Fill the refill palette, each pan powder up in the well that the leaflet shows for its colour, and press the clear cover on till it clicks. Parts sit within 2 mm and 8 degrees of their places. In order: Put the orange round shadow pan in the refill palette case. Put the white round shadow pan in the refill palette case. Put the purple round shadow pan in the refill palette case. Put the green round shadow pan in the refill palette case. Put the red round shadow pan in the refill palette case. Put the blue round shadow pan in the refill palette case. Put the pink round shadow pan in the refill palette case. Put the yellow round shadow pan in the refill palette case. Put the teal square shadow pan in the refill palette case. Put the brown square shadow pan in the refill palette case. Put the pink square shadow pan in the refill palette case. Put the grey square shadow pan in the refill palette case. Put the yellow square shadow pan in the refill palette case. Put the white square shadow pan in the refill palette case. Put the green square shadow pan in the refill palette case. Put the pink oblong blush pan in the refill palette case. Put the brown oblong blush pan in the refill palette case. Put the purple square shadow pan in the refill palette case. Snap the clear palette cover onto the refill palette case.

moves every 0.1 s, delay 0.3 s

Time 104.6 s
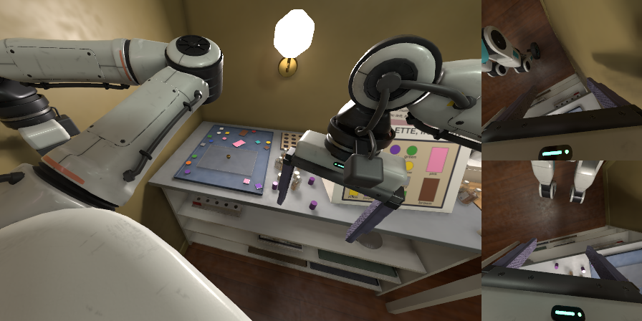C540 R537577294500600500419500559128e595523247 L407577316500600500419500558128e482516325 E536540

hold
B503500500
B513500499
B525500498
B537500497
B547500496
B556500495
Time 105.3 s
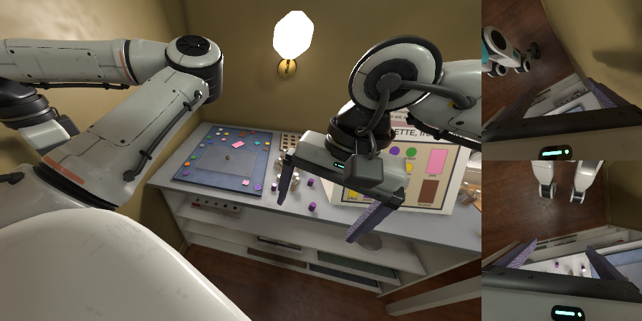C540 R537577294500600500419500558128e594523246 L407577316501600500419500558128e480515324 E536540

B561500495
B564499495
B564499495
B562500495
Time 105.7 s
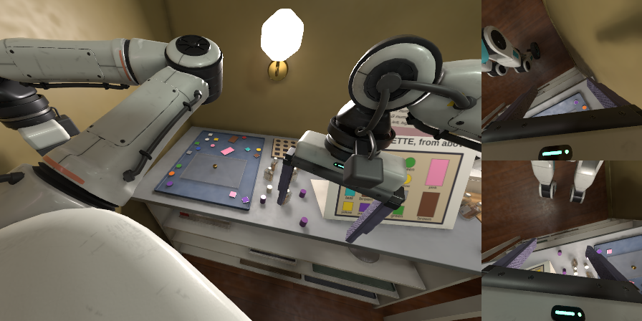C540 R537577294500600500419500558128e595523247 L407577316500600500419500558128e482515325 E536540

B557500495
B549500496
B540500497
B529500497
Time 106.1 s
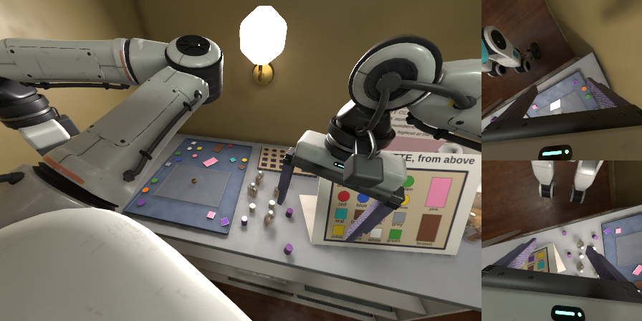C541 R537577293500600500419500558128e593523245 L407577316500600500419500558128e480515323 E536540

B518500498
B506500498
B500500490
B499500475
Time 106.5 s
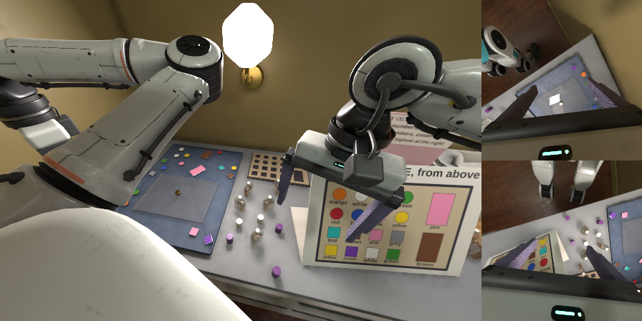C541 R537577293500600500419500558128e594523247 L407577316500600500419500558128e481516325 E536540

B500500459
R502501500 L502500501 B500500446
B501500437
L501500500 B501500432
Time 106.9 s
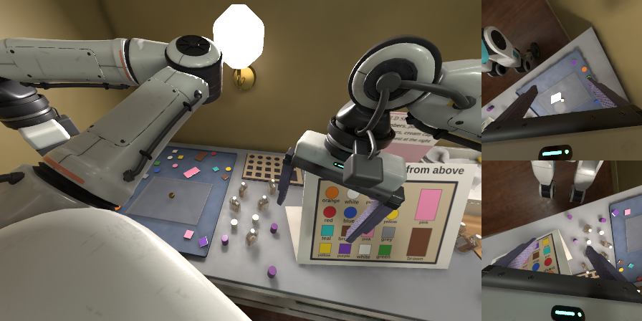C540 R537577294500600500419500558128e595523247 L407577316500600500419500558128e482515325 E536540

R501500500 L501500501 B500500430
B500500433
B500500439
B500500448
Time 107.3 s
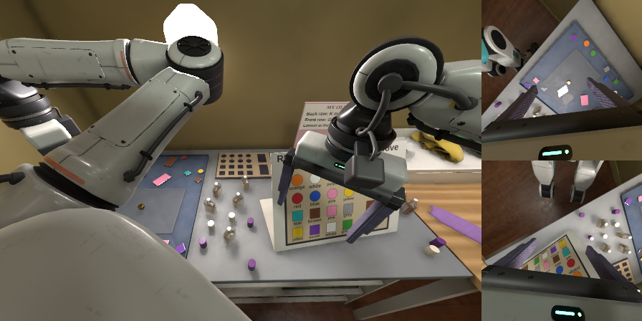C541 R538577293500600500419500558128e594523249 L408577316500600500419500558128e479516325 E536540

R499500501 B500500460
L499500499 B500500476
B500500491
L498500499
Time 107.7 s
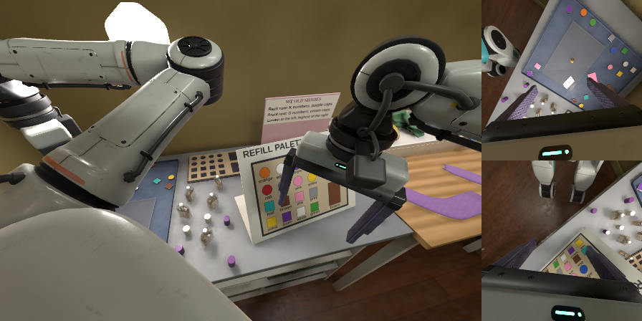C540 R537577293500600500419500558128e595523247 L408577316500600500419500558128e482516325 E536540

L499500500
hold
R500500500
hold
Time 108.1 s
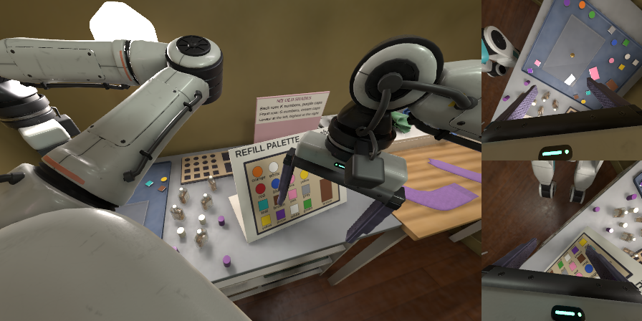C540 R537577294500600500419500558128e595523247 L407577316500600500419500558128e482516325 E536540

hold
E503500
E519502
E541505
E557507
E552506
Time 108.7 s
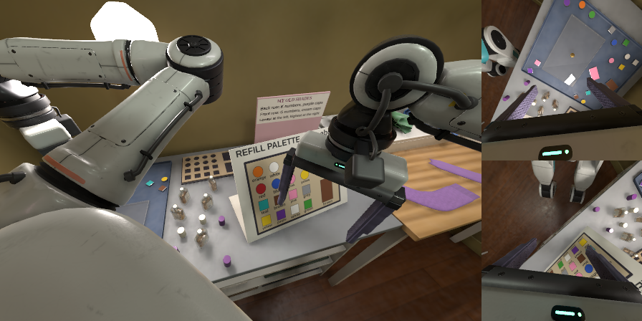C541 R539577293500600500420500560128e595523245 L409577318500600500420500560128e484516326 E537540

hold
hold
hold
hold
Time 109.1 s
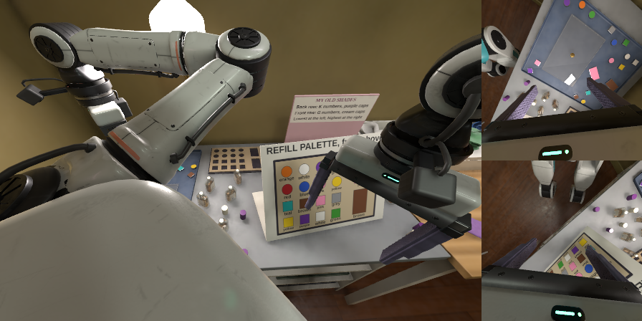C542 R551576283500600500434500576128e596523225 L430577335500600500434500575128e505515327 E549542

hold
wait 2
L487507496498504503460
L473515492496509506460
L464521490495511508460
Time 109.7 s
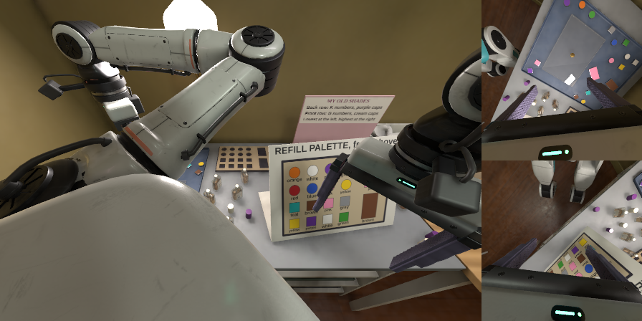C542 R552576283500600500436500577128e596523223 L431577336500600500436500577128e506515327 E550542

L460523488494511508500
L458524487495511509460
L458524488496511509460
L458523488496511510470
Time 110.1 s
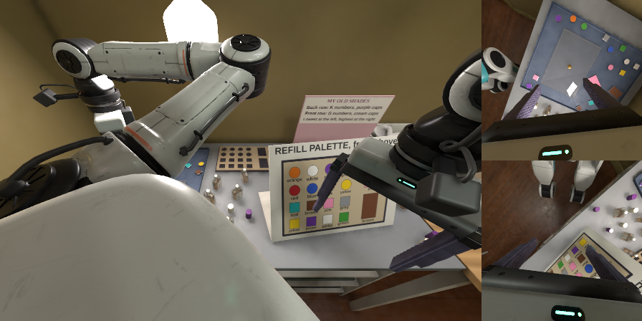C542 R552576283500600500436500577128e596523223 L418585332490599493448501585089e500519334 E550542

L457523488496511510500
L457523488496511510500
L457523489497511510500
L458523490498511510500
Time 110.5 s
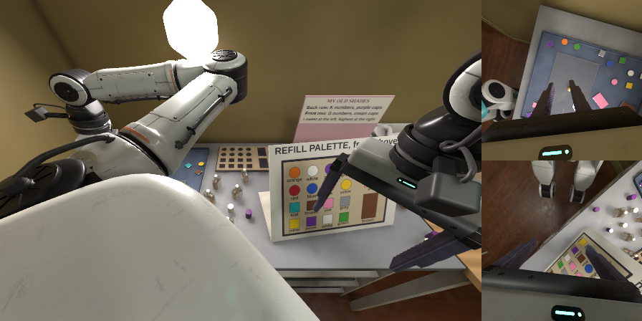C542 R552576283500600500436500577128e596523223 L399595327476596490463500593039e490525340 E550542

L458523490498511510500
L458523490498511510500
L459524491499512510500
L464524493499512511500
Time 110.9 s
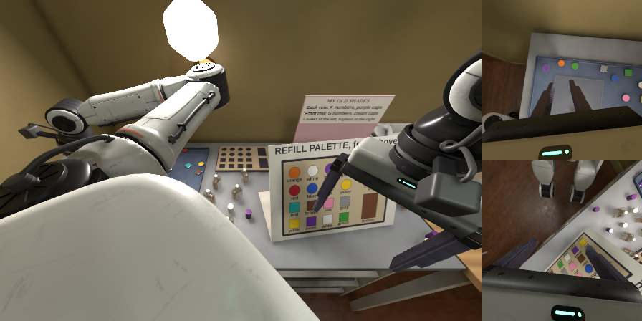C542 R552576283500600500436500577128e596523223 L379607321460591491481501598039e479532345 E550542

L470523494499511511500
L480519496500509508500
L488515498501506506500
L495509500
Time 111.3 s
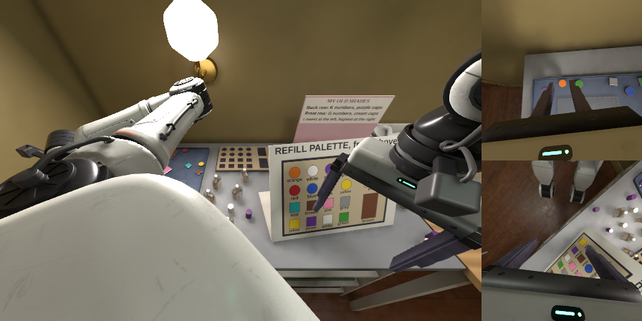C542 R552576283500600500436500577128e596523223 L365616318447585497495501600039e469541348 E550542

L499505501500501501500
hold
hold
L500500500
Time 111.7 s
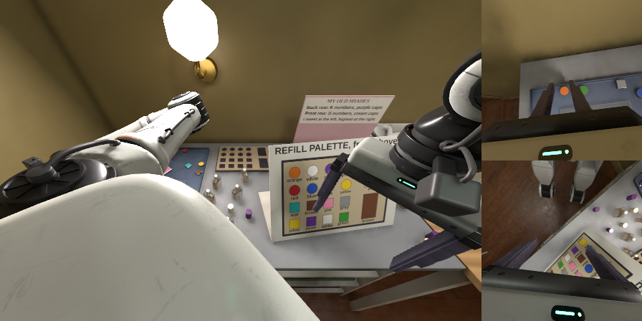C542 R552576283500600500436500577128e596523223 L362621318443582501501500600039e467547348 E550542

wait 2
L500508501
L500516503
L500516503
L501511501
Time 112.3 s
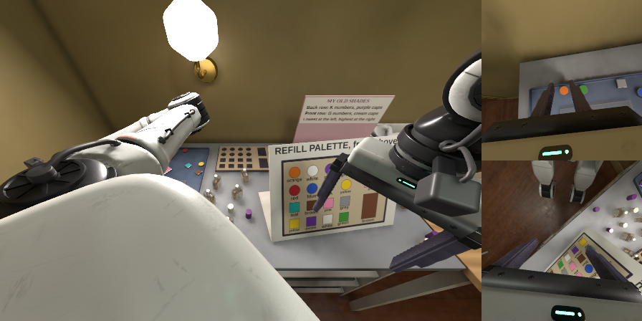C542 R552576283500600500436500577128e596523223 L362622318443582501501500600039e467547348 E550542

L501506500
hold
hold
L500499500500500500461
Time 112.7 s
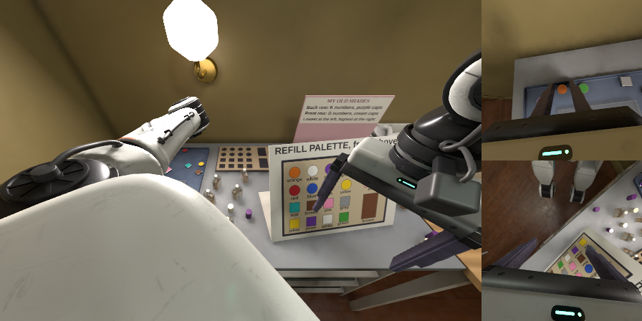C542 R552576283500600500436500577128e596523223 L362628319443582501501500600039e467550347 E550542

hold
L500500500
hold
hold
hold
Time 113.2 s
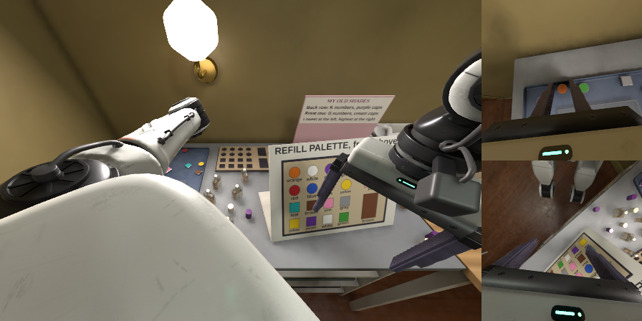C542 R552576283500600500436500577128e596523223 L362627319443582501501500600039e467550347 E550542

hold
hold
L500493501
L502485503500501500500
L510478509500505500500
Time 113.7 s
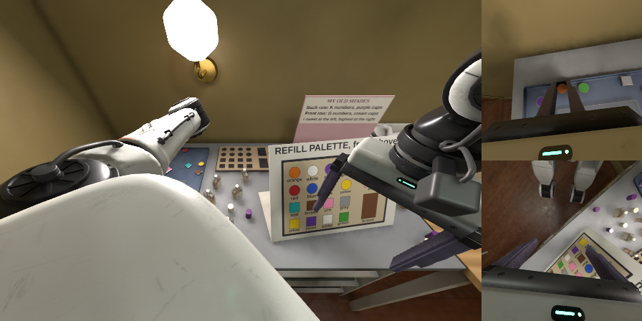C542 R552576283500600500436500577128e596523223 L362628319443582501501500600024e467550347 E550542

L518474516500510500500
L528479525500513500500e535489494
L537488532500513500500e543488489
L541495536500512500500e547490484
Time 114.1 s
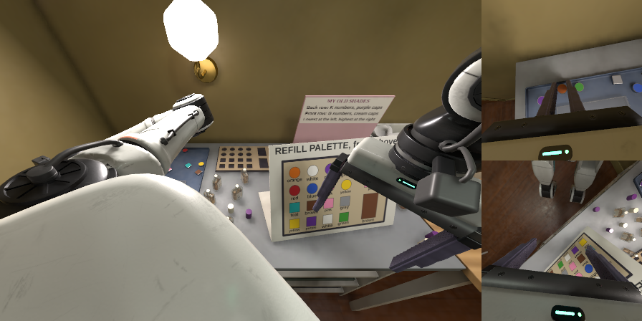C542 R552576283500600500436500577128e596523223 L366619323443582505509500600024e473547347 E550542

L542498536500512500500e546491481
L542500536500513500500e540488480
L542501537500513500500
L542500537500513499500
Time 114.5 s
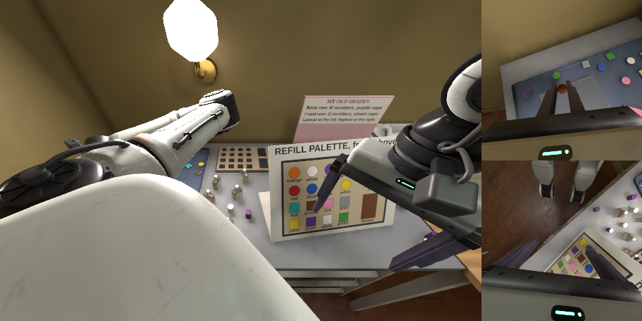C542 R552577283500600500436500577128e596523223 L383616337445582515527500596024e493542340 E550542

L543500536500513499500
L543500536500512500500e527489476
L543500536500512500500e522486478
L543501536501513499500e519488480
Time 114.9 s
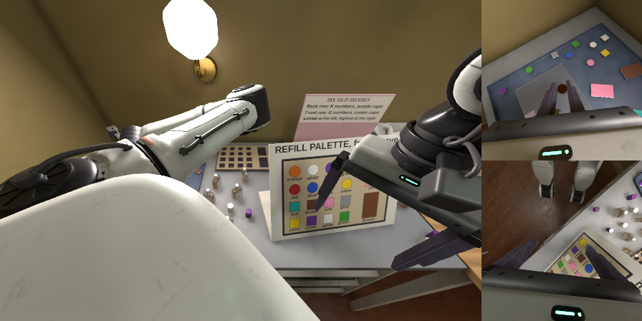C542 R552575283500600500436500577128e596522223 L402614353449582526546500589024e508536330 E550542

L542501536501513499500e516491482
L543500536500513500500e513493483
L544500536500513500500e512493484
L543500536500513500500e508494488
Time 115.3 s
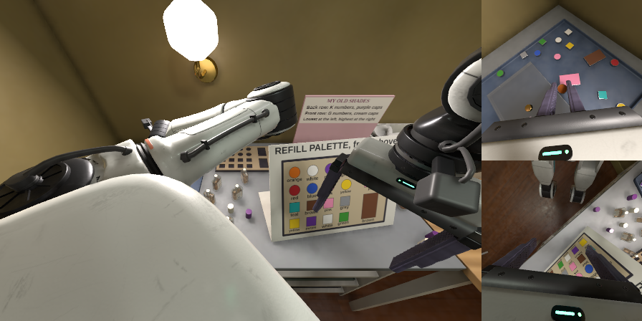C542 R552576283500600500436500577128e596523223 L421615369455582535561500579024e517532321 E550542

L543500536500513500500e507495490
L543500535500513499500e504497493
L544500535501513499500e504499494
L544500536501513500500e502500497
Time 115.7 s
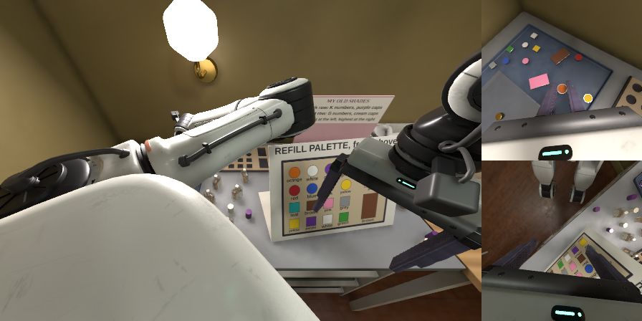C542 R552577283500600500436500577128e596523223 L440616384462582543576501566024e521530315 E550542

L544500536500512500500
L543501535500512500500
L542501534501513500500
L538506530501513499500
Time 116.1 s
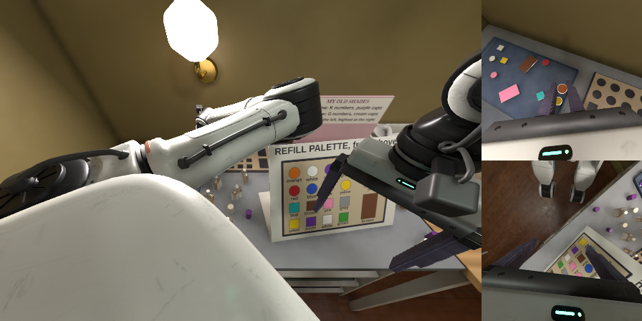C542 R552577283500600500436500577128e596523223 L459616400471582549586500550024e522529314 E550542

L532510525500513499500e495507508
L521512517500511499500e494505509
L511512509500508500500e496506506
L504509503501504500500e498503503
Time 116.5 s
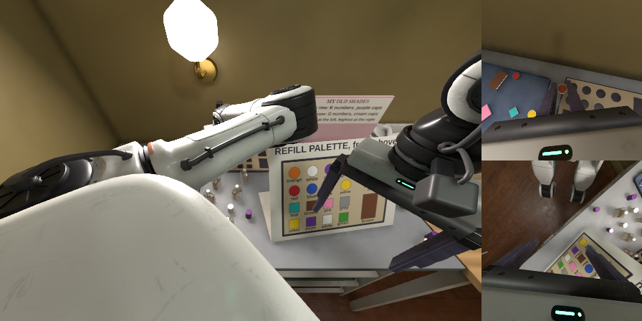C542 R552577283500600500436500577128e596523223 L476619414482582554595500531024e521533316 E550542

L502505501e500502500
hold
hold
hold
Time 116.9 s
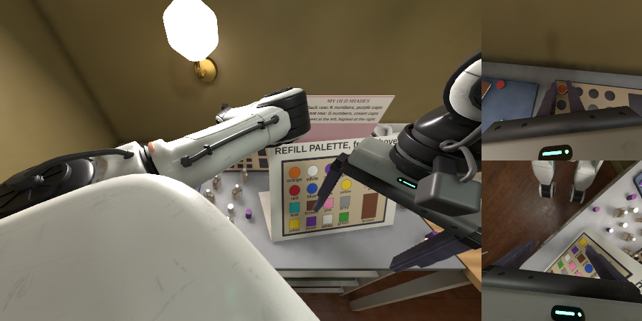C542 R552576283500600500436500577128e596523223 L478622415485582556597500526024e520534317 E550542

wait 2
L501505501499500500500
L501510501
L501510501
L500506501
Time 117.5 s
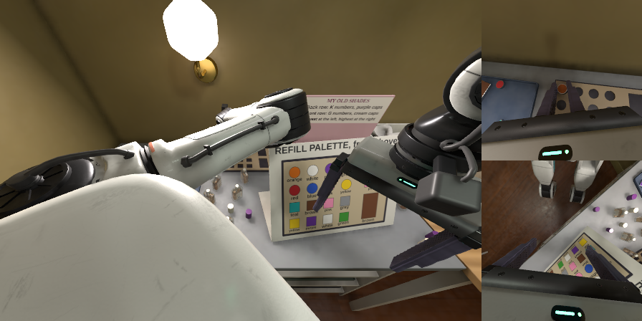C542 R552576283500600500436500577128e596523223 L478622416485582555597500526024e520535318 E550542

L500504500
L500503500
hold
hold
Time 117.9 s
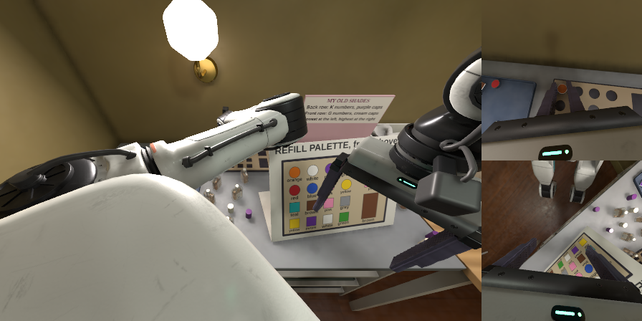C542 R552576283500600500436500577128e596523223 L478625416485582555597500526024e519537318 E550542

hold
L500500500500501500515
L500500500500501500507
L500500499500500500500
hold
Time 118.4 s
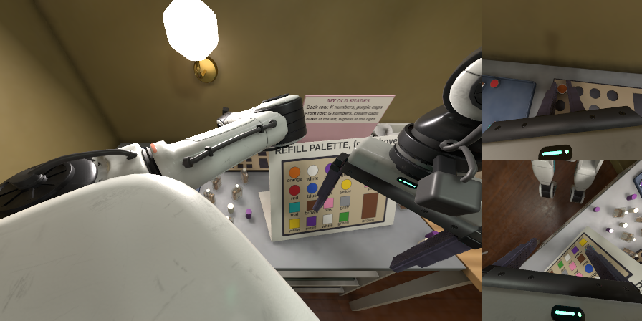C542 R552576283500600500436500577128e596523223 L479626416485582555597500525024e519537318 E550542

L499497500
L498490500
L492483498
L482477496499500500500
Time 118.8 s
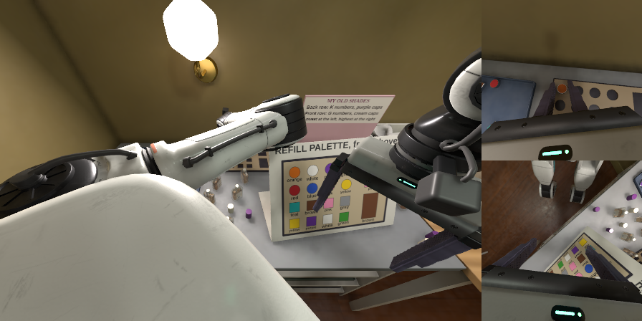C542 R552576283500600500436500577128e596523223 L478626416485582555597500525031e519537318 E550542

L470479494497500499508
L458486493497500499500
L453494491497500499500e482490519
L451498491497500499500e479493521
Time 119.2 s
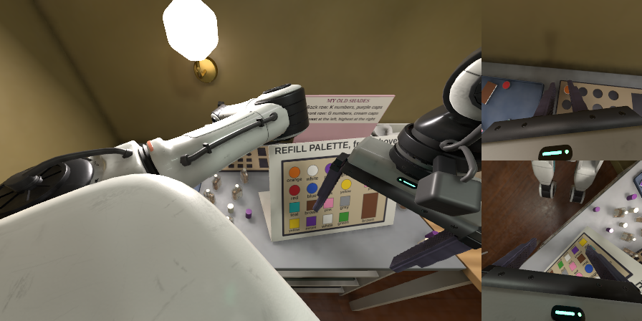C542 R552576283500600500436500577128e596523223 L471617414486583554597500525031e518531320 E550542

L451500490497500499500e477498522
L451501490497500500500e476499521
L451500491498500500500e472499522
L451500491498500499500
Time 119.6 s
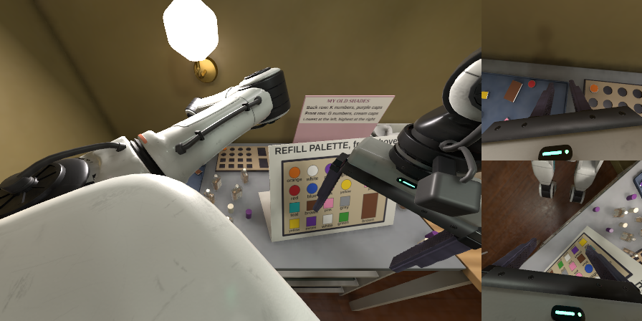C542 R552576283500600500436500577128e596523223 L447616409487586550597500525039e509529329 E550542

L451501490497500499500
L451501490497500500500
L451500490497500500500
L451500490497500500500
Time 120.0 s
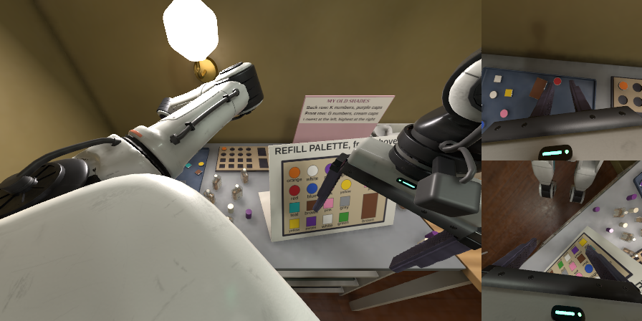C542 R552576283500600500436500577128e596523223 L426616405488588546597500525039e496529338 E550542

L451500490498500499500
L451501490498500499500
L451501490497500500500
L451501491497500500500
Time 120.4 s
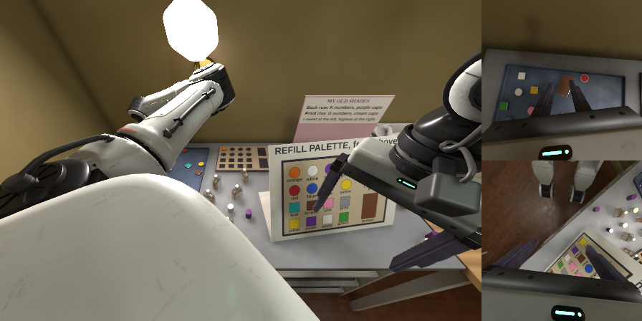C542 R552576283500600500436500577128e596523223 L404616401489590543597500525039e480531345 E550542

L453502491498500499500
L458506492498499499500
L469509493498499500500
L481510496498500500500
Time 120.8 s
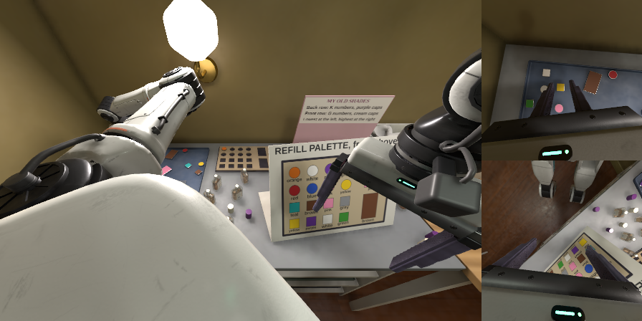C542 R552576283500600500436500577128e597523223 L384617397491592539597499525039e461534349 E550542

L490509498498500500500
L496507499
hold
hold
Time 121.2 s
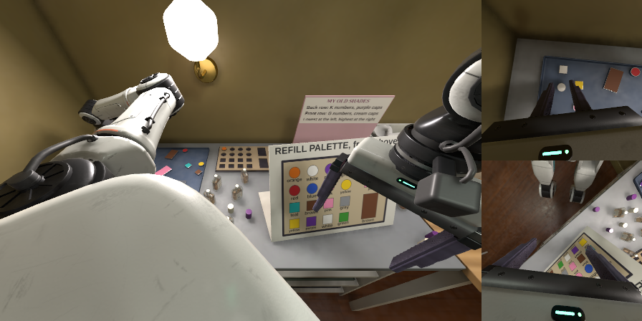C542 R552576283500600500436500577128e596523223 L376621396491593536597500525039e451537349 E550542

L500500500
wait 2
L500509502
L500517503
L500516502
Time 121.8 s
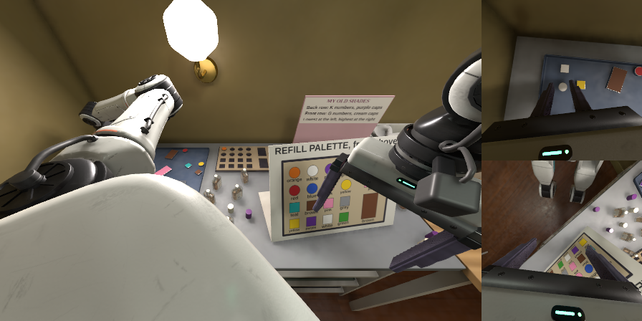C542 R552576283500600500436500577128e596523223 L376622396491593536597500525039e451537349 E550542

L501510501
L501505500
L500502500
hold
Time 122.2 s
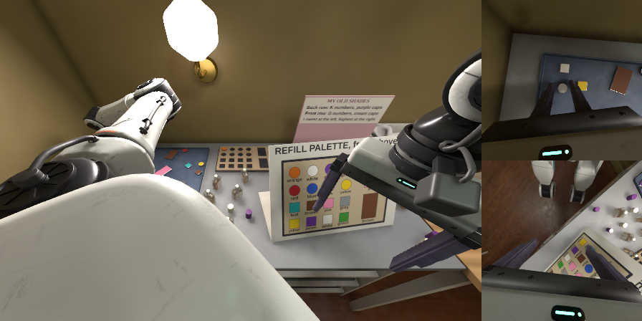C542 R552576283500600500436500577128e596523223 L376628396491593536597500525039e449539348 E550542

L500500500500500500461
hold
hold
hold
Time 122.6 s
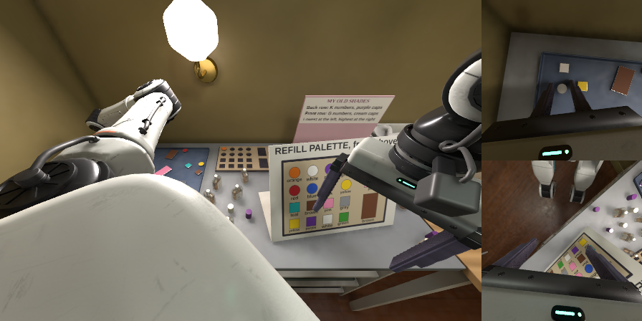C542 R552576283500600500436500577128e596523223 L376628396491593536597500525039e449540348 E550542

hold
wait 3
L501493499
L503485498
L512478495
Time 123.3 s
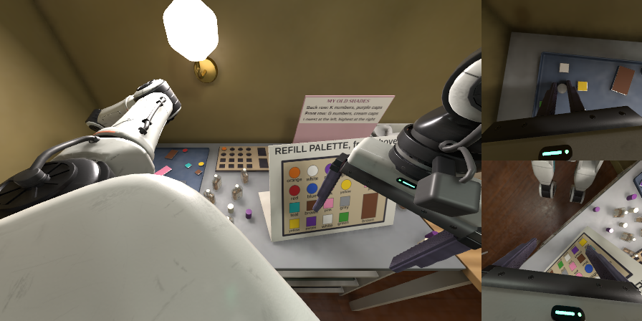C542 R552576283500600500436500577128e596523223 L376628396491593536597500525024e449540348 E550542

L522475490
L535480484
L545488480
L551495479
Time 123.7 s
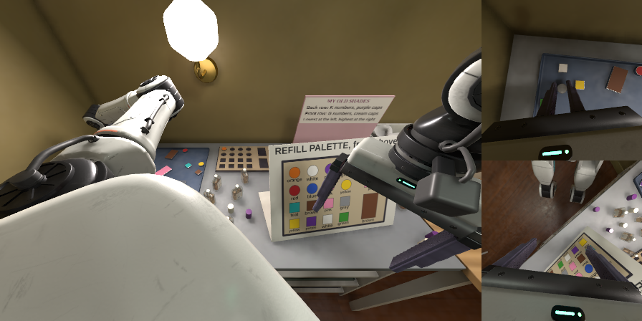C542 R552576283500600500436500577128e597523223 L380621395490593536597500525024e457535349 E550542

L552499481
L554501485e547488485
L555501490
L556501495
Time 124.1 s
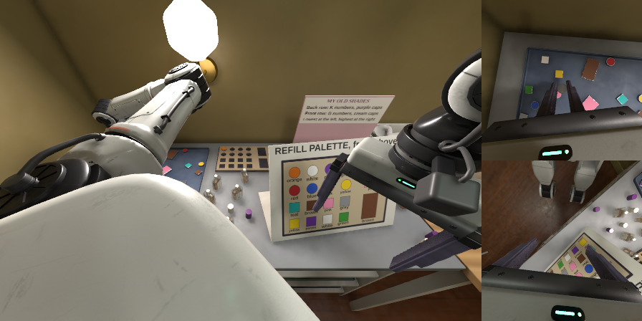C542 R552576283500600500436500577128e596523223 L399616386490592537597500525024e478529346 E550542

L556501499
L555501504
L555501508
L555500511e531494472
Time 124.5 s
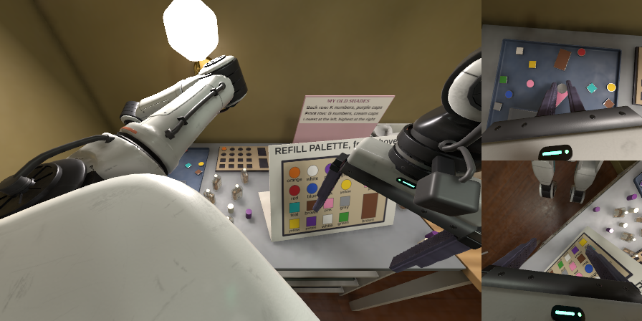C542 R552576283500600500436500577128e596523223 L426616383490593536597500525024e499526336 E550542

L554500514e527494473
L552500519e522500477
L551500523500501499500e517504482
L548500527e511505488
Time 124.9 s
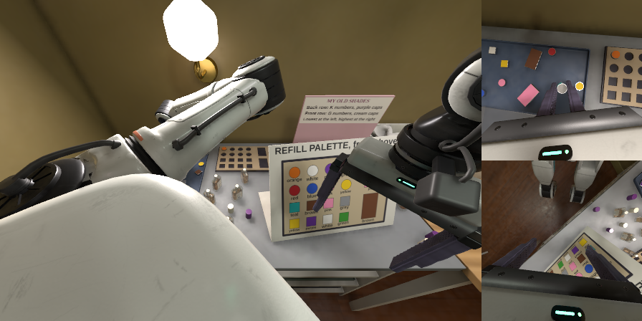C542 R552576283500600500436500577128e596523223 L450616387490593536597500525024e513524324 E550542

L546501531e506507494
L544501535501505500500e501509501
L541502537501509500500
L535506534500513499500
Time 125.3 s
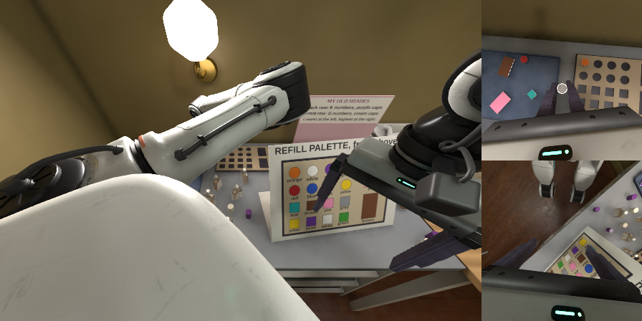C542 R552576283500600500436500577128e596523223 L471616399491593536597500525024e518526318 E550542

L529509528501515499500
L519511518501512499500
L510511510501508499500
L504508505500505500500
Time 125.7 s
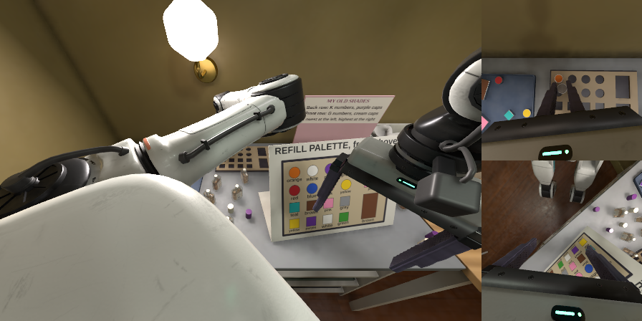C542 R552576283500600500436500577128e596523223 L487619413497593537600500507024e516531322 E550542

L501505502500502500500
hold
hold
hold
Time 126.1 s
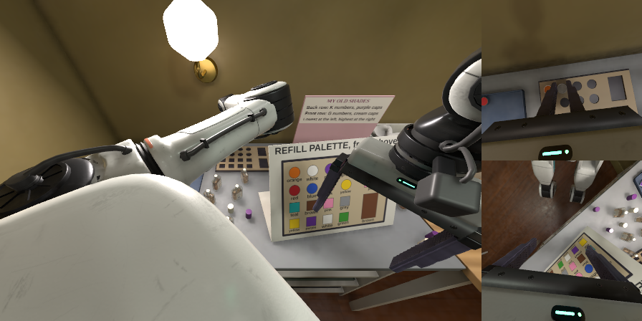C542 R552576283500600500436500577128e596523223 L489622416500593537600500499024e514534324 E550542

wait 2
L500505499
L500510499500499500500
L500510500
L500506500
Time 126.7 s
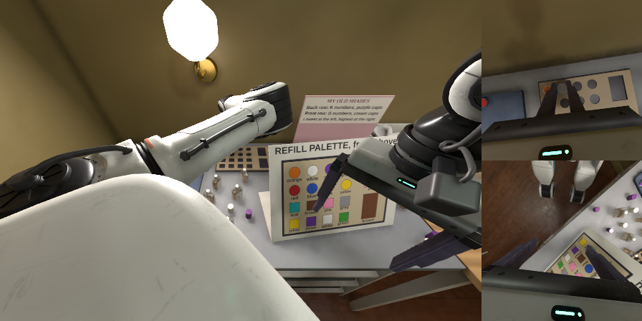C542 R552576283500600500436500577128e596523223 L490623416500593537600500499024e514534325 E550542

L500504500
L500503500
hold
hold
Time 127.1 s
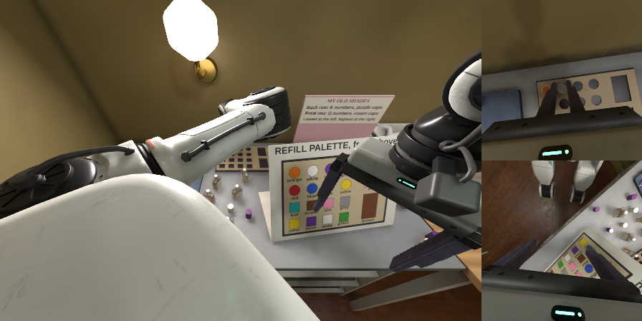C542 R552576283500600500436500577128e596523223 L490627416500593537600500500024e514536325 E550542

hold
L500500500500500500514
L500500500500500500507
hold
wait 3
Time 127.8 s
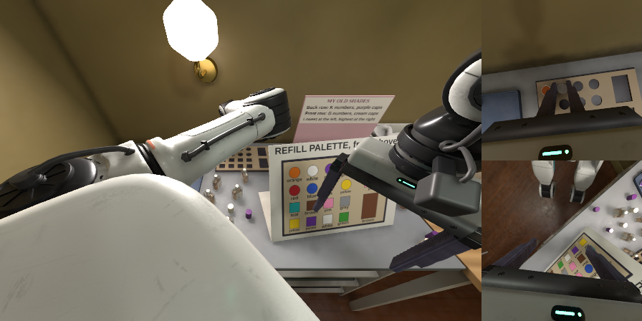C542 R552576283500600500436500577128e596523223 L490627416500593537600500500025e514536325 E550542

L499496499
L499490498
L496483492
L490477483
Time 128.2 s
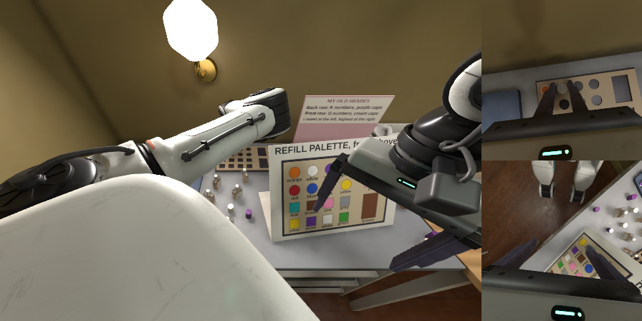C542 R552576283500600500436500577128e596523223 L490627416500593537600500500031e514536325 E550542

L482479472499500500508
L476487461
L470495455498500500500e506479487
L467498455e502482492
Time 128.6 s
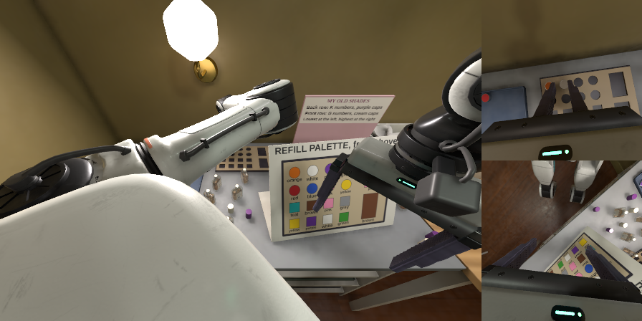C542 R552576283500600500436500577128e596523223 L485618408500593537600500500031e517528321 E550542

L465500456498500501500e499486496
L463501457498500501500e497491500
L462501458498500500500
L461501459498500500500
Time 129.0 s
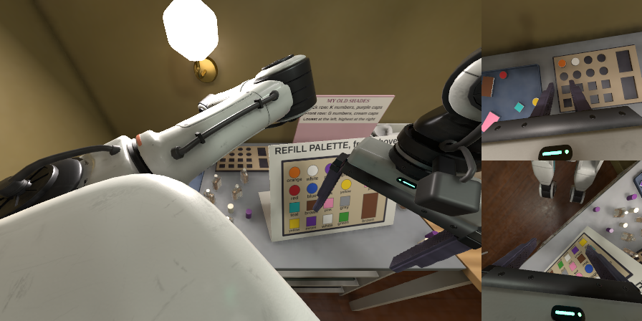C542 R552576283500600500436500577128e596523223 L473616392500593536600500500039e518520316 E550542

L460501460498500500500
L460501461498500500500e485500518
L460501461498500500500e481501522
L460501461e476504525
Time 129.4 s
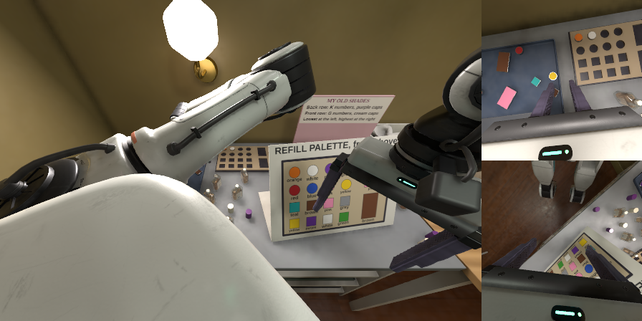C542 R552576283500600500436500577128e596523223 L457616373500594535600500500039e515519320 E550542

L459501461498500501500e471507527
L459501462e465510529
L458500462498500500500e458512531
L458500462498500500500e451513529
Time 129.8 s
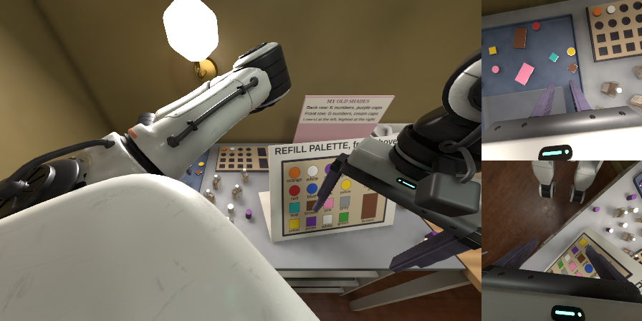C542 R552577283500600500436500577128e596523223 L439617356501594533600500500039e505521330 E550542

L458501463
L458501463499500500500
L457500463498500500500
L456500464
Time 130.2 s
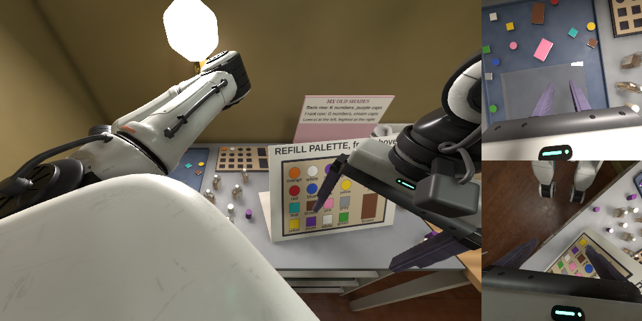C542 R552576283500600500436500577128e596523223 L419616338500595531600500500039e484526343 E550542

L456500465498500501500
L455500467
L454501469499500500500
L452501470499500500500
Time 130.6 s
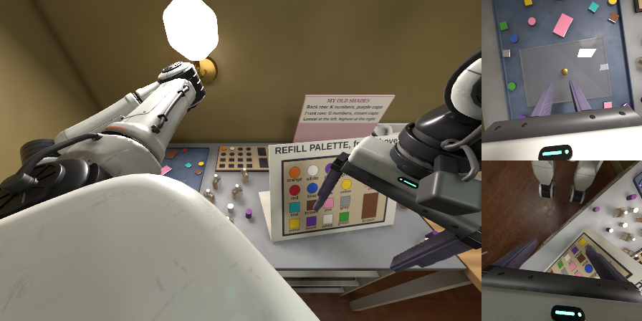C542 R552576283500600500436500577128e596523223 L402616324501596530600499499039e456533349 E550542

L455503474498500501500
L461506479
L471509485
L482510491499500500500
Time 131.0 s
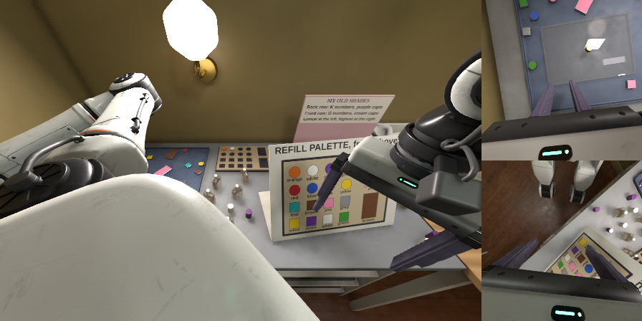C542 R552576283500600500436500577128e597523223 L379617310501596528600500499039e431537344 E550542

L491509496
L497506498499500501500
L499504499
hold
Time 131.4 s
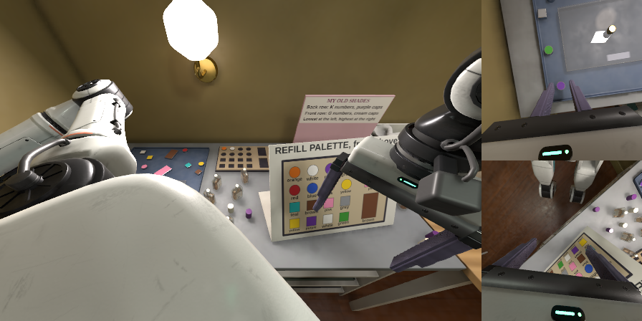C542 R552576283500600500436500577128e596523223 L370621305501596526600499499039e421538340 E550542

hold
hold
L501508503
L501516505
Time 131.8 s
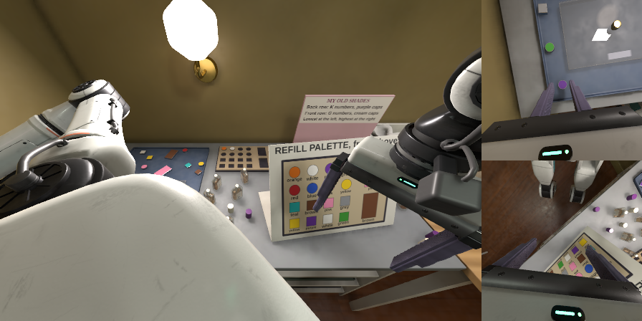C542 R552576283500600500436500577128e596523223 L370622305500597526600500499039e421537340 E550542

L501516504
L500511500
L500505499
hold
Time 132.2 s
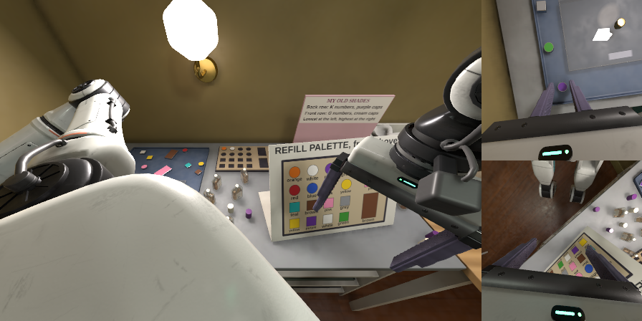C542 R552576283500600500436500577128e596523223 L371627306500597526600500499039e420537339 E550542

L500500501
L500500501500500500461
hold
hold
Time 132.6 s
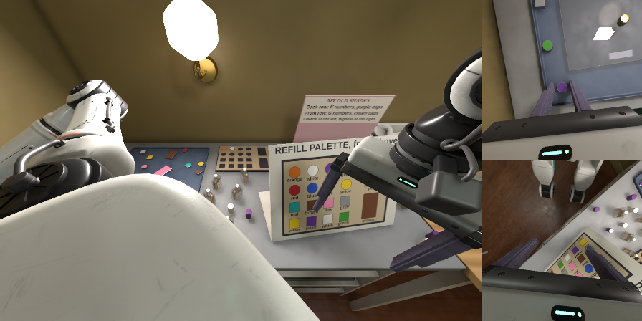C542 R552576283500600500436500577128e596523223 L370628306500597526600500499039e420537339 E550542

hold
hold
hold
hold
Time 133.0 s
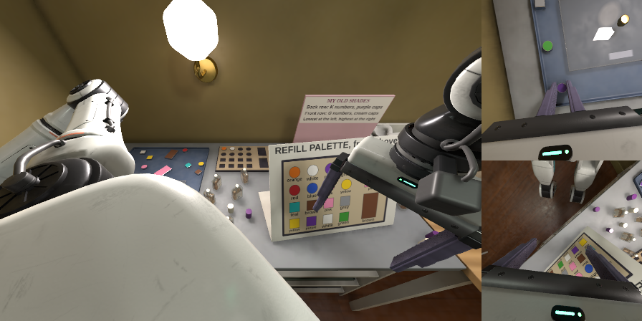C542 R552576283500600500436500577128e596523223 L371628306500597526600500499024e420537339 E550542

hold
L501493500
L503486501
L511478505
L521474510
L534480516
L544488521
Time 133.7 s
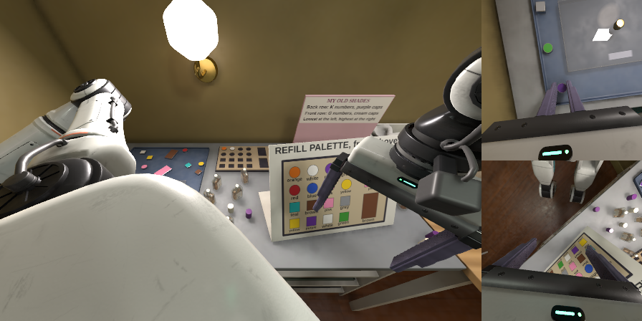C542 R552576283500600500436500577128e596523223 L373623307500597526600500499024e424537341 E550542

L548495525
L547499527e560493510
L546500530e562492504
L545500531e565491498
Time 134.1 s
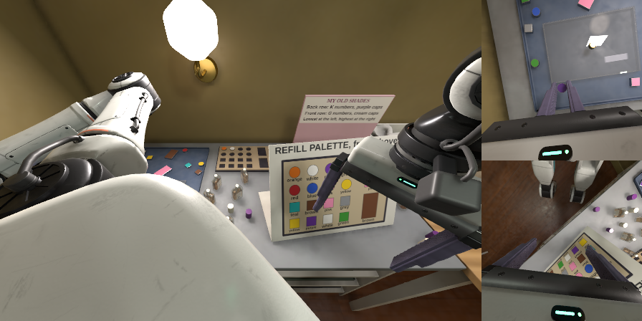C542 R552576283500600500436500577128e596523223 L393616317500597526600501499024e445534348 E550542

L545500532e564489491
L544500533e563486485
L543500534
L542500534
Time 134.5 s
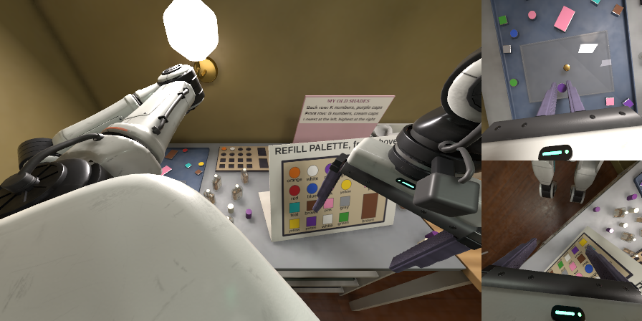C542 R552576283500600500436500577128e596523223 L412616331500597526600500499024e473530347 E550542

L542500534
L542500535
L542500536
L542500536e532490470
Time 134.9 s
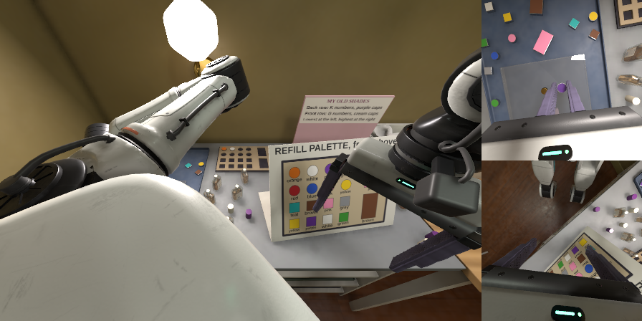C542 R552577283500600500436500577128e596523223 L428617344500597525600500499024e498525336 E550542

L542500535e527492472
L541499536e521495476
L541499536e516496480
L541500536
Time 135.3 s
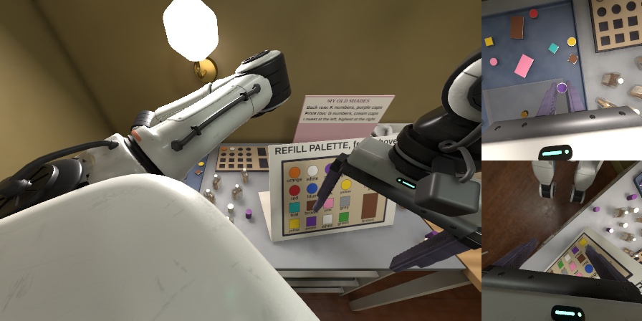C542 R552576283500600500436500577128e596523223 L449617361500597525600500499024e513522323 E550542

L541500537
L540500537
L540500538501502499500
L539500539501505499500
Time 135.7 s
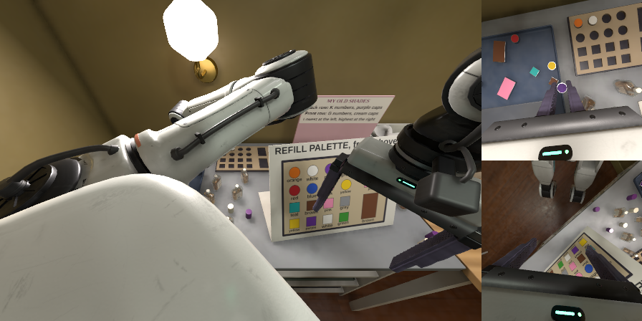C542 R552576283500600500436500577128e596523223 L465617375500597525600500499024e519522315 E550542

L538499539501511500500
L538500540501517500500
L536501542501519499500
L533502542501520499500
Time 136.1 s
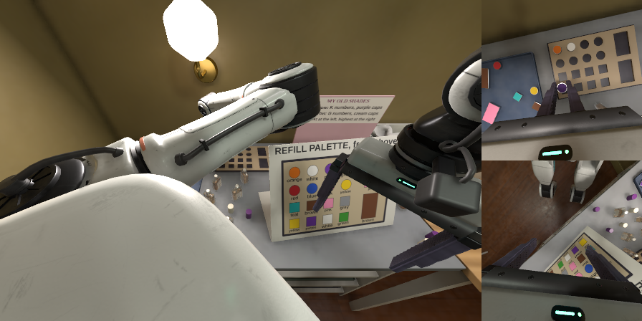C542 R552576283500600500436500577128e596523223 L482617392502597525599501490024e520526316 E550542

L528505538501519499500
L523509531501516499500
L515511521501512499500
L508512511500509499500
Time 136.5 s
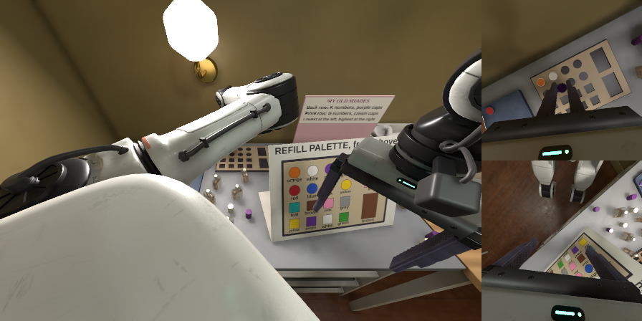C542 R552576283500600500436500577128e596523223 L496618409509597523593500462024e513531325 E550542

L503509505
L500505502
L500502500501500500500
hold
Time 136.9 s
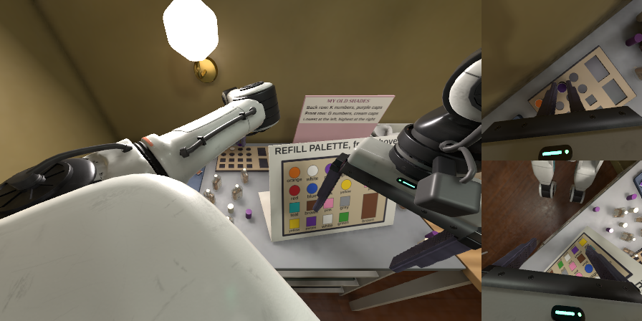C542 R552576283500600500436500577128e596523223 L501623415513597522587500450024e508536330 E550542

hold
hold
hold
L500504500
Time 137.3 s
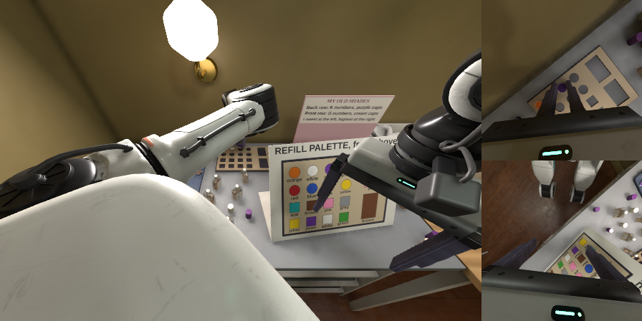C542 R552576283500600500436500577128e596523223 L501623415513597523587500450024e508536330 E550542

L500509499
L500510499
L500507500
L500504500
L500503500
hold
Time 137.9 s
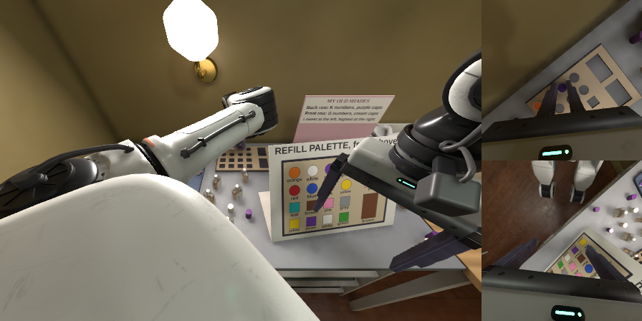C542 R552576283500600500436500577128e596523223 L501626415513597523587500450024e508538330 E550542

hold
hold
L500500500500500500514
L500500500500500500507
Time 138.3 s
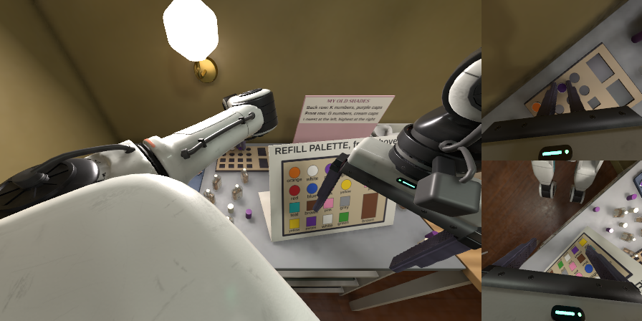C542 R552576283500600500436500577128e596523223 L501627415513597523587500450024e508539330 E550542

hold
hold
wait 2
Re500500500 L499496499e499494501
L499490498
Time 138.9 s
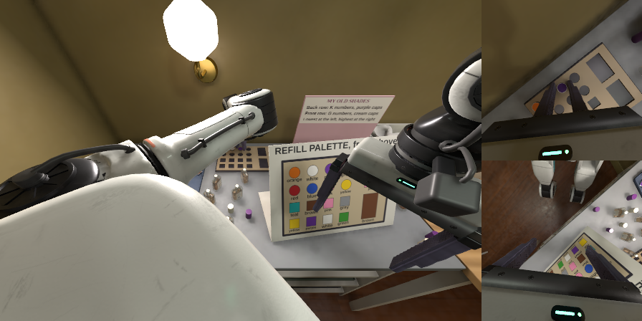C542 R552576283500600500436500577128e596523223 L501627415513597523587500450031e508539330 E550542

L496483492
L491478482
L485479471499496500508
L480486461499488500500
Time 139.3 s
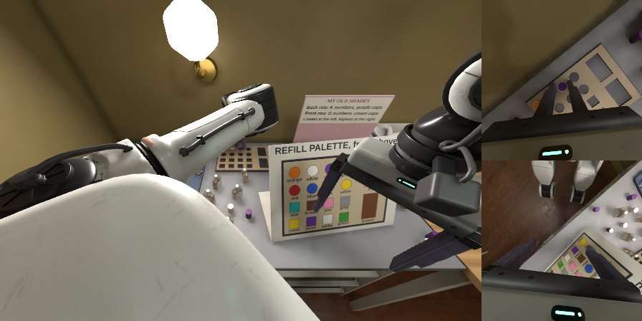C542 R552576283500600500436500577128e596523223 L500623413513596523587500450031e509534329 E550542

L475493457500483500500
L472498456500481501500
L468500458499480501500
L465501460499480500500
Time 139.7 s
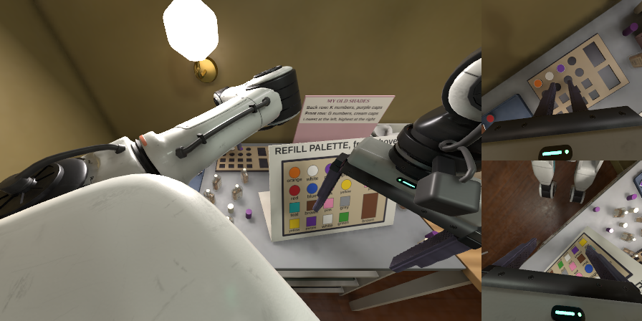C542 R552576283500600500436500577128e596523223 L492617398510596525593500463037e517525319 E550542

L462501464499480500500e503491492
L459501466499481500500
L458500467499481500500
L457500468499480501500
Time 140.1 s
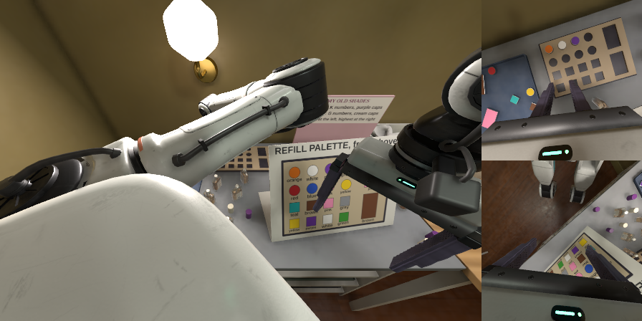C542 R552576283500600500436500577128e596523223 L475616379502596527600499496039e522521312 E550542

L456500469499480501500
L455501470499481501500
L455501471499481500500e486498518
L454500472500480500500e483497521
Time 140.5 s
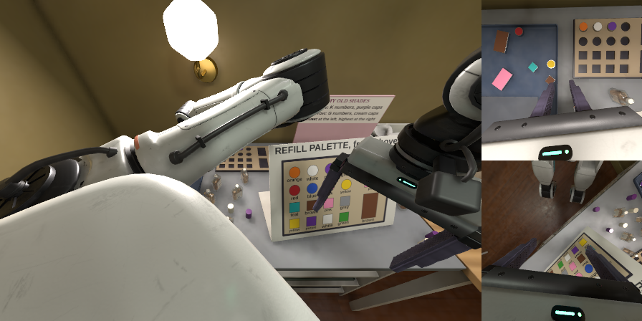C542 R552576283500600500436500577128e596523223 L456616365494597525597500525039e520520314 E550542

L454500473500480500500e481500523
L454501472499481501500e479503524
L454501473499481501500e473504526
L453500474500481500500e469504528
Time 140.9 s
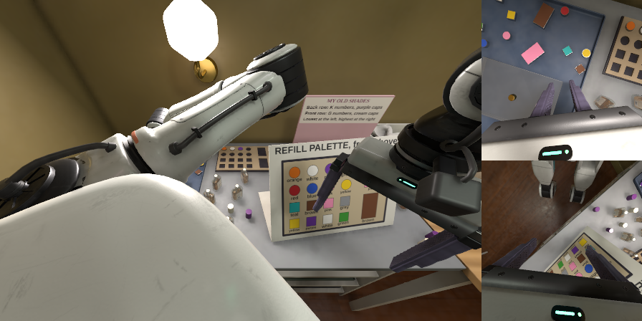C542 R552576283500600500436500577128e596523223 L438617355488597523587499549039e513520323 E550542

L453500476500481500500e466505527
L452500477500480501500e462506525
L451500478500480501500
L451499480500481500500
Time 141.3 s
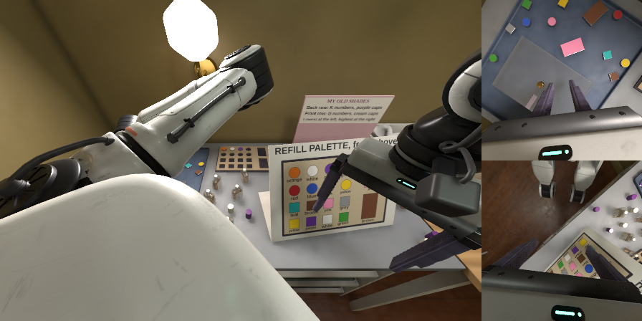C542 R552576283500600500436500577128e596523223 L418617344482597518569499572039e499522335 E550542

L450499483499481500500
L450500486499481501500
L449501490500481501500
L448501495500480501500
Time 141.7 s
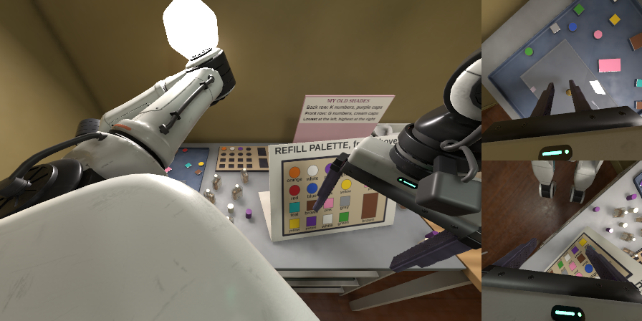C542 R552576283500600500436500577128e596523223 L394617334477597511542500591039e480524344 E550542

L451503498500481501500
L457505499500483501500
L467508499500486501500
L480510500501490501500
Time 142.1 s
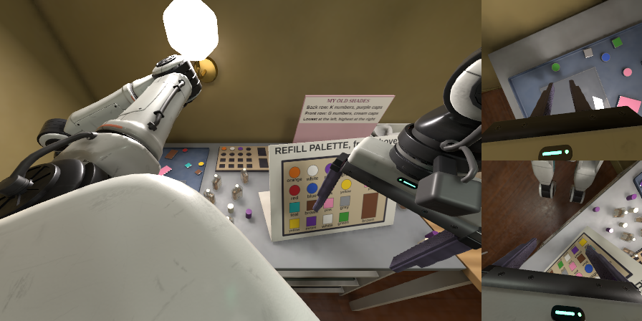C542 R552576283500600500436500577128e597523223 L372618332475597503514500599039e460528348 E550542

L490508501501494501500
L496506500
L499503500
hold
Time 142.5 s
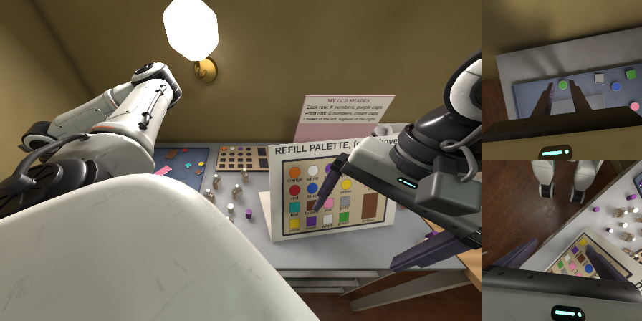C542 R552576283500600500436500577128e596523223 L364621332474597500501500600039e451531348 E550542

hold
hold
L500509501500500500494
L500517502
L500516501
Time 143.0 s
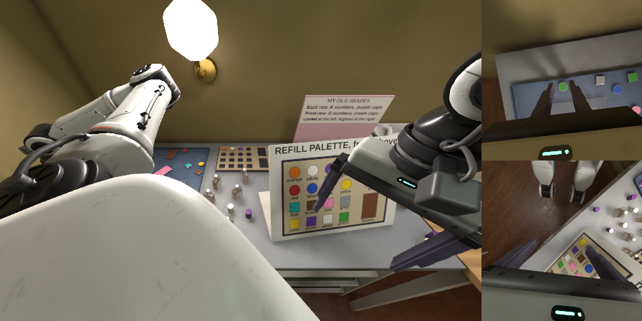C542 R552576283500600500436500577128e596523223 L364622332474597500501500600039e451532348 E550542

L500511500500500500504
L500505500
hold
hold
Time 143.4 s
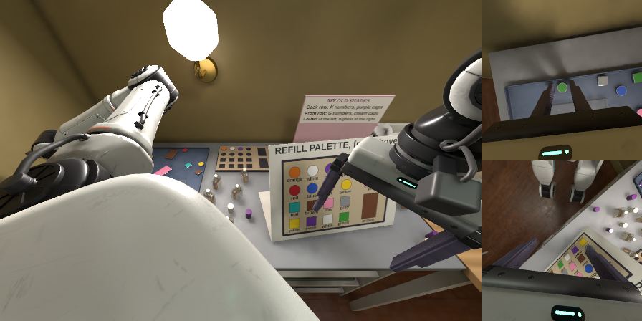C542 R552576283500600500436500577128e596523223 L364628332474597500501500600033e449533348 E550542

L500500500500500500467
hold
hold
hold
hold
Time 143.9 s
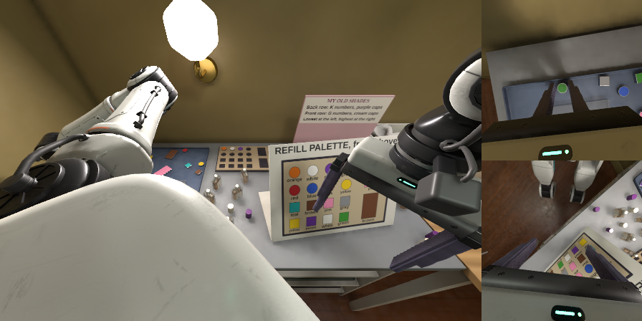C542 R552576283500600500436500577128e596523223 L364628332474597500501500600025e449533348 E550542

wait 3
L501493500
L503486501500501500500
L512478504500506500500
L523474507500511500500
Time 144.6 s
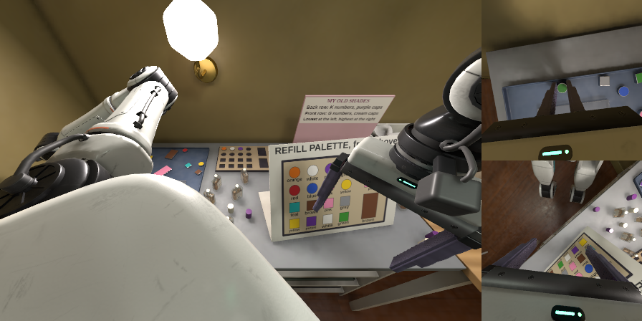C542 R552576283500600500436500577128e596523223 L364627332474597500501500600024e449533348 E550542

L536479510500515500500
L546488513499518499500
L550495516499518499500
L551499518500518499500
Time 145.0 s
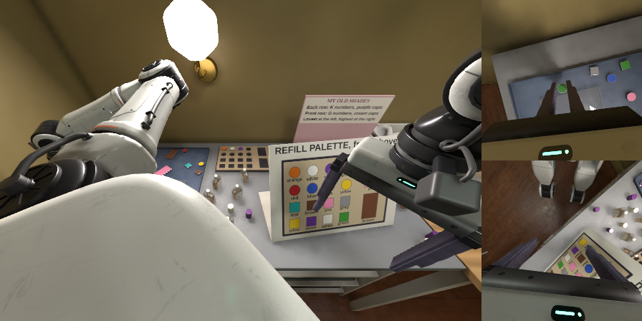C542 R552576283500600500436500577128e596523223 L374618335474596505516500599024e461528348 E550542

L550501521500518500500
L549501523500518500500
L549501524500519499500
L549500524500519499500
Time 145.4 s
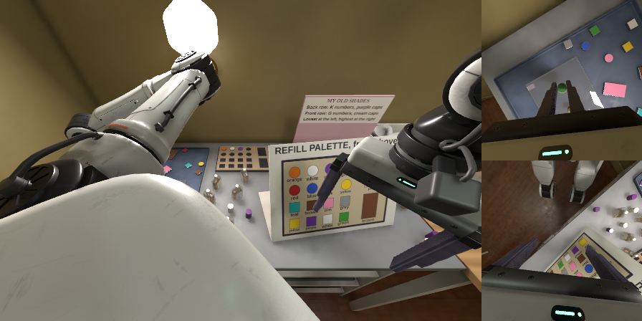C542 R552576283500600500436500577128e596523223 L396616343476596511542500591024e482524344 E550542

L548500525500518499500
L548500526500518499500
L548500526500518499500e529494477
L548500526500518500500e525494477
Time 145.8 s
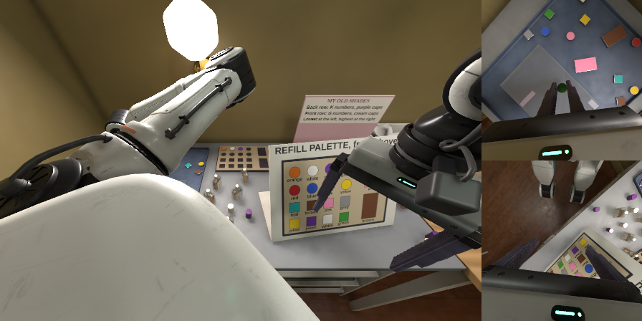C542 R552576283500600500436500577128e596523223 L419616355481597518568500573024e499522335 E550542

L548500527500518500500
L548500527500518500500
L548501527500519499500
L547500527500519499500
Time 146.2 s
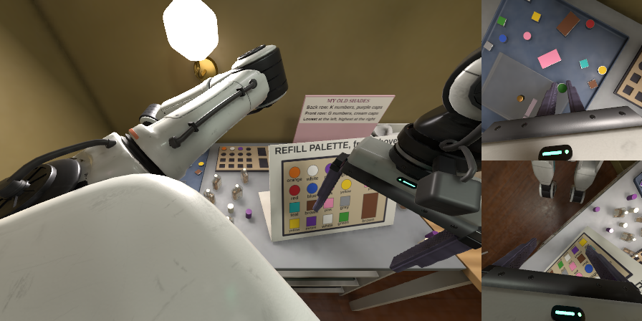C542 R552576283500600500436500577128e596523223 L438616365485597522584500555024e511521324 E550542

L547500527500518500500
L547500528500518500500e508501490
L547500528500518499500e505499493
L546500529501518499500
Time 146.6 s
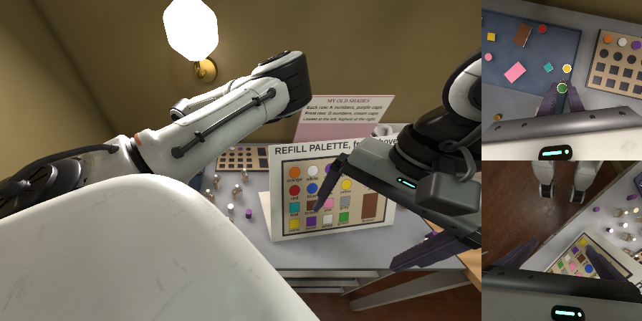C542 R552576283500600500436500577128e596523223 L459617377492597524596501529024e518522317 E550542

L546500529501518499500
L546500530500518500500
L545500531500518500500
L543500532501519499500
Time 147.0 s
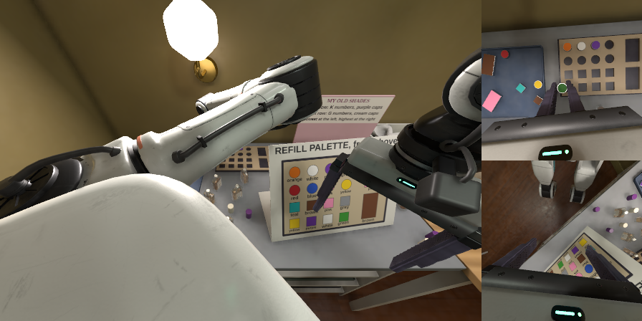C542 R552576283500600500436500577128e596523223 L479617389499597526600500502024e520523315 E550542

L542500533501519499500
L540501535500518499500
L534505532500517499500
L527509527501516499500
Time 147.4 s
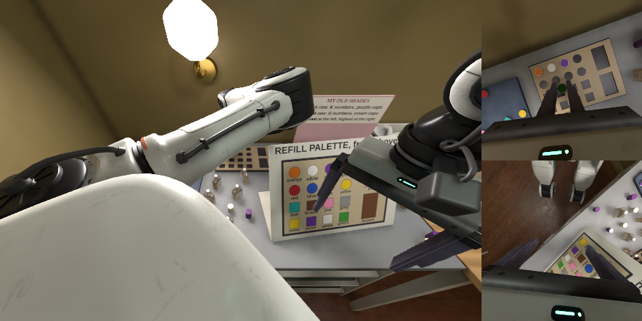C542 R552576283500600500436500577128e596523223 L498617403506597525597501474024e518528319 E550542

L518512518501512499500
L510512510501508499500
L504508505501504499500
L501505502
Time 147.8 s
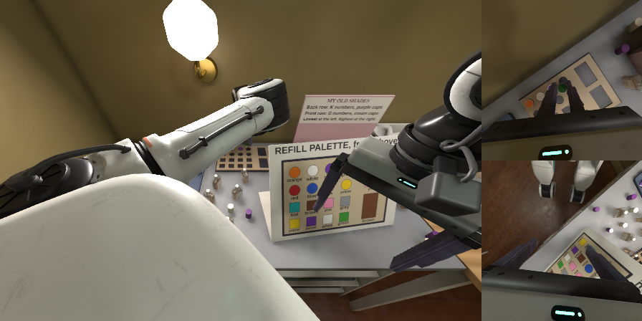C542 R552576283500600500436500577128e596523223 L510620414511597522588500453024e511534327 E550542

hold
hold
hold
hold
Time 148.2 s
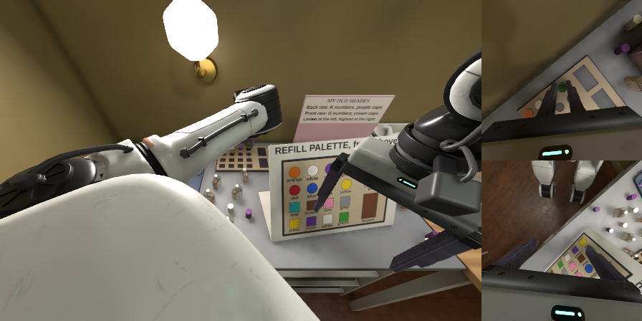C542 R552576283500600500436500577128e596523223 L511623415513597522587500450024e510536328 E550542

hold
L500505500
L500509500
L500510500
L500507500
L500504500
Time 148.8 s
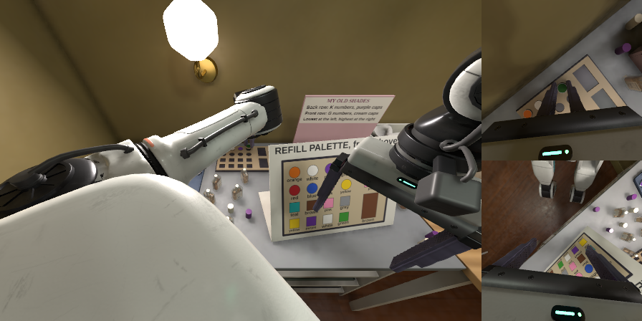C542 R552576283500600500436500577128e596523223 L511625415513597522587500450024e510537329 E550542

L500503500
hold
hold
hold
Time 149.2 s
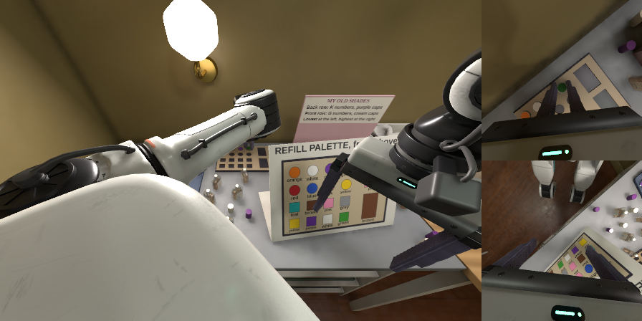C542 R552576283500600500436500577128e596523223 L511627415513597522587500450024e510539329 E550542

L500500500500500500514
L500500500500500500507
hold
hold
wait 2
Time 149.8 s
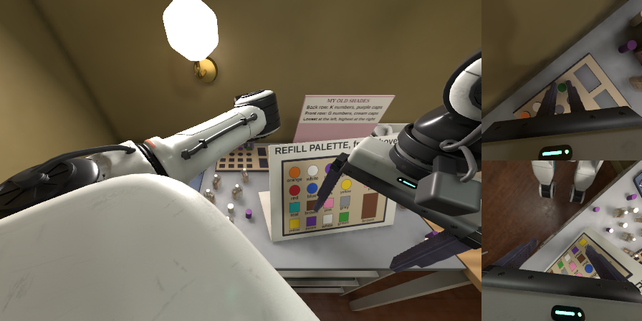C542 R552576283500600500436500577128e596523223 L511627415513597522587500450039e509539329 E550542

L499496500
L498490499
L492482498502498499500
L482476495505494497500
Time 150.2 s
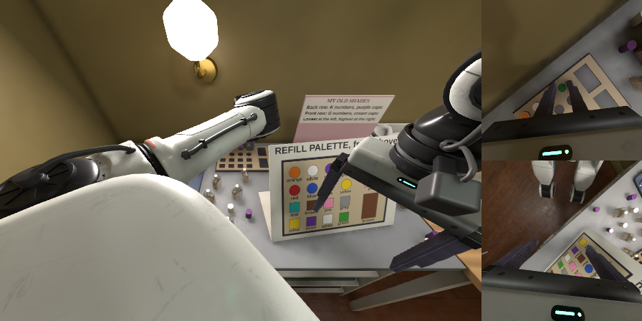C542 R552576283500600500436500577128e596523223 L511626415513597522587500450032e510538329 E550542

L471478490508490496505e513471484
L461485486511487495500e511471484
L454493485512486496500
L450497485512485497500
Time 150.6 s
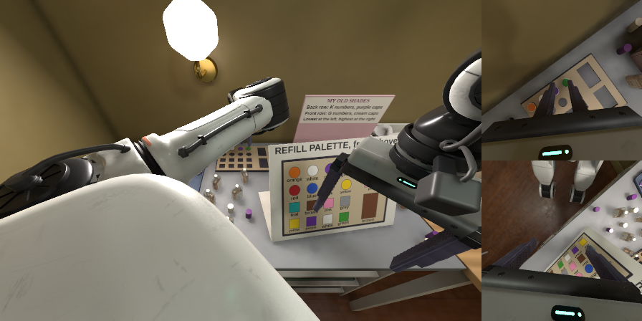C542 R552576283500600500436500577128e596523223 L504618413515594530591500457032e513529324 E550542

L449498486512485497497
L448498489512486498500
L447499494512486499500
L446499500513485499507
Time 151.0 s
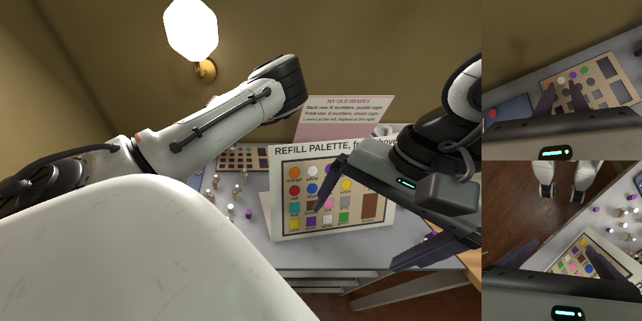C542 R552577283500600500436500577128e596523223 L480615406511584553598500481037e516523320 E550542

L447498505510489499500e489517516
L447499509505495500500e478511525
L449500512e469509530
L450502512e466509529
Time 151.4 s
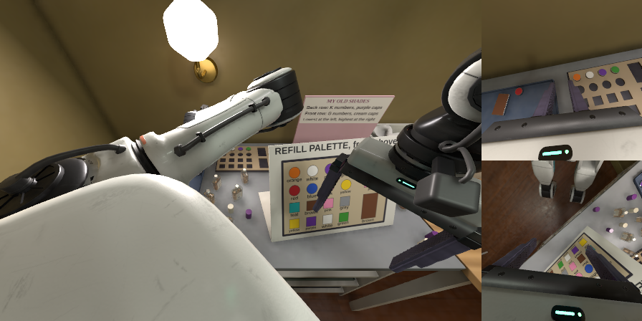C542 R552577283500600500436500577128e596523223 L457615406501575566600500498034e514529324 E550542

L453503512e465510526
L459507510e468511521
L469509508
L481511505
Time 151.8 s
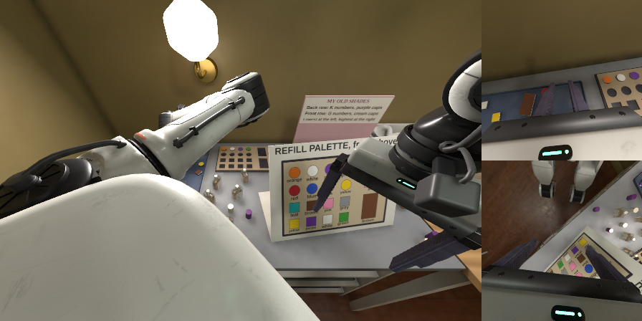C542 R552576283500600500436500577128e596523223 L438616411501575567600500498034e499533337 E550542

L492510502
L498507501
L499504500
hold
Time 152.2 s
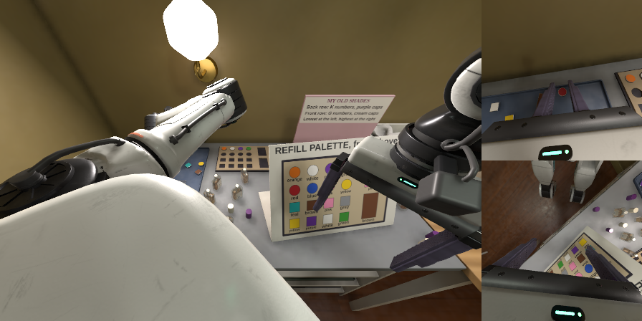C542 R552576283500600500436500577128e596523223 L429620414501575567600500498034e491538341 E550542

hold
hold
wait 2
L500508500
L500516500500499500500
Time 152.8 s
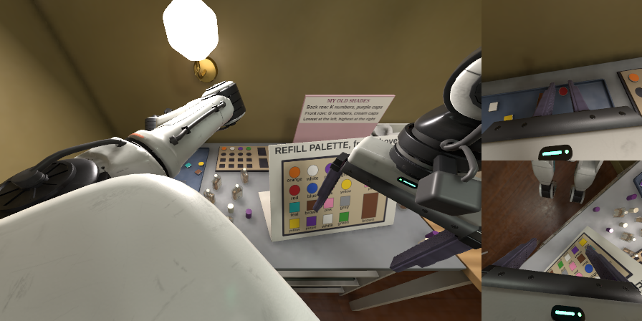C542 R552576283500600500436500577128e596523223 L429621414501574567600500499034e491539341 E550542

L500516500
L500511500
L499505500
L500502500
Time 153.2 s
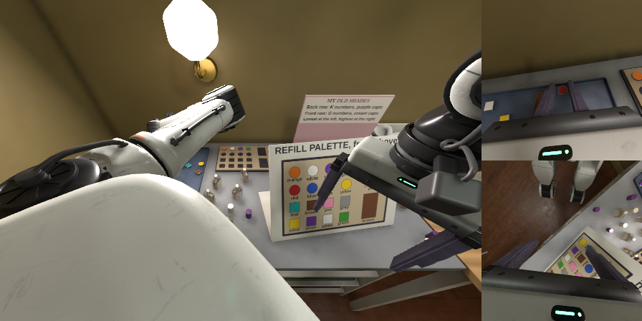C542 R552576283500600500436500577128e596523223 L429626414500574567600500499034e490542341 E550542

hold
L501500500500500500467
L500500500
hold
hold
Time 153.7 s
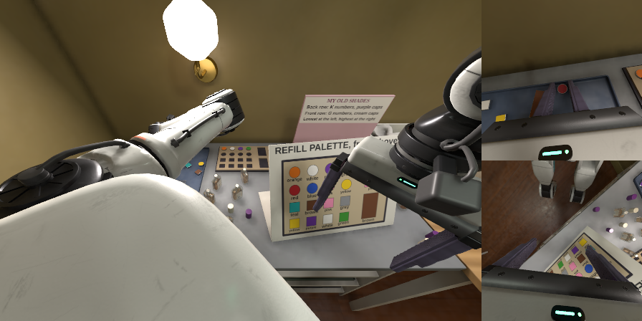C542 R552576283500600500436500577128e596523223 L429627414500574567600500499034e490543342 E550542

hold
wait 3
L501493500
L503485500500501500500
L510476498500503500500e508482497
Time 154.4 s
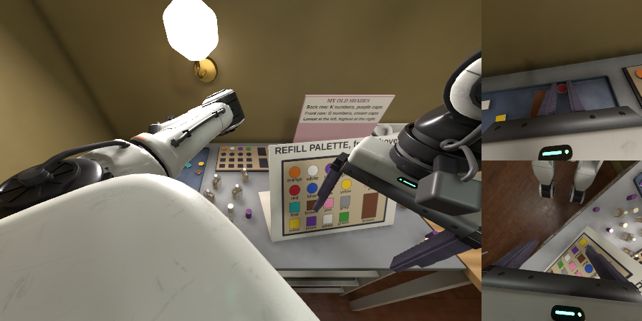C542 R552576283500600500436500577128e596523223 L429627414500574567600500499024e490543342 E550542

Re500499500 L520472496500504500500e514477493
L536478494500505500500e525480486
L548488492500506500500e532487480
L554495492500506500500e534491476
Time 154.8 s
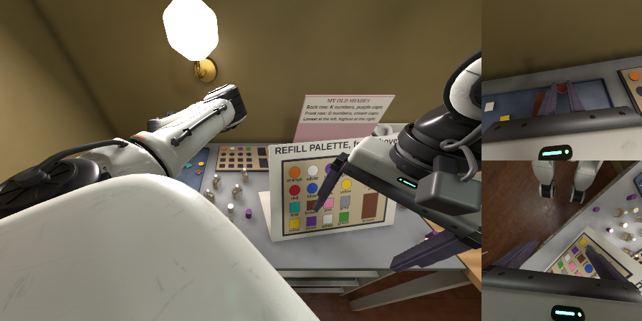C542 R552576283500600500436500577128e596523223 L432620413502574567600500497024e494536340 E550542

L555499491500506500500e531493475
L556500491500506500500e531493472
L554502491500505500500e529495471
L548506492500505499500e521499477
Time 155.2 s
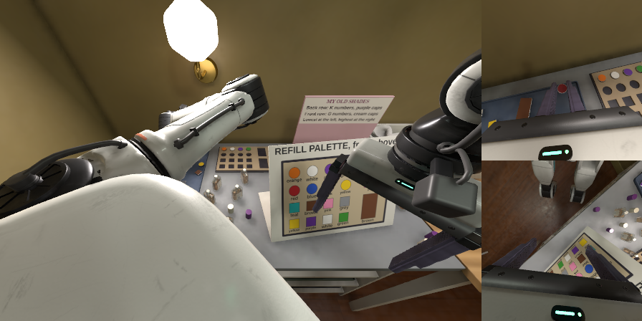C542 R552577283500600500436500577128e596523223 L453615410508574567599500488024e508532330 E550542

L538511493499506499500
L523514496499506500500
L512514499500505500500
L505510500
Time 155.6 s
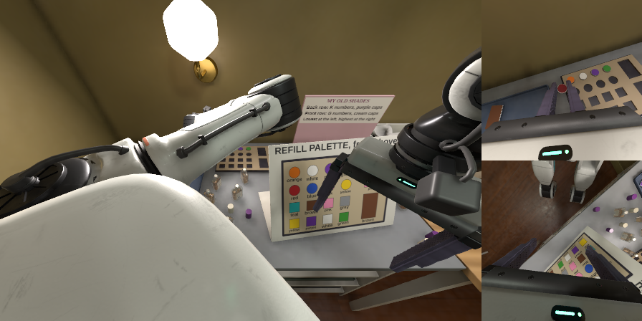C542 R552576283500600500436500577128e596523223 L474616406513574566598500480024e518531319 E550542

L502506500500502500500
L501502499500501500500
hold
hold
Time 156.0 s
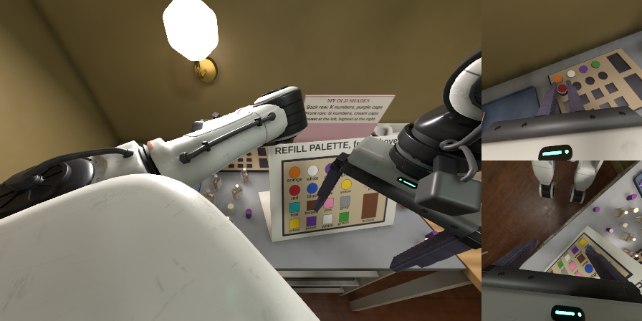C542 R552576283500600500436500577128e596522223 L480621405517574565597500474024e518535319 E550542

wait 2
L500505500
L499510499
L499509499
L500506500
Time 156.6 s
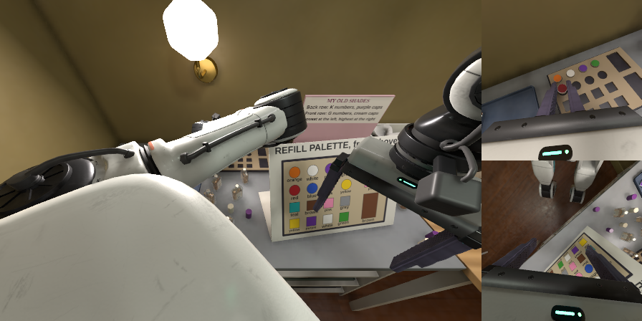C542 R552576283500600500436500577128e596523223 L480622405517574564597500474024e519536319 E550542

L500504500
L500503500
L500502500
hold
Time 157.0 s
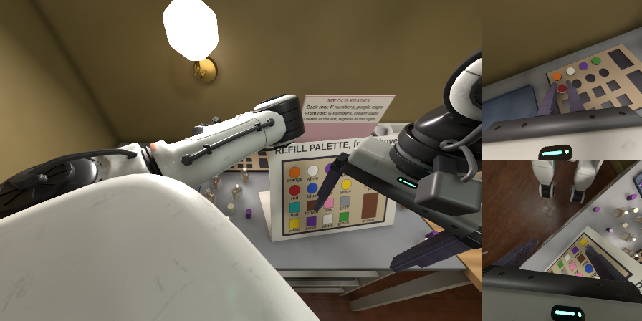C542 R552576283500600500436500577128e596523223 L479625405517574565597500474024e518538319 E550542

hold
L500500500500500500514
L500500500500500500507
hold
hold
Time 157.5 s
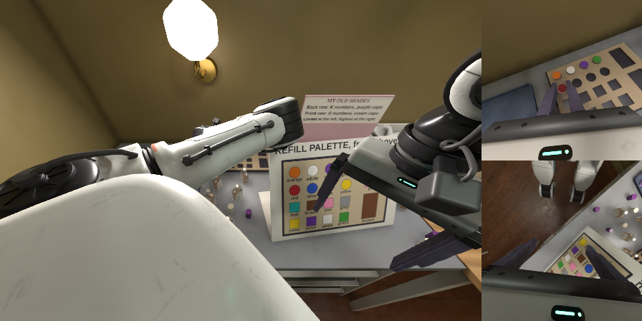C542 R552576283500600500436500577128e596523223 L479626405517574565597500474024e518539319 E550542

hold
hold
L500498500
L499493500e499491501
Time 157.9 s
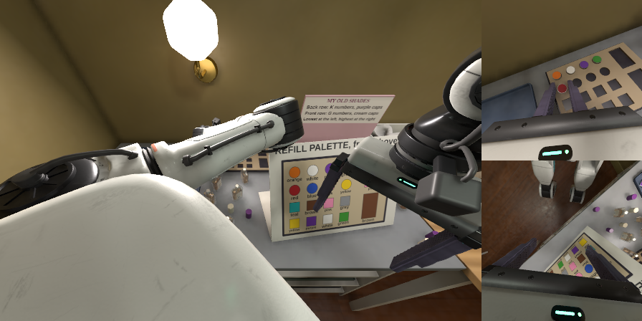C542 R552576283500600500436500577128e596523223 L479626405517574565597500474031e518539319 E550542

L497486499
L487480495498498500500
L476476492495497501508
L463482489494497502500e487481513
L454491486494497501500e480489520
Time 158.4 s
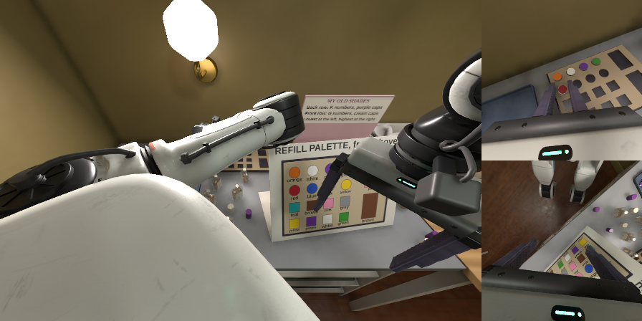C542 R552576283500600500436500577128e596523223 L477621404517575564597500475031e518534320 E550542

L448497485494497501500e477496523
L448500485494497501500e474500524
L449501484495497501500e473502523
L449502484495497501500e469503523
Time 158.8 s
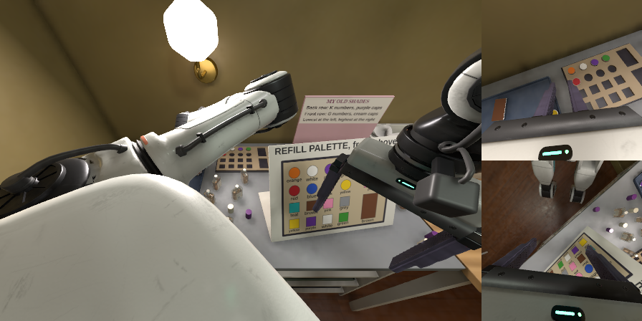C542 R552577283500600500436500577128e596523223 L461615399513580559598500479039e510529327 E550542

L448501484494497501500
L449501485494497501500
L449501484494497501500
L448501484494497501500
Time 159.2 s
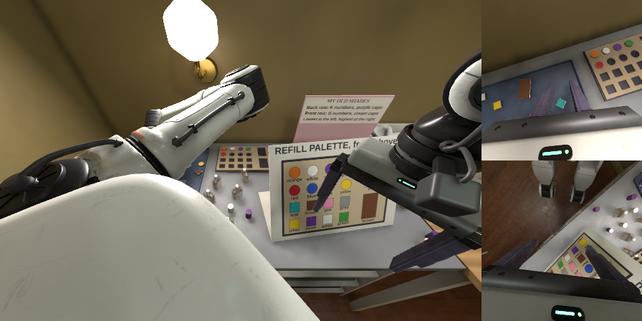C542 R552576283500600500436500577128e596523223 L439616392509585552599500483039e497530338 E550542

L448501484495497501500
L449501484495497501500
L449500484494497501500
L449500484494497501500
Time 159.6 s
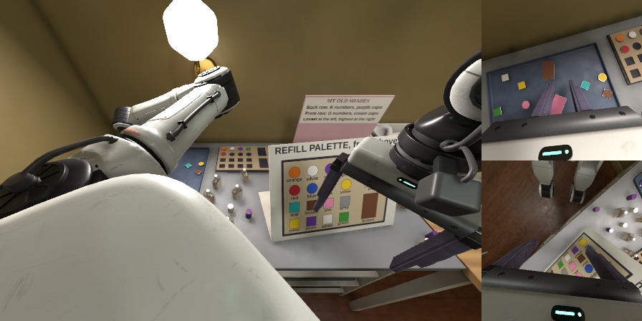C542 R552576283500600500436500577128e596523223 L416616385506589545599499488039e481533345 E550542

L449501484495497501500
L450502485495496501500
L455505486494496501500
L462508488494497501500
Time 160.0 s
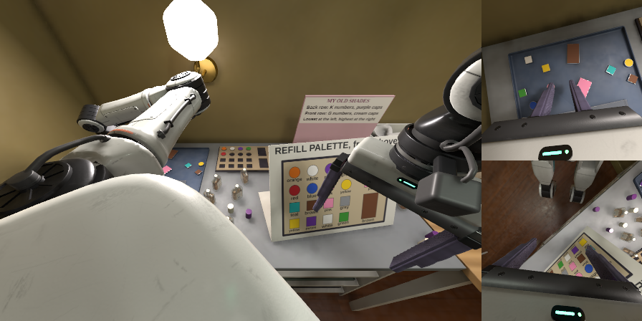C542 R552576283500600500436500577128e596523223 L391616377503593537600499492039e462536349 E550542

L475510491495497501500
L486510494495497501500
L494508498
L498505500
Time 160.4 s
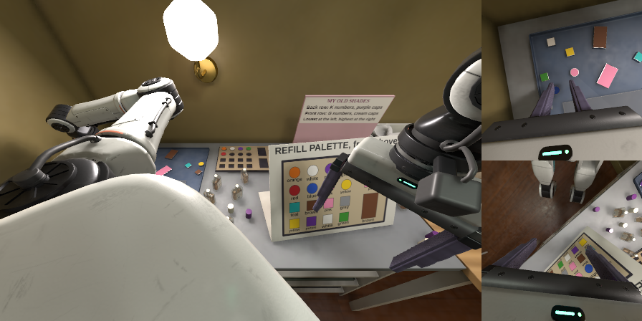C542 R552576283500600500436500577128e597523223 L375619372501596528600499497039e448539348 E550542

hold
hold
L500500500
hold
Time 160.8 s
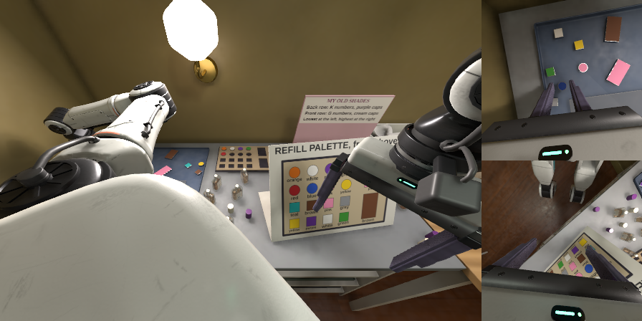C542 R552576283500600500436500577128e596523223 L373622372500597526600500499039e446540348 E550542

hold
L500509500
L500517501
L500516501
L500510500
L500505500
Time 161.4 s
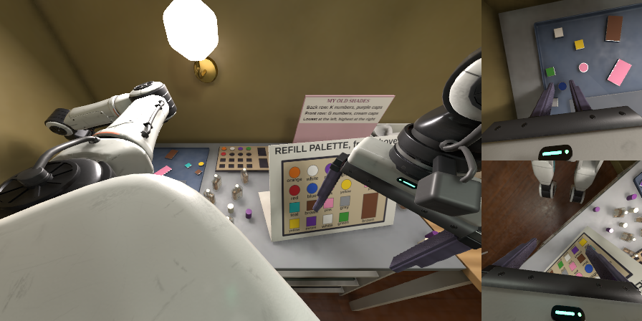C542 R552576283500600500436500577128e596523223 L373626372500597526600500499039e446541348 E550542

hold
hold
L500500500500500500461
hold
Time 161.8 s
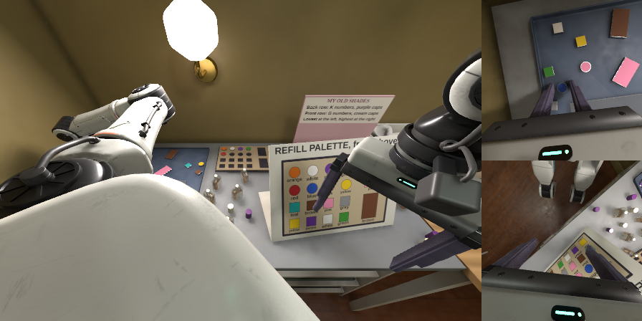C542 R552576283500600500436500577128e596523223 L373628372500597526600500499039e445542348 E550542

hold
hold
hold
hold
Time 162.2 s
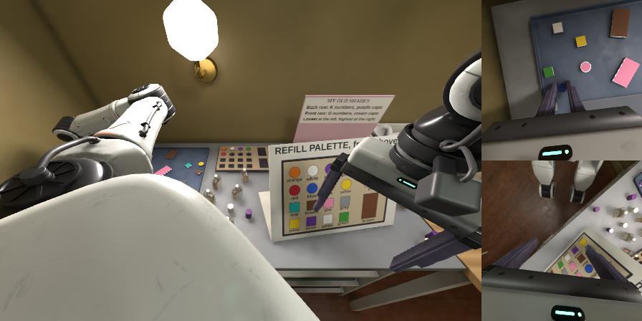C542 R552576283500600500436500577128e596523223 L373628372500597526600500499024e445542348 E550542

L501493500
L504485499
L513478496
L523475492
L536480488
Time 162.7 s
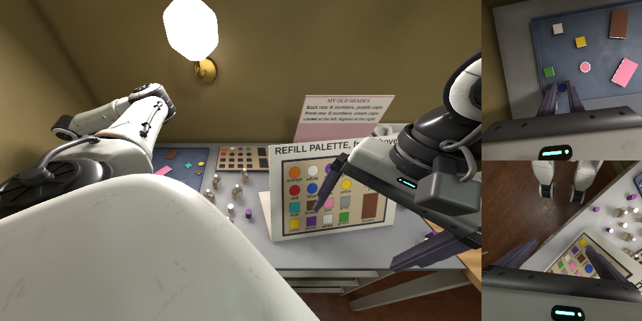C542 R552576283500600500436500577128e596523223 L374625372500597526600500499024e447541348 E550542

L545488486
L549495486
L551499487499500499500
L553500491
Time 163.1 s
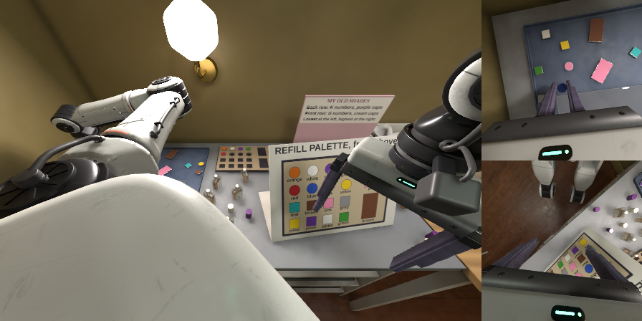C542 R552576283500600500436500577128e596523223 L388617367499596527600501499024e462537349 E550542

L554501496
L553501501
L552501504
L553501507
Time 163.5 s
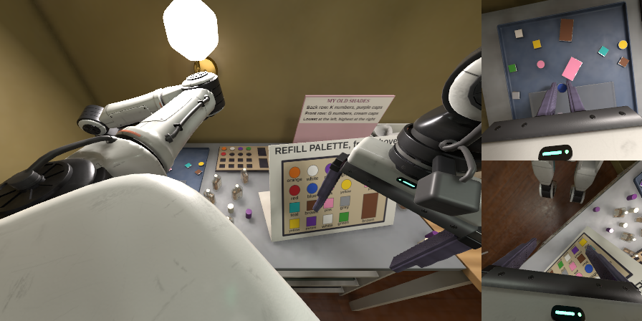C542 R552576283500600500436500577128e596523223 L414616363500596526600500499024e484534344 E550542

L552500510
L551500514
L550500516
L550500518
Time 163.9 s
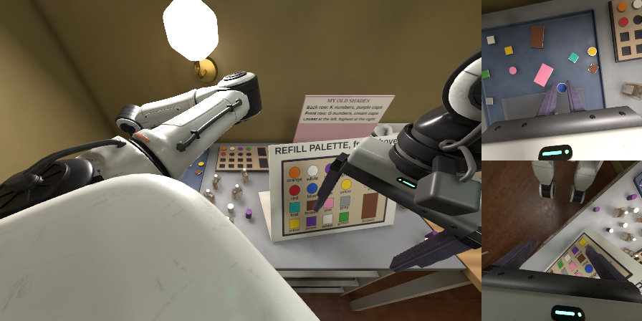C542 R552576283500600500436500577128e596523223 L433616366500597526600500499024e505532333 E550542

L549500520
L547500524
L545500527e513499483
L542500530e508499489
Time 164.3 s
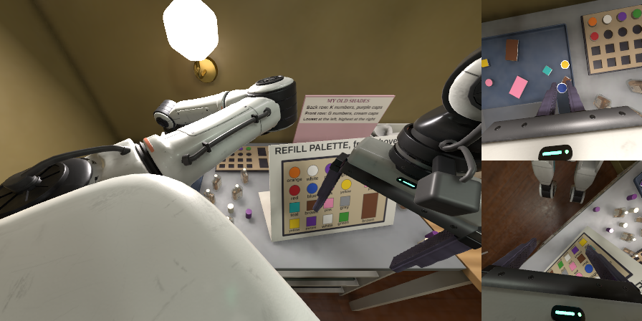C542 R552576283500600500436500577128e596523223 L455616374500597526600500499024e518531320 E550542

L540500534501499499500e503502496
L538501537e499505502
L534503539
L529506535
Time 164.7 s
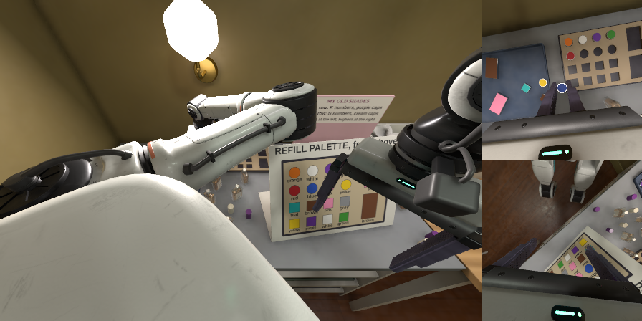C542 R552577283500600500436500577128e596523223 L474617387500597525600500500024e521531315 E550542

L524509529
L516511520
L509511511
L504508505
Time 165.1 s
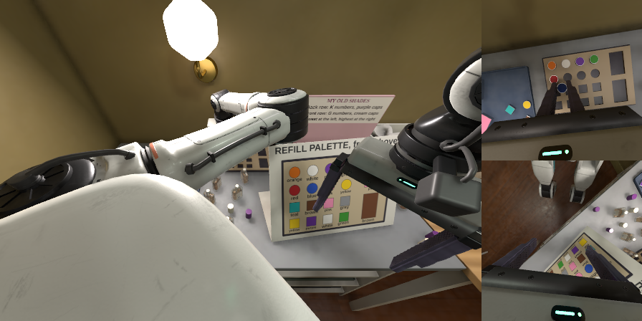C542 R552576283500600500436500577128e596523223 L488620403500597525600500500024e519536319 E550542

L501504502
L499502500
hold
hold
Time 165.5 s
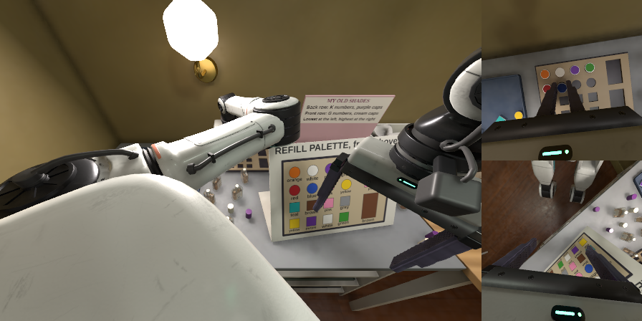C542 R552576283500600500436500577128e596523223 L490622405500597526600500500024e518538320 E550542

L500500500
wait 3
L500505500
L500510500
L500510500
L500506500
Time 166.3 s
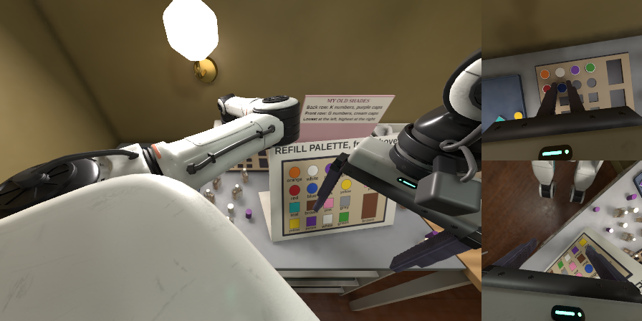C542 R552576283500600500436500577128e596523223 L490623405500597526600500500024e518539320 E550542

L500503500
L500502500
hold
L500501500
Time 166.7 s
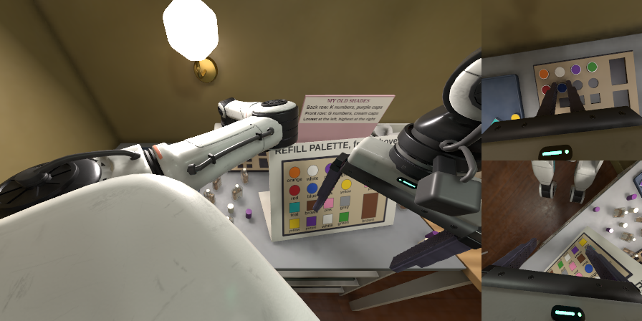C542 R552576283500600500436500577128e596523223 L490627405500597526600500500024e517541320 E550542

hold
hold
L500500500500500500515
L500500500500500500507
hold
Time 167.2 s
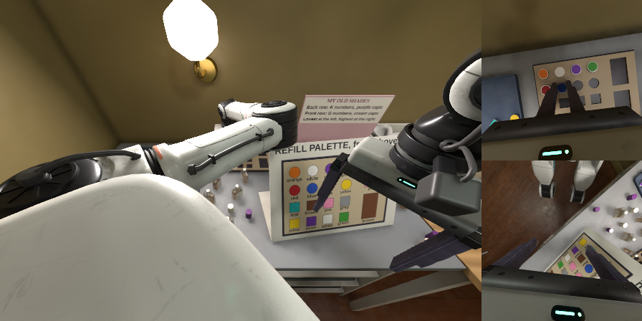C542 R552576283500600500436500577128e596523223 L490627405500597526600500500024e517541321 E550542

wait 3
L500499500
L499493499
L497486497
L490480489
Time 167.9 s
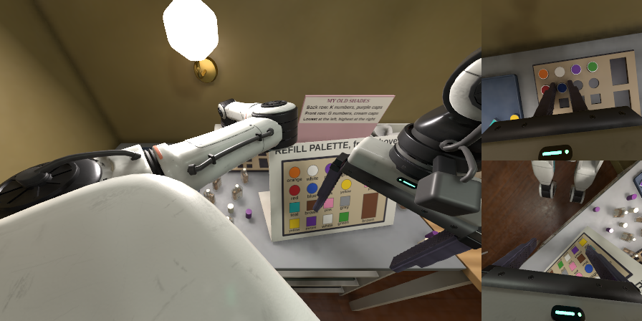C542 R552576283500600500436500577128e596523223 L490627405500597526600500500031e517541321 E550542

L482478480500500500508
L474483470
L467490463
L463496461
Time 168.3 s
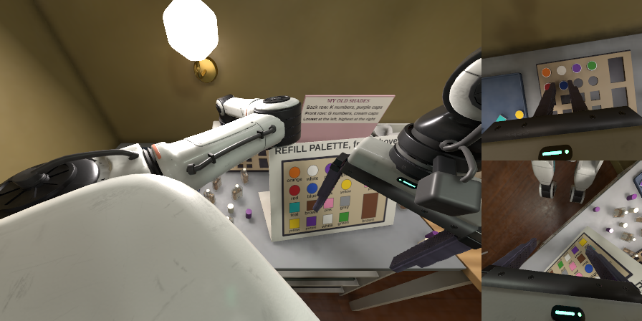C542 R552576283500600500436500577128e596523223 L486621401500596526600500500031e519536318 E550542

L460499462e499490500
L457500465
L454500469
L451500474
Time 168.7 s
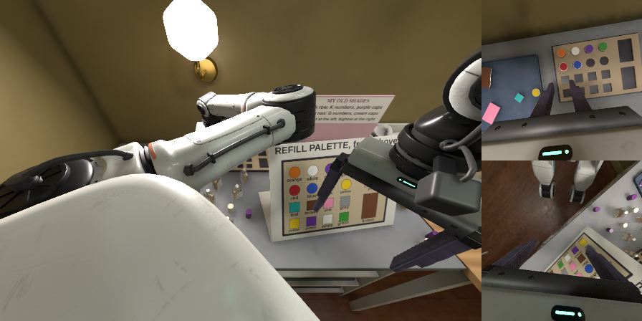C542 R552576283500600500436500577128e596523223 L470616384501596527600499500039e521531315 E550542

L449501479499500501500
L446501486
L445500491
L445500497e459503533
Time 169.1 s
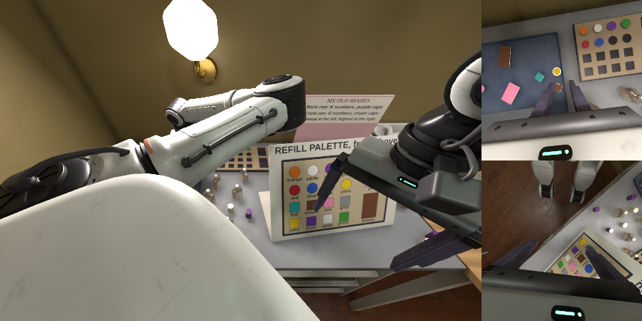C542 R552576283500600500436500577128e596522223 L451616373501596527600499500039e514530324 E550542

L446501502e453502531
L446500508e453506527
L447500513e451509523
L447501518e450506519
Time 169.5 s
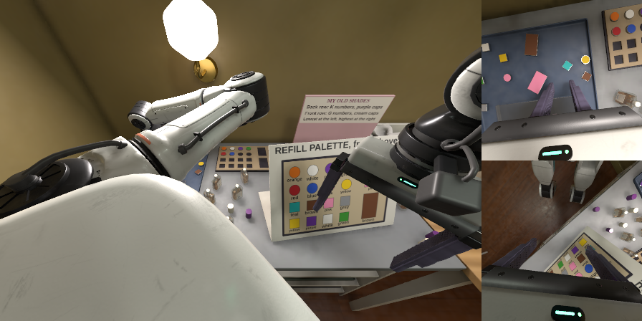C542 R552576283500600500436500577128e596523223 L425616371500597526600500500039e496532338 E550542

L450502520499499501500e452508514
L456505518496500501500
L464508514494500501500
L476509509493500500500
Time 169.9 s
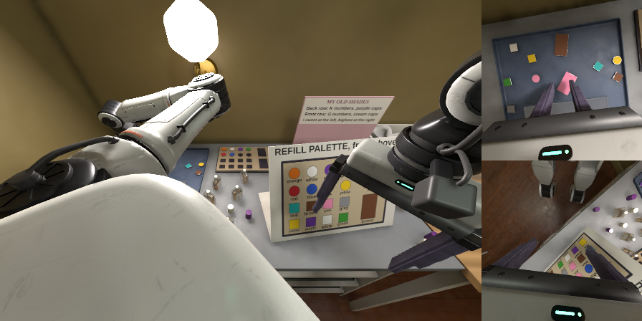C542 R552577283500600500436500577128e597523223 L402618378500597525600500500039e474536347 E550542

L487510505494500500500
L495508502497500501500
L499505501
L500502501
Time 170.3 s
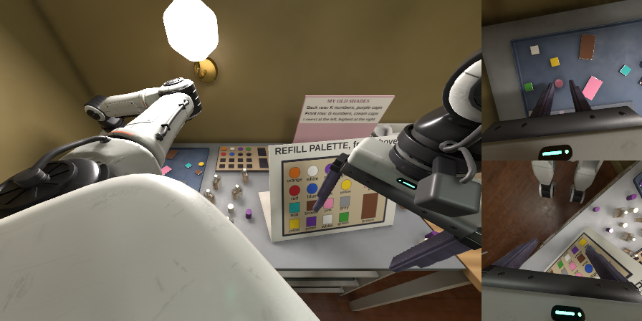C542 R552576283500600500436500577128e597523223 L391621382501599515600499499039e460540349 E550542

L500501500500500500500
L500500500
hold
hold
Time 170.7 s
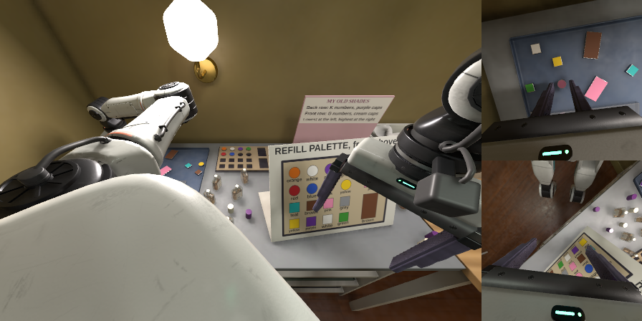C542 R552577283500600500436500577128e596523223 L390623382500599514600500499039e460541349 E550542

L500509500
L499517500
L499516500
L500511500
hold
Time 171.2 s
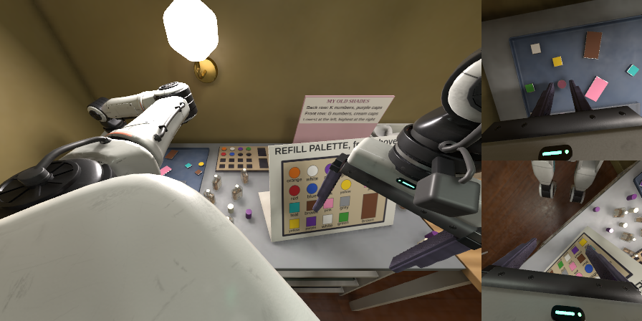C542 R552577283500600500436500577128e596523223 L390626382500599514600500499039e459542349 E550542

hold
L500500500
L500500500500500500461
hold
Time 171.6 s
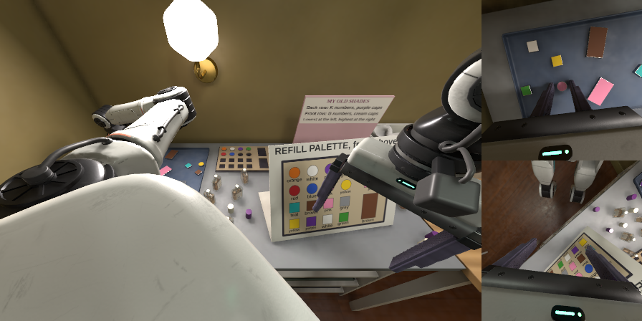C542 R552577283500600500436500577128e596523223 L390629382500599514600500499039e459543349 E550542

hold
hold
hold
hold
hold
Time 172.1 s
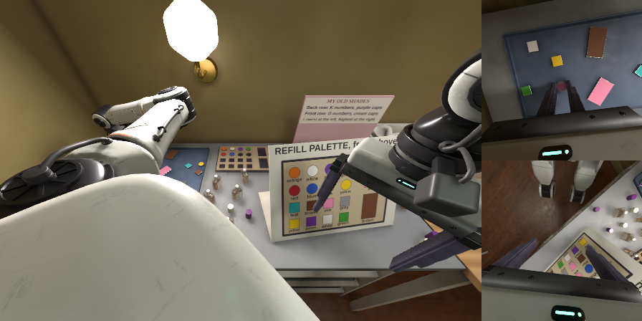C542 R552577283500600500436500577128e596523223 L390629382500599514600500499024e459543349 E550542

hold
L501494499
L504486498
L513478495
L522475491
L535479485
L545487481
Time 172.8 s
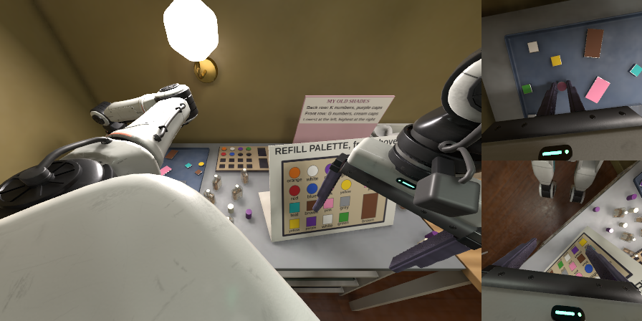C542 R552577283500600500436500577128e597523223 L392623381500599514600500499024e463541349 E550542

L550494480
L552499482
L553501486
L554501491
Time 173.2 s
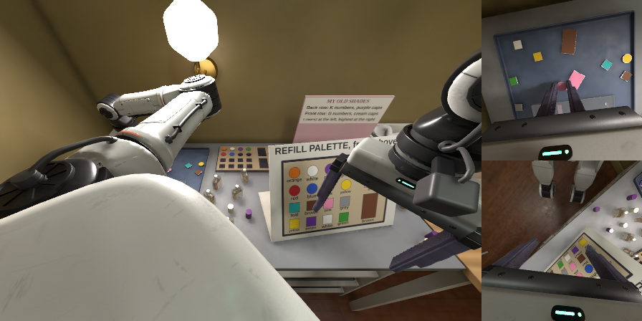C542 R552577283500600500436500577128e596523223 L410617373499599515600501499024e482536345 E550542

L555501496
L555501501
L554500505
L554500508
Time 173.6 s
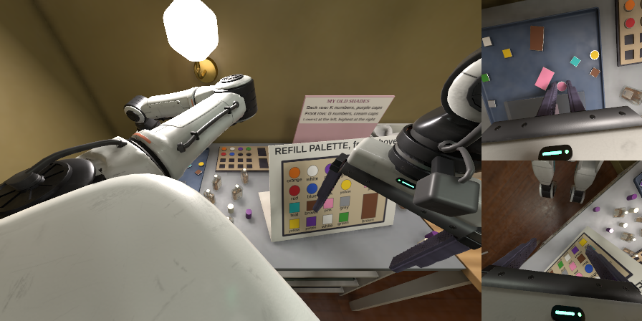C542 R552577283500600500436500577128e596523223 L436617369500599514600501499024e503534334 E550542

L554500512
L552500516
L551500521
L549501524
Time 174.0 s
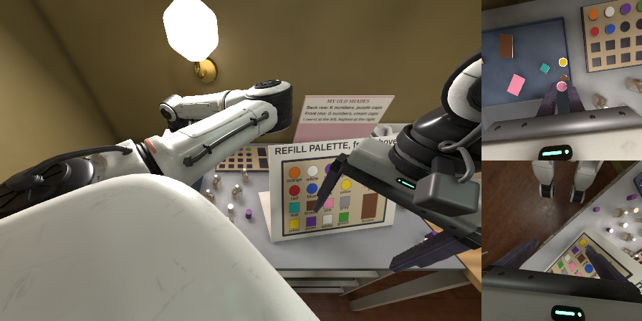C542 R552577283500600500436500577128e596523223 L457617373499599514600501500024e517533321 E550542

L546501529
L544500533
L541501536
L538502537501499499500
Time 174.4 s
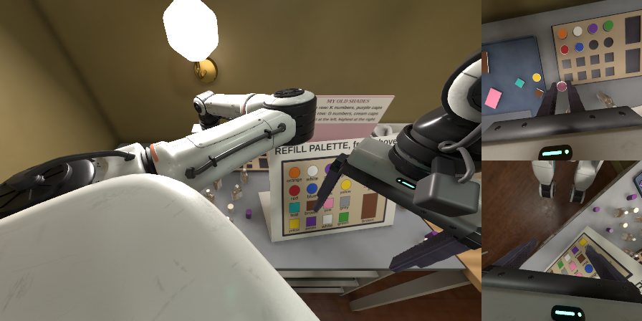C542 R552577283500600500436500577128e596523223 L478617383499599513600501499024e522534314 E550542

L533506534
L526510528
L517512519
L509511511
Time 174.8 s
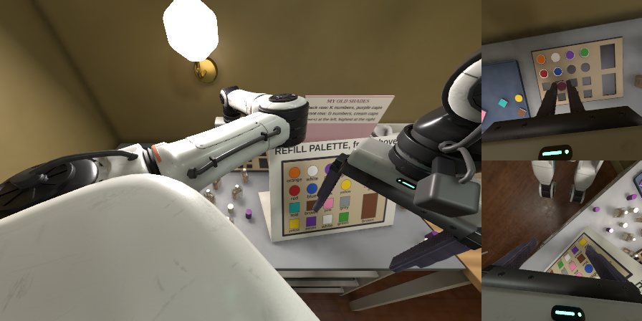C542 R552577283500600500436500577128e596523223 L496619400499599513600501500024e519538319 E550542

L504508505
L500505502
hold
L500501500
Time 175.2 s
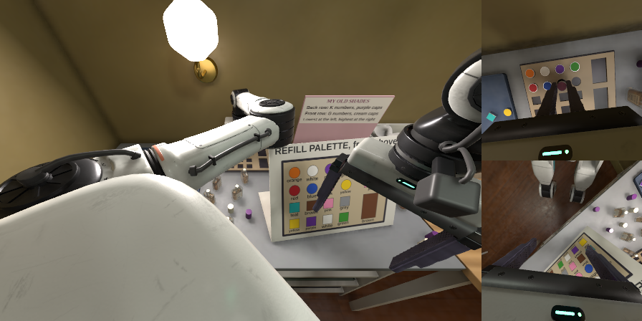C542 R552577283500600500436500577128e596523223 L500623404500599514600500500024e516541322 E550542

hold
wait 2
L500504499
L500509499
L500509500
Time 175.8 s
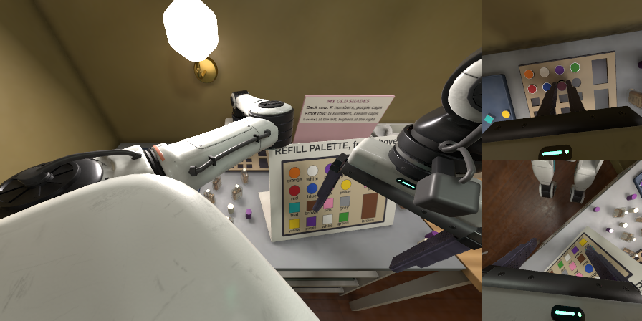C542 R552577283500600500436500577128e596523223 L500624404500599514600500500024e516542322 E550542

L500506500
L500504500
L500504500
hold
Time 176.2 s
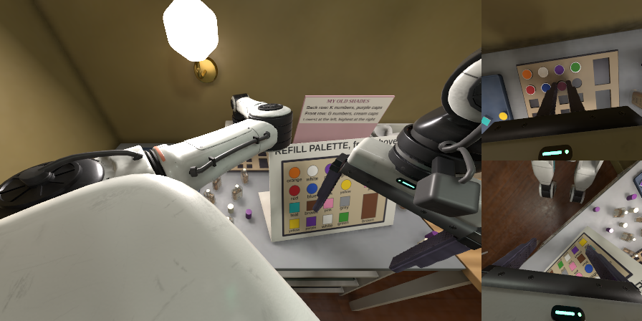C542 R552577283500600500436500577128e596523223 L500627404500599514600500500024e516543323 E550542

hold
L500500500
hold
L500500500500500500514
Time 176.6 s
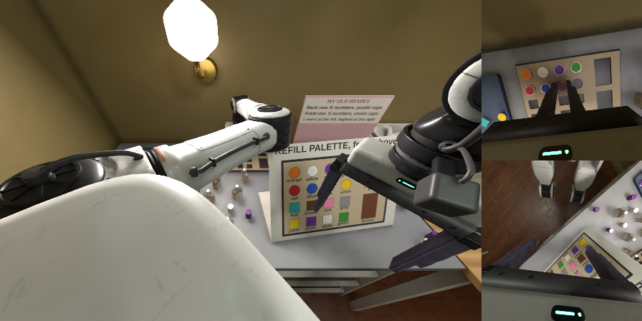C542 R552577283500600500436500577128e596523223 L500628404500599514600500500024e515544323 E550542

L500500500500500500507
hold
hold
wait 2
L500499500
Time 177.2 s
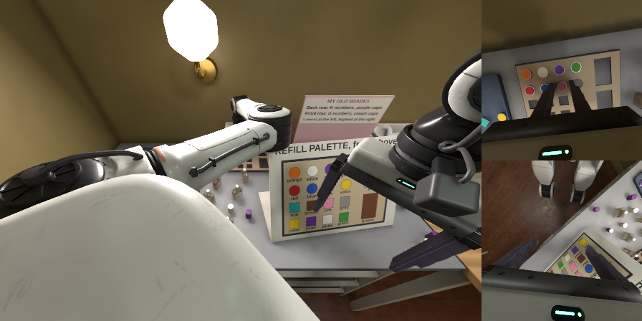C542 R552577283500600500436500577128e596523223 L500628404500599514600500500033e515544323 E550542

L499494499
L498487498500501500500
L496483497502506500500
L493482495503511500505
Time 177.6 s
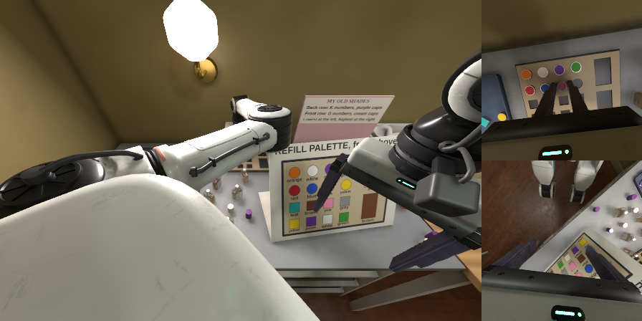C542 R552577283500600500436500577128e596523223 L500626403500599514600500500031e516543322 E550542

L491485491504514500500
L488488489505516500500
L487492488505517499500
L486495487505518499497
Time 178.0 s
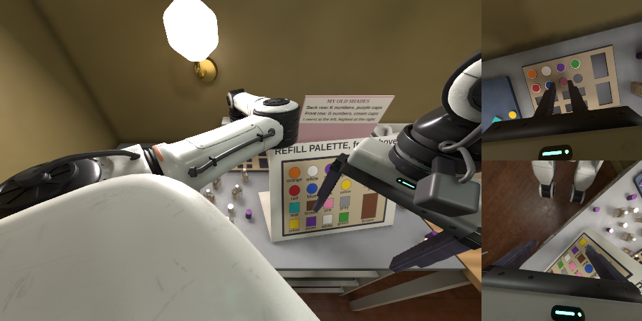C542 R552577283500600500436500577128e596523223 L497619400503598519599500483031e519538319 E550542

L486498487504518499500
L486499486504517498500
L486499486504517497500
L485499486504518498500e495493506
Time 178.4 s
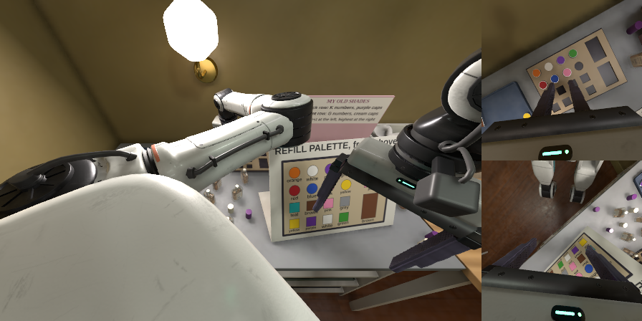C542 R552577283500600500436500577128e596523223 L491617395511596525591500458033e521535316 E550542

L485500486504518498500
L486500486504517497500
L485500489503517496500
L484500493503518496500
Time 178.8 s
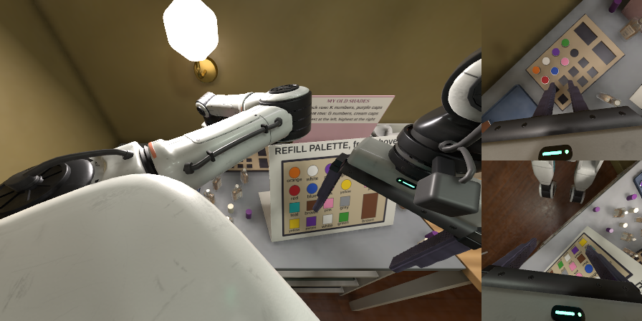C542 R552576283500600500436500577128e596523223 L484616389522594527577501436033e519532318 E550542

L482500497503518497500
L481499499503517496500
L480499500502517496500
L480500501502517496500
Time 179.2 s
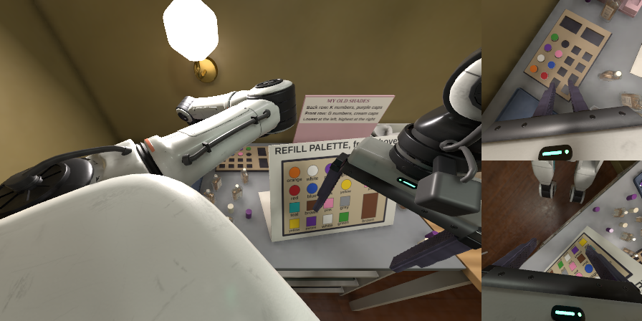C542 R552576283500600500436500577128e596523223 L478616386532591525560501420033e513533325 E550542

L481500501502518495500
L481500500502518495500
L480501499501517495500
L481502500501517495500
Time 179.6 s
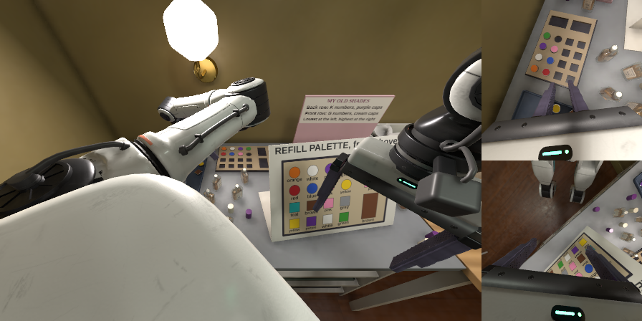C542 R552576283500600500436500577128e596523223 L468616386546587516533500406033e501535336 E550542

L481504500501516495500
L482506499501514496500e465503514
L485509499500511497500e470496510
L490510500500508498500
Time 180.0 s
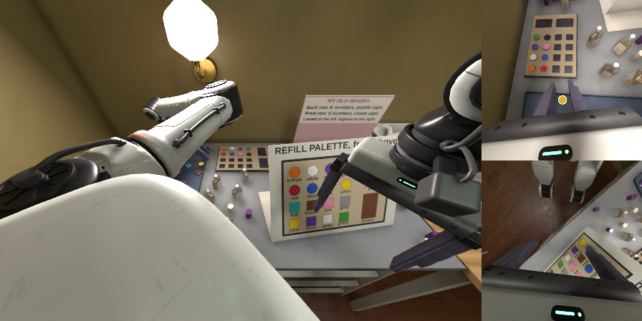C542 R552576283500600500436500577128e596523223 L460617386555584505509500400033e486539343 E550542

L495508500500504499500
L498505500
L500502500
hold
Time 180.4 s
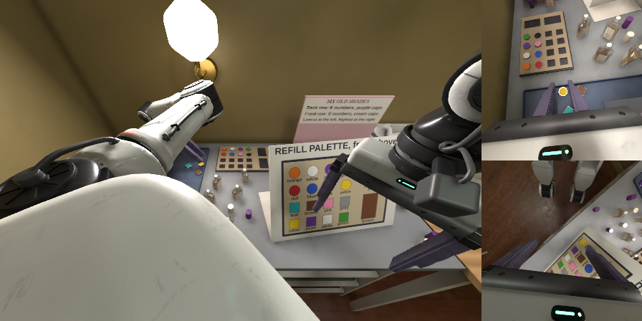C542 R552577283500600500436500577128e597523223 L456621386558582499499500400033e476540347 E550542

hold
L500509500
L500516500
L499516500
L499511500
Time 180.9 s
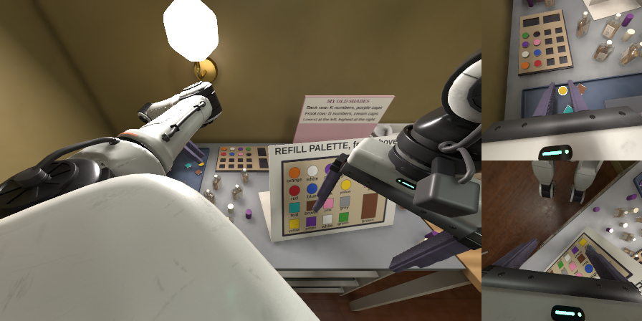C542 R552577283500600500436500577128e596523223 L456623386557582499499500400033e476541347 E550542

hold
L500502500
L500501500500500500467
hold
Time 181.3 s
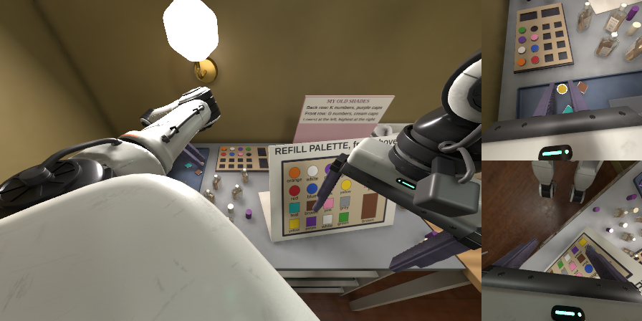C542 R552577283500600500436500577128e596523223 L456628386557582499499500400033e475544347 E550542

hold
hold
hold
hold
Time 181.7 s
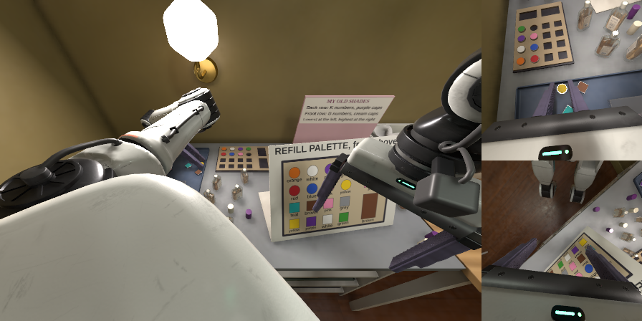C542 R552577283500600500436500577128e596523223 L456628386558582499499500400033e474544347 E550542

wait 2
L501493500
L503485501500499500500
L511477503500494500500
L521473507500489500500
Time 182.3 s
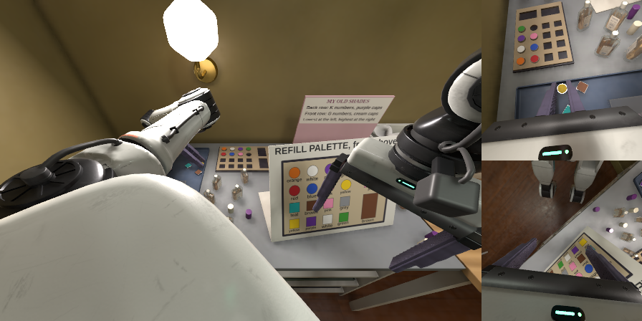C542 R552577283500600500436500577128e596523223 L456628386557582499499500400024e475543347 E550542

L534478512500486500500
L543487515500484500500
L547495516500483500500
L548499516500483500500
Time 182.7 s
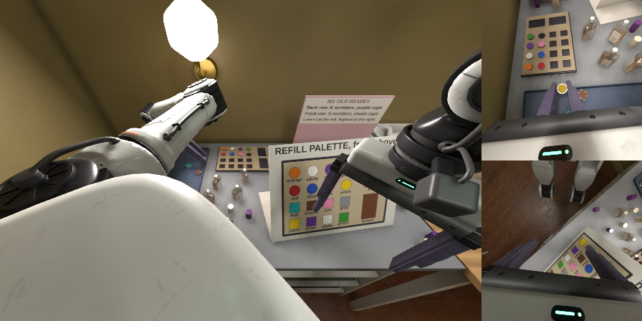C542 R552577283500600500436500577128e596523223 L465617389557582508514500401024e485535344 E550542

L548500516500483499500
L548500516501483500500
L547500515501483500500
L546501515500483500500
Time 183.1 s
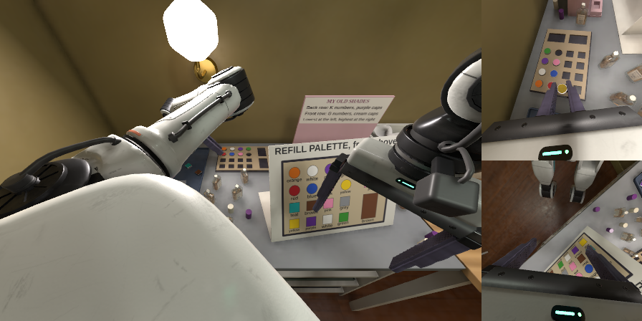C542 R552577283500600500436500577128e596523223 L486616396553582522538500408024e501529335 E550542

L541505514500483500500
L535510512500485500500
L522513507500488500500
L511512504501492500500
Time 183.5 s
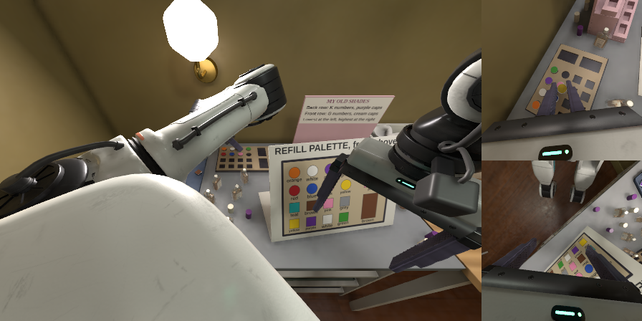C542 R552577283500600500436500577128e596523223 L505617402545582535561500421024e514528324 E550542

L504509502501496500500
L501505501
L500502500
hold
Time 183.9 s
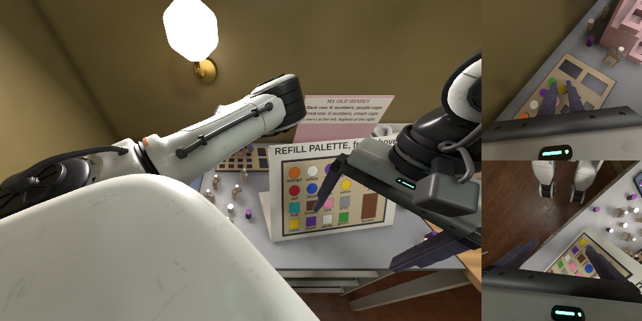C542 R552577283500600500436500577128e596523223 L512622405540582541570500429024e518531320 E550542

hold
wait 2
L500505500
L500510499
L500510499
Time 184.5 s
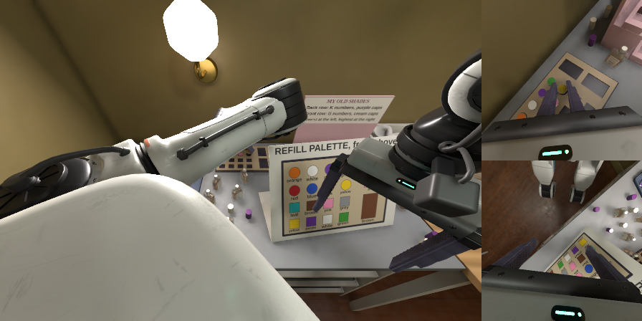C542 R552577283500600500436500577128e596523223 L512622405540582541570500429024e518531320 E550542

L500506500
L500504500
L500503500
hold
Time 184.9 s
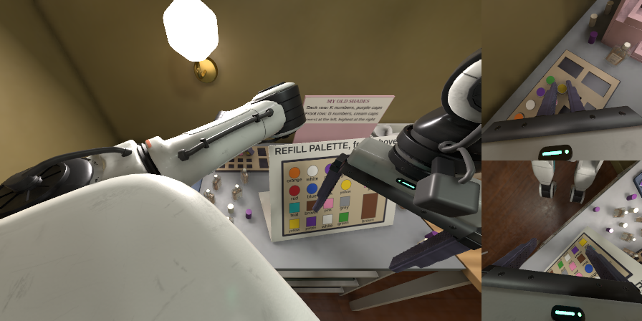C542 R552577283500600500436500577128e596523223 L512626404540582541570500429024e518534320 E550542

hold
hold
L500500500500499500515
L500500500500499500507
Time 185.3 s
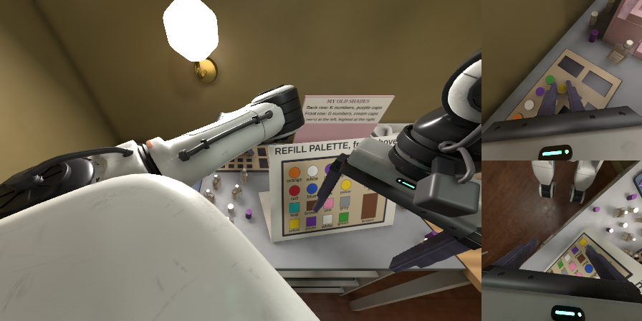C542 R552577283500600500436500577128e596523223 L512627405540582541570501429024e517534320 E550542

hold
hold
hold
hold
L499496500
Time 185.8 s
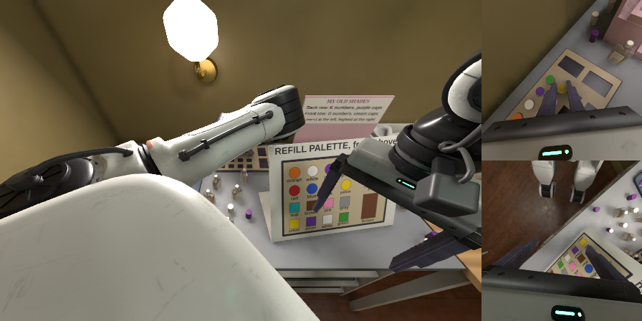C542 R552577283500600500436500577128e596523223 L512627405540582541571501430028e518534320 E550542

L498490500e499490500
L492483498499500500500
L481477495497500502500
L468479491496499504507
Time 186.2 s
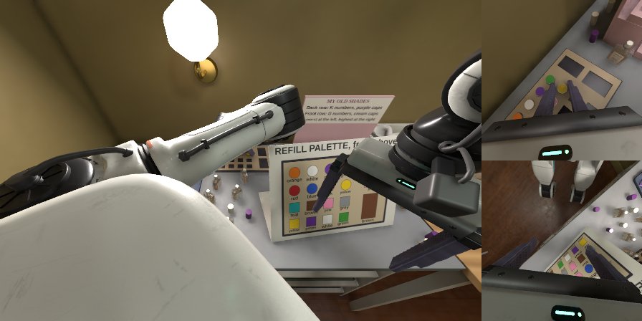C542 R552577283500600500436500577128e596523223 L512625404540582541571501430031e518532320 E550542

L459487488496499504500
L453495487495499504500
L451499487495499504500e485496515
L451501487496499504500e483496516
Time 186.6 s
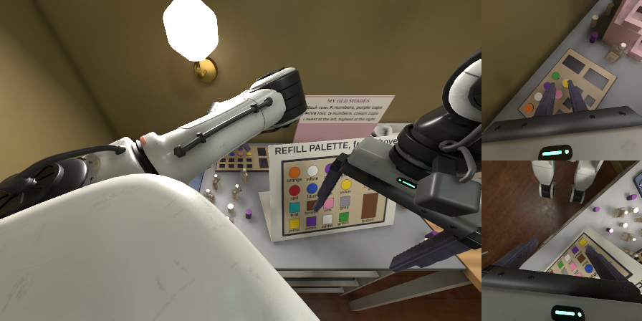C542 R552576283500600500436500577128e596523223 L502617402537585538572500430031e516526321 E550542

L451501487496499504500
L450501487495499504500
L450501486495499504500
L450501486496499504500
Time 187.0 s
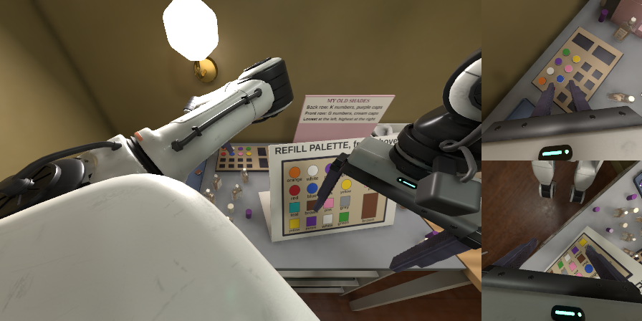C542 R552576283500600500436500577128e596523223 L478616395530590533573500431038e509525328 E550542

L451502486496499505500
L454504487495499505500
L458506489495499504500
L467509491496499504500
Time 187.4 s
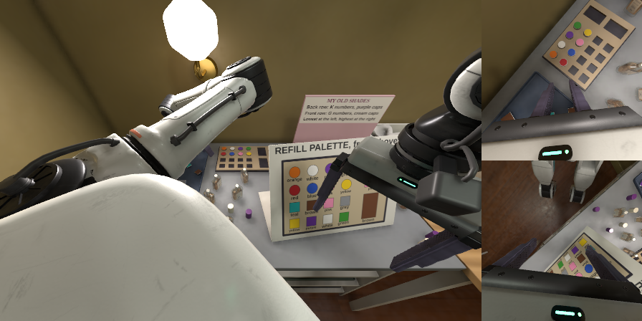C542 R552576283500600500436500577128e596522223 L456616389524593527574500432038e500527335 E550542

L479511494496499504500
L490510497497499503500
L496507499498500502500
hold
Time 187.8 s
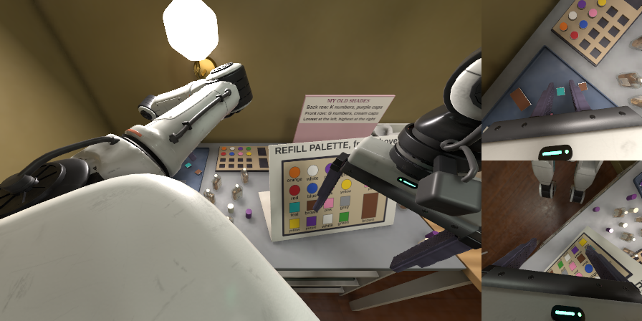C542 R552576283500600500436500577128e597522223 L442620385519596521575500433038e493531340 E550542

L500501500
hold
hold
L500504499500505500500
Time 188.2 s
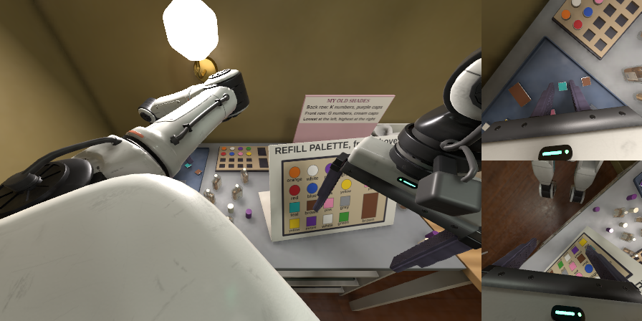C542 R552576283500600500436500577128e596522223 L441622385517597519575500433038e493532340 E550542

L500508499500510500500
L499511500500508500500
L500511500
L500510500
L500508500
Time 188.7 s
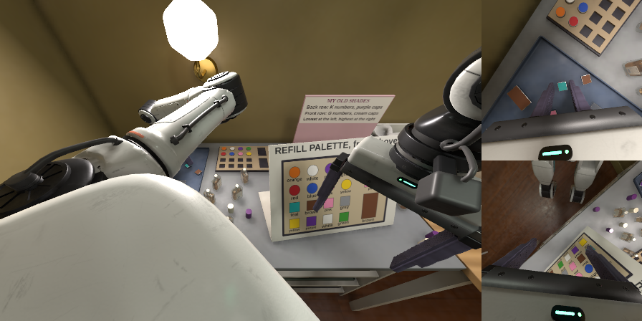C542 R552576283500600500436500577128e596522223 L441625385519597517568500427038e491534341 E550542

L500505500
hold
hold
L500500500500500500462
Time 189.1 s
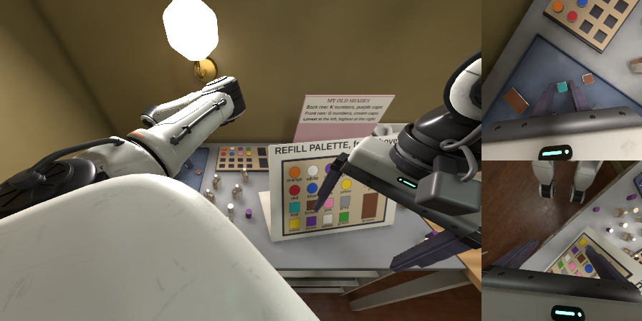C542 R552576283500600500436500577128e596522223 L440628385519597517568500426038e491536341 E550542

hold
hold
hold
hold
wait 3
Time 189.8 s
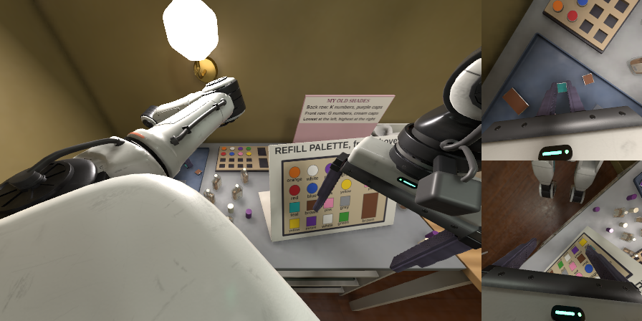C542 R552576283500600500436500577128e596522223 L440628385519597517568500426024e491536341 E550542

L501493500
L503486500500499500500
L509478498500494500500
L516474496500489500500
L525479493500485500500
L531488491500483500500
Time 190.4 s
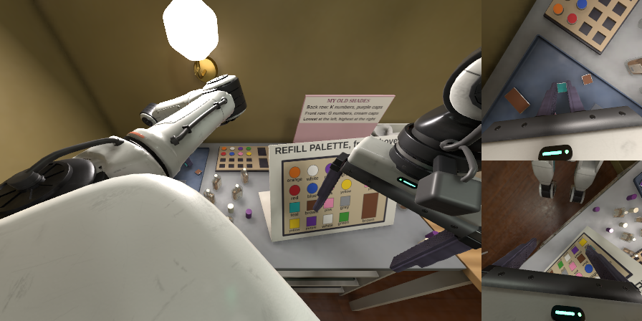C542 R552576283500600500436500577128e596522223 L441624385518597518569500428024e494533340 E550542

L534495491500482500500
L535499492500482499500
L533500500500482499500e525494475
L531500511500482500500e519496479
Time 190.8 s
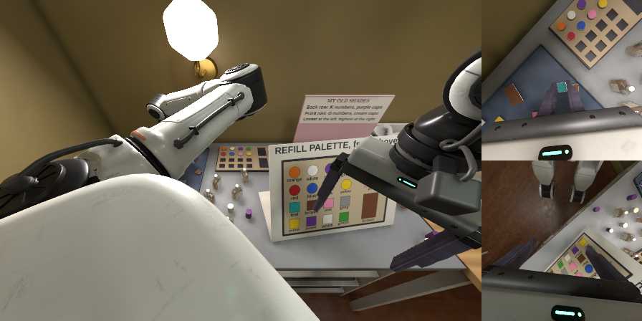C542 R552576283500600500436500577128e596522223 L453616381513597522584501446024e508527330 E550542

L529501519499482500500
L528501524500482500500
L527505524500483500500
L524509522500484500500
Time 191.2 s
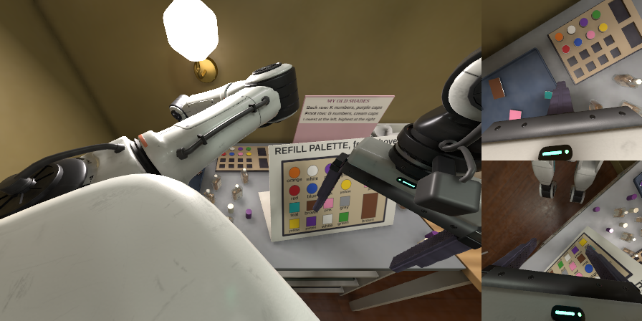C542 R552576283500600500436500577128e596523223 L468617385507597525596500474000e517526320 E550542

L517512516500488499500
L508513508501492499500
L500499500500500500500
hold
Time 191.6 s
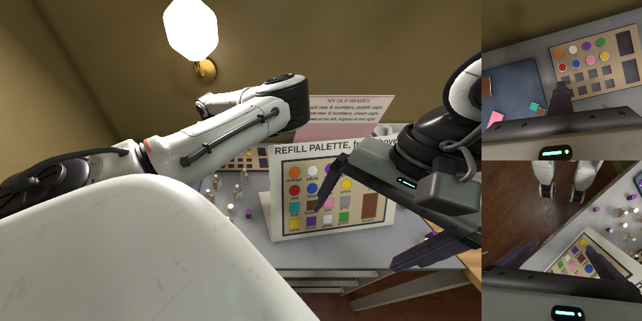C542 R552576283500600500436500577128e596523223 L478619393501597525600500494000e519531318 E550542

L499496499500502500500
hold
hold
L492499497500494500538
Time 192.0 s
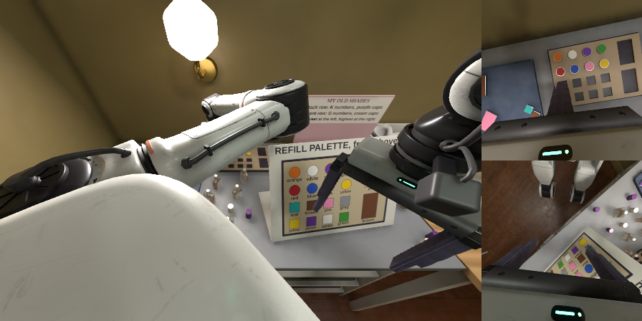C542 R552576283500600500436500577128e596523223 L479620394501597525600500496000e519531318 E550542

L486498494500488500500
L483498493500485500500
L483498493501484500500
L483498493501483500500
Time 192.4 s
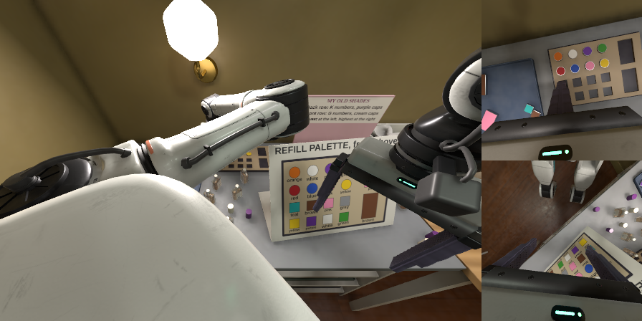C542 R552576283500600500436500577128e596523223 L476620393499597525600500502000e519531318 E550542

L484498492500483500500
L483498492500483500500
L483499493500483500500
L483499492500483500500
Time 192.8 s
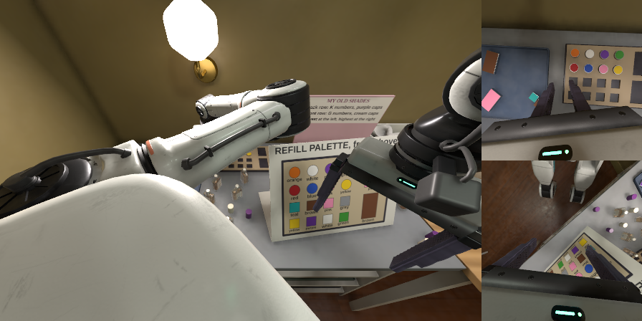C542 R552576283500600500436500577128e596523223 L469619390493597525597500526038e519531317 E550542

L483499492500484500500
L483498492500484500500
L483498492500483500500
L483499492500483500500
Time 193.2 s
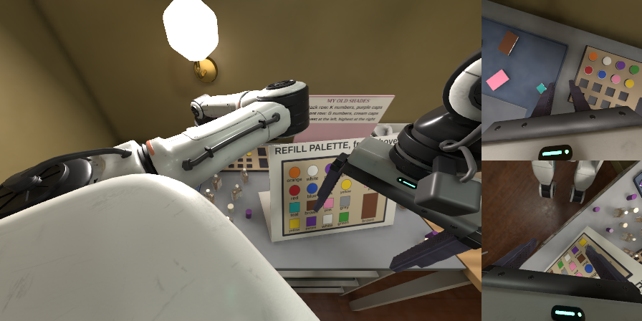C542 R552576283500600500436500577128e596523223 L462618386488597523587499550038e519531318 E550542

L484499493500483501500
L484501492499484501500
L485504493500485500500
L488508494500488500500
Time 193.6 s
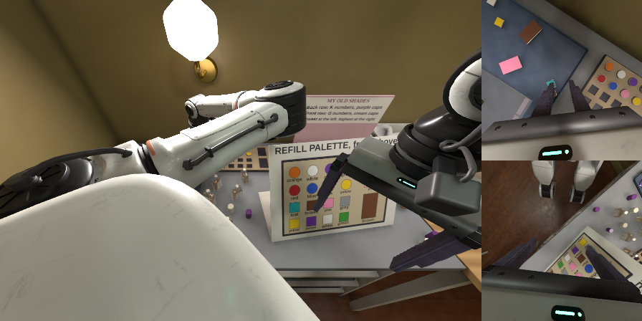C542 R552576283500600500436500577128e596523223 L453617382481597518569500572038e518532319 E550542

L492511496500492500500
L496510498500496500500
L498506499
hold
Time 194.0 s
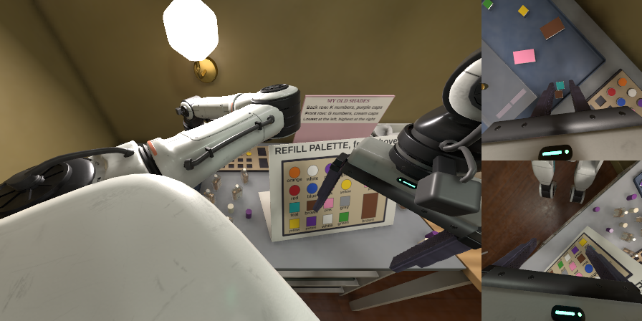C542 R552576283500600500436500577128e596523223 L448620380478597514555500584038e517535321 E550542

L500500500
hold
hold
L500504500500504500500
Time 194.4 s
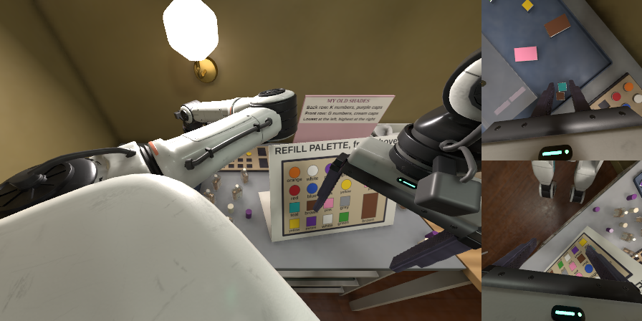C542 R552576283500600500436500577128e596523223 L448622380478597514554500584038e516536322 E550542

L499508501500508500500
L498510500
L500511500500502500500
L501510500e498502502
L500508500
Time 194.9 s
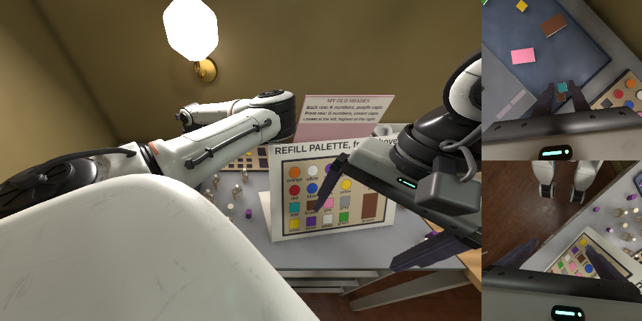C542 R552576283500600500436500577128e596523223 L447625380479597516560500580038e516537322 E550542

L500505500
hold
hold
L500500500500500500462
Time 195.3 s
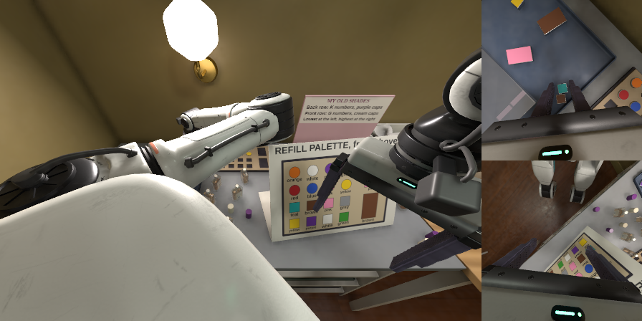C542 R552576283500600500436500577128e596523223 L447628380479597516560500580038e515538323 E550542

hold
hold
hold
hold
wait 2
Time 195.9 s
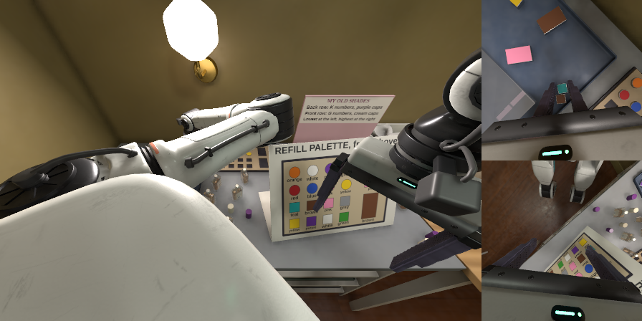C542 R552576283500600500436500577128e596523223 L447628380479597516560500580024e515538323 E550542

hold
L500493500
L501486501500501500500
L504480502500506500500
L507479504499511500500
L512481506499514500500
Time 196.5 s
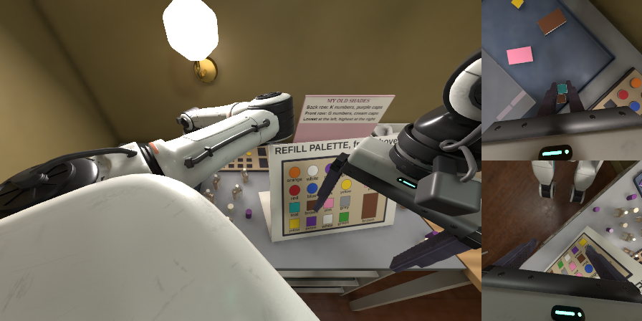C542 R552576283500600500436500577128e596523223 L448625380480597516560500580024e516537322 E550542

L516486508500516500500
L520491510500517500500
L522496510500517500500
L523499511500517500500
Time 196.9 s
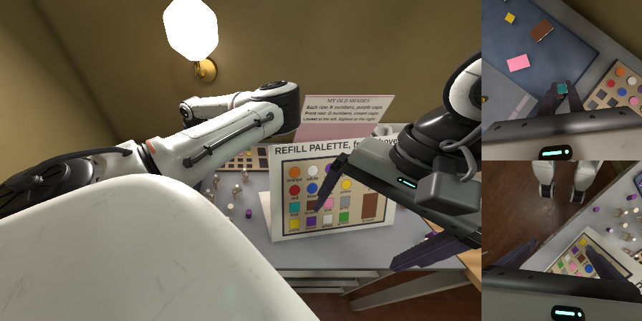C542 R552576283500600500436500577128e596523223 L454617383484597520577500564024e517532320 E550542

L524500511500518500500
L523500511500517500500
L523500511501517500500
L523501510501517499500
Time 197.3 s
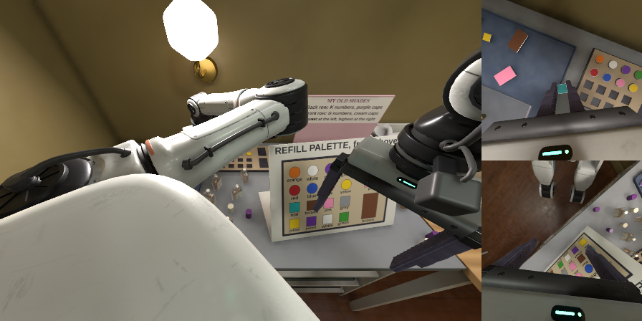C542 R552576283500600500436500577128e596523223 L462616387488597523590501544024e519531318 E550542

L523501510500517499500
L522504510500517500500
L520509509500516500500
L514513506500512500500
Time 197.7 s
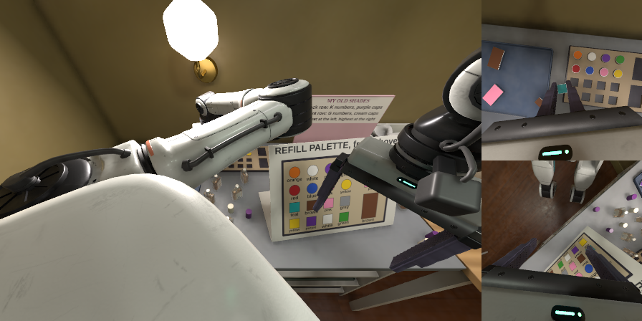C542 R552576283500600500436500577128e596523223 L474617392496597526599500516024e520530317 E550542

L508513504500508500500
L503509502e498502503
L501505500e499499501
hold
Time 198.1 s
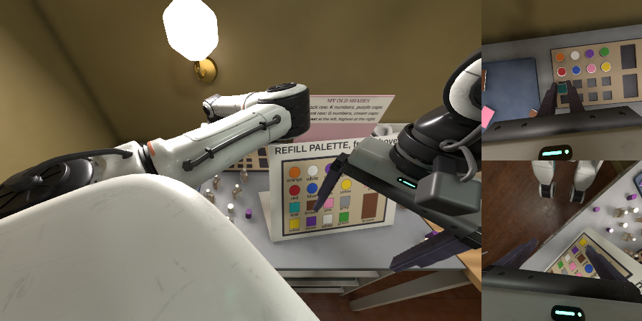C542 R552576283500600500436500577128e596523223 L479621394499597526600500501024e519533318 E550542

hold
hold
hold
hold
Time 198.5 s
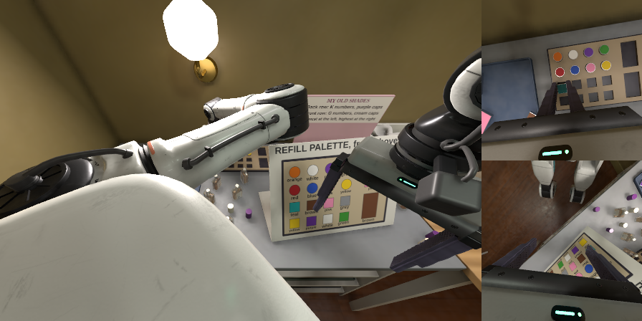C542 R552576283500600500436500577128e596522223 L479623394500597526600500500024e519533318 E550542

L500505501
L500510502
L500510502
L500506501
L500504500
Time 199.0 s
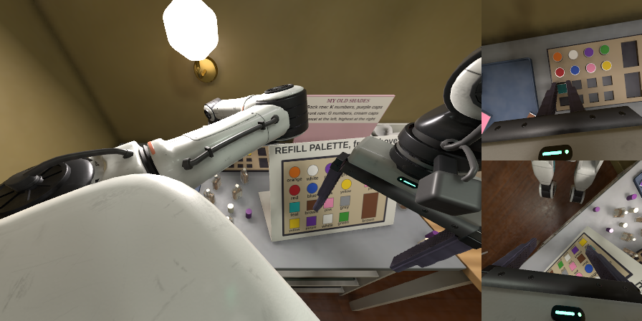C542 R552576283500600500436500577128e596522223 L479625395500597526600500500024e519534318 E550542

L500503499
L500502499
hold
hold
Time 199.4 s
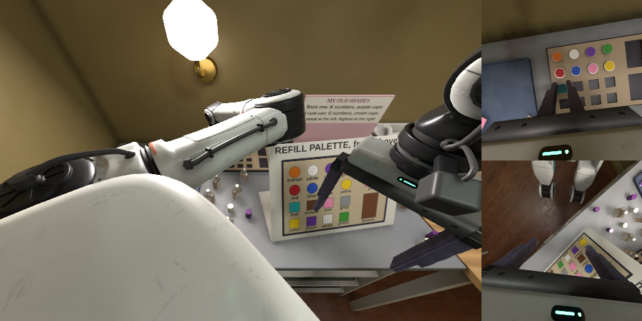C542 R552576283500600500436500577128e596522223 L479627395500597526600500500024e519535319 E550542

L500500500500501500515
L500499500500501500506
L500493500
L499486499500499500500
L496482497500494500500
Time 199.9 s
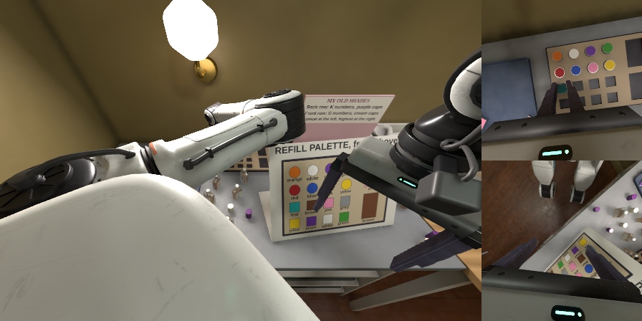C542 R552576283500600500436500577128e596522223 L479627395500597526600500499024e519535319 E550542

L492481496500488500505
L488483493500484500500
L484488490500482500500
L481494488500481500500
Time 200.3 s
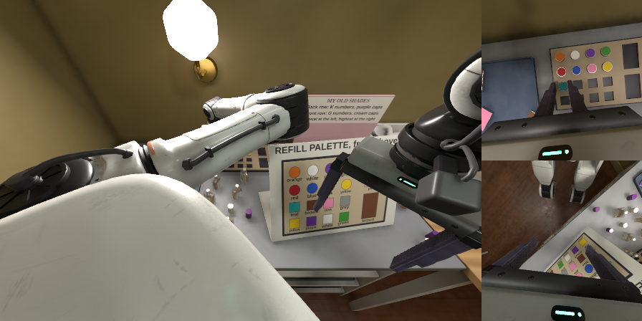C542 R552576283500600500436500577128e596522223 L477619393497596526599500512030e520531317 E550542

L480498487500481500500
L480500486499481500500
L480500486499481500500
L480500486500481500500
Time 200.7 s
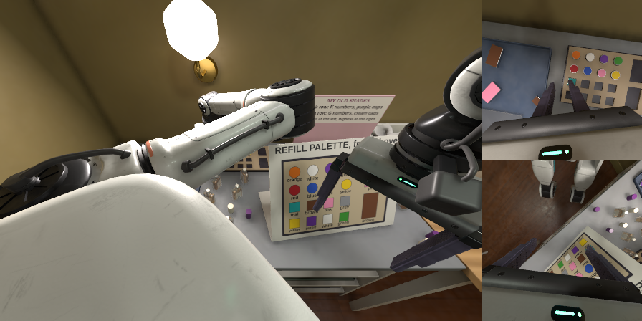C542 R552576283500600500436500577128e596522223 L470616389491596525593500536035e521530315 E550542

L480500486500481500500
L480500486500481500500
L480501486500482500500
L480504486500483500500
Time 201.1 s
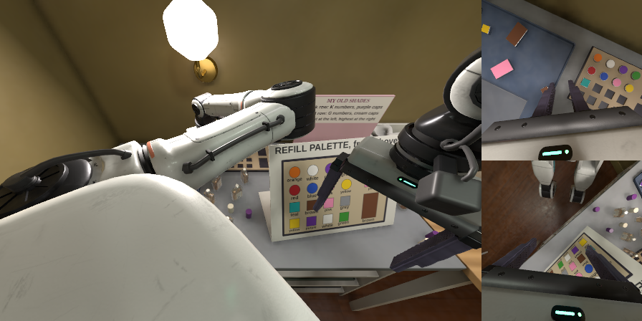C542 R552576283500600500436500577128e596522223 L460616382484597520577500564035e521531316 E550542

L482506487499484501500
L487510490499487501500e497504504
L492512494500492500500
L496509497500496500500
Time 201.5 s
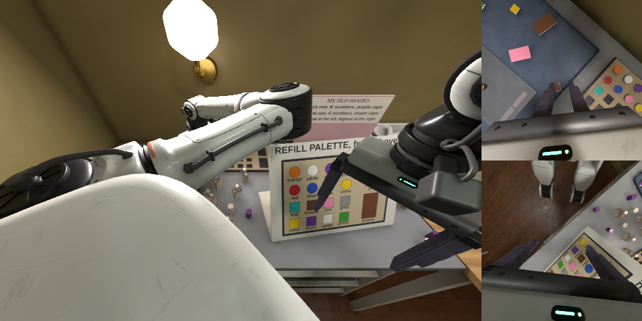C542 R552576283500600500436500577128e596522223 L452618377479597516560500580035e520533317 E550542

L499505500
L500502500
hold
L500500500
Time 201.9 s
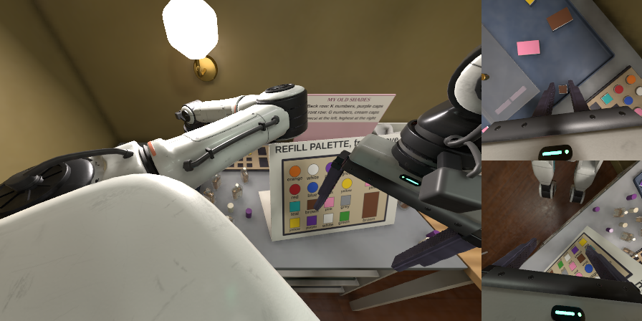C542 R552575283500600500436500577128e596522223 L450621375478597514554500584035e519533318 E550542

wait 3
L501509500500498500500
L502517500500496500500
L501516500500496500500
L500510500
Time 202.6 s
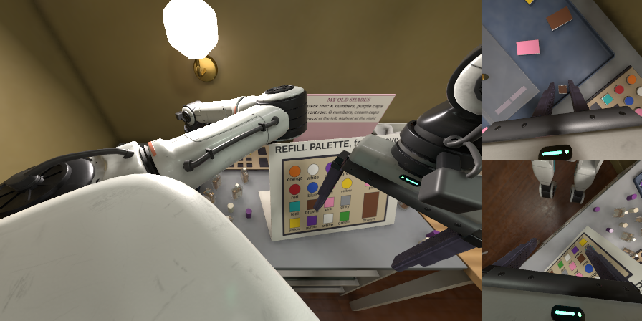C542 R552575283500600500436500577128e596522223 L450621375478597514554500584035e519534318 E550542

L500505500
hold
hold
L500500500500500500465
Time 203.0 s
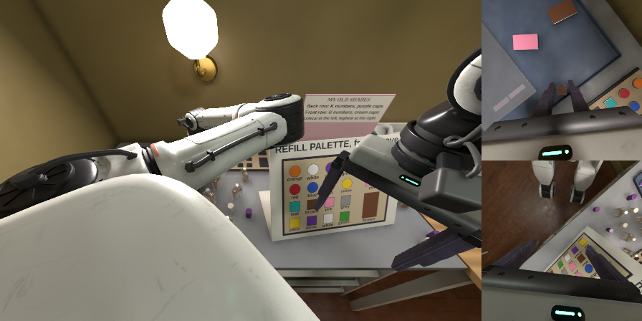C542 R552575283500600500436500577128e596522223 L451627375477597513550500587035e519537319 E550542

hold
hold
hold
hold
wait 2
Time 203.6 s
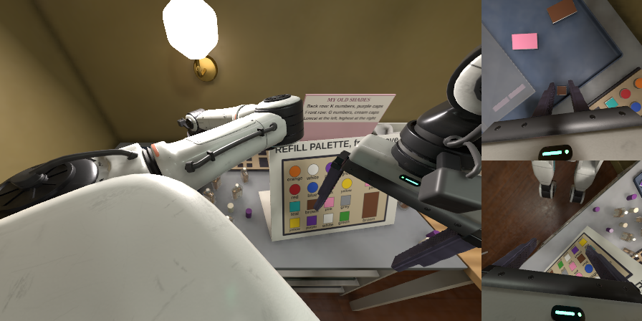C542 R552575283500600500436500577128e596522223 L451627375477597513550500587025e519537319 E550542

hold
L500493500
L502485501
L508477504500495500500
L516473508500490500500
L525479513500488500500
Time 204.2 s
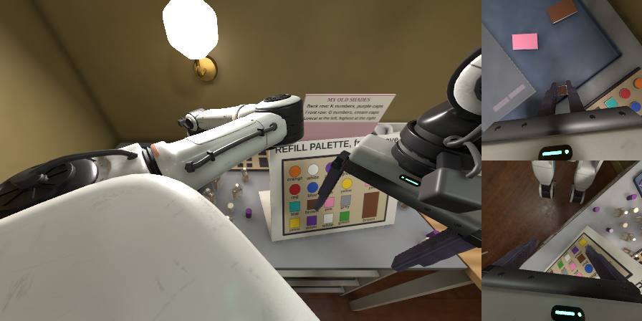C542 R552575283500600500436500577128e596522223 L451625375477597513550500587024e519536318 E550542

L532489516500487500500
L535497518500487500500
L535500518500488500500
L535500518500488499500
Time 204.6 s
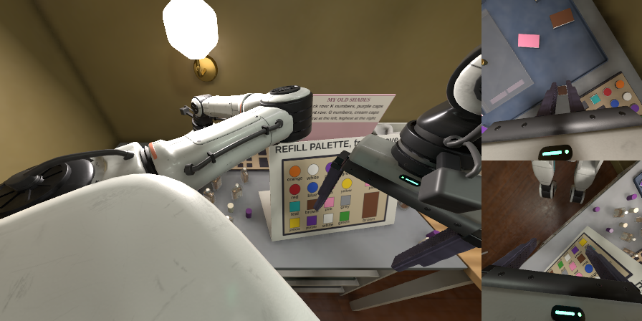C542 R552575283500600500436500577128e596522223 L461615380475597509535500594024e521534315 E550542

L535501518501488499500
L534506517501487500500
L531510515500488500500
L521513511500490499500
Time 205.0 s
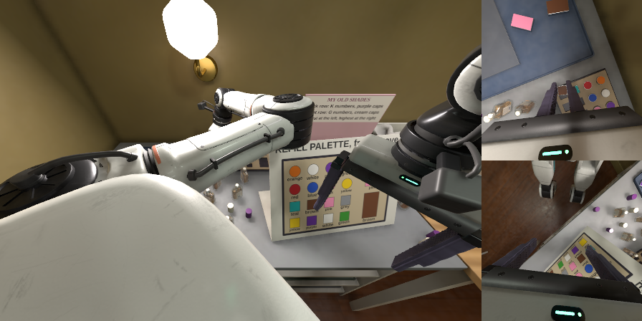C542 R552575283500600500436500577128e596522223 L475615387474597504519501598024e521537316 E550542

L511513506501492499500
L504510501
L501505500
hold
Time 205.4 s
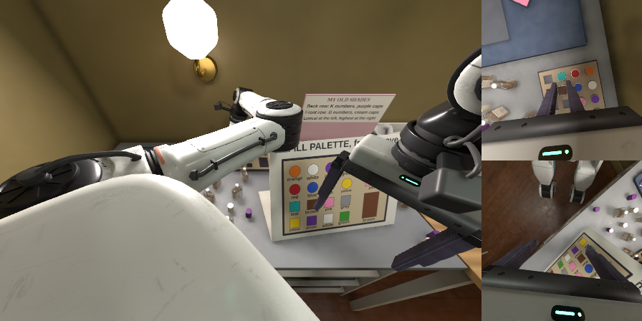C542 R552575283500600500436500577128e596522223 L486620393473596500502501600024e518542320 E550542

hold
hold
hold
hold
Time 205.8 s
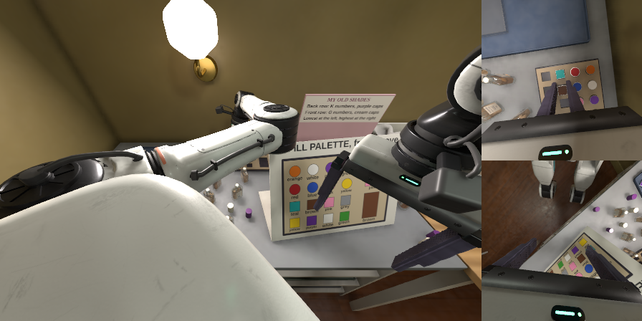C542 R552575283500600500436500577128e596522223 L486622393474596500500500600024e518543320 E550542

L500505500
L500509500500499500500
L500510500
L500507501
L501504501
L501502500
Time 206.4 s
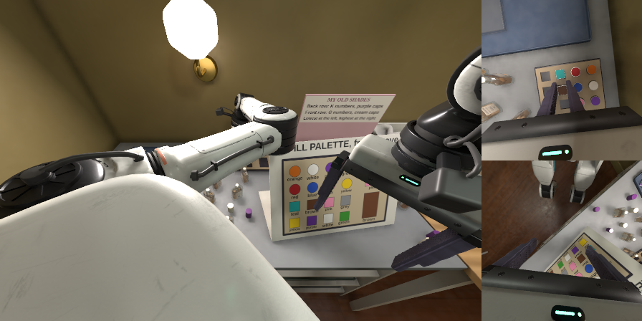C542 R552575283500600500436500577128e596522223 L486625393474596500499500600024e517544320 E550542

L500502500
L500501500
hold
hold
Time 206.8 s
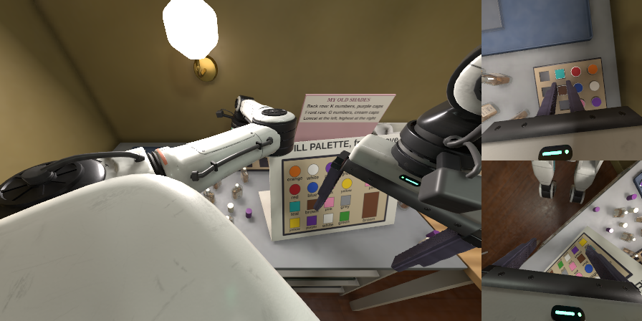C542 R552575283500600500436500577128e596522223 L486626393474596500500500600024e517545320 E550542

L500500500500500500515
L500500500500500499506
hold
L500500500500500500500
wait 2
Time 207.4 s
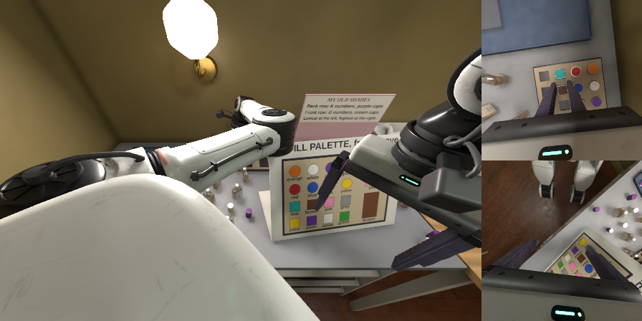C542 R552575283500600500436500577128e596522223 L486626393475597500500500600039e517545321 E550542

hold
hold
L499496500
L499490499
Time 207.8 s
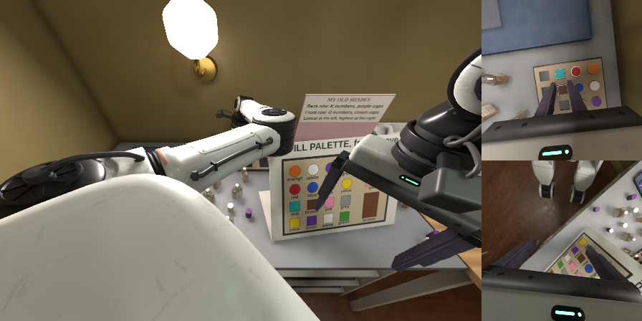C542 R552575283500600500436500577128e596522223 L486626393474597500500500600030e517545321 E550542

L495483495500503499500
L488478489500508497500
L482480484500513495508
L479487480499515494500e506475491
L477493478498516494500e503478494
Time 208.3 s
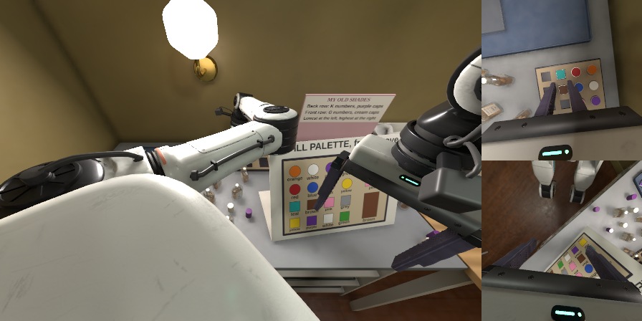C542 R552575283500600500436500577128e596522223 L485621391476597501503500600030e519540318 E550542

L476497476498516495500e500483498
L476500475497517495500
L476500475497517494500
L477500474497516494500
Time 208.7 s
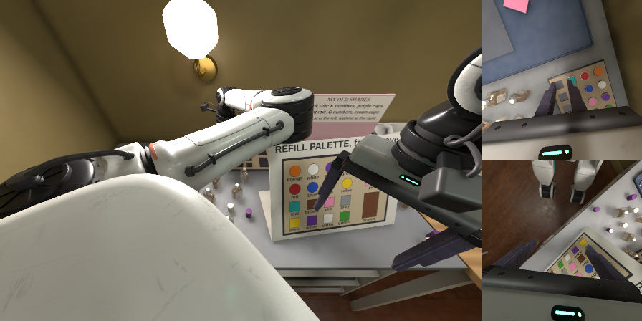C542 R552575283500600500436500577128e596522223 L475616383485599504526499597030e521531315 E550542

L478500472497516495500
L480500471496517495500
L480500470495517495500
L481500470495517495500
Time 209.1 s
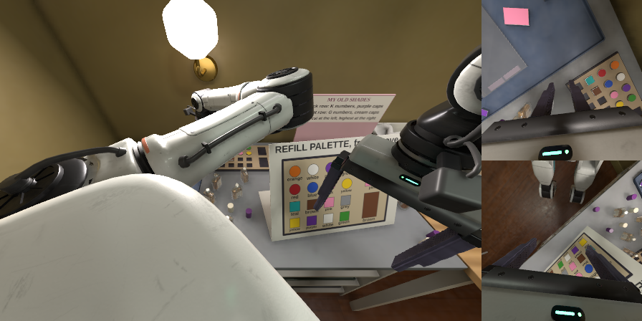C542 R552575283500600500436500577128e596522223 L465616371495600503548499588038e518525318 E550542

L482500469495517496500
L483500467495516496500
L483500467495516496500
L484500466494517496500
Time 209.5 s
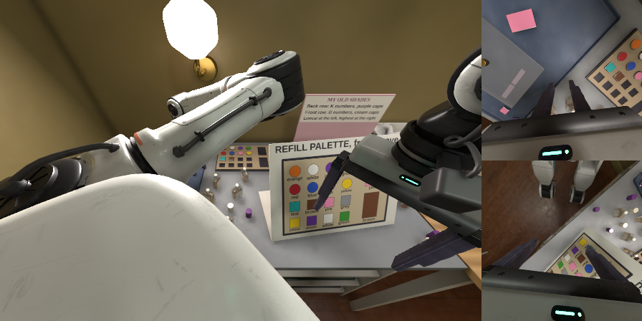C542 R552575283500600500436500577128e596522223 L456616356504600496571500570038e513521322 E550542

L485500466494517497500
L487500465494516497500
L488500464494516497500e492496506
L489499464493517498500e494497504
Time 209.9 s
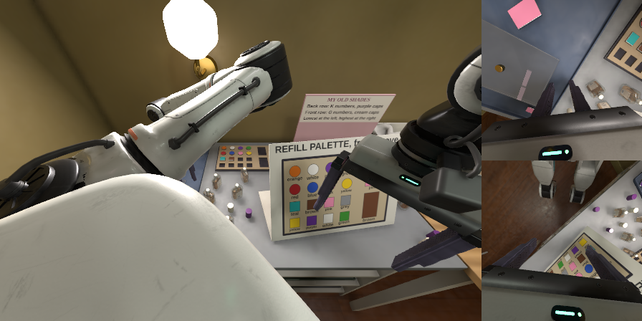C542 R552575283500600500436500577128e596522223 L449616342508599487586500550038e509519326 E550542

L489499463493517498500
L490500463493516499500
L491501463493516499500
L491502464493516499500
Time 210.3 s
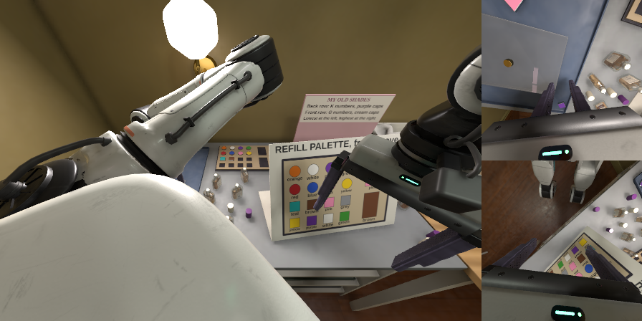C542 R552575283500600500436500577128e596522223 L444616326507597477596499527038e506518329 E550542

L491505464494516500500
L493508470495513500500
L495510480496509500500
L497509489497505500500
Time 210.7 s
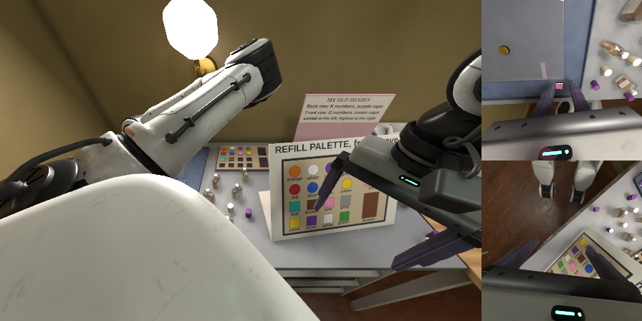C542 R552575283500600500436500577128e596522223 L440616312503595467600500507038e506520329 E550542

L499506496
L500503499
hold
hold
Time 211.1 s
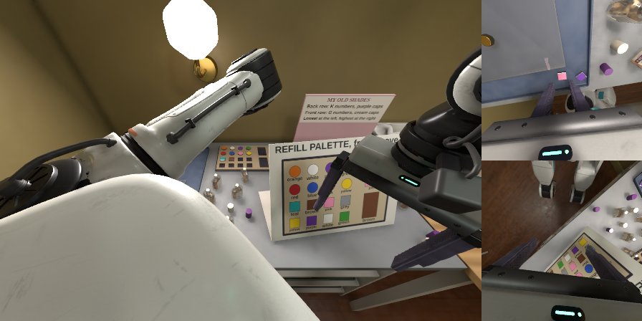C542 R552575283500600500436500577128e596522223 L439620304498593463600500494038e507523329 E550542

hold
L502509501
L504517501500499500500
L503516500
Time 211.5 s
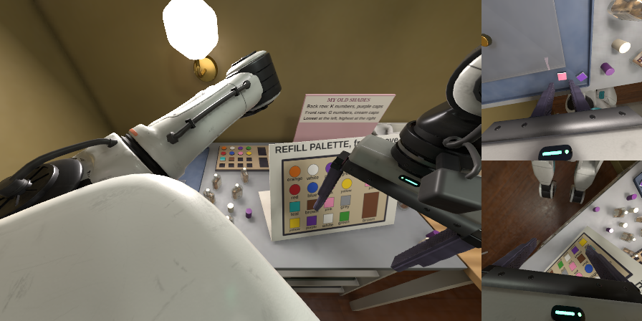C542 R552575283500600500436500577128e596522223 L439621304498593463600500495038e506523330 E550542

L501510500
L500505500
hold
hold
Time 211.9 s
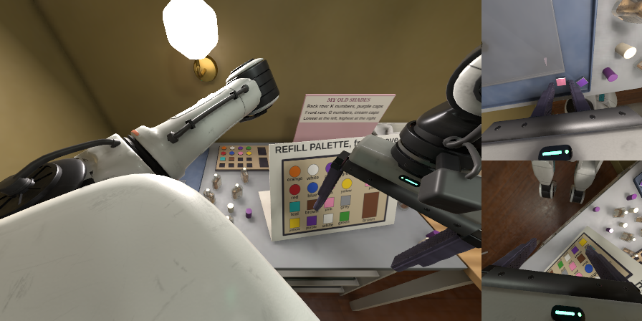C542 R552575283500600500436500577128e596522223 L440627304499593462600500495038e506527331 E550542

L500500500500500500462
hold
hold
hold
hold
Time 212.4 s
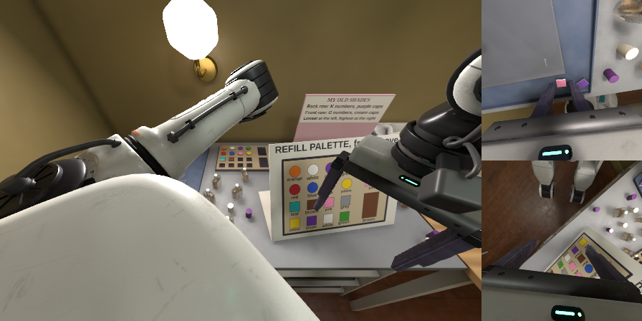C542 R552575283500600500436500577128e596522223 L440627304499593463600500495024e506527331 E550542

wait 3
L500493501
L500484501500501500500
L500473501500506500500
L500463503500511500500
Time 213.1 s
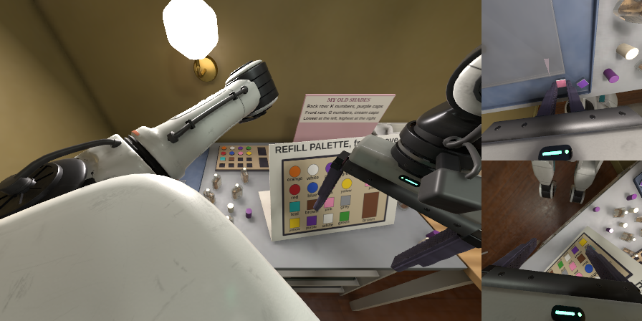C542 R552575283500600500436500577128e596522223 L440626304499593463600500495024e506526331 E550542

L501455510500514501500
L503452517499516500500
L507458529499517500500
L510468540499517500500
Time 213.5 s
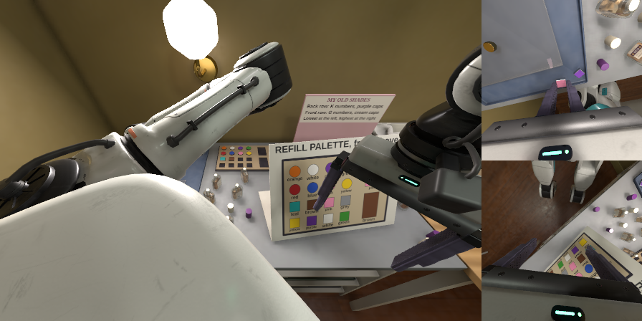C542 R552575283500600500436500577128e596522223 L440608308492593464598500478024e512517322 E550542

L513482548499516501500
L516493553499516500500
L519499553500517500500
L522501552501517499500
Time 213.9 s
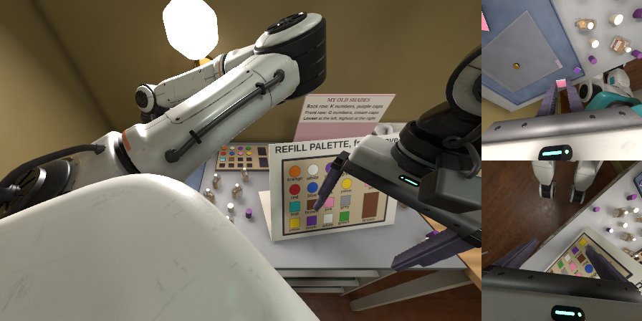C542 R552575283500600500436500577128e596522223 L444597323484593466591500458024e518512312 E550542

L526501551501516499500
L528501550500516500500
L530501548500517500500
L533501547501517499500
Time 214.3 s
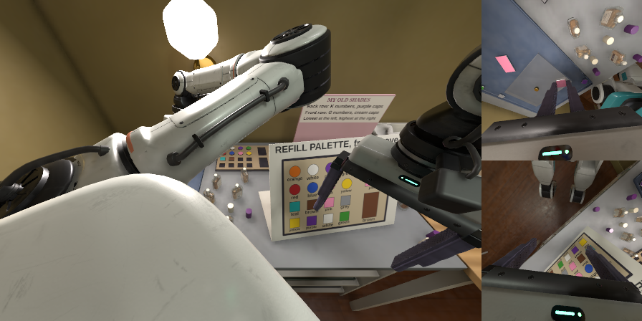C542 R552575283500600500436500577128e596522223 L453596345476593471577500437024e519515312 E550542

L535501545501516499500
L537501543501516499500
L540501541501517499500
L542501539501517499500
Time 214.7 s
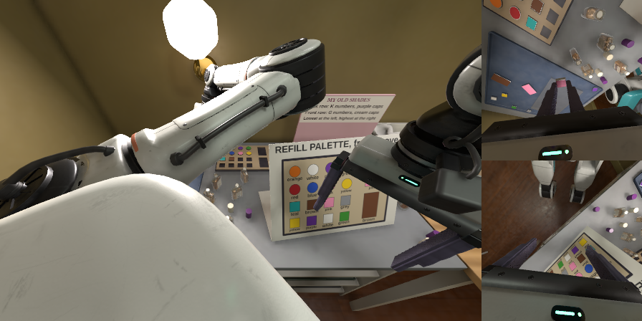C542 R552575283500600500436500577128e596522223 L469596368468592478557500418024e519519314 E550542

L543505537500516499500
L543513534500516499500
L536528528501517499500
L528540521501517499500
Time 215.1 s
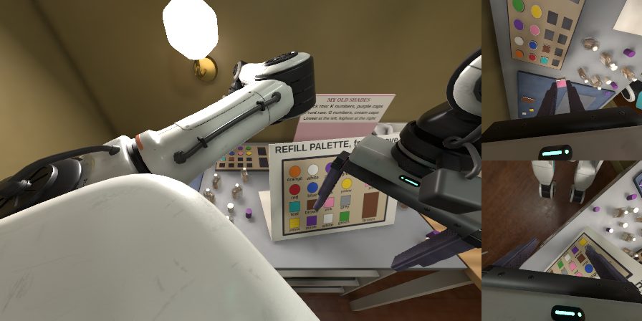C542 R552575283500600500436500577128e596522223 L487598384464592486535500406024e517523318 E550542

L517543514501516499500
L509540508500516499500
L504530505500513499500
L502520502501508499500
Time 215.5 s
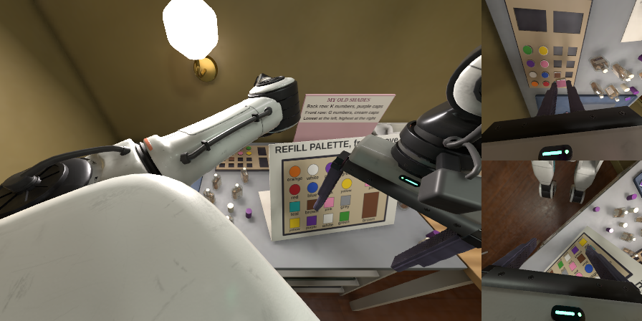C542 R552575283500600500436500577128e596522223 L497611392462592495514500401024e516534322 E550542

L500511501501504500500
L500506500
hold
hold
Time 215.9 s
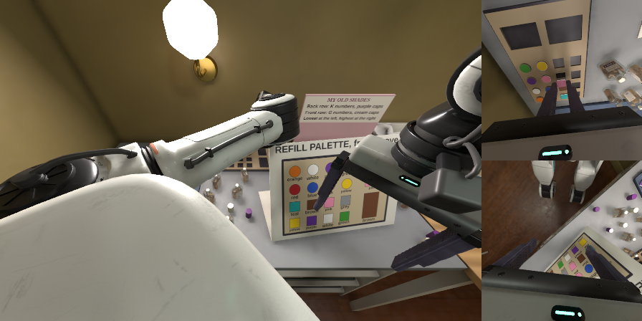C542 R552575283500600500436500577128e596522223 L498621393462593500500500400024e517538321 E550542

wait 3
L500505500
L500509500499501500500
L500509500
L500507500
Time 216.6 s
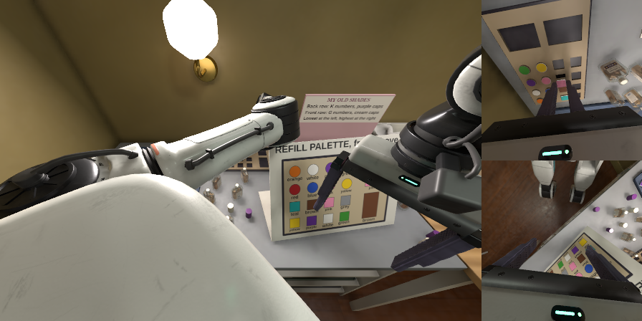C542 R552575283500600500436500577128e596522223 L498622393462593500500500400024e517539321 E550542

L501504500
L501503500
hold
hold
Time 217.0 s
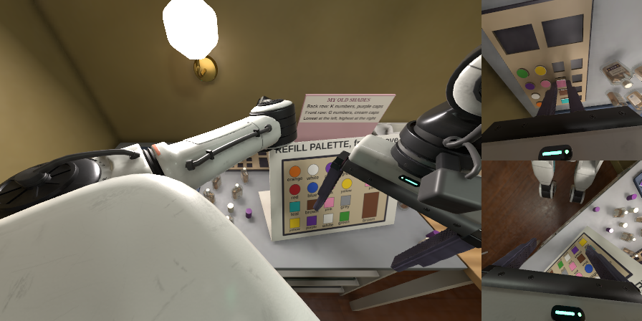C542 R552575283500600500436500577128e596522223 L498625393462593500499500400024e517541321 E550542

hold
L500500500500500500515
L500500500500500500506
hold
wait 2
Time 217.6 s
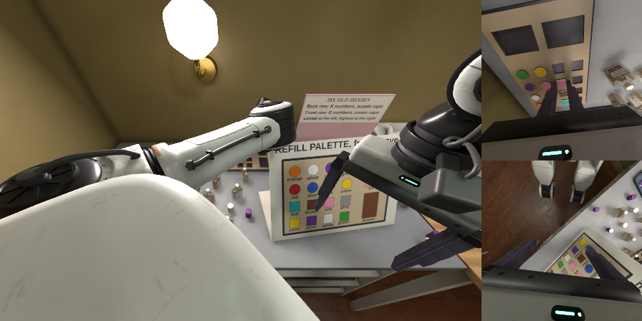C542 R552575283500600500436500577128e596522223 L498626393462593500499500400032e517541321 E550542

hold
L499496499
L498490499
L493483496501500499500
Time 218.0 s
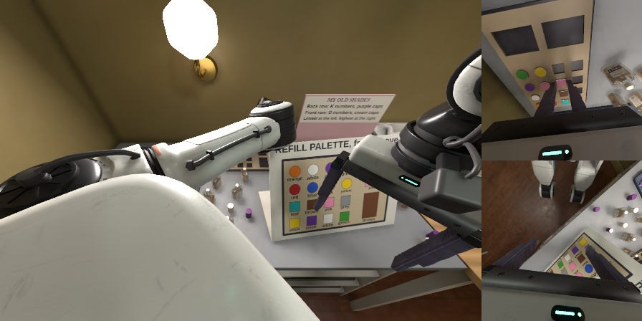C542 R552575283500600500436500577128e596522223 L498626393462593500499500400030e517541321 E550542

L484477490500501498500
L472479483500501498508e509471486
L461487477500501498500e508473485
L453494473499501498500e504478490
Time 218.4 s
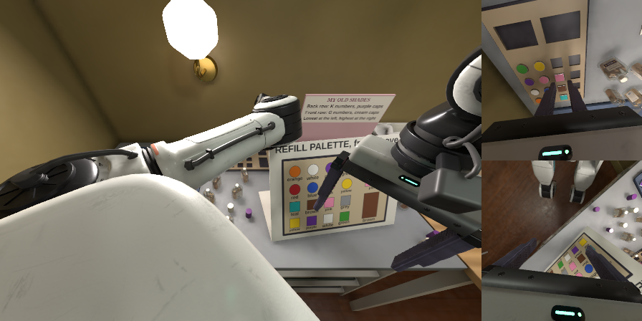C542 R552575283500600500436500577128e596522223 L493618390464593501498500400030e519535318 E550542

L450497474499501498500e499480496
L448500477500500498500
L447500480500500498500
L447500481499501498500
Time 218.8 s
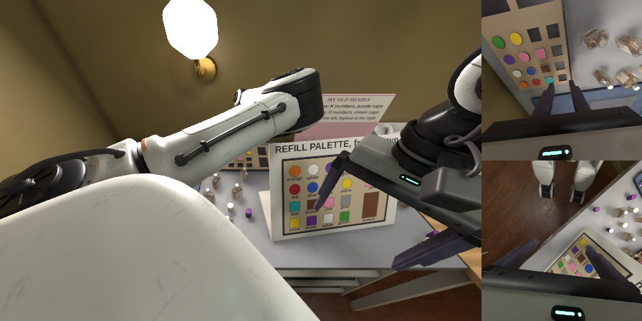C542 R552575283500600500436500577128e596522223 L476615380468595501497500400038e521524314 E550542

L446500482
L446500484500500499500
L446500485500501498500
L446500485500501498500
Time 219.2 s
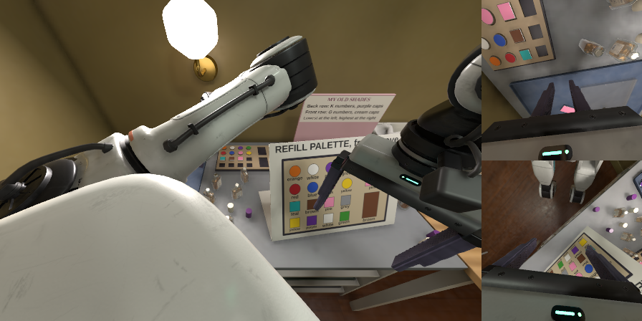C542 R552575283500600500436500577128e596522223 L453615372471596501496500400038e514516319 E550542

L446500486500501498500
L446500487499501498500
L445500488499501498500
L445500489500501498500
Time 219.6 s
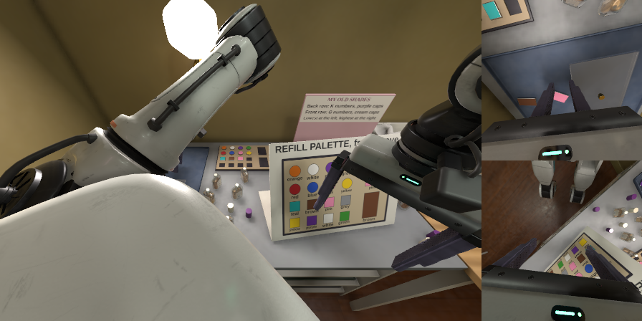C542 R552575283500600500436500577128e596522223 L426615365475597502494500400038e498508330 E550542

L445499490500501498500e446491515
L445499491e438487508
L444500493500500499500e432485501
L444501495500501498500e433491497
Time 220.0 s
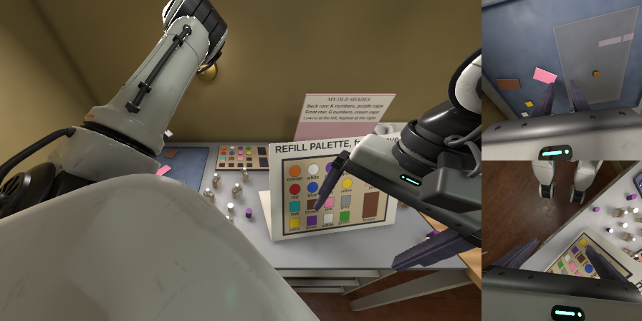C542 R552575283500600500436500577128e596522223 L402615360479598501493500400038e475504338 E550542

L444500498500501498500e437498494
L449502501500501498500e443504492
L457506501500501498500e453510493
L468509501500500498500e466513496
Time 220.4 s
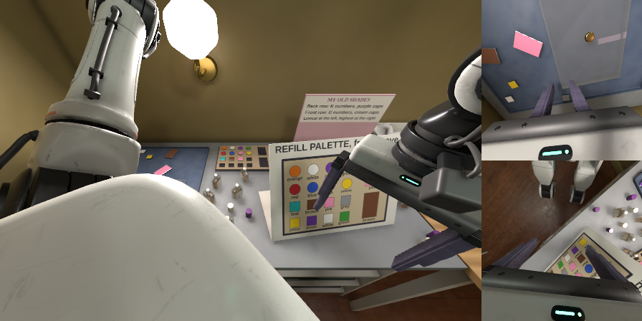C542 R552575283500600500436500577128e596522223 L381616359482598501492500400038e446500338 E550542

L480511501500500499500e479513499
L490509501501501499500e489509500
L496506501e495505500
Le498502500
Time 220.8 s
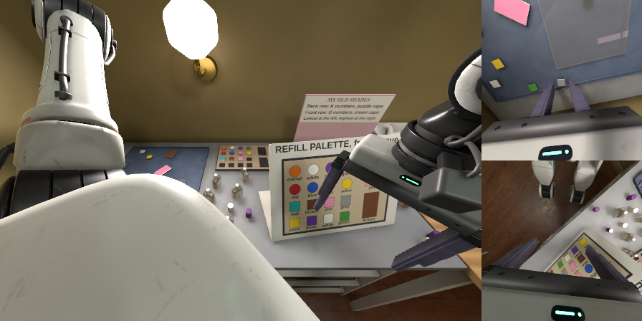C542 R552575283500600500436500577128e596522223 L367620359486599501491499400038e430505336 E550542

hold
hold
L500500500
hold
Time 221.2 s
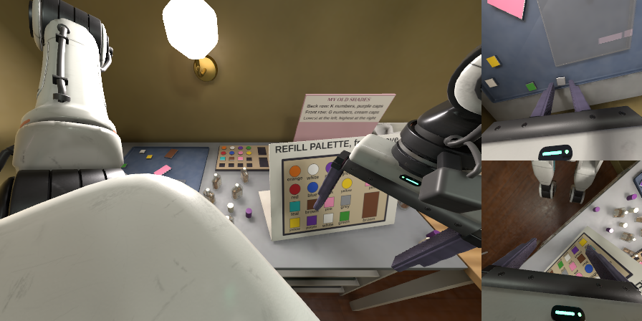C542 R552575283500600500436500577128e596522223 L365621359486599502490500401038e429506336 E550542

hold
L503509500500501500500
L505517501499502500500
L503517500
L500511500
L500505500
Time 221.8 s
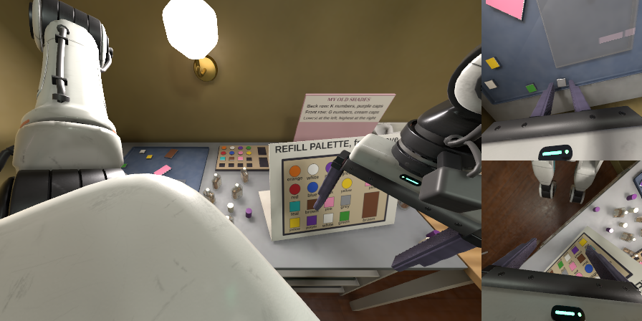C542 R552575283500600500436500577128e596522223 L367626360486599501488500401038e428508336 E550542

hold
hold
L500500500501500500462
hold
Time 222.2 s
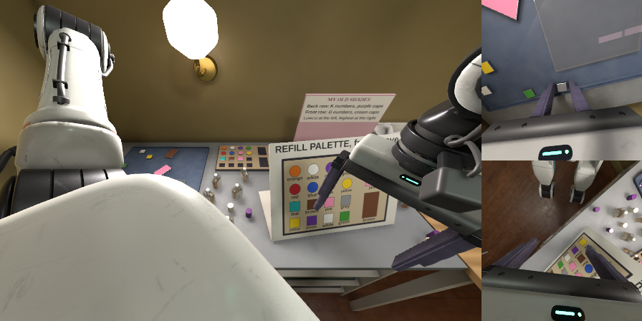C542 R552575283500600500436500577128e596522223 L367628359486599501488500401038e427510337 E550542

L500500500500500500500
hold
L500500500
hold
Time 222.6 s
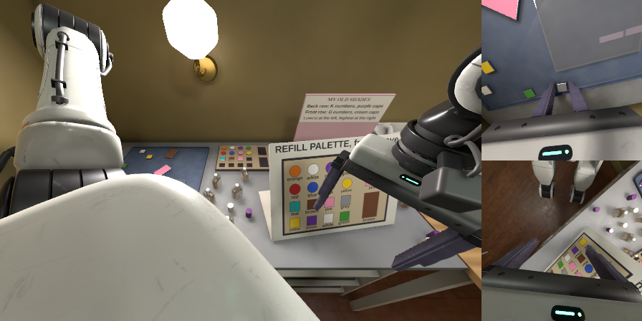C542 R552575283500600500436500577128e596522223 L367628359486599502488500401024e427509337 E550542

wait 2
L501493500
L504486500
L513478500
L523474499500499500500
L537478498
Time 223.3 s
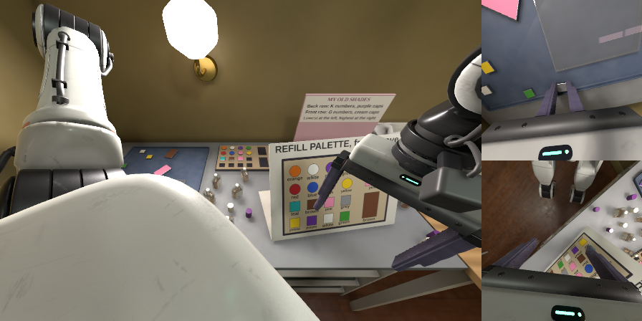C542 R552575283500600500436500577128e596522223 L368625359486599502488500401024e428507336 E550542

L549487498499499500500
L555495500499499500500
L557499502499499499500
L556500504500499499500
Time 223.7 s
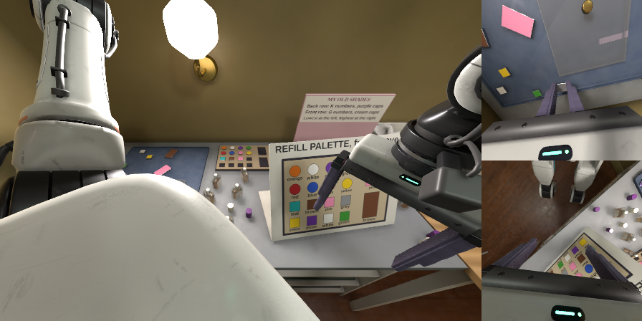C542 R552575283500600500436500577128e596522223 L383616359485599502489500401024e441496335 E550542

L556500506500498499500
L556500509e544498498
L556501510e545501497
L555501511500499499500e543503494
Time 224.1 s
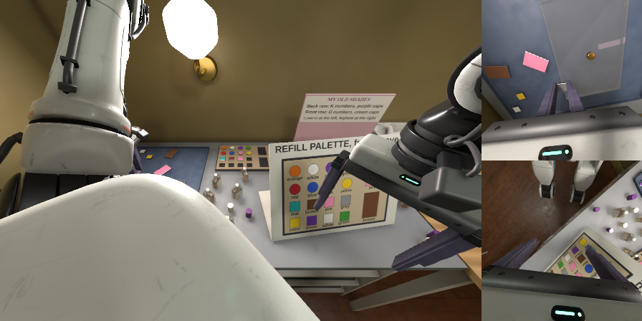C542 R552575283500600500436500577128e596522223 L404615360485599502491500400024e458491333 E550542

L555500511
L555500512500499499500
L555500513
L555500514500499499500
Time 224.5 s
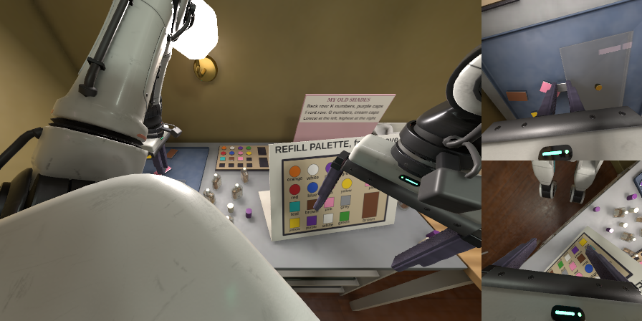C542 R552575283500600500436500577128e596522223 L431616365486599501493500400024e478493331 E550542

L555500514
L554500514500499500500
L554500515500498500500
L554500516
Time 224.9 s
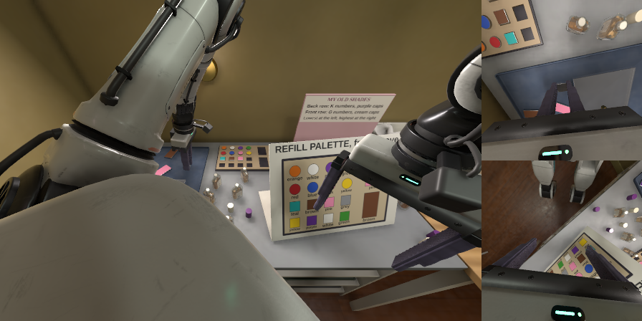C542 R552575283500600500436500577128e596522223 L452616370486599501494500400024e495497325 E550542

L554500517500499499500
L553500519
L552500521501499499500
L551501523501499499500
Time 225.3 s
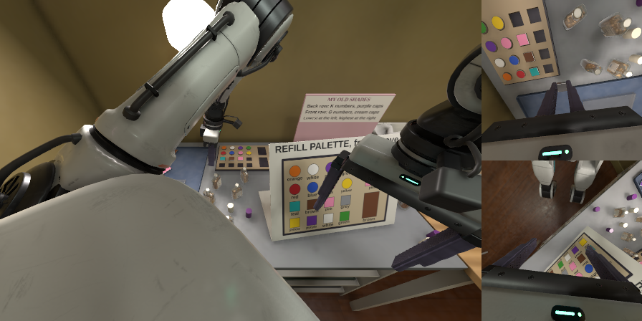C542 R552575283500600500436500577128e596522223 L476616376485599500496499400024e508504320 E550542

L549502525e512532503
L542506523500499499500e508535507
L535510518e501529510
L521512513501499499500e497519509
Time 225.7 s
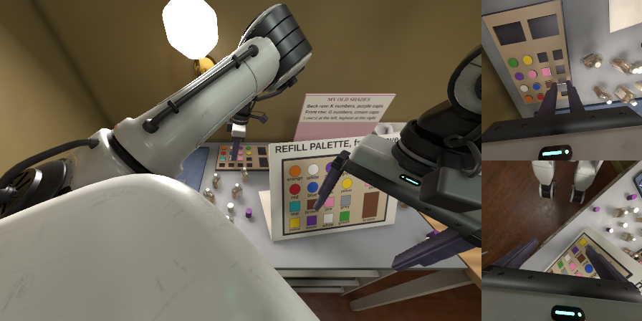C542 R552575283500600500436500577128e596522223 L501616387485599500498500400024e514516320 E550542

L511512508501499499500
L504509504
L501505501
hold
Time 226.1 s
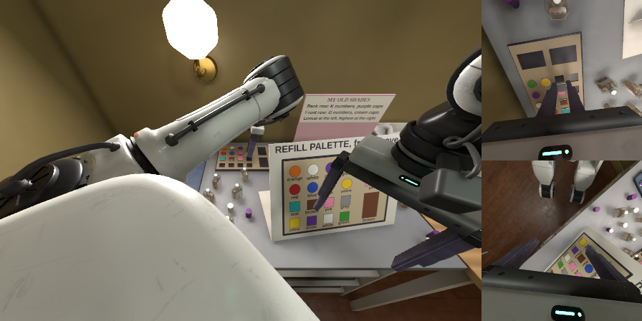C542 R552575283500600500436500577128e596522223 L511621393486599500500500400024e514526323 E550542

L500500500
hold
hold
hold
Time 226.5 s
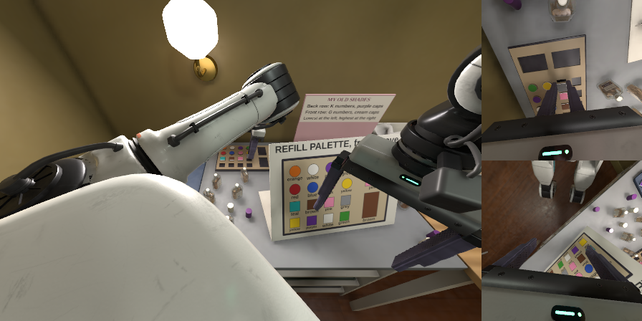C542 R552575283500600500436500577128e596522223 L512622393486599500500500400024e514527324 E550542

L500505500
L500510500
L500510500
L500506500
L500504500
L500503500
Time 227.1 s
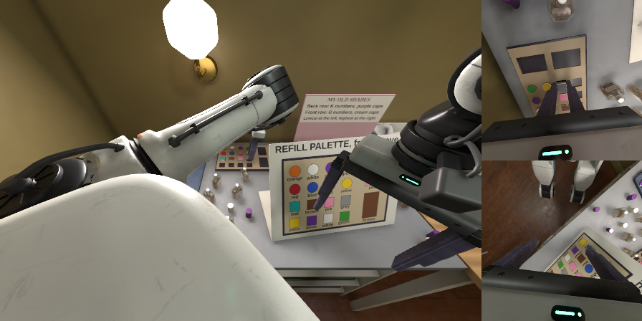C542 R552575283500600500436500577128e596522223 L512625393486599500500500400024e514529324 E550542

hold
hold
hold
L500500500500500500515
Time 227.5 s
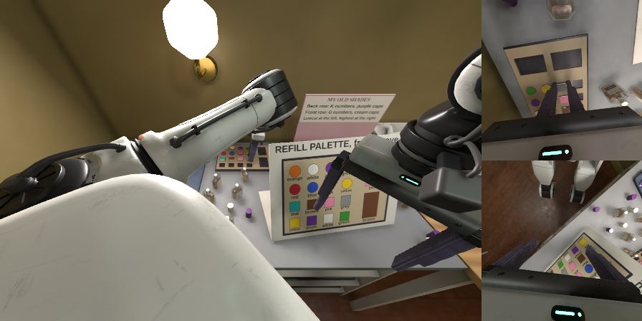C542 R552575283500600500436500577128e596522223 L512626393486599500500500400024e514530324 E550542

L500500500500500500506
hold
hold
hold
hold
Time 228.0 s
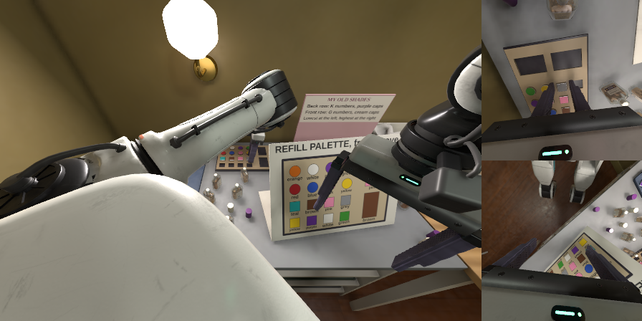C542 R552575283500600500436500577128e596522223 L512626393486599500500500400039e514530324 E550542

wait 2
L500497500
L499490499
L493483495500497499500
L483478489500491498500
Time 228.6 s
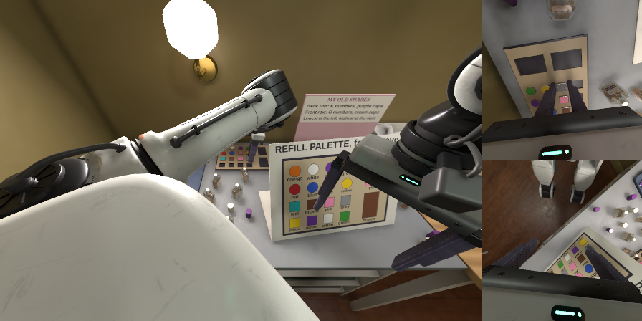C542 R552575283500600500436500577128e596522223 L512626393486599500500500400030e514529324 E550542

L472479482500487497508
L463485476500484497500
L458493473501482496500
L455497475501482496500
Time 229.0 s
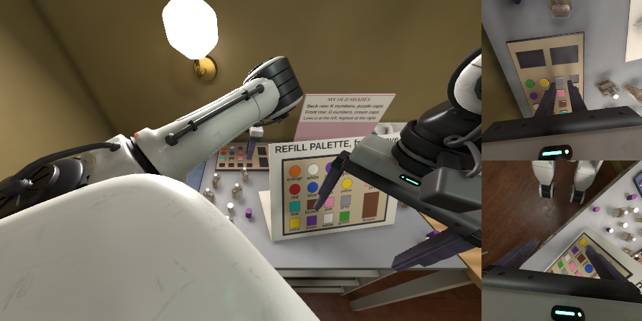C542 R552575283500600500436500577128e596522223 L505618388489599499511500401030e514519321 E550542

L452500478501482496500
L450500482501482497500
L450500486501482497500
L449500491501482497500
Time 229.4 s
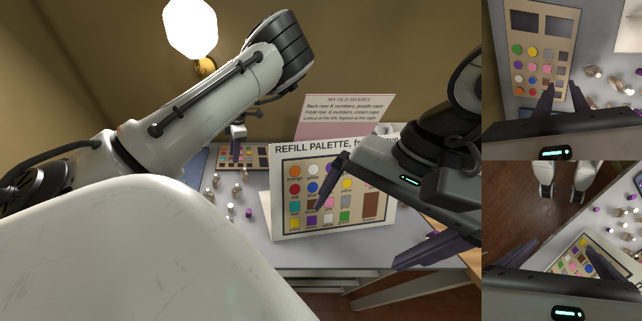C542 R552575283500600500436500577128e596522223 L485616378496600499538501407038e511508319 E550542

L447500495502482497500
L447500498503482497500
L448500500503482497500
L448500502503482497500
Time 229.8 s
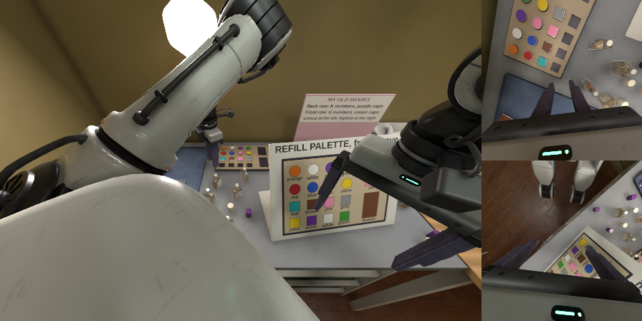C542 R552575283500600500436500577128e596522223 L466616374501600501559500419038e500503326 E550542

L447500505503483498500
L447500508503483498500
L448500511504482498500
L449500514504482499500
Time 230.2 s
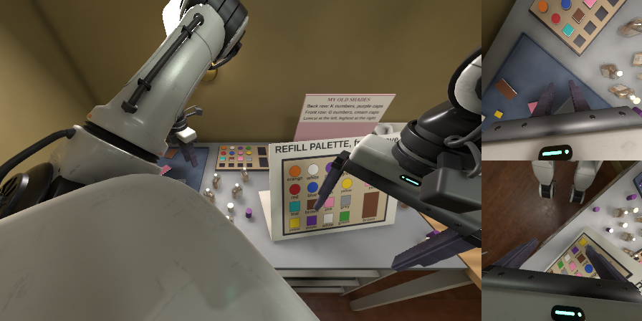C542 R552575283500600500436500577128e596522223 L440616374506600507580500440038e484502334 E550542

L450500518504482499500
L451500522505482499500
L452500526505482499500
L454500530505482500500
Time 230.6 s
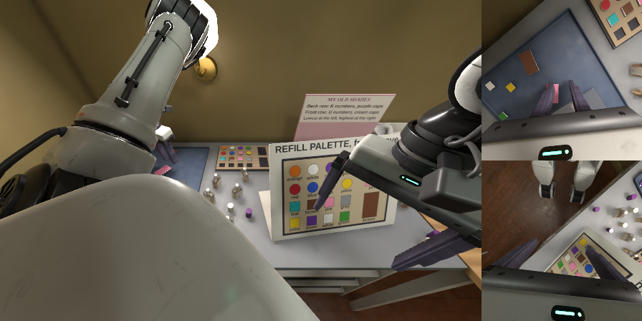C542 R552575283500600500436500577128e596522223 L418616381506599514593499464038e468506341 E550542

L459503530505483500500
L464506527505484500500
L473508521504486501500
L483509514503490501500
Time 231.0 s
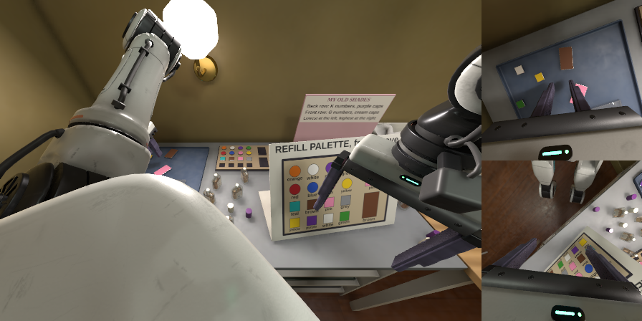C542 R552575283500600500436500577128e596522223 L400616391503598520599500487038e454514345 E550542

L492508508503494501500
L497506503
L499503501
L500501500500500500500
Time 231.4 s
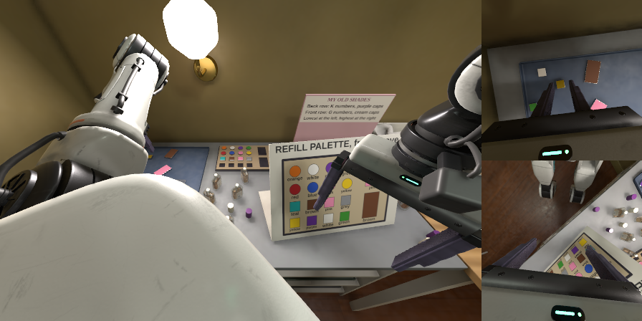C542 R552575283500600500436500577128e596522223 L390619399499597525600500505038e447520346 E550542

hold
hold
L500509501500497500500
L500517501500494500500
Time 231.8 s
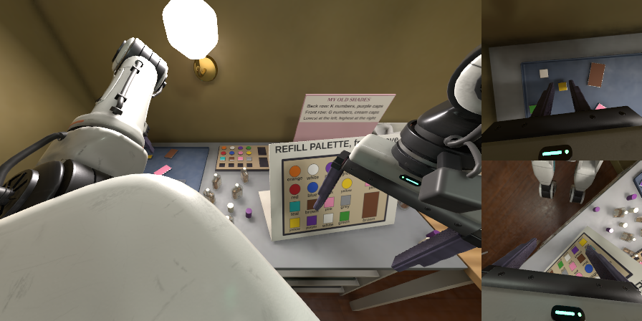C542 R552575283500600500436500577128e596522223 L389621399498597526600500507038e447521346 E550542

L499516501
L499511501
hold
hold
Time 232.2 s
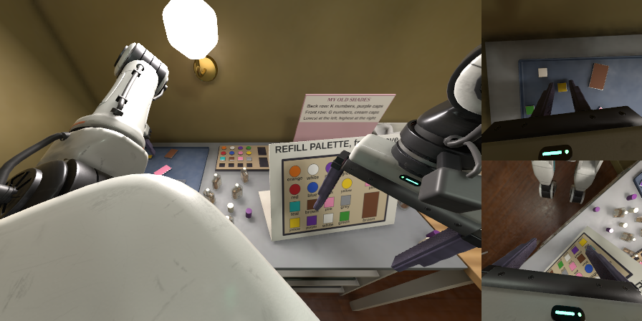C542 R552575283500600500436500577128e596522223 L389626399497597525599500512038e447524347 E550542

L501500500
L501500500500500500462
hold
hold
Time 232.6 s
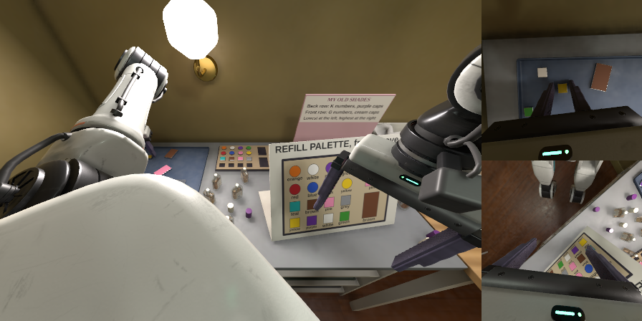C542 R552575283500600500436500577128e596522223 L389627399497597526599500512038e446524347 E550542

hold
hold
hold
hold
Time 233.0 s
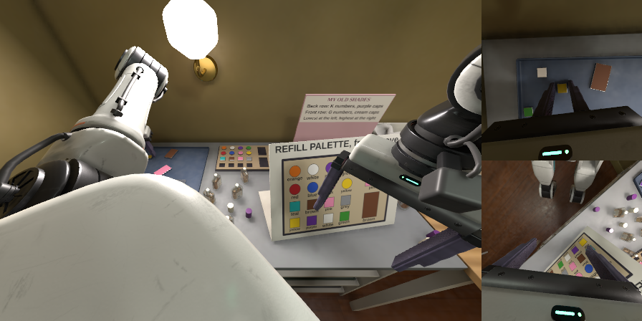C542 R552575283500600500436500577128e596522223 L389627399497597526599500512024e446524347 E550542

hold
L501493500
L503486499
L512478497
L523474496500501500500
L535479495500502500500
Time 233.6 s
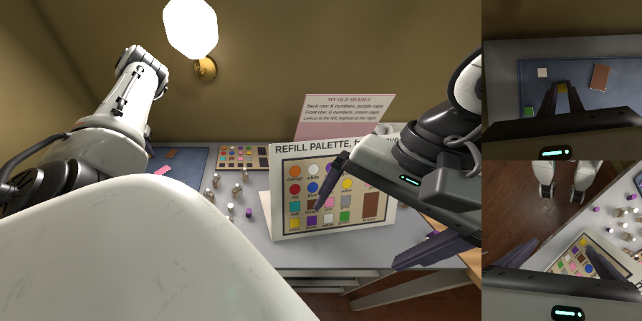C542 R552575283500600500436500577128e596522223 L390624399497597526599500512024e448523347 E550542

L543488493
L547495492499502500500
L549499492
L549500492500502499500
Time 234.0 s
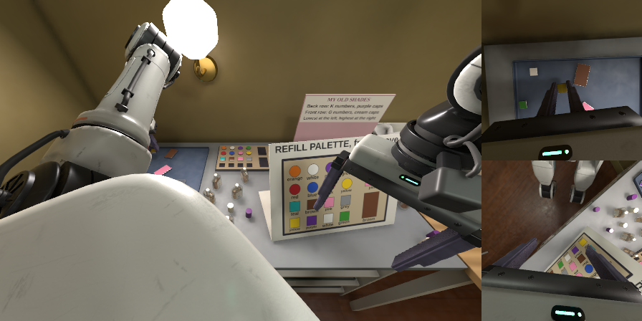C542 R552575283500600500436500577128e596522223 L406615397497596526599500510024e461513345 E550542

L549500491
L548500491499502500500
L548501492499502500500
L549501492
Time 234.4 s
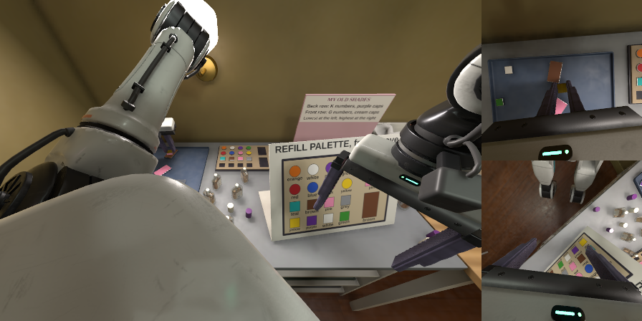C542 R552575283500600500436500577128e596522223 L428615393498596527600500508024e477507340 E550542

L549500492500501500500
L548500491500502500500
L548500491
L549501492499502499500
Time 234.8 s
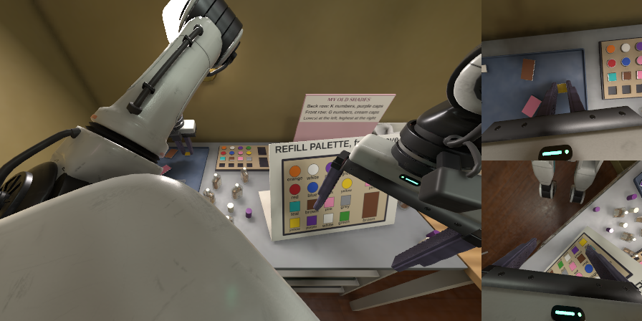C542 R552575283500600500436500577128e596522223 L449615389498596526600501505024e492504332 E550542

L548502492e525499479
L543506493500502500500
L537509494500502499500
L525512496500502499500
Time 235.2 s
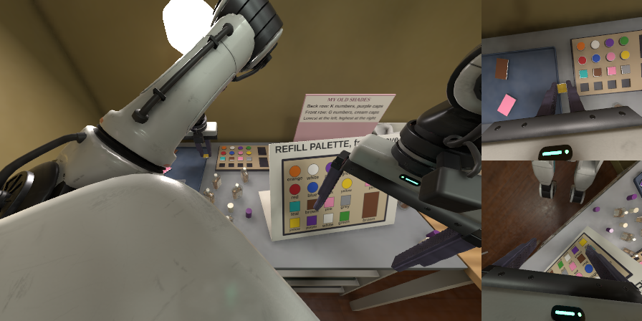C542 R552575283500600500436500577128e596522223 L467616386499597526600500503024e505504322 E550542

L514512498
L506509499
L502504500
L500502500
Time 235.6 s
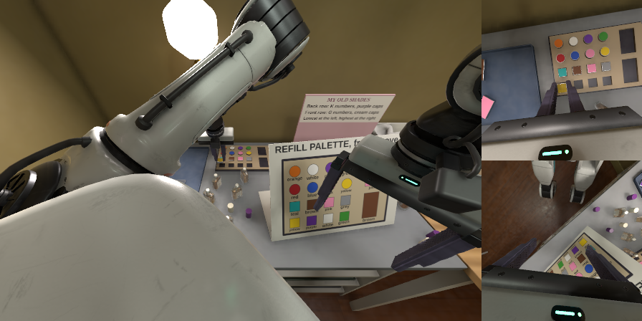C542 R552575283500600500436500577128e596522223 L479621384500597526600500500024e510507319 E550542

L499501500
hold
hold
hold
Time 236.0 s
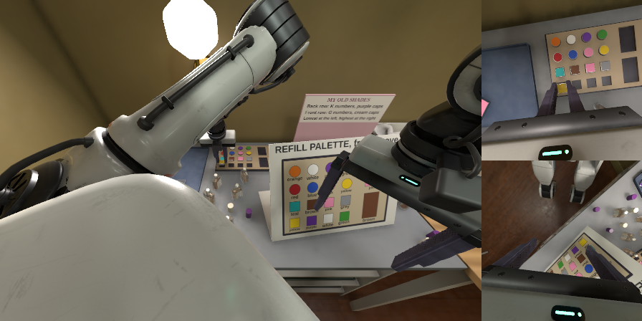C542 R552575283500600500436500577128e596522223 L479622384500597526600500500024e510507319 E550542

L500505500
L500509501
L500509501
L500506500
L500504500
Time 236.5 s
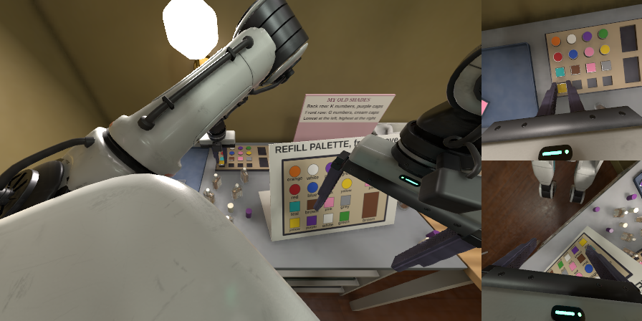C542 R552575283500600500436500577128e596522223 L479624384500597526600500500024e510509320 E550542

L500503500
hold
hold
hold
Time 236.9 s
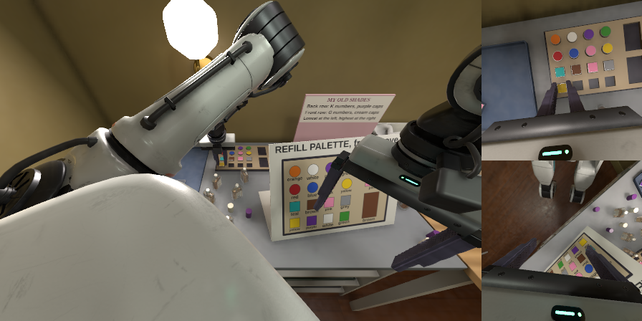C542 R552575283500600500436500577128e596522223 L479626384500597526600500500024e510510321 E550542

L500500500500500500514
L500500500500500500506
hold
hold
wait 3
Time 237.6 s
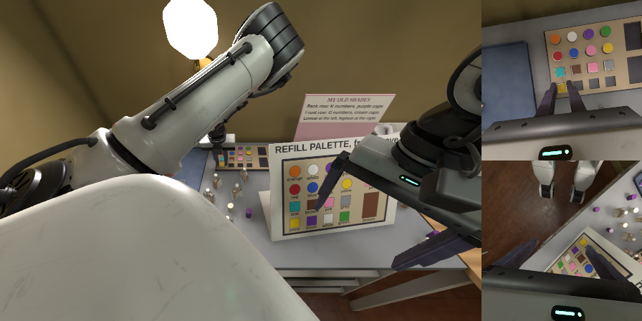C542 R552575283500600500436500577128e596522223 L479626384500597526600500500038e510510321 E550542

hold
L499496500
L498490500
L492483502
L482477505
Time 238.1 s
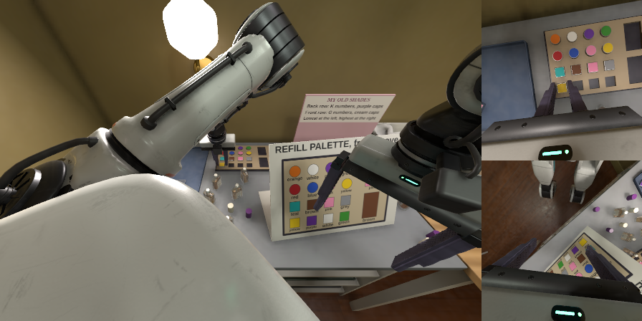C542 R552575283500600500436500577128e596522223 L479626384500597526600500500030e510509321 E550542

L469479508500500500508
L459487510
L453495511
L451498512e467500524
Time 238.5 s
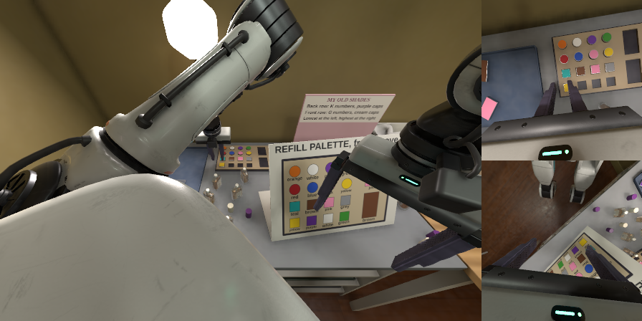C542 R552575283500600500436500577128e596522223 L469616387500597526600500500032e506505322 E550542

L451499513500499501500e466502523
L451500512e467504521
L451500512e465507521
L451500512e465509519
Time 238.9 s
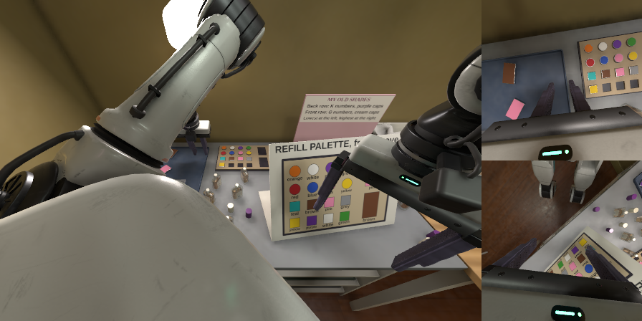C542 R552575283500600500436500577128e596522223 L450615391500597526600500501038e493504332 E550542

L451500512
L451500512
L451500513
L451500512500499500500
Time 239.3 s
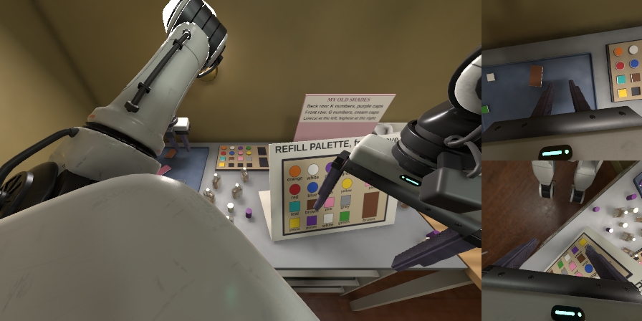C542 R552575283500600500436500577128e596522223 L429615397500597526600500501038e478508340 E550542

L451500512
L451500512
L452500513
L451500513
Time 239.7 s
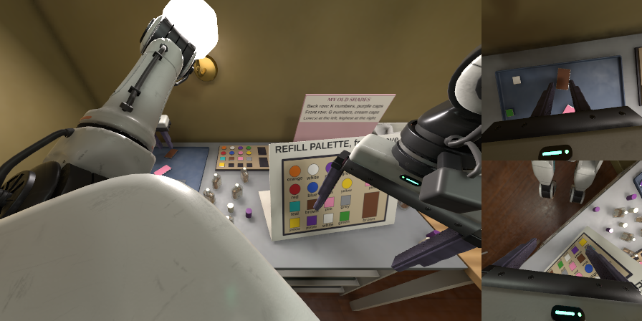C542 R552575283500600500436500577128e596522223 L407615402500597525600500502038e461515345 E550542

L454503512
L459506510501499500500
L469509508
L481510506
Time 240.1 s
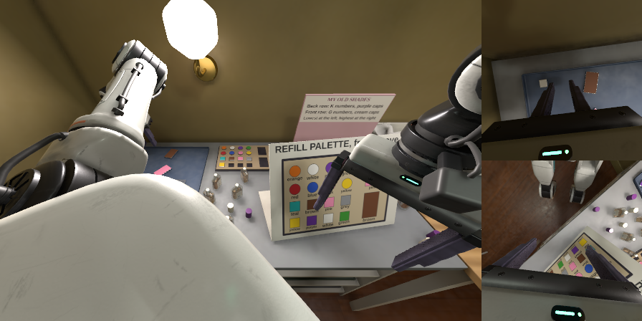C542 R552575283500600500436500577128e596522223 L384616408500597525600500502038e442524346 E550542

L491509504
L496506502
L499503501
hold
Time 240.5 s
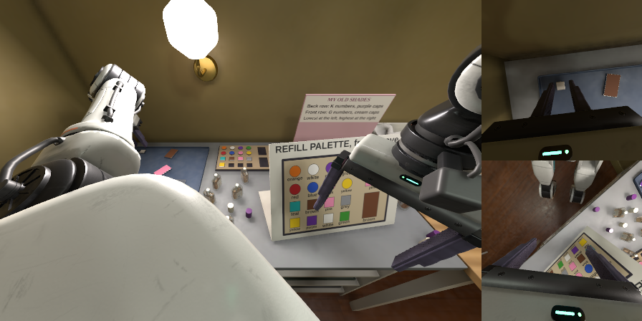C542 R552575283500600500436500577128e596522223 L377620410500597525600500503038e430533344 E550542

hold
hold
L499509501500499500500
L499517501
L498516500
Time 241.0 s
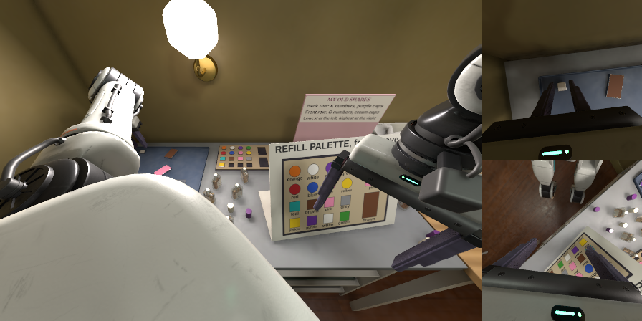C542 R552575283500600500436500577128e596522223 L377621410499597526600500503038e430533344 E550542

L500510500
L500505500
hold
hold
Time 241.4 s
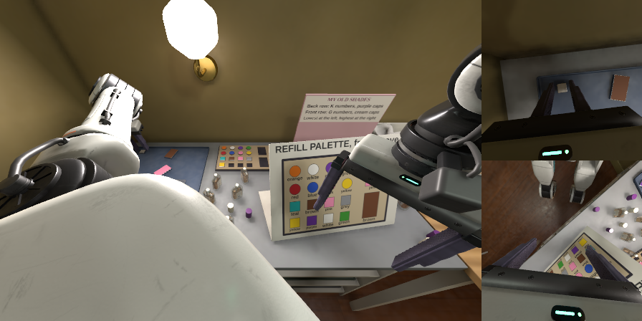C542 R552575283500600500436500577128e596522223 L376626410499597526600500504038e428537343 E550542

L500500500500500500462
hold
hold
hold
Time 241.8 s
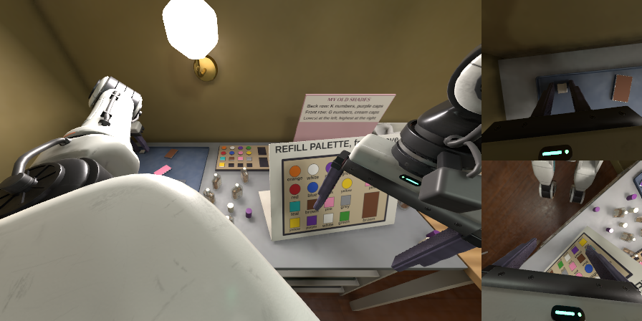C542 R552575283500600500436500577128e596522223 L376627410499597526600500504038e427537343 E550542

hold
hold
L501493499
L504486498
L512479494
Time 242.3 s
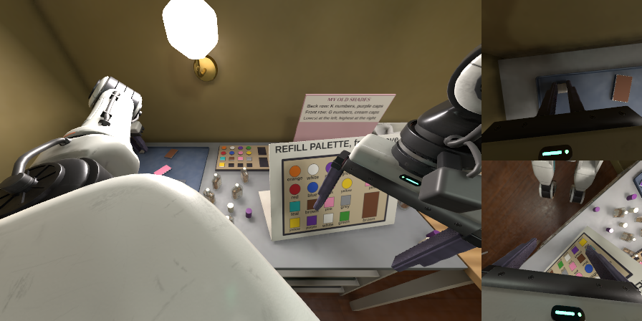C542 R552575283500600500436500577128e596522223 L376627410499597526600500504024e427537343 E550542

L521475489
L532478483
L540486478
L545494477
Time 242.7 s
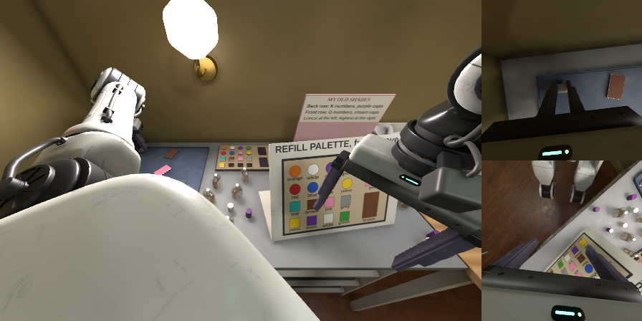C542 R552575283500600500436500577128e596522223 L381619407499596526600500504024e437527345 E550542

L547499478499501500500
L549501480
L550502482
L550501484
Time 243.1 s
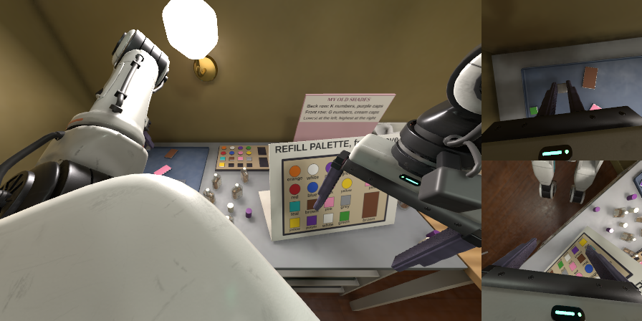C542 R552575283500600500436500577128e596522223 L400615398499596527600500503024e456513345 E550542

L550501485
L551501487499501499500
L551501488
L550500489
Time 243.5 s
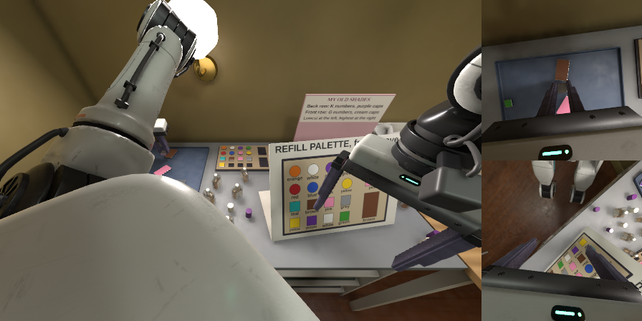C542 R552575283500600500436500577128e596522223 L421615391499596526600500503024e473506340 E550542

L550500490500501500500
L551500491
L551500492
L551500493
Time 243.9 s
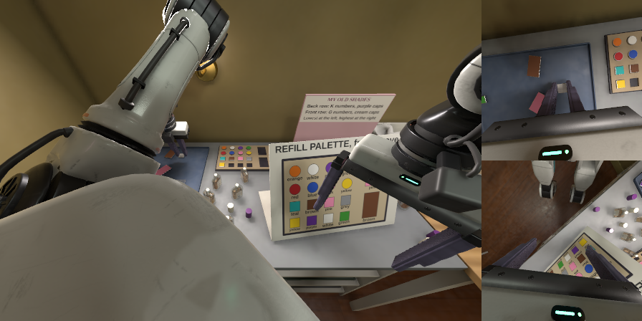C542 R552575283500600500436500577128e596522223 L443615386499596526600500502024e488501332 E550542

L551501494
L552501496
L552500498
L552500501500501499500
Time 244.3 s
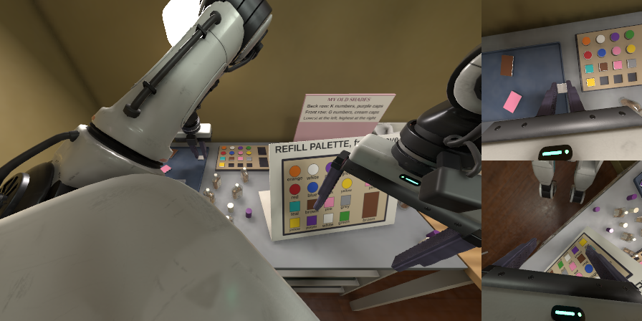C542 R552575283500600500436500577128e596522223 L463615383499596526600501501024e504501322 E550542

L551502503
L545506504
L538510503500501500500
L525511503
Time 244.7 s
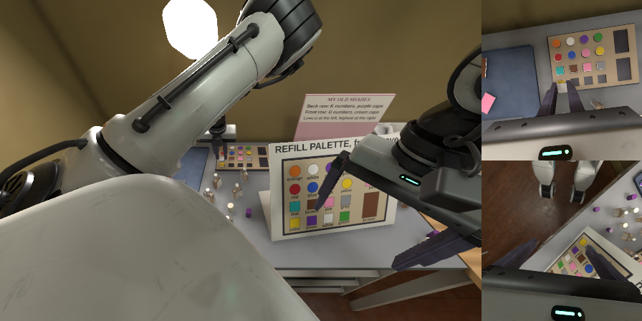C542 R552575283500600500436500577128e596522223 L485615383499597526600500501024e516506311 E550542

L514511502
L505509501
L502505500
hold
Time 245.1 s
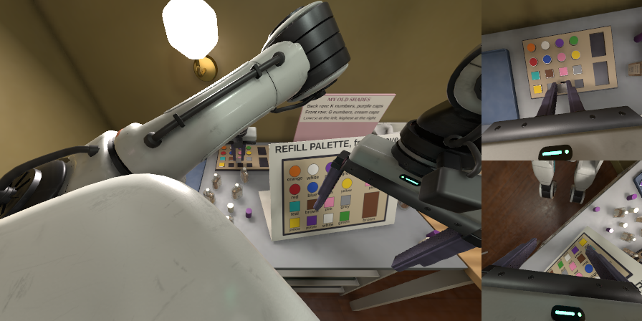C542 R552575283500600500436500577128e596522223 L500620384499597526600501500024e520512308 E550542

hold
hold
hold
hold
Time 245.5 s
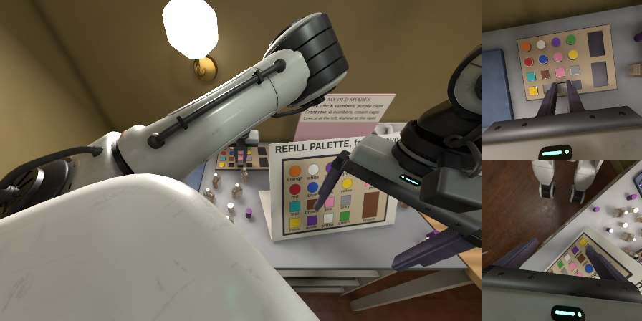C542 R552575283500600500436500577128e596522223 L500622384500597526600500500024e520512309 E550542

L500505501
L500510501
L500510500
L500506500
L500504500
L500503500
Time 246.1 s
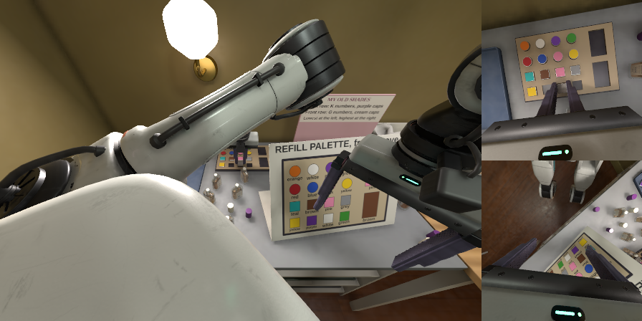C542 R552575283500600500436500577128e596522223 L500625384500597526600500500024e520514310 E550542

hold
hold
hold
L500500500500500500515
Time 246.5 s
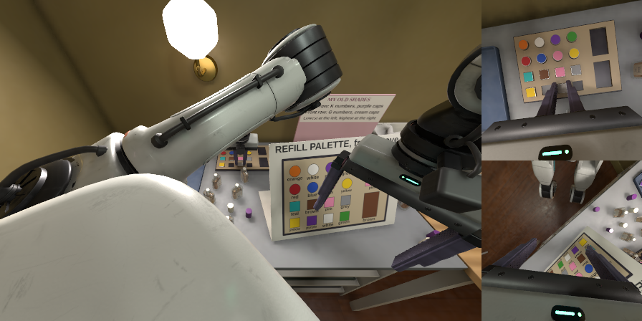C542 R552575283500600500436500577128e596522223 L500626384500596526600500500024e520515310 E550542

L500500500500500500506
hold
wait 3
L500496500e497495502
L499490500e497491500
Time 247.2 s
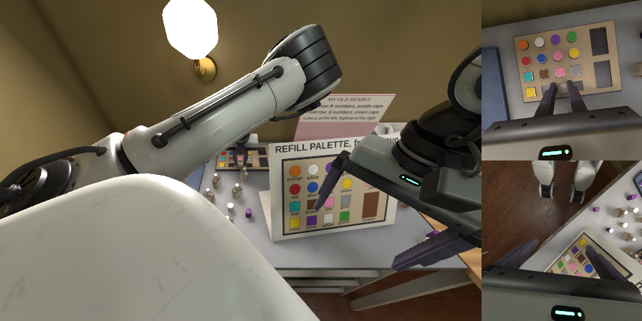C542 R552575283500600500436500577128e596522223 L500626384500596526600500500030e520515310 E550542

L491483500499503500500e494486501
L481477499498509500500e487480505
L468479499497513500508
L456487499497515500500
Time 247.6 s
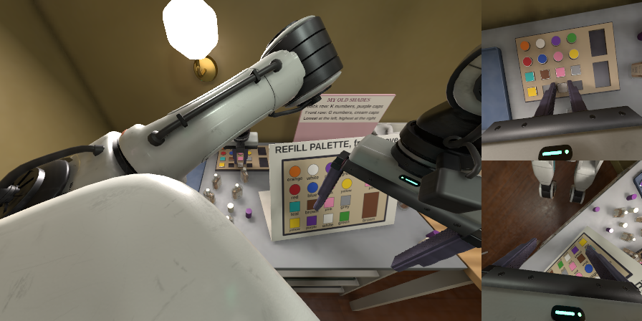C542 R552575283500600500436500577128e596522223 L497621384501597525600500496030e519511310 E550542

L450495499497516500500
L447498499497516501500
L447500498497516502500
L447500499497516502500
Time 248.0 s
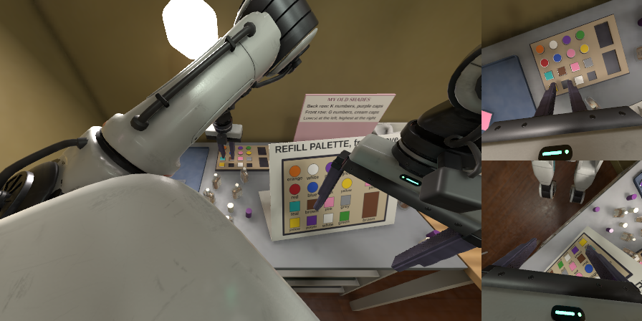C542 R552575283500600500436500577128e596522223 L481616384506598521597500477030e507502319 E550542

L447500499497516501500
L447500499498516501500
L447501499498516502500
L447500499498516502500
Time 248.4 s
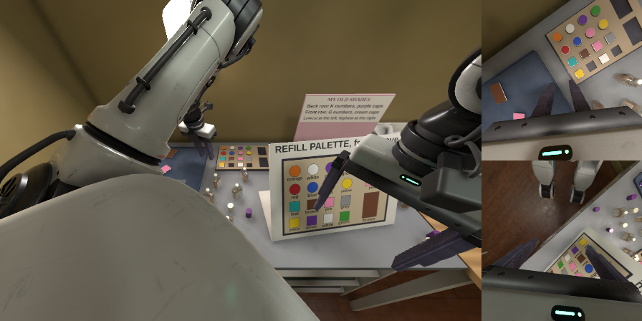C542 R552575283500600500436500577128e596522223 L458615383508598515589500454038e490500330 E550542

L447500499498515502500
L446500499498515503500
L446500499498516503500
L447500499498516502500
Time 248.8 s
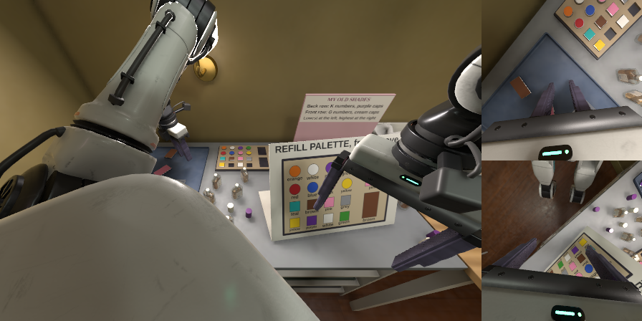C542 R552575283500600500436500577128e596522223 L435616383510599510575500434038e473502338 E550542

L447500499498516502500
L446500499499515503500
L446500499499515503500
L446500500499516503500
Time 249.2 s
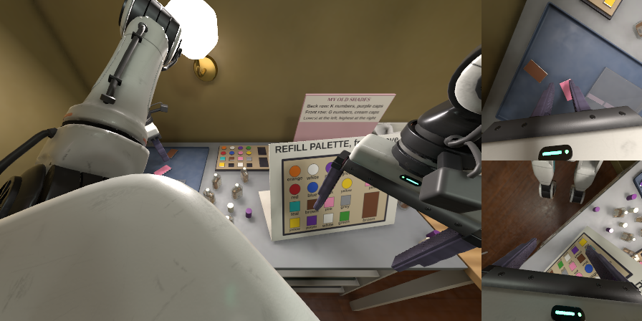C542 R552575283500600500436500577128e596522223 L412615382508600505557499418038e457507342 E550542

L446501500499516503500
L447501500500515503500
L450503500500515504500
L456507499500516504500
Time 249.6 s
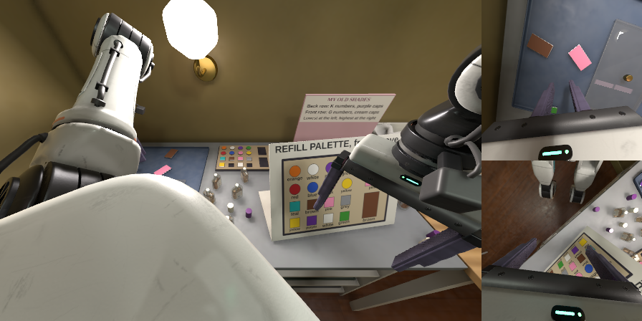C542 R552575283500600500436500577128e596522223 L388616382505600501536499407038e439514343 E550542

L467510500500514503500
L480511501500510502500
L490509501500506502500
L496506500
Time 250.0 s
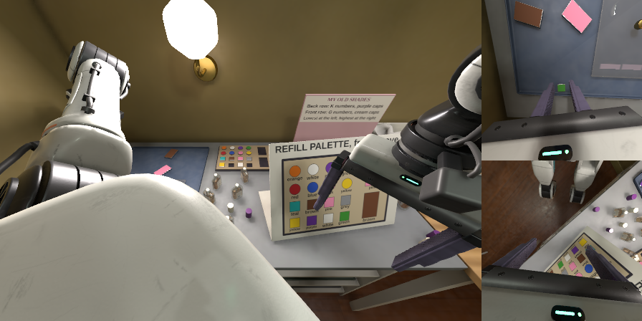C542 R552575283500600500436500577128e596522223 L369618382501600500513500401038e425524340 E550542

L499503500
hold
hold
hold
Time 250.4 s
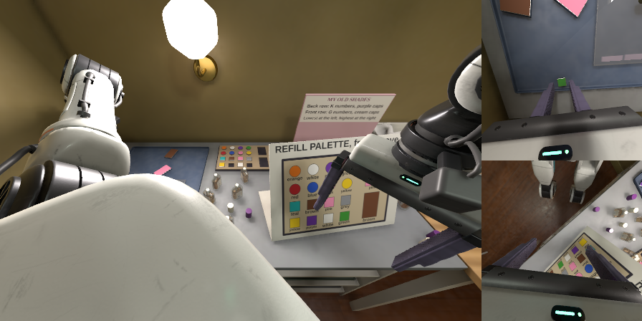C542 R552575283500600500436500577128e596522223 L366621382500600500508500400038e422527340 E550542

L500509500500499500500
L500517500
L500516500500499500500
L500510501
L500505500
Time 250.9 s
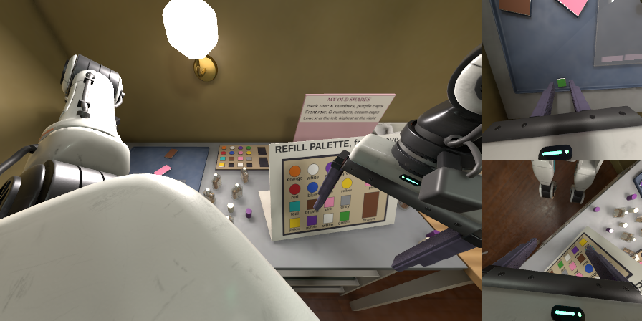C542 R552575283500600500436500577128e596522223 L366625382500600500509500400038e421529339 E550542

hold
hold
L500500501500500500462
hold
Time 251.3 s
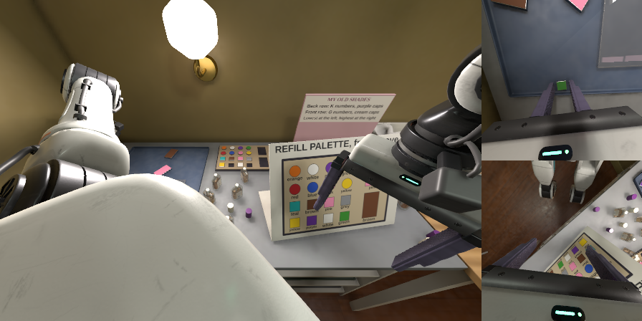C542 R552575283500600500436500577128e596522223 L366628382500600500510500400038e421530339 E550542

L500500500
hold
hold
hold
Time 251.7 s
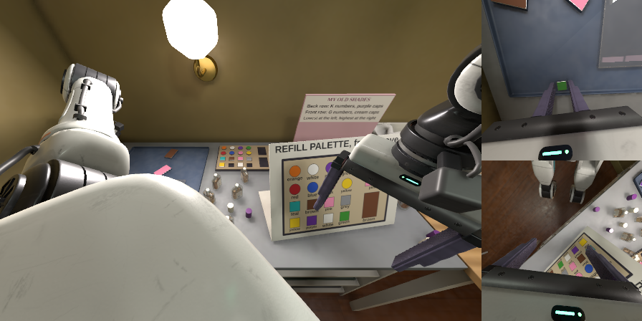C542 R552575283500600500436500577128e596522223 L366628382500600500510500400024e420530339 E550542

L501493499
L504486499500499500500
L512478497500494500500
L522474494500489500500
L535478490500484500500
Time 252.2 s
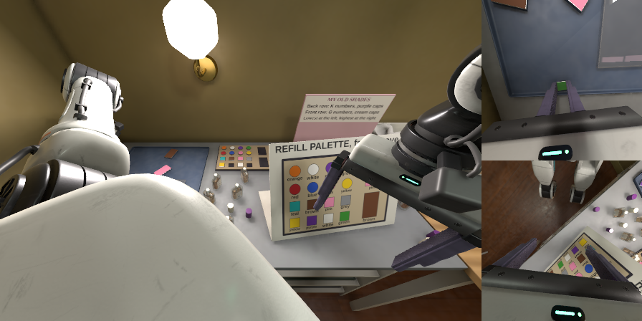C542 R552575283500600500436500577128e596522223 L367625382500600500510500401024e422528340 E550542

L546486486499481500500
L552494487499481500500
L554499489499481499500
L554501491499481499500
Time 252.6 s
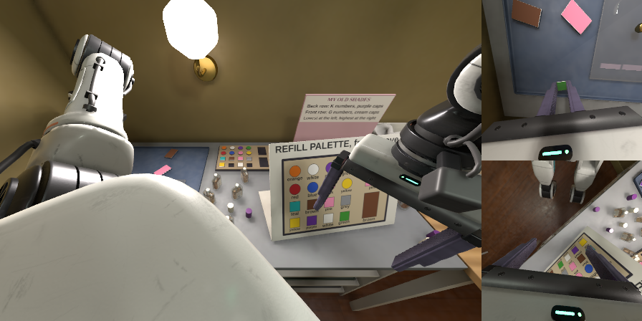C542 R552575283500600500436500577128e596522223 L378616379499600501528501404024e439514343 E550542

L554501493500481499500
L555500496500480499500
L554500497499480499500
L554500498499481499500
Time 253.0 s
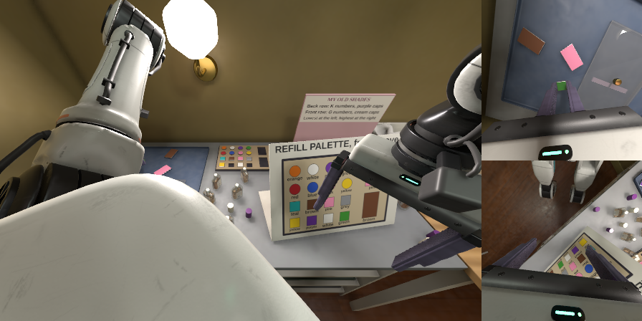C542 R552575283500600500436500577128e596522223 L405616374499600501558501418024e459506342 E550542

L555500498500481499500
L555500499500481500500
L554500500500481500500
L554501501500481499500
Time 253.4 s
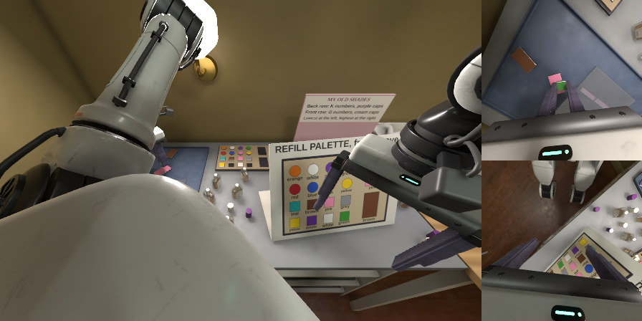C542 R552575283500600500436500577128e596522223 L426616373500600500577500436024e478503337 E550542

L555500502500480499500
L555500502500480499500
L555500502500481499500
L554500503500481499500
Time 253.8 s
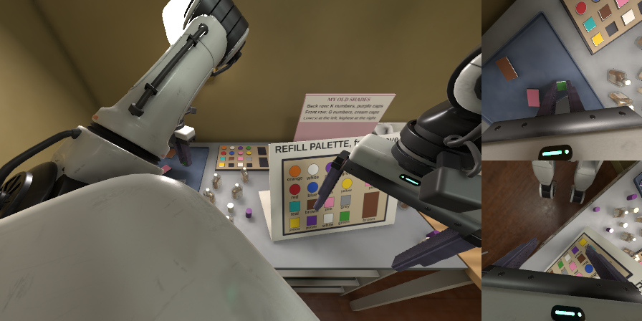C542 R552575283500600500436500577128e596522223 L449616373499600500592501461024e497505330 E550542

L554500505500482500500
L554500507500486500500
L554500509500492499500
L553501512
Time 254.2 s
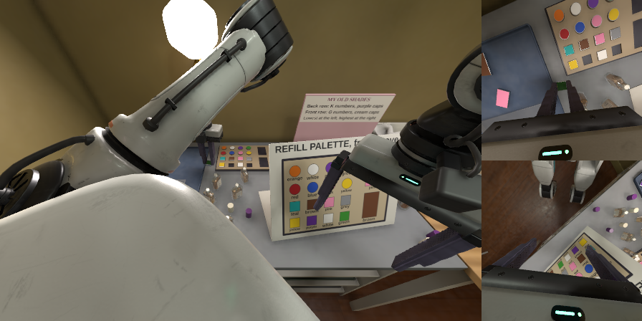C542 R552575283500600500436500577128e596522223 L473616374500600500599500489024e511510320 E550542

L551502513500499499500
L545507512
L537510511
L523513508
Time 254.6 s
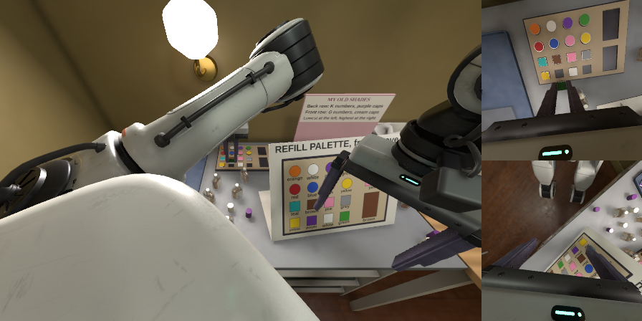C542 R552575283500600500436500577128e596522223 L499616379499600500600501500024e518516314 E550542

L512512504
L504509502
L501505501
hold
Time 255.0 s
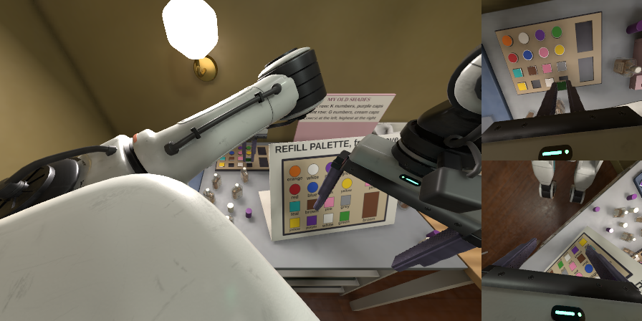C542 R552575283500600500436500577128e596522223 L510620382500600499600500500024e520522315 E550542

hold
hold
hold
hold
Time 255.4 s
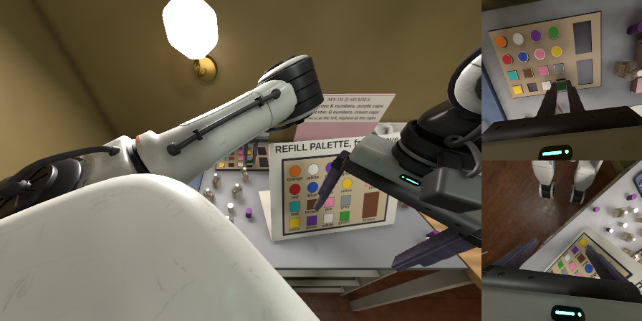C542 R552575283500600500436500577128e596522223 L511622382500600500600500500024e520523315 E550542

L500505500
L500509500
L500510500
L500507500
L500504500
L500502500
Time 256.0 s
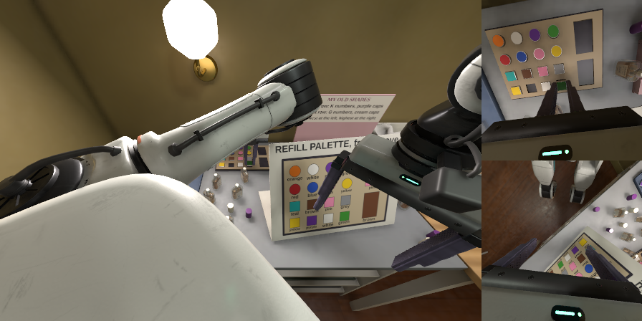C542 R552575283500600500436500577128e596522223 L511625382500600500600500500024e520524316 E550542

hold
L500501500
hold
hold
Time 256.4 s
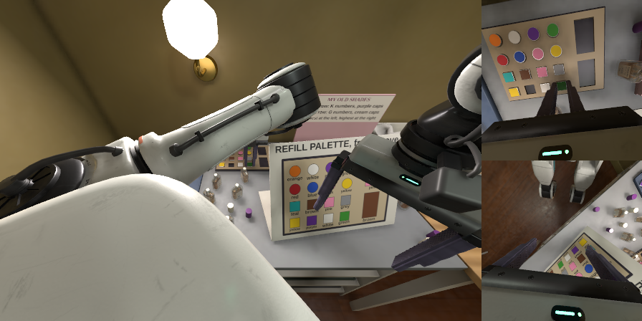C542 R552575283500600500436500577128e596522223 L511627382500600500600500500024e520525316 E550542

L500500500500500500515
L500500500500500500506
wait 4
L500499500
L499493500
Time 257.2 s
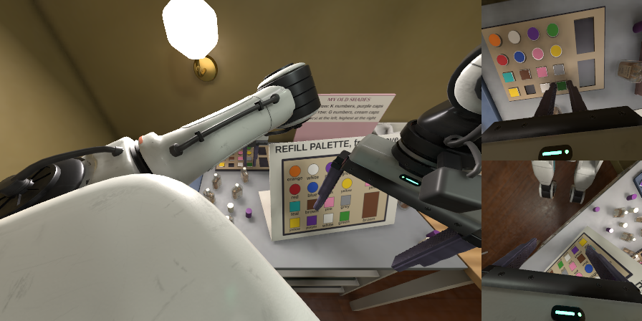C542 R552575283500600500436500577128e596522223 L511627382500600500600500500030e520525316 E550542

L496486500
L487479499502503500500
L475476498504507500523
L462481498505509500500
L453489497505509500500
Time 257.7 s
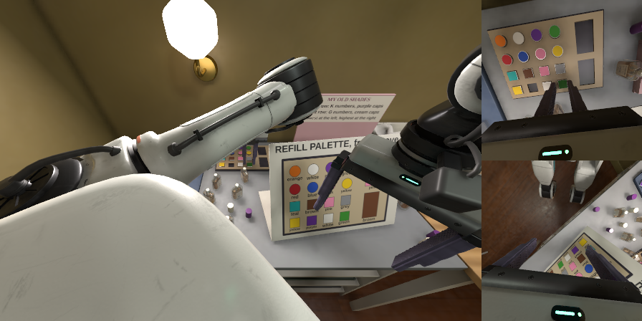C542 R552575283500600500436500577128e596522223 L507620382500600502600500496030e520521314 E550542

L448496497505508500500e484478509
L448499497505508500500e479479514
L448500496505509499500e476482517
L448500496505509499500e473484519
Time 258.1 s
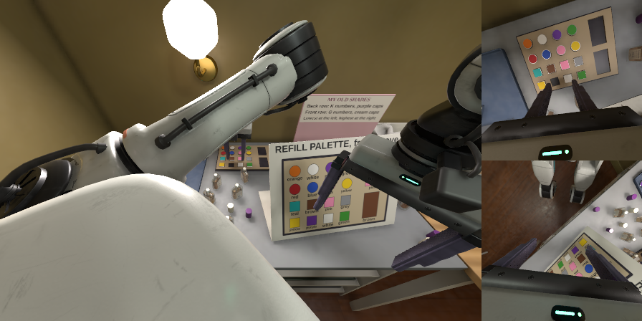C542 R552575283500600500436500577128e596522223 L489615381501600509599500485053e515511315 E550542

L448500496505509499500
L448500496505509499500
L448499496505508499500
L448499496505508499500
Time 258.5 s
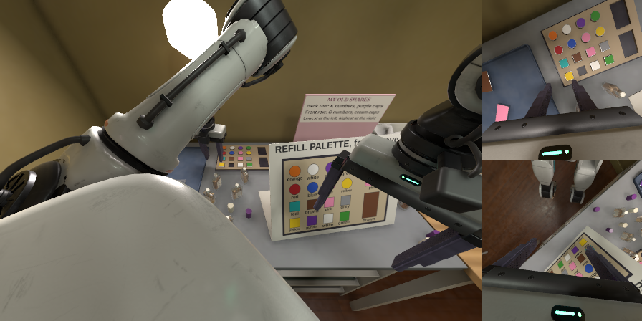C542 R552575283500600500436500577128e596522223 L464616379506598517596499471053e503503324 E550542

L448500496505509499500
L448500496504509499500
L449500496504509498500
L450501496505509498500
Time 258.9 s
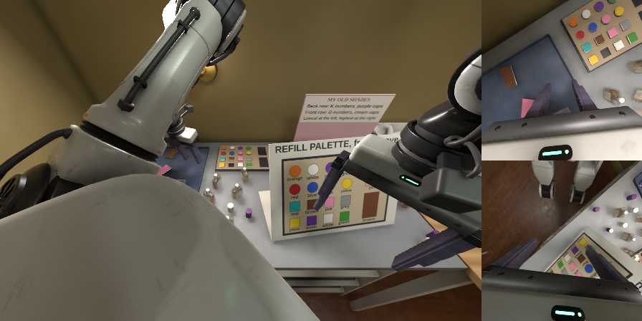C542 R552575283500600500436500577128e596522223 L441615378511597524591500459053e484499333 E550542

L455504496505509498500
L463506497504508498500
L475509498504507498500
L486510499503506499500
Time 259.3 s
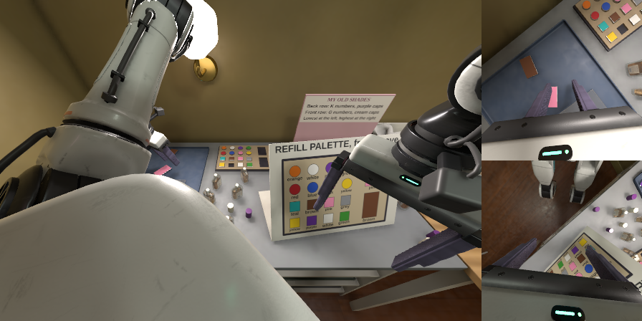C542 R552575283500600500436500577128e596522223 L423616376517594528585499448053e463501339 E550542

L494508500502503500500
hold
L500501501500500500500
hold
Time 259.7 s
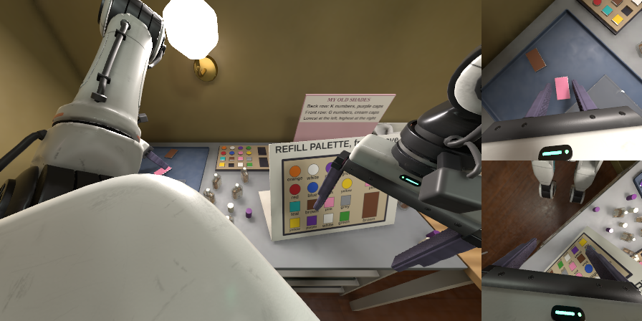C542 R552575283500600500436500577128e596522223 L415620375522593530581500441053e452505341 E550542

L500501500
hold
hold
hold
L500509500
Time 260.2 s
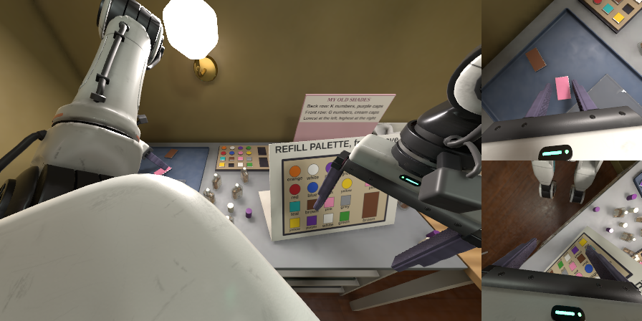C542 R552575283500600500436500577128e596522223 L415620376522593530581500441053e452505341 E550542

L500516499
L500516499
L500511500
hold
hold
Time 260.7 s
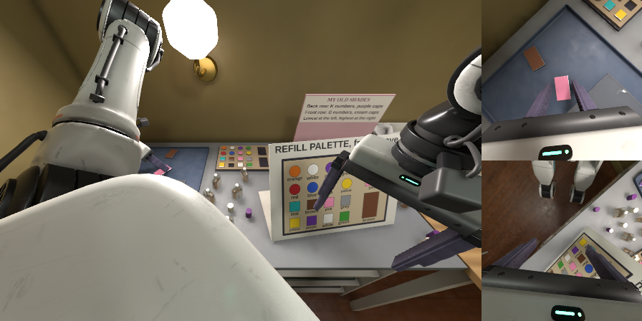C542 R552575283500600500436500577128e596522223 L415625375522593530581500441053e450507342 E550542

L500500500
L500500500500500500460
L500500500500500500460
L500500500500500500460
hold
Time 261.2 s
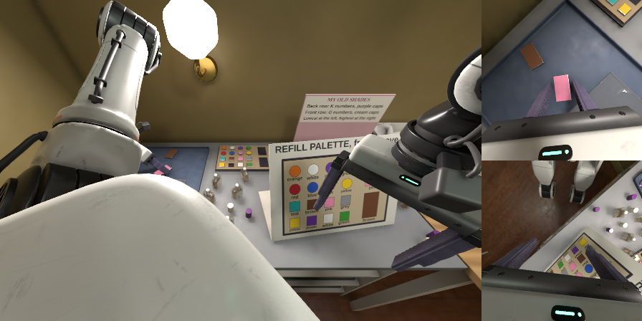C542 R552575283500600500436500577128e596522223 L415627375522593530581500441053e449508342 E550542

L500500500500500500490
L500500500500500500490
L500500500500500500490
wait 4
L501493501
L503486501
L512478503500497500500
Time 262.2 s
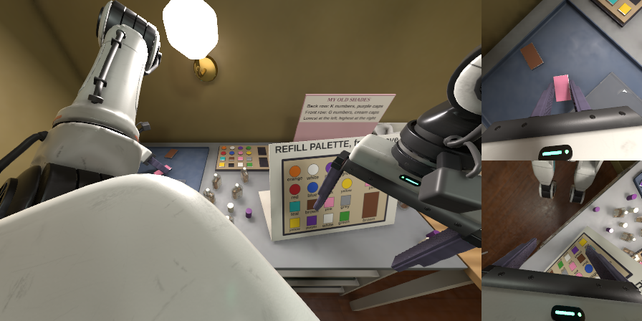C542 R552575283500600500436500577128e596522223 L415627375522593530581500441039e449508342 E550542

L522474507500494500500
L535479511500493500500
L544488514500494500500e534484489
L548495516500493500500
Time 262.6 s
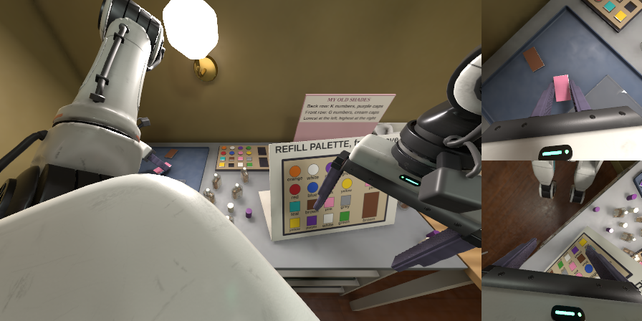C542 R552575283500600500436500577128e596522223 L420618377520593531583500445039e457502340 E550542

L550498516500493499500
L550500515500494499500
L549501515500494499500
L549500516500493500500
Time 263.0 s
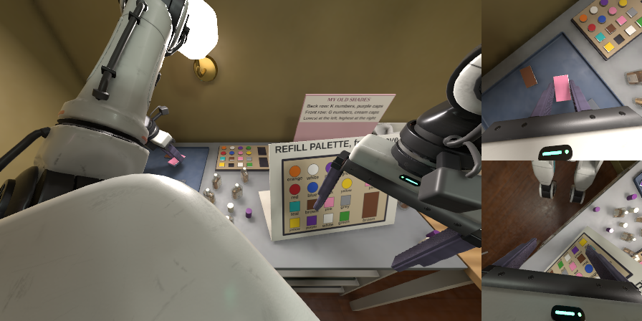C542 R552575283500600500436500577128e596522223 L440615384517593533589500454039e473497335 E550542

L550499516500493500500e533501486
L550499516500493500500e531503486
L549500515500493500500
L550500516501493499500
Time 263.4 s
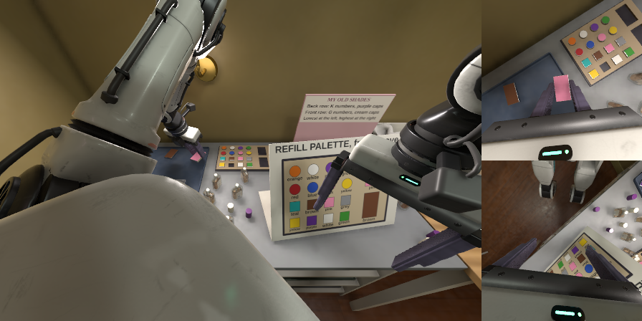C542 R552575283500600500436500577128e596522223 L462615390514593534593500463039e488497330 E550542

L550500516501493499500
L550500516500493500500
L549499516500493500500
L550499515500493499500
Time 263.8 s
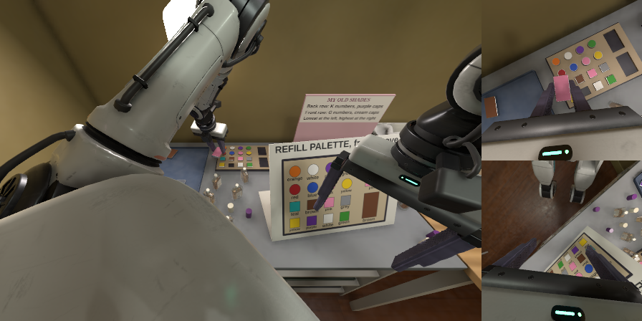C542 R552575283500600500436500577128e596522223 L484615397510593536596500473039e502502323 E550542

L550499516501493499500
L550500516501493499500
L549502515500493499500
L543506513500493499500
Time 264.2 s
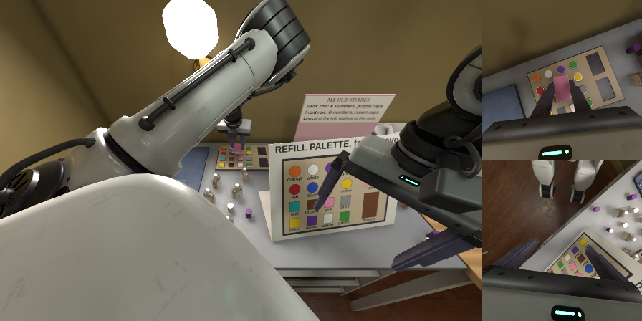C542 R552575283500600500436500577128e596522223 L505615404506593537599500483039e515513317 E550542

L536509511501493500500
L524511507501493500500
L512512504501494499500
L504509502500496499500
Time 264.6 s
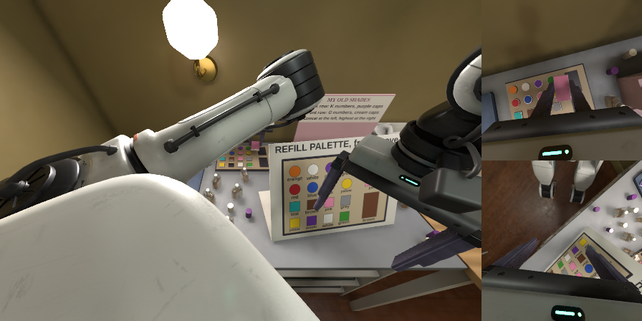C542 R552575283500600500436500577128e596522223 L524618409502593537600501494039e521526315 E550542

L501504501
L500502500
hold
hold
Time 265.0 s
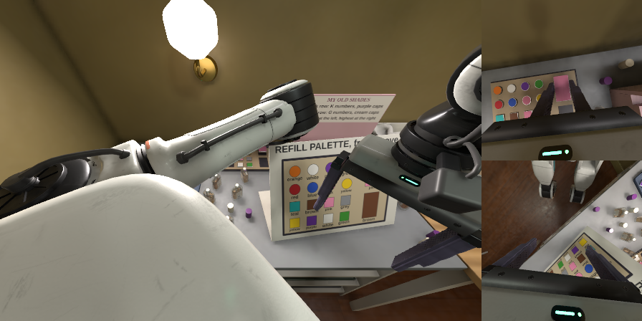C542 R552575283500600500436500577128e596522223 L527621410500593537600500500039e521531316 E550542

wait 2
L500504500500499500500
L500509499
L500509499
L500507499
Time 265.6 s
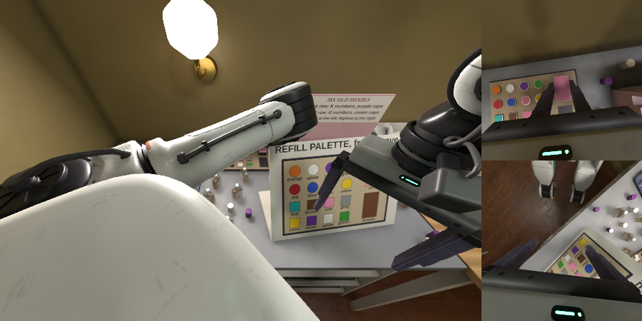C542 R552575283500600500436500577128e596522223 L527622410500593537600500500039e521532316 E550542

L500504500
L500503500
hold
hold
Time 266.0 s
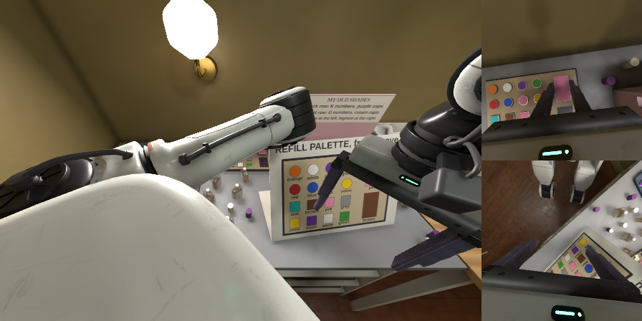C542 R552575283500600500436500577128e596522223 L527625410500593537600500501039e521534316 E550542

L500500500
hold
L500500500500500500514
L500500500500500500506
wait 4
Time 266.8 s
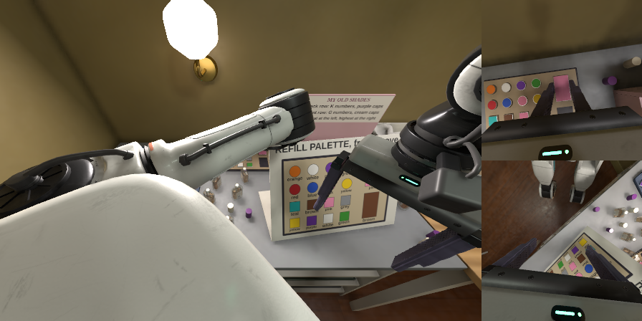C542 R552575283500600500436500577128e596522223 L527626410500593537600500501039e521534316 E550542

L500499500
L499493500
L496486499
L487480495
L475477491500500500508
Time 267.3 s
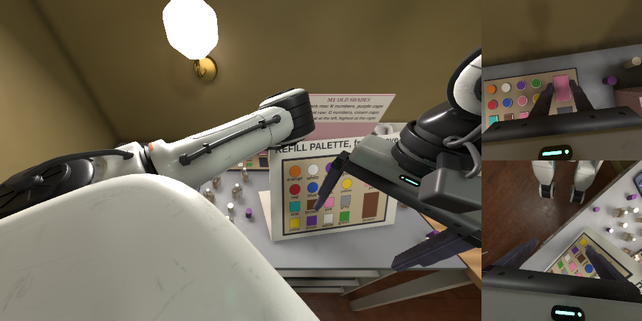C542 R552575283500600500436500577128e596522223 L527625410500593537600500501045e521533316 E550542

L462482487
L452490484e493467498
L446497484
L445499486
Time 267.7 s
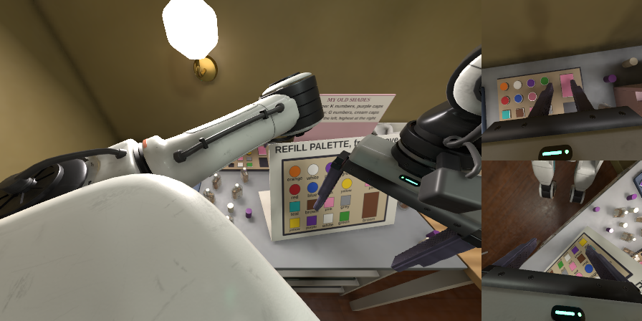C542 R552575283500600500436500577128e596522223 L517616407500593538600500500052e521523313 E550542

L444500488
L444500491
L444501493
L444500495
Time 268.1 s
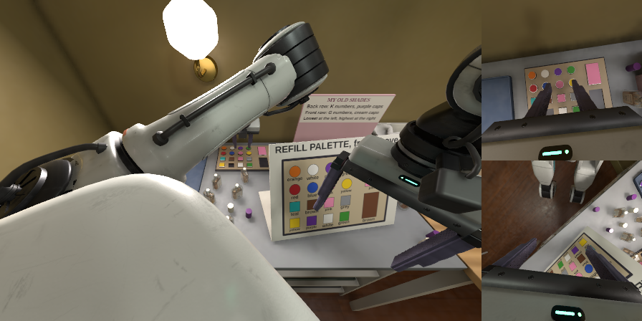C542 R552575283500600500436500577128e596522223 L496615401500593538600499500053e514510317 E550542

L443500497
L443500499e465492522
L443500501e464495521
L444500503e464499520
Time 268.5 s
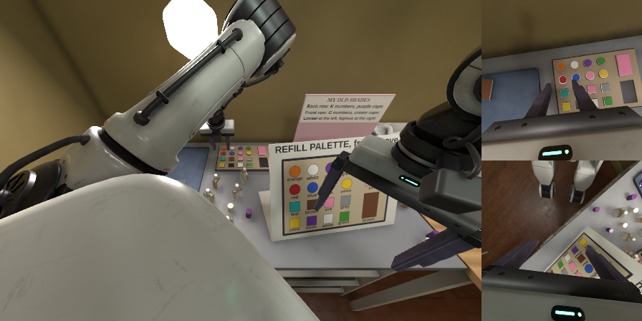C542 R552575283500600500436500577128e596522223 L472615398500593537600499500053e501504326 E550542

L444500505
L444500508
L446501511498504501500
L448502512495510501500
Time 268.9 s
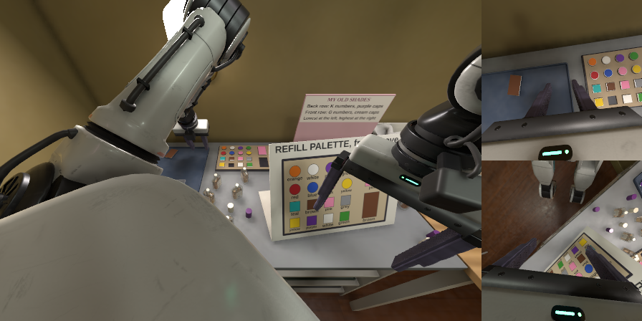C542 R552575283500600500436500577128e596522223 L444615400500593537600500500053e485503335 E550542

L454505510494513501500
L463508508494513501500
L475510505495511501500
L486510503497507501500
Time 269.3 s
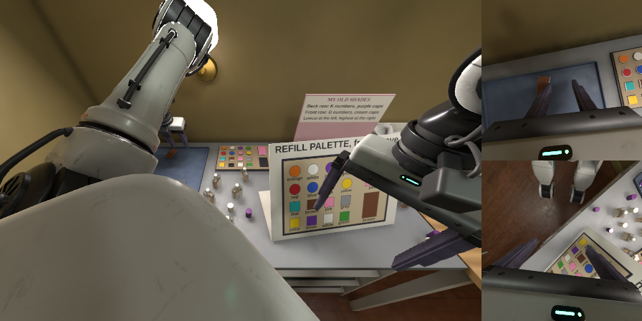C542 R552575283500600500436500577128e596522223 L424616404503595532600500490053e468511343 E550542

L494508501499504501500
L499504501
L500502500
hold
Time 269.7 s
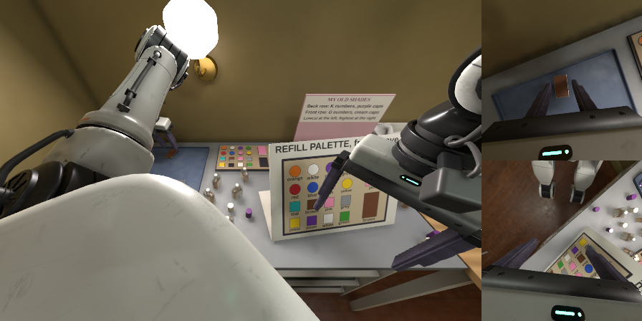C542 R552575283500600500436500577128e596522223 L414620406506597525597500476053e460517346 E550542

L500500500
hold
hold
L500508500500499500500
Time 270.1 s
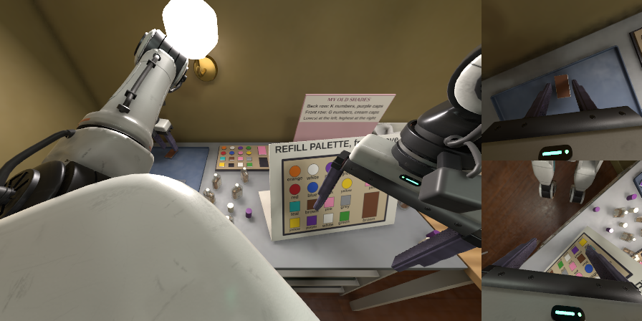C542 R552575283500600500436500577128e596522223 L414621406506597525597500476053e460518346 E550542

L500517501
L499517501500499500500
L499511500
L500505499
hold
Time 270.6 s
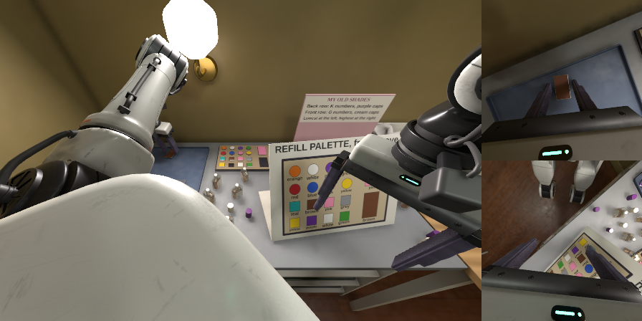C542 R552575283500600500436500577128e596522223 L414626406506597525597500477053e459521347 E550542

hold
L500500500500500500460
L500500500500500500460
L500500500500500500460
hold
L500500500500500500460
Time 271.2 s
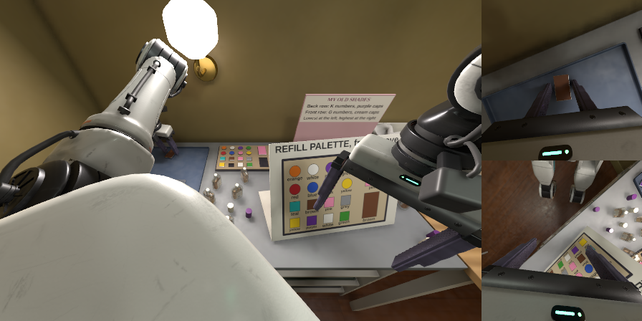C542 R552575283500600500436500577128e596522223 L414627406506597525597500477053e458521347 E550542

hold
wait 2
Le494495499
Le485488497
Le480484495
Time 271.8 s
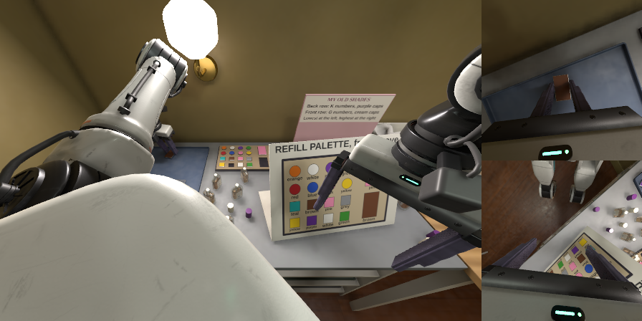C542 R552575283500600500436500577128e596522223 L414627406506597525597500477039e458521347 E550542

Le478486495
Le479487494
Le479490494
Le479492494
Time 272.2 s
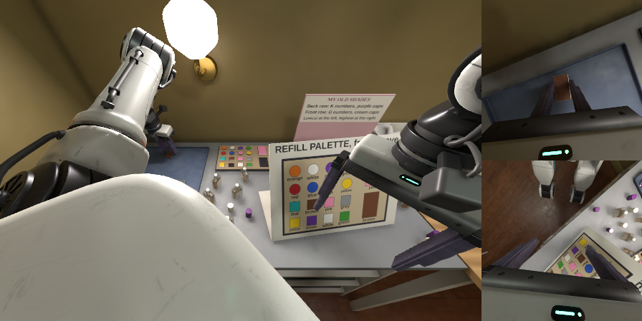C542 R552575283500600500436500577128e596522223 L414627406506597525597500477039e451516345 E550542

hold
hold
Le496499499
hold
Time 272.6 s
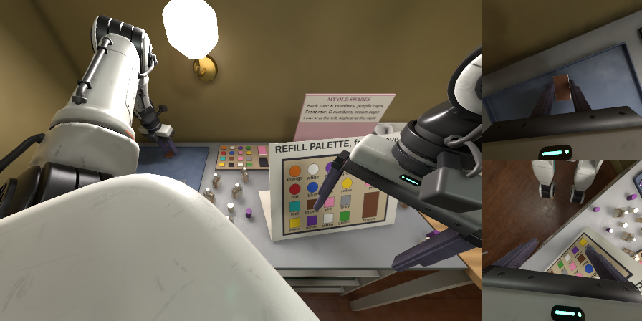C542 R552575283500600500436500577128e596522223 L415627406506597525597500477039e443512343 E550542

hold
L501493499
L503485498500499500500
L511477495500494500500
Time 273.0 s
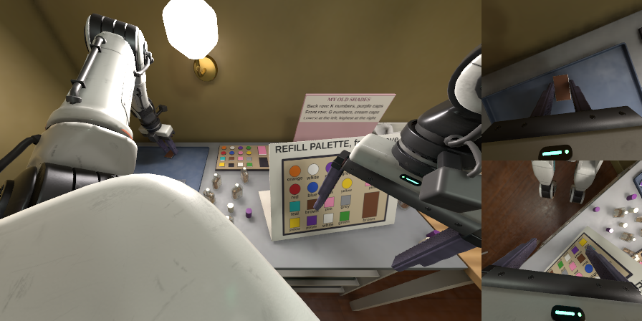C542 R552575283500600500436500577128e596522223 L414627406506597525597500477039e442512343 E550542

L520474491500489500500
L532479485500485500500
L540488480499485500500
L546495480499491500500
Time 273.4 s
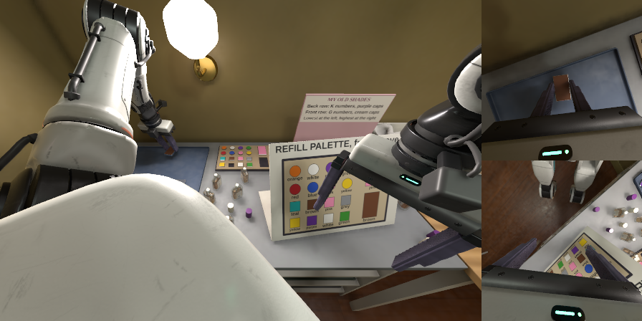C542 R552575283500600500436500577128e596522223 L419619404504596526599500485039e449503340 E550542

L547499481
L548500483
L549500485500500499500
L550500487
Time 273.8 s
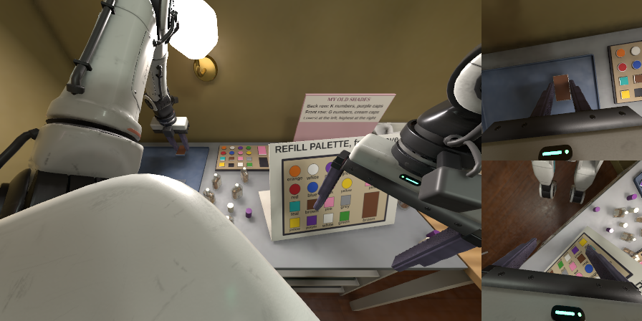C542 R552575283500600500436500577128e596522223 L438615395499597526600501500039e465494335 E550542

L551501489
L551501490
L551500492
L551499494
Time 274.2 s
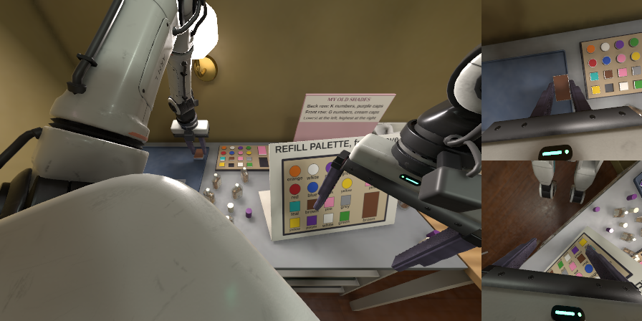C542 R552575283500600500436500577128e596522223 L463615389500596526600500500039e479491329 E550542

L551500495
L551500496
L551500498e546520475
L552499501e548529472
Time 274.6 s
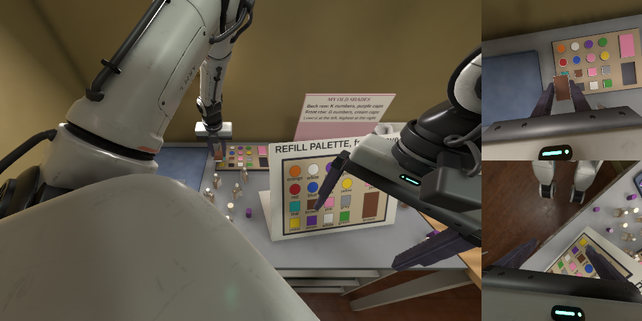C542 R552575283500600500436500577128e596522223 L485615386500597526600500500039e497493321 E550542

L553500502e538528475
L552501505
L549502507
L544506507
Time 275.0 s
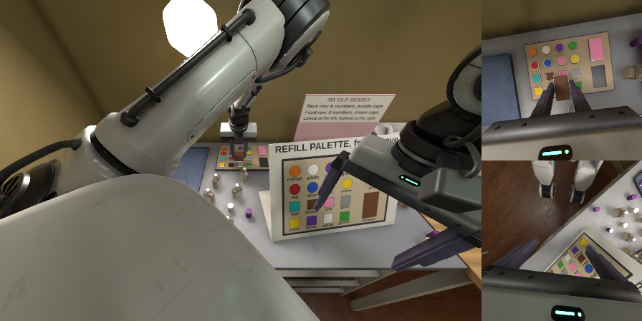C542 R552575283500600500436500577128e596522223 L507615386499597526600501500039e516504310 E550542

L538509506
L526511504
L513511503
L505508501
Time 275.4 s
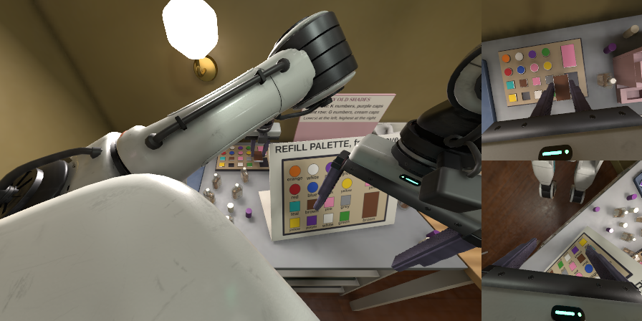C542 R552575283500600500436500577128e596522223 L524618388499597526600501500039e523514306 E550542

L502505500
hold
hold
hold
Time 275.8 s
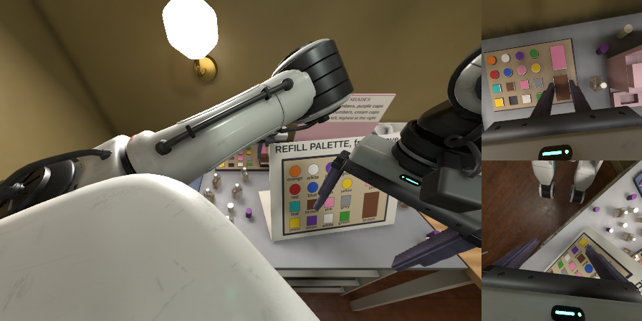C542 R552575283500600500436500577128e596522223 L527622389500597526600500500039e523518307 E550542

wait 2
L499505500
L499510500
L500510500
L501506500
L500504500
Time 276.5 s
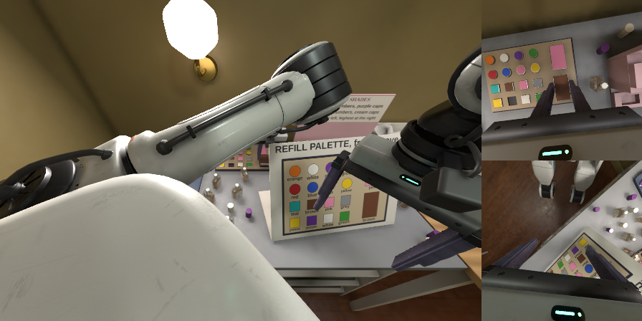C542 R552575283500600500436500577128e596522223 L527624389500597526600500500039e524519307 E550542

L500503500
hold
hold
hold
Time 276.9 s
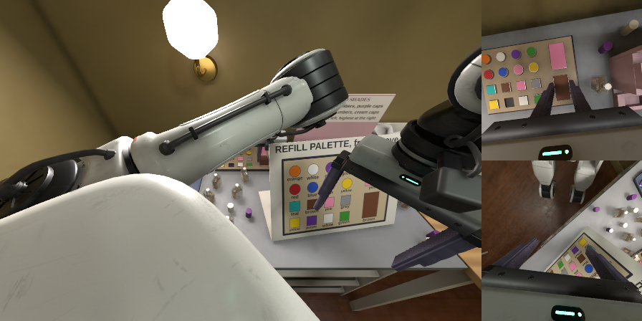C542 R552575283500600500436500577128e596522223 L527626389500597526600500500039e524521308 E550542

L500500500500500500514
L500500500500500500506
hold
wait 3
L500496500
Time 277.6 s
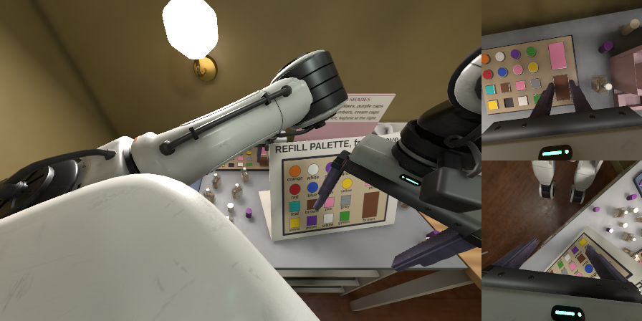C542 R552575283500600500436500577128e596522223 L527626389500597526600500500045e524521308 E550542

L499490499
L496480497498497500500
L492470494495492500500
L484466489493488499503
L473471482491486499500
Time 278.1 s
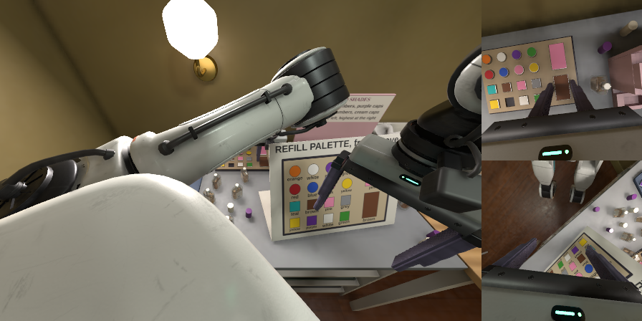C542 R552575283500600500436500577128e596522223 L527621389499597525600500502045e523518307 E550542

L464479477490486498500
L459490473490485498500e489479503
L458497470490485498503e488481505
L459500468490485497495
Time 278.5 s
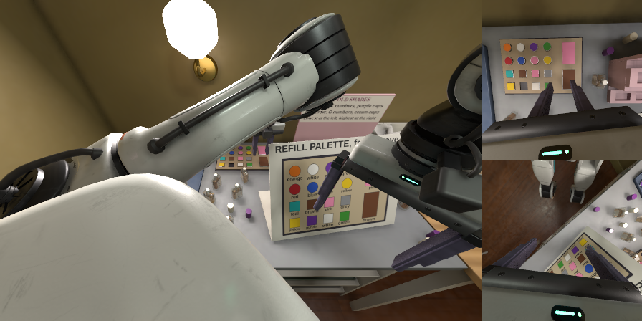C542 R552575283500600500436500577128e596522223 L516609382498599513598499521045e521509305 E550542

L461500467491485497500
L462500465491485497500
L464500464491485496505
L466500463491485495500
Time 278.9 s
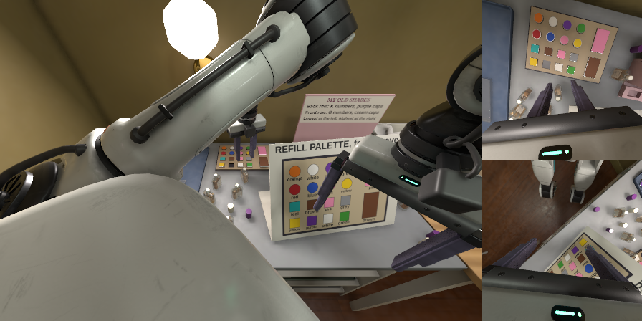C542 R552575283500600500436500577128e596522223 L500608370501600500591499540048e515501307 E550542

L467500462492485495500
L468500461492485494500e477484512
L469500461492485494500e473485514
L470500461493486494500
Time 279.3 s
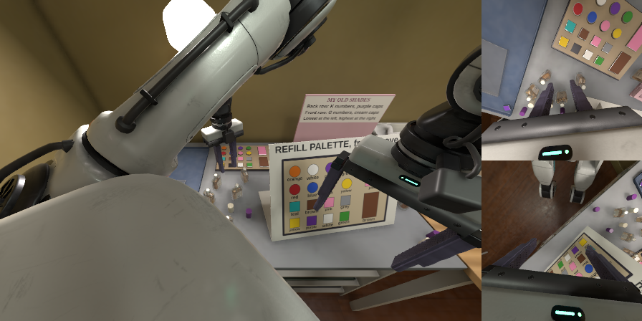C542 R552575283500600500436500577128e596522223 L485608354509599489580499560043e509495311 E550542

L472499459493486493500
L473499458494485493500
L475500458494485493500
L477499457494485493500
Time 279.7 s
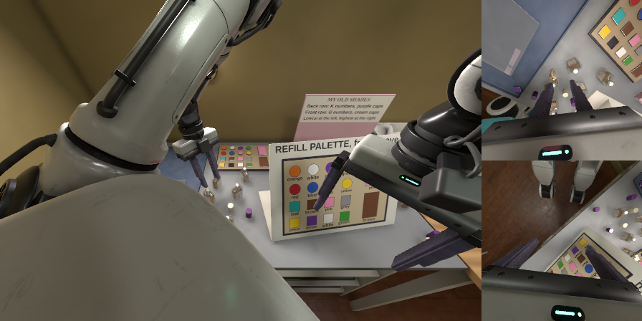C542 R552575283500600500436500577128e596522223 L470608334524595482562499578043e496488317 E550542

L480501456495485492500
L481506456495486492500
L484514463496486492500
L489522472497486492500
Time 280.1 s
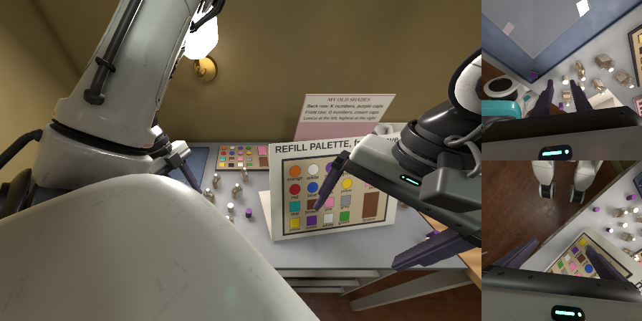C542 R552575283500600500436500577128e596522223 L461607318538591482545499589043e478486325 E550542

L494524482497489493500
L497521491498492495500
L499514498499495498500
L499508500
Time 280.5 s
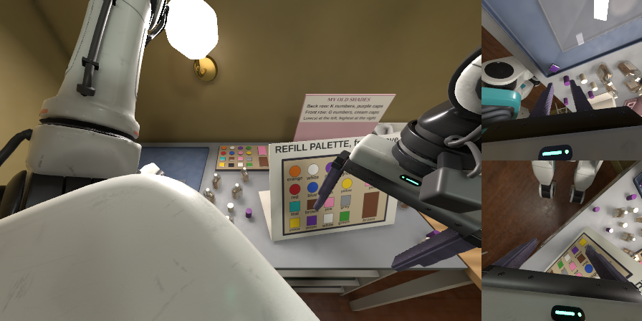C542 R552575283500600500436500577128e596522223 L456616303554583488523499597043e452496336 E550542

hold
L500501500
hold
hold
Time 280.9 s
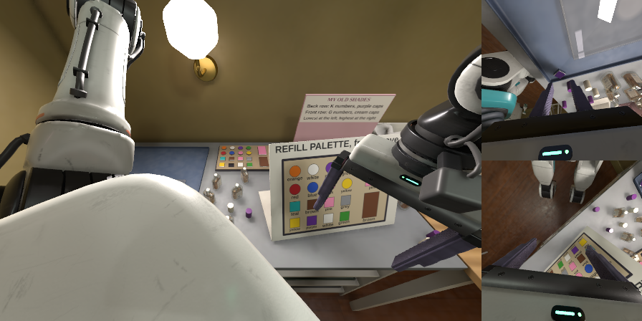C542 R552575283500600500436500577128e596522223 L455620302556582490518500598043e445501338 E550542

hold
hold
L501498497500506500497
L502496495500512500500
L502495494500516500507
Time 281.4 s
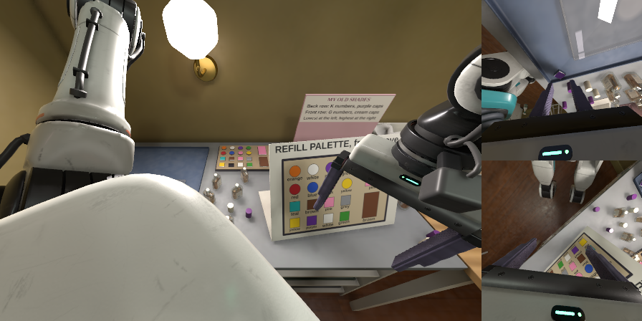C542 R552575283500600500436500577128e596522223 L455620302556582489519500598043e445501338 E550542

L502495494499519500500
L502495494499520500500
L501495493500519500500
L501495493500519500500
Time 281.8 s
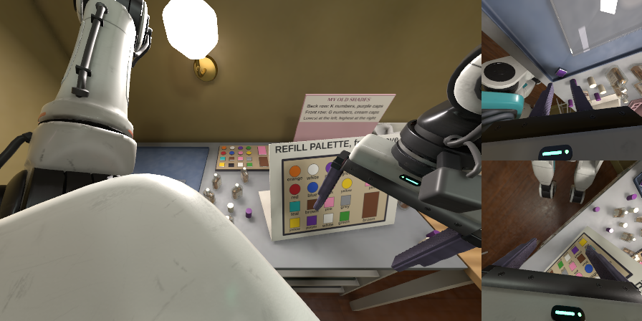C542 R552575283500600500436500577128e596522223 L456618300553582479537500593040e453498338 E550542

L501496494500519499500
L501498495500519500500
L500501495500519500500
L500504495500518500500
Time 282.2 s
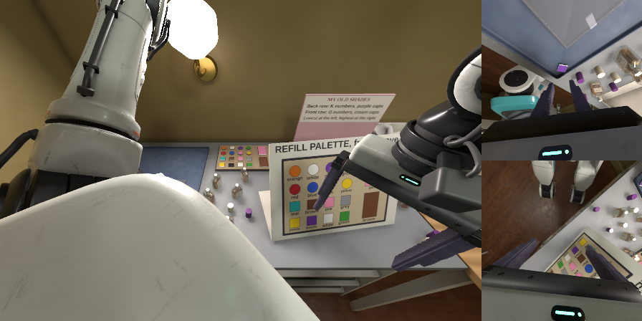C542 R552575283500600500436500577128e596522223 L456616297545582464562500578040e462496336 E550542

L499506497500516500500
L499506498500512500500
L499506499500508500500
L500505500
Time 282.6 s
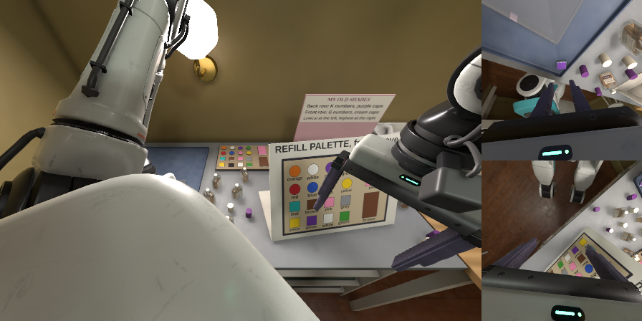C542 R552575283500600500436500577128e596522223 L456617295533582453582500558040e470496335 E550542

L500504500500501500500
L500502500
hold
hold
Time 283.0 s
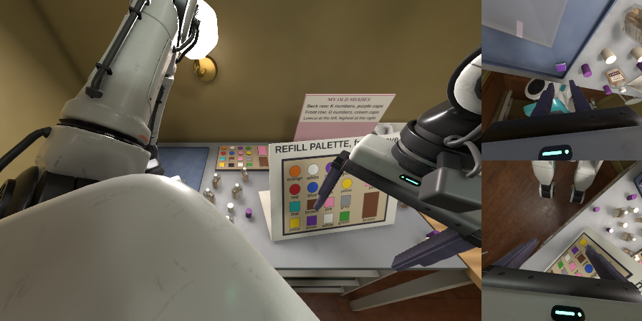C542 R552575283500600500436500577128e596522223 L456619295528582450587500549040e471497336 E550542

L500500500
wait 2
L500504501500500500460
L500507502
L500505502
L500503501
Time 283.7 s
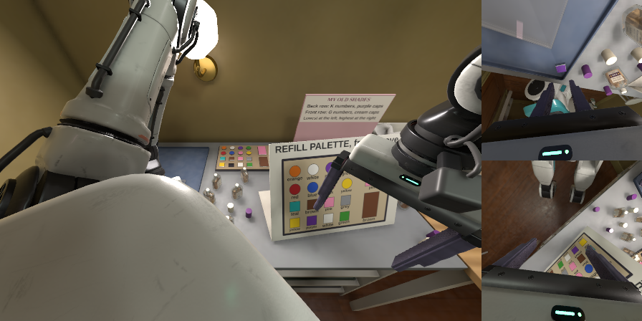C542 R552575283500600500436500577128e596522223 L456620295528582450587500549040e471498336 E550542

L500506500
L500511500
L500511500
L500508500
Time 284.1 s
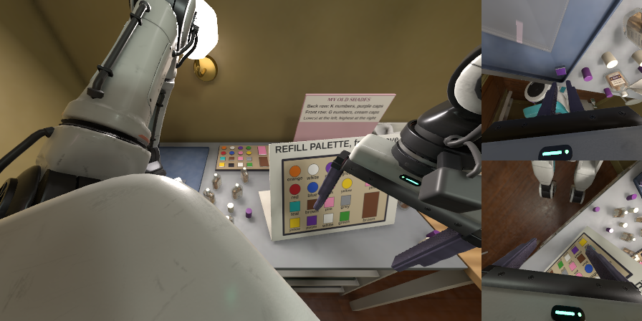C542 R552575283500600500436500577128e596522223 L456622296528582450587500549001e469500338 E550542

hold
L500501501
L499501502
L498501504
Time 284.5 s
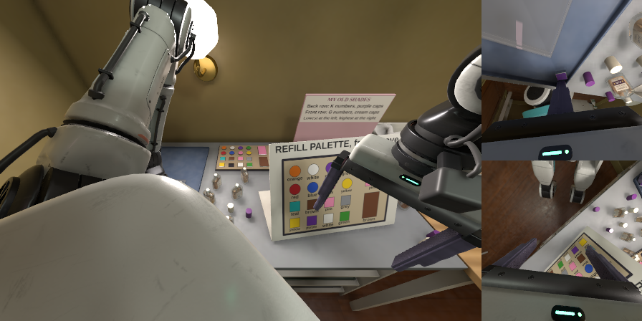C542 R552575283500600500436500577128e596522223 L456626296528582450587500549000e467503340 E550542

L496500507
L494499509
L494500510
L495500510500500500540
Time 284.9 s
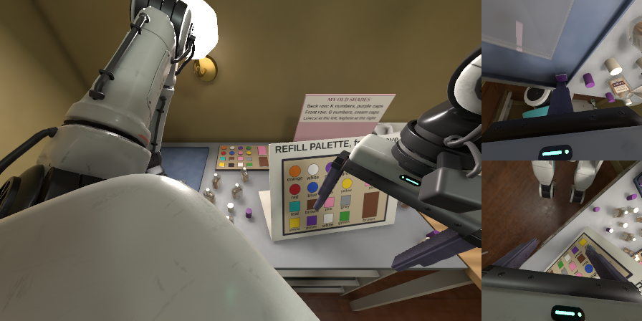C542 R552575283500600500436500577128e596522223 L455626297528582450587500549000e468503340 E550542

L497494506
L499488503
L500483500
L500481499
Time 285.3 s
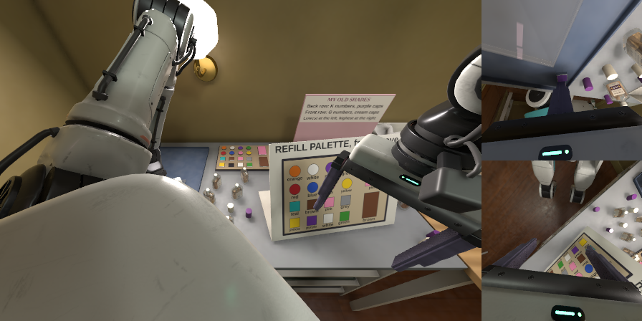C542 R552575283500600500436500577128e596522223 L453626301528582450587500549000e468503340 E550542

L501487499
hold
L500500500
hold
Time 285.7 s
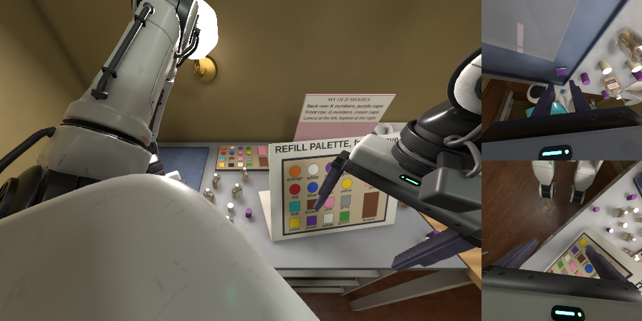C542 R552575283500600500436500577128e596522223 L453618301528582450587500549040e472498336 E550542

hold
hold
L500498502501494500505
L500496504502488501500
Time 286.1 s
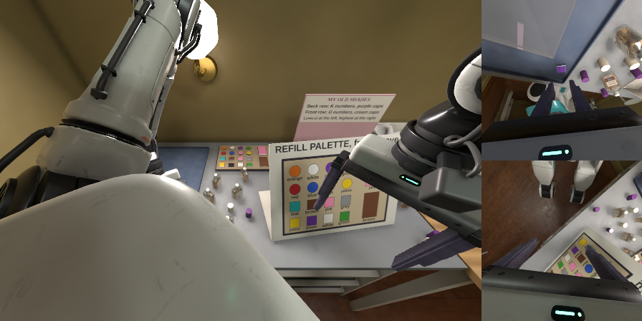C542 R552575283500600500436500577128e596522223 L453618301528582450587500549040e472498336 E550542

L499495504502484501500
L500495504502482502497
L500496505502481502500
L500497506502481502500
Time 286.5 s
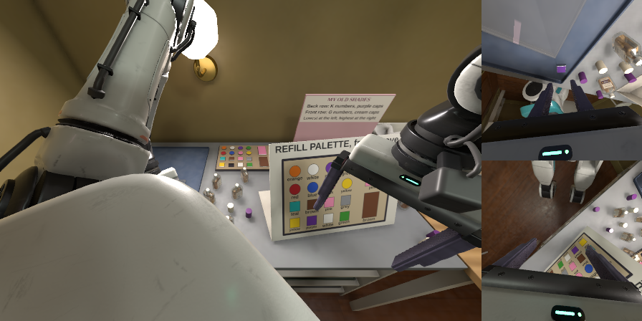C542 R552575283500600500436500577128e596522223 L453616303536583458576500565045e468496336 E550542

L499501505502481502500
L499504504501482502500
L499506503501483502500
L500506503501484502500
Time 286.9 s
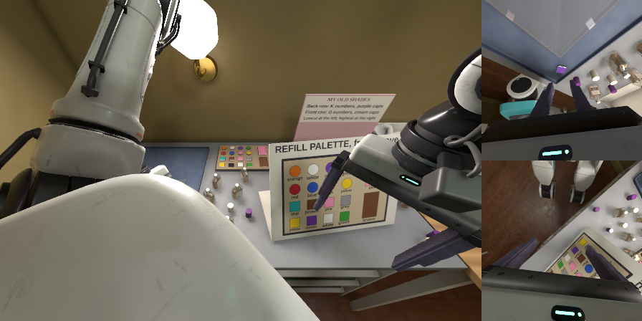C542 R552575283500600500436500577128e596522223 L453616305543585470558500582042e463494335 E550542

L500506502501488502500
L500506501500492502500
L500505500500496501500
L501504500
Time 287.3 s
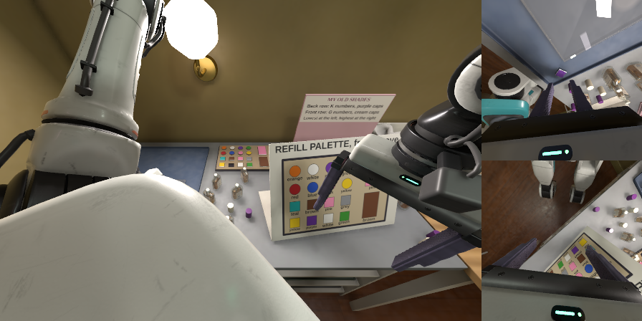C542 R552575283500600500436500577128e596522223 L453619306546587482536500593042e457495336 E550542

hold
hold
hold
hold
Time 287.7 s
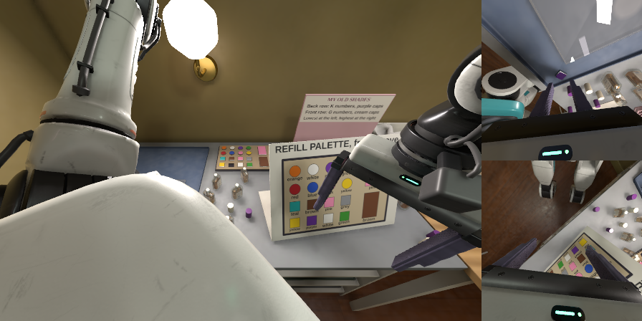C542 R552575283500600500436500577128e596522223 L453620306546587483534500594042e455496337 E550542

hold
L500509500500499500500
L501517500
L501516500
L500510500
L500505500
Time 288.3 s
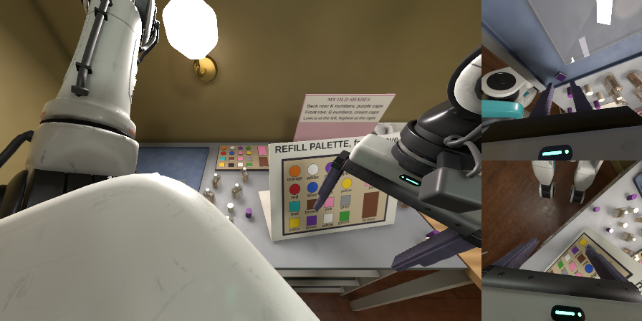C542 R552575283500600500436500577128e596522223 L453625306546587484533500594042e452499338 E550542

hold
hold
L500500500500500500460
L500500500500500500460
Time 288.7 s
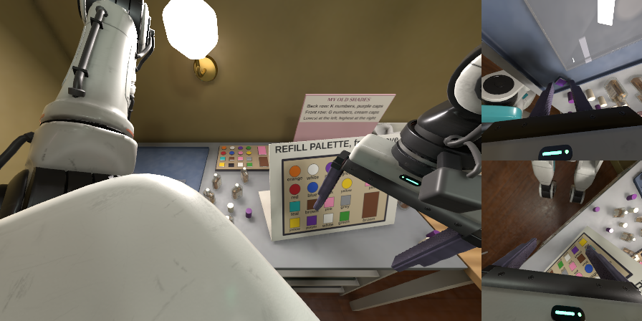C542 R552575283500600500436500577128e596522223 L453627306546587484533500594042e449501339 E550542

L500500500500500500460
hold
L500500500500500500490
L500500500500499500490
L500500500500500500490
hold
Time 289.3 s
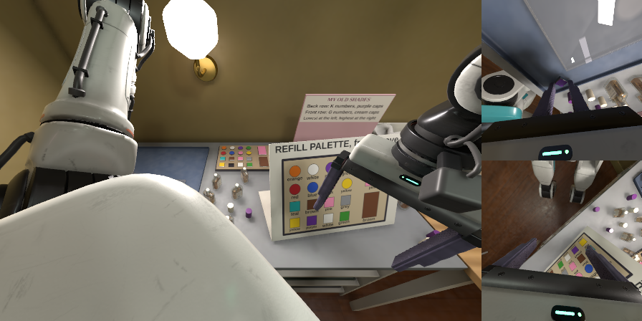C542 R552575283500600500436500577128e596522223 L453627306546587484533500594034e449501339 E550542

L500500500500500500500
hold
hold
hold
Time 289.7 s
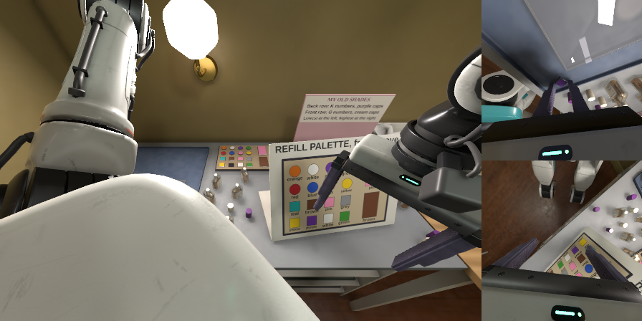C542 R552575283500600500436500577128e596522223 L453627306546587484533500594034e449501339 E550542

hold
L500493500
L499485501500499500500
L499474507501494500500
L499466514500489500500
L497466527500485500500
L495471539500482499500
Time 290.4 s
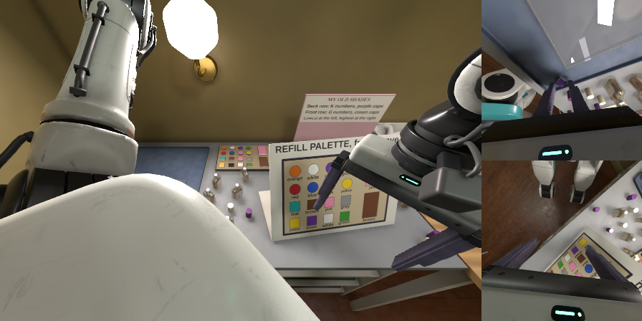C542 R552575283500600500436500577128e596522223 L453622307546588485531500595034e454496336 E550542

L493481548500480499500e510490492
L493490554500480499500
L494497556501480500500
L495499556501480500500
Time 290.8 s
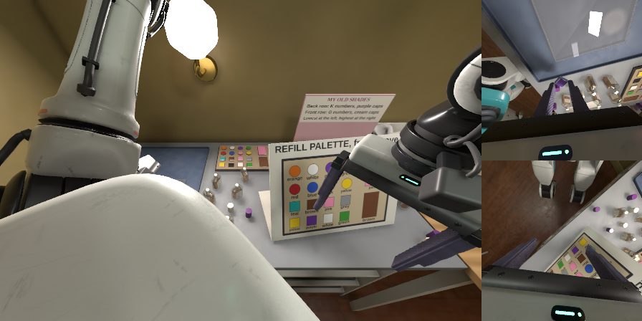C542 R552575283500600500436500577128e596522223 L451609320548588496508500600034e463489331 E550542

L499500556501480500500
L506500554501481500500
L516500551501481500500
L526500546501480500500
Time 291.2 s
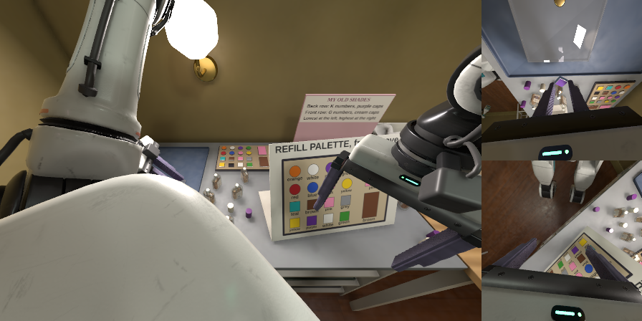C542 R552575283500600500436500577128e596522223 L449607344547588510478501598034e465490332 E550542

L535500539501480500500e528494489
L541500533501480500500e531493485
L544500528500481500500
L545501525500484500500
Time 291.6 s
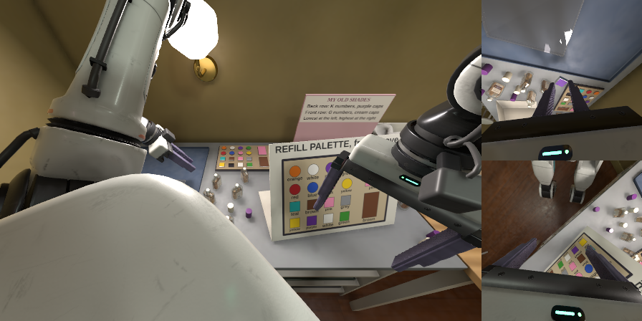C542 R552575283500600500436500577128e596522223 L457607365542587524451500587034e475490330 E550542

L545505524500490500500
L543512521
L535520517
L525526512
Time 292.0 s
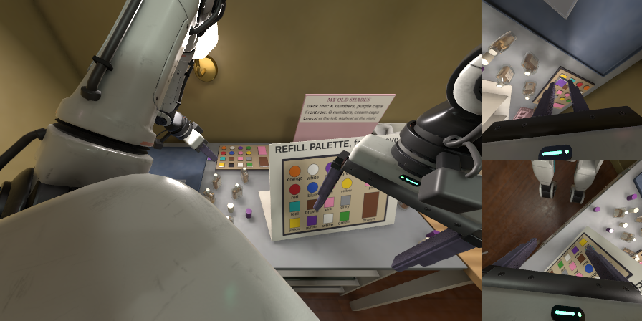C542 R552575283500600500436500577128e596522223 L477608377534588534430500572034e489490323 E550542

L513523506
L505517502e499512509
L501510501
L500505500
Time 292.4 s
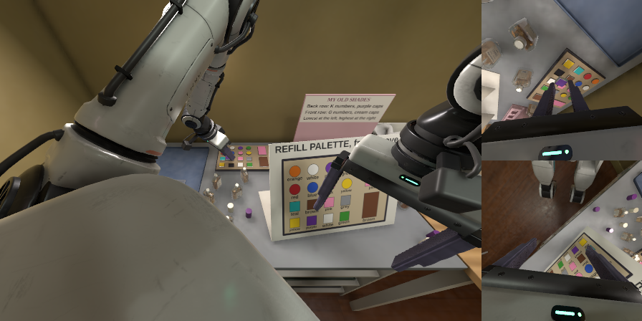C542 R552575283500600500436500577128e596522223 L490617383534588534429500571034e495498326 E550542

L500502500
hold
hold
hold
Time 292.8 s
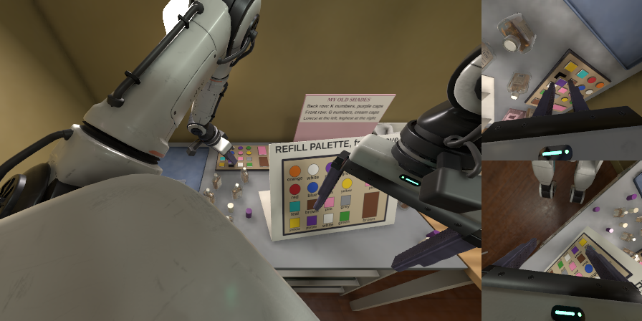C542 R552575283500600500436500577128e596522223 L491621384534588534429500571034e495500328 E550542

hold
L500505500
L500510500e509512502
L500509500e512514501
L500506500e510511500
L500504500501500500500e508509499
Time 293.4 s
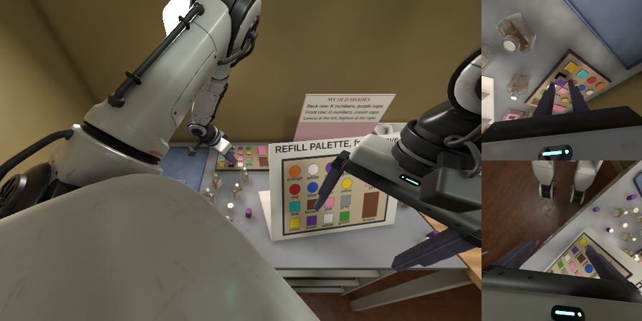C542 R552575283500600500436500577128e596522223 L491622384534588534429500571034e496502328 E550542

L500503500e507508499
Le505505499
hold
hold
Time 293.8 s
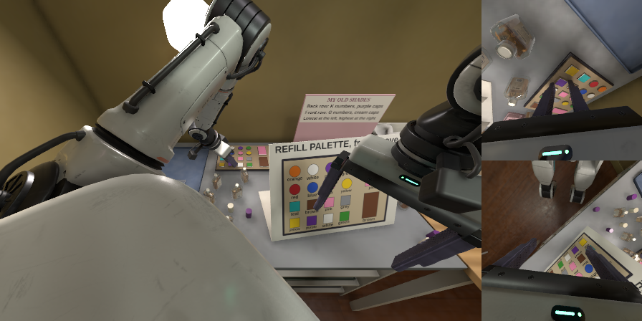C542 R552575283500600500436500577128e596522223 L491625384534587535429500571034e500506328 E550542

L499501500
L499502500500501500500
hold
hold
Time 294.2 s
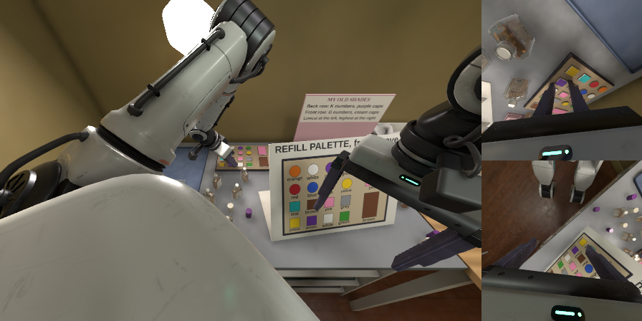C542 R552575283500600500436500577128e596522223 L491625384534587535429500571034e500507328 E550542

L500500500
L500499500
hold
hold
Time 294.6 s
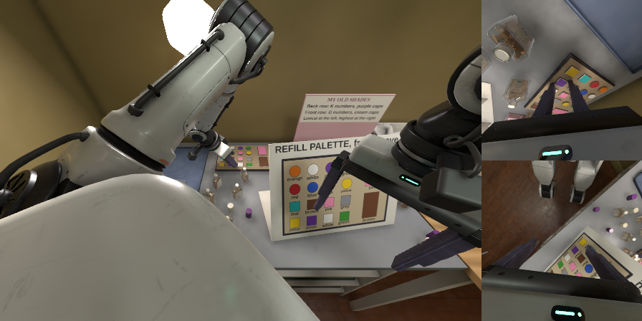C542 R552575283500600500436500577128e596522223 L491626384535587534430500571034e500507328 E550542

hold
L499500500500500500515
L499500500500500500506
hold
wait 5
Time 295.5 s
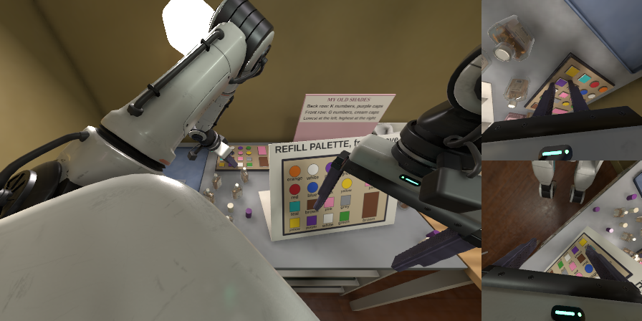C542 R552575283500600500436500577128e596522223 L491625384535587534430500571034e500507328 E550542

L501496500
L500489500
L495480499499500502500
L487472497497500503500
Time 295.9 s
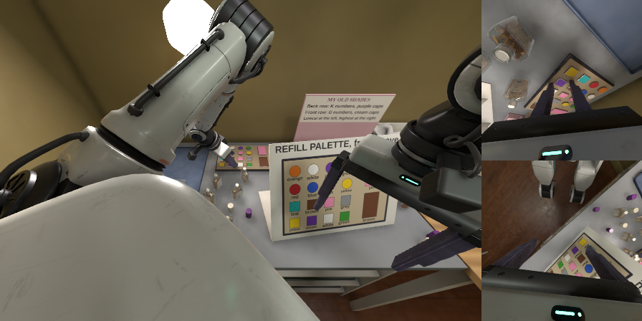C542 R552575283500600500436500577128e596522223 L491624384535587534430500571040e500507328 E550542

L476471494495500504500
L463477491495500505500
L454487489495500505500
L450495488495500505500
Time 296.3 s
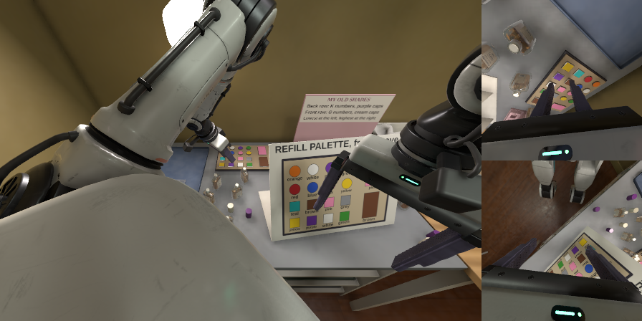C542 R552575283500600500436500577128e596522223 L483613382530590530430500571040e499499324 E550542

L449500487495500505500
L449501485495500505500
L450501481495500505500e479501512
L451501478495500505500
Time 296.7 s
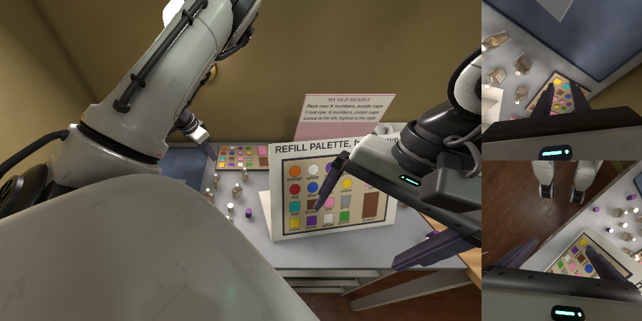C542 R552575283500600500436500577128e596522223 L464611377524594524430500571040e492497327 E550542

L453501475495500505500
L456501471495500505500
L458501468495499505500
L460500465495499505500
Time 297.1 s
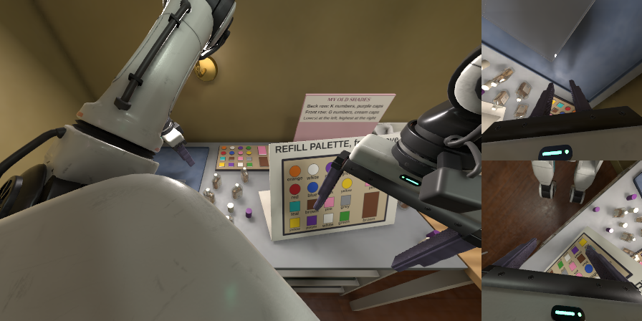C542 R552575283500600500436500577128e596522223 L440611366517597516430500572040e484498332 E550542

L462500463495500505500
L463501462495500505500
L466503463495500505500
L470506466495500506500
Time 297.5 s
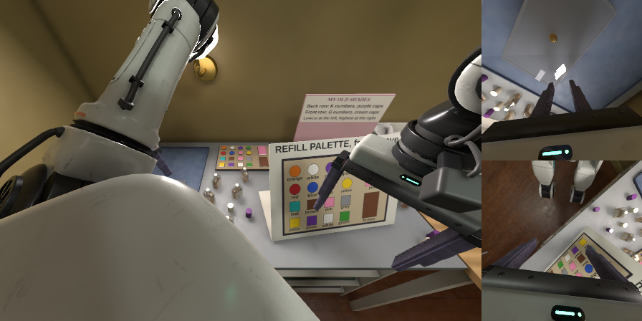C542 R552575283500600500436500577128e596522223 L423611351510599510430500571040e477499336 E550542

L477509474495500506500e489506506
L485511484495500505500e495507505
L492510491496500504500
L496506496
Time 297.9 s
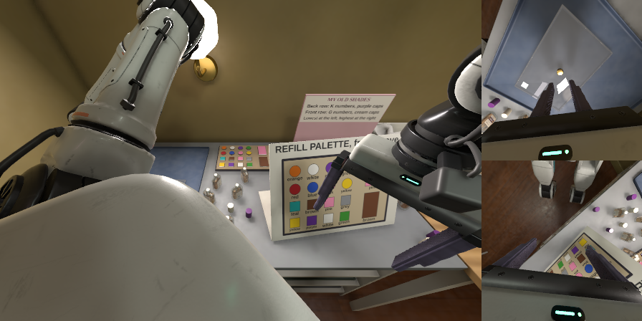C542 R552575283500600500436500577128e596522223 L411614338503600503430500571040e471502339 E550542

L499502499
L500501500
hold
hold
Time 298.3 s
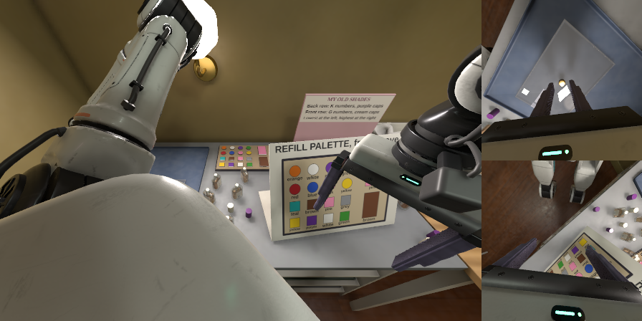C542 R552575283500600500436500577128e596522223 L410616336500600500430500571040e470504340 E550542

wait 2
L501511501
L501521502
L500522501
L500515500
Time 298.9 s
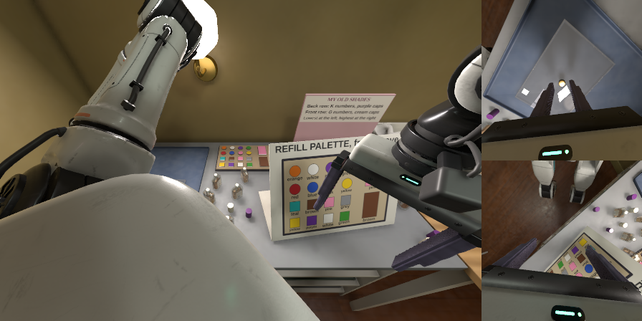C542 R552575283500600500436500577128e596522223 L410620337500600500430500571040e469505340 E550542

L500507500
hold
hold
L500500500500500500460
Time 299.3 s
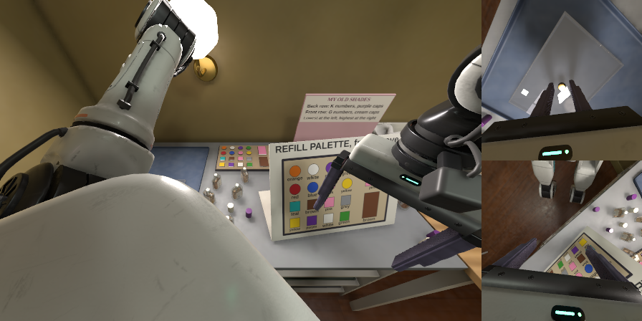C542 R552575283500600500436500577128e596522223 L410625337500600500430500571040e466507342 E550542

hold
hold
hold
hold
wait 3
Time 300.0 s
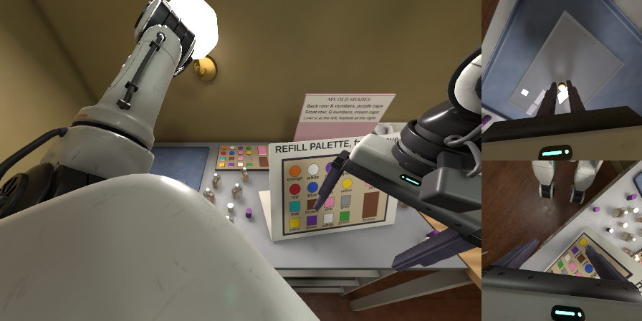C542 R552575283500600500436500577128e596522223 L410625337500600500430500571019e466508342 E550542

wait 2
L500493500
L500485500
L502473501
L504462501
L507456501
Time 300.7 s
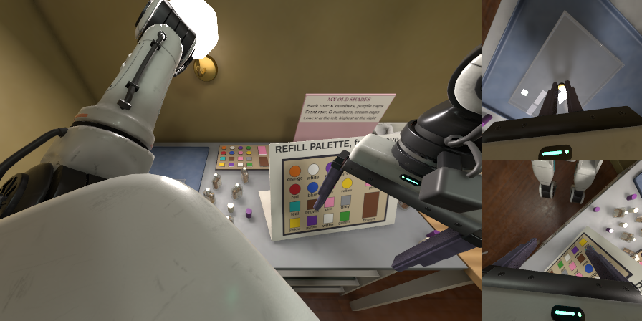C542 R552575283500600500436500577128e596522223 L410622337500600500430500571019e468506341 E550542

L511456502
L518459505
L526464507
L535475508
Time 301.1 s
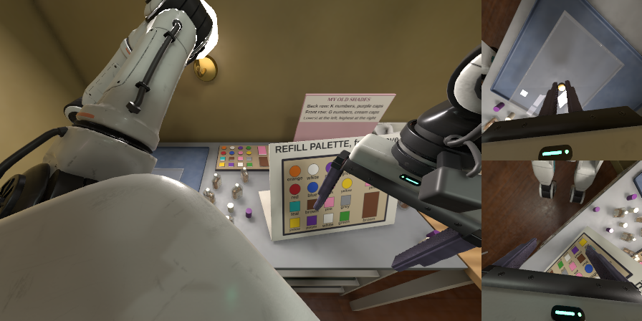C542 R552575283500600500436500577128e596522223 L413604338500600500430500571019e479500335 E550542

L541486510
L544494513e537502476
L545498515e533504476
L544499517e531507477
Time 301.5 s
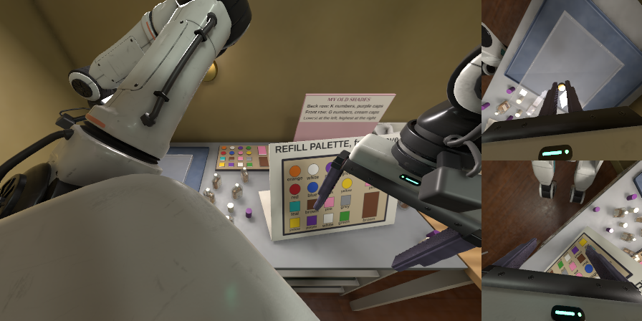C542 R552575283500600500436500577128e596522223 L430593342499600500430500571019e496498325 E550542

L543500519e527509479
L543500521e523509480
L542499523
L541499524
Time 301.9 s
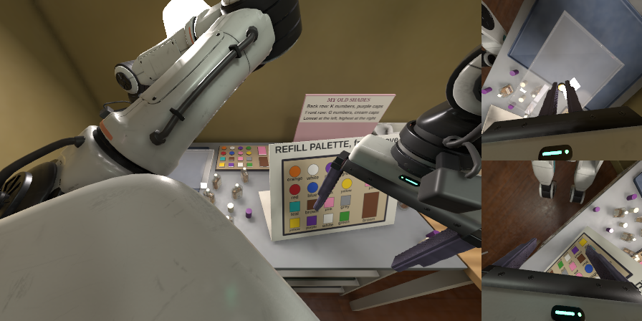C542 R552575283500600500436500577128e596522223 L447593348499600500430500571019e510501315 E550542

L540499525
L539500526
L539500526e507507495
L538499528e504507499
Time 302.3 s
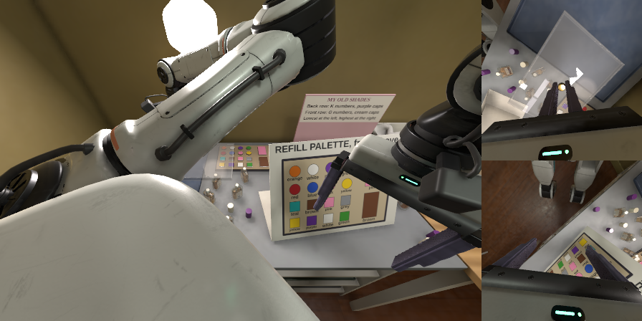C542 R552575283500600500436500577128e596522223 L465593359499600499430500571019e518506309 E550542

L537499530501500499500e502508502
L535500531e500510507
L534499532e497509511
L532499535e494509515
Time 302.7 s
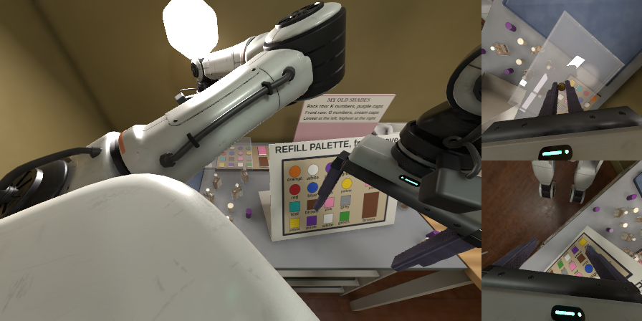C542 R552575283500600500436500577128e596522223 L481593371499600499430500571019e520510308 E550542

L530502535e492512519
L527510535e490514521
L525519532
L519530525
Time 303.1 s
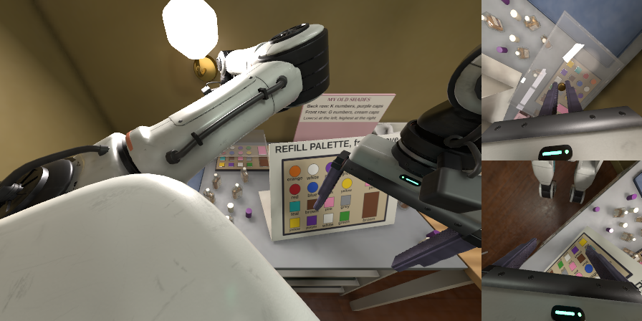C542 R552575283500600500436500577128e596522223 L497594387499600499430500571019e518516314 E550542

L513539518
L507541511
L504537506
L501528503
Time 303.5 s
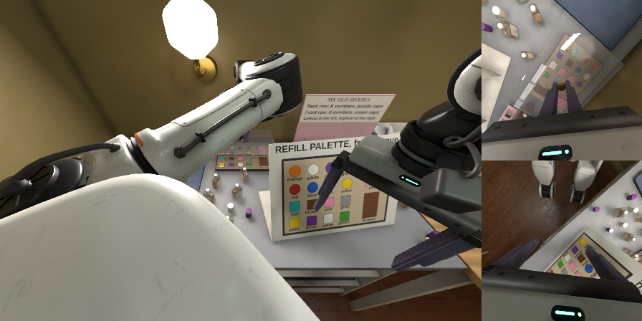C542 R552575283500600500436500577128e596522223 L504606396500600499430500571019e514525323 E550542

L500519501
L500510501
L500504501
L499501500
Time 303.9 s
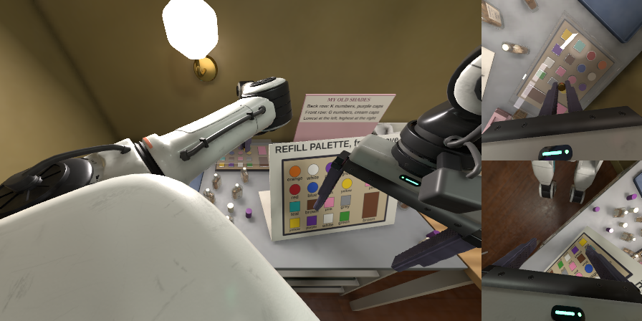C542 R552575283500600500436500577128e596522223 L505619398500600500430500571019e513533325 E550542

hold
hold
hold
L500499500
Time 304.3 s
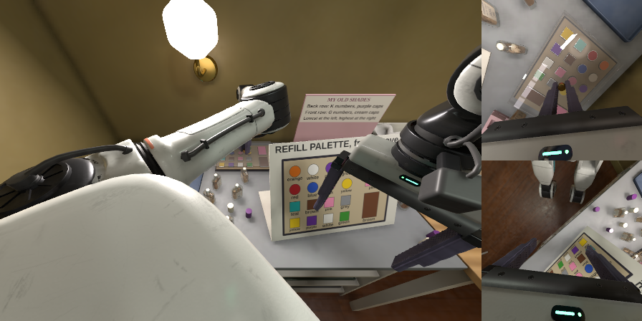C542 R552575283500600500436500577128e596522223 L505620398500600500430500571019e513534325 E550542

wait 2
L499504500
L498508500
L498508500
L500505500
L501504500
L500503500
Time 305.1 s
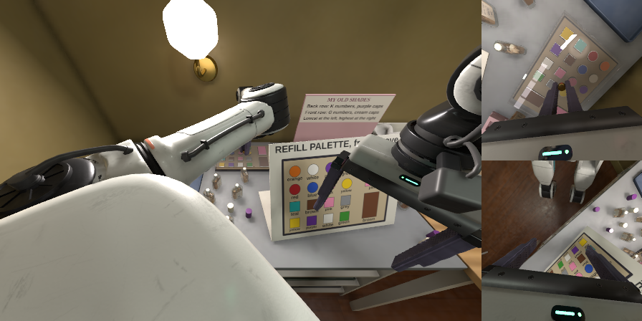C542 R552575283500600500436500577128e596522223 L505623398500600500430500571019e513535326 E550542

L500502500
hold
hold
L500504500
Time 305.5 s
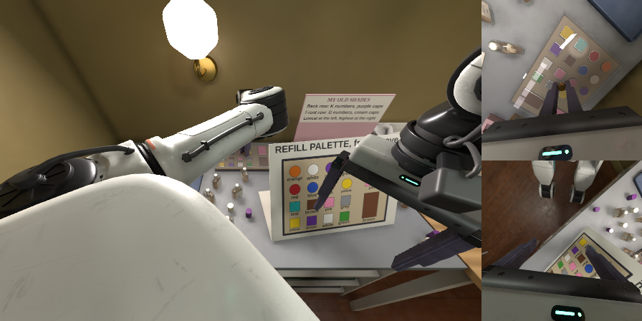C542 R552575283500600500436500577128e596522223 L505624398500600500430500571019e513536326 E550542

L499506500
L499508500
L500510500
L500512500
L499513500
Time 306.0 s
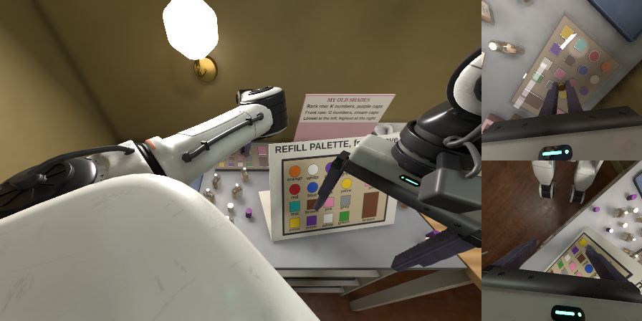C542 R552575283500600500436500577128e596522224 L505624399500600500430500571019e512536326 E550542

hold
hold
L499508500
L499504500
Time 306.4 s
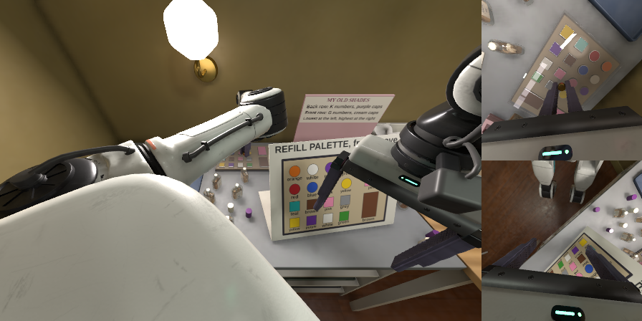C542 R552575283500600500436500577128e596522224 L505624399500600501430500571019e512537327 E550542

L499500500
L499498500
L499497500
hold
hold
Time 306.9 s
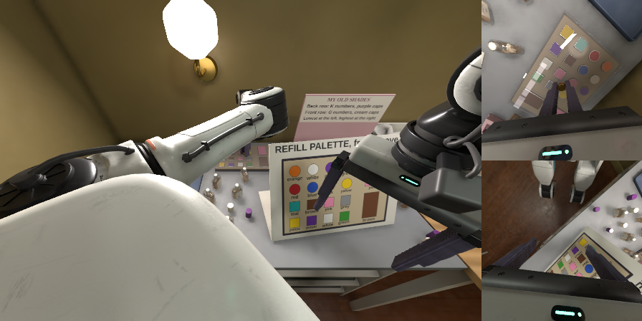C542 R552575283500600500436500577128e596522223 L505624398500600500430500571019e513536326 E550542

L500498500
L500500500500499500526
hold
hold
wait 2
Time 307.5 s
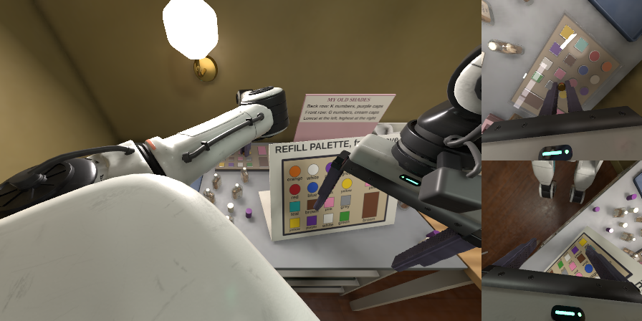C542 R552575283500600500436500577128e596522223 L505624398500600500429500571019e513536326 E550542

hold
L500499500
L500494500
L500486499
L500473499
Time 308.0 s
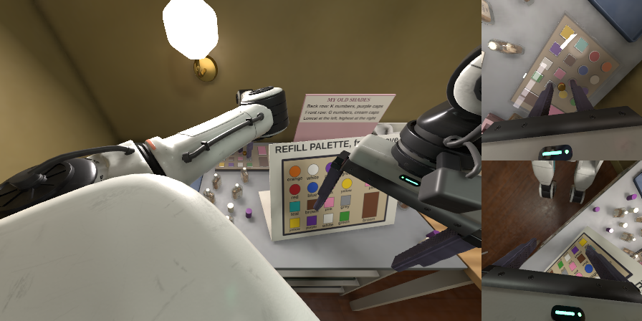C542 R552575283500600500436500577128e596522223 L505624398500600500429500570045e513536326 E550542

L499462499
L499456499
L500456497e500474495
L497464492
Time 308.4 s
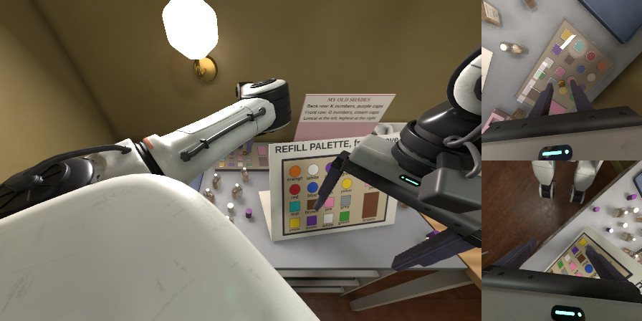C542 R552575283500600500436500577128e596522223 L505611398500600501429500570045e514530324 E550542

L495476486
L494488485
L495496487
L497500492
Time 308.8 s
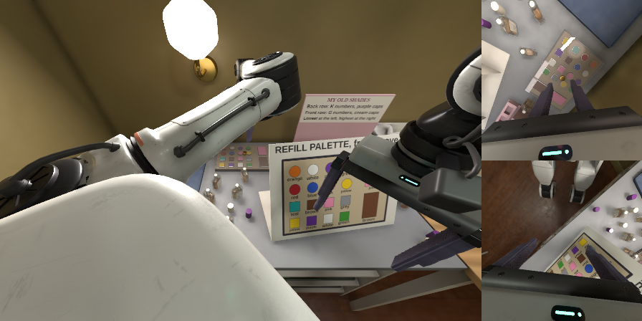C542 R552575283500600500436500577128e596522223 L503597394500600501429500570045e515521320 E550542

hold
hold
hold
hold
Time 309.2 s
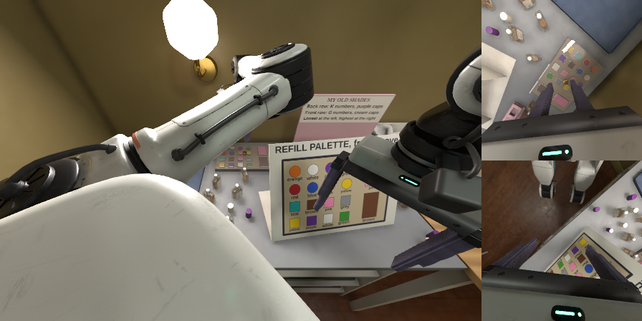C542 R552575283500600500436500577128e596522223 L502597391500600501429500570045e517519317 E550542

hold
hold
hold
hold
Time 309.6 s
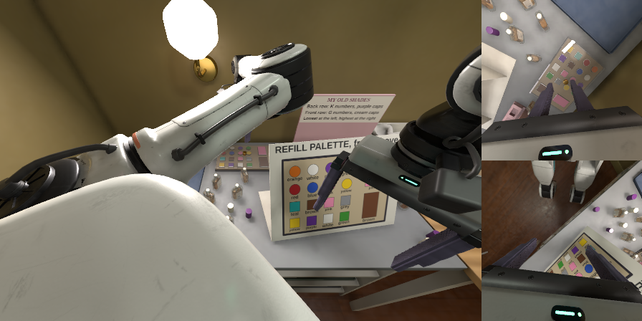C542 R552575283500600500436500577128e596522223 L502597391500600500429500570045e517519318 E550542

hold
hold
hold
hold
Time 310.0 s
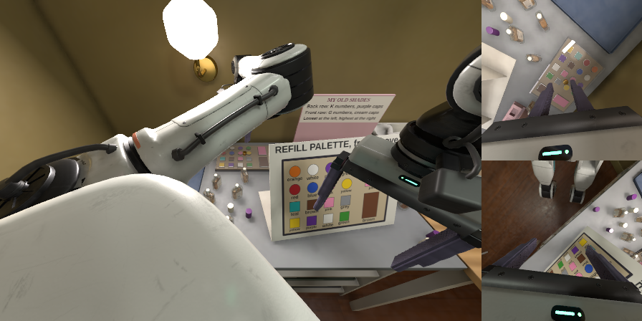C542 R552575283500600500436500577128e596522223 L502597391500600500429500570045e517519318 E550542

done
